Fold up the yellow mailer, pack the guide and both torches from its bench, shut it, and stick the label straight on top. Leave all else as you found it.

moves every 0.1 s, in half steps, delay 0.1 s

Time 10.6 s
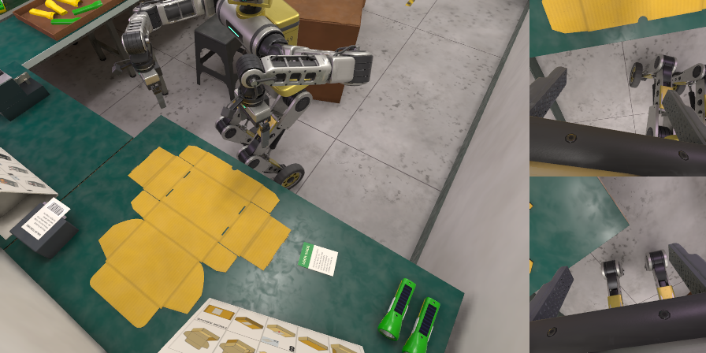C558 R401700460500600500446500584110e390667528 L491678400500600500446500584110e559637420

hold
R500496500 L500496500
R500482500e500482500 L500482500e500482500
R500466500e500464500 L500466500e500464500
R500452500e500454500 L500452500e500454500
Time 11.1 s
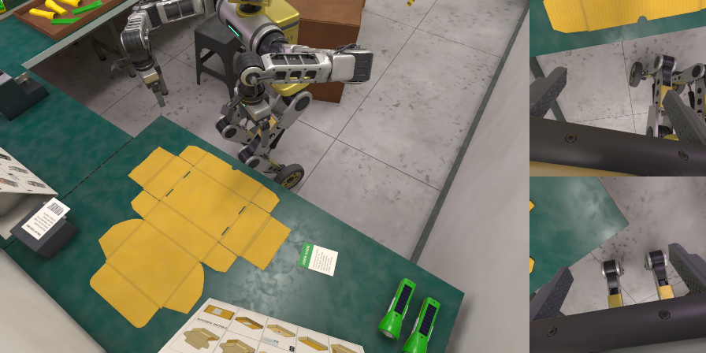C558 R401698460500600500446500584110e390666528 L491675400500600500446500584110e559636420

R500446500e502452500 L500446500e498452500
R500448500e500452500 L500450500e498454500
R500456500e500456500 L500458500e500458500
R500462500e500460500 L500462500e500460500
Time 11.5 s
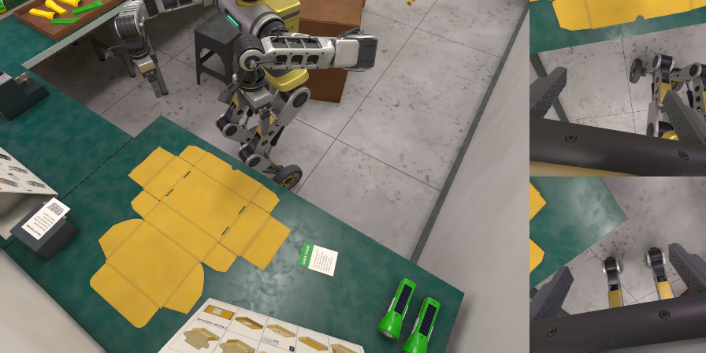C558 R401687460500600500446500584110e390655528 L491664400500600500446500584110e558626421

R500462500e500460500 L500460500e500460500
R500468500e498464502 L500468500e502464500
Re498478502 L500484500e502476498
hold
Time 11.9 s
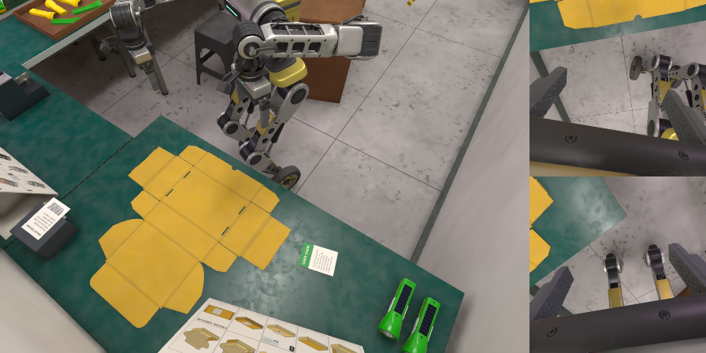C558 R401679460500600500446500584110e390647528 L491657400500600500446500584110e559617421

L500500500
hold
hold
R500498500
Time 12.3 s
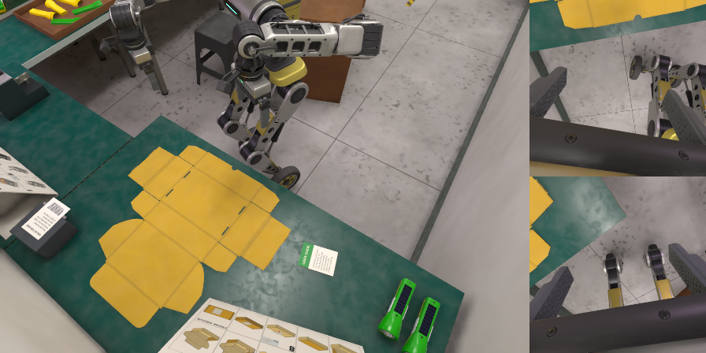C558 R401680460500600500446500584110e390646528 L491657400500600500446500584110e559616420

B500500503
B500500510
B500500519
B500500528
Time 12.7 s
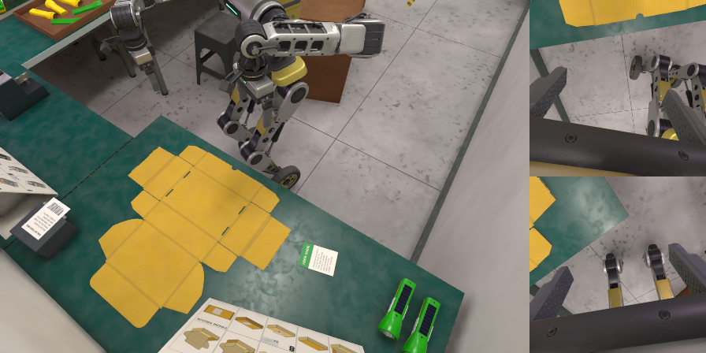C558 R402680458500600500445500583110e390646527 L493657400500600500445500583110e560616421

L502500500 B500500536
R502500500 B500500544
B500500551
R502500498 B500500558
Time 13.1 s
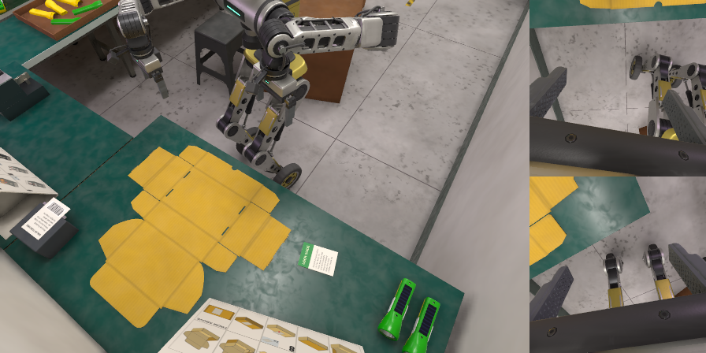C558 R411680448500600500435500576110e390646516 L508657401500600500436500576110e570616428

L502500500 B500500564
B500500569
B500500574
B500500578
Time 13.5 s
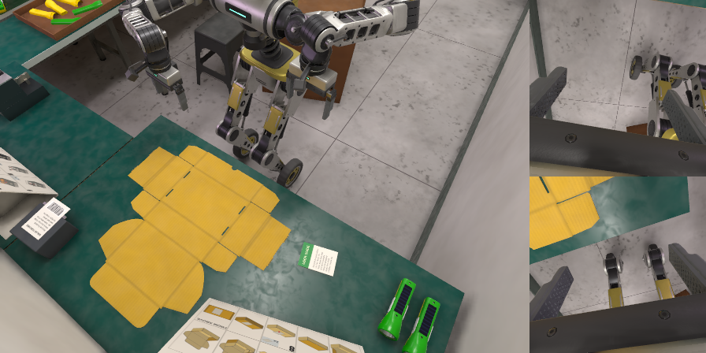C558 R427680433500600500422500562110e394646496 L532657405500600500422500563110e587617444

B500500580
B500500582
B500500584
B500500584
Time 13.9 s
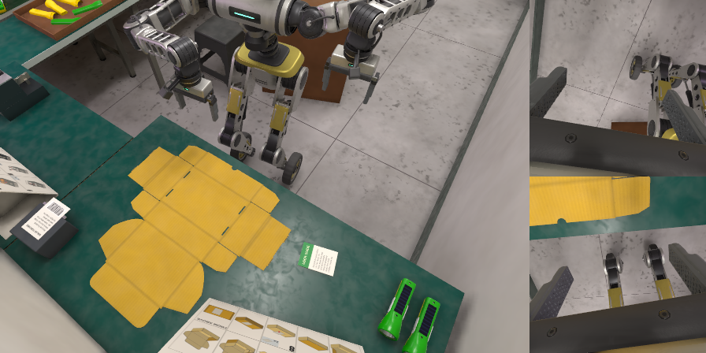C558 R451680419500600500409500542110e403646473 L559657418500600500409500542110e603617468

B500500583
B500500581
B500500579
B500500575
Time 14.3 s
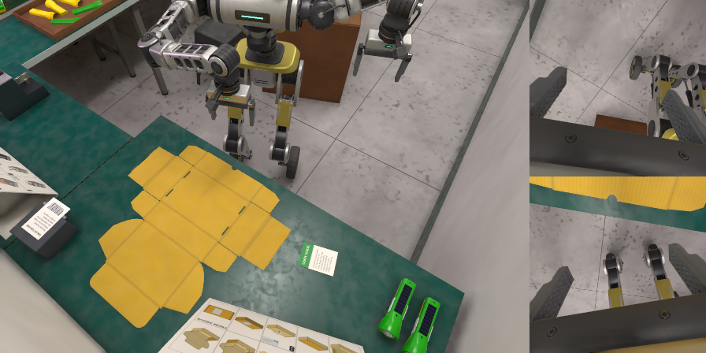C558 R478680412500600500402500518110e419646452 L583657437500600500402500519110e614617497

B500500571
B500500566
B500500560
B500500553
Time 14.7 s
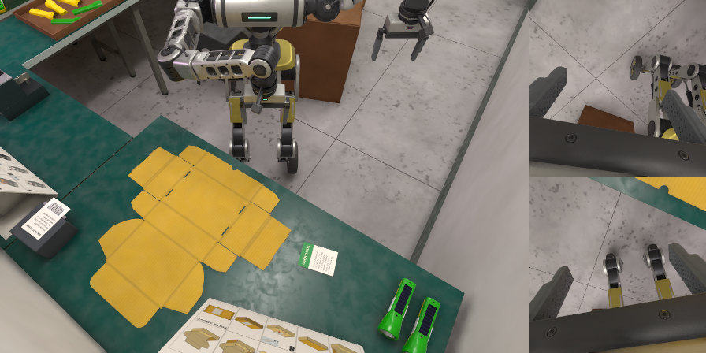C558 R502680411500600500400500498110e436646438 L600657457500600500400500498110e617617523

B500500546
B500500539
L499500498 B500500531
B500500522
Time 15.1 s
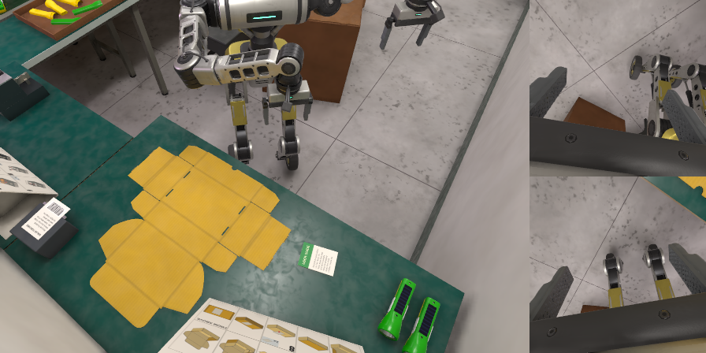C558 R517680413500600500401500485110e449646430 L608657471500600500401500485110e616617540

R497500500 B500500513
L499500498 B501500506
B508500501
B521500499
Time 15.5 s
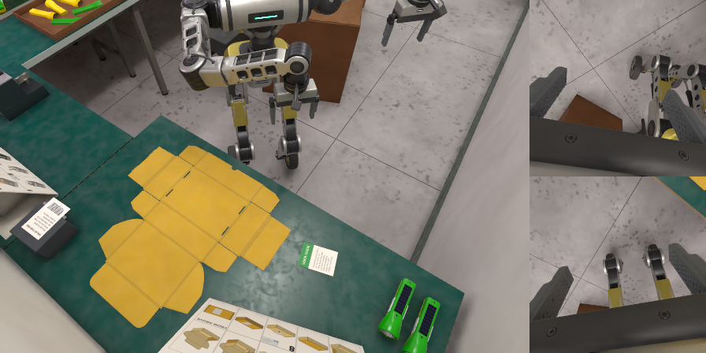C558 R520679413500600500402500481110e453646428 L609657475500600500402500481110e616616545

B536500499
B548500500
B556500500
B561500500
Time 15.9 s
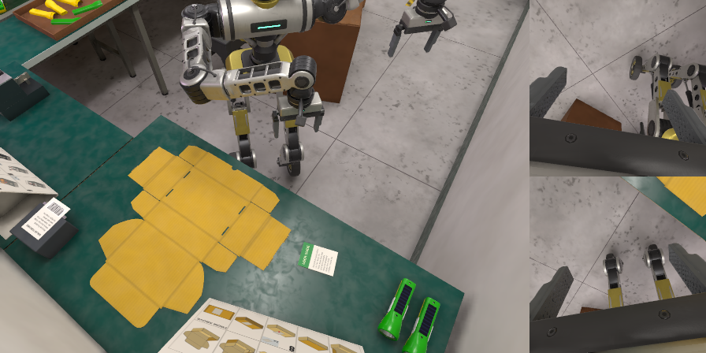C558 R523680397500600500402500482110e455646415 L612657458500600500402500482110e618616532

B562500499
B560500499
B553500500
B544500500
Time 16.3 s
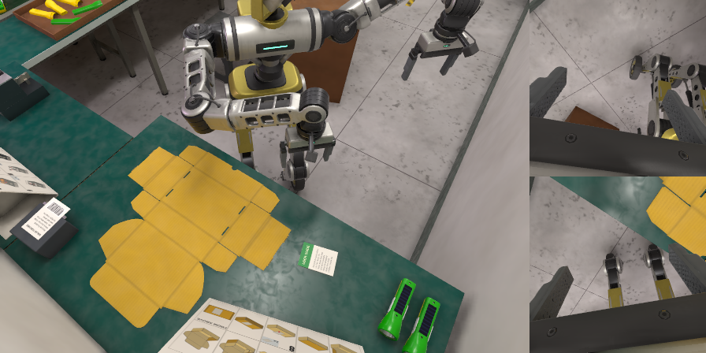C558 R527680371500600500402500482110e460646389 L617657432500600500402500482110e623616506

R499498503 L499498503 B532500500
B518500500
B505500498
B499500491
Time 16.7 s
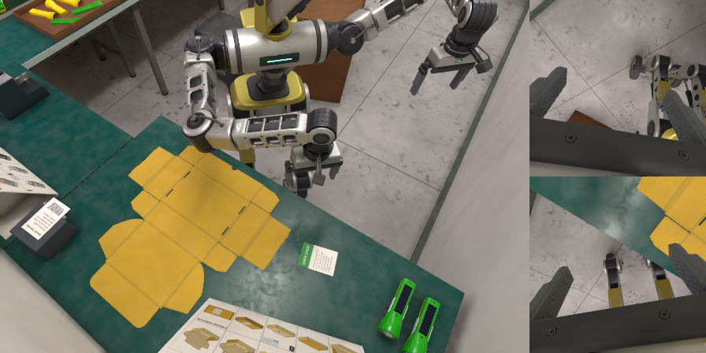C558 R530680359500600500402500482110e462646375 L619657420500600500402500482110e626616491

B498500481
B500500470
B501500460
R497500500 L499500498 B501500451
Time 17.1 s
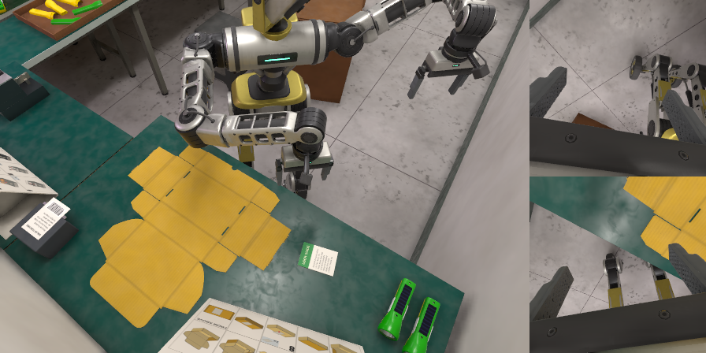C558 R522680359500600500401500488110e457646378 L615657414500600500401500488110e626616485

B500500443
L499500498 B500500436
L499500499 B500500430
B501500425
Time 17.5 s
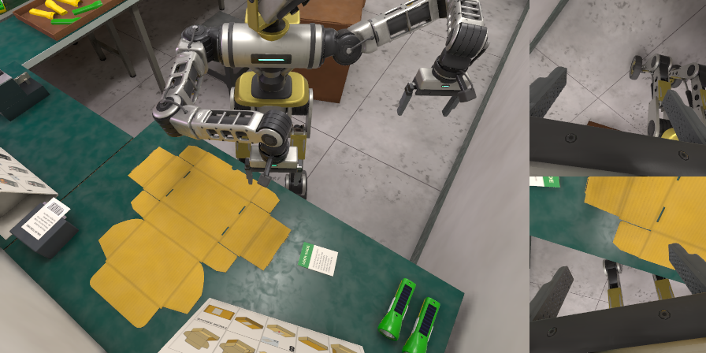C558 R502679358500600500400500506110e442646387 L603657395500600500400500506110e627616465

R498500499 B500500421
B500500419
B500500419
B500500420
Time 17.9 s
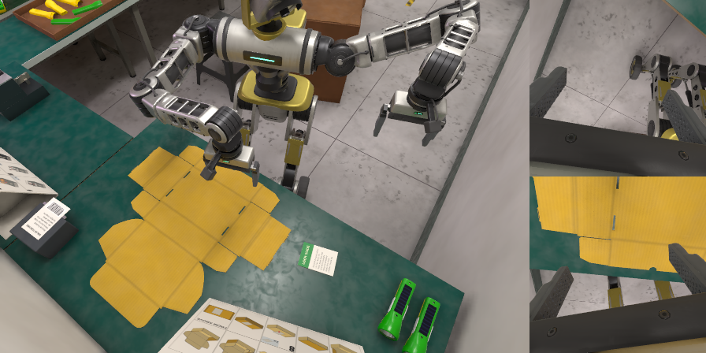C558 R475679361500600500404500529110e424646403 L583657374500600500404500529110e622616437

B500500422
B500500425
B500500431
B500500437
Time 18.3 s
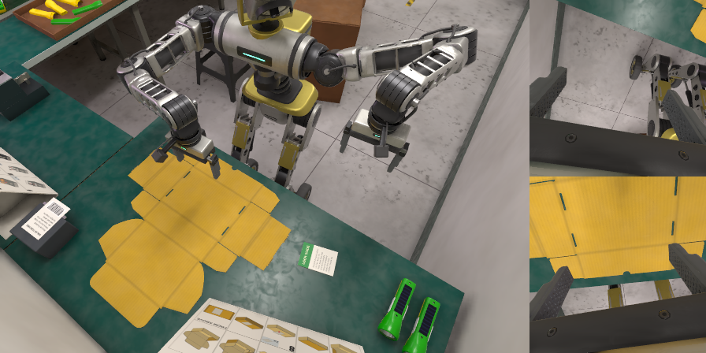C558 R451679371500600500413500550110e411646424 L558657359500600500413500550110e611616411

R502500500 B500500445
B500500453
B500500463
L502500500 B500500473
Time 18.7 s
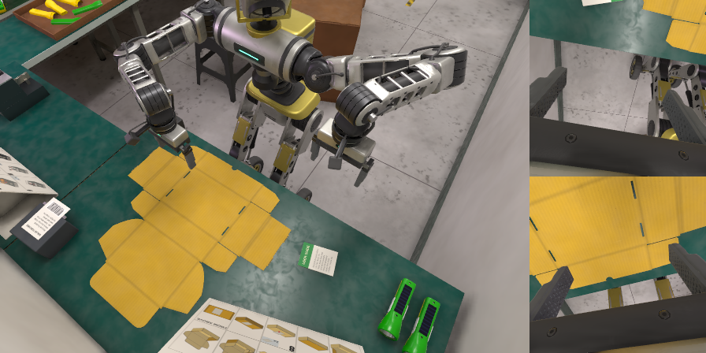C558 R436679381500600500422500563110e404646440 L540657352500600500422500563110e599616394

B500500484
R502500498 L504500500
hold
hold
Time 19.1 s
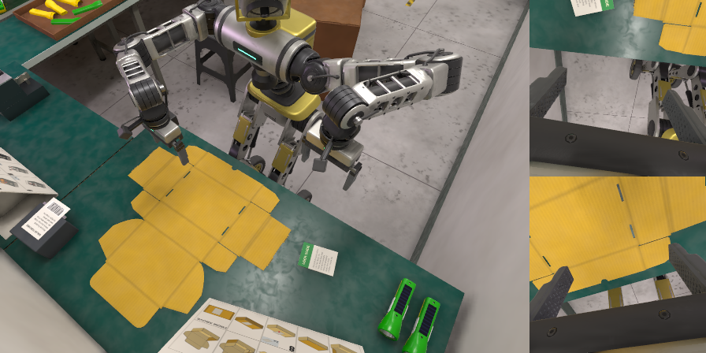C558 R432680383500600500425500566110e403646446 L536657351500600500425500566110e595616389

hold
hold
E490505
E465516
E435530
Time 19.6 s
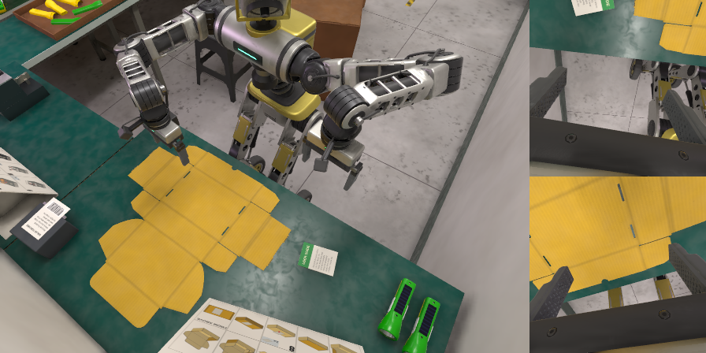C558 R433680383500600500425500566110e403646445 L536657351500600500425500566110e595616389

E412540
E410541
E430532
hold
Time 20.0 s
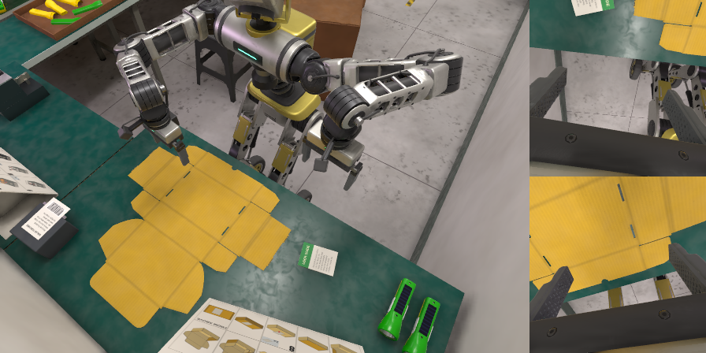C558 R433680383500600500425500566110e403646445 L536657351500600500425500566110e595616389

hold
hold
hold
hold
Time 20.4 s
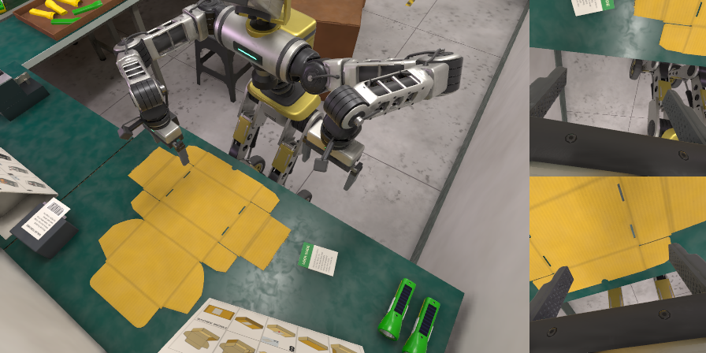C558 R433680383500600500425500566110e403646445 L536657351500600500425500566110e595616389

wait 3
L497502499498500501500
L492502497497500503500
L487504494496502506500
L479506491493502509500e503502501
L474508489492504512500e503502503
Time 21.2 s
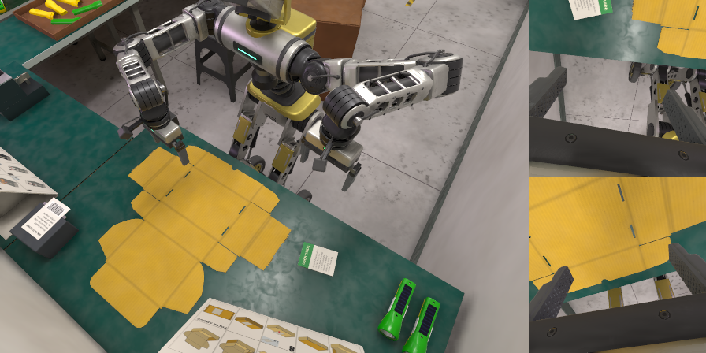C558 R433680383500600500425500566110e403646445 L534657350498600498425500566110e595617389

L470508488491504514500e503504501
L462508487488504520500e504510500
L455506486486506523500e506512500
L451504485484508524500e506510500
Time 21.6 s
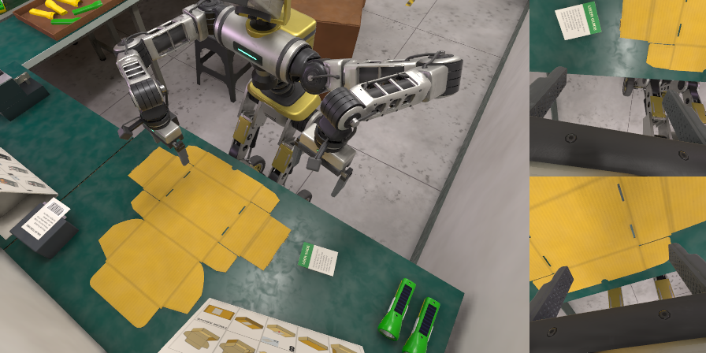C558 R433680383500600500425500566110e403646445 L528659347487599491427496569110e596618389

L445502487483508526500e504510499
L439498488481508529500e504512499
L434492490481510533500e504514499
L431488493482512535500e506516498
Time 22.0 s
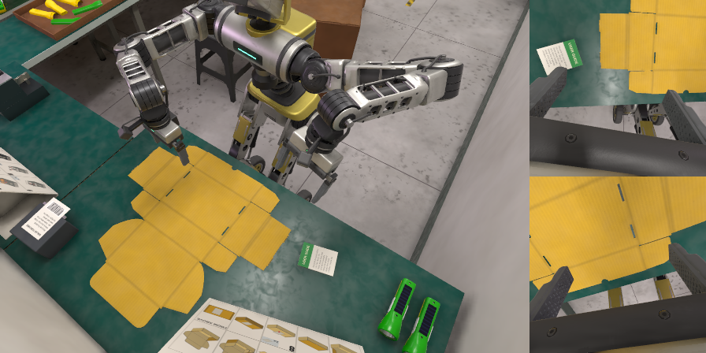C558 R433680383500600500425500566110e403646445 L516659344468593480433492573110e597620389

L427480495479512539500e506516498
L423472501477514539500e505518496
L422462505474516543500e505520496
L423452507473520545500e506524493
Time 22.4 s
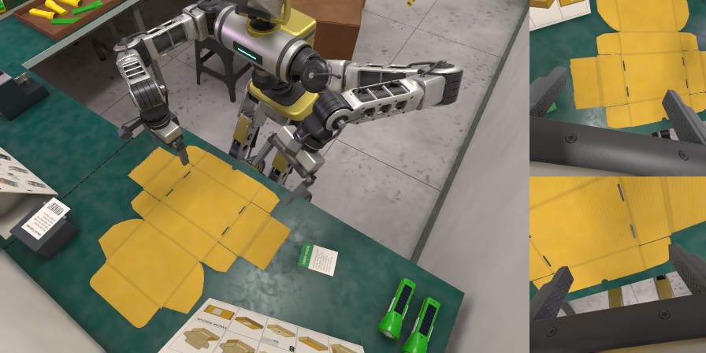C558 R433680383500600500425500566110e403646445 L501655344442577472443487581110e598624388

L424440509468522549500e505526491
L426426510461524552500
L433410510451526554500
L443394508435526554500
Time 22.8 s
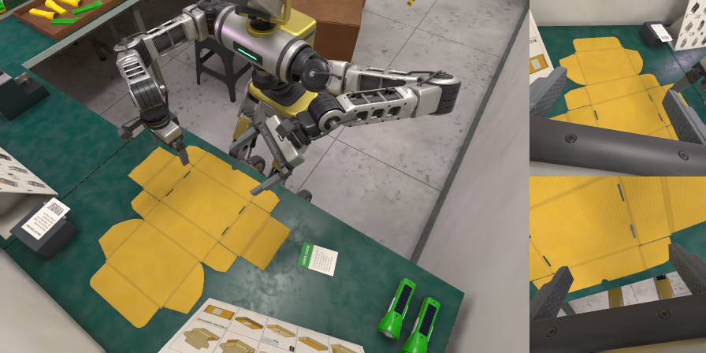C558 R433680383500600500425500566110e403646445 L485643345416544468461491591110e598629385

L453386506422524553500e485554463
L464390508413520548500e476560456
L473402509411514542500e468556452
L480416514411508536500
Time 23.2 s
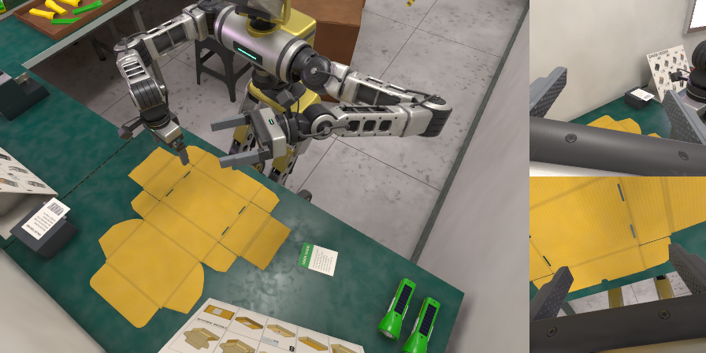C558 R433680383500600500425500566110e403646445 L474620347403493475475530592110e595640378

L483426522410506534500e458550454
Re501500502 L483436533408502535500e452542457
L480448547408502533500e451534457
L482460563408502533500e443526460
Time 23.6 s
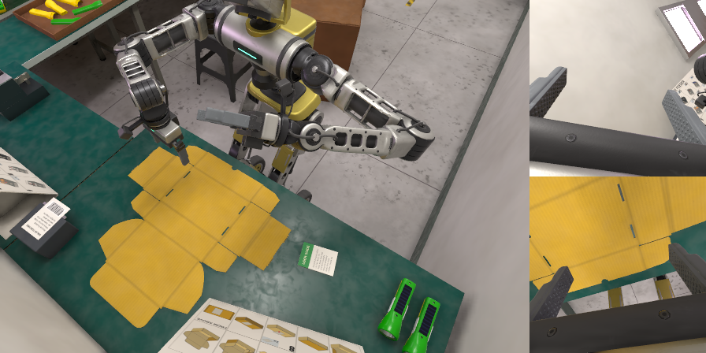C558 R433679383500600500425500566110e403646445 L470604352409459497465574557110e587650369

L483474580405504532500e445518464
L484488590402506530500e446506468
L487506598402510529500e452496472
L490528599401514527500e455490475
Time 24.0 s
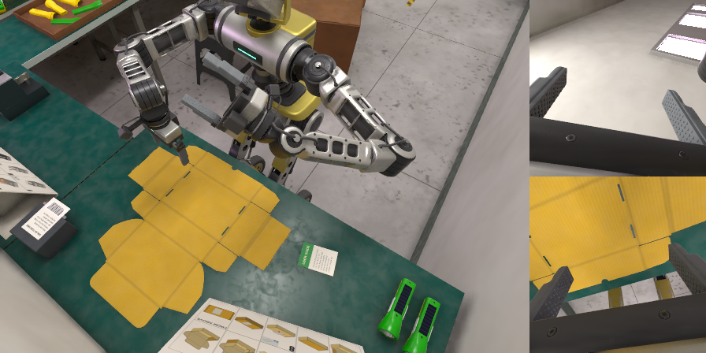C558 R433679383500600500425500566110e403646445 L466598368421450534446584499110e575654361

L493548595401516522500e457480478
L495564584402520518500e458474480
L497578568402522513500e460468481
L497592551404524508500e462464487
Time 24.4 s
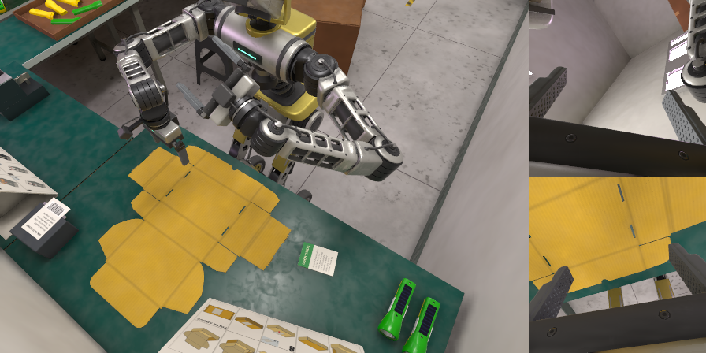C558 R433679383500600500425500566110e403646445 L464607388434477572430555453110e566650356

L499598535408524502500e466458490
L504600520410526497500e462458491
L507596508413528494500e461454494
L510592498419530491500e460454497
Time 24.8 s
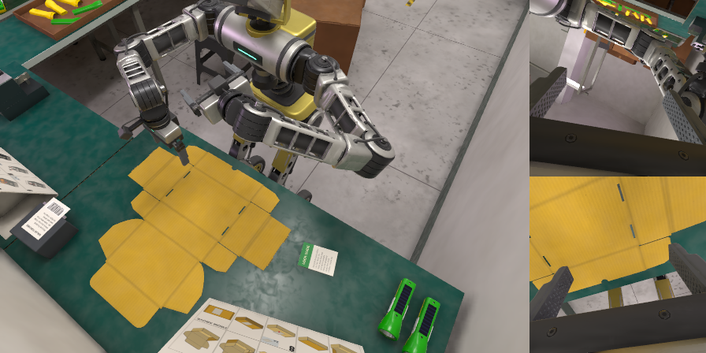C558 R433680383500600500425500566110e403646445 L464627397449529581419515443110e558642354

L513584488424530487500e463452500
L516572481427530484500e462450502
L518560475431530484500e464450506
L519550473437528482500e466456507
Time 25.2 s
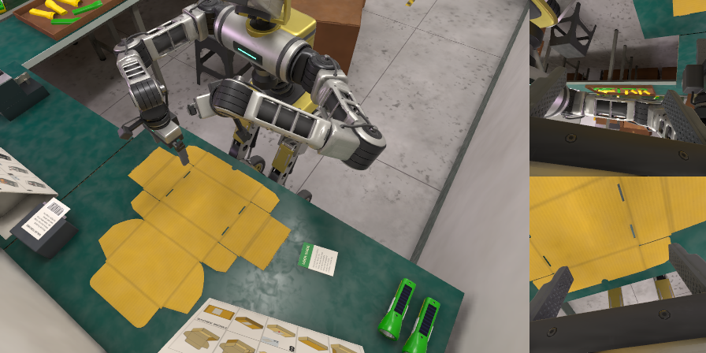C558 R433679383500600500425500566110e403646445 L467645395470574560408494461110e550632353

L519538471443524482500e470456510
L516526470448520484500e472460511
L514518471455518486500e476468510
L513512473462514487500e478472511
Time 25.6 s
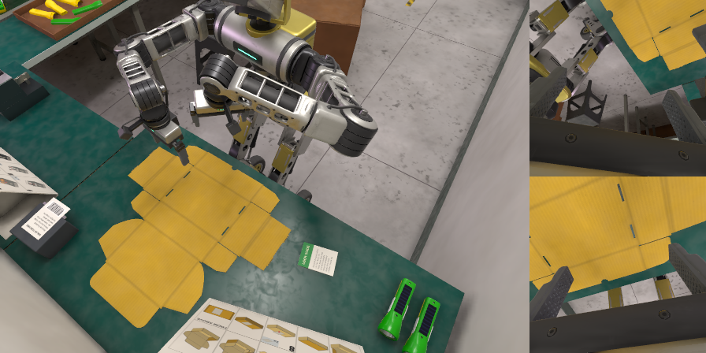C558 R433680383500600500425500566110e403646445 L471654388489596527402493482110e543623355

L511506478470512488500e482476509
L508502482477510490500e486480508
L504500488484506493500
L501500493490502497500
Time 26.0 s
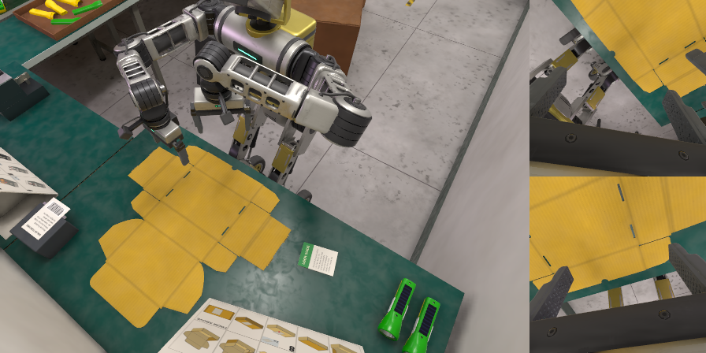C558 R433679383500600500425500566110e403646445 L473656384499600504400499493110e539618357

hold
hold
hold
B500500505
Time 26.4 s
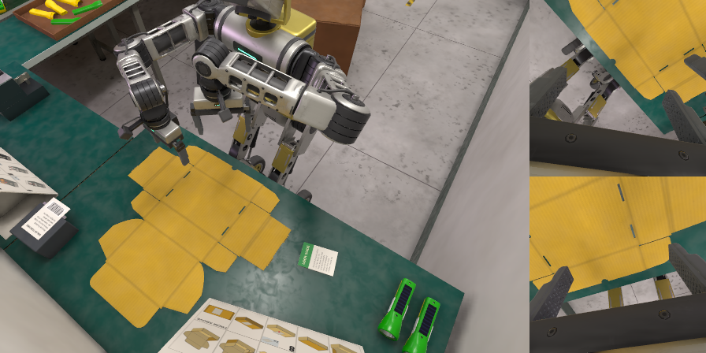C558 R433680383500600500425500566110e403646445 L473656383500600500400500494110e539617358

B500500515
B500500522
B500500518
hold
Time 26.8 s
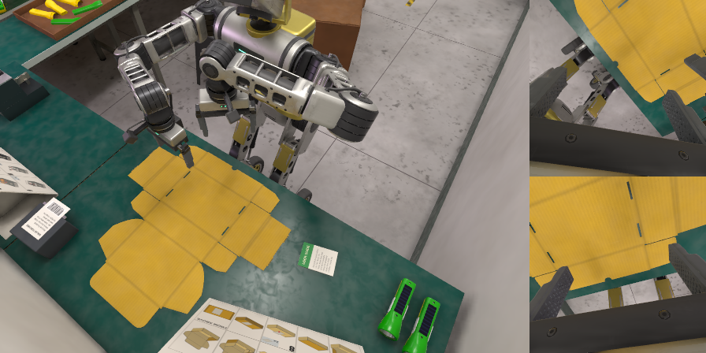C558 R437680380500600500422500563110e404646442 L477656381500600500401500489110e543617359

hold
hold
hold
hold
R466522499500498500460e484490514 L488528470500500500460
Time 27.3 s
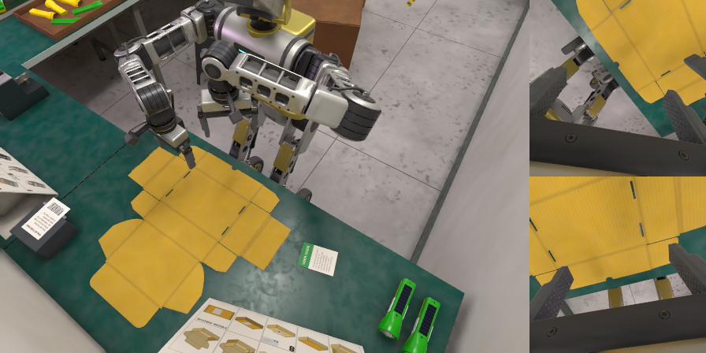C558 R437680380500600500422500562110e404646440 L478656381500600500401500489110e544617359

R431544496500498500460e469482532 L476558443500498500460
R409552493500498500460e467496533 L470574430500498500460
R409550493500498500460e476514523 L470570430500498500460
R413550494500496500460 L471570434500498500460
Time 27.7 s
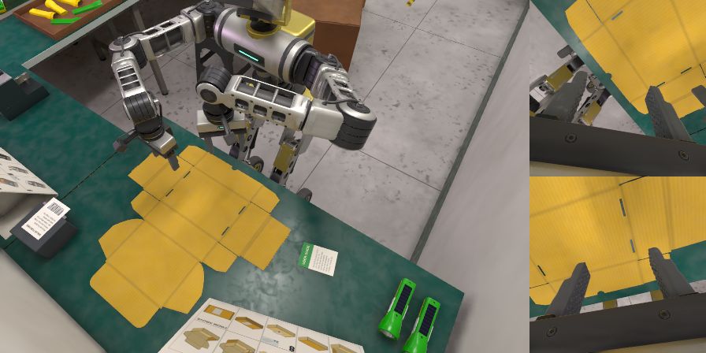C558 R425687379500600500421500561066e399645445 L474666372500600500401500488062e543623357

R416554495500496500464 L471576434500498500467
R415550493 L468570433498498501500
R416550495498498501500 L469570434498496501500
R418552494498496501500 L469570434
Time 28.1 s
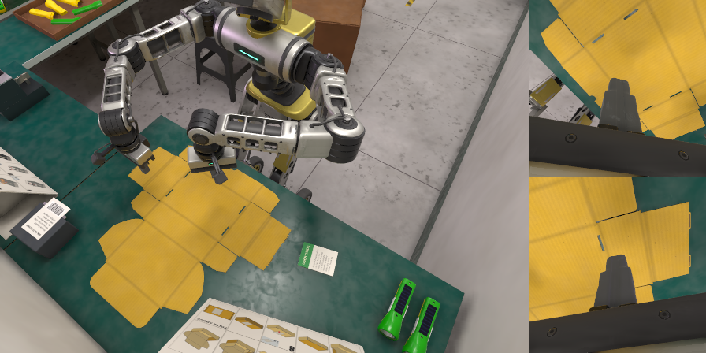C558 R407698378500600500419500559000e396649449 L467681357500600500401501486000e539630355

R422556493 L471572434
R435564490500498500500 L471568434499498503500
R454572488500498500500 L473568433
R473576488501498502500 L472574438498498501500
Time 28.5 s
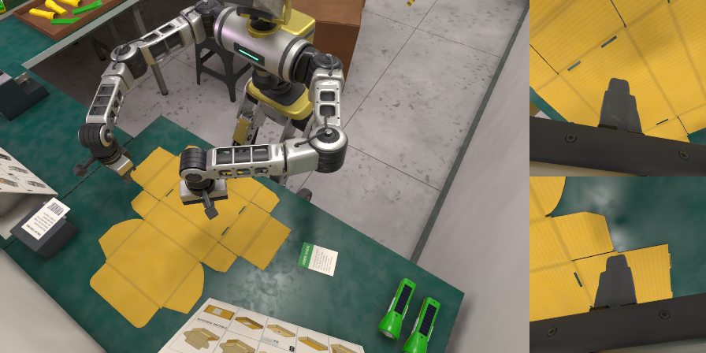C558 R391710376501600500418501558000e397654448 L461696343500600500401500484000e532638354

R488572489 L473584446500498500500e453538505
R496558493 L475588458
R497540499 L479586469498498501500
R500520500 L485574480
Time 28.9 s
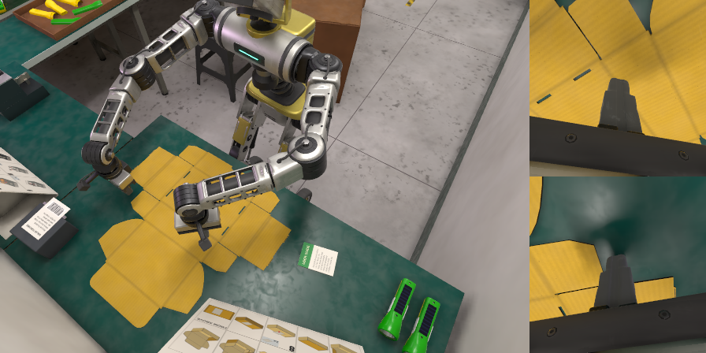C558 R387725374500600501418500557000e402661444 L456713332500600501401501483000e523647355

L490560489
L494546496
L496536501
L498520501
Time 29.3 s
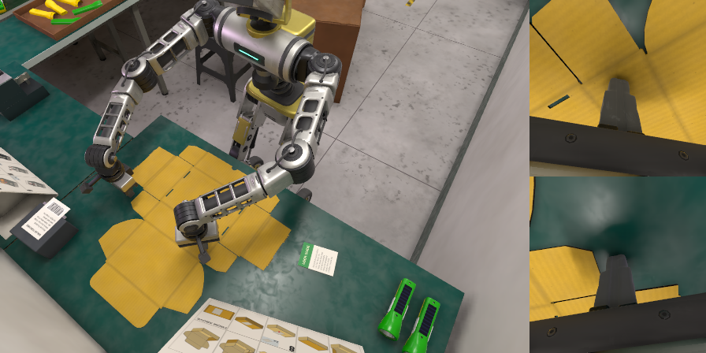C558 R387727374500600500418500557000e402662444 L454727329500600500402501482000e518654356

hold
hold
hold
hold
R496504495
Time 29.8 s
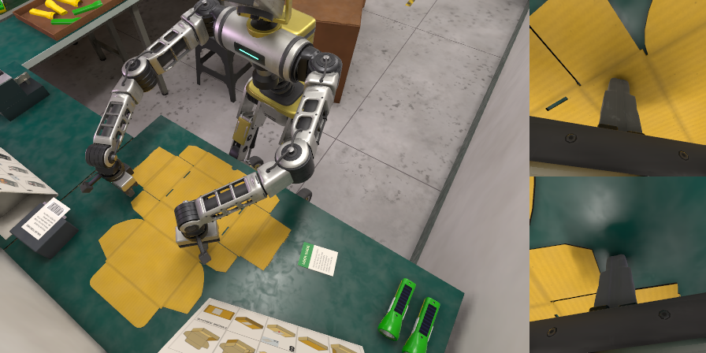C558 R387727375500600500418500557000e402662444 L454727329500600500402500482000e517655356

hold
hold
hold
R504502494
R510502492 L499520503
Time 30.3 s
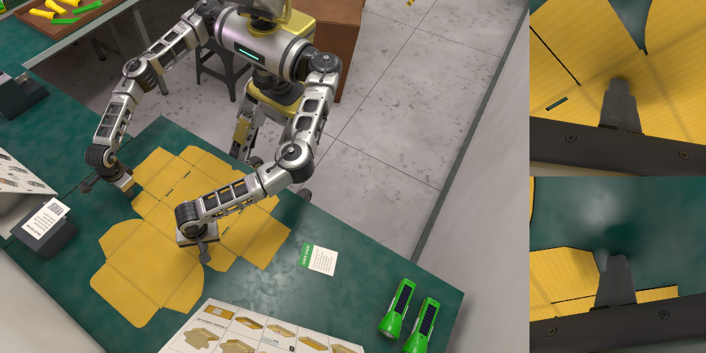C558 R386727374500600500418500557000e403662443 L453727329500600500402500482000e517655356

R512504492
R512504492
R511504490
R511502490499498498500
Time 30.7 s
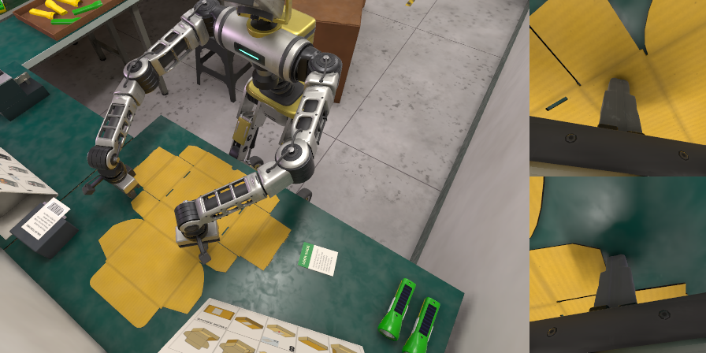C558 R389727373500600500418500557000e404662442 L453727329500600499402500482000e517654356

R508502493
hold
R509500495 L499520503
R509498495
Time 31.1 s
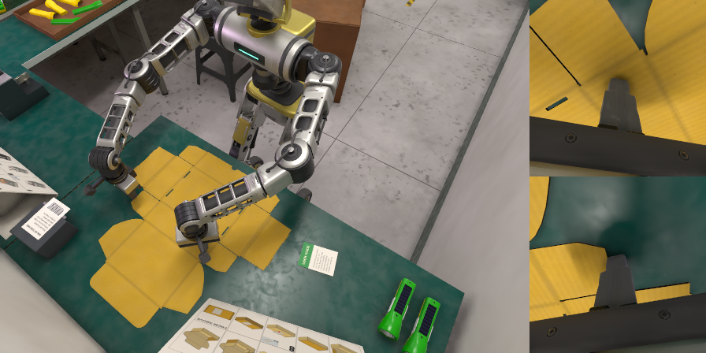C558 R390727372500600500418500557000e405662442 L453727329500600499402500482000e517654356

R509496495
R509496495
R508496493
R508492493
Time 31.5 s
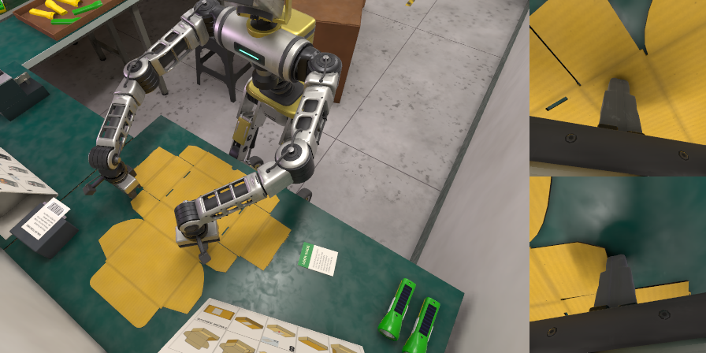C558 R390727373499600500418499557000e404662442 L453727329500600499402500482000e518654356

R510484492
R511478490
R514470487
R519462483
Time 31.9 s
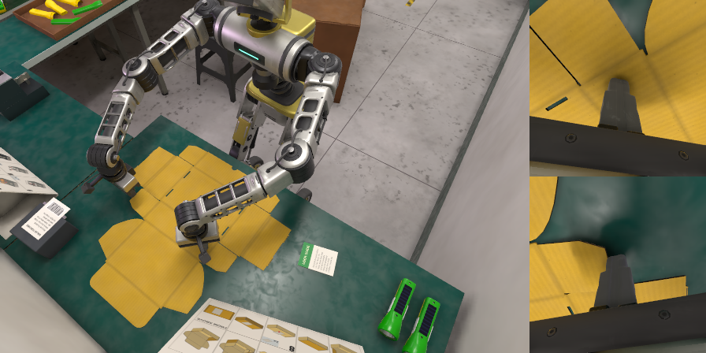C558 R390723372499600500418499557000e404660442 L453727329500600499402500482000e518654356

R526458478
R533458474
R541460467
R548470462497500497500
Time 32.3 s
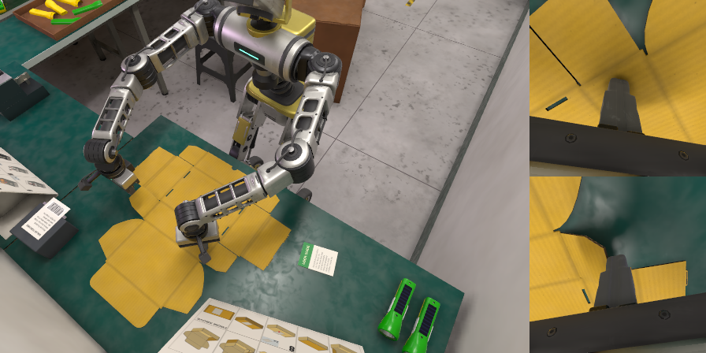C558 R394714370500600501418499557000e405656440 L453727329500600499402500482000e518654356

R557496457492500490500
R562526453487500481500
R559542456482500472500
R552548461479500469500 L504516499
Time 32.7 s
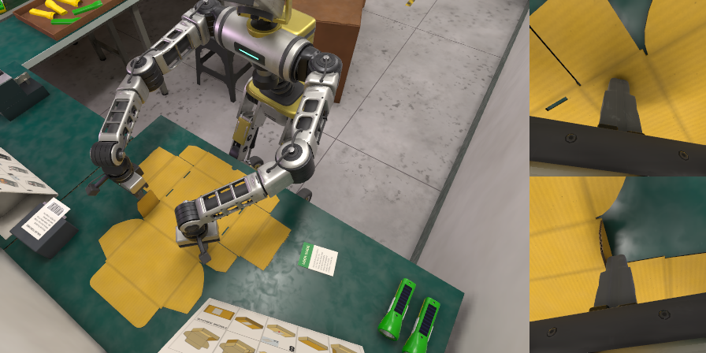C558 R405712362506600496418508556000e412655435 L453727329500600499402500482000e518654356

R544552468479500469500 L521496487
R537554472480500473500 L542476469
R525546485485500482500 L562474453
R511534496 L572488450
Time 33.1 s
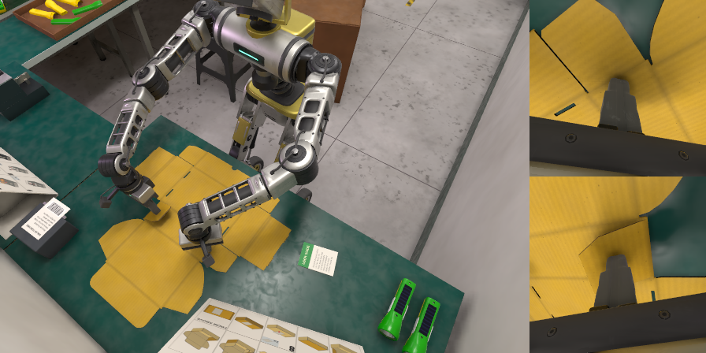C558 R415723355528594481422533553000e413664436 L458725326500600500402500482000e521653355

R503522501 L577502448
R503520501502500499500 L575506449
L560510458
L543516471
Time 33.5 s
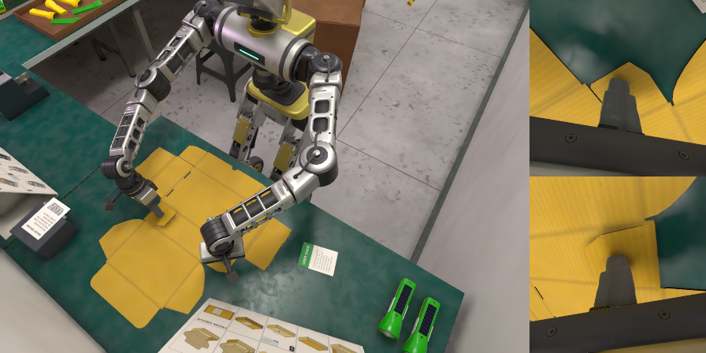C558 R416725354531592478424538552000e413666436 L473723315500600500402500482000e532653353

R503518501 L522524484
L508526493
hold
L499506498
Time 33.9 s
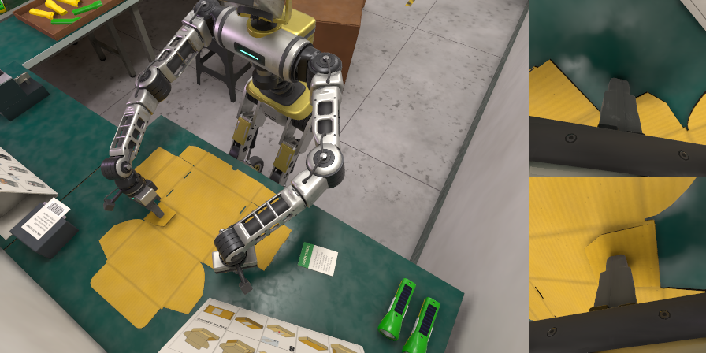C558 R416725354531592478424538552000e413666436 L480727311500600500402500482000e535655353

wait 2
L492508501
L487508505
R503518501 L482508508
L479506512
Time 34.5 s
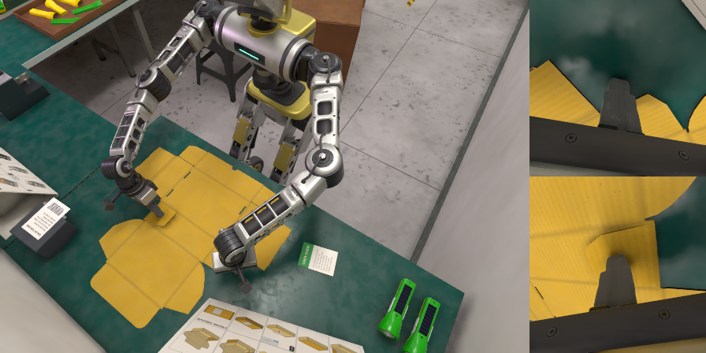C558 R416725354531593478424538552000e413666436 L479727311500600500402500482000e535655353

L482506510
hold
L495502504
L493500504
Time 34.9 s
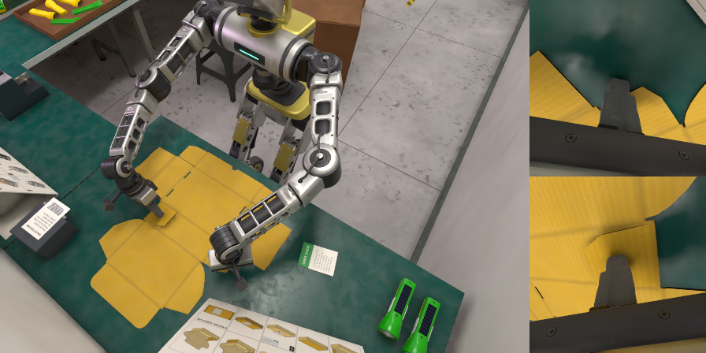C558 R416725354531592478424538552000e413666436 L477727313500600499402500482000e533655353

L493498504
L493496504
L493494504
L491490505
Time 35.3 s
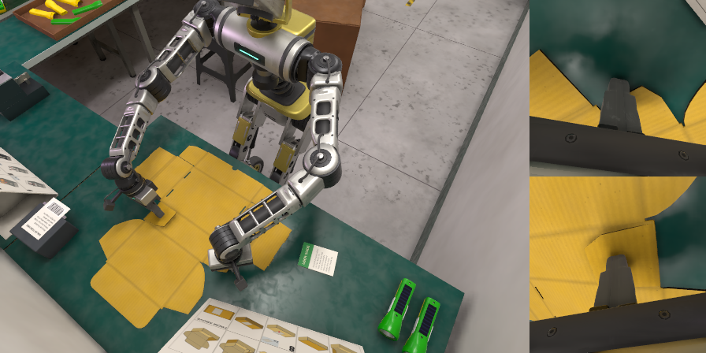C558 R416725354531592478424538552000e413666436 L477727313501600499402500482000e534654353

L490482508
L488476508
L485468512
L479462513
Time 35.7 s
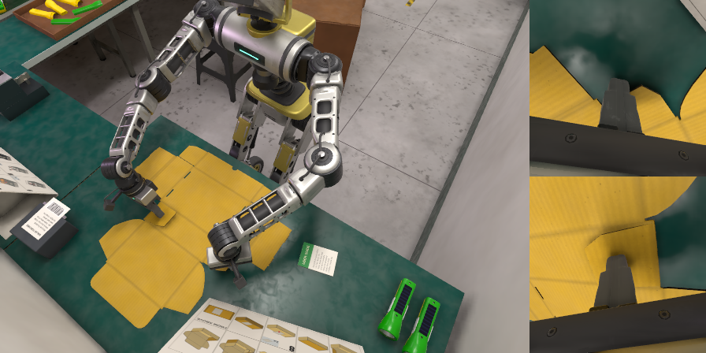C558 R416725354531592478424538552000e413666436 L476723313501600499402501482000e534653353

L474458517
L467460520e487476500
L460464524e480478503
L450472528503500503500e474482505
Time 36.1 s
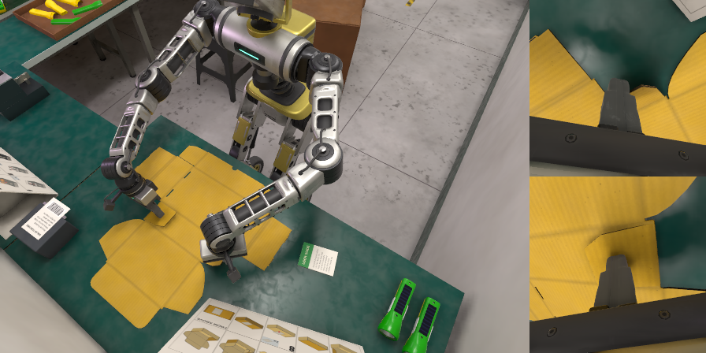C558 R416725354531592478424538552000e413666436 L473715316501600499402501482000e533648353

L440496535508500510500
L438520540512500517500
L442536541517500524500
L447542537521500529500
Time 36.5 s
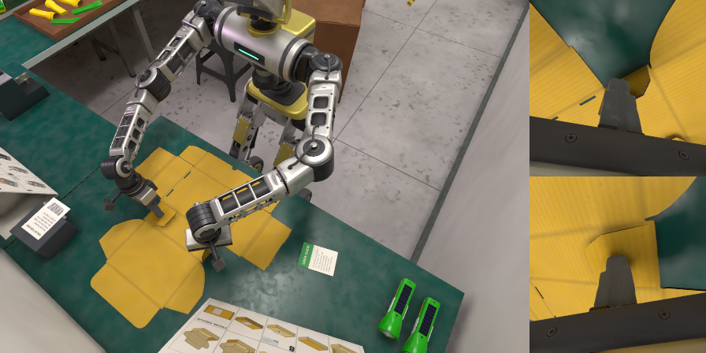C558 R416725354531592478424538552000e413666436 L462713323494600504402495482000e528648354

L450544534521500531500
R503510501 L453542531521500529500
R506474504503500503500 L464538523513500521500
R511434513506500506500 L479528513508500510500
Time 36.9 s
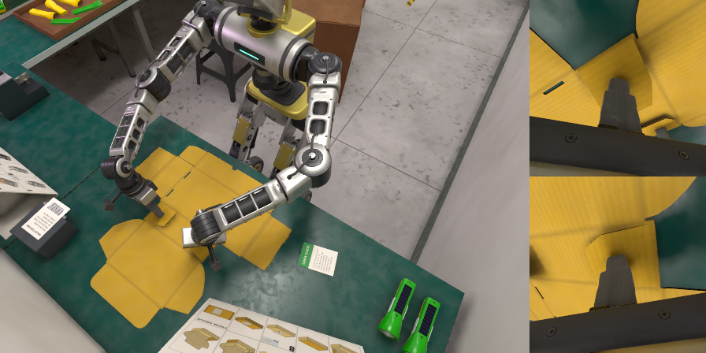C558 R416725354531593478424538552000e413666436 L451721331474595518405477480000e528656354

R519426536508500512500 L496484508501500504500
R526448559512500517500 L509442508497500499500
R537476578515500518500 L531430517496500493500
R545492588515500520500 L559446537491500486500
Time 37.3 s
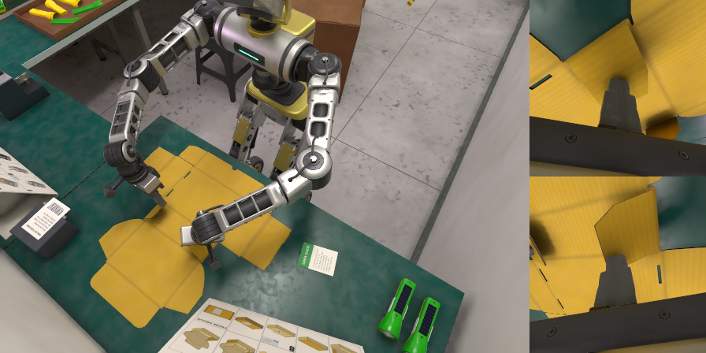C558 R420713361523596484421528554000e404661442 L449719333470593520406474479000e530656354

R550504595516500522500 L583470545488500483500
R552510596516500522500 L597488541487500481500
R554514596515500518500 L601502535489500480500
R551514594512500515500 L602508533489500480500e571482509
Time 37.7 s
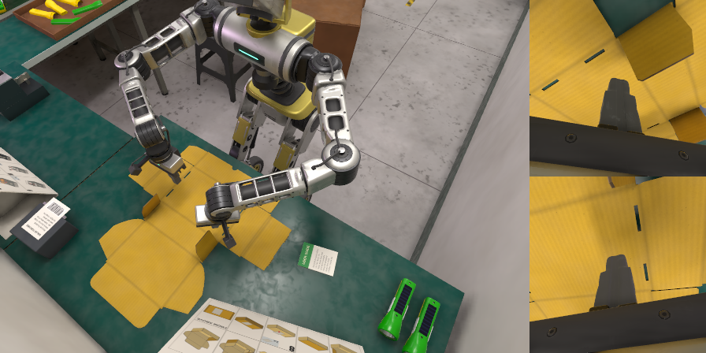C558 R431713380508599494418510556000e397659449 L465711341480597512403483481000e545649353

R551522594510500509500e489516518 L604510532488500479500
R551536593506500504500 L603508530487500479500
R541550575 L603508530490500482500
R525554548 L601508531494500489500
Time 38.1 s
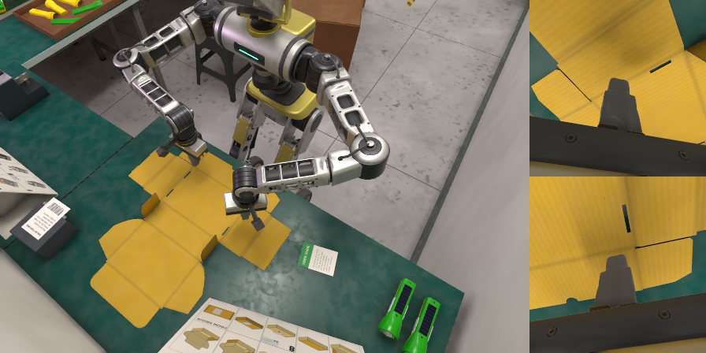C558 R442718400500600500418500557000e394662454 L487712348494600503402495482000e561646355

R515552525 L594520533497500492500
R508542506 L581534540
R504528499 L565546541
L549554538
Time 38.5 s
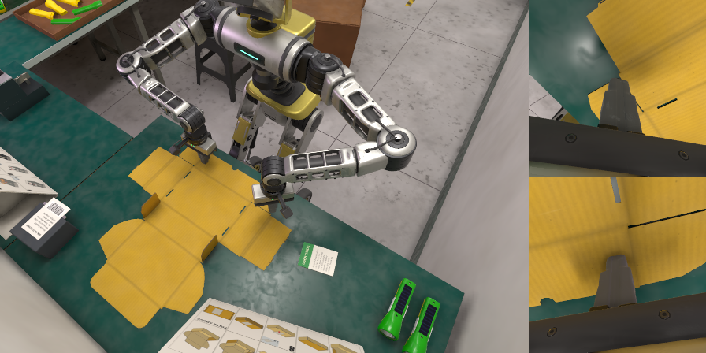C558 R445727407500600500418500557000e393667457 L507716355500600500402500482000e577648362

L527552524
L511542509
L502526499500500500500
L499512496
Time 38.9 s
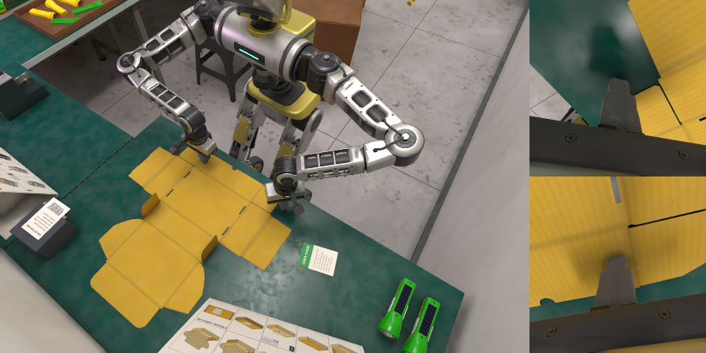C558 R445727407500600500418500557000e393667456 L514726361500600500402500482000e582651365

hold
hold
L492504501
L485504505
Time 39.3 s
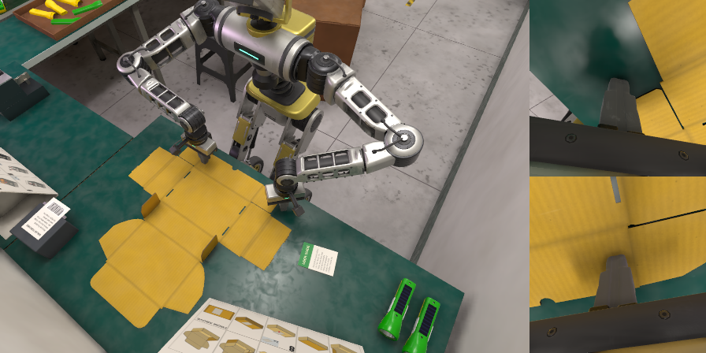C558 R445727407500600500418500557000e393667456 L514727361500600500402500482000e582651365

L482504508e481496488
L484504508
L489502504
hold
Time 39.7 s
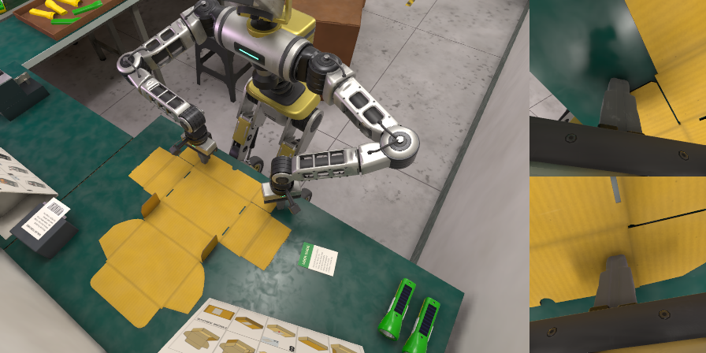C558 R445727407499600500418499557000e393667456 L511727363501600499402500482000e579650363

hold
L492500501
L492498501
L491494499
L491492499
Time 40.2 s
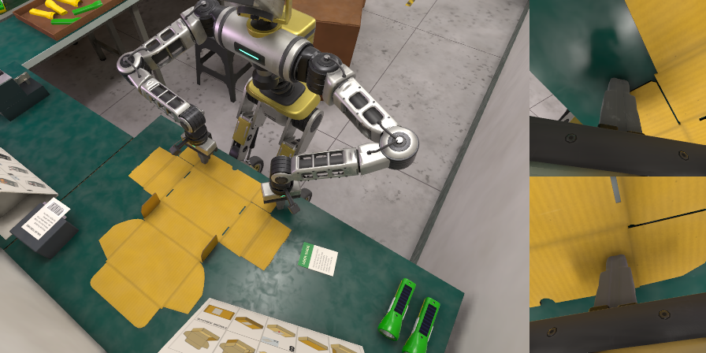C558 R445727407499600500418499557000e393667456 L511727363501600499402501482000e579650363

L490490501
L488482502
L487472505
L484464508
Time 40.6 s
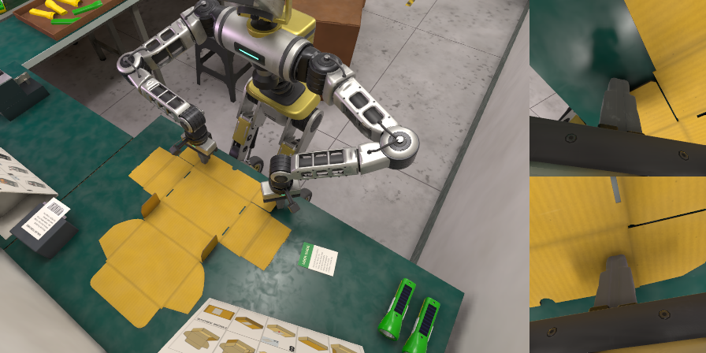C558 R445727407499600500418499557000e393667456 L511725363501600499402501482000e579650363

L478460510
L471458514
L464458519
L455460524
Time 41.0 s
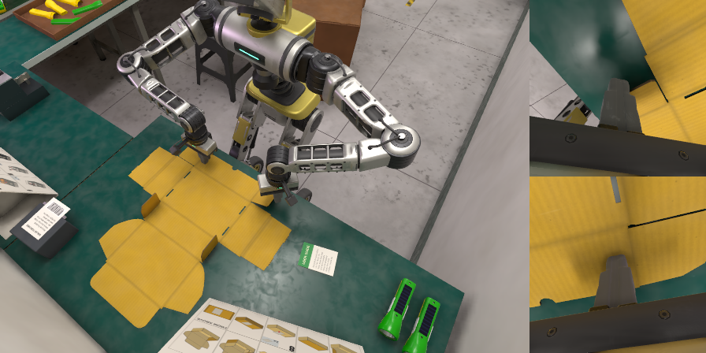C558 R445727407499600500418499557000e393667456 L508717365501600499402501482000e578648362

L449468530502500506500
L441496537508500512500
L438520540513500519500e468506486
L441536537517500526500e485512493
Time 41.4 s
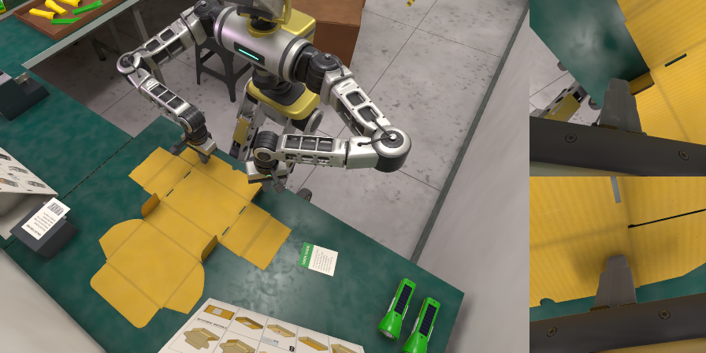C558 R445727407500600500418500557000e393667456 L498711371497600501402498482000e570646359

R498518501 L447544531521500531500
R483498512 L450546528524500532500
R463480528 L454546526521500529500
R442478541 L469540521511500520500
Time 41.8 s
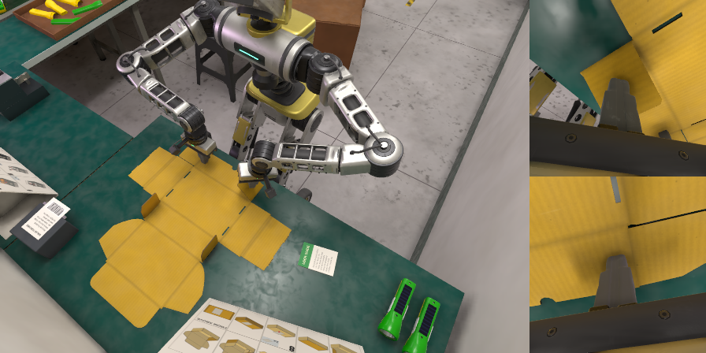C558 R445727408500600500418500557000e392667458 L487719378477596516404481480000e568651358

R432490549 L487532511505500509500
R426500551 L496520506
R427502546
R441508537 L499512503
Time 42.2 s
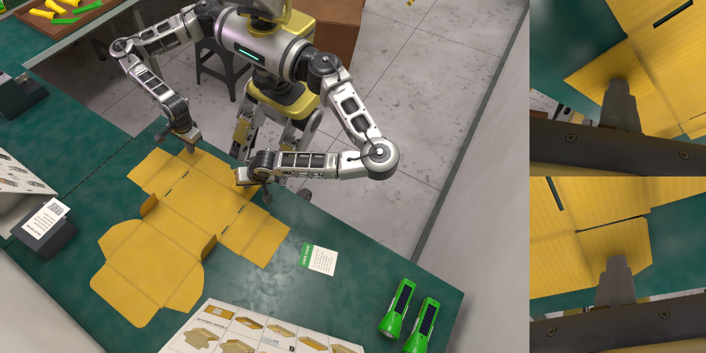C558 R431724417500600500418500557000e384663473 L483725381469593521406473479000e568654358

R458514527
R477522514
R491524503
R497516499
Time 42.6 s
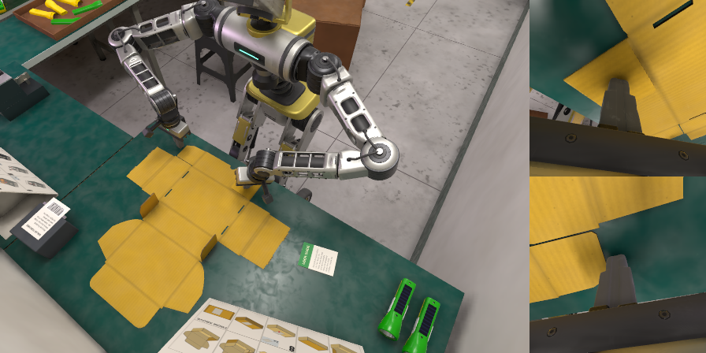C558 R422726424500600500418500557000e382663483 L483725381469593521406473479000e568654358

R499508498
hold
hold
R504508494
R509508489500498500500
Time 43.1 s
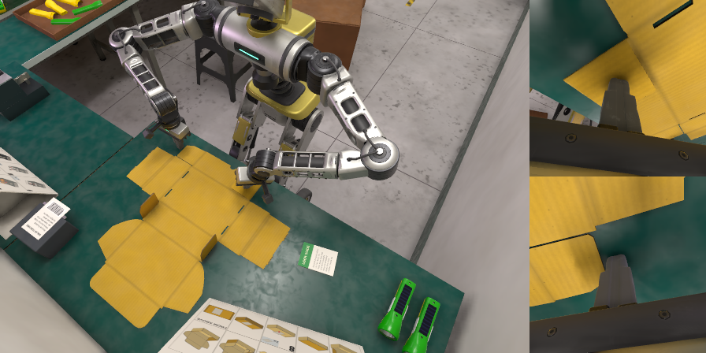C558 R421727424500600500418500557000e382663483 L483725381469593521406473479000e568654358

R513508483
R515508482
R512508485
R509506489
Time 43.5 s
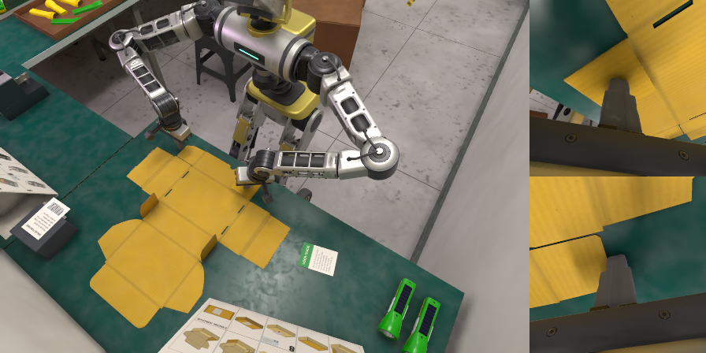C558 R422727422499600501417499556000e382664481 L483725381469593520406473479000e568654358

R508504491
R508500491
hold
R506498492
R506494492
R507488489
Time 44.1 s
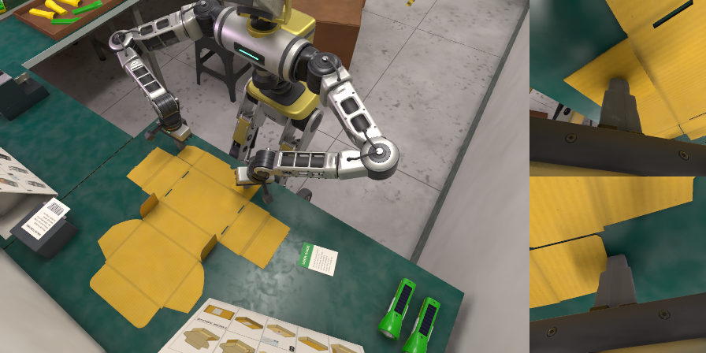C558 R422727422499600501417499556000e382664480 L483725381469593521406473479000e568654358

R509480489
R511474488
R514466487
R516460484
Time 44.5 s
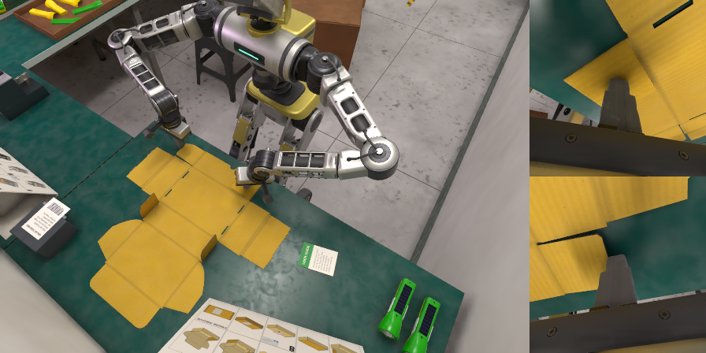C558 R423723422499600501417498556000e382662480 L483725381469593521406473479000e568654358

R524456479
R533458474
R542462469
R550472466496498495500
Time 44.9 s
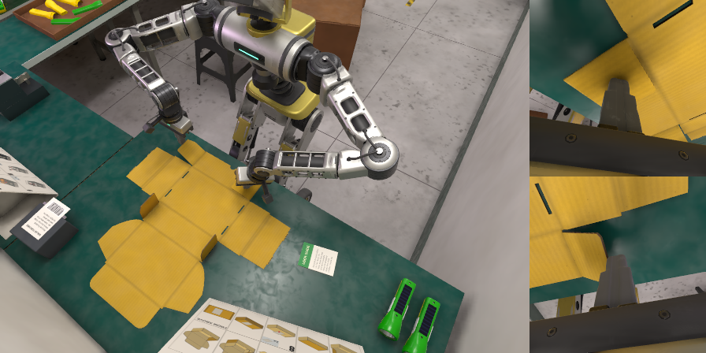C558 R427714419499600501417499556000e383659476 L483725381469593520406473479000e568654358

R558496461492498490500
R560518460488500483500
R557534462483500474500
R551540464479500469500
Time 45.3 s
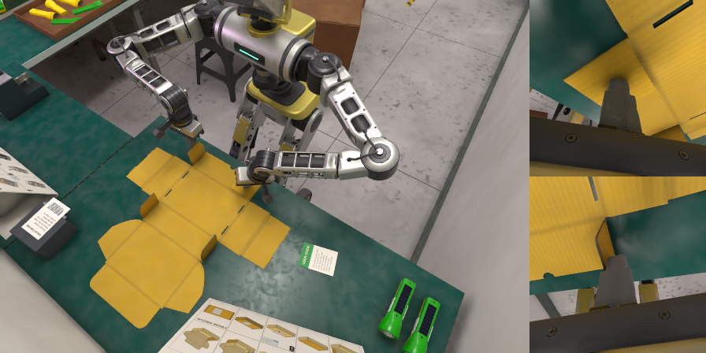C558 R439714411508600495417509555000e386660467 L483725381469593521406473479000e568654358

R543542466479500469500
R538544470480502471500 L499506503501498497500
R524540479485500480500 L493474504499482490500
R510528492 L487442505496464482500
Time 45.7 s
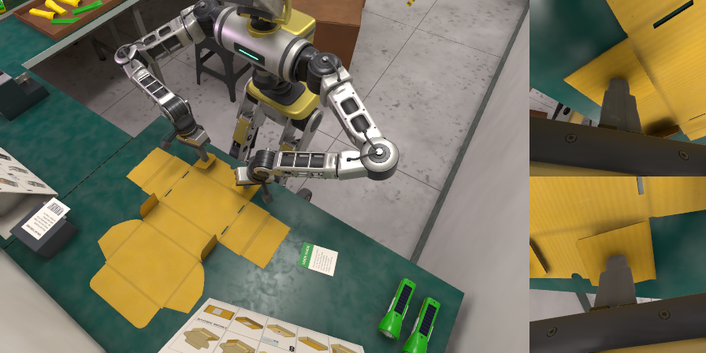C558 R448723405529594481422535552000e387670471 L483725381470593520406475477000e568654358

R503484501508500510500 L480436490495452479500
R503444509519500525500 L474456475495448474500e438468479
R518432534526500538500 L464478464495446474500
R522450564527500541500 L459494461495446472500
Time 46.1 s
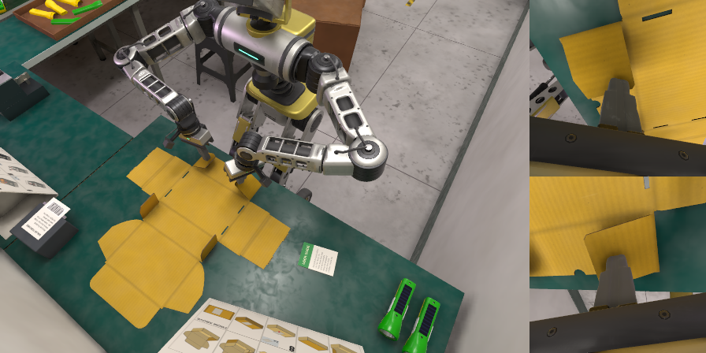C558 R449717405519597488419523554000e388668466 L478713378481598508417489446000e559649355

R498482581519500531500 L457510455493446473500
R472508579512500515500 L455524448493450475500
R473512551 L451542443497466484500
R490506520503500501500 L451550443498484494500
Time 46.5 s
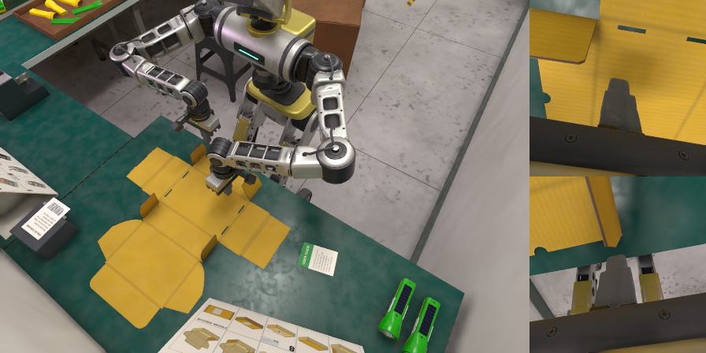C558 R448714421501600499417501556000e389661461 L468716368499600501441500419000e540647352

L469538460
L488516485498500501500
L499502498
hold
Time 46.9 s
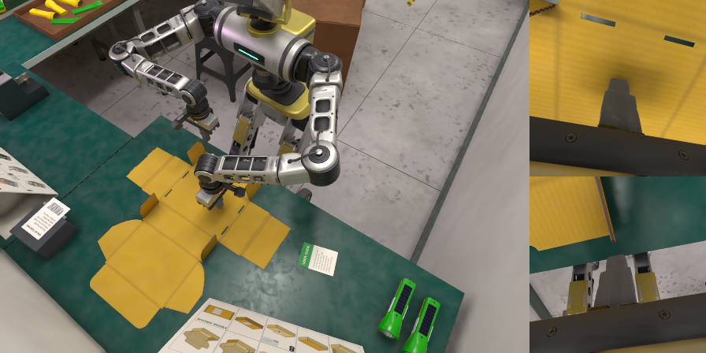C558 R448715422501600500417501555000e388661463 L463722361500600500445500417000e532651353

hold
hold
R501500502
hold
hold
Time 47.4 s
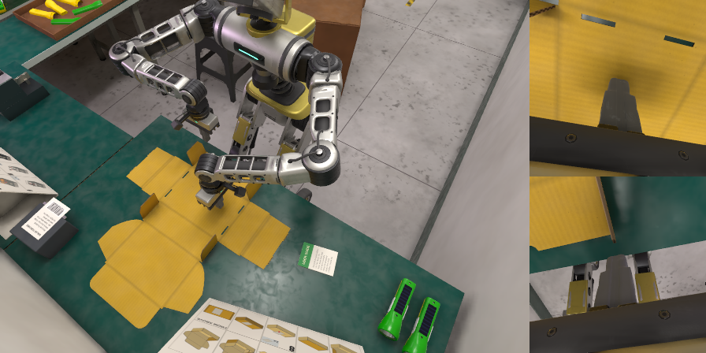C558 R448715422501600500417501555000e388661463 L463722361500600500444500417000e532651353

hold
L499508498500500500540
R502500499 L500514494500500500540
L501520496502500499540
R499502498 L500522500500500500540e492502501
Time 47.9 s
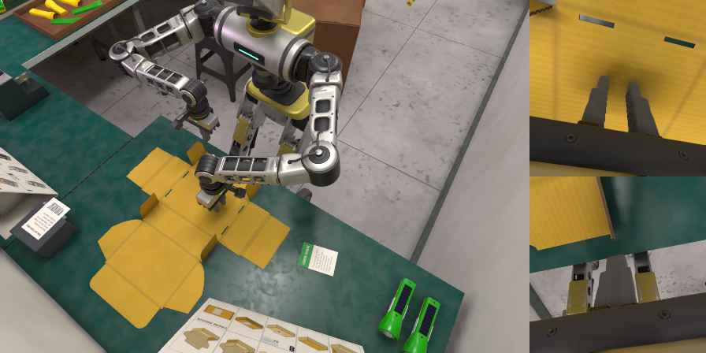C558 R448715422501600500417501555000e388661463 L463724361500600500444500417036e532651353

R498512494e501500497 L498524501500500500500
R496524489501500502500 L497522499
R497530486 L499522498
R497530486
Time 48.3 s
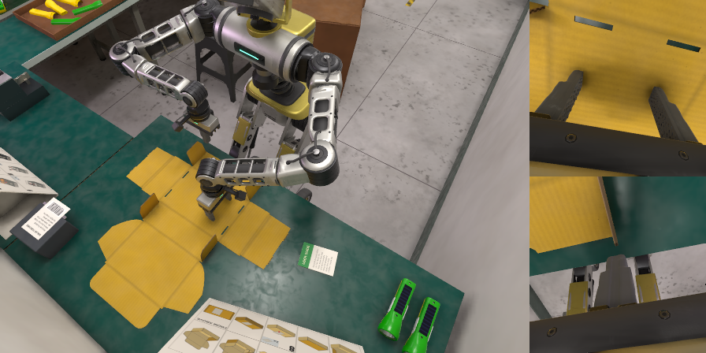C558 R448717421500600500417500555000e389662462 L463727361500600500444500417076e531652353

R495510485
R493488486
R492474484
R493472486
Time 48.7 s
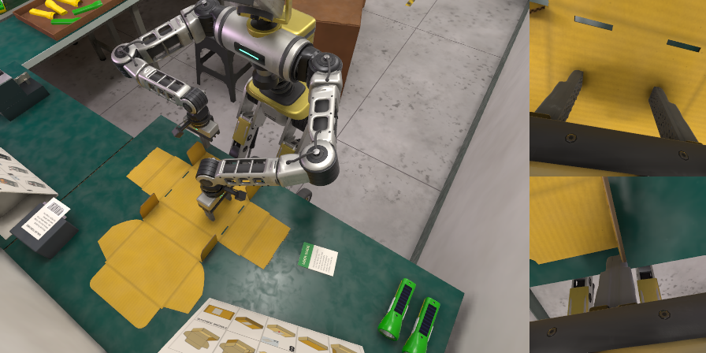C558 R447719419500600500417500555000e389663461 L463727361500600500444500417076e531652353

R492472484
R490474484
R487476481
R484474478
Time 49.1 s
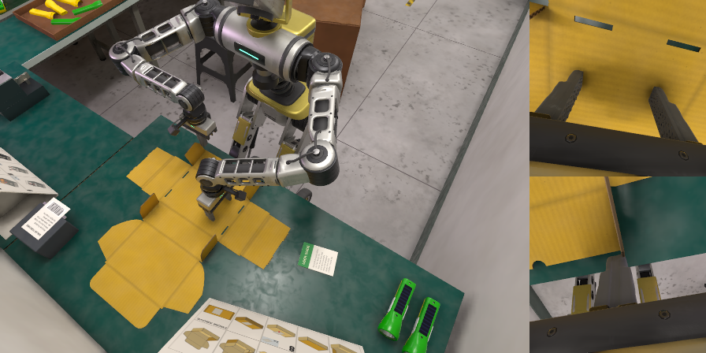C558 R446713416500600500417500555000e389660460 L463727361500600500444500417076e531652353

R481472469
R477474459
R472480455
R469486453
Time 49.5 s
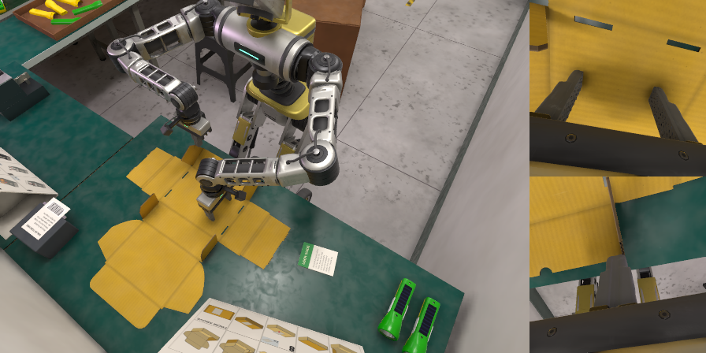C558 R443708411500600501417500555000e390656459 L463727361500600500444500417076e531652353

R467494452
R466500450
R466506450
R468512450
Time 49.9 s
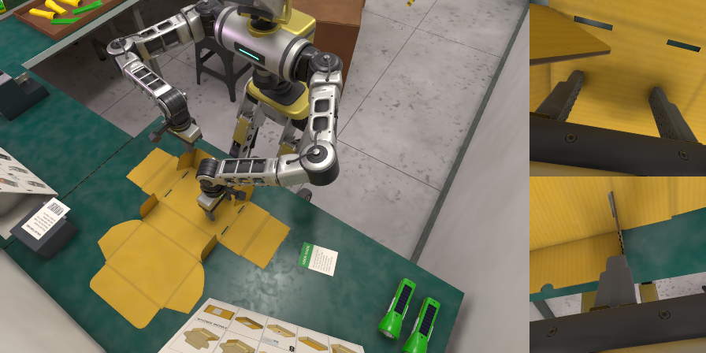C558 R437705402500600501417500555000e391655457 L463727361500600500444500417076e531652353

R472520455
R476520460496500501500
R469492453491500505500
R456462441483500512500
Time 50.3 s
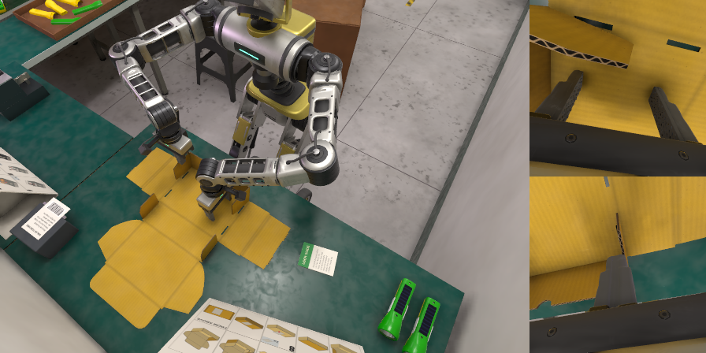C558 R431708393500600500417500555000e393655454 L463727361500600500444500417076e531652353

R447462427479500513500
R442484418479500513500
R440500411481500513500
R441504408483500512500
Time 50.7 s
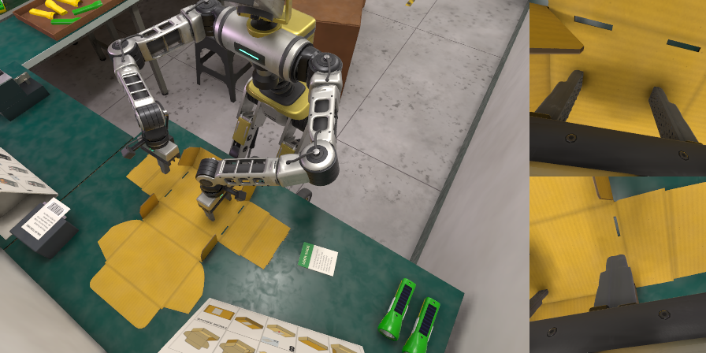C558 R421702378491599487417500556000e395651451 L463727361500600500444500417076e531652353

R442506410
R442510412495500504500
R448516423
R453522436
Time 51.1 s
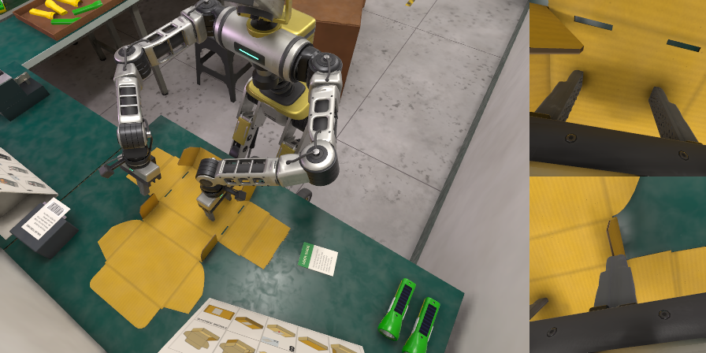C558 R408702360485597479417499556000e403651442 L463727361500600500444500417076e531652353

R460532450
R476558468
R490578484
R497578492
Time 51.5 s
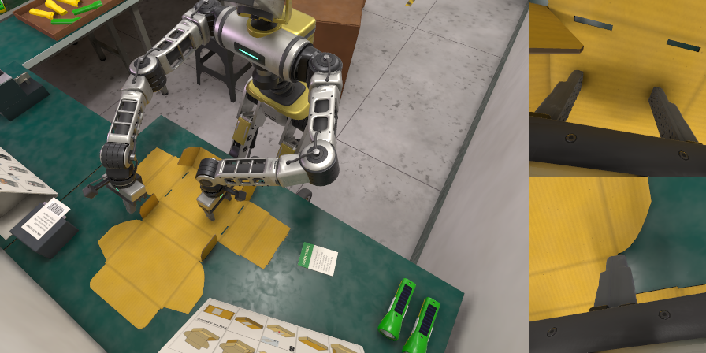C558 R400709349485597479417499556000e415654433 L463727361500600500444500417076e531652353

R501556497
R507518502
R507488508
R510480511
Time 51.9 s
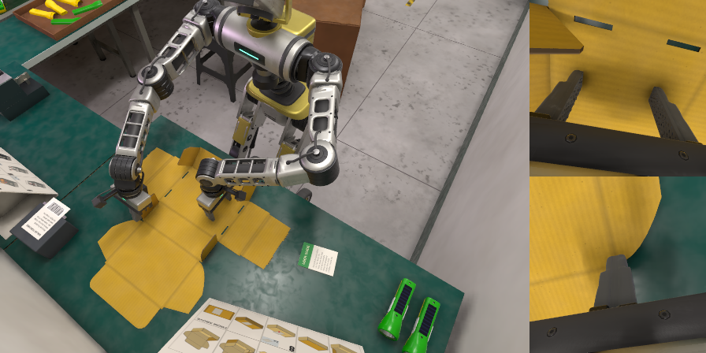C558 R401719349485596478417499556000e417659432 L463727361500600500444500417076e531652353

R509476514
R511476513
R511476513
R513476514
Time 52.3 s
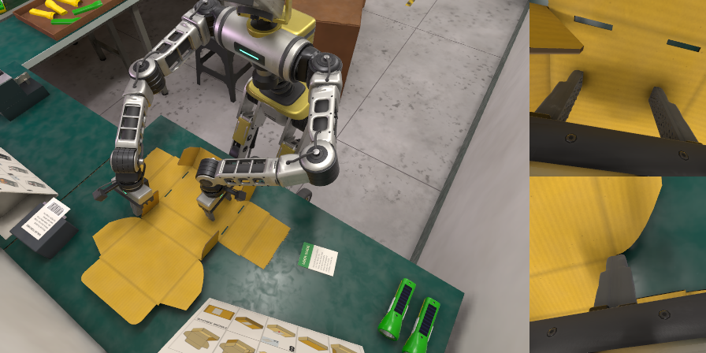C558 R402714352484596478417499556000e411656435 L463727361500600500444500417076e531652353

R516478522
R523480530
R528482537
R530486545
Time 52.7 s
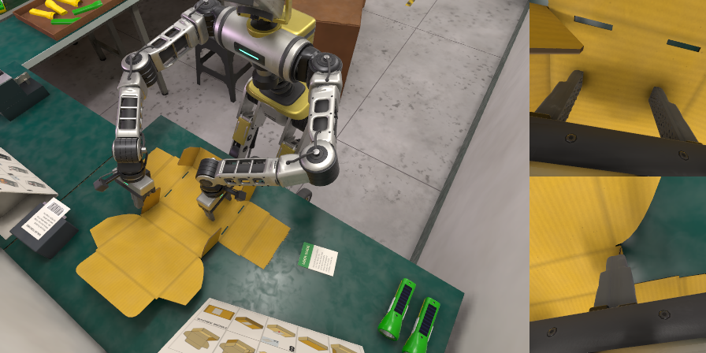C558 R405708355484596477417499556000e406653439 L463727361500600500444500417076e531652353

R531492548
R533502546
R531508542
R529512543
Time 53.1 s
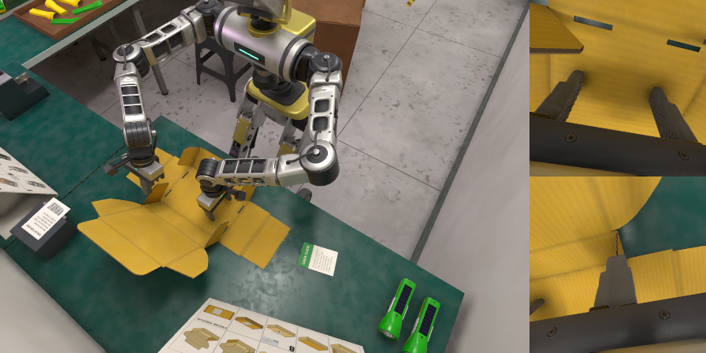C558 R411704365484596477417500556000e399652446 L463727361500600500444500417076e531652353

R528516543
R524522540
R522526533
R513528519
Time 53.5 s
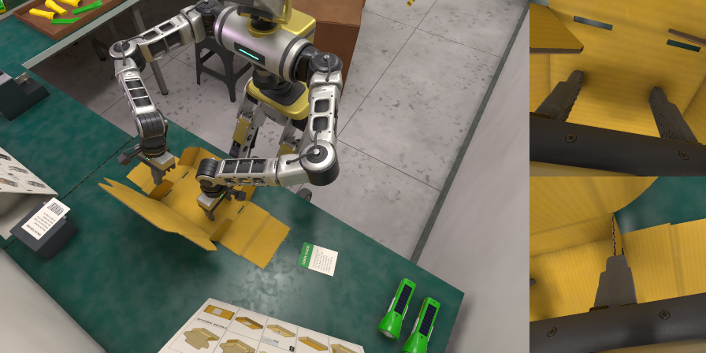C558 R417706373484596477417500556000e395652451 L463727361500600500444500417076e531652353

R504524507
R498520501
hold
hold
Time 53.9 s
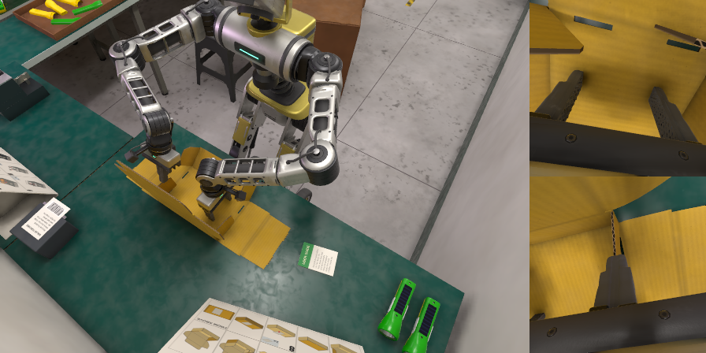C558 R420708376485596477417500556000e394653452 L463727361500600500444500417076e531652353

L501478502498500501500
L504432505497498503500
R495518498502500499500 L510398509489494510500
L524400515480490515500
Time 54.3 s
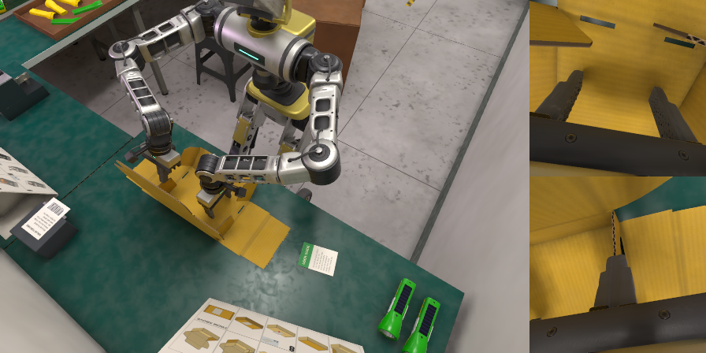C558 R420708376485596478417500556000e394653452 L463720361499600499445498417076e533649353

L548416522474488517500
L569434527476490517500
L586460530480492515500
L592488528485492512500
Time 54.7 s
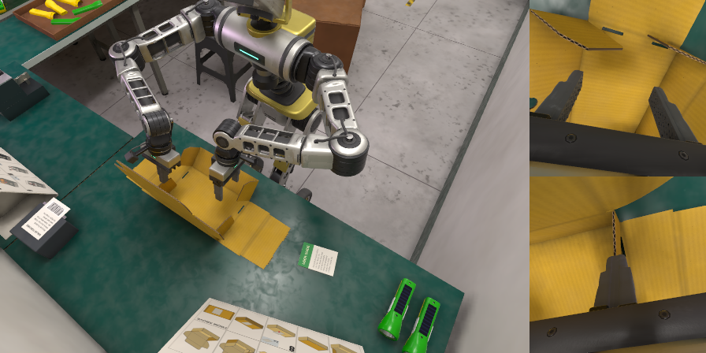C558 R420708376485596477417500555000e394653452 L473701366487597482453478415076e548640353

L570528514
L535554497
L502542480506500494500
L480512467510500492500
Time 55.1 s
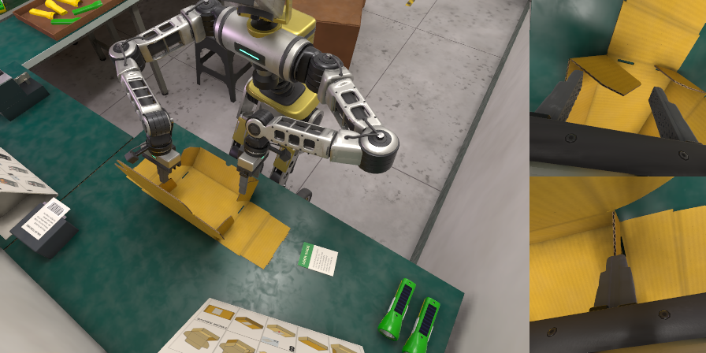C558 R420708376485596478417500555000e394653452 L487705370483595474457469415076e563643356

L470496462514500491500e477488493
L467496460516500490500e472484493
L469500460516500490500e464490493
L471504459514500491500e464500493
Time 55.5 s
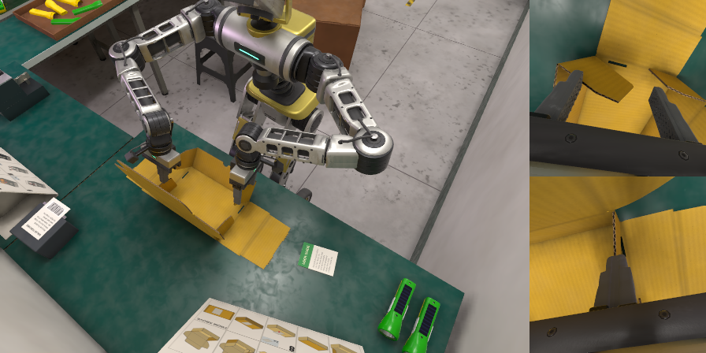C558 R420708376485596477417500555000e394653452 L483705363489598484455480413077e558642355

L474508460514500491500
L474514462514500491500
L475520464514500491500
L477524470510500492500
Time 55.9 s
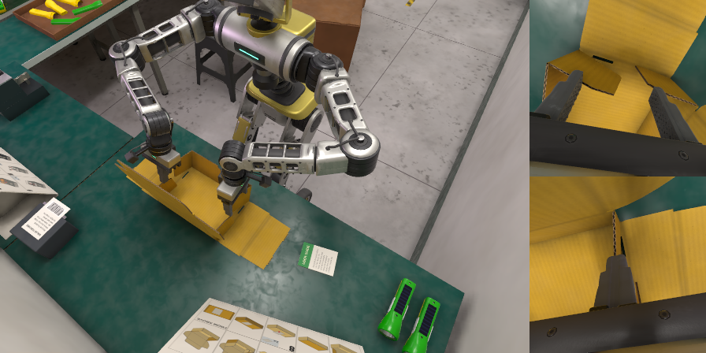C558 R420708376485596478417500555000e394653452 L477706355496600495454494411077e551642353

L485526482505500496500
L493532492501500497500
L496534493
hold
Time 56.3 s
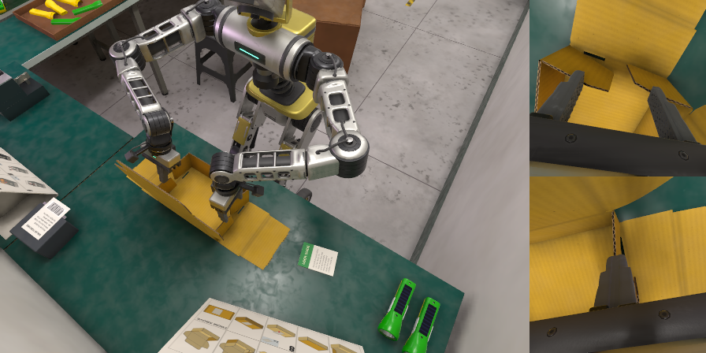C558 R420708376485596477417500555000e394653452 L474708352499600499454499411074e546643353

hold
hold
R479488518507500496500
R459462540511500494500
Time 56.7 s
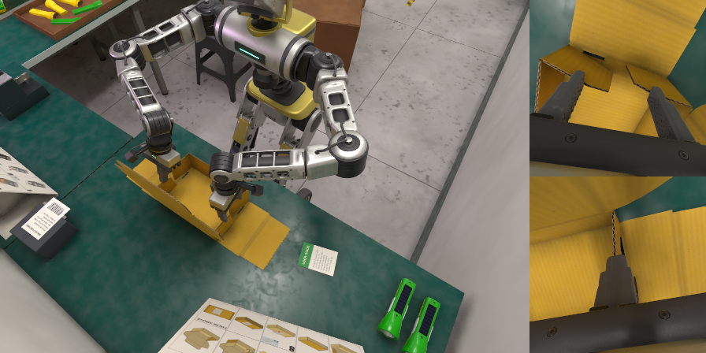C558 R420708376485596477417500555000e394654452 L474708352499600499455499411073e545643353

R442460554512500492500
R437486564514500491500
R428506567516500490500
R423518566516500490500
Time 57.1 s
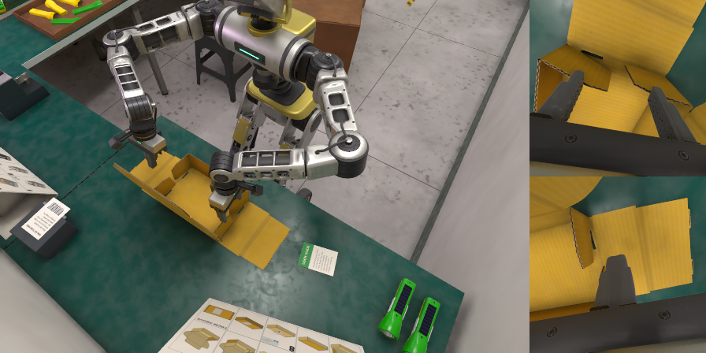C558 R409702388490598485417500555000e387650462 L474708351499600498455497411074e546643353

R422528567514502491500
R422536567514502491500
R430552562514500491500
R443566549513500494500
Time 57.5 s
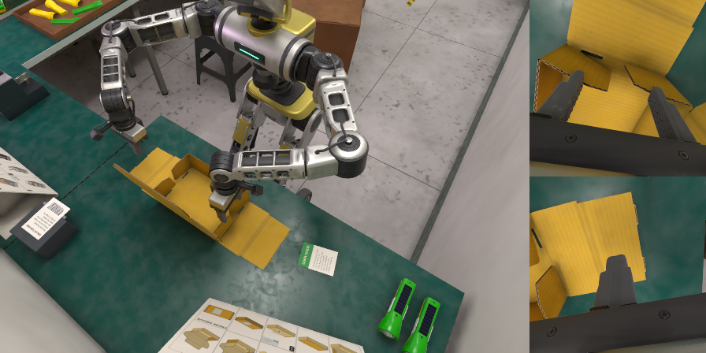C558 R393706403497600494417500556000e382652476 L474708351499600497454497411074e546643353

R467578528
R488580508504500499500
R497568499
R500546494
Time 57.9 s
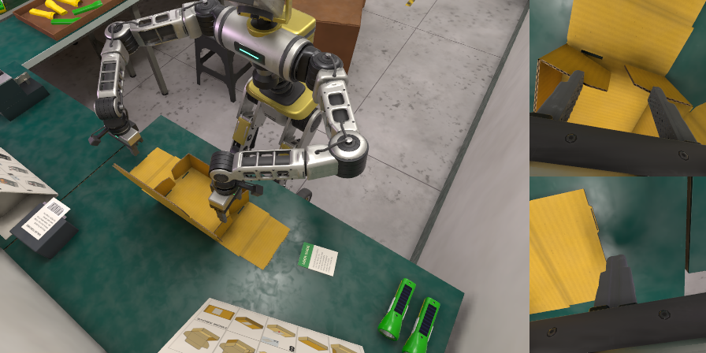C558 R386721411500600500417500556000e381658482 L474708351499600497454497411074e546643353

R505526490
R511512488
R514506487
R514504487
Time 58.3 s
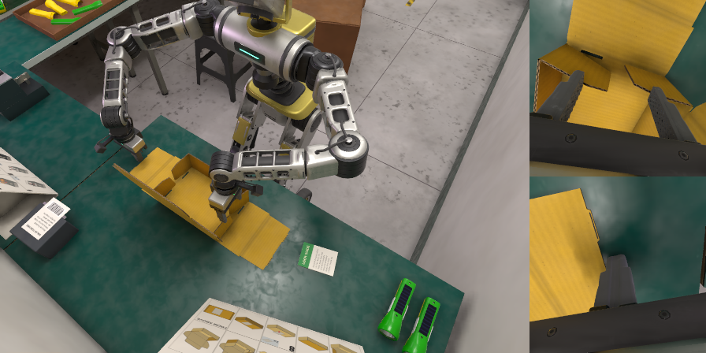C558 R387727410500600500417500556000e382661480 L474708351499600497454497411074e546643353

hold
R509504490
R509502490
R509500490
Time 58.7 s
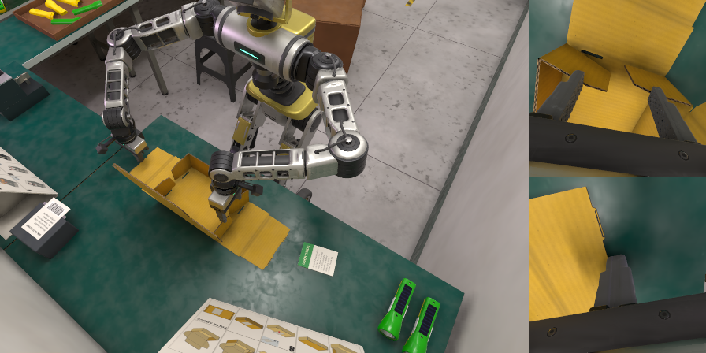C558 R388727409499600501417499556000e382661479 L474708351499600497454497411075e546643353

R509498490
R509496490
R509492490
R509488489
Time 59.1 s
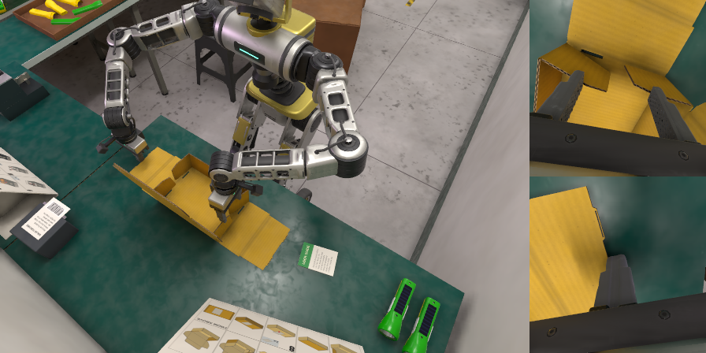C558 R388727409498600501417498556000e382661479 L474708351499600497454497411075e546643353

R510484486
R513478483
R517468482
R522460478
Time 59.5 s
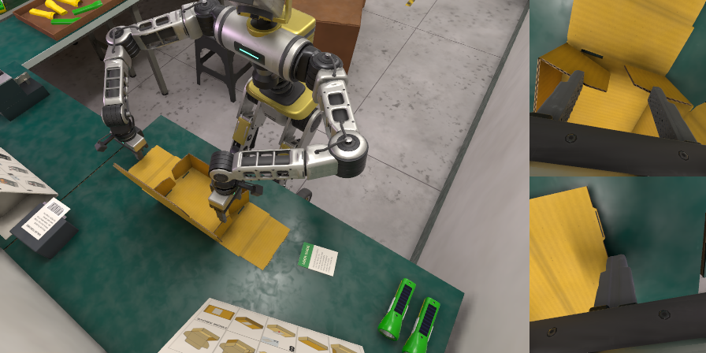C558 R388723409498600501417498556000e382659479 L474708351499600497454497411075e546643353

R529460473
R538462468
R548466462
R555474458496498495500
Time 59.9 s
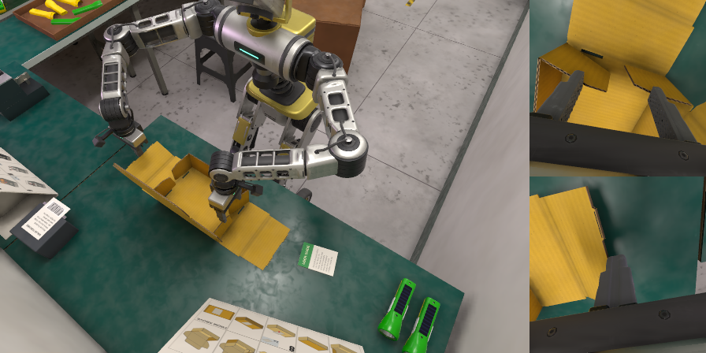C558 R392714407498600501417498556000e382656476 L474708351499600497454497411075e546643353

R555496458488498485500
R548520462482498472500
R531534474478500467500
R516534484479500469500
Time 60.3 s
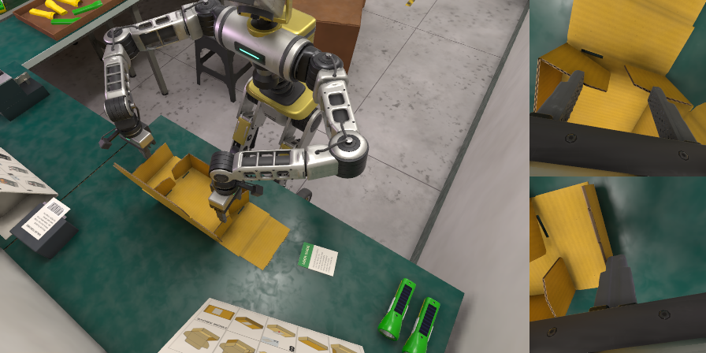C558 R403711399508600494417510555000e383657472 L474708351498600498454497411074e546643353

R504538492487500479500
R495542498
R484536503503500503500
R472532512511500513500
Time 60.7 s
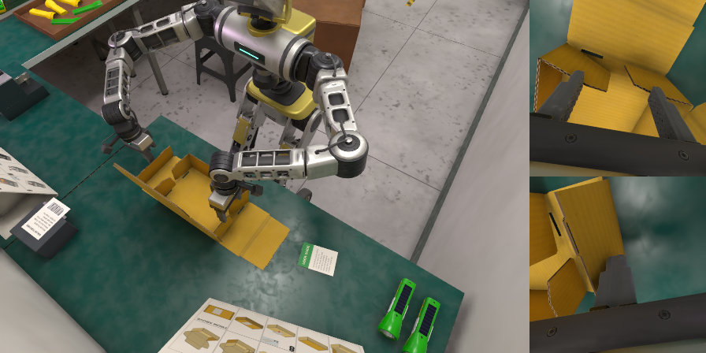C558 R405718398523596484420528554000e383663478 L474708351498600497454497411074e546643353

R467526515513500519500
R470522517513500519500
R480514509508500512500
hold
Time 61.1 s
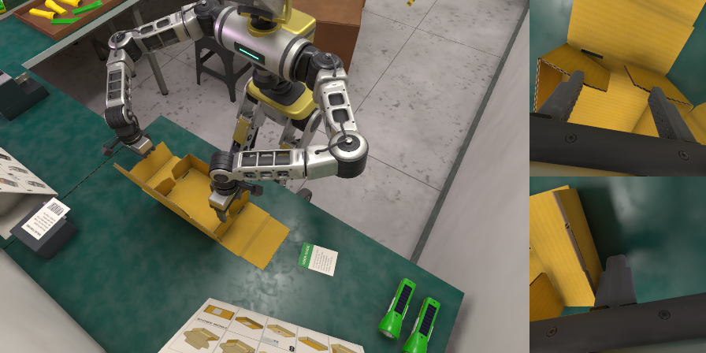C558 R399723402512599491418515555000e383663477 L474708351498600497454497411074e546643353

R499504496
hold
hold
hold
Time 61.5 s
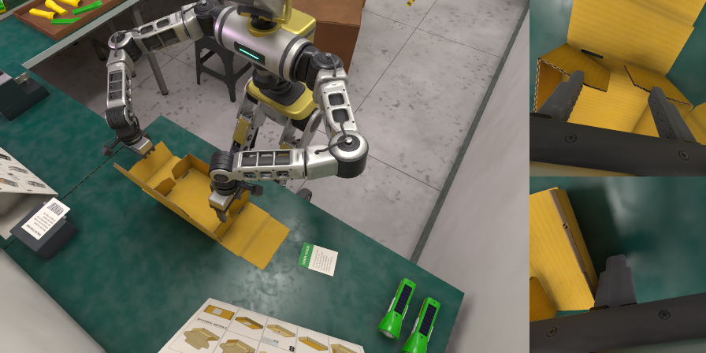C558 R398724402510599492418512555000e383662477 L474708351498600497454497411074e546643353

R498506494
hold
R498506494
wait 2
R499504496502500499540
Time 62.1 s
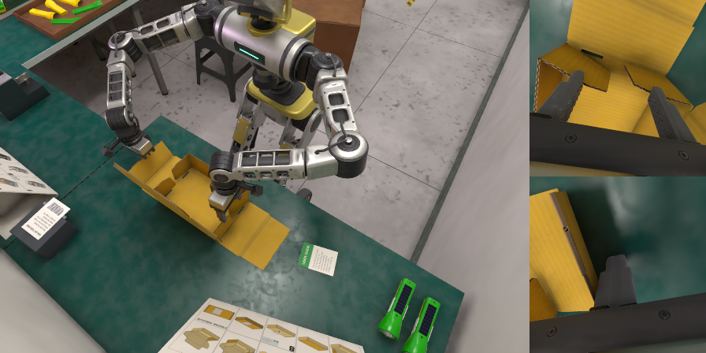C558 R398724402510599492418512555000e383663477 L474708351498600497454497411074e546643353

R499504496502500499540
R499504496502500499540
R499504496500500500519
hold
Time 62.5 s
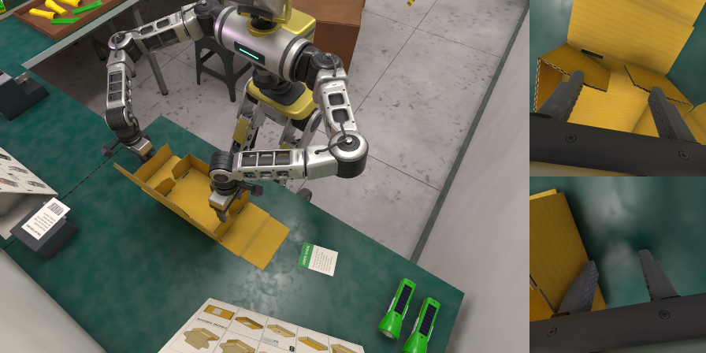C558 R398724402510599493418512555048e383663477 L474708351498600497454497411074e546643353

hold
R504502492
R509490489498498494500
R515470482493498486500
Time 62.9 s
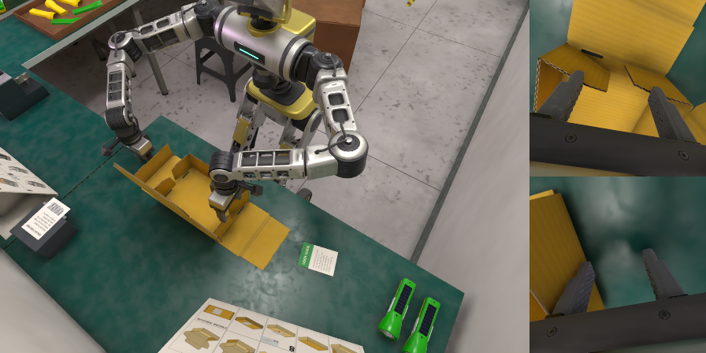C558 R398724403510599493418512556056e383663477 L474708351498600497454497411074e546643353

R527456474486500477500
R537452466483500476500
R549458458483500474500
R557466451483500474500
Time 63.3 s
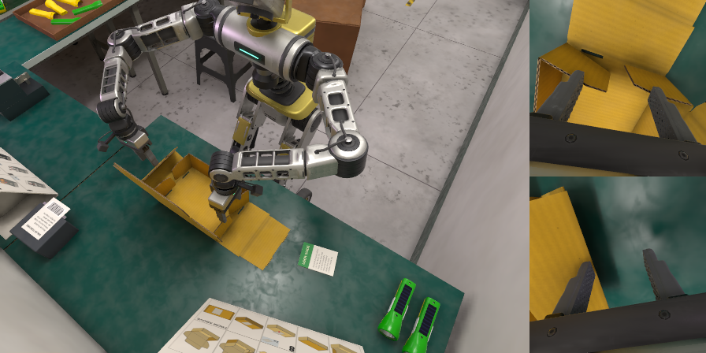C558 R403714399524596484420529553057e382662478 L474708351498600497454497411074e546643353

R563478449483500476500
R565488448486502477500
R565496450488502483500
R565500450488500489500
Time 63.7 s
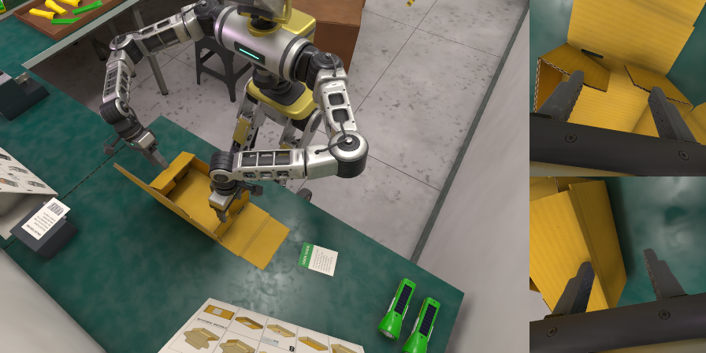C558 R417709389540588473427548548058e384664475 L474708351498600498454497411074e546643353

R558502455492500503500
R550510460498502518500
R529512469502502529500
R508514480507502532500
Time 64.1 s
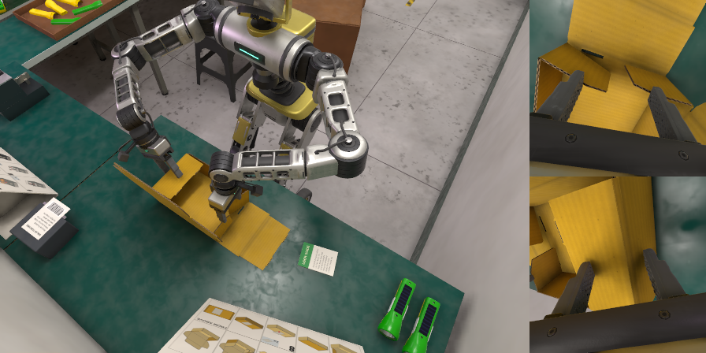C558 R428709381534589469424546546058e387665468 L474708351498600498454497411075e546643353

R499516484509504533500
R496520482508504535500
R494524481506506536500
R492526482505506534500
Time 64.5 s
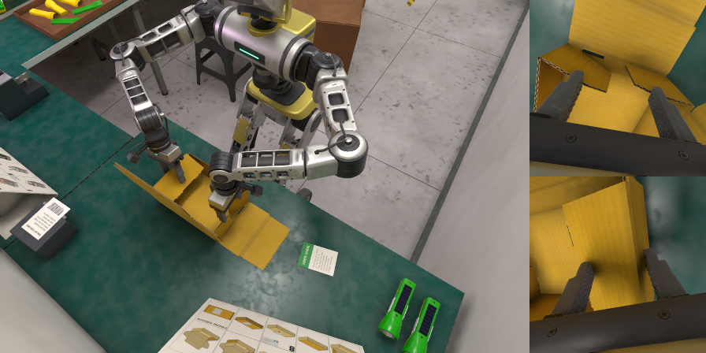C558 R428711379510596474417522551058e390660459 L474708352499600498454498411075e545643353

R491528480503506533500
R487532481499506534500
R478544478491506530500e514498480
R464558474484504527500e505514496
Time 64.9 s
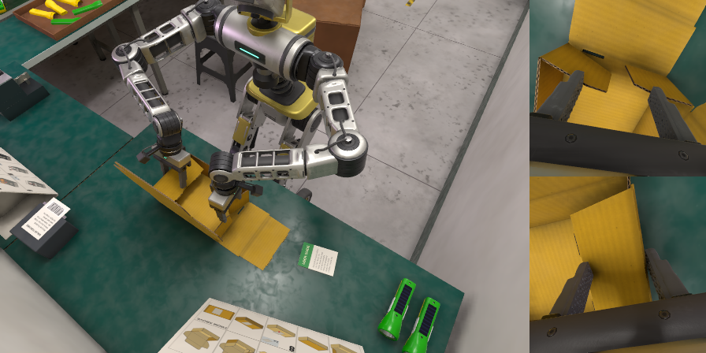C558 R427712378487595473416504555061e394657452 L474708352499600498454498411075e545643353

R448566478482502521506e494524513
R435570484486504520500
R499506492506500498514 L495508491502500499500
R542454498508496487505 L496508489
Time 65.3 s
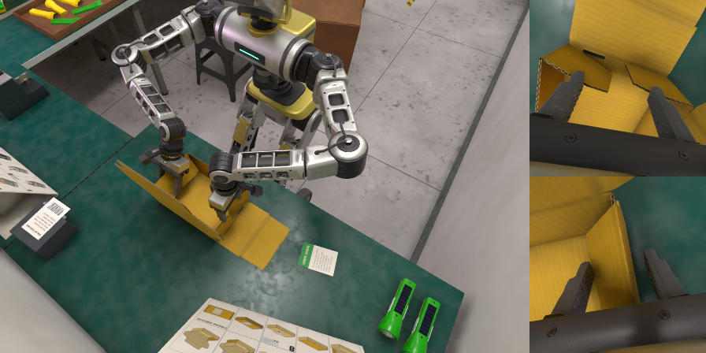C558 R420720375477590463416501555072e393659454 L474708352499600499454499411074e545643353

hold
R499504503
hold
R500500500500500500529
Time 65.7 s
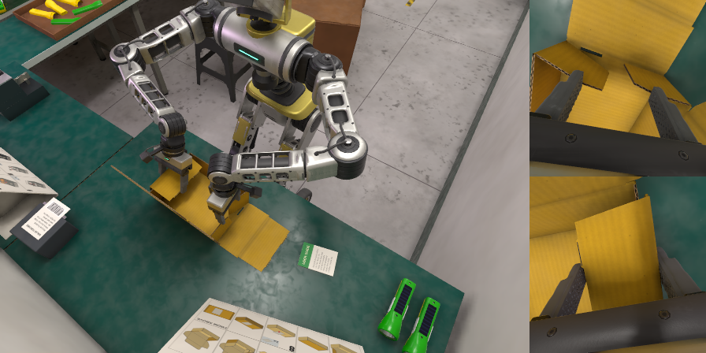C558 R426714375483592465416504554075e394656452 L473707350498600498454498411076e545643353

R507498496502502499500 L503516501
R518496490503504497500 L503522501
R519490494500500487500 L503522501
R514488504498494475500
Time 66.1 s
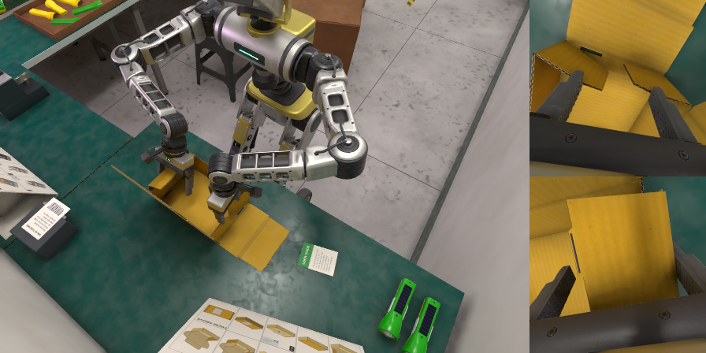C558 R428713374484593466417505555104e395656451 L473707350497600498454497411075e545643353

R507486508495492468500
R507484508495490466500
R506484506493490467500 L504522501
R504486507493492467500
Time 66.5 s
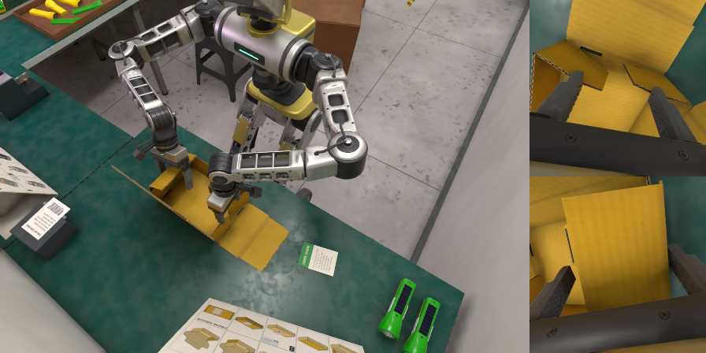C558 R430709376507592462417526549105e390658458 L472707350497600498454497411076e545643353

R500486506491494467500
R498486507491494467500
R499486509491494467500
R501486508490494465500
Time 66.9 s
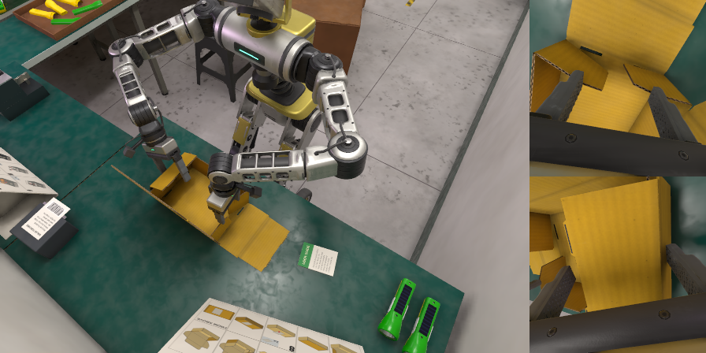C558 R430706378531585457424549543105e386662467 L472707350497600498454497411075e545643353

R500486506488494466500
R498486507489494468500
R496484508491494467500
R496482506491494467500
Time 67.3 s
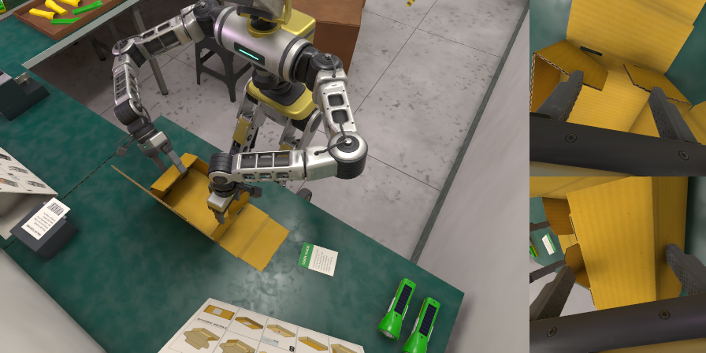C558 R430702380552571453436569535104e385668475 L472707350497600498454497411075e545643353

R497488503493496475500
hold
hold
R486524507500500500497
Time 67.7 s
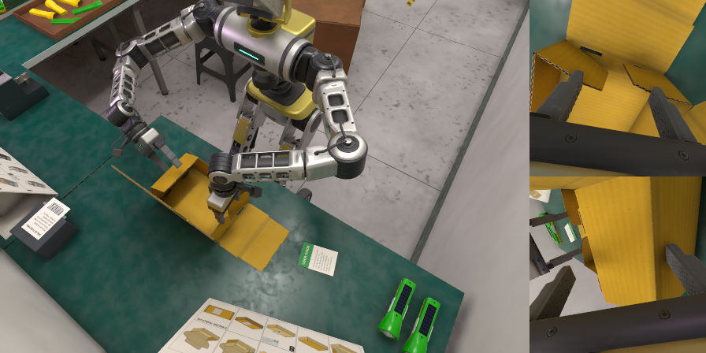C558 R429700381562561452446579530104e385672479 L472707350497600498454497411075e545643353

R471544514501500502500
R478538510504502507497
R497516497510502511500
R506508492515502518497
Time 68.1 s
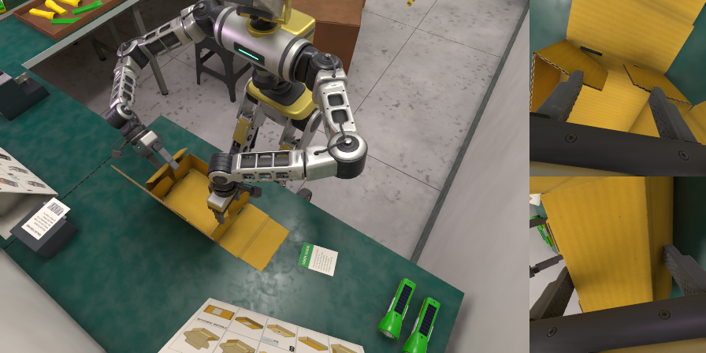C558 R425706383560564452444576532098e385673481 L472707350497600498454497411076e545643353

R506510492517502524500
R505510496517502526497
R503510497519502525500
R502510495517502526497
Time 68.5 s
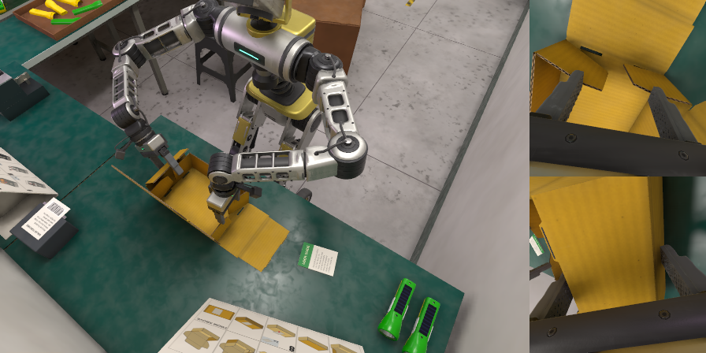C558 R427707382547579460433561542093e385668475 L472707350497600498454497411075e545643353

R503510490516502528500
R503512490512502530497
R501512489510504530500
R499512490510504528497
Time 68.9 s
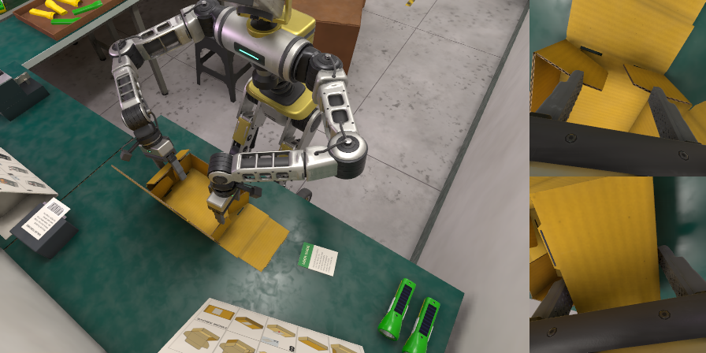C558 R427710381528591469423541548087e387662467 L472707350497600498454497411075e545643353

R499510490509504526500
R498508494504502518497
R499504496
R499502498501500502497
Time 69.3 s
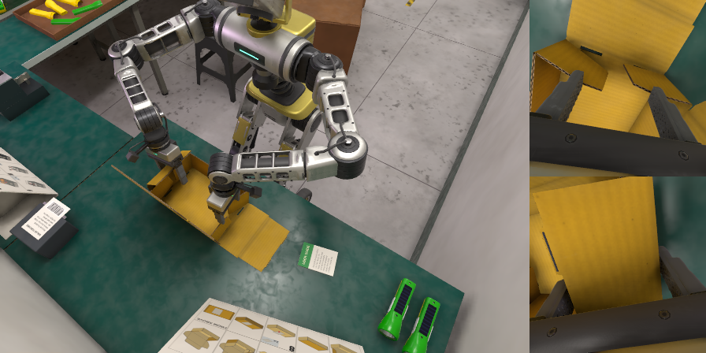C558 R427711380513595473419526552082e389659460 L472707350497600498454497411075e545643353

hold
R501502497500498500497
hold
R499502498499500498497
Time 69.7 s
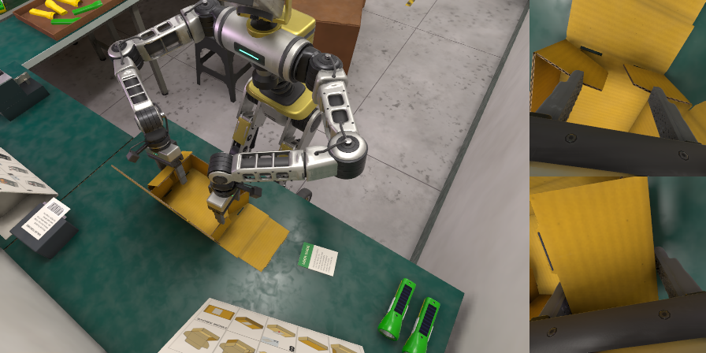C558 R427711380512595473418525552076e389658460 L472707350497600498454497411075e545643353

hold
R501500497502500499497
hold
R510494492497498492524
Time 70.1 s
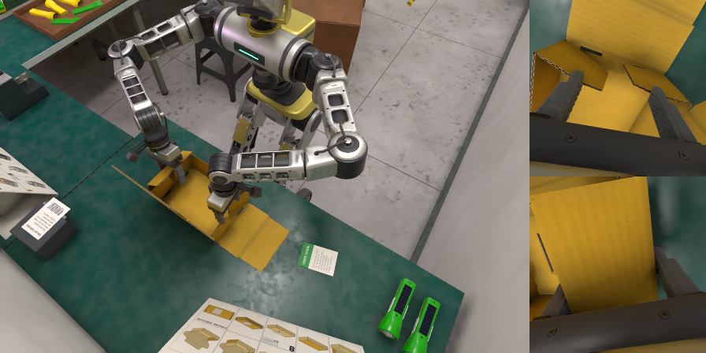C558 R427711380512596473418525552074e389658460 L472707350497600498454497411075e545643353

R521484488489496480500
R521480488486496471500
R507484496486496471500
R498488501486496473500
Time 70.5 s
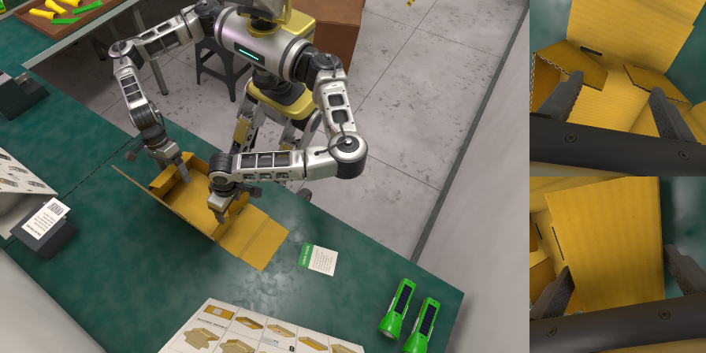C558 R430708379526591467422540548098e388660462 L472707350497600498454497411075e545643353

R497488503486496473500
R498490505486498471500
R498490505486498471500
R497490503488496472500
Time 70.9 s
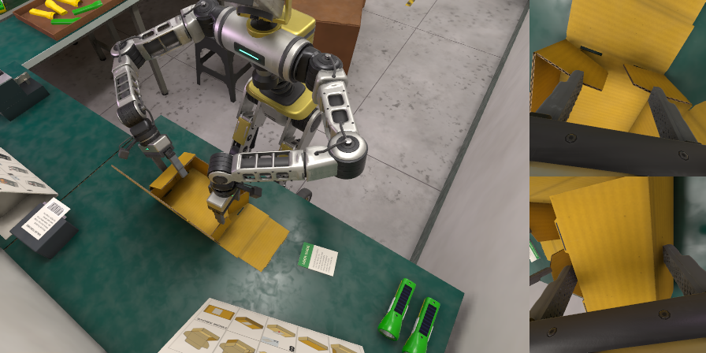C558 R429705380544580459431560541098e386665471 L472708350497600498454497411075e545643353

R496488501488496472500
R496486501486498473500
R497486503486498473500
R496490501488498479500
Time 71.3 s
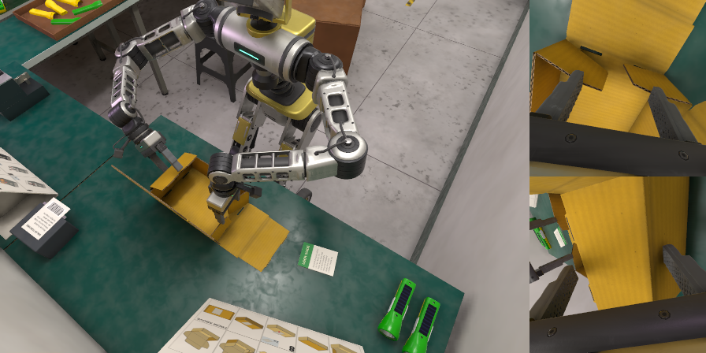C558 R429702381560565453444576533098e385671477 L472707350497600498454497411075e545643353

hold
R499500498
hold
hold
hold
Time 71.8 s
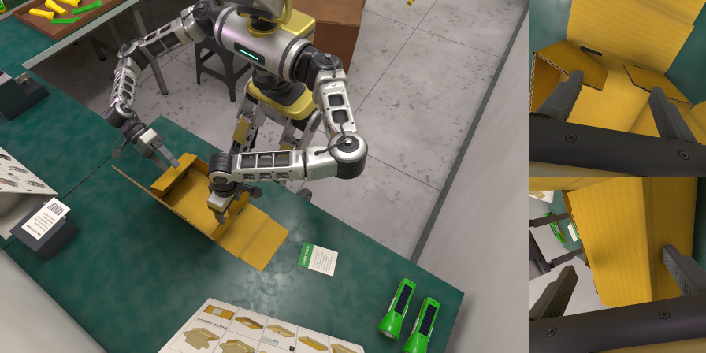C558 R428701382564559451449581530098e386674480 L472707350497600498454497411075e545643353

hold
R502502499
R503500501
hold
R501502497
hold
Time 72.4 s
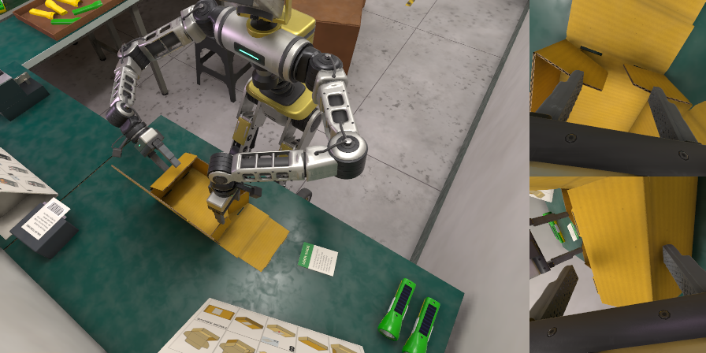C558 R428701382564559451449581530098e385674480 L472708350497600498454497411075e545643353

R501502497501500497497
hold
R501502497500500500497
hold
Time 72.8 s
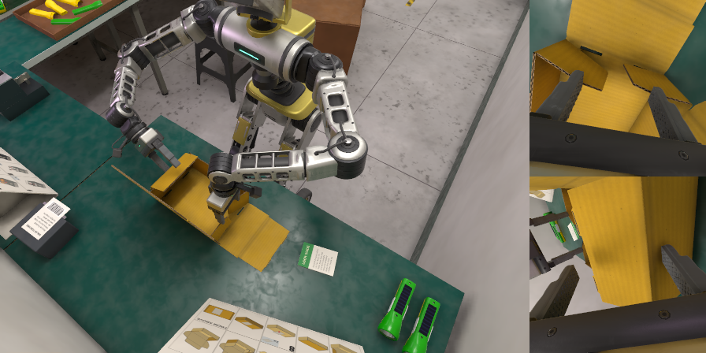C558 R429701382565559451449581530095e385674480 L472708350497600498454497411075e545643353

R499502496500500500497
hold
R499500496500500500497
hold
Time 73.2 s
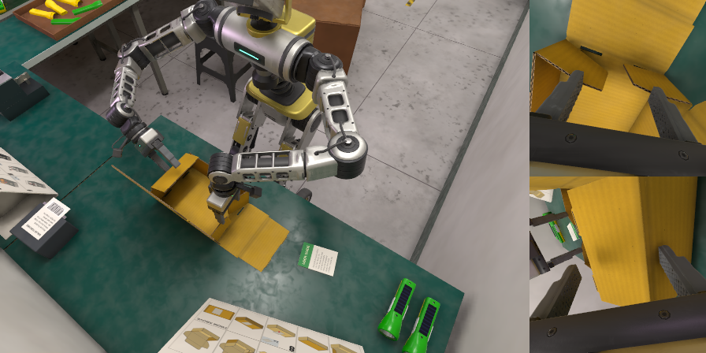C558 R429701382564559451449581530090e385674480 L472708350497600498454497411075e545643353

R501502497499500498497
hold
R501502497502498499497
hold
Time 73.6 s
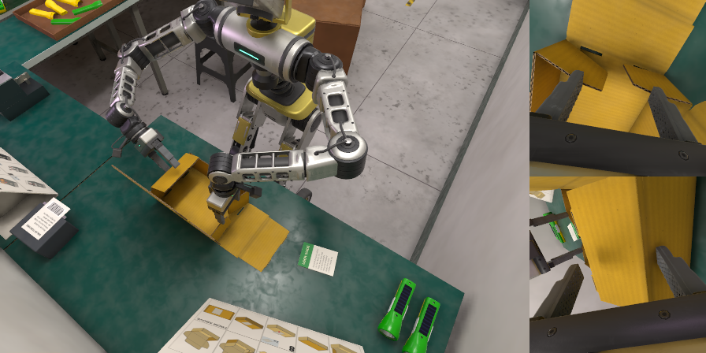C558 R428701382564559451449581530084e385674480 L472707350497600498454497411076e545643353

R503500497499500498497
R501502497e499494503
R503502497499500498497e498494501
Re499498498
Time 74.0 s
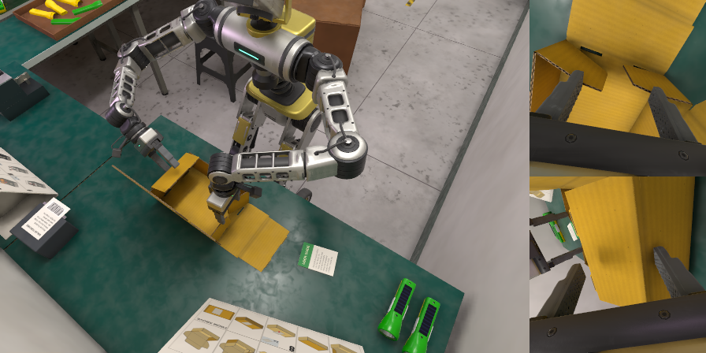C558 R428701382564559451449581530079e385673480 L473707350497600498454497411076e545643353

R503502497500500500497
hold
R503500497499498498497
hold
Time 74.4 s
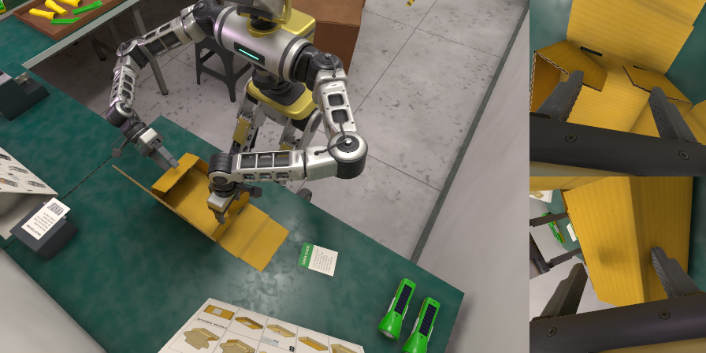C558 R428701382564559451449580530074e385673480 L473707350497600498454497411076e545643353

R503502497499500498497
hold
R505502496500500500497
hold
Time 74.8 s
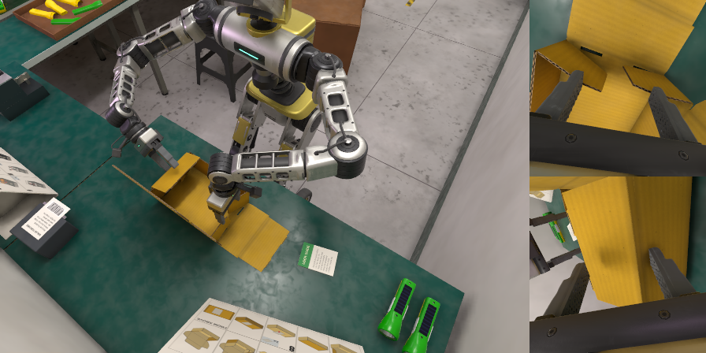C558 R428701382564559451449581530070e385673480 L473707350498600498454497411076e545643353

R505500496499498498497
hold
R505502496499500498497
hold
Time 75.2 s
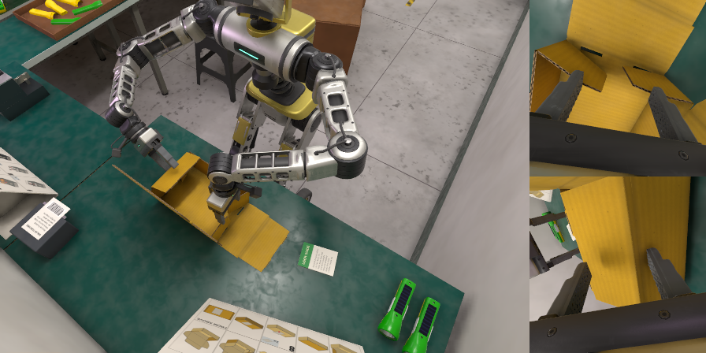C558 R428701382564559451449580530065e385673480 L473707350498600498454497411076e545643353

R505502496499500498497
hold
R507502496499498498497
hold
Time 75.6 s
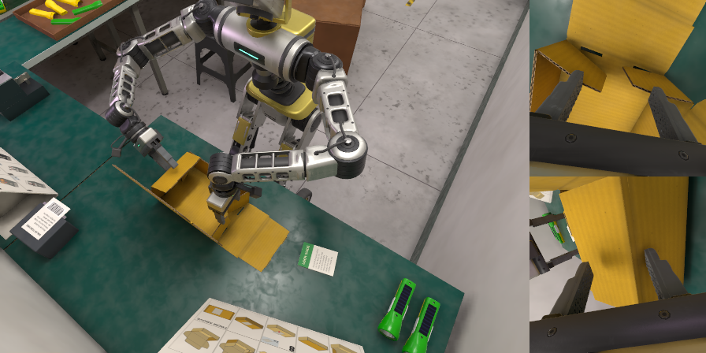C558 R428701382564559451449580530060e385673481 L473707350498600498454497411076e545643353

R506502494499498498497
hold
R506502494499500498496
R505506496
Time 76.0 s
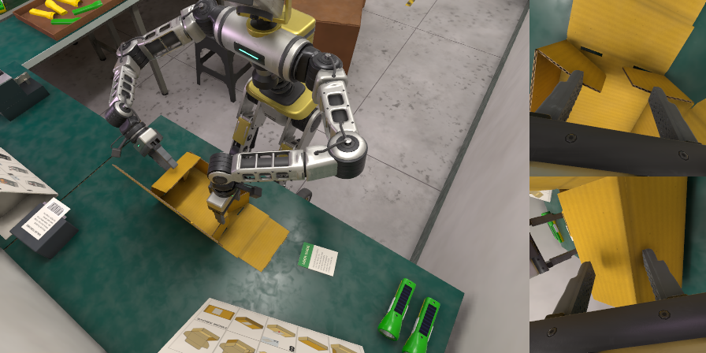C558 R428701382564559451448580530056e385673480 L473707350498600498454497411076e545643353

R502512499
R500516500
R498518501
R496520501501500497500
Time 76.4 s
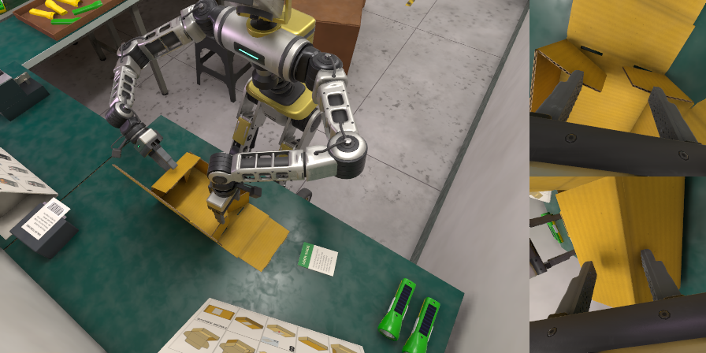C558 R427702383564559451449580530052e385673481 L472708351497600498454497411075e545643353

R494520502
R496514499
hold
hold
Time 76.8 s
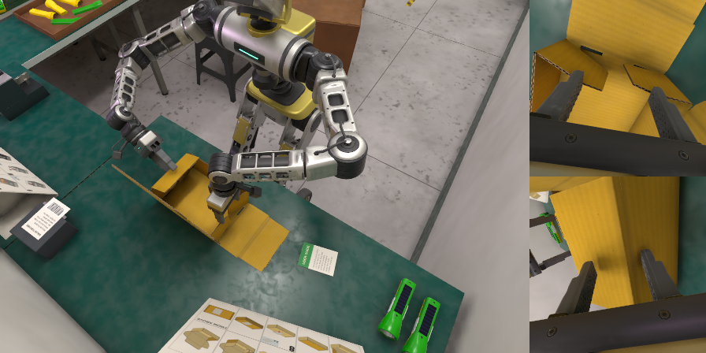C558 R426705383565559451449581530052e385675482 L472708351497600498454497411075e545643353

hold
hold
hold
hold
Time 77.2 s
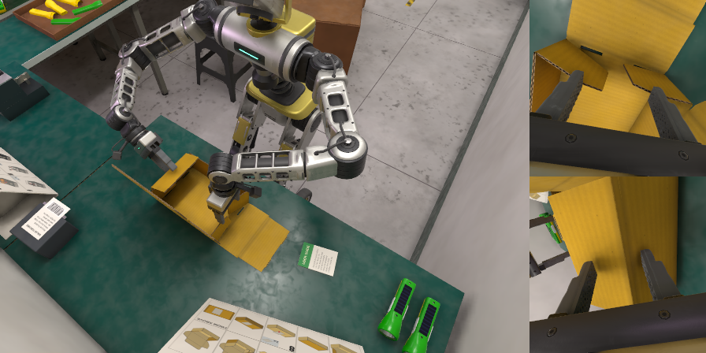C558 R426706383565559451449581530052e386675482 L472708351497600498454497411075e545643353

R502508495508500512500
R506512492517502526500
R507512489522502533500
R505512490522502533500
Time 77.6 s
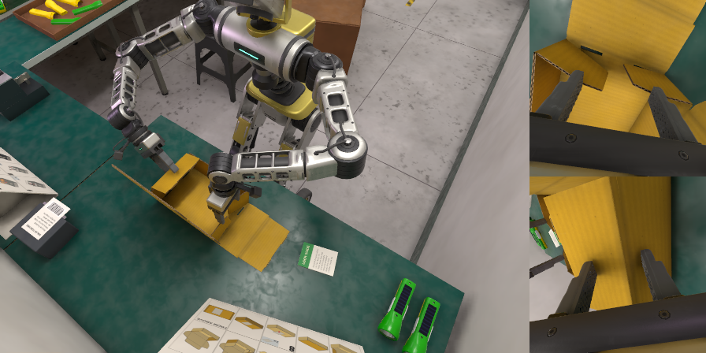C558 R427707383556570456440571537052e385672479 L472708350497600498454497411076e545643353

R505510490520502533500
R505510490520502533500
R502512489516504535500
R500514487512504536500
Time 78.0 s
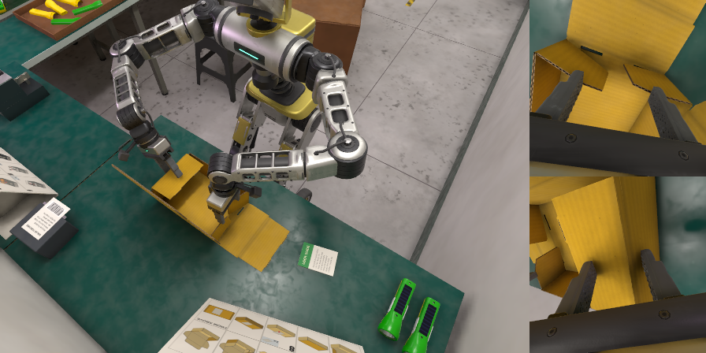C558 R427709382536587467426548547052e386664469 L472708350497600498454497411076e545643353

R497516486510504535500
R495518487510506535500
R495522487509506537500
R495526485507506538500
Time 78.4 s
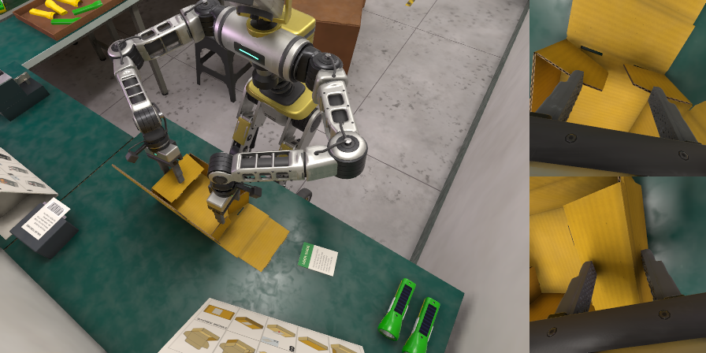C558 R427711380511596473418524553053e389658460 L472708350497600498454497411075e545643353

R490536482505508539500
R485546480502508537500
R475560477492508532500
R461574473484506527507
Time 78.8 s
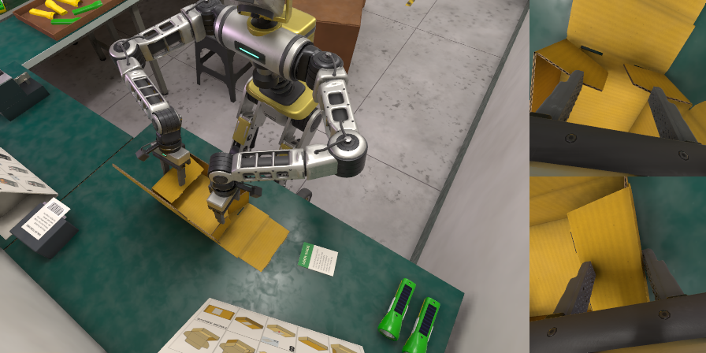C558 R427711378487596473417505556056e394654452 L472707351497600498455497411075e545643353

R497508492502500499515 L497508492502500499500
R499506496
R505504496506500500484
R497506503 L501508502
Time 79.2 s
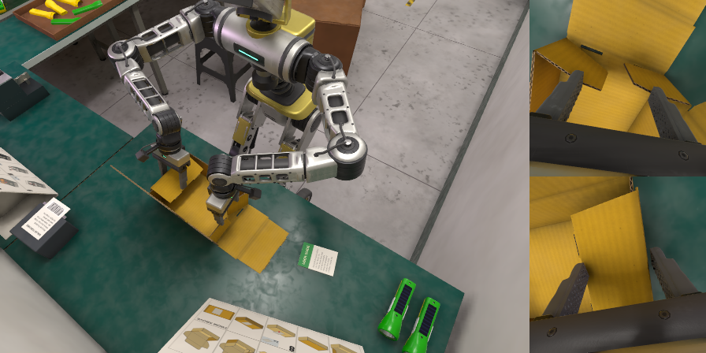C558 R427711377488595471417506555071e393653453 L472707349496600499455497411076e545643353

R495506504501502504500
hold
hold
hold
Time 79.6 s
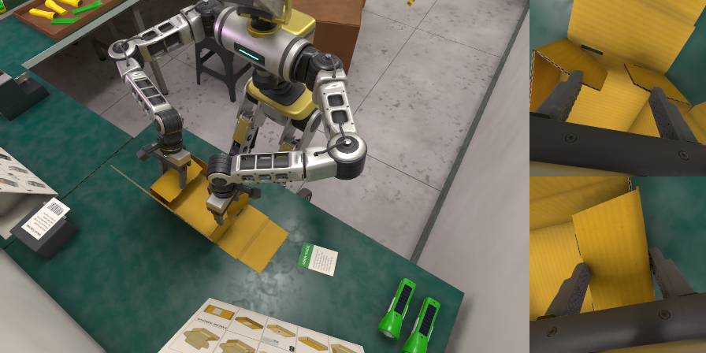C558 R426711377486595471417505556059e393653452 L472707350497600499455497411076e545643353

R500506500
L502508499
R502504499 L502512499
L502518499
L502522499
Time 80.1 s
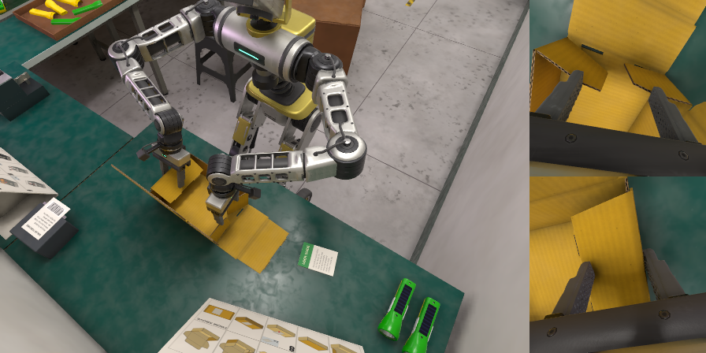C558 R426711377486595472418504556057e394653452 L472707350497600499455497411076e545643353

hold
hold
R504504499502498499495 L504522499499500498495
L501524497
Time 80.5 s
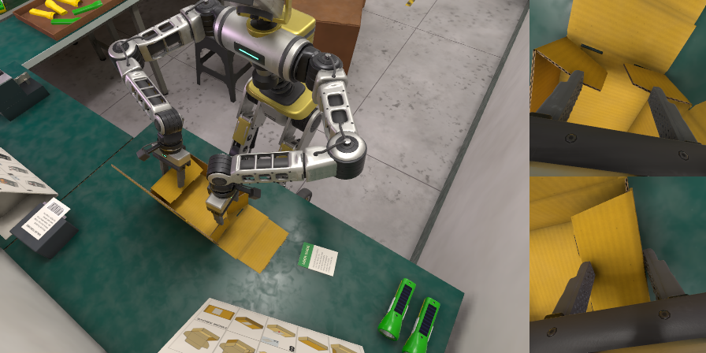C558 R426711377485595472417504556056e394653452 L472708350496600499455497411074e545643353

R505504496 L499522496500500500495
L499524496502500499500
R505504496501500496500 L498524494
R504504499500498487500
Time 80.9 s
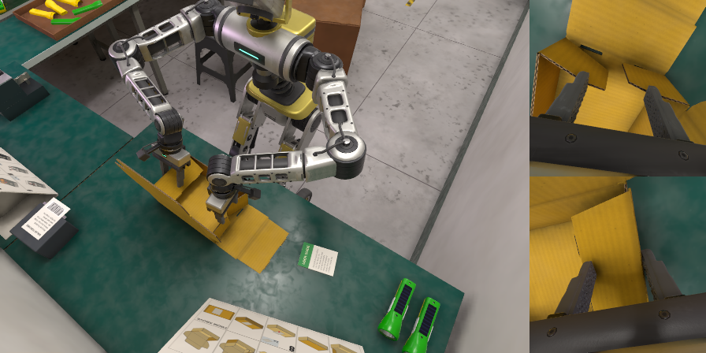C558 R426711378485595472417503556053e394653452 L472708350497600498455497411064e545644353

R501502502499496479500
R499504504502494474500
R496504506502496474500 L497524497502500499503
R494502502500498483500 L499524496501500497503
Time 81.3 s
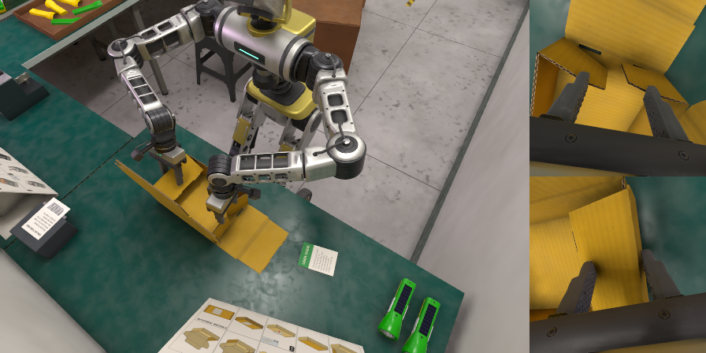C558 R426711379499596472417515554052e391655456 L471708349496600498455496411063e545644353

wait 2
R499504496
hold
L501524496504500499503
L501524496504500499503
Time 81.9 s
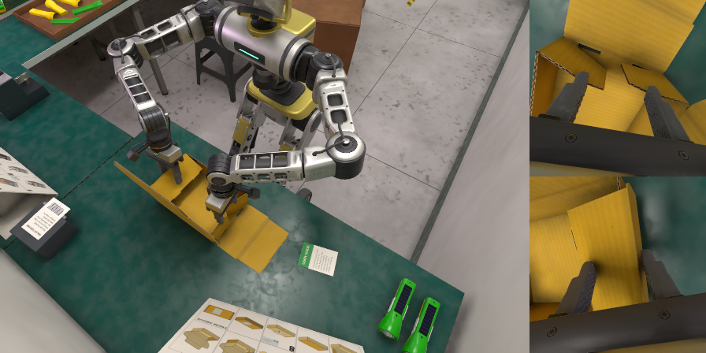C558 R425711379504596472418519554052e390656458 L471708349496600497455496411065e544644353

L501526496504500499497
L501526496503500497486
L503526497
L503522501
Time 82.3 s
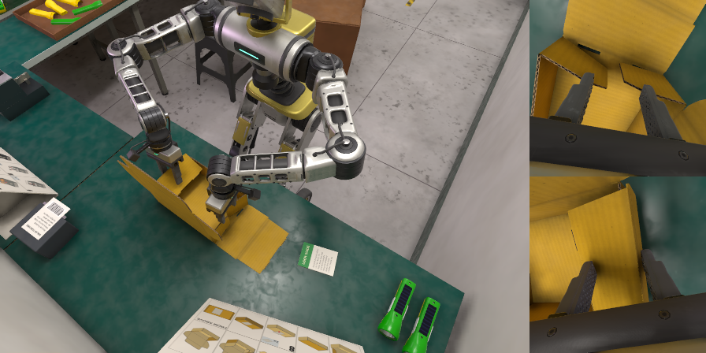C558 R425711379504596472418519554052e390656458 L471709349497600498455496411051e544644353

L505524502
L505526502
hold
hold
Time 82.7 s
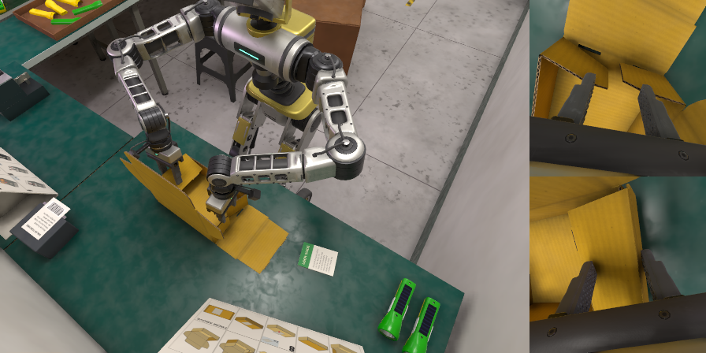C558 R425711379504596472418519554052e390656458 L471709349496600497455496411050e545644353

R501504496
R504508492503500501500
R504512492504502505500
R500514494503502509500
R498512494502502512500
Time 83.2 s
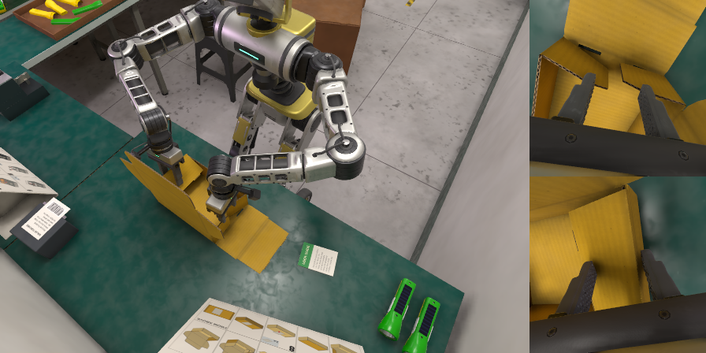C558 R426712378502596473418517554052e391656457 L471709349496600498455496411050e545644353

R497514492505504513500
R497514492505504513500
R497514492505504513500
R497516492503502514500
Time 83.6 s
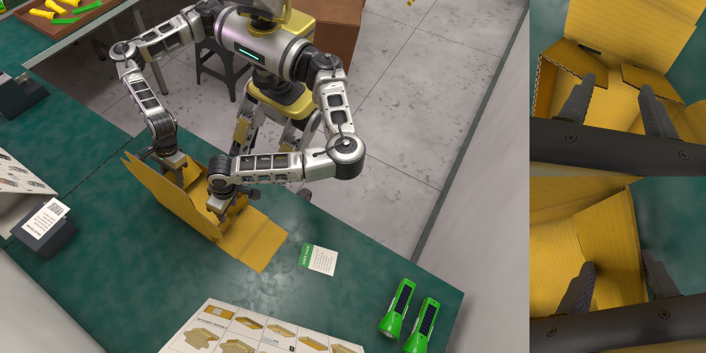C558 R425714378492597476418508557052e393655453 L471709349496600498455496411050e545644353

R497516491502502512500
R497514491499502509500
R497512491496502506500
R497512491494500506500
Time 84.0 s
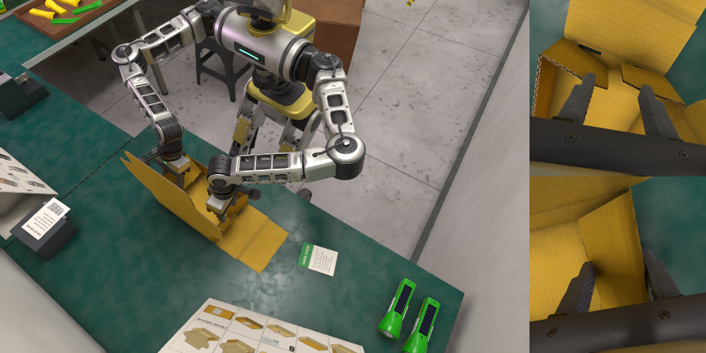C558 R425716377483596477419500559052e396655450 L471709349496600498455496411050e545644353

R496514493494500506500
R495516491493498504500
R495516491493500504500
R495516491493500504500
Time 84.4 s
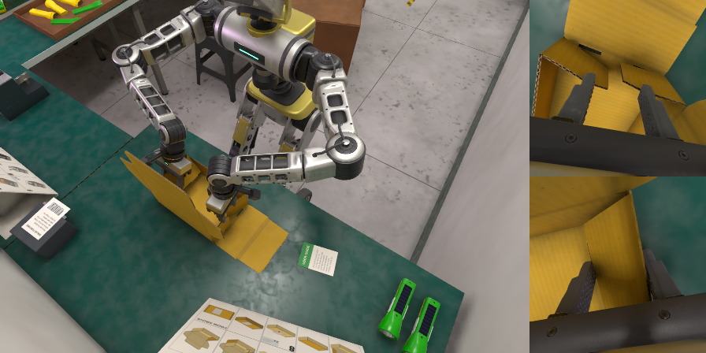C558 R424718375479594473419499558053e396656450 L471709349496600498455496411050e545644353

R496512495495500504500
hold
hold
hold
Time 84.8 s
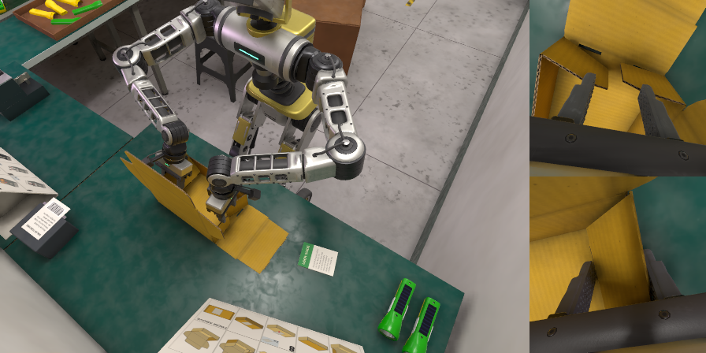C558 R423720375477592469419499558052e396657450 L471709349496600498455496411050e545644353

hold
R495502498
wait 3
R495502498
R491502499498500501500
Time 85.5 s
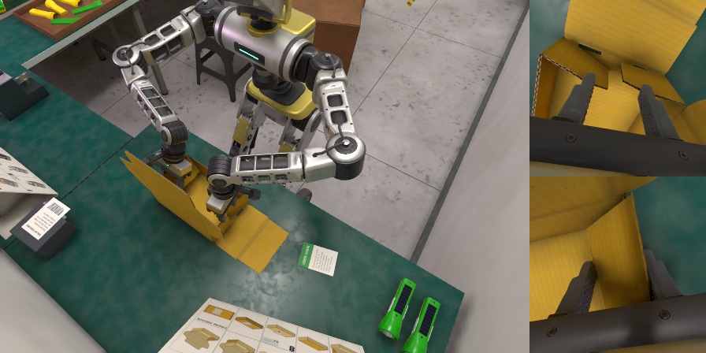C558 R423720375477592469419499559052e396657450 L471709349496600498455496411050e545644353

R487504500497500503500
R484504501497500503500 L507524502501502497500
R482502502497500503500 L505524502
R482504502497500503500
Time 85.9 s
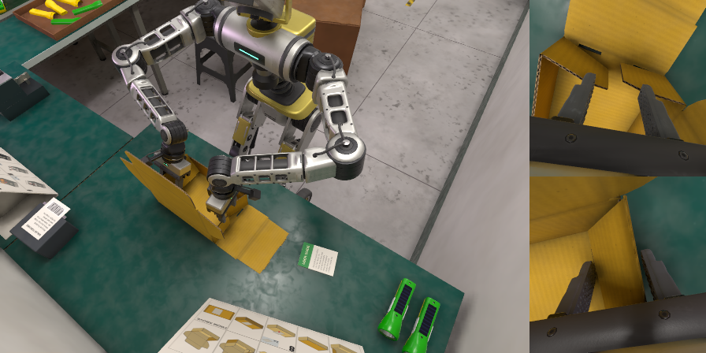C558 R421720375476591467419500558053e395657452 L471709349496600498455496411050e545644353

R485506501497500503500
R487508498498502505500
R487508498498502505500
R485508501497500503500
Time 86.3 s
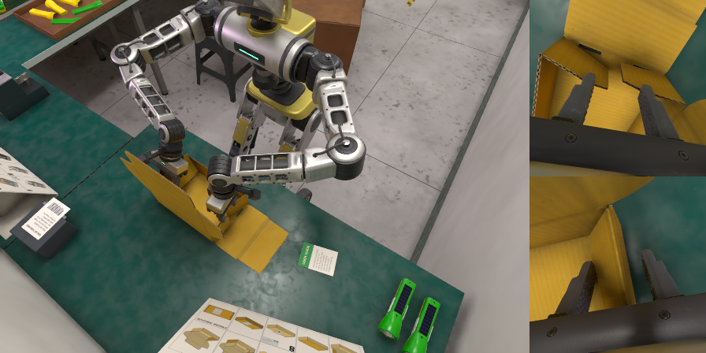C558 R419721375474590464419500558053e393657453 L471709349496600498455496411050e545644353

R484508501497500503500
hold
hold
R490504501
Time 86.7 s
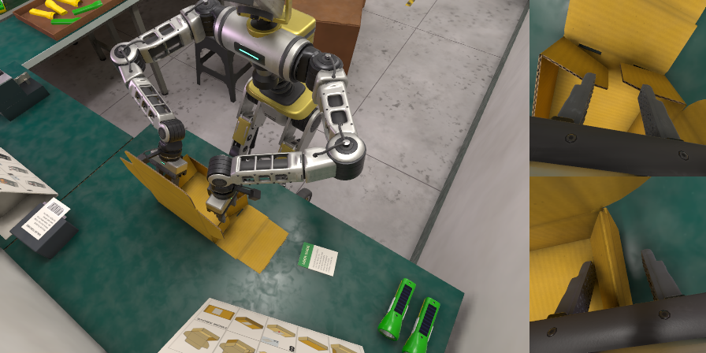C558 R418721375474588462418500557053e392657455 L471709349496600498455496411050e545644353

hold
hold
hold
R493504498
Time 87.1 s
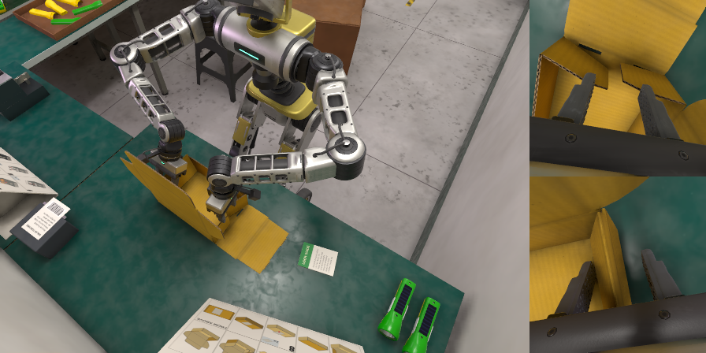C558 R417721375473588462418500557053e392657455 L471709349496600498455496411050e545644353

hold
hold
R494504500501502502496
hold
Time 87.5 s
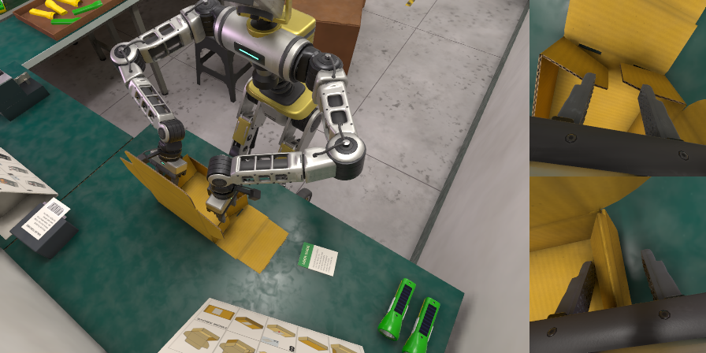C558 R417721375473588462418500558053e392657455 L471709349496600498455496411050e545644353

R492504501503502501496
hold
R492504501501502502496
hold
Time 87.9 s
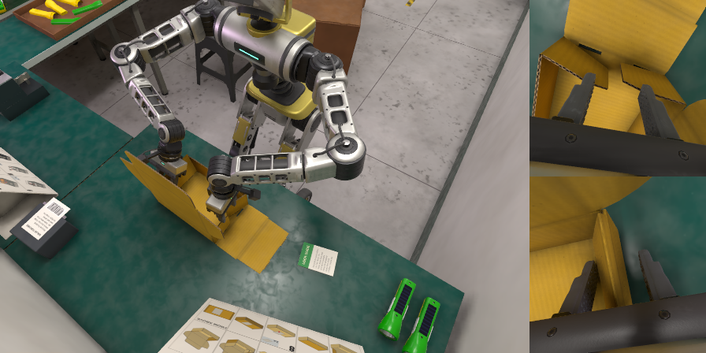C558 R417721375473589462418500558047e393657454 L471709349496600498455496411050e545644353

R491504503503502501496
R492504501
R491502503503502503496
hold
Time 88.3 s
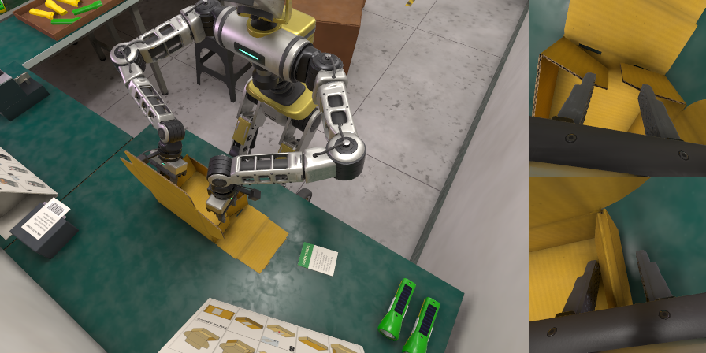C558 R417721375474589462418501558042e392658454 L471709349496600498455496411050e545644353

R491502503501502502496
hold
R491502503503502501496
hold
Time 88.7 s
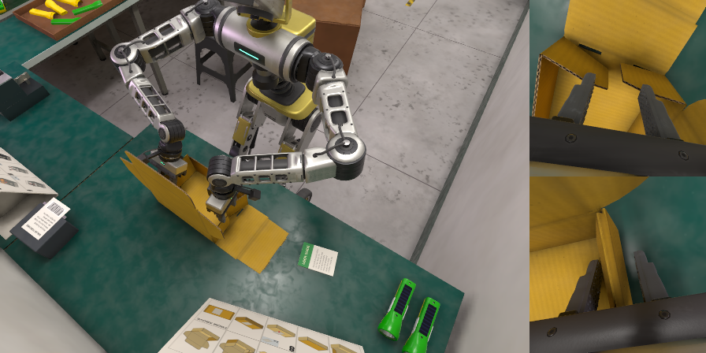C558 R417721375473588461419501558038e392658455 L471709349496600498455496411050e545644353

R490502501501502504496
R492502501
R492502501503500503496
R492502501503500501500
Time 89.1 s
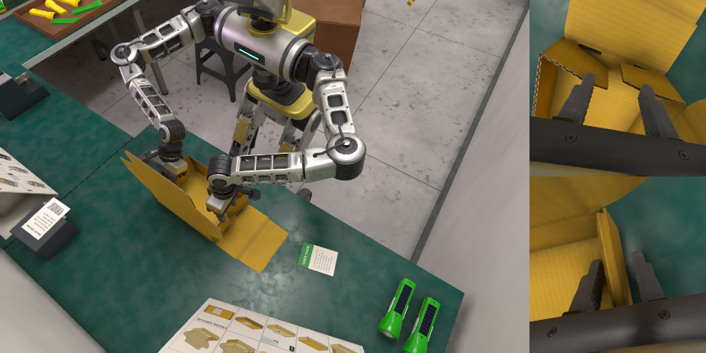C558 R417721375473588461419501558033e393658454 L471709349496600498455496411050e545644353

R490500501501502502496
hold
R491502503503502503496
hold
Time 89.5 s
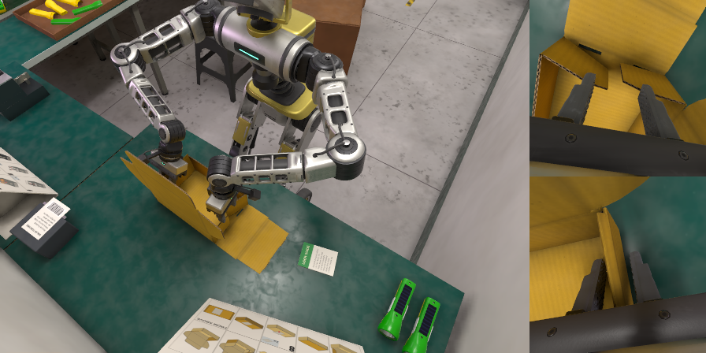C558 R418721375473588461418501558028e393658454 L471709349496600498455496411050e545644353

R491502503503502501496
R490500501501502502500
R490500501501502502496
hold
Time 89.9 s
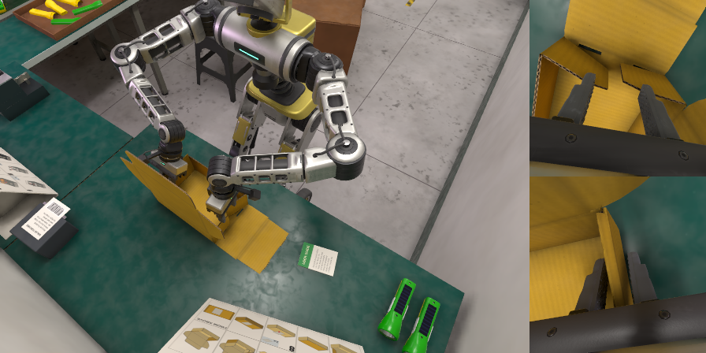C558 R418721375474588462418501558024e393658454 L471709349496600498455496411050e545644353

R489502504503502503496
hold
R490502501501502504496
R490500501501502502500
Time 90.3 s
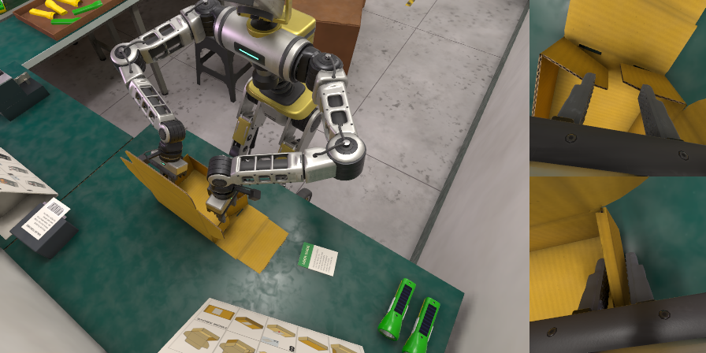C558 R418721375473589462418500558020e393658454 L471709349496600498455496411051e545644353

R490500501503502501496
hold
R488502502501502504496
hold
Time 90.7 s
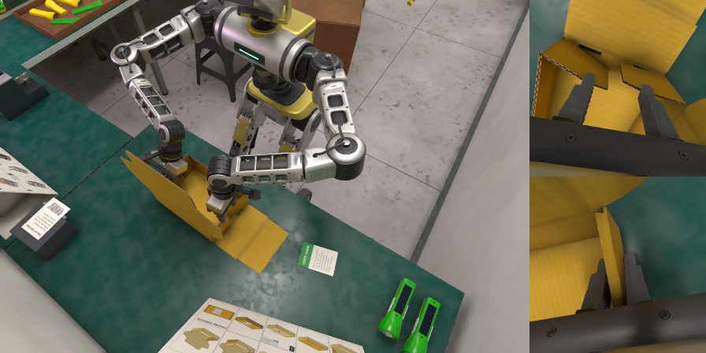C558 R418721375474589462418501558015e393658454 L471709349496600498455496411051e545644353

R490500501501502502496
hold
R492500501501502502497
hold
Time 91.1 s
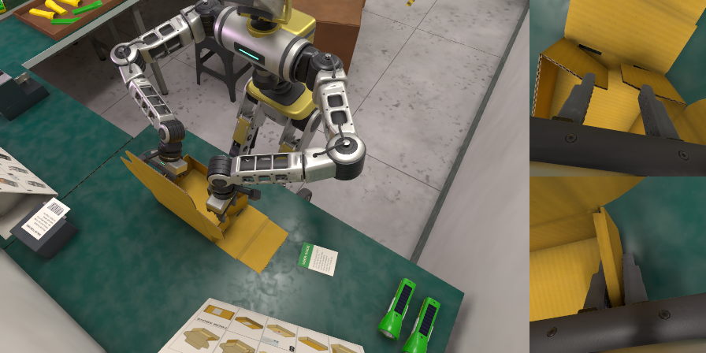C558 R417721375474589462419501558013e393658455 L471709349496600498455496411051e545644353

R492500501501500504497
R492500501501500504497
R492500501501500502497
R492504501
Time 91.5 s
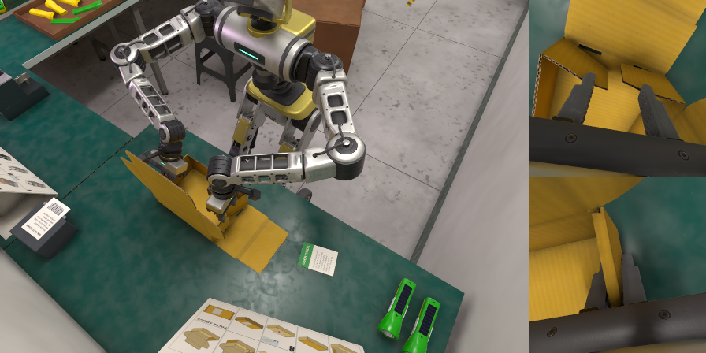C558 R417722375473588462418500558011e393658454 L471709349496600498455496411051e545644353

R493512498
R492518496501502502497
R492522496 L506524500
R493530498
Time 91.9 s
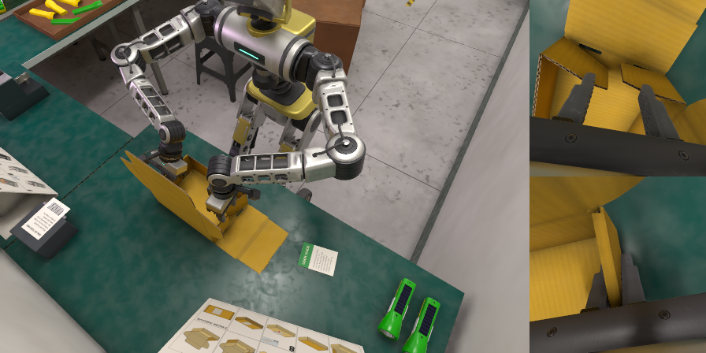C558 R417722375473588462419500558009e393658454 L471709350496600498455496411051e544644353

R493538498
R493544498
R495552498
R495554498504500499500
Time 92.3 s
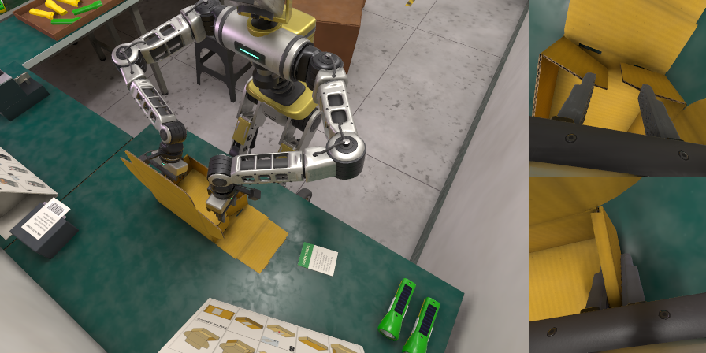C558 R417723375472588461419500559009e393659454 L471709350495600498455496411051e544644353

hold
hold
R495554498
R495556498
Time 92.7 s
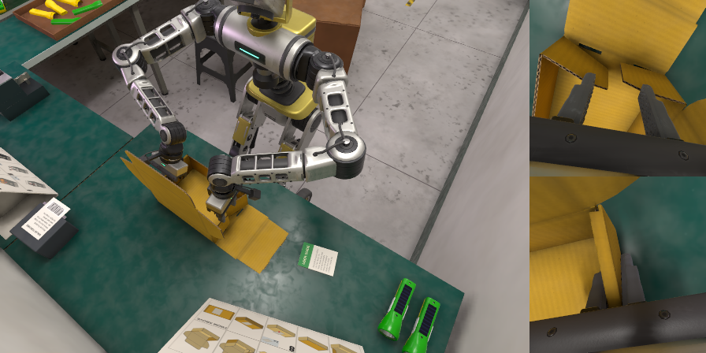C558 R417724375472588462419500559009e393659454 L471709350495600498455496411051e544644353

hold
R495556498
hold
hold
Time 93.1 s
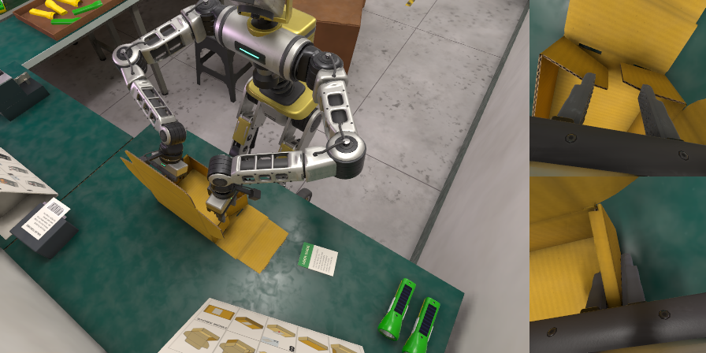C558 R417724375472588462419500559009e393659454 L471709350495600498455496411051e544644353

R496506495502500499500
hold
hold
hold
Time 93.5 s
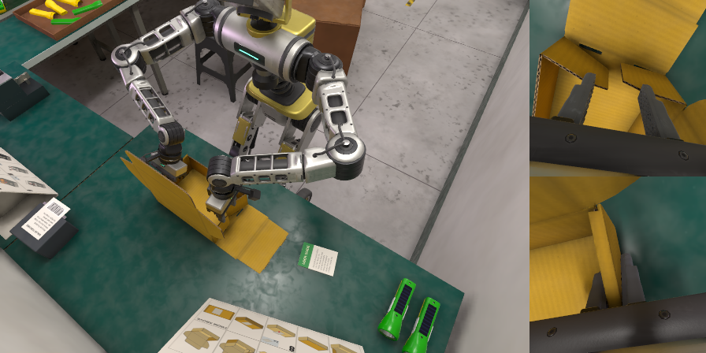C558 R417724375474590464419500559009e393659454 L471709350496600498455497411050e545644353

R499502498500500500500
hold
hold
hold
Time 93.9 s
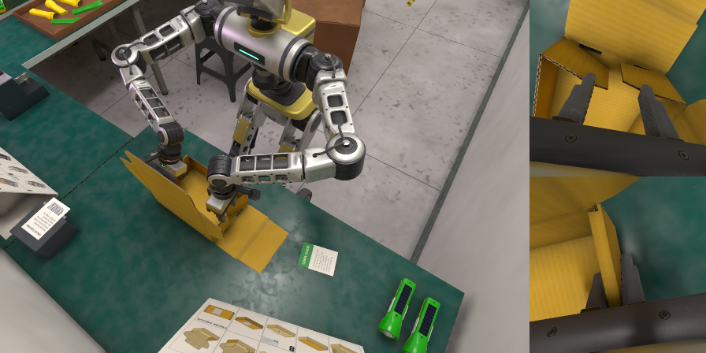C558 R417724376475590465419500559009e393658454 L471709349496600498455497411050e545644353

hold
R499502498500500500500
hold
hold
hold
R499502498500500500505
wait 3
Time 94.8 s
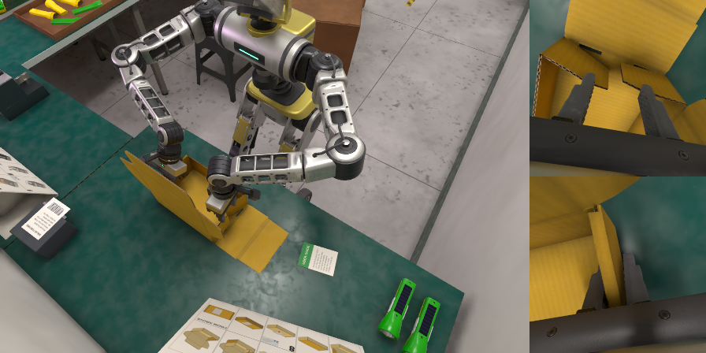C558 R417723376475590465419500559014e393658454 L471709349496600498455496411050e545644353

R497508499499500503500
R493516498494500506500
R491516499
R491502503
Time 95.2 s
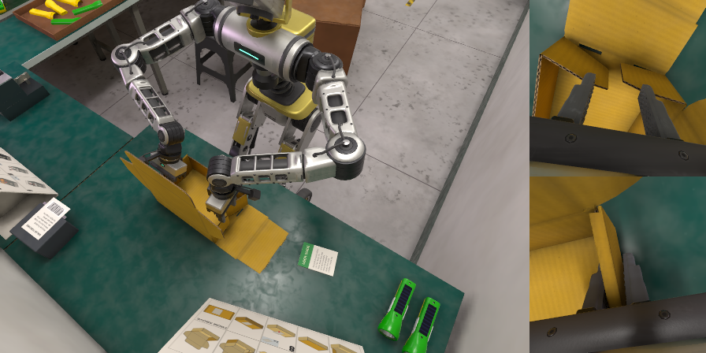C558 R417723375473589463419500558014e393658454 L471709349496600498455496411050e545644353

R491492503
R492492501
hold
hold
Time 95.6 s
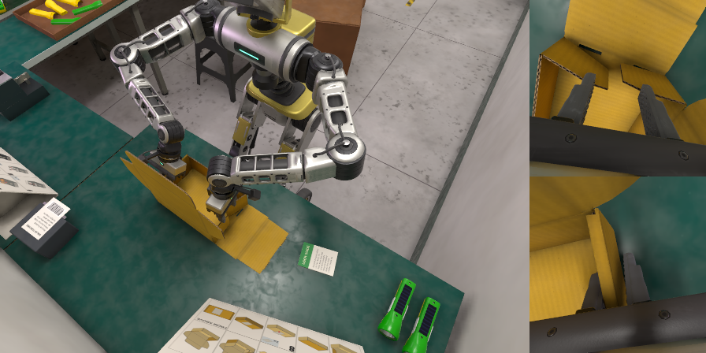C558 R416722376473589463419500558015e392658455 L471709349496600498455497411050e545644353

hold
R494500500500500500496
hold
R494500500500502500496
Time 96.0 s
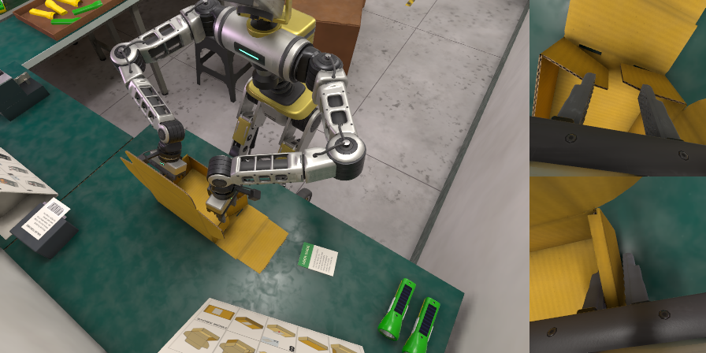C558 R417722375472588462419499558013e392658455 L471709349496600498455497411050e545644353

hold
R492500501500500500497
hold
hold
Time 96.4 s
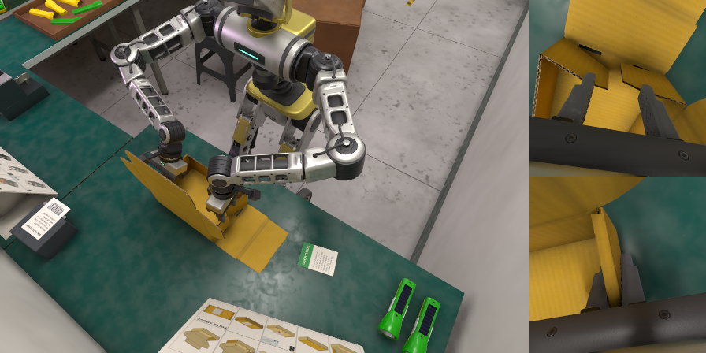C558 R417722375472588462419499558009e393658454 L471709349496600498455497411051e545644353

hold
R490498501500502500497
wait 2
R490508501
R492516503
R492524501
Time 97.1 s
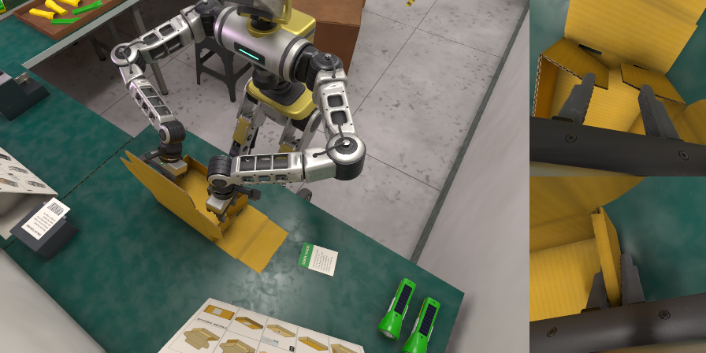C558 R417722375472588462419500558009e393658454 L471709350496600498455496411051e545644353

R490530501
R490538501
R491544503
R492552503502500499505
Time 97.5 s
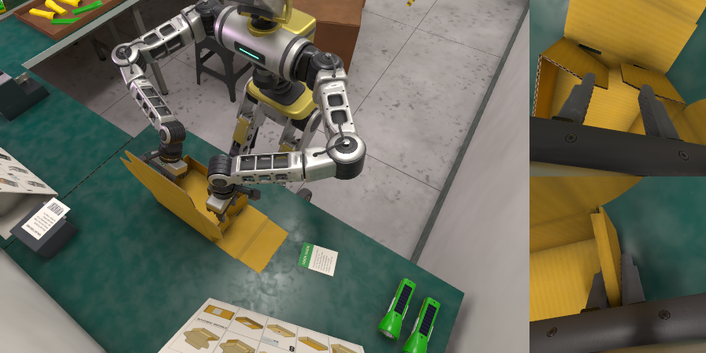C558 R417723375472588461419500559009e393658454 L471709350495600498455496411051e544644353

R492558503
R492556503
hold
hold
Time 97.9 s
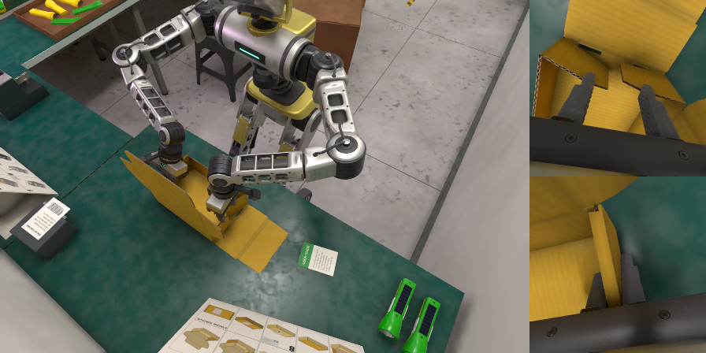C558 R417724375473589463419500559010e393659454 L471709350495600498455496411051e544644353

hold
hold
hold
R492540501499500504490 L518494496501518496460
R492532501 L530468490501538496460
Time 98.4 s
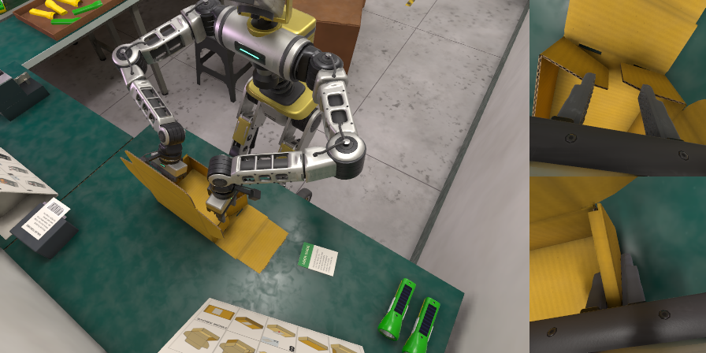C558 R417724375474589463419500559009e393659454 L471709350496600498454496411046e544644353

R494524500 L536462475499552498470
R494518500 L544478468499558498500
R496516499 L548492460499560498500
L548498460499560498500
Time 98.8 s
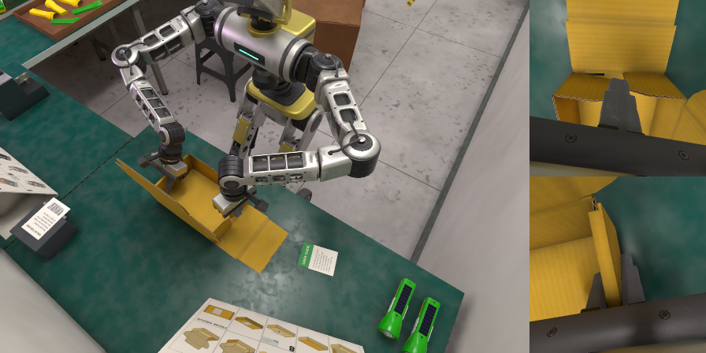C558 R417724375473589463419500558009e393659454 L480703344497600499424497435000e552643354

L550504462499560498500
L553510463499562498500
L552512461499562498500
L548512460499560498500
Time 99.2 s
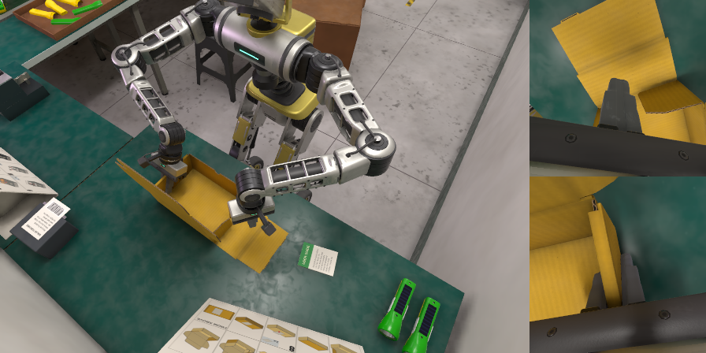C558 R417724375473589463419500558009e393659454 L491704336498600500403498475000e561644355

L546514461499560498500
L545518464499562498500e524502509
L545520465499562498500e524502509
L546522467497560499500e522504509
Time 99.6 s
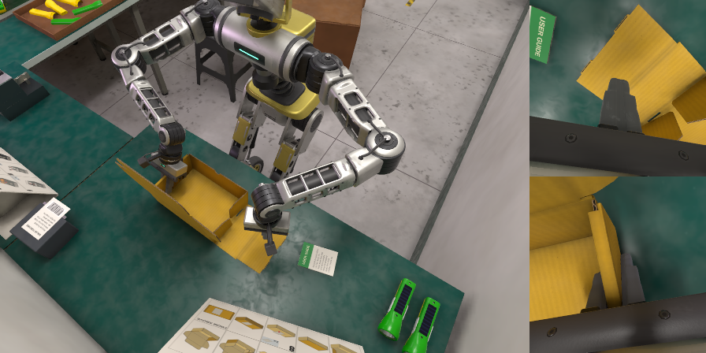C558 R417724375473589463419500558009e393659454 L502707329499600500402499519000e567645357

L542538469497558499500
L533554472499554498500
L517570482499536498500
L504578492
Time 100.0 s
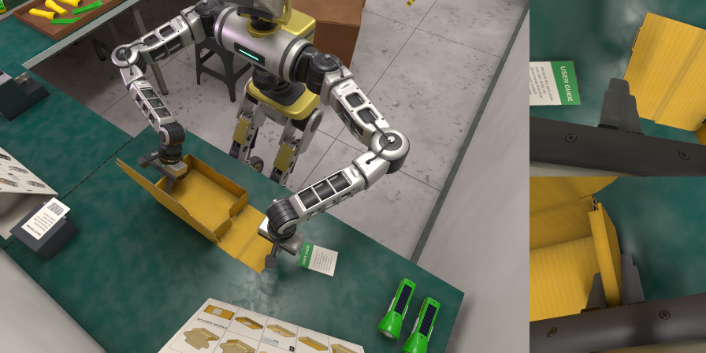C558 R417724375473589463419500558009e393659454 L510715322499600500417500556000e571647359

L499568498
L497546499500500500500
L492524503
L487508506
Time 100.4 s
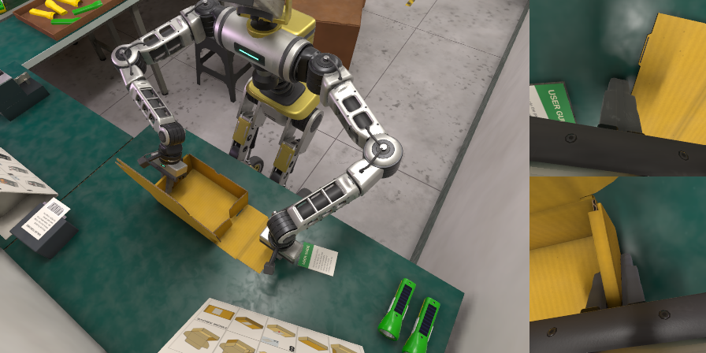C558 R417724375473589463419500558009e393659454 L510727322500600500419500559000e569651358

L482504510
L481504513
L487504511
hold
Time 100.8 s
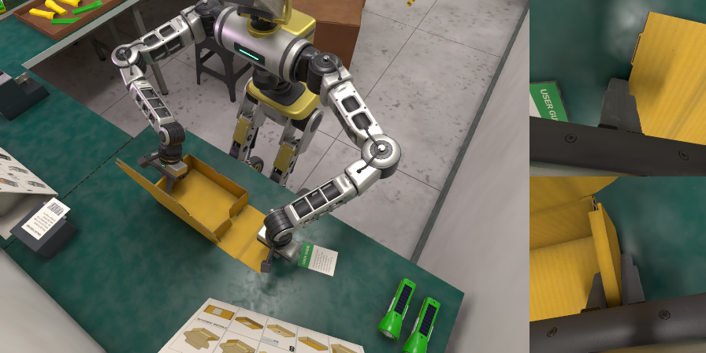C558 R417724375473589464419500558009e393659454 L508727323500600499419501558000e568652358

L490502508
L490500508
L490498508
L492496507
L492492507
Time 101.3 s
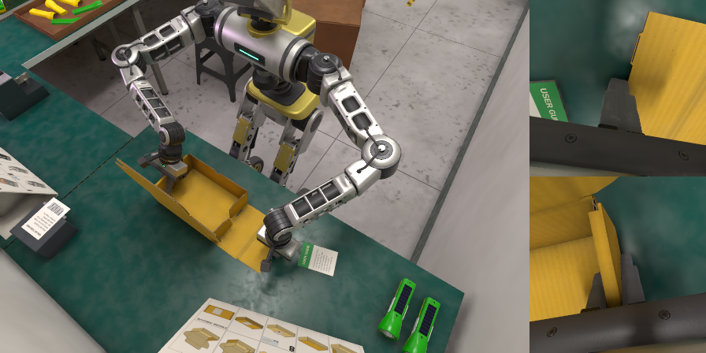C558 R417724375473589464419499558009e393659454 L508727323501600498419502558000e568652358

L490488508
L488482508
L484476510
L481466513
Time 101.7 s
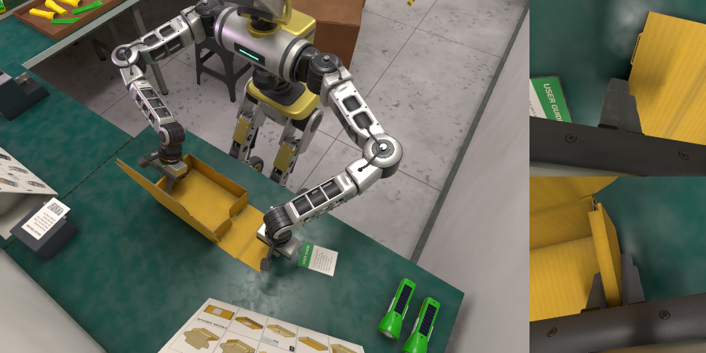C558 R417724375473589464419499558009e393659454 L508724324501600498419502558000e568651358

L478460516
L473458520
L467460526
L456462532e481482494
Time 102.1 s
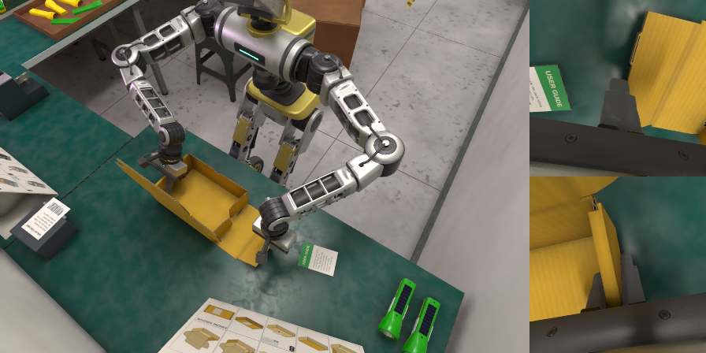C558 R417724376473589464419499558009e393659454 L505716326501600498419502558000e568649358

L447470537504502505500
L443492538512502515500
L448514535521500524500
L464524525525500529500
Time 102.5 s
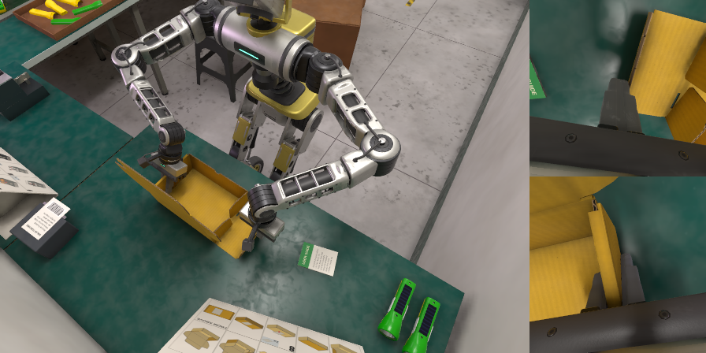C558 R417724376473589464419500558009e393659454 L495711333494600503419493559000e565646357

L479528513521500531500
L494534502513498521500
L502536495
L513534487498500494500
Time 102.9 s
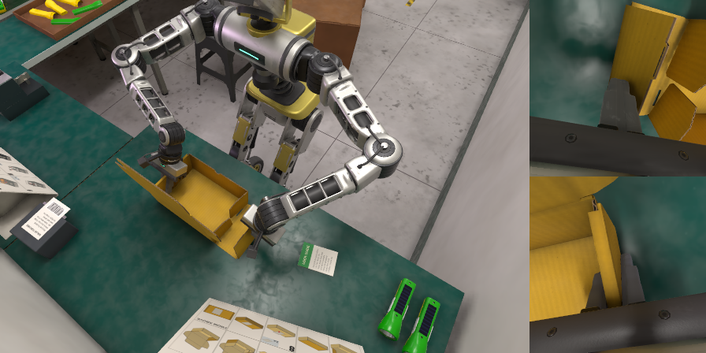C558 R417724376473589464419500558009e393659454 L492717335477596516422472556000e568651358

L525530481491502486500
L531524479487500481500
L531520479487500481500
L519512487492500488500
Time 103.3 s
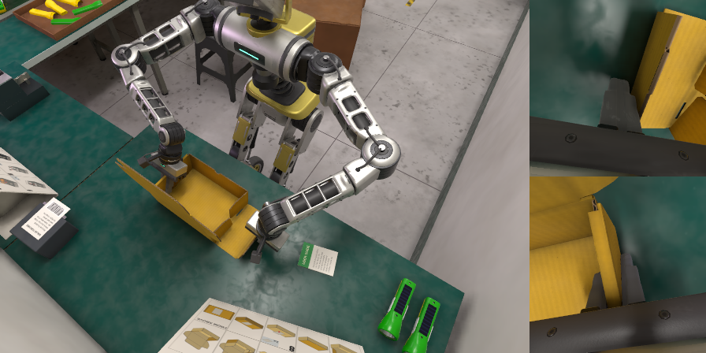C558 R417724376473589464419500558009e393659454 L497723331486599509420483558000e567652358

hold
hold
hold
L499502498500500500540
L499502498500500500540
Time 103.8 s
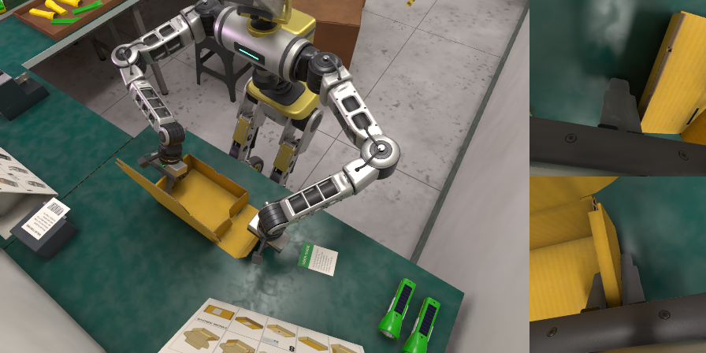C558 R417724376473589464419500558009e393659454 L499724330490599507420488558000e567652357

L497502499500500500540
L497500499500500500522
hold
hold
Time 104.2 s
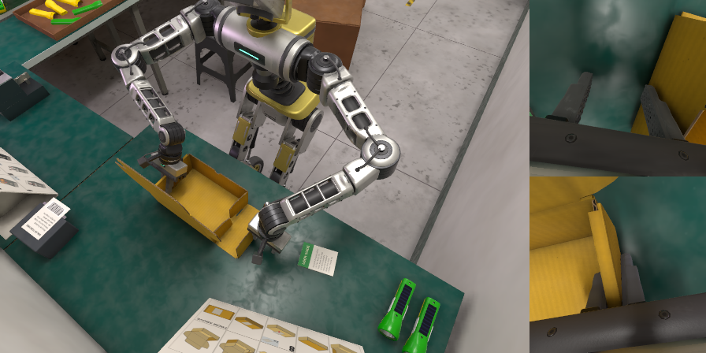C558 R417724376473589464419499558009e393659454 L499724330490599507420488558058e567652357

L493492504503500503500
L484474510508500512500
L472460518513500519500
L460454526517500524500
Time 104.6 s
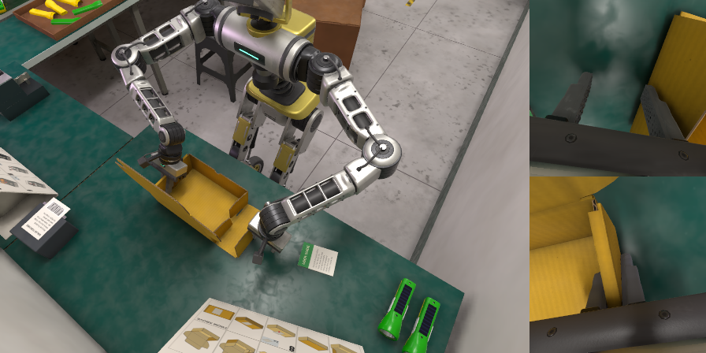C558 R417724376473589464419499558009e393659454 L498721331486599509420484558057e568651358

L448458533519500525500
L438466540519500525500e495496498
L431478547517500524500
L429488546516500522500
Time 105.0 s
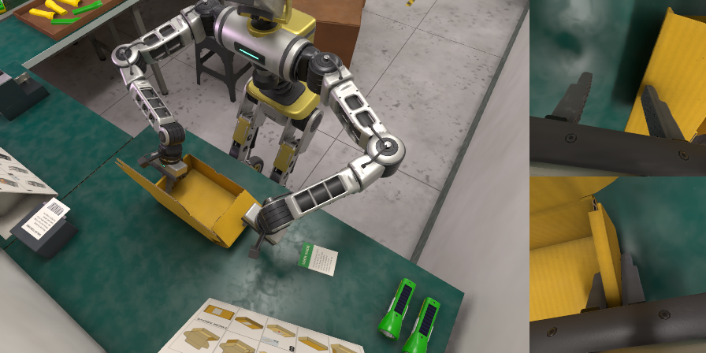C558 R417724376473589464419499558009e393659454 L489712337470593521424463554058e569650358

L429496546513500519500
L429500546505498513500
L437502539494498506500
L445504531482500498500
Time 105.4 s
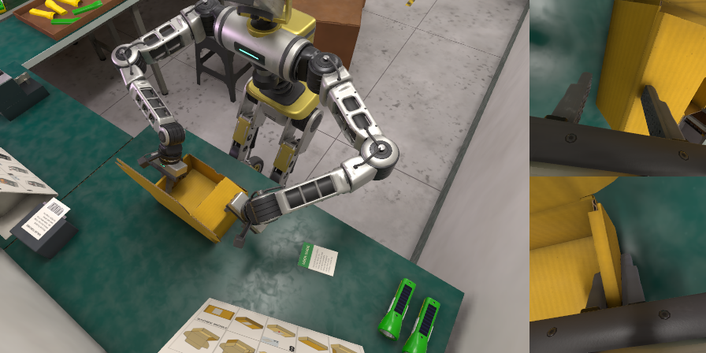C558 R417724376473589464419499558009e393659454 L476709346457586528431449551057e565652357

L463510517475498489500
L481512506471496483500e464476489
L491514499470496481500
L492514494469496479500
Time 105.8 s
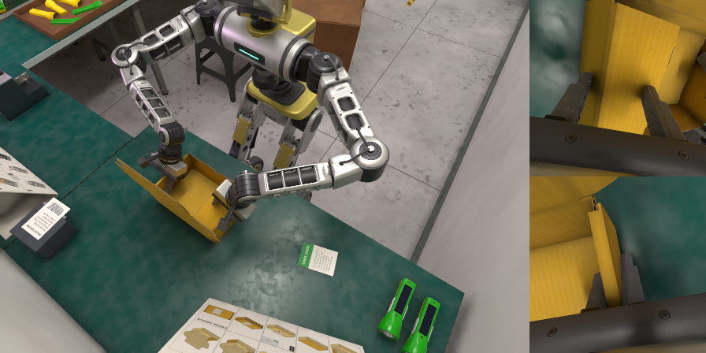C558 R417724376473589464419499558009e393659454 L468710351462592514427462557058e558649355

L493518492470494481500
L490518491468494481500
L492514490475494488500
hold
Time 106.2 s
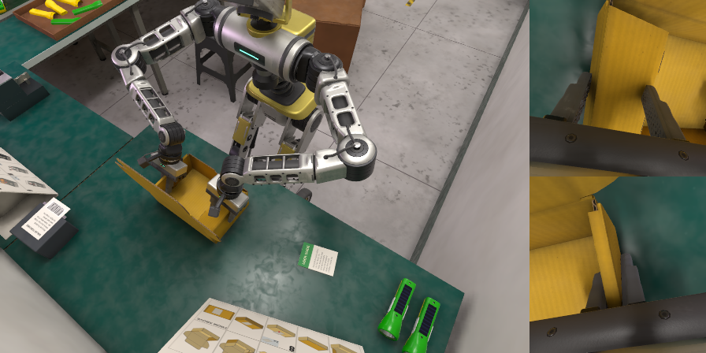C558 R417724376473589464419499558009e393659454 L466713350476597491421486560059e550646353

L497504497497500499500
hold
hold
L499504498500500500496
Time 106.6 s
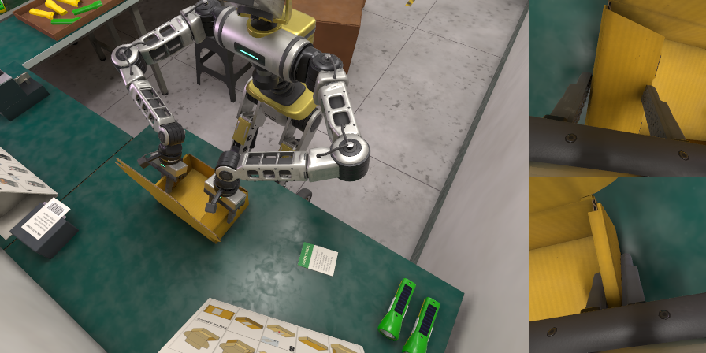C558 R417724376473589464419499558009e393659454 L466713349479597485420492560059e548645353

L500506494496498499500
L497510492491498499496
L499512490489498499500
L498512488489498499496
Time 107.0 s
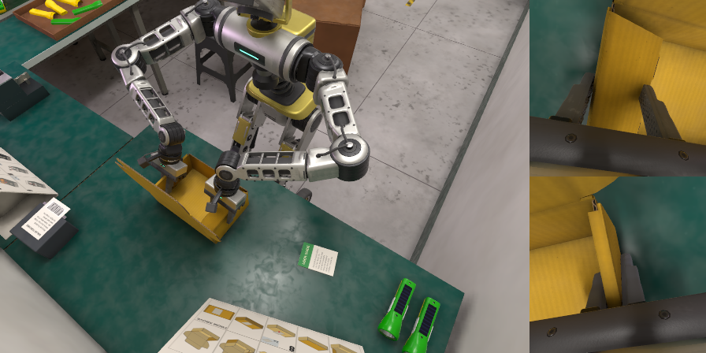C558 R417724376473589464419499558009e393659454 L466714349480596482419495559052e547645353

L502512487489498499500
L502510487490498501496
L502510487491498503500
L500508487492500503496
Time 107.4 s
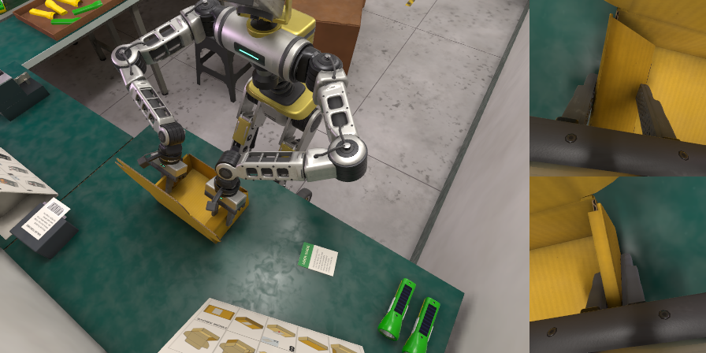C558 R417724376473589464419499558009e393659454 L466715346480594474419499558045e547646353

L502508487492500503500
L502508487492500503496
L502508487493500504500
L501506489495500504496
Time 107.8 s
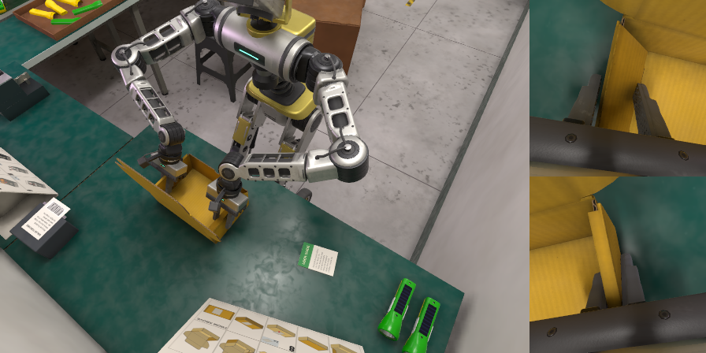C558 R417724376473589464419500558009e393659454 L467717344478592469419500558038e548647353

L501504491
L502504493499498498496
L502502493499498498500
L504502492497498499496
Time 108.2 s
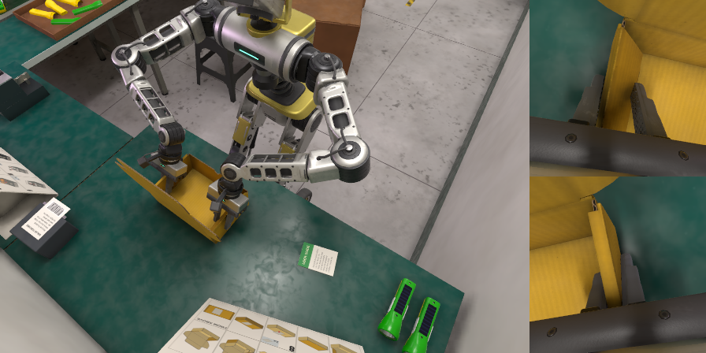C558 R417724376474589464419500558009e393659454 L466717344476591467419499558032e548647353

hold
L504502492499500498496
hold
L504502492499498498496
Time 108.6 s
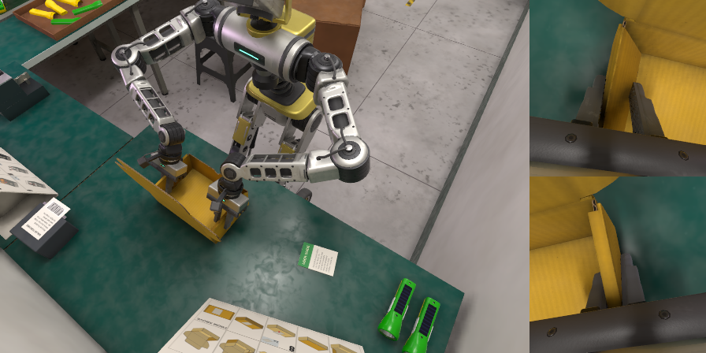C558 R417724376473589464419500558009e393659454 L466717343475591467419499558028e549647353

hold
L502502495497500499496
L502502495497500499505
L502504493
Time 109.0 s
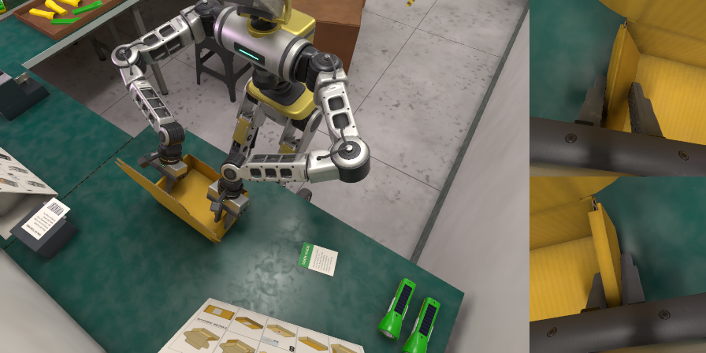C558 R417724376473589464419500558009e393659454 L467717343476591467419500558026e549647353

L501508489498500501505
L500512487494500502500
L499516485492498503505
L500518483492498503500
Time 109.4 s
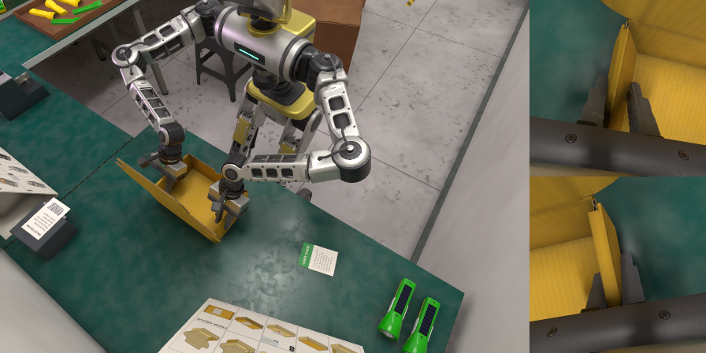C558 R417724376473589464419500558009e393659454 L467717343475590465419500559023e549648353

L502520482494500502505
L503518484496500501500
L502514489497498499505
hold
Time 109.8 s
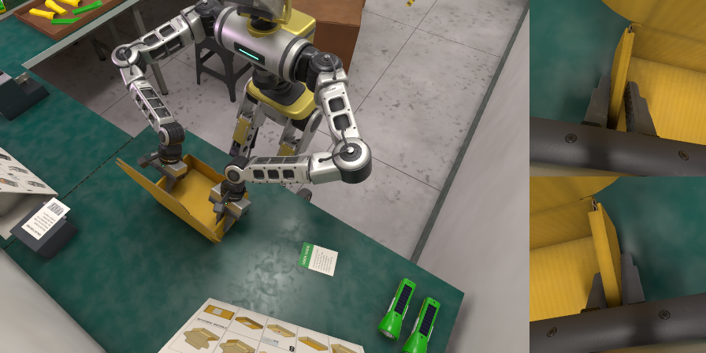C558 R417724376474589464419500558009e393659454 L466720341472588463419499559018e550649353

L502508493499498498505
hold
L502506493500500500505
hold
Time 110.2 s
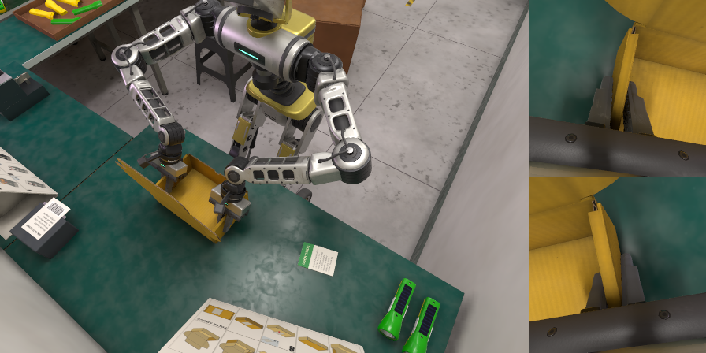C558 R417724376473589464419500558009e393659454 L467720341472588462419500558013e550649353

L500506494499500498505
hold
hold
L500514494499498498505
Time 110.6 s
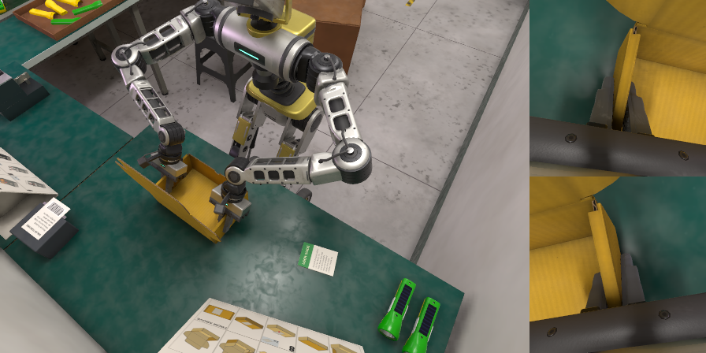C558 R417724376473589464419499558009e393659454 L467720341472588462419500558011e550650353

L499522492
L499532492
L500536494500500500500
L501536496500500500505
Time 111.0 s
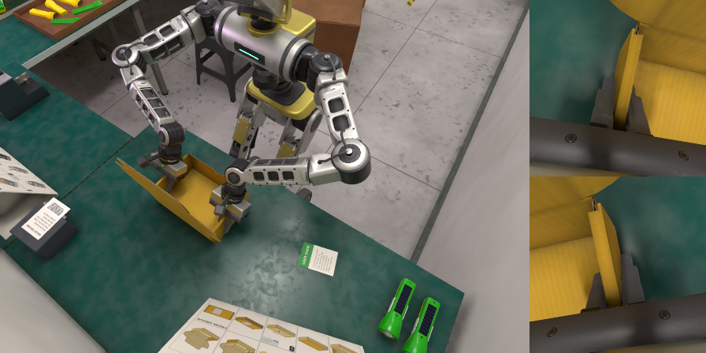C558 R417724376474589464419500558009e393659454 L467722340472588461419500558009e549650353

L501540497e489510499
L499548498
L499552498
L499550498
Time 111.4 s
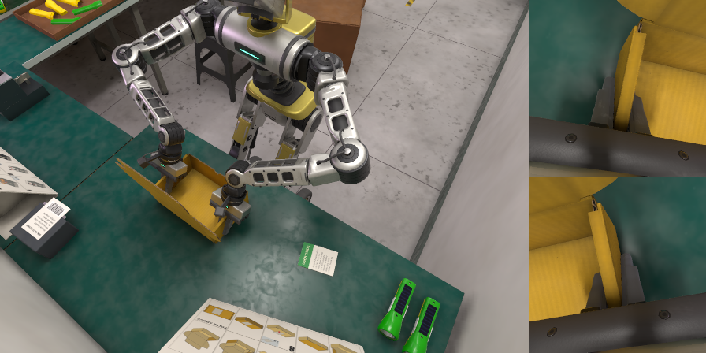C558 R417724376474589464419500558009e393659454 L467723340472588461419500558010e549650353

hold
hold
R495512498497500503540 L499536498500500500540
R493506498497500503540 L499526498498500501540
R493500498497500503530 L497516497498500501540
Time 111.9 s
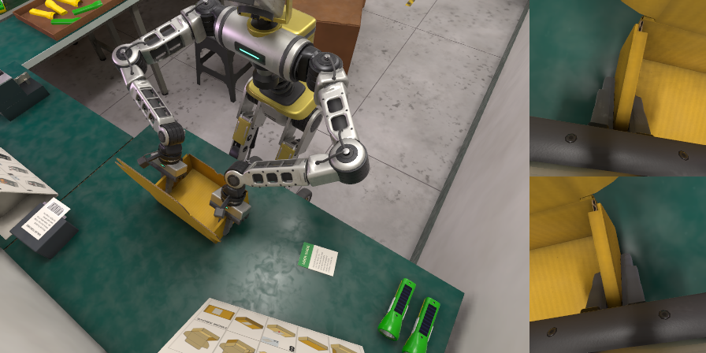C558 R417724376474589464419500558020e393659454 L467724340473589462419500558020e548650353

R496486501 L496506495496500501540
R507450514 L496496495495500504539
R519418530498506501500 L497482499
R519424530498526494500 L509448514
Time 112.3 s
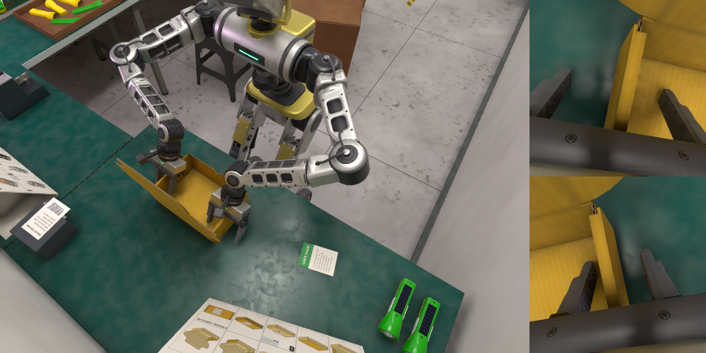C558 R417719377473589463419499559050e392656455 L467723340473589463419500559100e549650353

R512448521498546488500 L523414530498496501500
R505460515497556484500 L539410529503482501500
R499462515497558484500 L553426518510468503500
R493464517499558484500 L566452503514454504500
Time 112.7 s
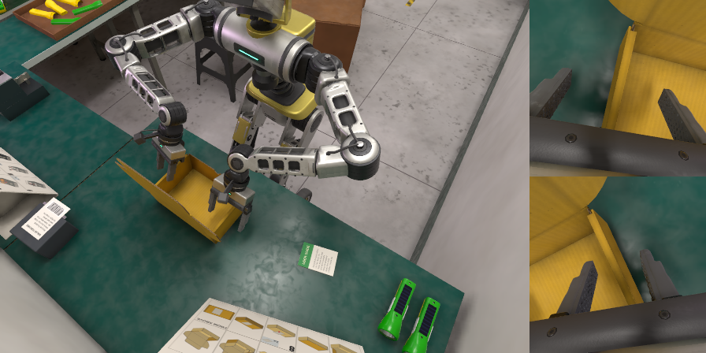C558 R419706382469590469439506579050e391651455 L471709344474588461416499554100e555645354

R491466516499558484500 L575474491518444504500
R488468519499560484500 L581488485519440506500
R484468522497560484500 L583494484518440504500e556500521
R481466524497558484500 L581494485516440505500e555496524
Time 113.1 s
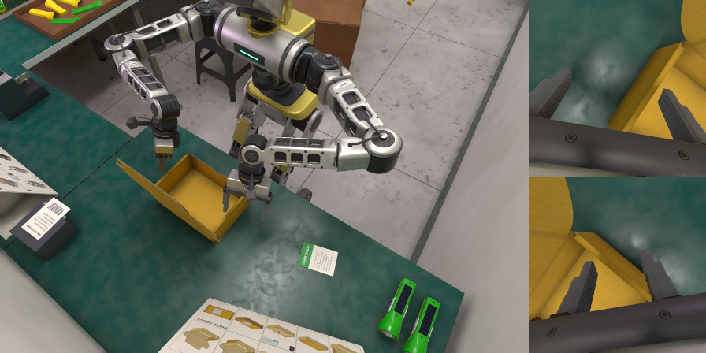C558 R418698386470594481479512597050e392649454 L487701343485592464402491518100e566643357

R479466524497558484500 L581492483516440505500
R478468522499558484500 L581494478518442504500
R477468520499558484500e493466515 L579496473518442504500
R477468520499558484500e490460520 L579498471516442505500
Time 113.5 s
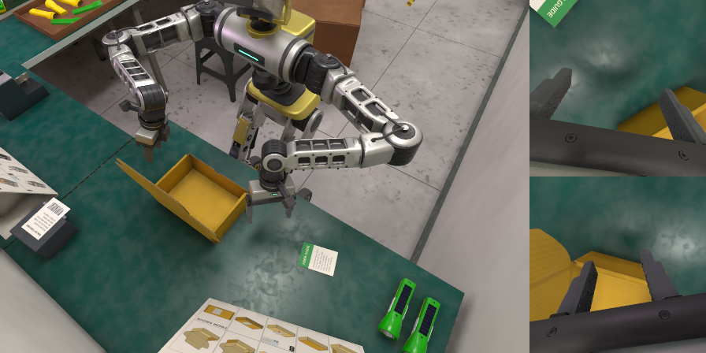C558 R413691391475597491523515596050e390647457 L504700340496596472404488473100e578643363

R478466522497558484500e489462525 L578496469516440505500
R481470525497558484500e489472525 L574498462516440505500
R483470525497558486500e489484525 L569502455519442506500
R482468523499558484500e491486522 L565508450519442506500
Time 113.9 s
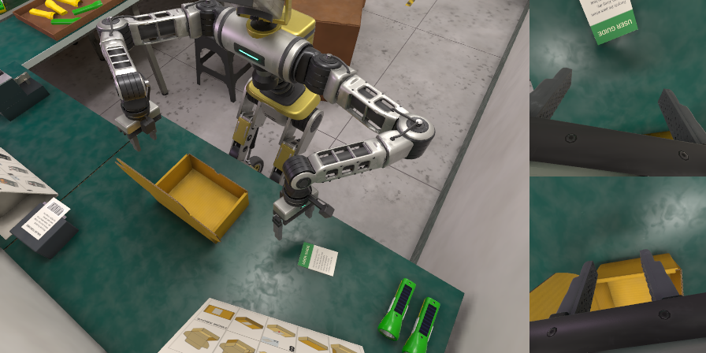C558 R409684396485599498563511577050e388640462 L521699333501599484426490434100e587645369

R482468521499558484500e491474529 L563518451516442505500
R481466519497558484500e491476529 L557544457514450504500
R484468516497556486500e492486526 L548562467510462503500
R491480510499534490500 L530546481504478501500
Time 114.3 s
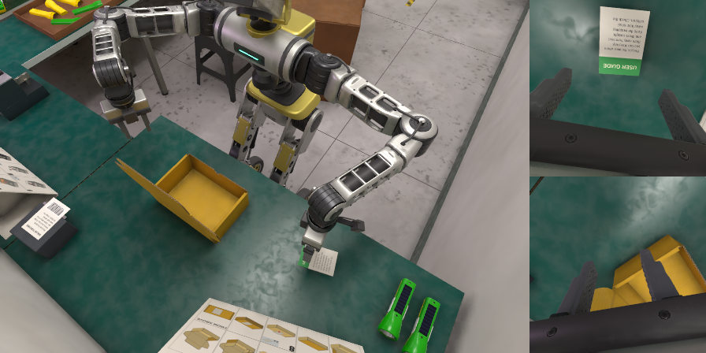C558 R405677400496600500590503543050e386635468 L534704323501600497459498409100e589646370

R497492503501512496500 L510516492502492499500
L499500498
hold
R500502500
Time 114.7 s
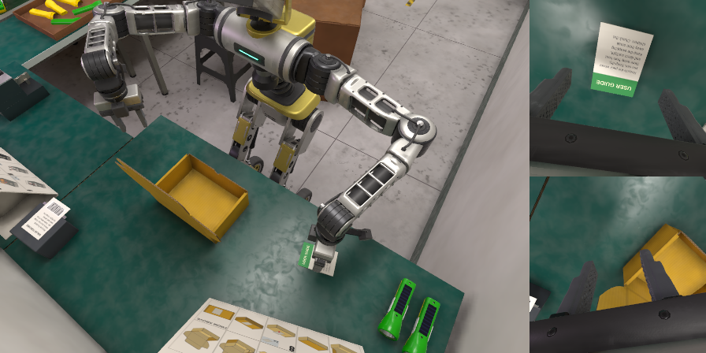C558 R404674401501600500596499528050e385635470 L538709320501600500468501405100e589647370

hold
R501502502
R503500501
hold
hold
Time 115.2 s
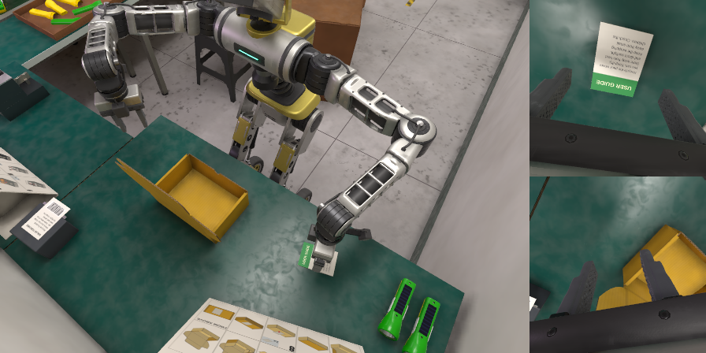C558 R404674402501600500596499528050e385635470 L538709320501600500468500405100e589647370

hold
L504534501
L508566499499498503500
L508576499
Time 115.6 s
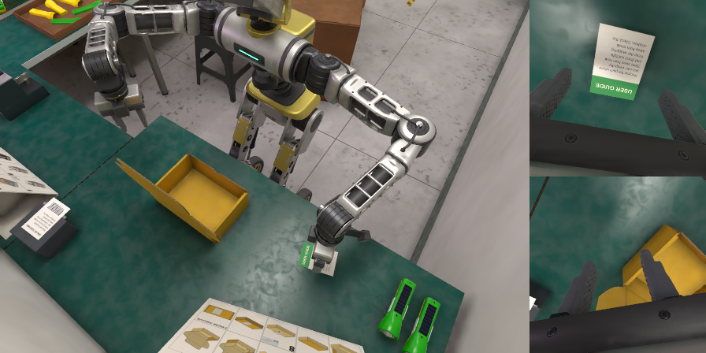C558 R404674402501600500596499529050e385635470 L538714320501600500468500405100e589648370

L504564499500498500500
L500550500
L499536498
L499518498
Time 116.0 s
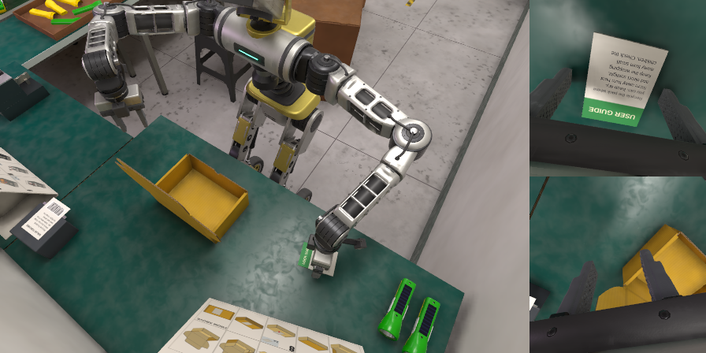C558 R404674402501600500596499529050e385635470 L539727320500600500469500405100e587650369

L500506500
hold
hold
L501506502500500500467
hold
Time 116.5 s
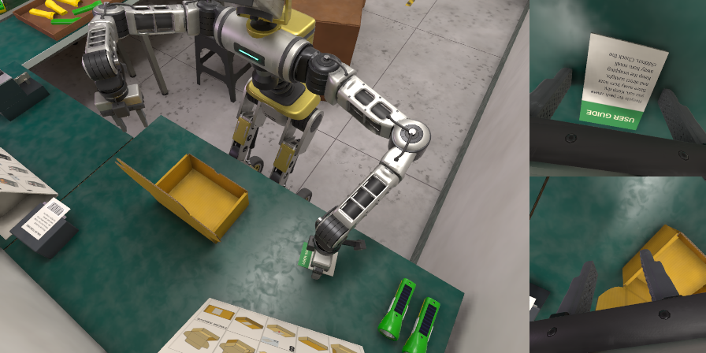C558 R404674402501600500596499529050e385635470 L539727320500600500469500405100e587650368

hold
hold
L500502500
L500488500
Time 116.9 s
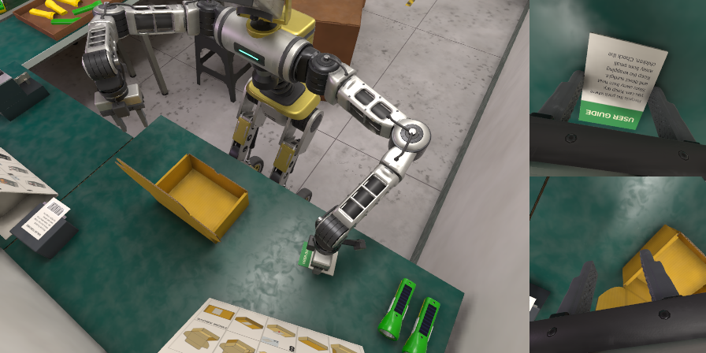C558 R404674402501600500596499528050e385635470 L539727320500600500469500405073e587650369

L500464500
L500424500
L497398503500502500500
L478396516500504500500
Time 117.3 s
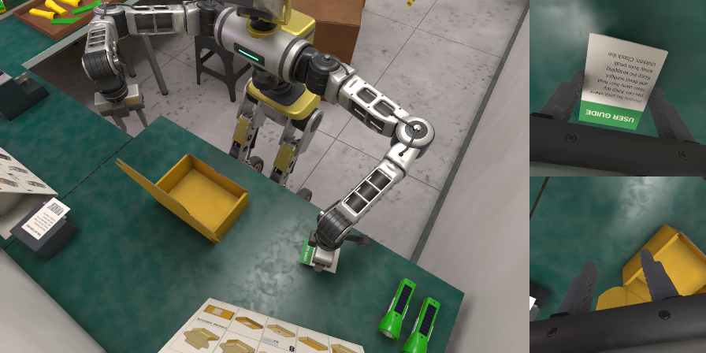C558 R404674402501600500596499528050e385635470 L539716320500600500469500405073e589649370

L457412529502508499500
L435442545502510499500
L420468557500510500500e475484483
L410484565500510500500
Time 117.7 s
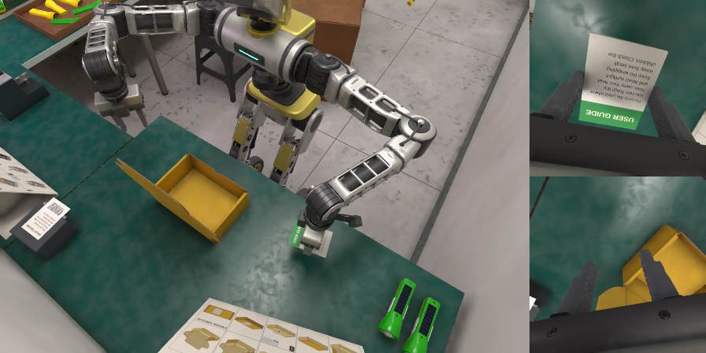C558 R404674402501600500596499528050e385635470 L528701327500600500464500407073e588647370

L403486563500510500500
L398494554502510499500
L394500543500510500500
L392504537501510502500e412484460
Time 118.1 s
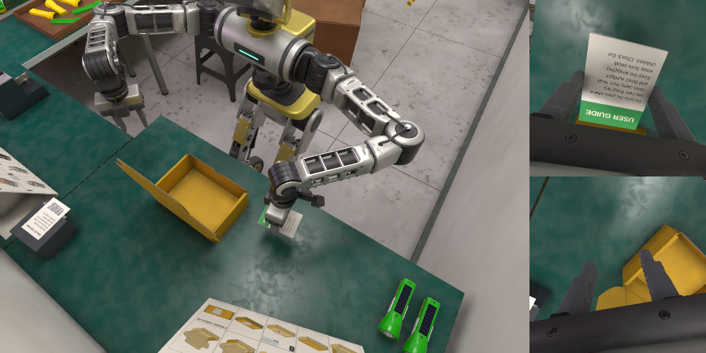C558 R404674402501600500596499528050e385634470 L508698340501600500457500410073e578643363

L391502533501510502500e410484465
L393500533501510502500e406488471
L395502538501510502500e404490478
L399504543500510500500
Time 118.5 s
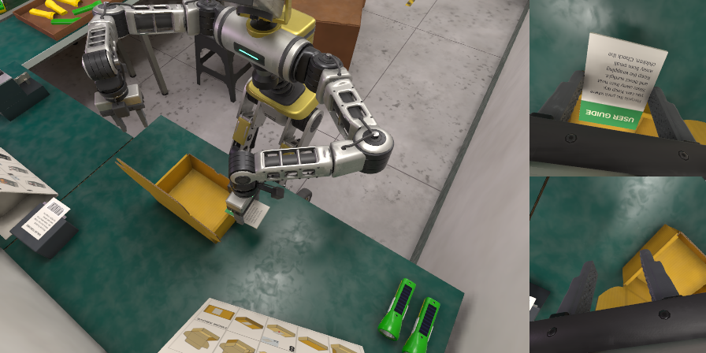C558 R404674402501600500596499529050e385634470 L484699347500600500450500413073e559640355

L404508546500510500500
L407514549499508503500
L411518554499506503500
L413518560500504500500
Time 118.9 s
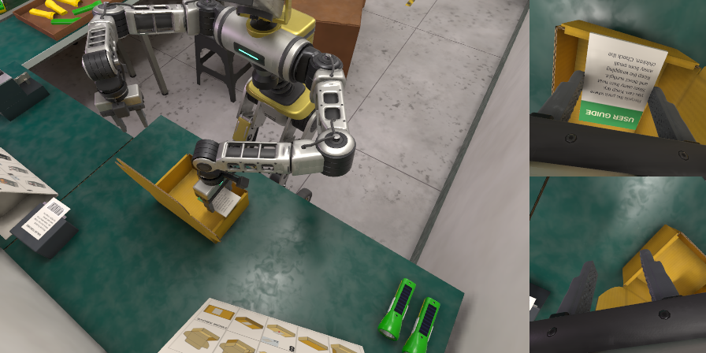C558 R404674402501600500596499529050e385634470 L464701357500600500445500417073e538640353

L412518564500504500500
L411520567501504502500e405504524
L416520563501504502500
L448514539
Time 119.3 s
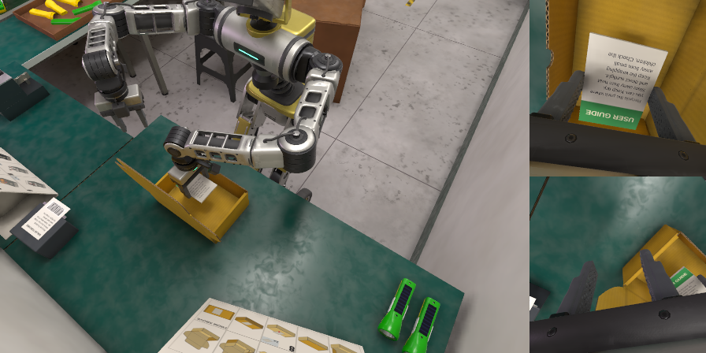C558 R404674402501600500596499529050e385634470 L445705371500600500442500418073e518641356

L482506515
hold
hold
L499534498
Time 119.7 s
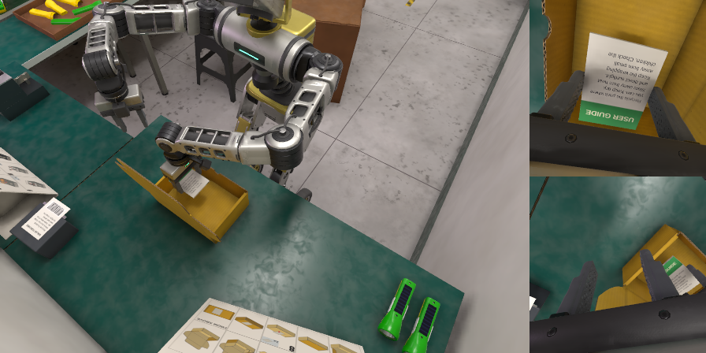C558 R404674401501600500596499529050e385634470 L441707374500600500442500419073e510642359

L497568499
L497582499
L497572499
L498556501
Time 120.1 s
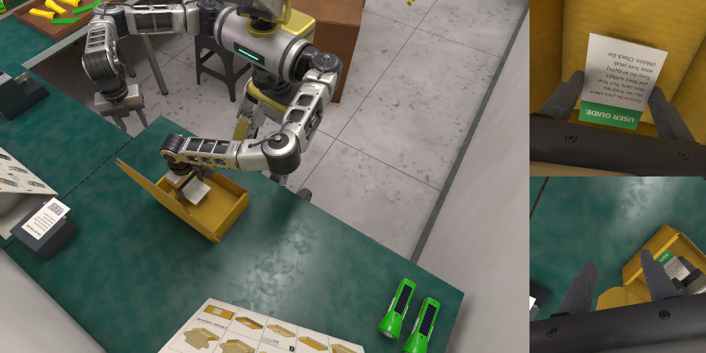C558 R404674402501600500596499528050e385634470 L440720374500600500442500419073e509648359

L499538498
L500520500
hold
hold
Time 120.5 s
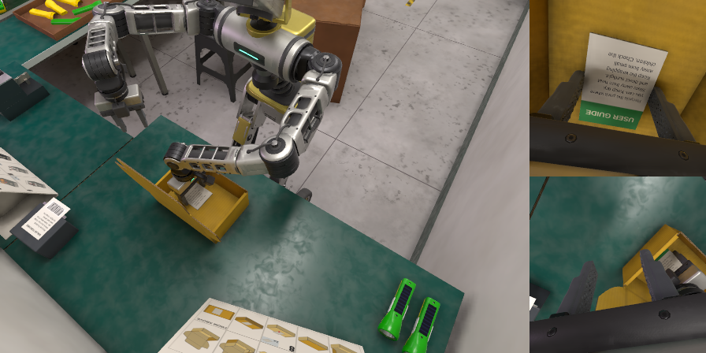C558 R404674402501600500596499528050e385634470 L440727374500600500442500419073e508653360

L498502501500500500515
hold
L501502502
hold
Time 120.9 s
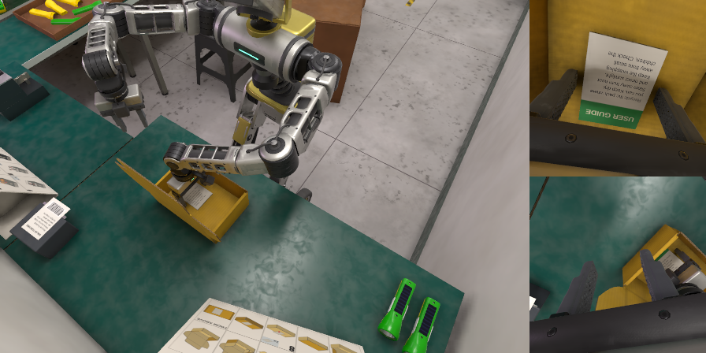C558 R404674402501600500596499528050e385634470 L440727374500600500442500419088e508653360

L500494500
L499456503
L499414504
L509396497
L524404483
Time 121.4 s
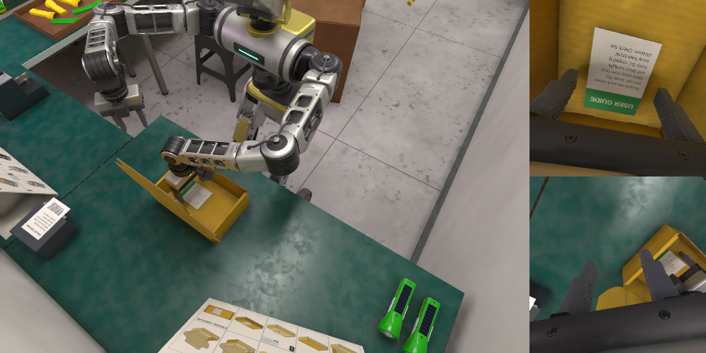C558 R404674402501600500596499528050e385634470 L440718375500600500442500419088e509648360

L548426467500498500500
L572448456500494500500
L588470449497484499500
L596484448497474499500e598482483
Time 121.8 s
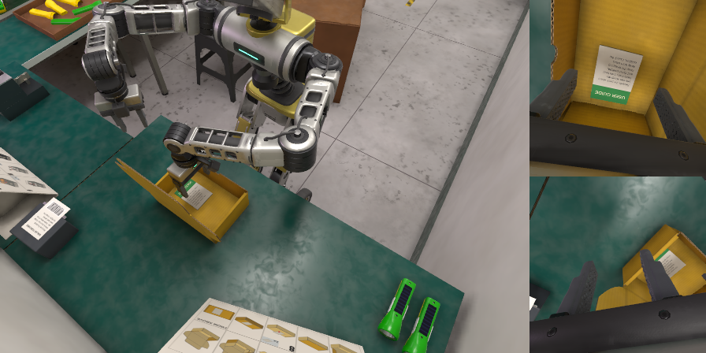C558 R404674402501600500596499528050e385634470 L449701369499600499443499418088e520640356

L599494449497470497500
R500500500 L598496454495468498500
L599498455495468498500
L599498455496468499500
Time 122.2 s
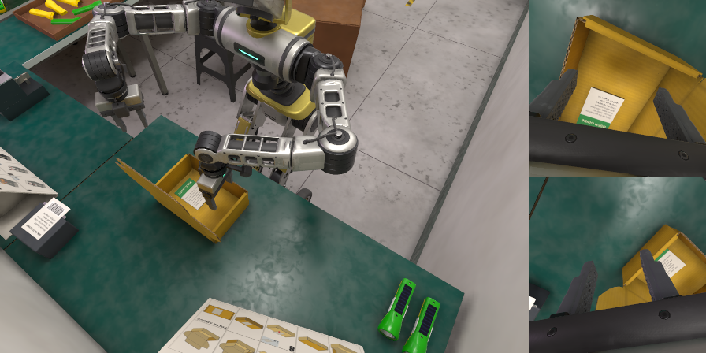C558 R404674402501600500596499529050e385634470 L470699358500600496462497408088e541638353

L597500456495468498500
L595502457495468498500
L597504456495468498500
L599504455496468499500
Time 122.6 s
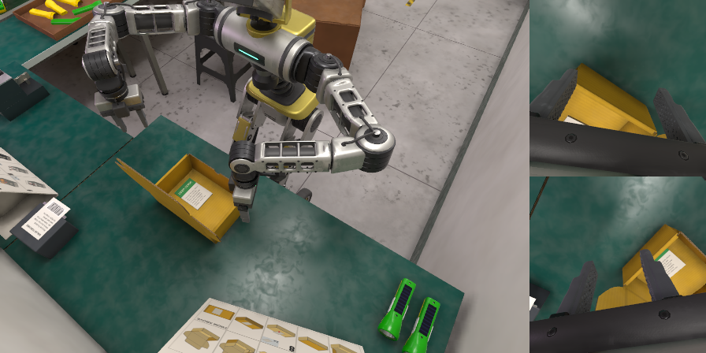C558 R404674402501600500596499528050e385634470 L491699349502600493485494401088e562640356

L600502453496468499500
L601500449495468498500
L597500443495468498500
L594500442495468498500
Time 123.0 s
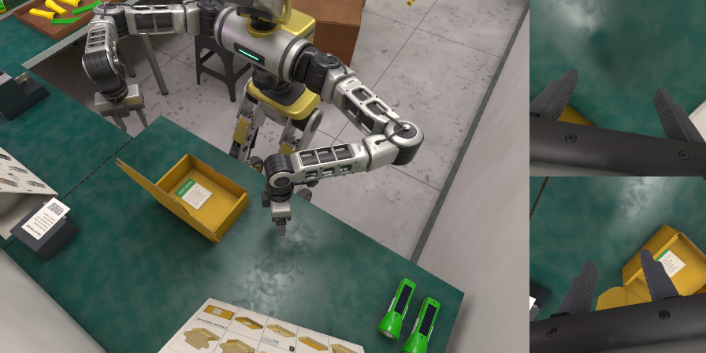C558 R404674402501600500596499528050e385634470 L512699339505599491508490401088e579643363

L593500438496468499500
L591498437496470499500
L589498433495470498500
L587498432495468498500
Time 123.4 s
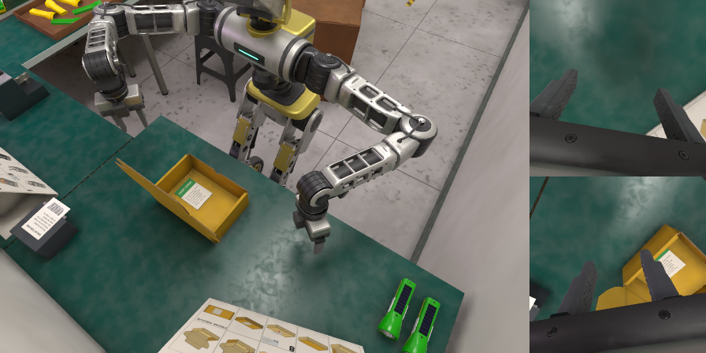C558 R404674402501600500596499528050e385634470 L532699326507599489531487406088e589646370

L589498433495468498500
L590500435496468499500
L591502437496468499500
L589500440495468498500
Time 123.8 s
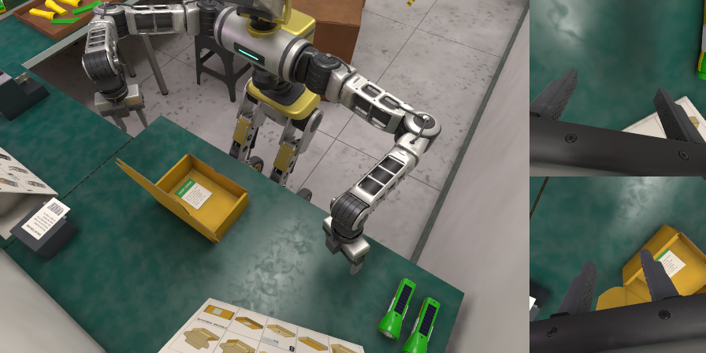C558 R404674402501600500596499528050e385634470 L551699311511599488552484416088e592647373

L587498440493468498500
Re501500502 L585496439493468498500e487490487
L587500439495468498500
L584508437495472498500
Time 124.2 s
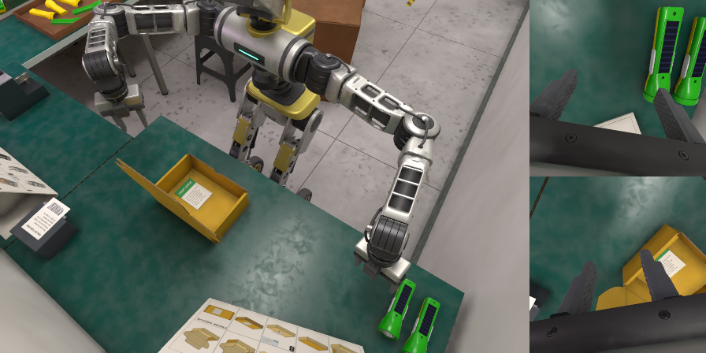C558 R404674402501600500596499529050e385634470 L570699299515598488571481432088e590646372

L577534446496480499500
L562548453496490499500
L537536472
L511514488
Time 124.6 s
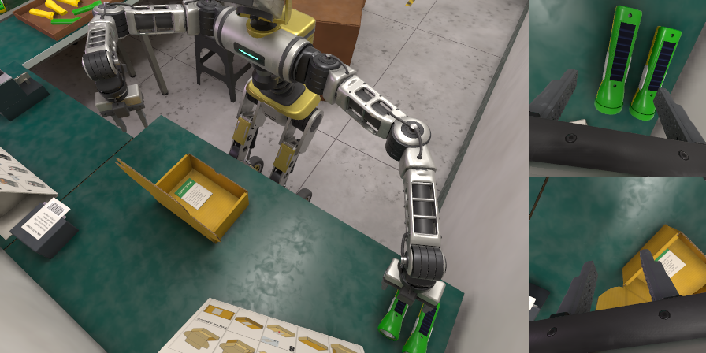C558 R404674402501600500596499528050e385634470 L587705287517598489580480444088e583646366

hold
hold
hold
L500500500
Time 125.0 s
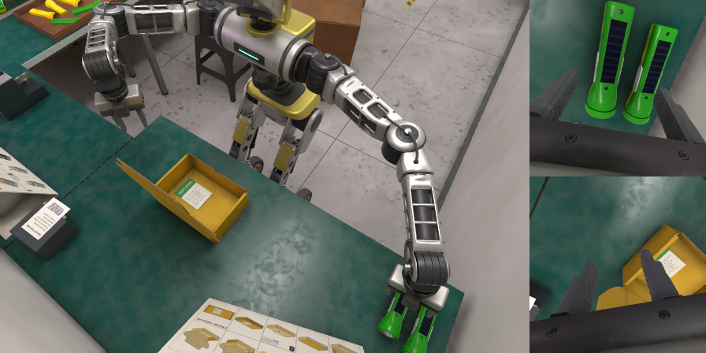C558 R404674402501600500596499528050e385634470 L588706286517598488580479444088e581647365

L500518500500498500478
L499548503500496500500
L499570503502496499500
L501570502
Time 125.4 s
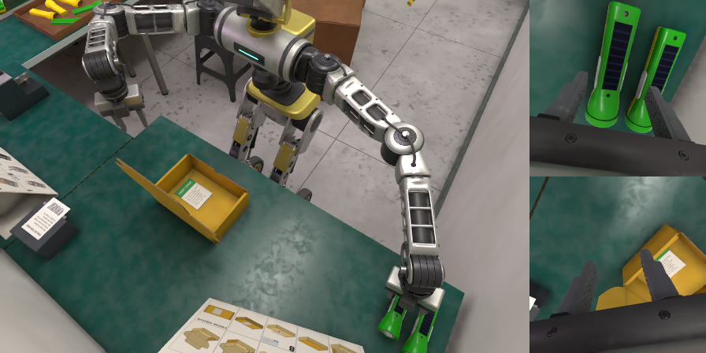C558 R404674402501600500596499529050e385634470 L588713286517598488581479445066e581648364

L500558500
L498544501
L498526501
L498510501
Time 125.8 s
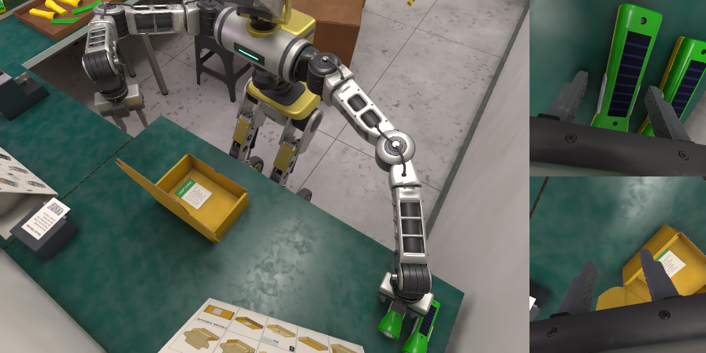C558 R404674402501600500596499529050e385634470 L588724287518598489581479446066e578653363

L500502500
hold
hold
L500500500500500500460
L500500500500500500460
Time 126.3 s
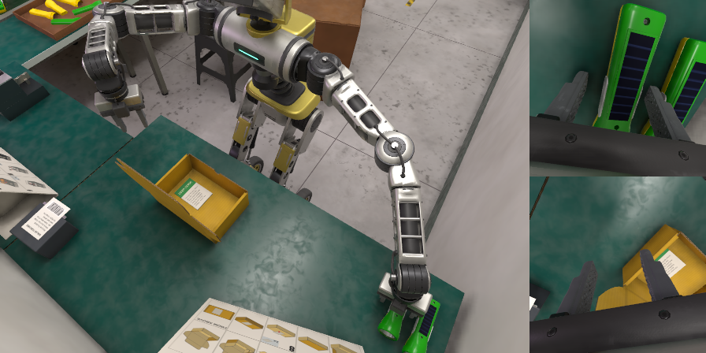C558 R404674402501600500596499528050e385634470 L588725287518598489581479446065e577653362

L500500500500500500460
L498500501500500500490
L500490500500500500490
L500472500498500501490
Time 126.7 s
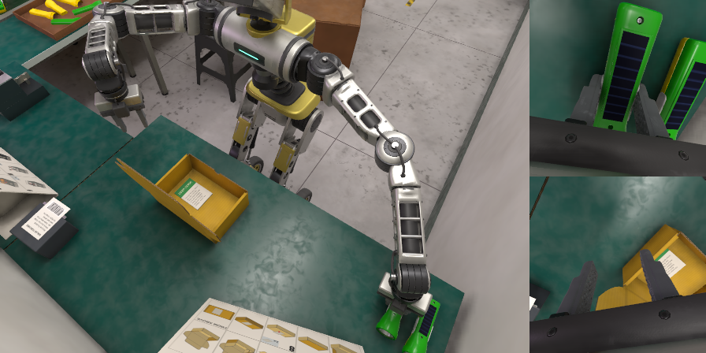C558 R404674402501600500596499528050e385634470 L588725287518598489581479446035e578653362

L500444500
L498412501
L481404513503504501500
L453420531503514501500
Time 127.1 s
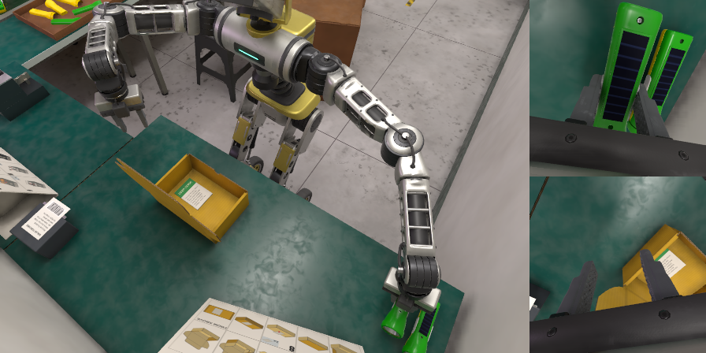C558 R404674401501600500596499528050e385634470 L588711287517598488581479446035e581649365

L431448547504524501500
L420472557506532500500
L413488561506536500500
L409496563507538502500
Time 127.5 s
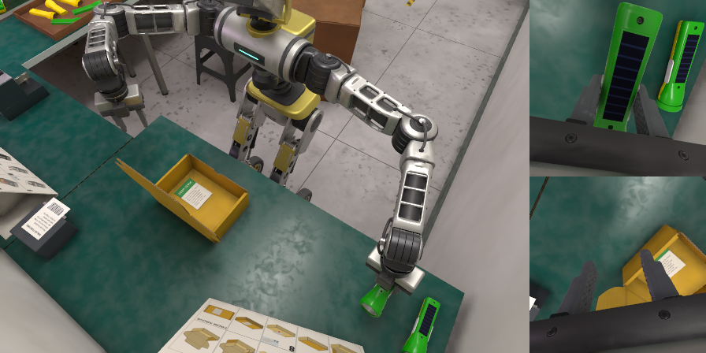C558 R404674402501600500596499528050e385634470 L573701297515598488569481431035e589647371

L410498565507538502500
L410496565507538502500
L408496563507538502500
L404496565507540502500
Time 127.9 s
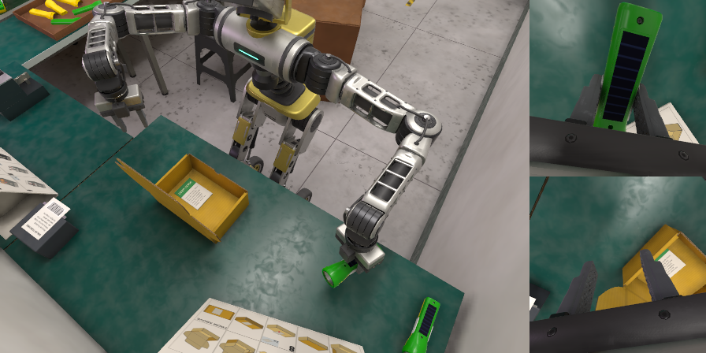C558 R404674402501600500596499529050e385634470 L554700310511599488548484414035e593647374

L403498567507540502500
Re501500502 L403496569507538502500e482488483
L406496570507538502500e476484479
L409494567507538502500
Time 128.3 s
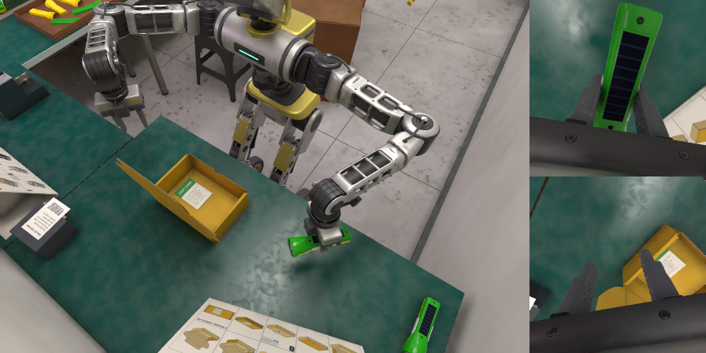C558 R404674401501600500596499529050e385634470 L534699324507599489521488403035e590646371

L409498567509538501500
L405498562507538502500
L402498553507538502500
L399498543507538502500e429480461
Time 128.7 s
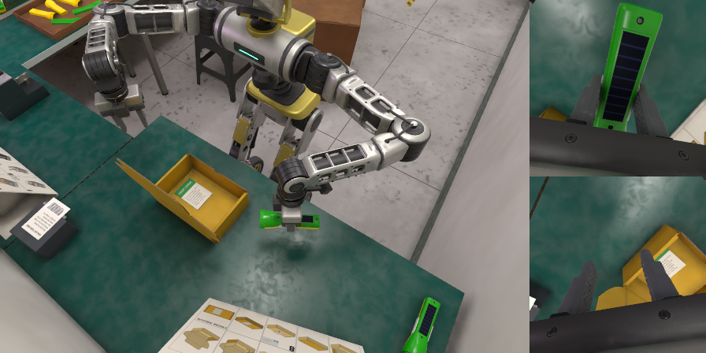C558 R404674402501600500596499528050e385634470 L514698338504600493493493400035e582644365

L398500535505538502500e422478463
L397502531505538502500
L395502527505536502500
L391502527505536502500
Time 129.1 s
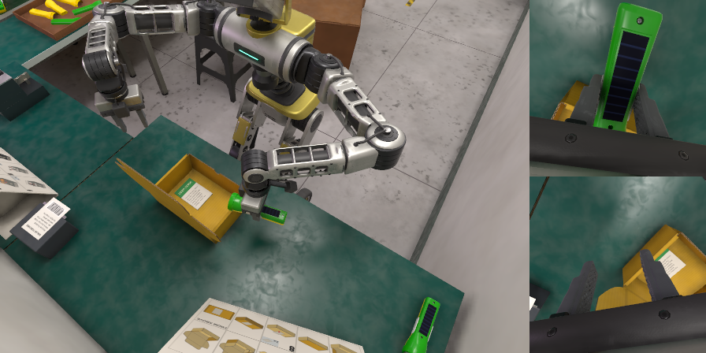C558 R404674402501600500596499528050e385634470 L492699345502600496466497406035e565640357

L390502531505536502500
L392506537504530501500
L396508542503520501500e396496498
L400512543501510502500e400498505
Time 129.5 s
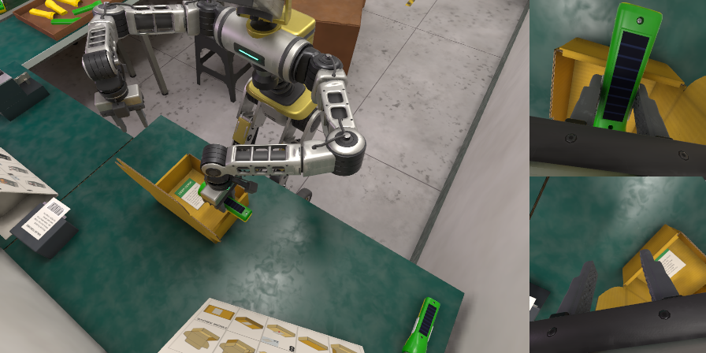C558 R404674401501600500596499528050e385634470 L469700352501600500445500417035e543639353

L400512543501504502500e405502512
L400512543
L422506533
L462502517
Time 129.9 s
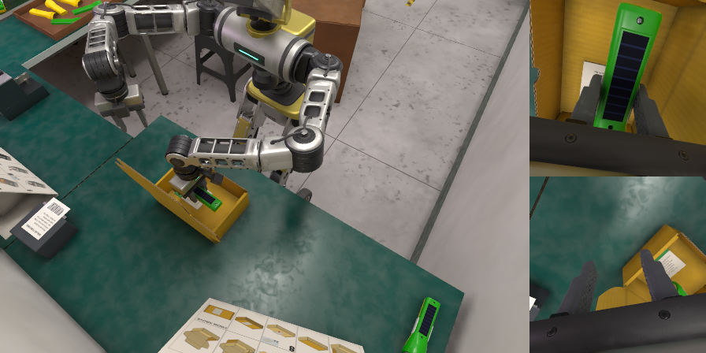C558 R404674401501600500596499529050e385634470 L448702362501600500442501418035e522640355

hold
hold
hold
hold
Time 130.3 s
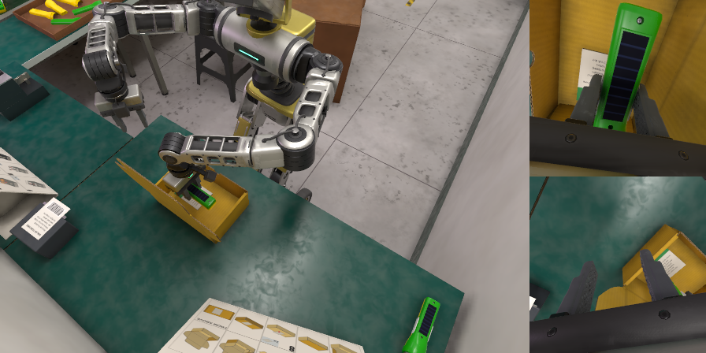C558 R404674401501600500596499529050e385634470 L445703363500600500442500418035e517640357

L500534500
L497570499
L496588499
L494580500
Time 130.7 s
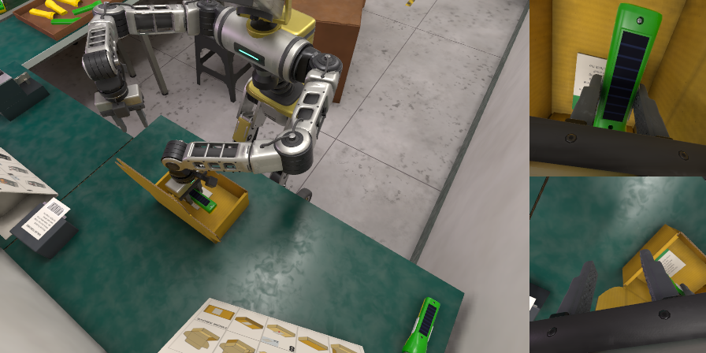C558 R404674401501600500596499528050e385634470 L445712362500600500442500418035e516644357

L498562501
L499540498
L500518500
hold
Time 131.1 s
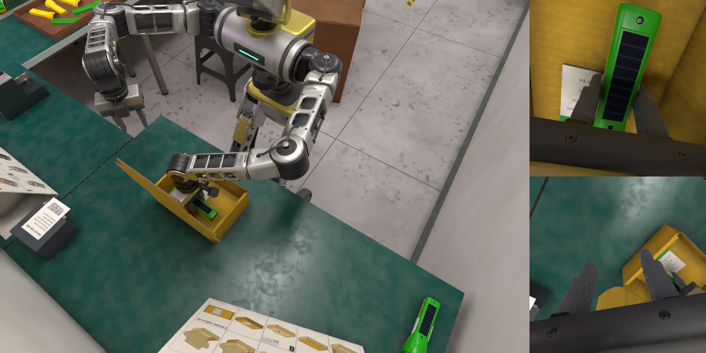C558 R404674402501600500596499528050e385634470 L444724362500600500442500418035e514651357

hold
L502502499
L502502499499502498531
hold
hold
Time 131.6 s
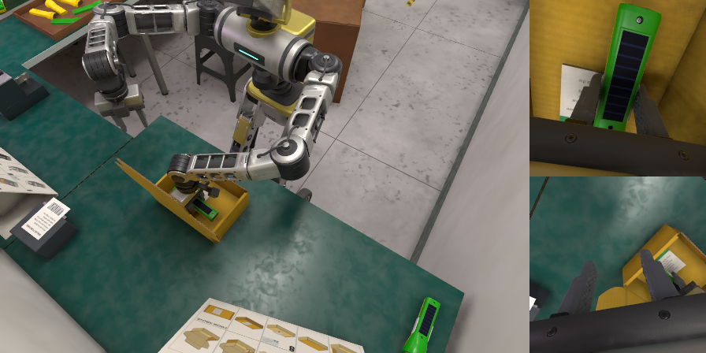C558 R404674402501600500596499528050e385634470 L444724362499600500442500418035e514651357

hold
L500492500
L500452500
L504410501
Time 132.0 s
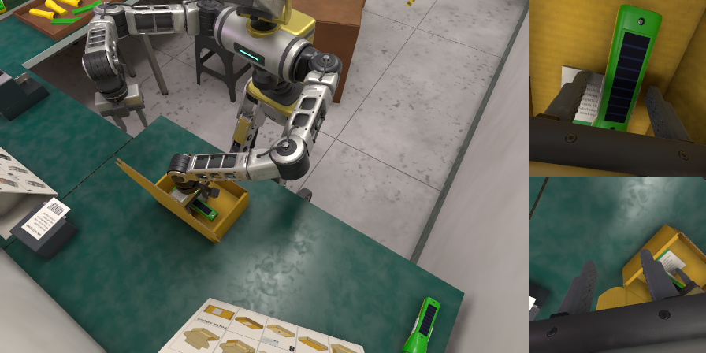C558 R404674402501600500596499528050e385634470 L445724362500600500442500419066e514651357

L525398498
L552414493
L578440486500498500500e577464484
L595464480500496500500e597472486
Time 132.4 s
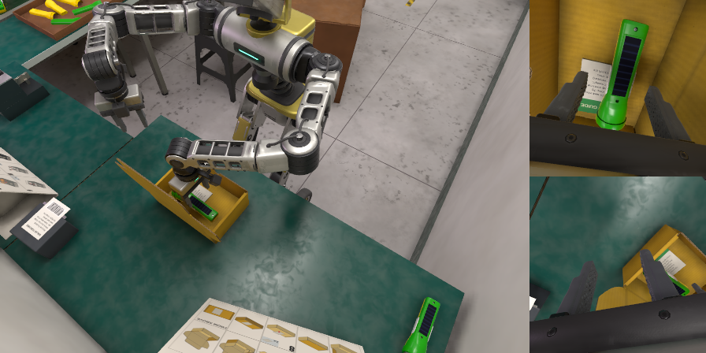C558 R404674402501600500596499528050e385634470 L450705362500600500442500419066e522642355

L601482474496486501500
L600490466494474502500
L603496461492470501500
L608500459490470501500
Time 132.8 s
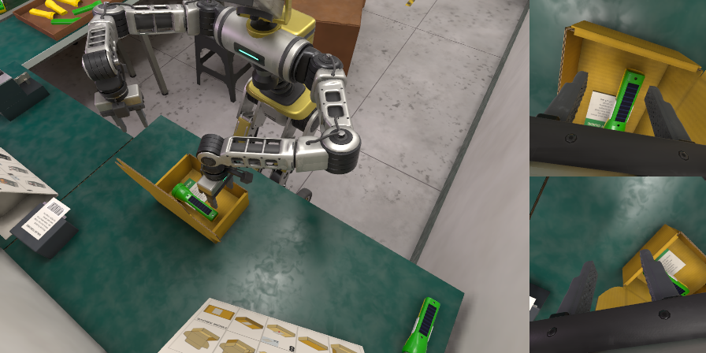C558 R404674402501600500596499529050e385634470 L471699356498600497450496413066e543638353

L612498462491468503500
L612496468492468503500
L608500469492470501500
L603502469490470501500
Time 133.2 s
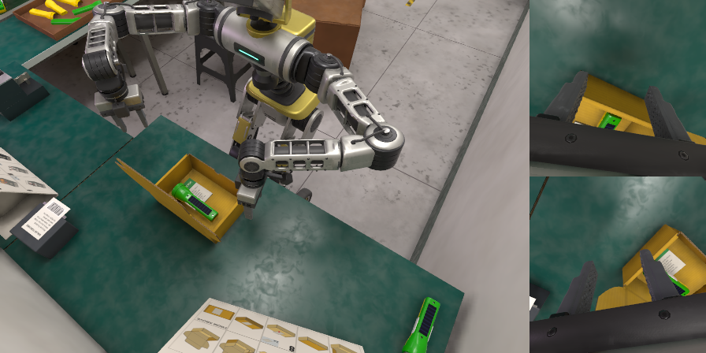C558 R404674402501600500596499529050e385634470 L494699348497599490472490405066e567640358

L601504461491468503500
L601504455491468503500
L599504443491470503500
L596500435490470501500
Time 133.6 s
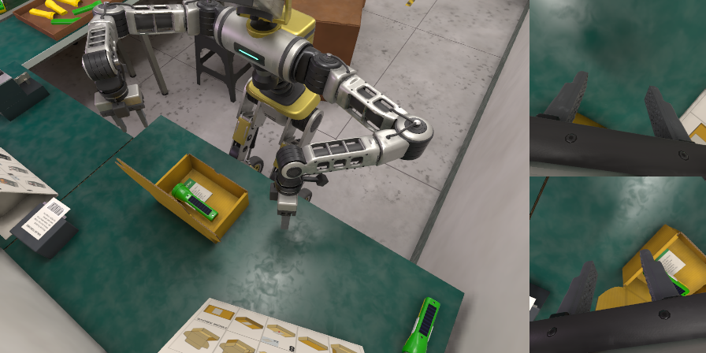C558 R404674402501600500596499528050e385634470 L516699340498598482495482402066e587645369

L593500432492468501500
L589500433491468503500
L587500434491470503500
L587498434490470501500
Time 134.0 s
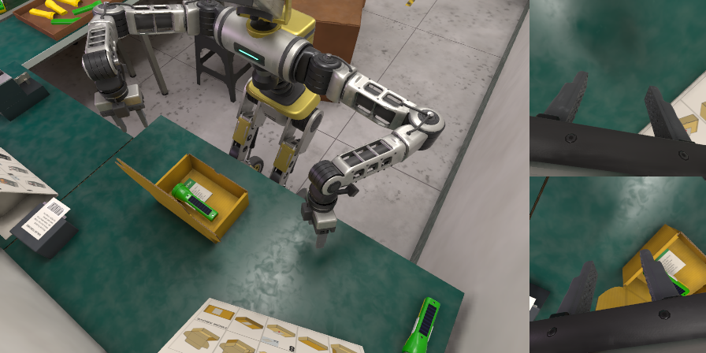C558 R404674402501600500596499528050e385634470 L536700326501597476518476405066e597648378

L587498434490468501500
Re499500498 L590500435491468503500e512512517
L590500435489468504500
L587496434489470504500
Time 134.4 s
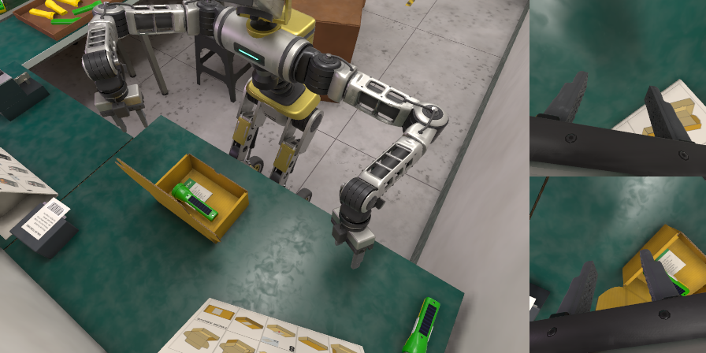C558 R404674402501600500596499528050e385634470 L555699313505595470540471413066e600650382

L590498435490470501500
L592500435490468501500
L591502437491468503500
L589502438489468504500
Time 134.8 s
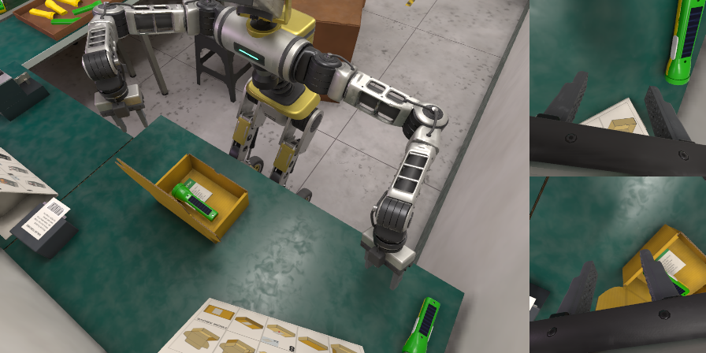C558 R404674402501600500596499529050e385634470 L574699299511593465559466427066e600650383

L588504436488470502500
L588508436490472501500
L584524437494480502500
L574534445496490501500
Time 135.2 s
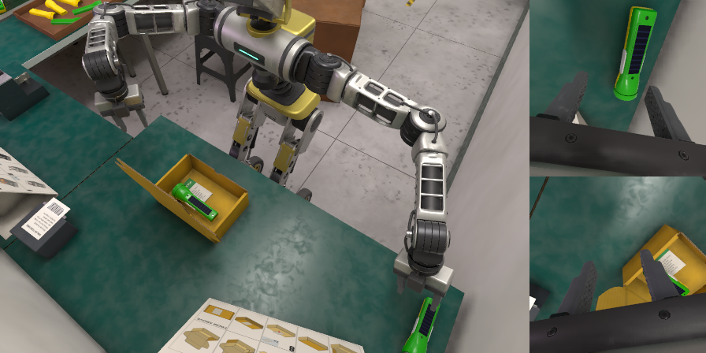C558 R404674402501600500596499529050e385634470 L594700285516591462574463444066e596648378

L545524465
L514508487497500499500
hold
hold
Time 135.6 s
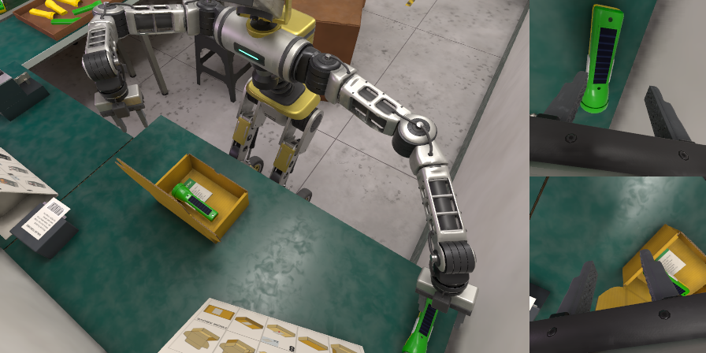C558 R404674401501600500596499528050e385634470 L604705278518590461577463448066e589648371

hold
hold
L497532499500502500500
L495564498500504500500
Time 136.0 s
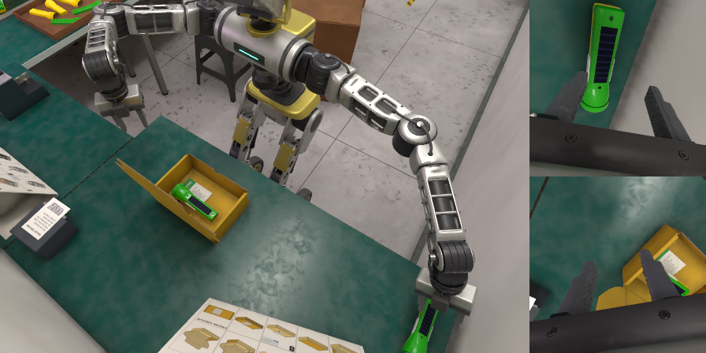C558 R404674402501600500596499529050e385634470 L604705278518590461577462449066e590648371

L496574499
L496562501
L498548501
L499534498
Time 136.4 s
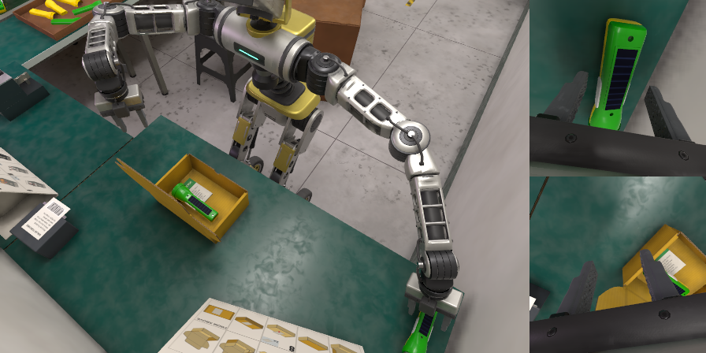C558 R404674402501600500596499529050e385634470 L603720278517590461576462447066e587651369

L500518500
L500506500
hold
hold
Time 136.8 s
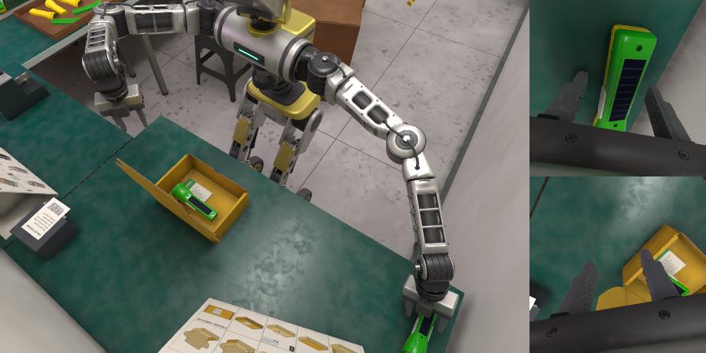C558 R404674402501600500596499529050e385634470 L603723277517590460576463447066e585652368

L500502500500500500460
L500502500500500500460
L500502500500500500460
L498502501502502499490
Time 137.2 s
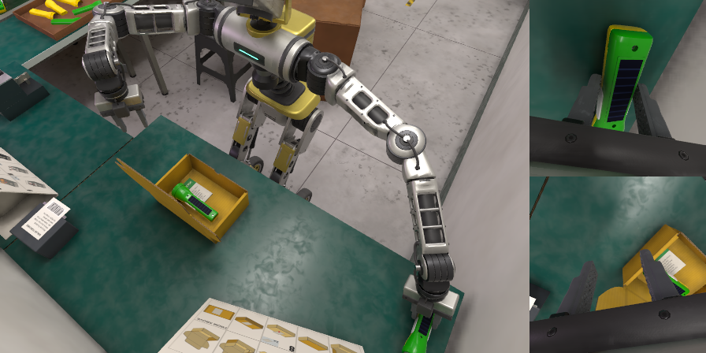C558 R404674402501600500596499529050e385634470 L603723277517590460576463447038e585652368

R499500498499504498500 L498500501502502499490
R497496491499520485500 L500484500500500500490
R494490481497536473500 L501462502500500500500
R494488477497544467500 L498428501
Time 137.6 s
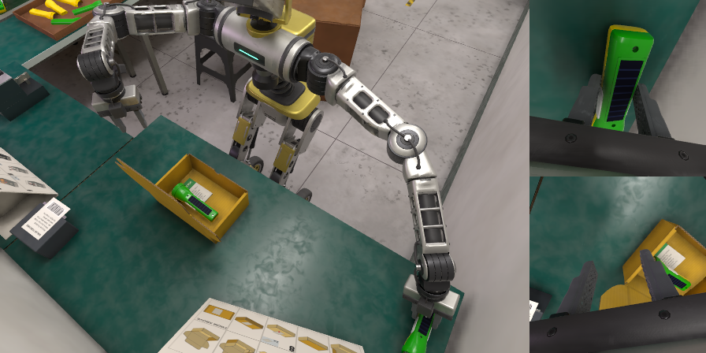C558 R404673400508600499598492519050e385635470 L603721277517590461576463447038e586652368

R494486477497546465500 L491406503
R494486477497546465500 L467414522503506501500
R494484477497546465500 L444438540504514501500
R496484476497546467500 L426468555504524501500
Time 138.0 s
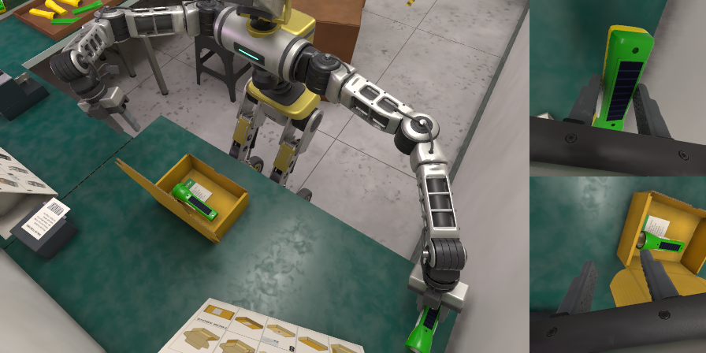C558 R402671395531595490594468486050e385638470 L599704281515591461574463444038e592648373

R496484476497546467500 L413488561507530502500
R497486478497546465500 L406496566511534502500e524512534
R495484479497546465500 L405496569511536502500
R497484478498546465500 L406496566511536502500
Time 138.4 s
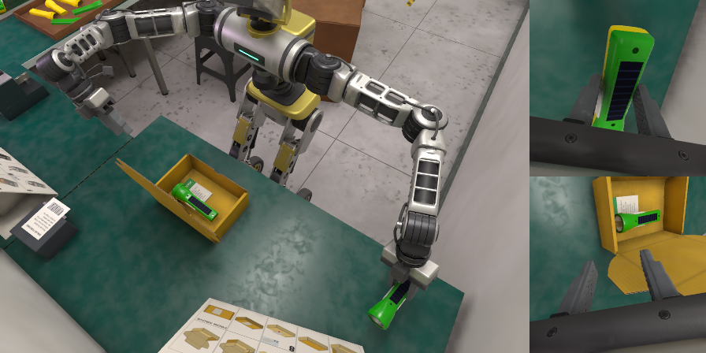C558 R402667390548584475573446458050e383641472 L580701294507593464560467427038e599649381

R497482478503544465500 L408496565511536502500
R497484478512538462500e498510505 L409496567511536502500e505508509
R497484478520532459500e505500484 L408496570511536502500e504508505
R499482477524528458500 L404494567510536505500e497504497
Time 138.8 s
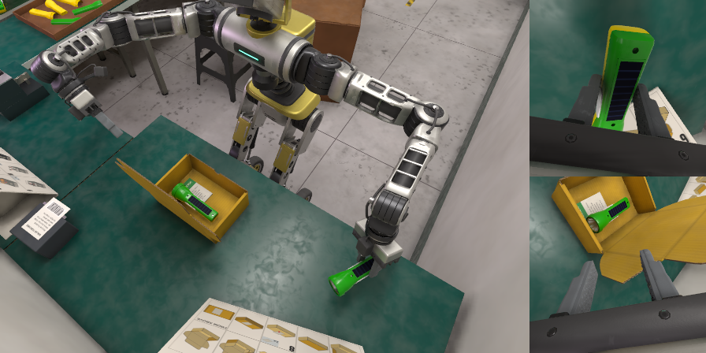C558 R401663385560571462540433437050e382644474 L561699308497595470540473412038e602651385

R499484477526526457500 L406498566511538502500
R499484477526528457500 L404496565511538502500
R499482479526528457500 L402498565511536502500
R500482481527526457500 L406498564511536502500
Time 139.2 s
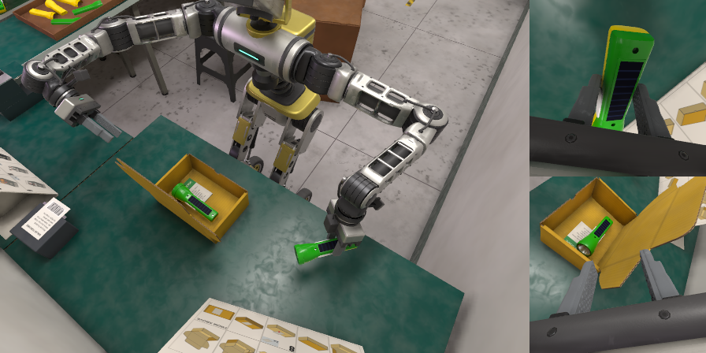C558 R400660380572557461504440420050e384645469 L542698321489597479515480403038e601651383

R499482479527526457500 L409498563511536502500
R499484477526528457500 L410500565511534502500
R499486477526528457500 L408502563510534503500
R497486478525526456500 L408500559510536503500
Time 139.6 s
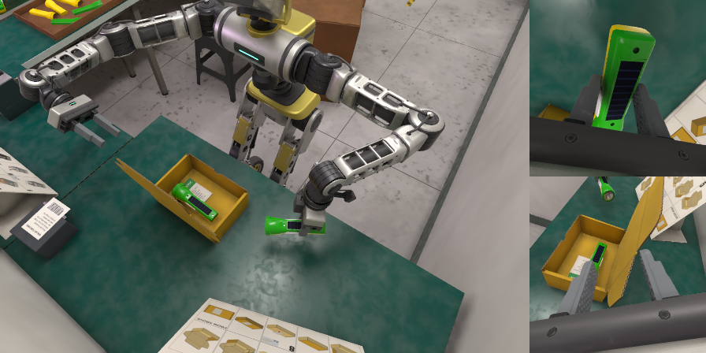C558 R400656376580541456471461412050e386647465 L522698335484598490490488401037e595648376

R496482476525526456500 L408498553510536503500
R496482476527528457500 L407498549510534503500e438474454
R497484478524526460500 L404498548510534503500
R497490486515516476500 L402500546510534503500
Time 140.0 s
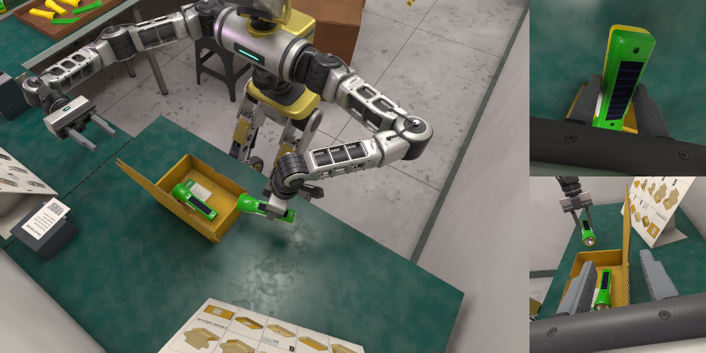C558 R399652371580525446446492416050e386650465 L502698346481598501465494407037e584644366

R498496494506506492500 L400504549511534502500
L403502550509528501500
L407500551505520502500e414484472
L412502551
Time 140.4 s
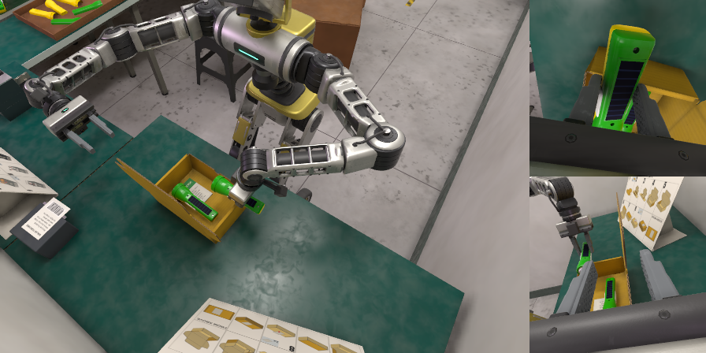C558 R399652370579521443442500419050e386651466 L481698356482598512444500417037e565640357

L413504553501504502500
L412506558
L419504560
L450502540
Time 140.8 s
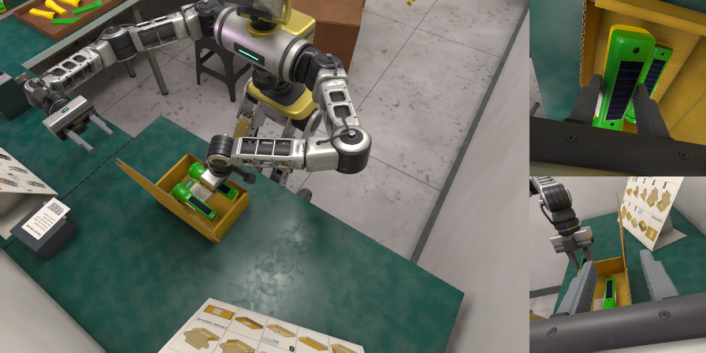C558 R399652370579521443442500419050e386651466 L462700368482598513442500419037e546638353

hold
hold
hold
hold
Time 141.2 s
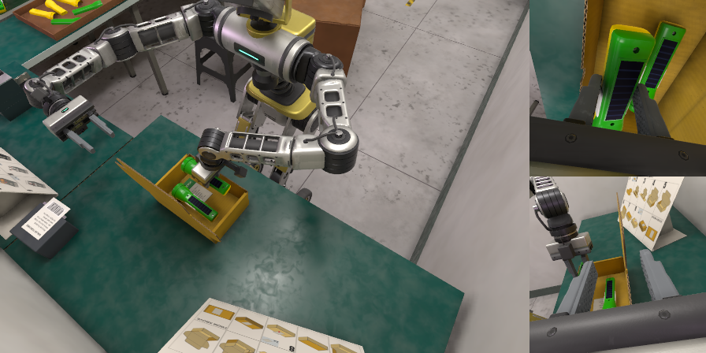C558 R399652370579521443442500419050e386651466 L458700372481597513442500419037e539638353

hold
L497534499
L495570498500498500500e489524498
L496588499e482534498
L497580499e489534498
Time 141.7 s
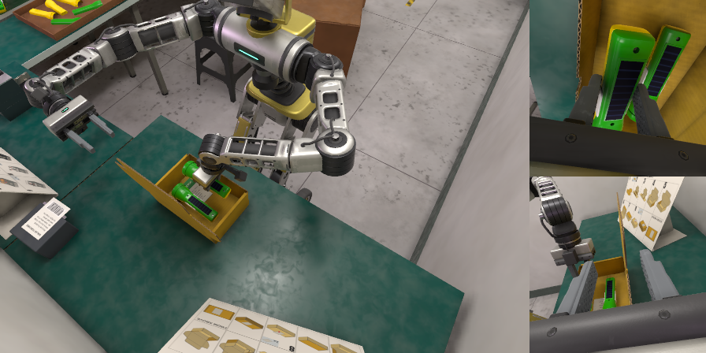C558 R399652370579521443442500419050e386651466 L458707372482597513442500418037e538640353

L500562500e491528499
L499542498e496518499
L499520498
hold
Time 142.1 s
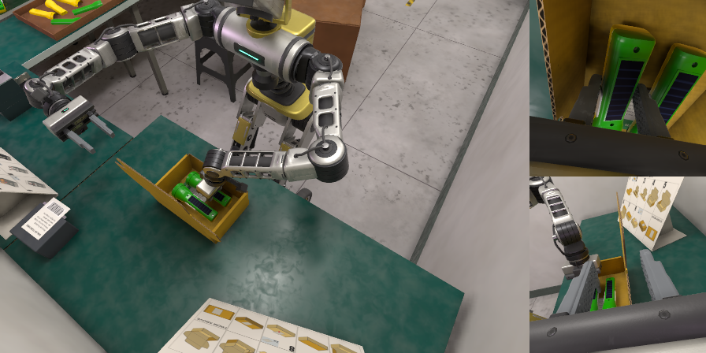C558 R399652370579521443442500419050e386651466 L457721371481597513443500418037e536646353

hold
L500502500499500498514
L500502500499500498513
hold
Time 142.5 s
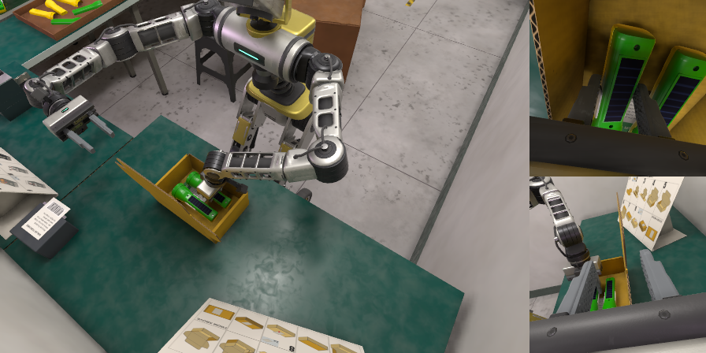C558 R399652370579521443442500419050e386651466 L457722371482597513443500418051e536646353

hold
L502492499
L504456499
L509418497499500498500
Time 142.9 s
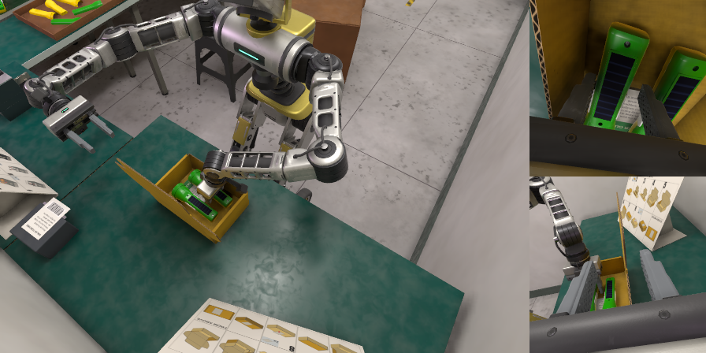C558 R399652370579521443442500419050e386651466 L458720371482598513443500418050e535646353

L525408485496500493500
R505502496501500497500 L543422471491502486500
R528506476506500494500 L566450452487500479500
R548510454511500490500 L580478443486500477500
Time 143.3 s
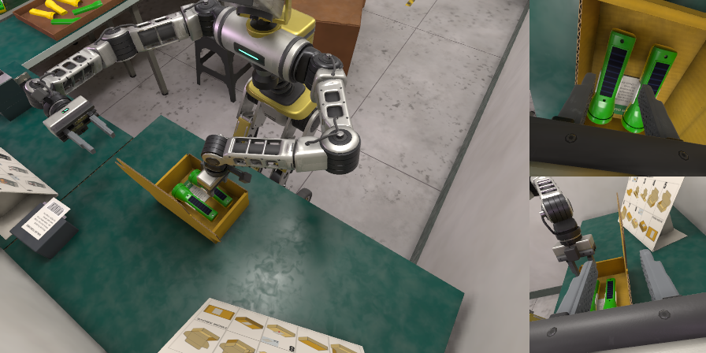C558 R400652369580521443442501419050e386651466 L464703367488599508442500418050e541638353

R552512455510498492500 L574514449488500483500e537492504
R542512469 L555536464492500488500
R536510477 L528536482496500493500
R535508478 L508526493
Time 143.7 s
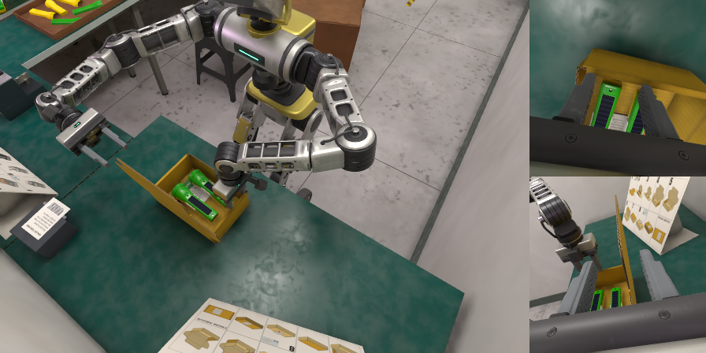C558 R410654361581520445443508419050e389652459 L478706357500600500442500418050e549636354

R524506483 L501514497
hold
R499502498 L501512497
hold
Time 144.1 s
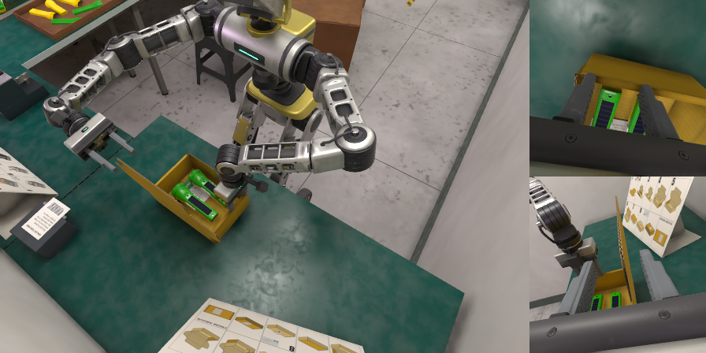C558 R414655358581520445443508418050e390653457 L478707357500600500442500418050e549637354

R499500498500500500460
R499500498500500500460
R499500498500500500470
hold
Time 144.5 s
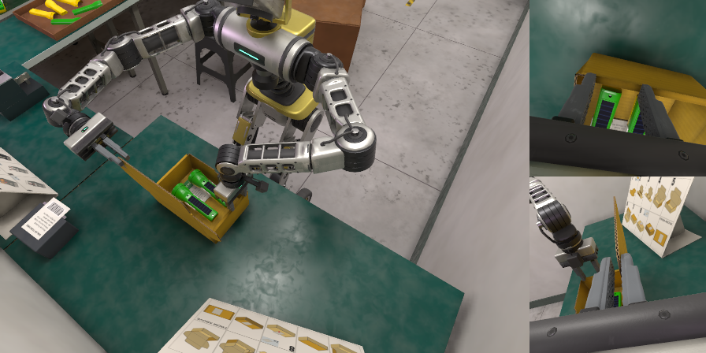C558 R414655358581520445443508418010e390653457 L478707357500600500442500418050e549637354

R499502498499502503500
R502502506484500514500
R506504513466500524500
R510506516458500531500
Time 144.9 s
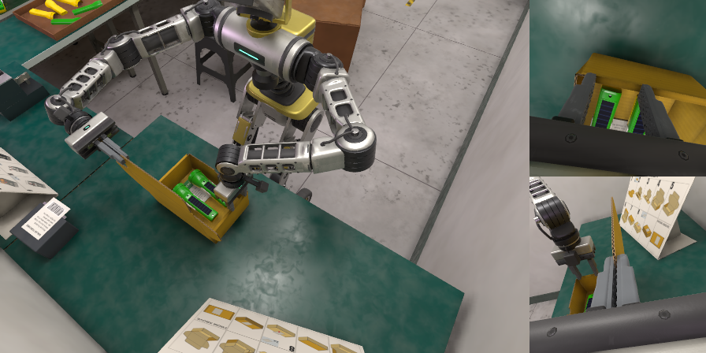C558 R415655359579521443442497419002e389653459 L478707357500600500442500418050e549637354

R508510516456500532500
R507512514456500532500
R506514513456498532500
R506518511456498532500
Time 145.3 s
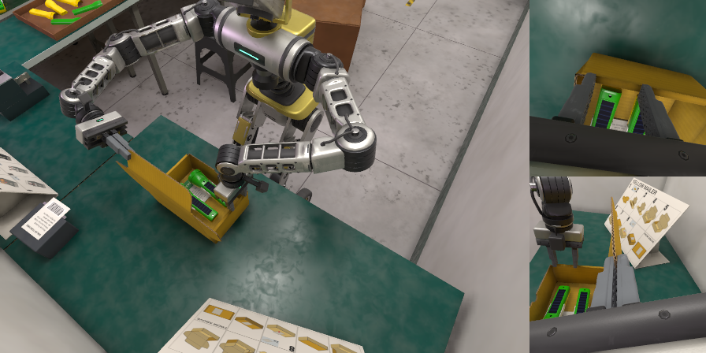C558 R417656363575519436446460426002e385657467 L478707357500600500442500418050e549637354

R505520509454500533500
R505524509454500533500
R505526509456498532500
R504526507458498531500
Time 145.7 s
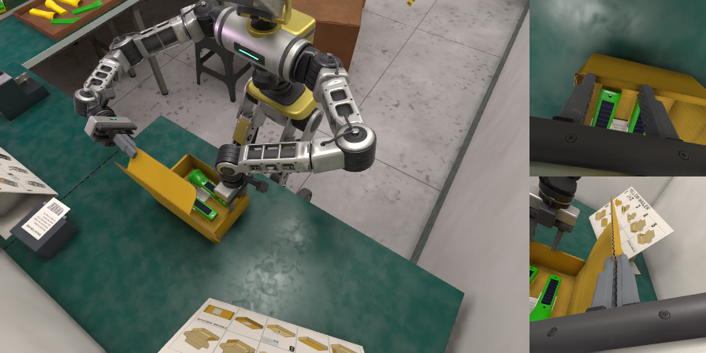C558 R419659365571514431460427444002e384664473 L478707357500600500442500418050e549637354

R504526505458500531500
R501528504458500531500
R501528502456500532500
R500530500456500532500
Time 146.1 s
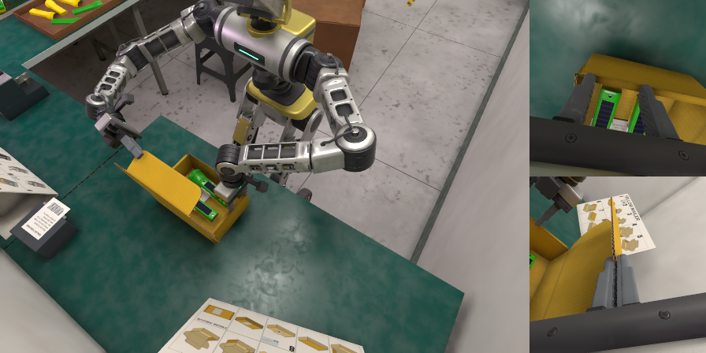C558 R420663367568507427479407471002e386672477 L478707357500600500442500418050e549637354

R499530498458500531500
R499530496458500531500
R498530494458500531500
R497530492458500531500
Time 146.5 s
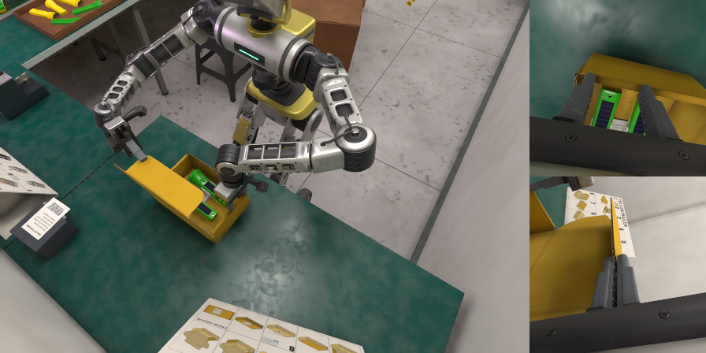C558 R420669367568499426501400503002e389682478 L478707357500600500442500418050e549637354

R495532491458500531500
R494532487458500531500
R492530488461500528500
R495522491476502517500
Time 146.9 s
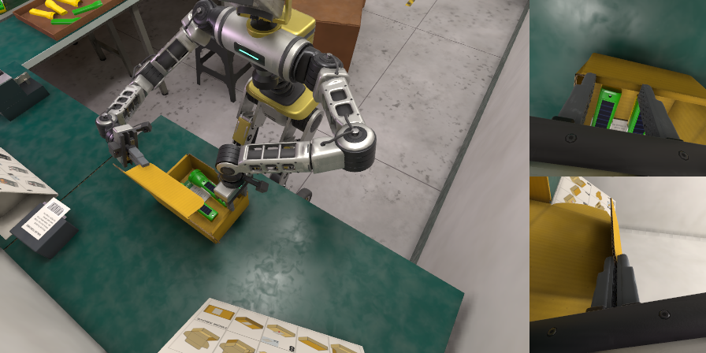C558 R419674366569491428523409534002e395690475 L478707357500600500442500418050e549637354

R498512494492502507500
hold
R499508496
R499502498500500500500 L499502498
hold
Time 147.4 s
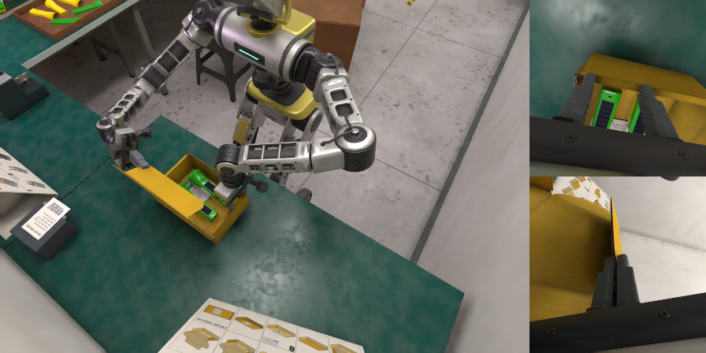C558 R419675365570490429529413541002e397692474 L478707357500600500442500418050e549637354

hold
hold
R500500500 L500500500
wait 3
R499502498500500500532 L500500500500500500506
hold
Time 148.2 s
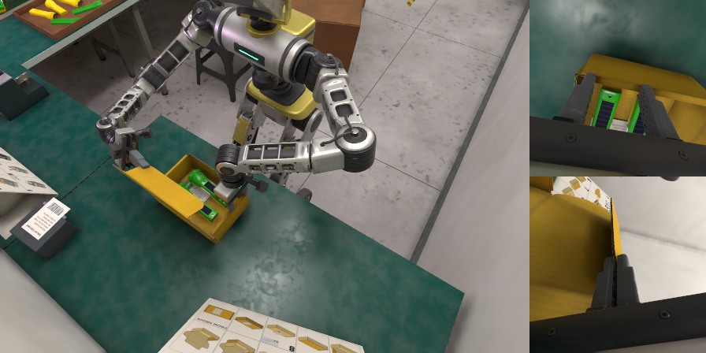C558 R419675365570490429528413540002e397692474 L478707357500600500442500418050e549637354

hold
hold
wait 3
R487504511
R466510531502500499500
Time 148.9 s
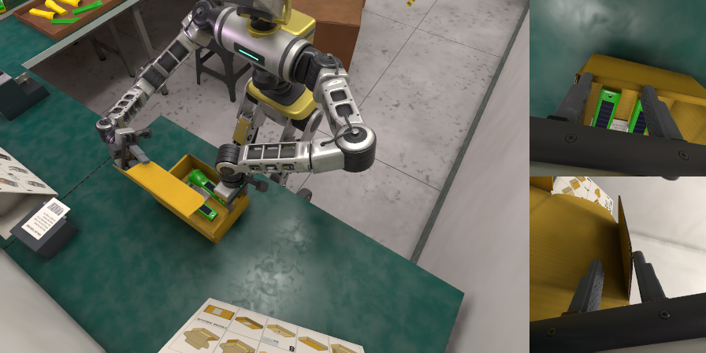C558 R419675365569490429528413540034e397692474 L478707357500600500442500418056e549637354

R451514549504502507500 L508484491502496506500
R452514557507502521500 L522458478503488514500
R463510559510502537500 L538442462505478526500
R470510561516502545500 L546444448506470536500
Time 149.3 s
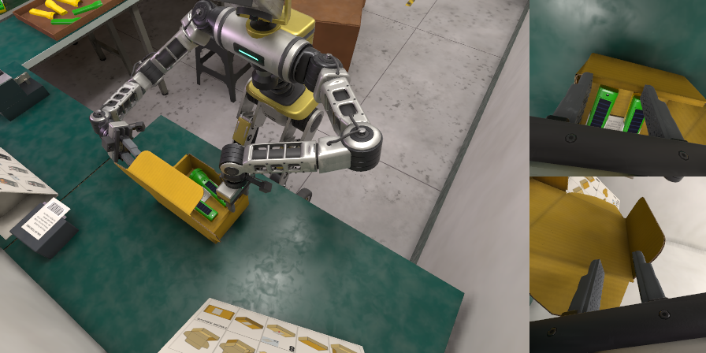C558 R410677374569496428534414537034e393690482 L480703355495600501446498416056e554636355

R468512560518502551500 L547452435509464544500
R461512558518502553500 L547454427509462545500
R450514547516504554500 L539458421509464544500
R443518532516504554500 L525464418507464544500
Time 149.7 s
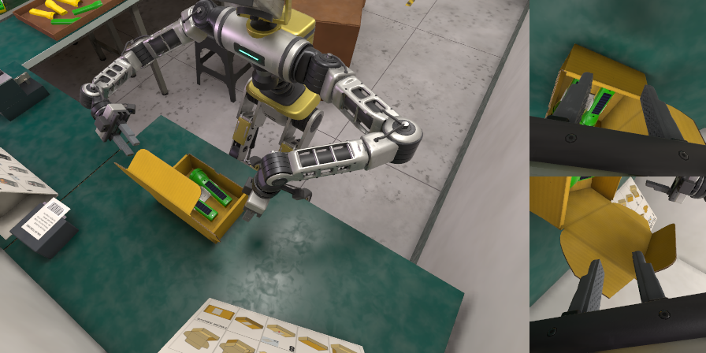C558 R403680387563529428564428527034e385679495 L490692342466594501470490405056e578641363

R440520510510508554500 L504474414507462544500
R437518488501512552500 L487488412509462544500
R437516471493514553500 L470496413509464545500
R438514462488514553500 L464500413507464546500
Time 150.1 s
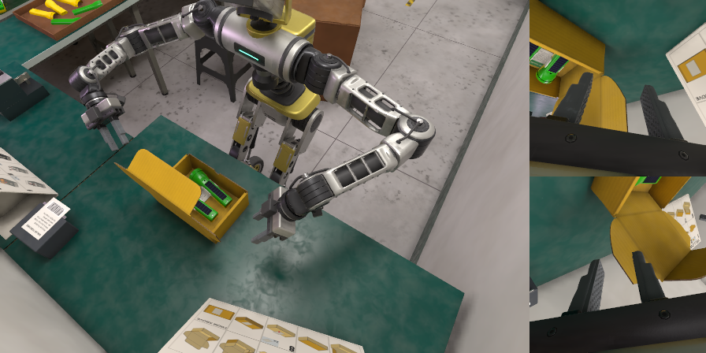C558 R391683390541555427589457518034e382670498 L492686324438578493500491400056e586645368

R449510450487514549500 L452502421507468538500e470502481
R465508436488514546500 L434502432505478526500
R481506445490510533500 L440500455501488515500
R495500472494504515500 L469502483
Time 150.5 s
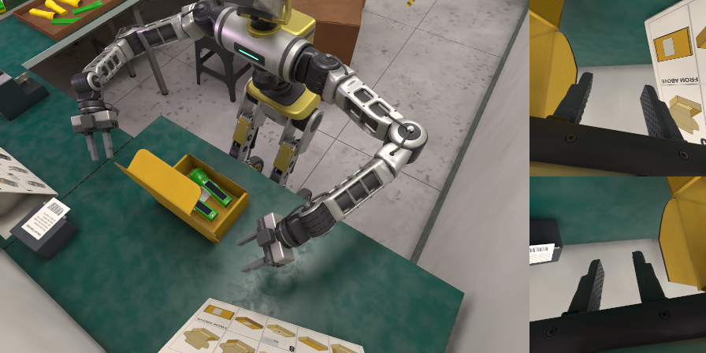C558 R380686379512559420599493510034e382669493 L482686307422559481523500403056e580646364

hold
L499498503
R500502500500500500522
R506502492 L491502505
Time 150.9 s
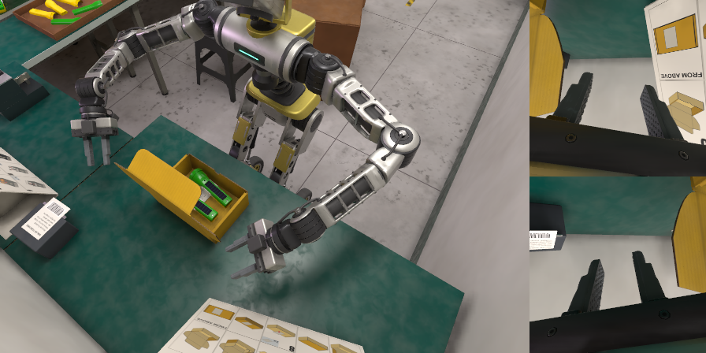C558 R379686376507557418600500508034e382670491 L478686305421557479525500403056e577646362

R517502482 L478502516
R527502474 L469502521
R531502474 L467502522
R531500485 L476502521
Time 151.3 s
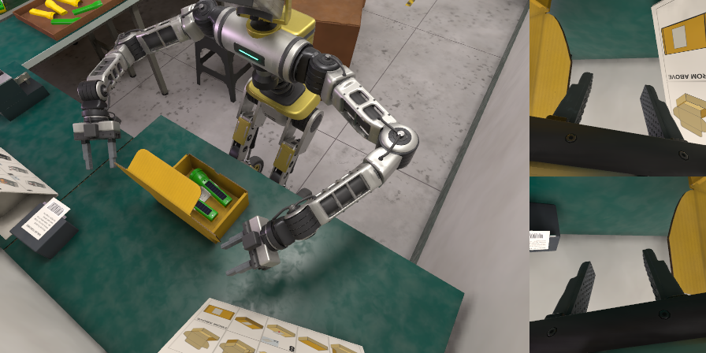C558 R382686372507557418600500509056e383670488 L475686307421557479525500403056e576646361

R529498498 L489502525
R525500511 L503500527
R525502517 L510500528
R527504518 L510502530
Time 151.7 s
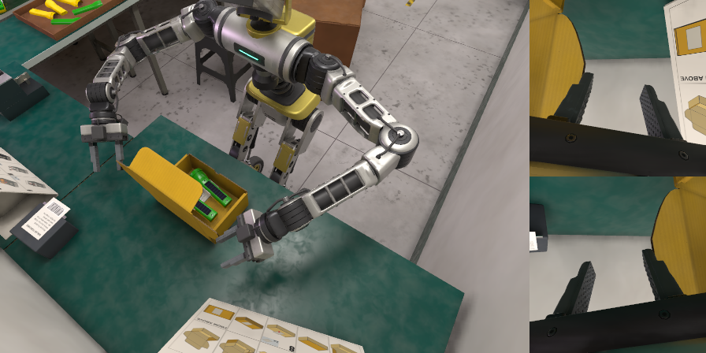C558 R387686372506557418600501508055e383671487 L472686312421557479526500403055e576645362

R527506518 L508504531
R529506517 L508504535
R535506515 L507504540
R543498508502494499500 L500496542500506500500
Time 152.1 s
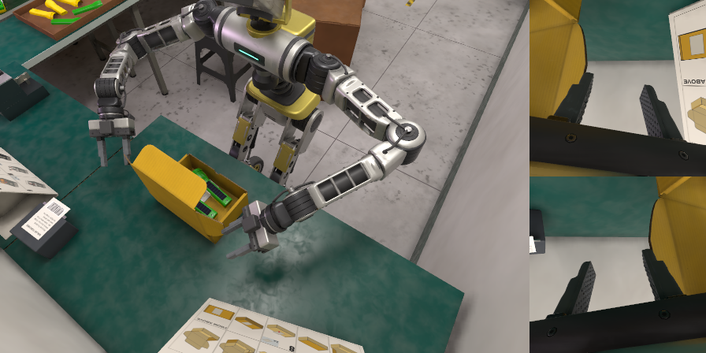C558 R392686376506557418600500508055e383671491 L475686317421557479526500403055e581645365

R547486496502486499500 L485484541499514498500
R542480488500476500500 L477480531499524498500
R531486485500470500500 L476484523500532500500
R523494486500466500500 L478492516502534499500
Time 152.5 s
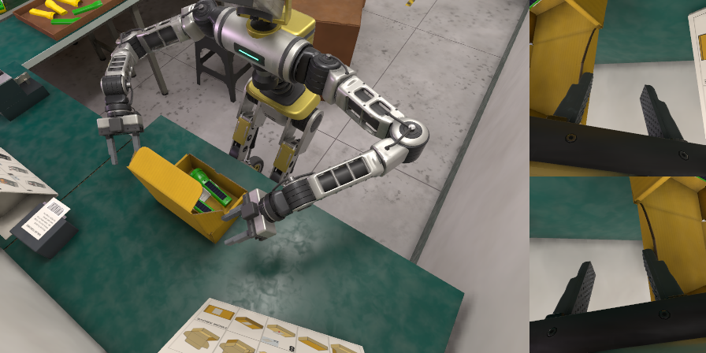C558 R400684377514558420598500517056e383670490 L474684325420558486516499401055e582645365

R518498485499464498500 L479496512502536499500e466498480
R516498486499464498500 L480498511501536502500e463500479
R516498486500464500500 L480498511501536502500e461504479
R518500485500464500500 L480500511500536500500e457502481
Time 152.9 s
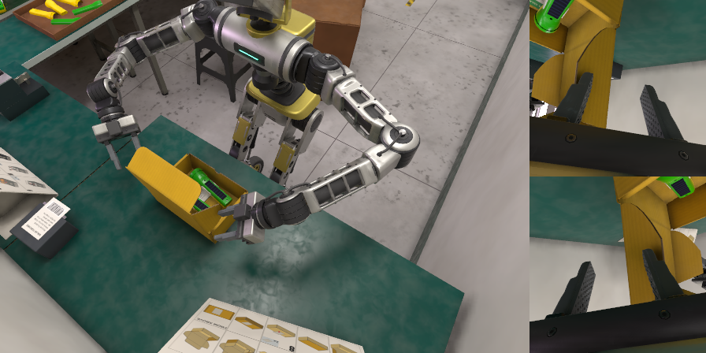C558 R404683374534558426591500542056e384670484 L469683328419558508491500400056e575645361

R518500483500464500500 L480500511500536500500
R518498483498464501500 L479498512500536500500
R518496485498464501500 L477496514501536502500
R520500485499468498500 L475500515501534502500
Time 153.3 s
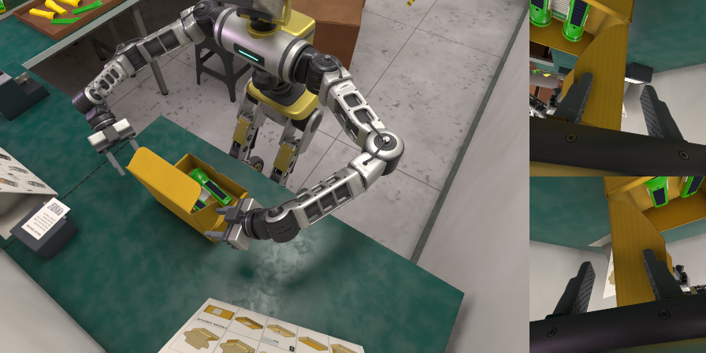C558 R408683370553558438576500565056e386671474 L465683330424558529464500407056e565646357

R523500480500470500500 L474500517500530500500
R531498474500478500500 L467500522500522500500
R542496469500486500500 L455498528500514500500
R536500475 L462500524
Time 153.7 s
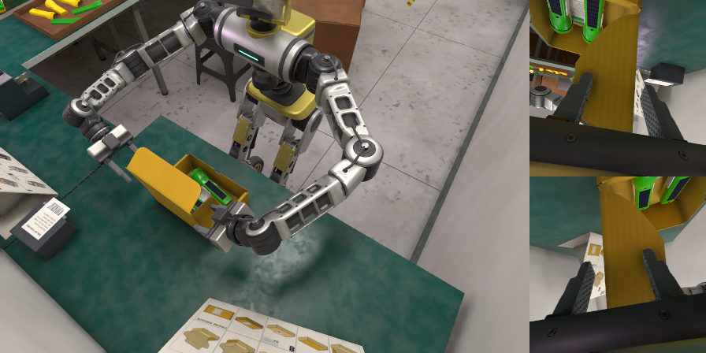C558 R413683366565557451560500580056e390669462 L460682334432557545444499417056e554647354

R517500488500498500500 L480500511
R503500497
L498500501500500500500
hold
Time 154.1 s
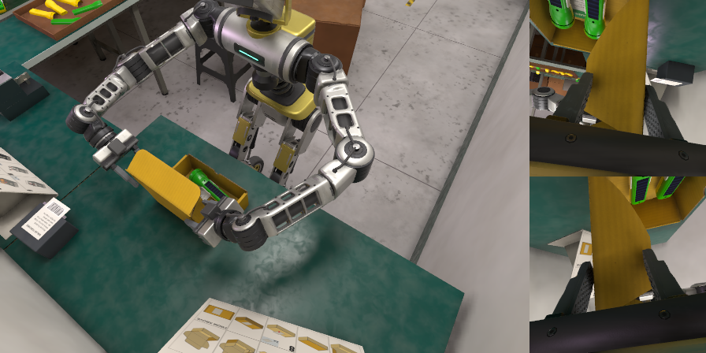C558 R417682363567557453557500582056e393668458 L455682337433558547442500418056e550647353

hold
R500500500500502500460 L500500500500500500460
R500500500500502500460 L500500500500500500460
R500502500500500500460 L500502500500500500460
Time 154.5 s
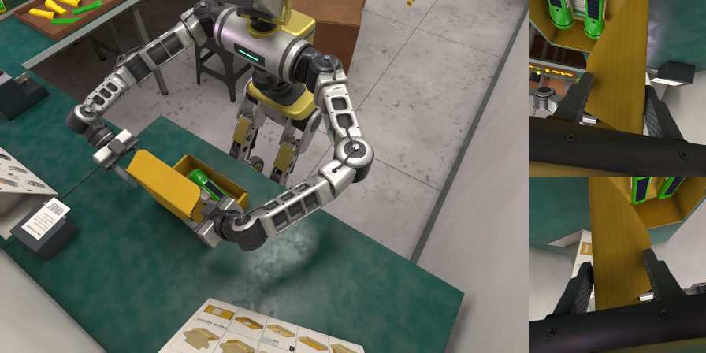C558 R417682363567557453558500582056e392668458 L455682337433558547442500419052e550647353

R500502500500500500490 L500502500500500500478
R500502500500500500491
R500500500500500500491
R502500499502500499495
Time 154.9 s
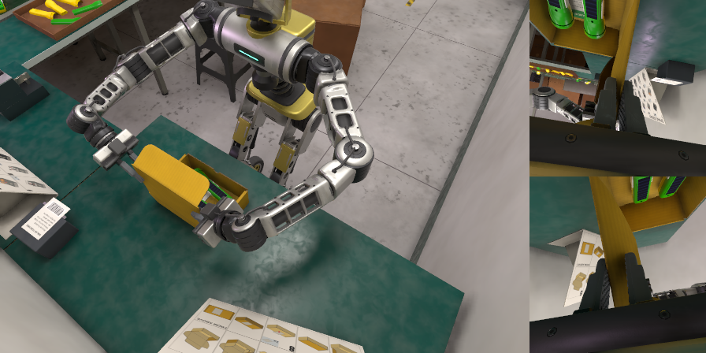C558 R417682363567557452558501582009e392668458 L455682337433557548441499419006e550647353

R502500499502500499495
R502500499500500500495
hold
hold
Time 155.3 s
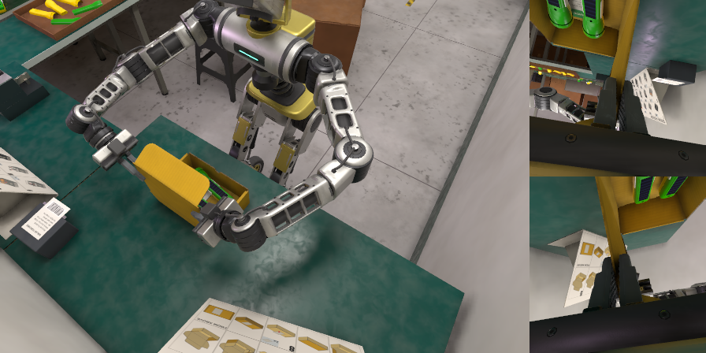C558 R417682363567557453557500582006e393668458 L455682337434557548441499419006e549647353

hold
R502500499500502500490
hold
hold
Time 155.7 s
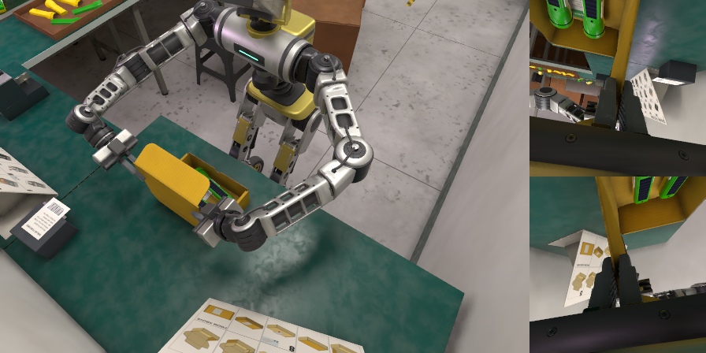C558 R417682363567557453557500582006e392668458 L455682337434557548441499419006e549647353

hold
R501500497500502500540 L499502498501496497540
R501500497500502500540 L499502498501496497540
R501500497500502500540 L499502498500498500540
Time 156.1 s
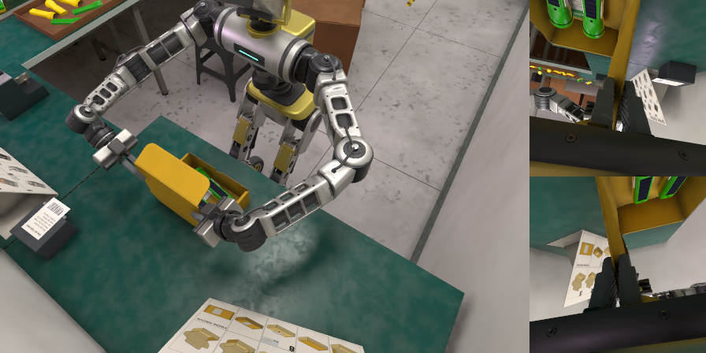C558 R417682363567557453557500582006e393668458 L455682337434558548442500419026e549647353

R501500497500502500540 L500500500500500500521
R501500497500502500540
R501500497498502501540
R500502500499502503540
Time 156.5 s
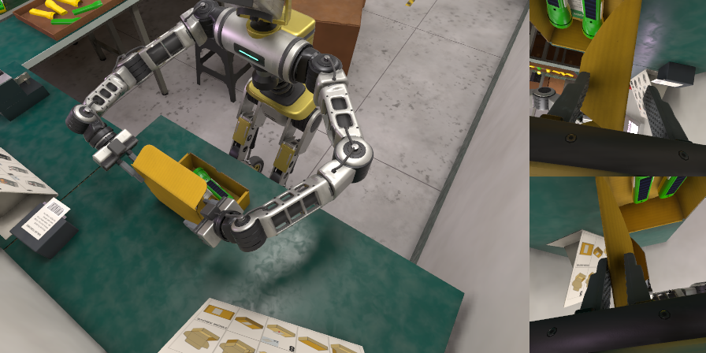C558 R418682363567557453557500582032e393668458 L455682337434558548442501419062e549647353

R498502501500500500517
R500500500500500500500
R499500498
hold
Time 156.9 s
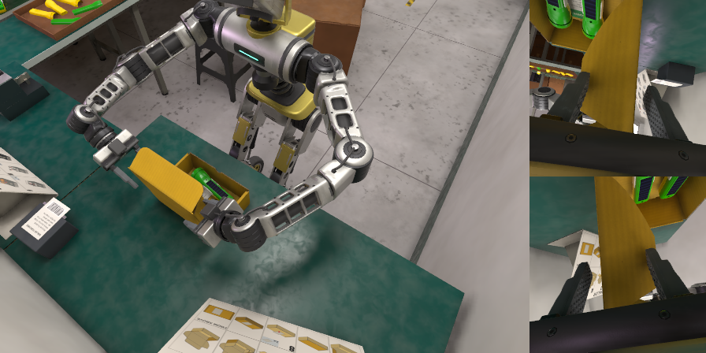C558 R418683363567557453557500582062e392668458 L455682337434558548442501419062e549647353

hold
R488500508 L514498491
R463498528 L545498476
R443496545 L569498461499498503500
R437494551 L577496459
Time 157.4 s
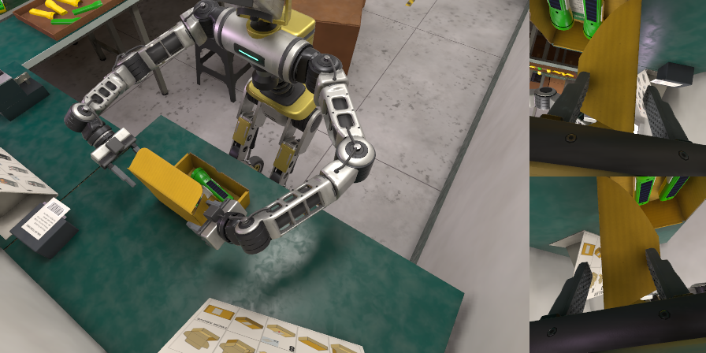C558 R414682366567558453558500582062e391668460 L459682335434558548442500419062e551647353

R449496543 L560496467500500500500e523496505
R472498522 L530498483e510492503
L507500496
hold
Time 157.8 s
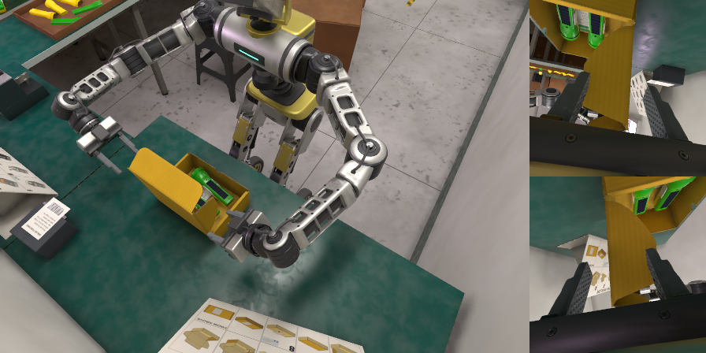C558 R404681374567557453558500582062e388667467 L471681328433557547442500418062e557647354

hold
hold
R499458498503504501460 L480492471495500491460
R501416497503508501460 L456482445488500483460
R505394496501510502460 L439474445487500479478
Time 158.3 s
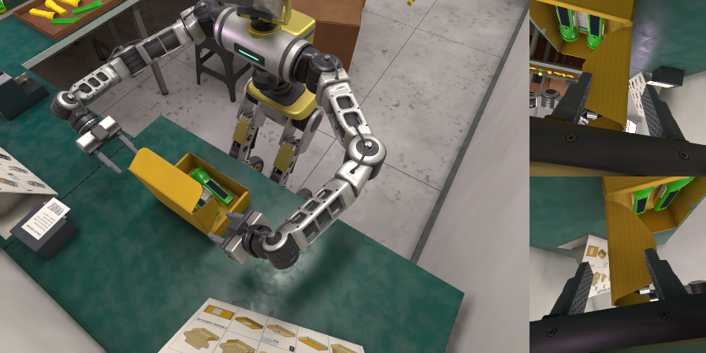C558 R404679374566558453558500581045e388666466 L470681326434560546442500418042e554646354

R513400495501510502478 L432476462487500479500
R534408488501510502500 L428482493485500482500
R552426480503508501500 L426490525485500480500
R574456468503508501500 L431494545485498480500
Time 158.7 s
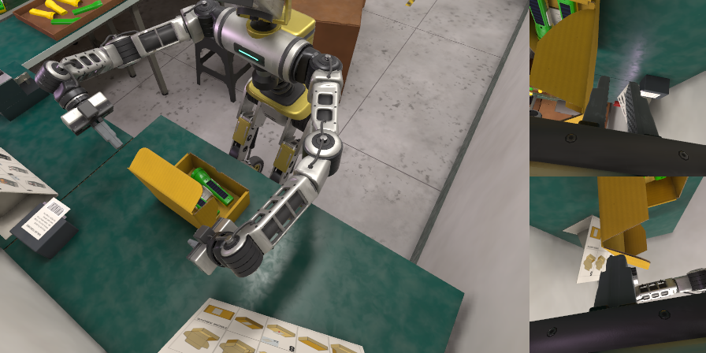C558 R407657372562559448564500577000e386656465 L456676318444572540442500419020e530641354

R583486459501510504500 L434492554485498482500
R581516453501510502500 L442496558485500482500
R570532457501508502500 L448496558488500483500e468466513
R546534480500506500500 L466494550492500488500
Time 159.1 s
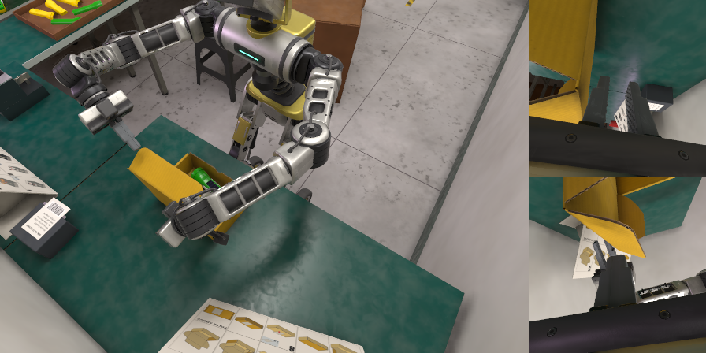C558 R424653364557561445569500572000e390653458 L442675329455584531442500418020e523635356

R525526506 L487490536
R513524521 L504492524500500500500
R515522526 L511496520
R519524530 L514498523
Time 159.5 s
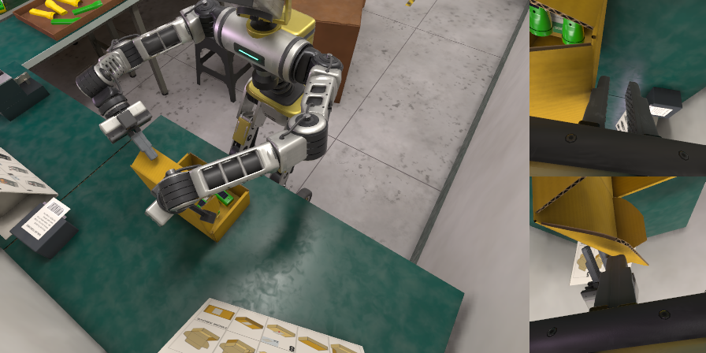C558 R431659363555561444571500570000e390657459 L438674337460587528443500418020e523630357

R524526532 L515498526
R527528535 L515498533
R528528539 L515498537
R527532542 L517502538
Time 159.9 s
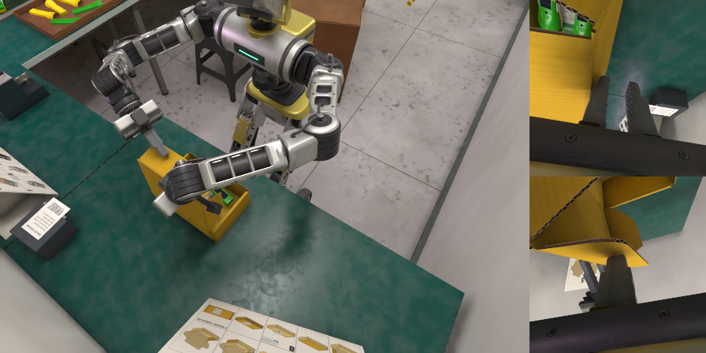C558 R436664370555561443571500570000e387661465 L441673343459587528442500418020e529629356

R527536542 L520506540
R525542542 L523514541
R526548544 L524520540
R525550542503500501500 L528526537
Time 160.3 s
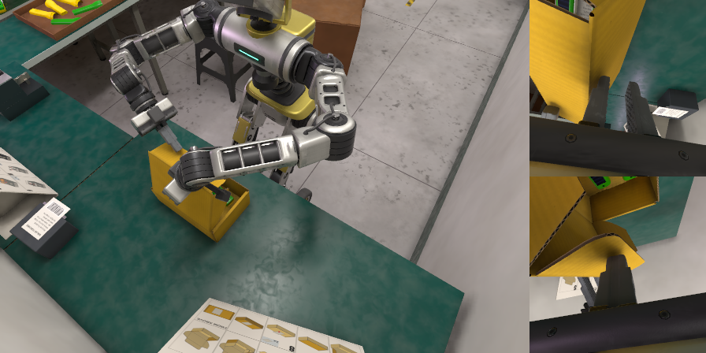C558 R442672379555561443571500570000e385665472 L445674351459587528443500418020e537628355

R524552538 L527530535e536500500
R520552529 L526532531
R516552522 L521532529
R511548513 L519530523
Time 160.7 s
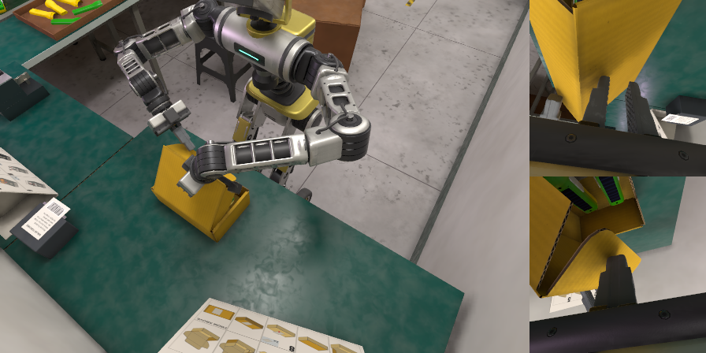C558 R447683387555562444571500570000e385670479 L451680359459587528443500418020e544629355

R506544506e502512512 L516530522
R505540502 L515526520
R504534499 L513522519
R503520497 L508514512
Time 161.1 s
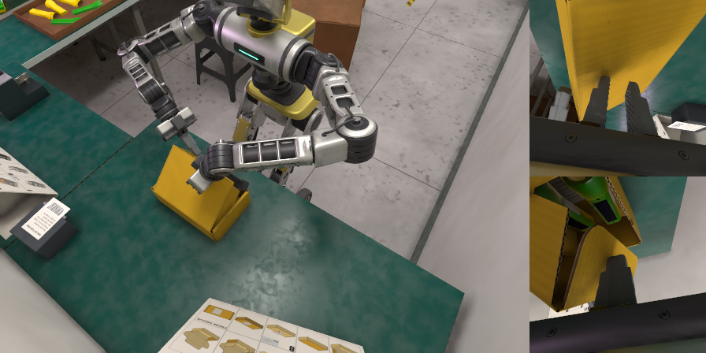C558 R449692389555562444571500570000e385674482 L454686364459587528443500418020e548630355

R501506497
hold
L501500502
R499500498 L503502503
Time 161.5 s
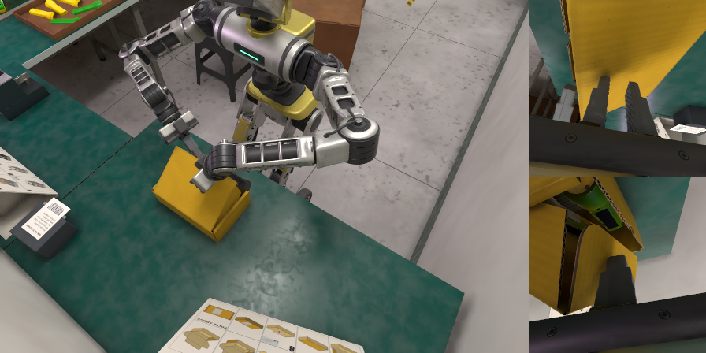C558 R449695389555562444571500570000e385675483 L455688365459587528443500418020e549631355

R501512497500498500500 L510510509
R504524499 L516522516502498499500
R503524501 L517528519
R499514509 L513530521
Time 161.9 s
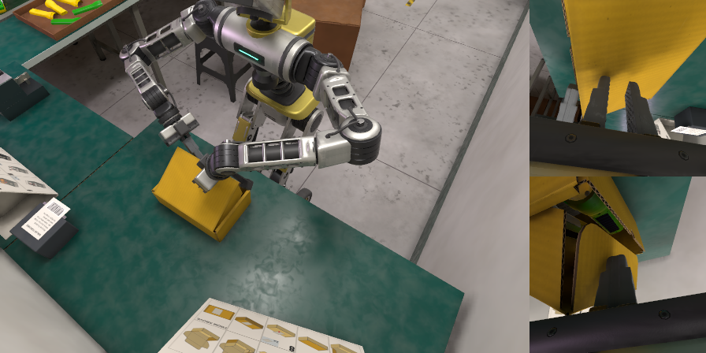C558 R449698389556562445570500571000e386676483 L457690366459587528443500418019e551632355

R478486535 L509526514
R454460562498500501500 L505524509
R437452575 L504526505
R432458568499500498500 L503532503
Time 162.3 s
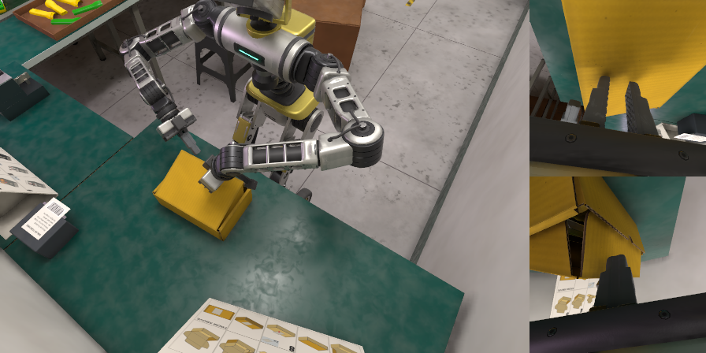C558 R445696397556562444571500571000e384674491 L459695369459587529443500418020e552634355

R437464543500508487500 L501532502
R447466518500516477500 L498530501
R456470490500526464500 L499524504
R461472471500534456500 L503518508498500501500
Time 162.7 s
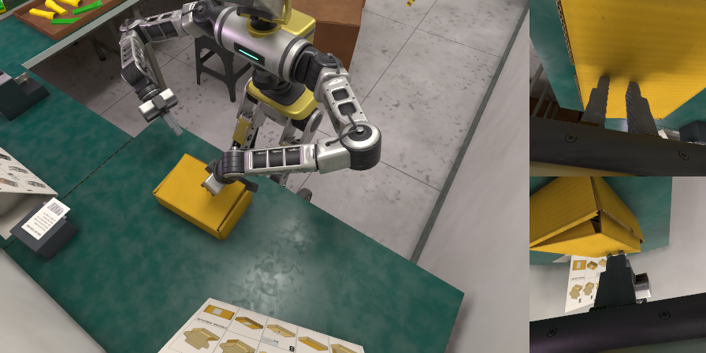C558 R432687406557557441575494566000e383669508 L459702370459587529443501418021e551636354

R459474466500538451500 L506514511
R453474468500538451500 L508516510
R444478466498538452500 L508514510e504498501
R436478467499538454500 L508514510e503494501
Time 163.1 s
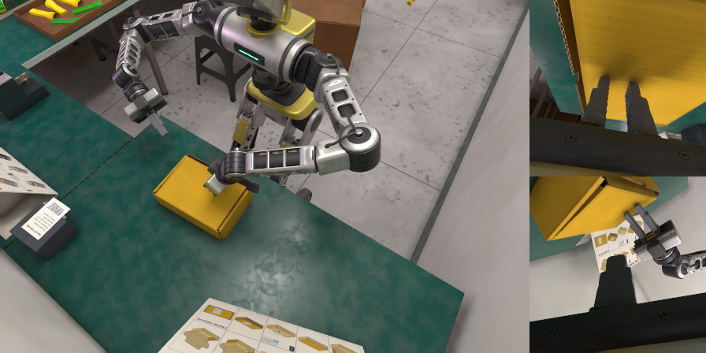C558 R423682400556538426583467545000e384670512 L460705372459587528443500418020e552637354

R428480470501536453500 L507514508e504500501
R423482473498538452500 L507514508
R419490479498538452500
R412494484498538452500
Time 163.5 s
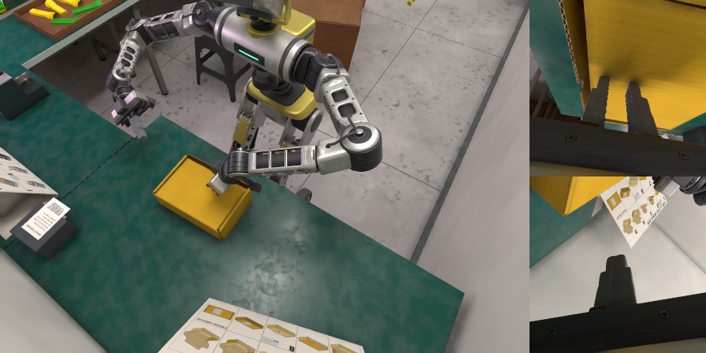C558 R408677393543520412575438523000e385673514 L461707373458586528443499418021e553637354

R406498486500538451500 L504510505
R402502485500538451500
R399506490499538454500
R399512495499538454500
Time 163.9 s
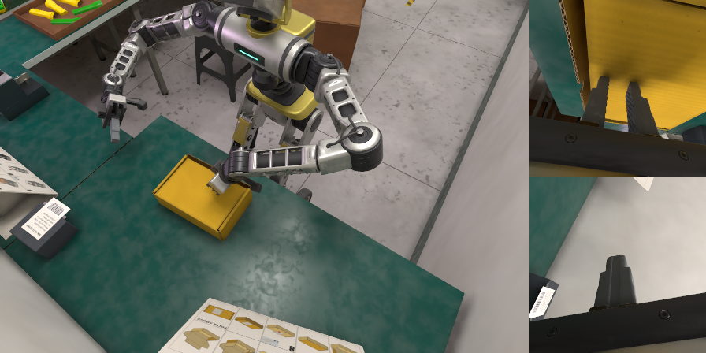C558 R388677390522508403552415505000e387675515 L461707373458586527444498417021e553637354

R395518502499538454500
R394524507500538451500 L505504502
R394530511500538451500 L505476490500500494500
R401534507500536456500 L507444472497500491500
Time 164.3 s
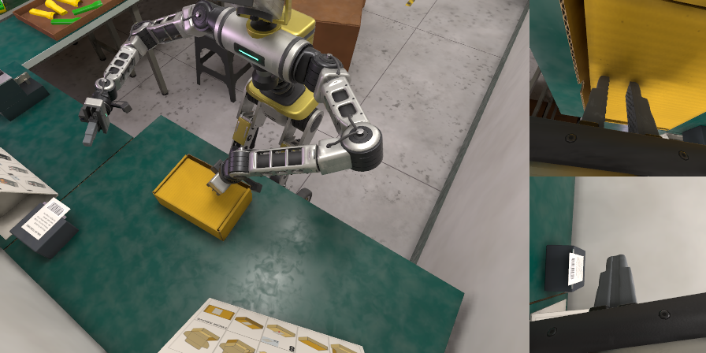C558 R366680390496504400519402495000e387677515 L461707374458586527443499418021e553637354

R430552482499524473500 L519430449495500491500
R460572450501510489500 L536444433495500491500
R476582430 L540462421496500493500
R480580422 L537470417496500493500e515490506
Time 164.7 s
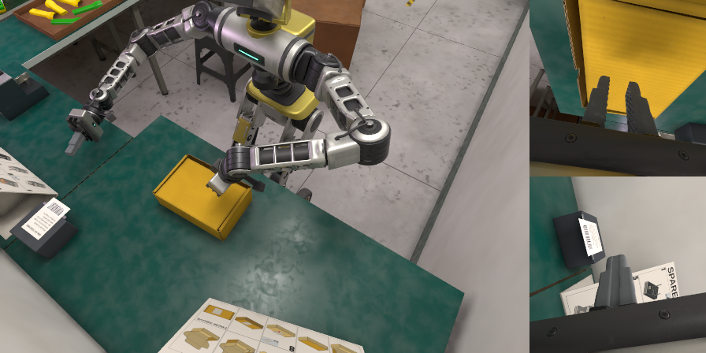C558 R350691386480506402497400494000e388682507 L466695364464590525444500417020e557633356

R481574420500500500500 L535472418495500491500
R484562423 L535470418495500491500
R493538449 L538472419495500491500
L538472426495500491500
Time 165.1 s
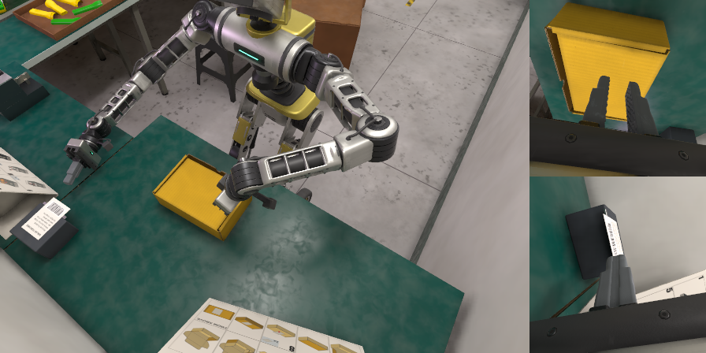C558 R346707370480506402496400494000e395693484 L474689346469592522443500418020e559632357

R499500498 L524482454
hold
L499500498
hold
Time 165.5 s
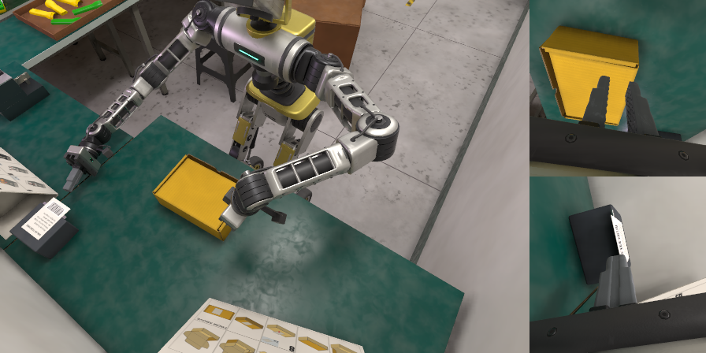C558 R345708368480507402496400494000e396694481 L479685336472594520443501418020e559631357

hold
hold
R500498500 L500502500
hold
R500498500
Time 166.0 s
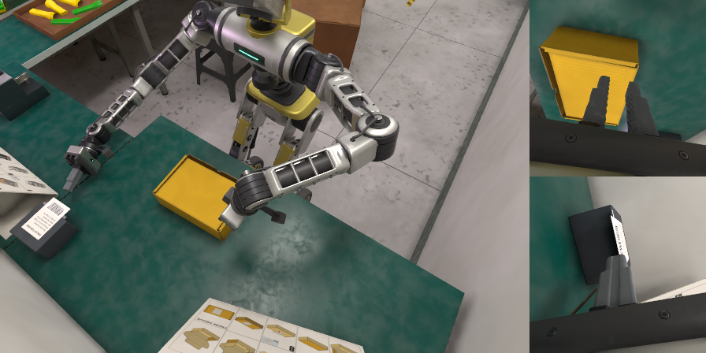C558 R346708367480507402496400494000e396693481 L479685336472594520443500418020e559631357

hold
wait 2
R501502491500500500532
R502502482
R503502478
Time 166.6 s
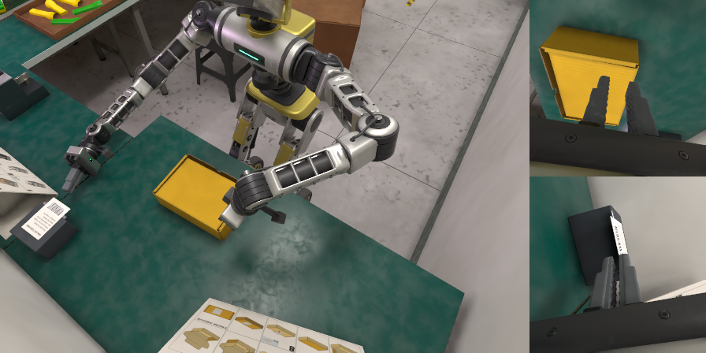C558 R346708366480506402496400494021e396693480 L479685336472594520443500418020e559631357

R501504478
R499504473
R493504467
R491502463
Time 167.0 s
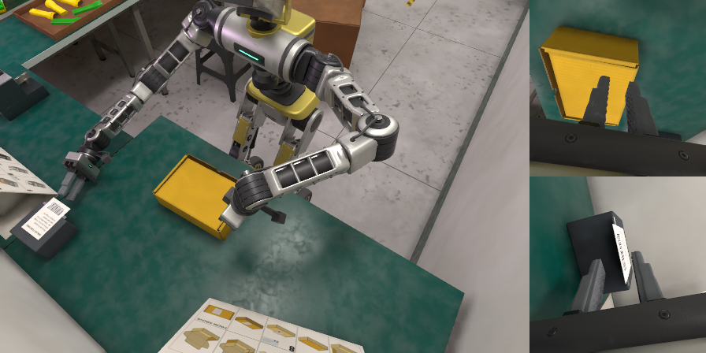C558 R346709361480506402496400494032e398693474 L479685336472594519444500417020e559631357

R494502464
R497500478
R499500492
hold
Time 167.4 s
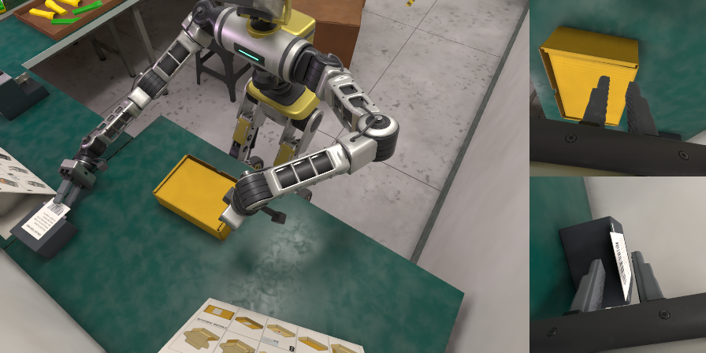C558 R345709355480506402496400494032e400689463 L479685336472594520444500417020e559631357

hold
R500500500502500499468
hold
hold
hold
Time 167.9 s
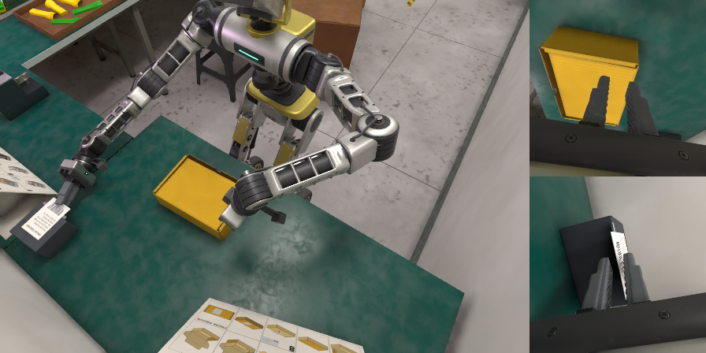C558 R345709355480507402496400494001e400688463 L479685336472594520443500417020e559631357

hold
R498502501
R496494499
R494480500
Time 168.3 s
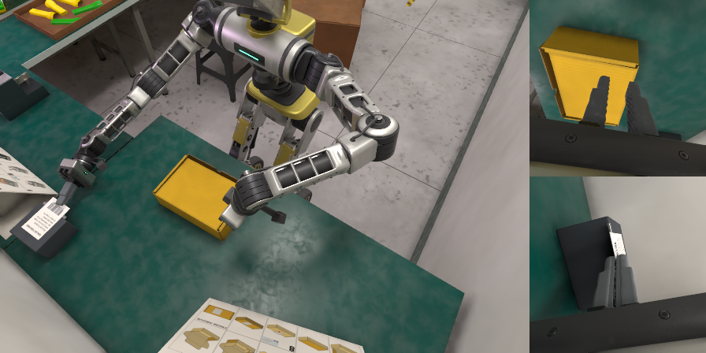C558 R345708355480507402496400494000e400688463 L479685336472594520443500417020e559631357

R494460502
R499436509501502502500
R514418516
R550434521
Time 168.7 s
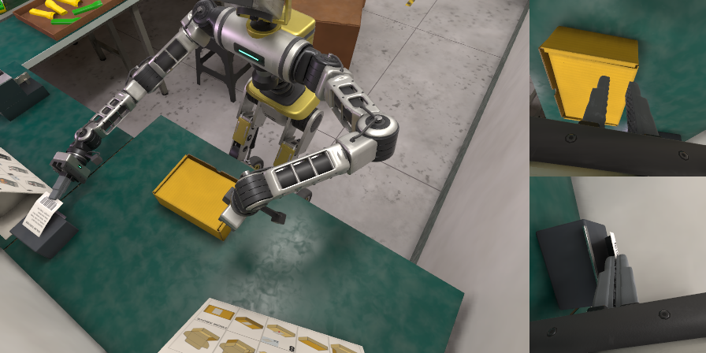C558 R344698356479507403497400493000e396686468 L479685336472594520443501418020e559631357

R582464523
R598488521 L500500500
R601496516501498497500
R601498512
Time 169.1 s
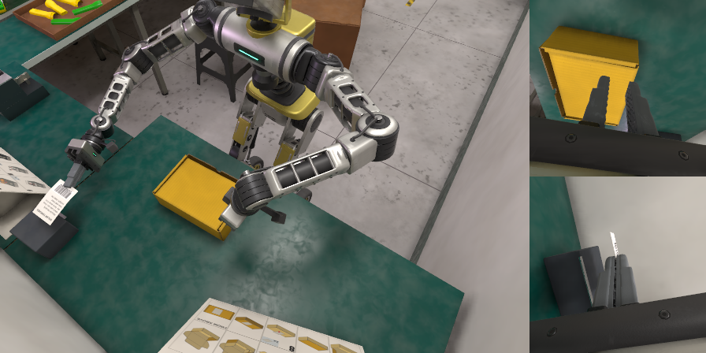C558 R361691361479508403497400493000e387679484 L479685336472594520443500417020e559631357

R599494512501498497500
R600494514504498499500
R596494516504500499500
R596498514504500499500
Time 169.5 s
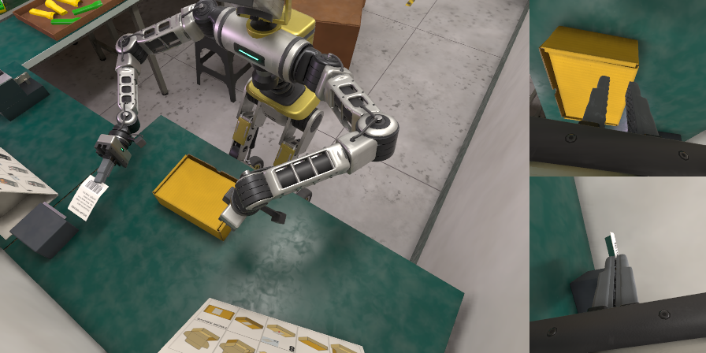C558 R382690364479510403495401491000e383671487 L479685336472594520443500417020e559631357

R596502516
R599502517501498497500
R600504521503498497500
R600504521
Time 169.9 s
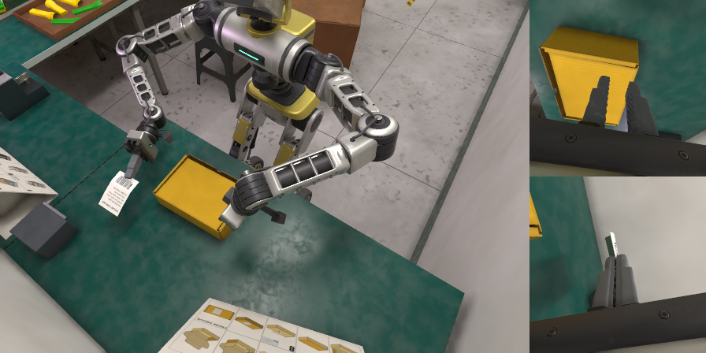C558 R403690368480512403494401489000e384672486 L479685336472594520443500418020e559631357

R598506519502500499500
R598506519504500499500
R599504519
R601504518501500497500
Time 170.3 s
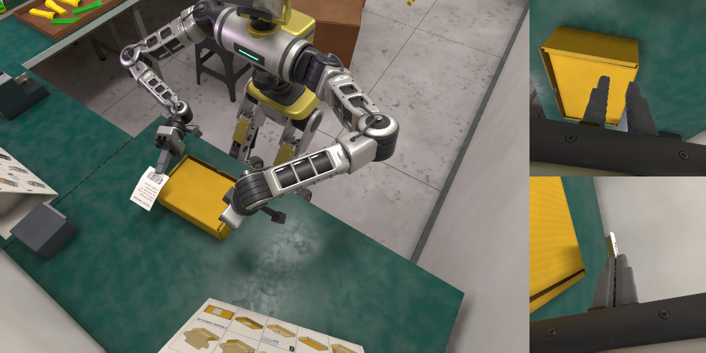C558 R424691372480515403493401487000e386677480 L479685336472594520443500417020e559631357

R599504517501500497500e534532446
R599506519504500499500e539530442
R593506519e543532447
R560504513
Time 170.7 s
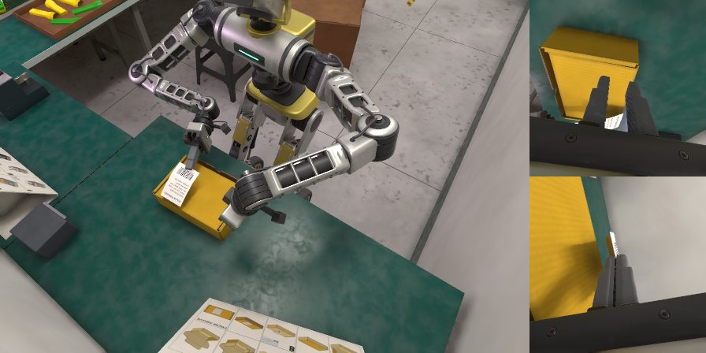C558 R445693376480517403492402485000e394684469 L479685336472594520444500417020e559631357

hold
hold
hold
R500500500
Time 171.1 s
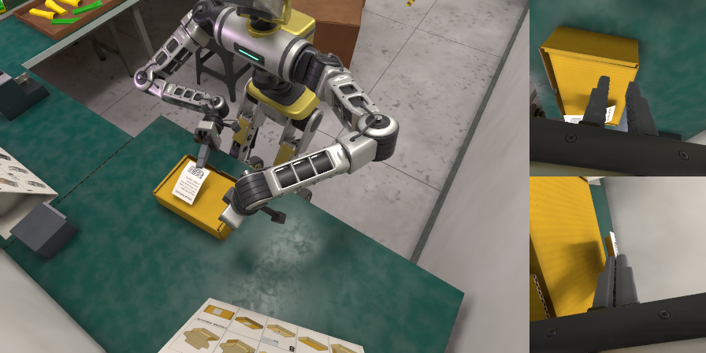C558 R450693377480517403492402485000e398687465 L479685336472594520443500418020e559631357

hold
R500508500 L481504513
R501524497 L449512537500498500500
R502532499 L421518554498496501500e447486493
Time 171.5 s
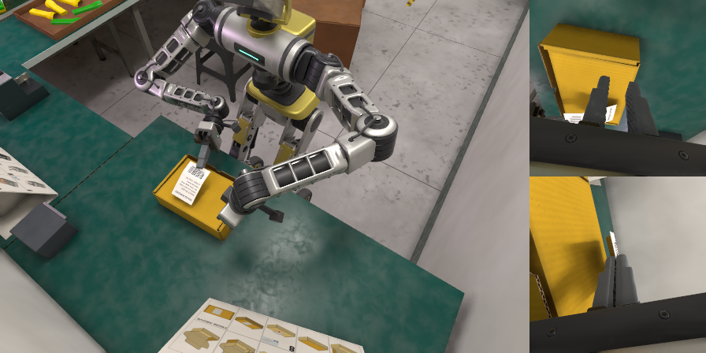C558 R450694377480517403492402485000e398687465 L476685338472594519444500417020e558631357

R503530503499498498500 L411518562498496501500e437484494
R504524507 L412518564500496500500e428490495
R504522507500500500500 L411520567500496500500e425492498
R504520505 L414526563501496502500e427494502
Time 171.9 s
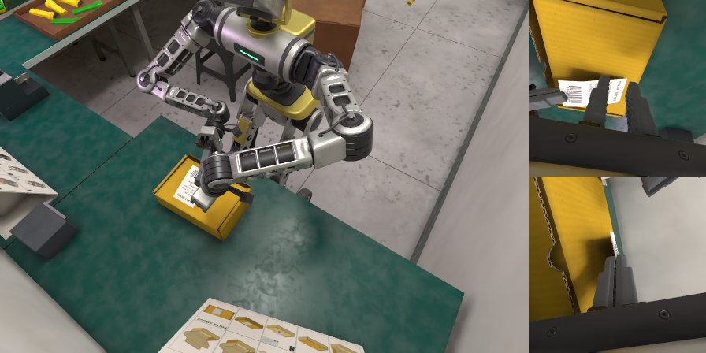C558 R451700378481517403491402485000e399690467 L458690351472594518446500416020e545628355

R506518504 L419538560501496502500
R506514504 L433550544
L455556528500498500500
R500502500 L475552513
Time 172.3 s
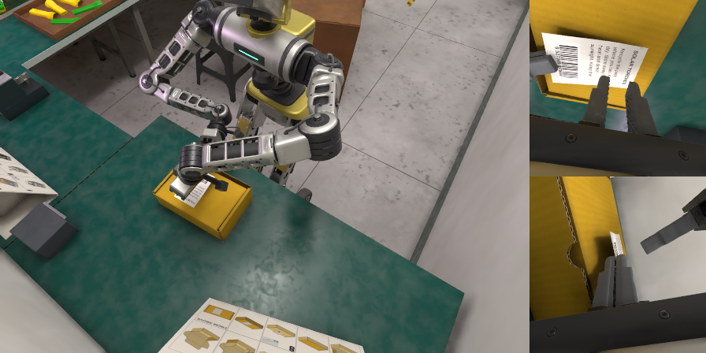C558 R452703379481517403491402485000e400692468 L442698363471594518448500415020e529629356

L489540506499498503500
L498530501
L501526497
L501522497
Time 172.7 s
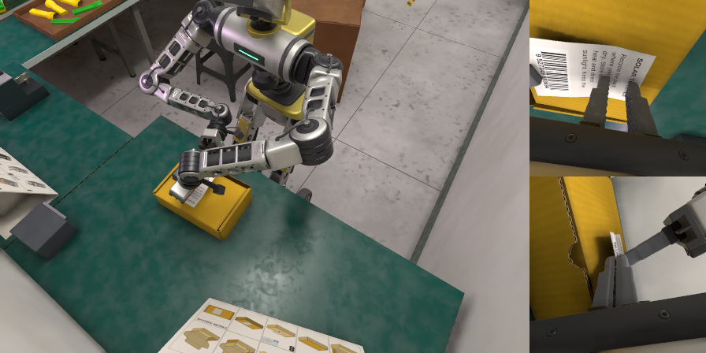C558 R452704379481517403491402485000e400692468 L440706364470594517449499414021e525633356

hold
hold
R500500500500500500514
hold
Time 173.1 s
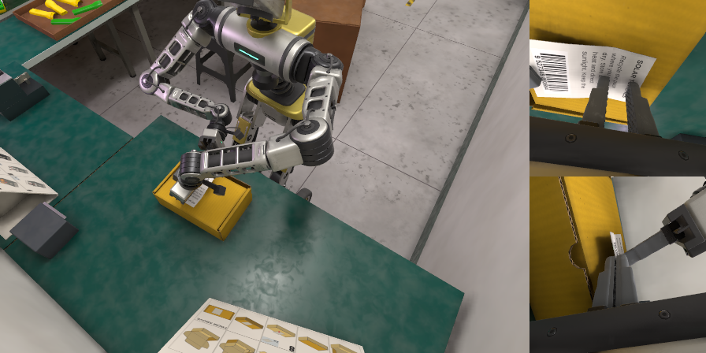C558 R452704379481517403491402485000e400692468 L440706364470594517449499414021e525634356

hold
hold
R501500504
R504498518
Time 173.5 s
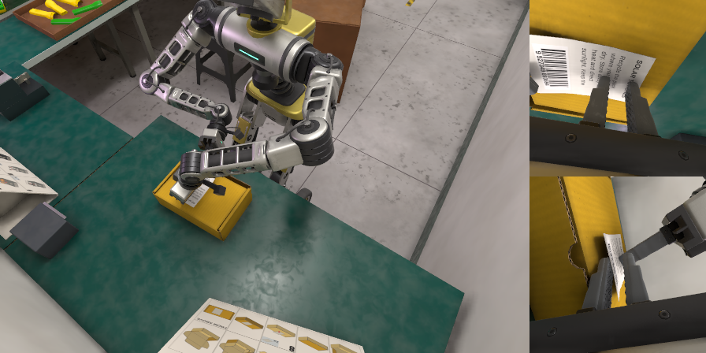C558 R452703379481517403491402485014e400692468 L440707363469594517449499414020e525634356

R505496532
R502494544500498500500
R492492549500496500500 L503514501
R468494555499488498500e451466567 L505500502
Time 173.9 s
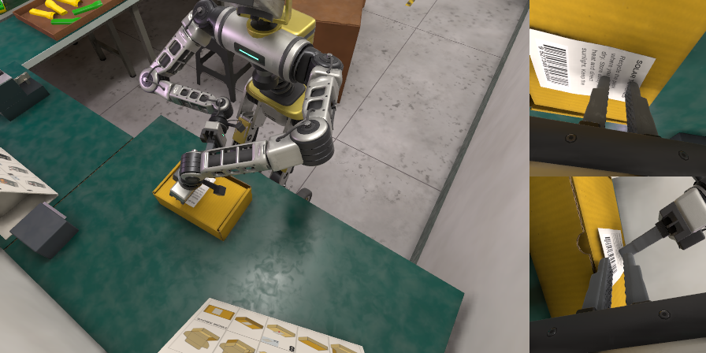C558 R453702387482517403491402485014e399693471 L439707363469594516449498414020e525634356

R447494561499482496500e433442601 L507486508
R435486558497478497500e436424621 L516480528501500497500
R433480552497478497500e451416627 L527480548
R428474548499478496500 L531488555
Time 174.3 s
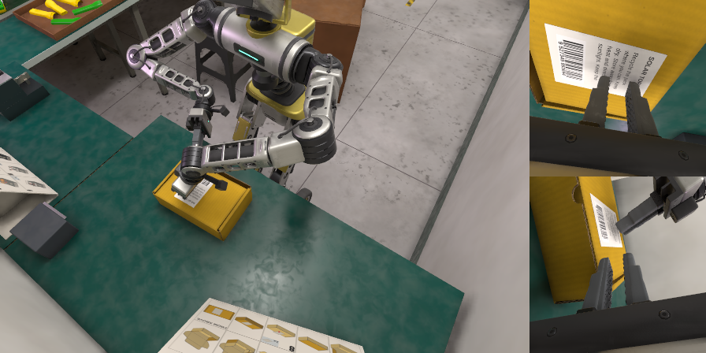C558 R442700399495516401491402485014e387682491 L442704368471594517449500414020e526632356

R423468547499478496500 L531492553
R420468544497478497500 L521502535
R427476540497478497500 L507514514
R453492524499486498500 L501522502
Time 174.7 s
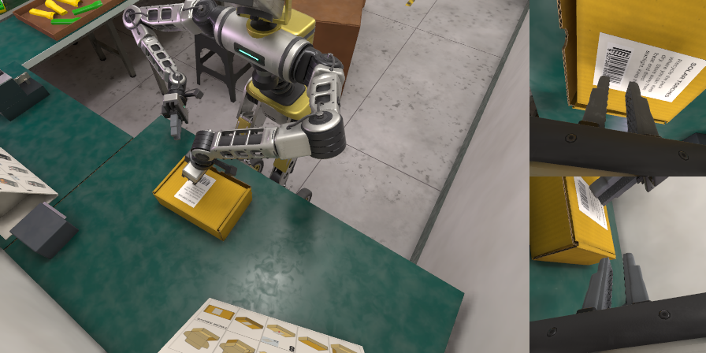C558 R425693409511513402491401486014e384664519 L447703377471594517449499414020e531628356

R484500510 L501524502e492504501
L501522502
R502500499500500500500 L501518502
L501516502
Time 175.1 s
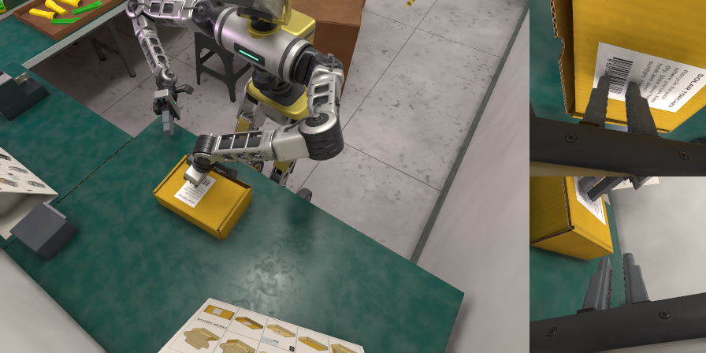C558 R422693411515514402491402485014e387660527 L447707377470594517449499414020e529629356

L501512502
L499492503
L497474503
L496472501
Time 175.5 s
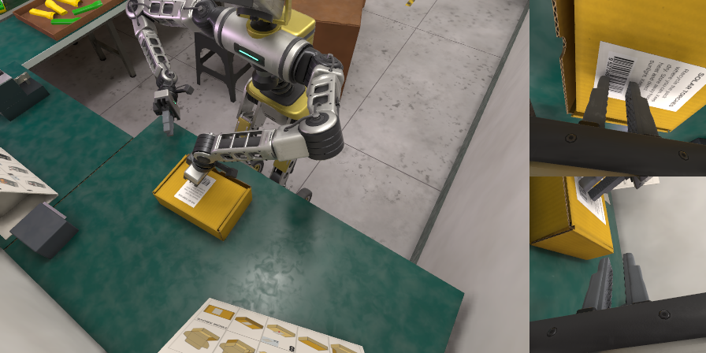C558 R422693411515514402491402485014e387660527 L447706377471594517449500414020e529629356

L500486500
hold
hold
R500500500500500500540 L525468493500500500540
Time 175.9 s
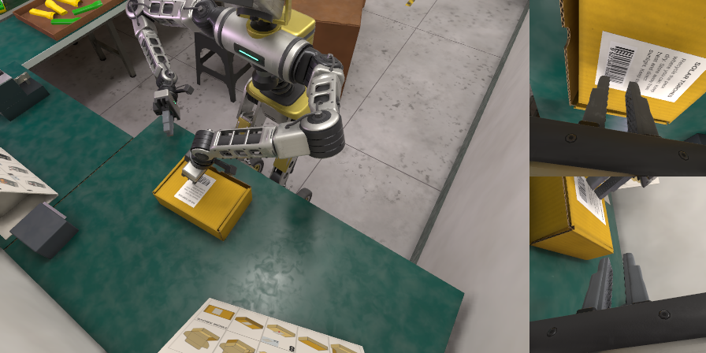C558 R422693411515514402491402485014e387660527 L447703377471594517449500414020e530627356

R500500500500500500540 L552440486500500500540
R502500499500500500540 L576438480500500500540
R500500500500500500530 L587456476500500500520e599490506
L590468471e601500510
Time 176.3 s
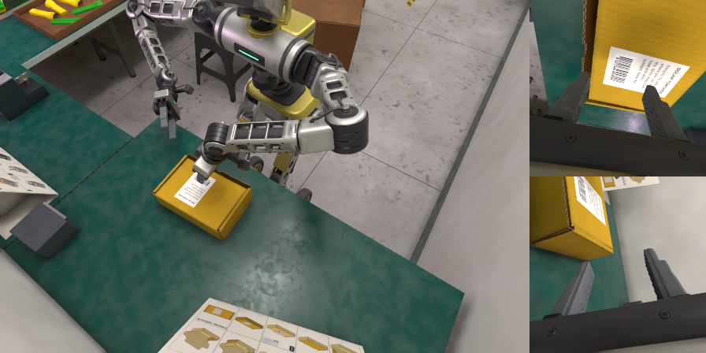C558 R422693411515514402491402485073e387660527 L459693374470594517449499414060e542624357

L590470471e598510515
L593472475e598518521
L594470478
L594468478
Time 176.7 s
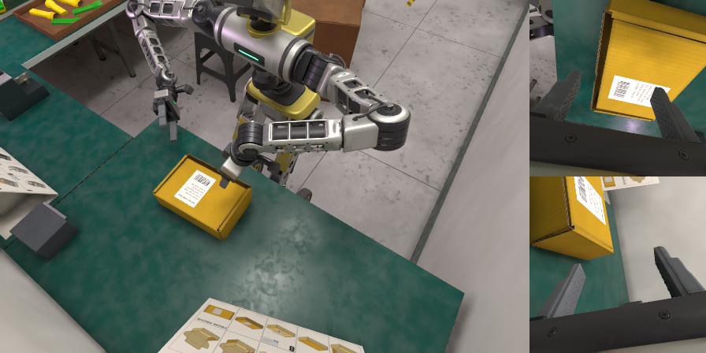C558 R422693411515514402491402485080e387660527 L478686368470594517449499414080e564626360

L592466479
L594466478
L591468481
L559480488
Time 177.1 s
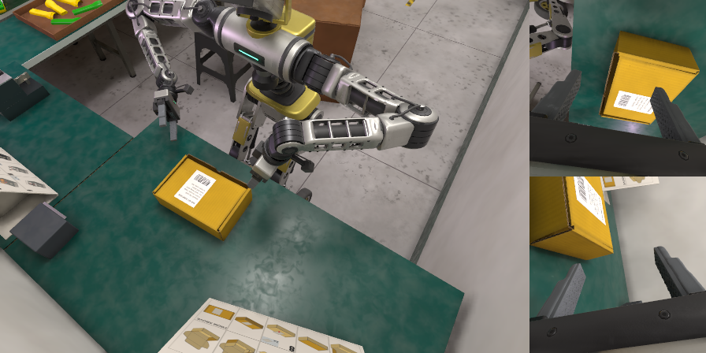C558 R422693411515514402491402485080e387660527 L498679364470594517449499414080e583634367

hold
L501500497501500497500
hold
hold
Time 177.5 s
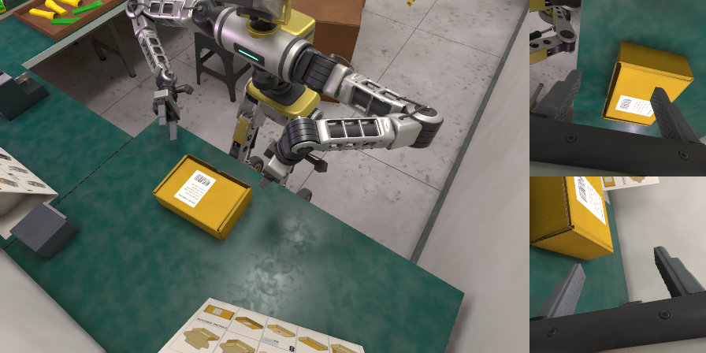C558 R422693411515514402491402485080e387660527 L503677363470594517449500414080e588638370

hold
hold
hold
hold
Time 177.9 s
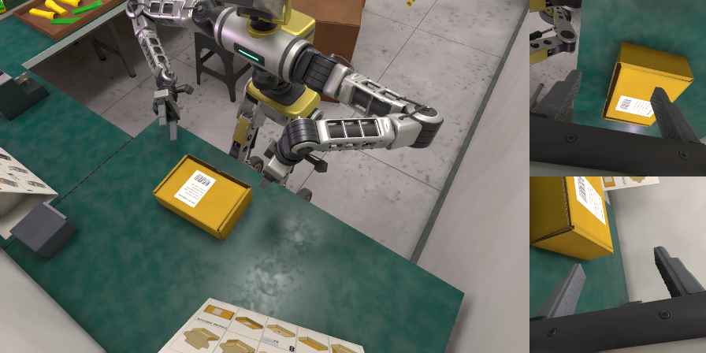C558 R422693411515514402491402485080e387660527 L503677363471594517449500414080e588638370

hold
hold
hold
hold
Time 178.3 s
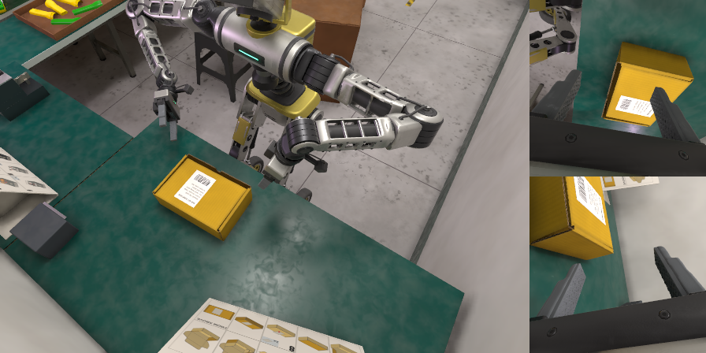C558 R422693411515514402491402485080e387660527 L503677363471594517449500414080e588638370

done
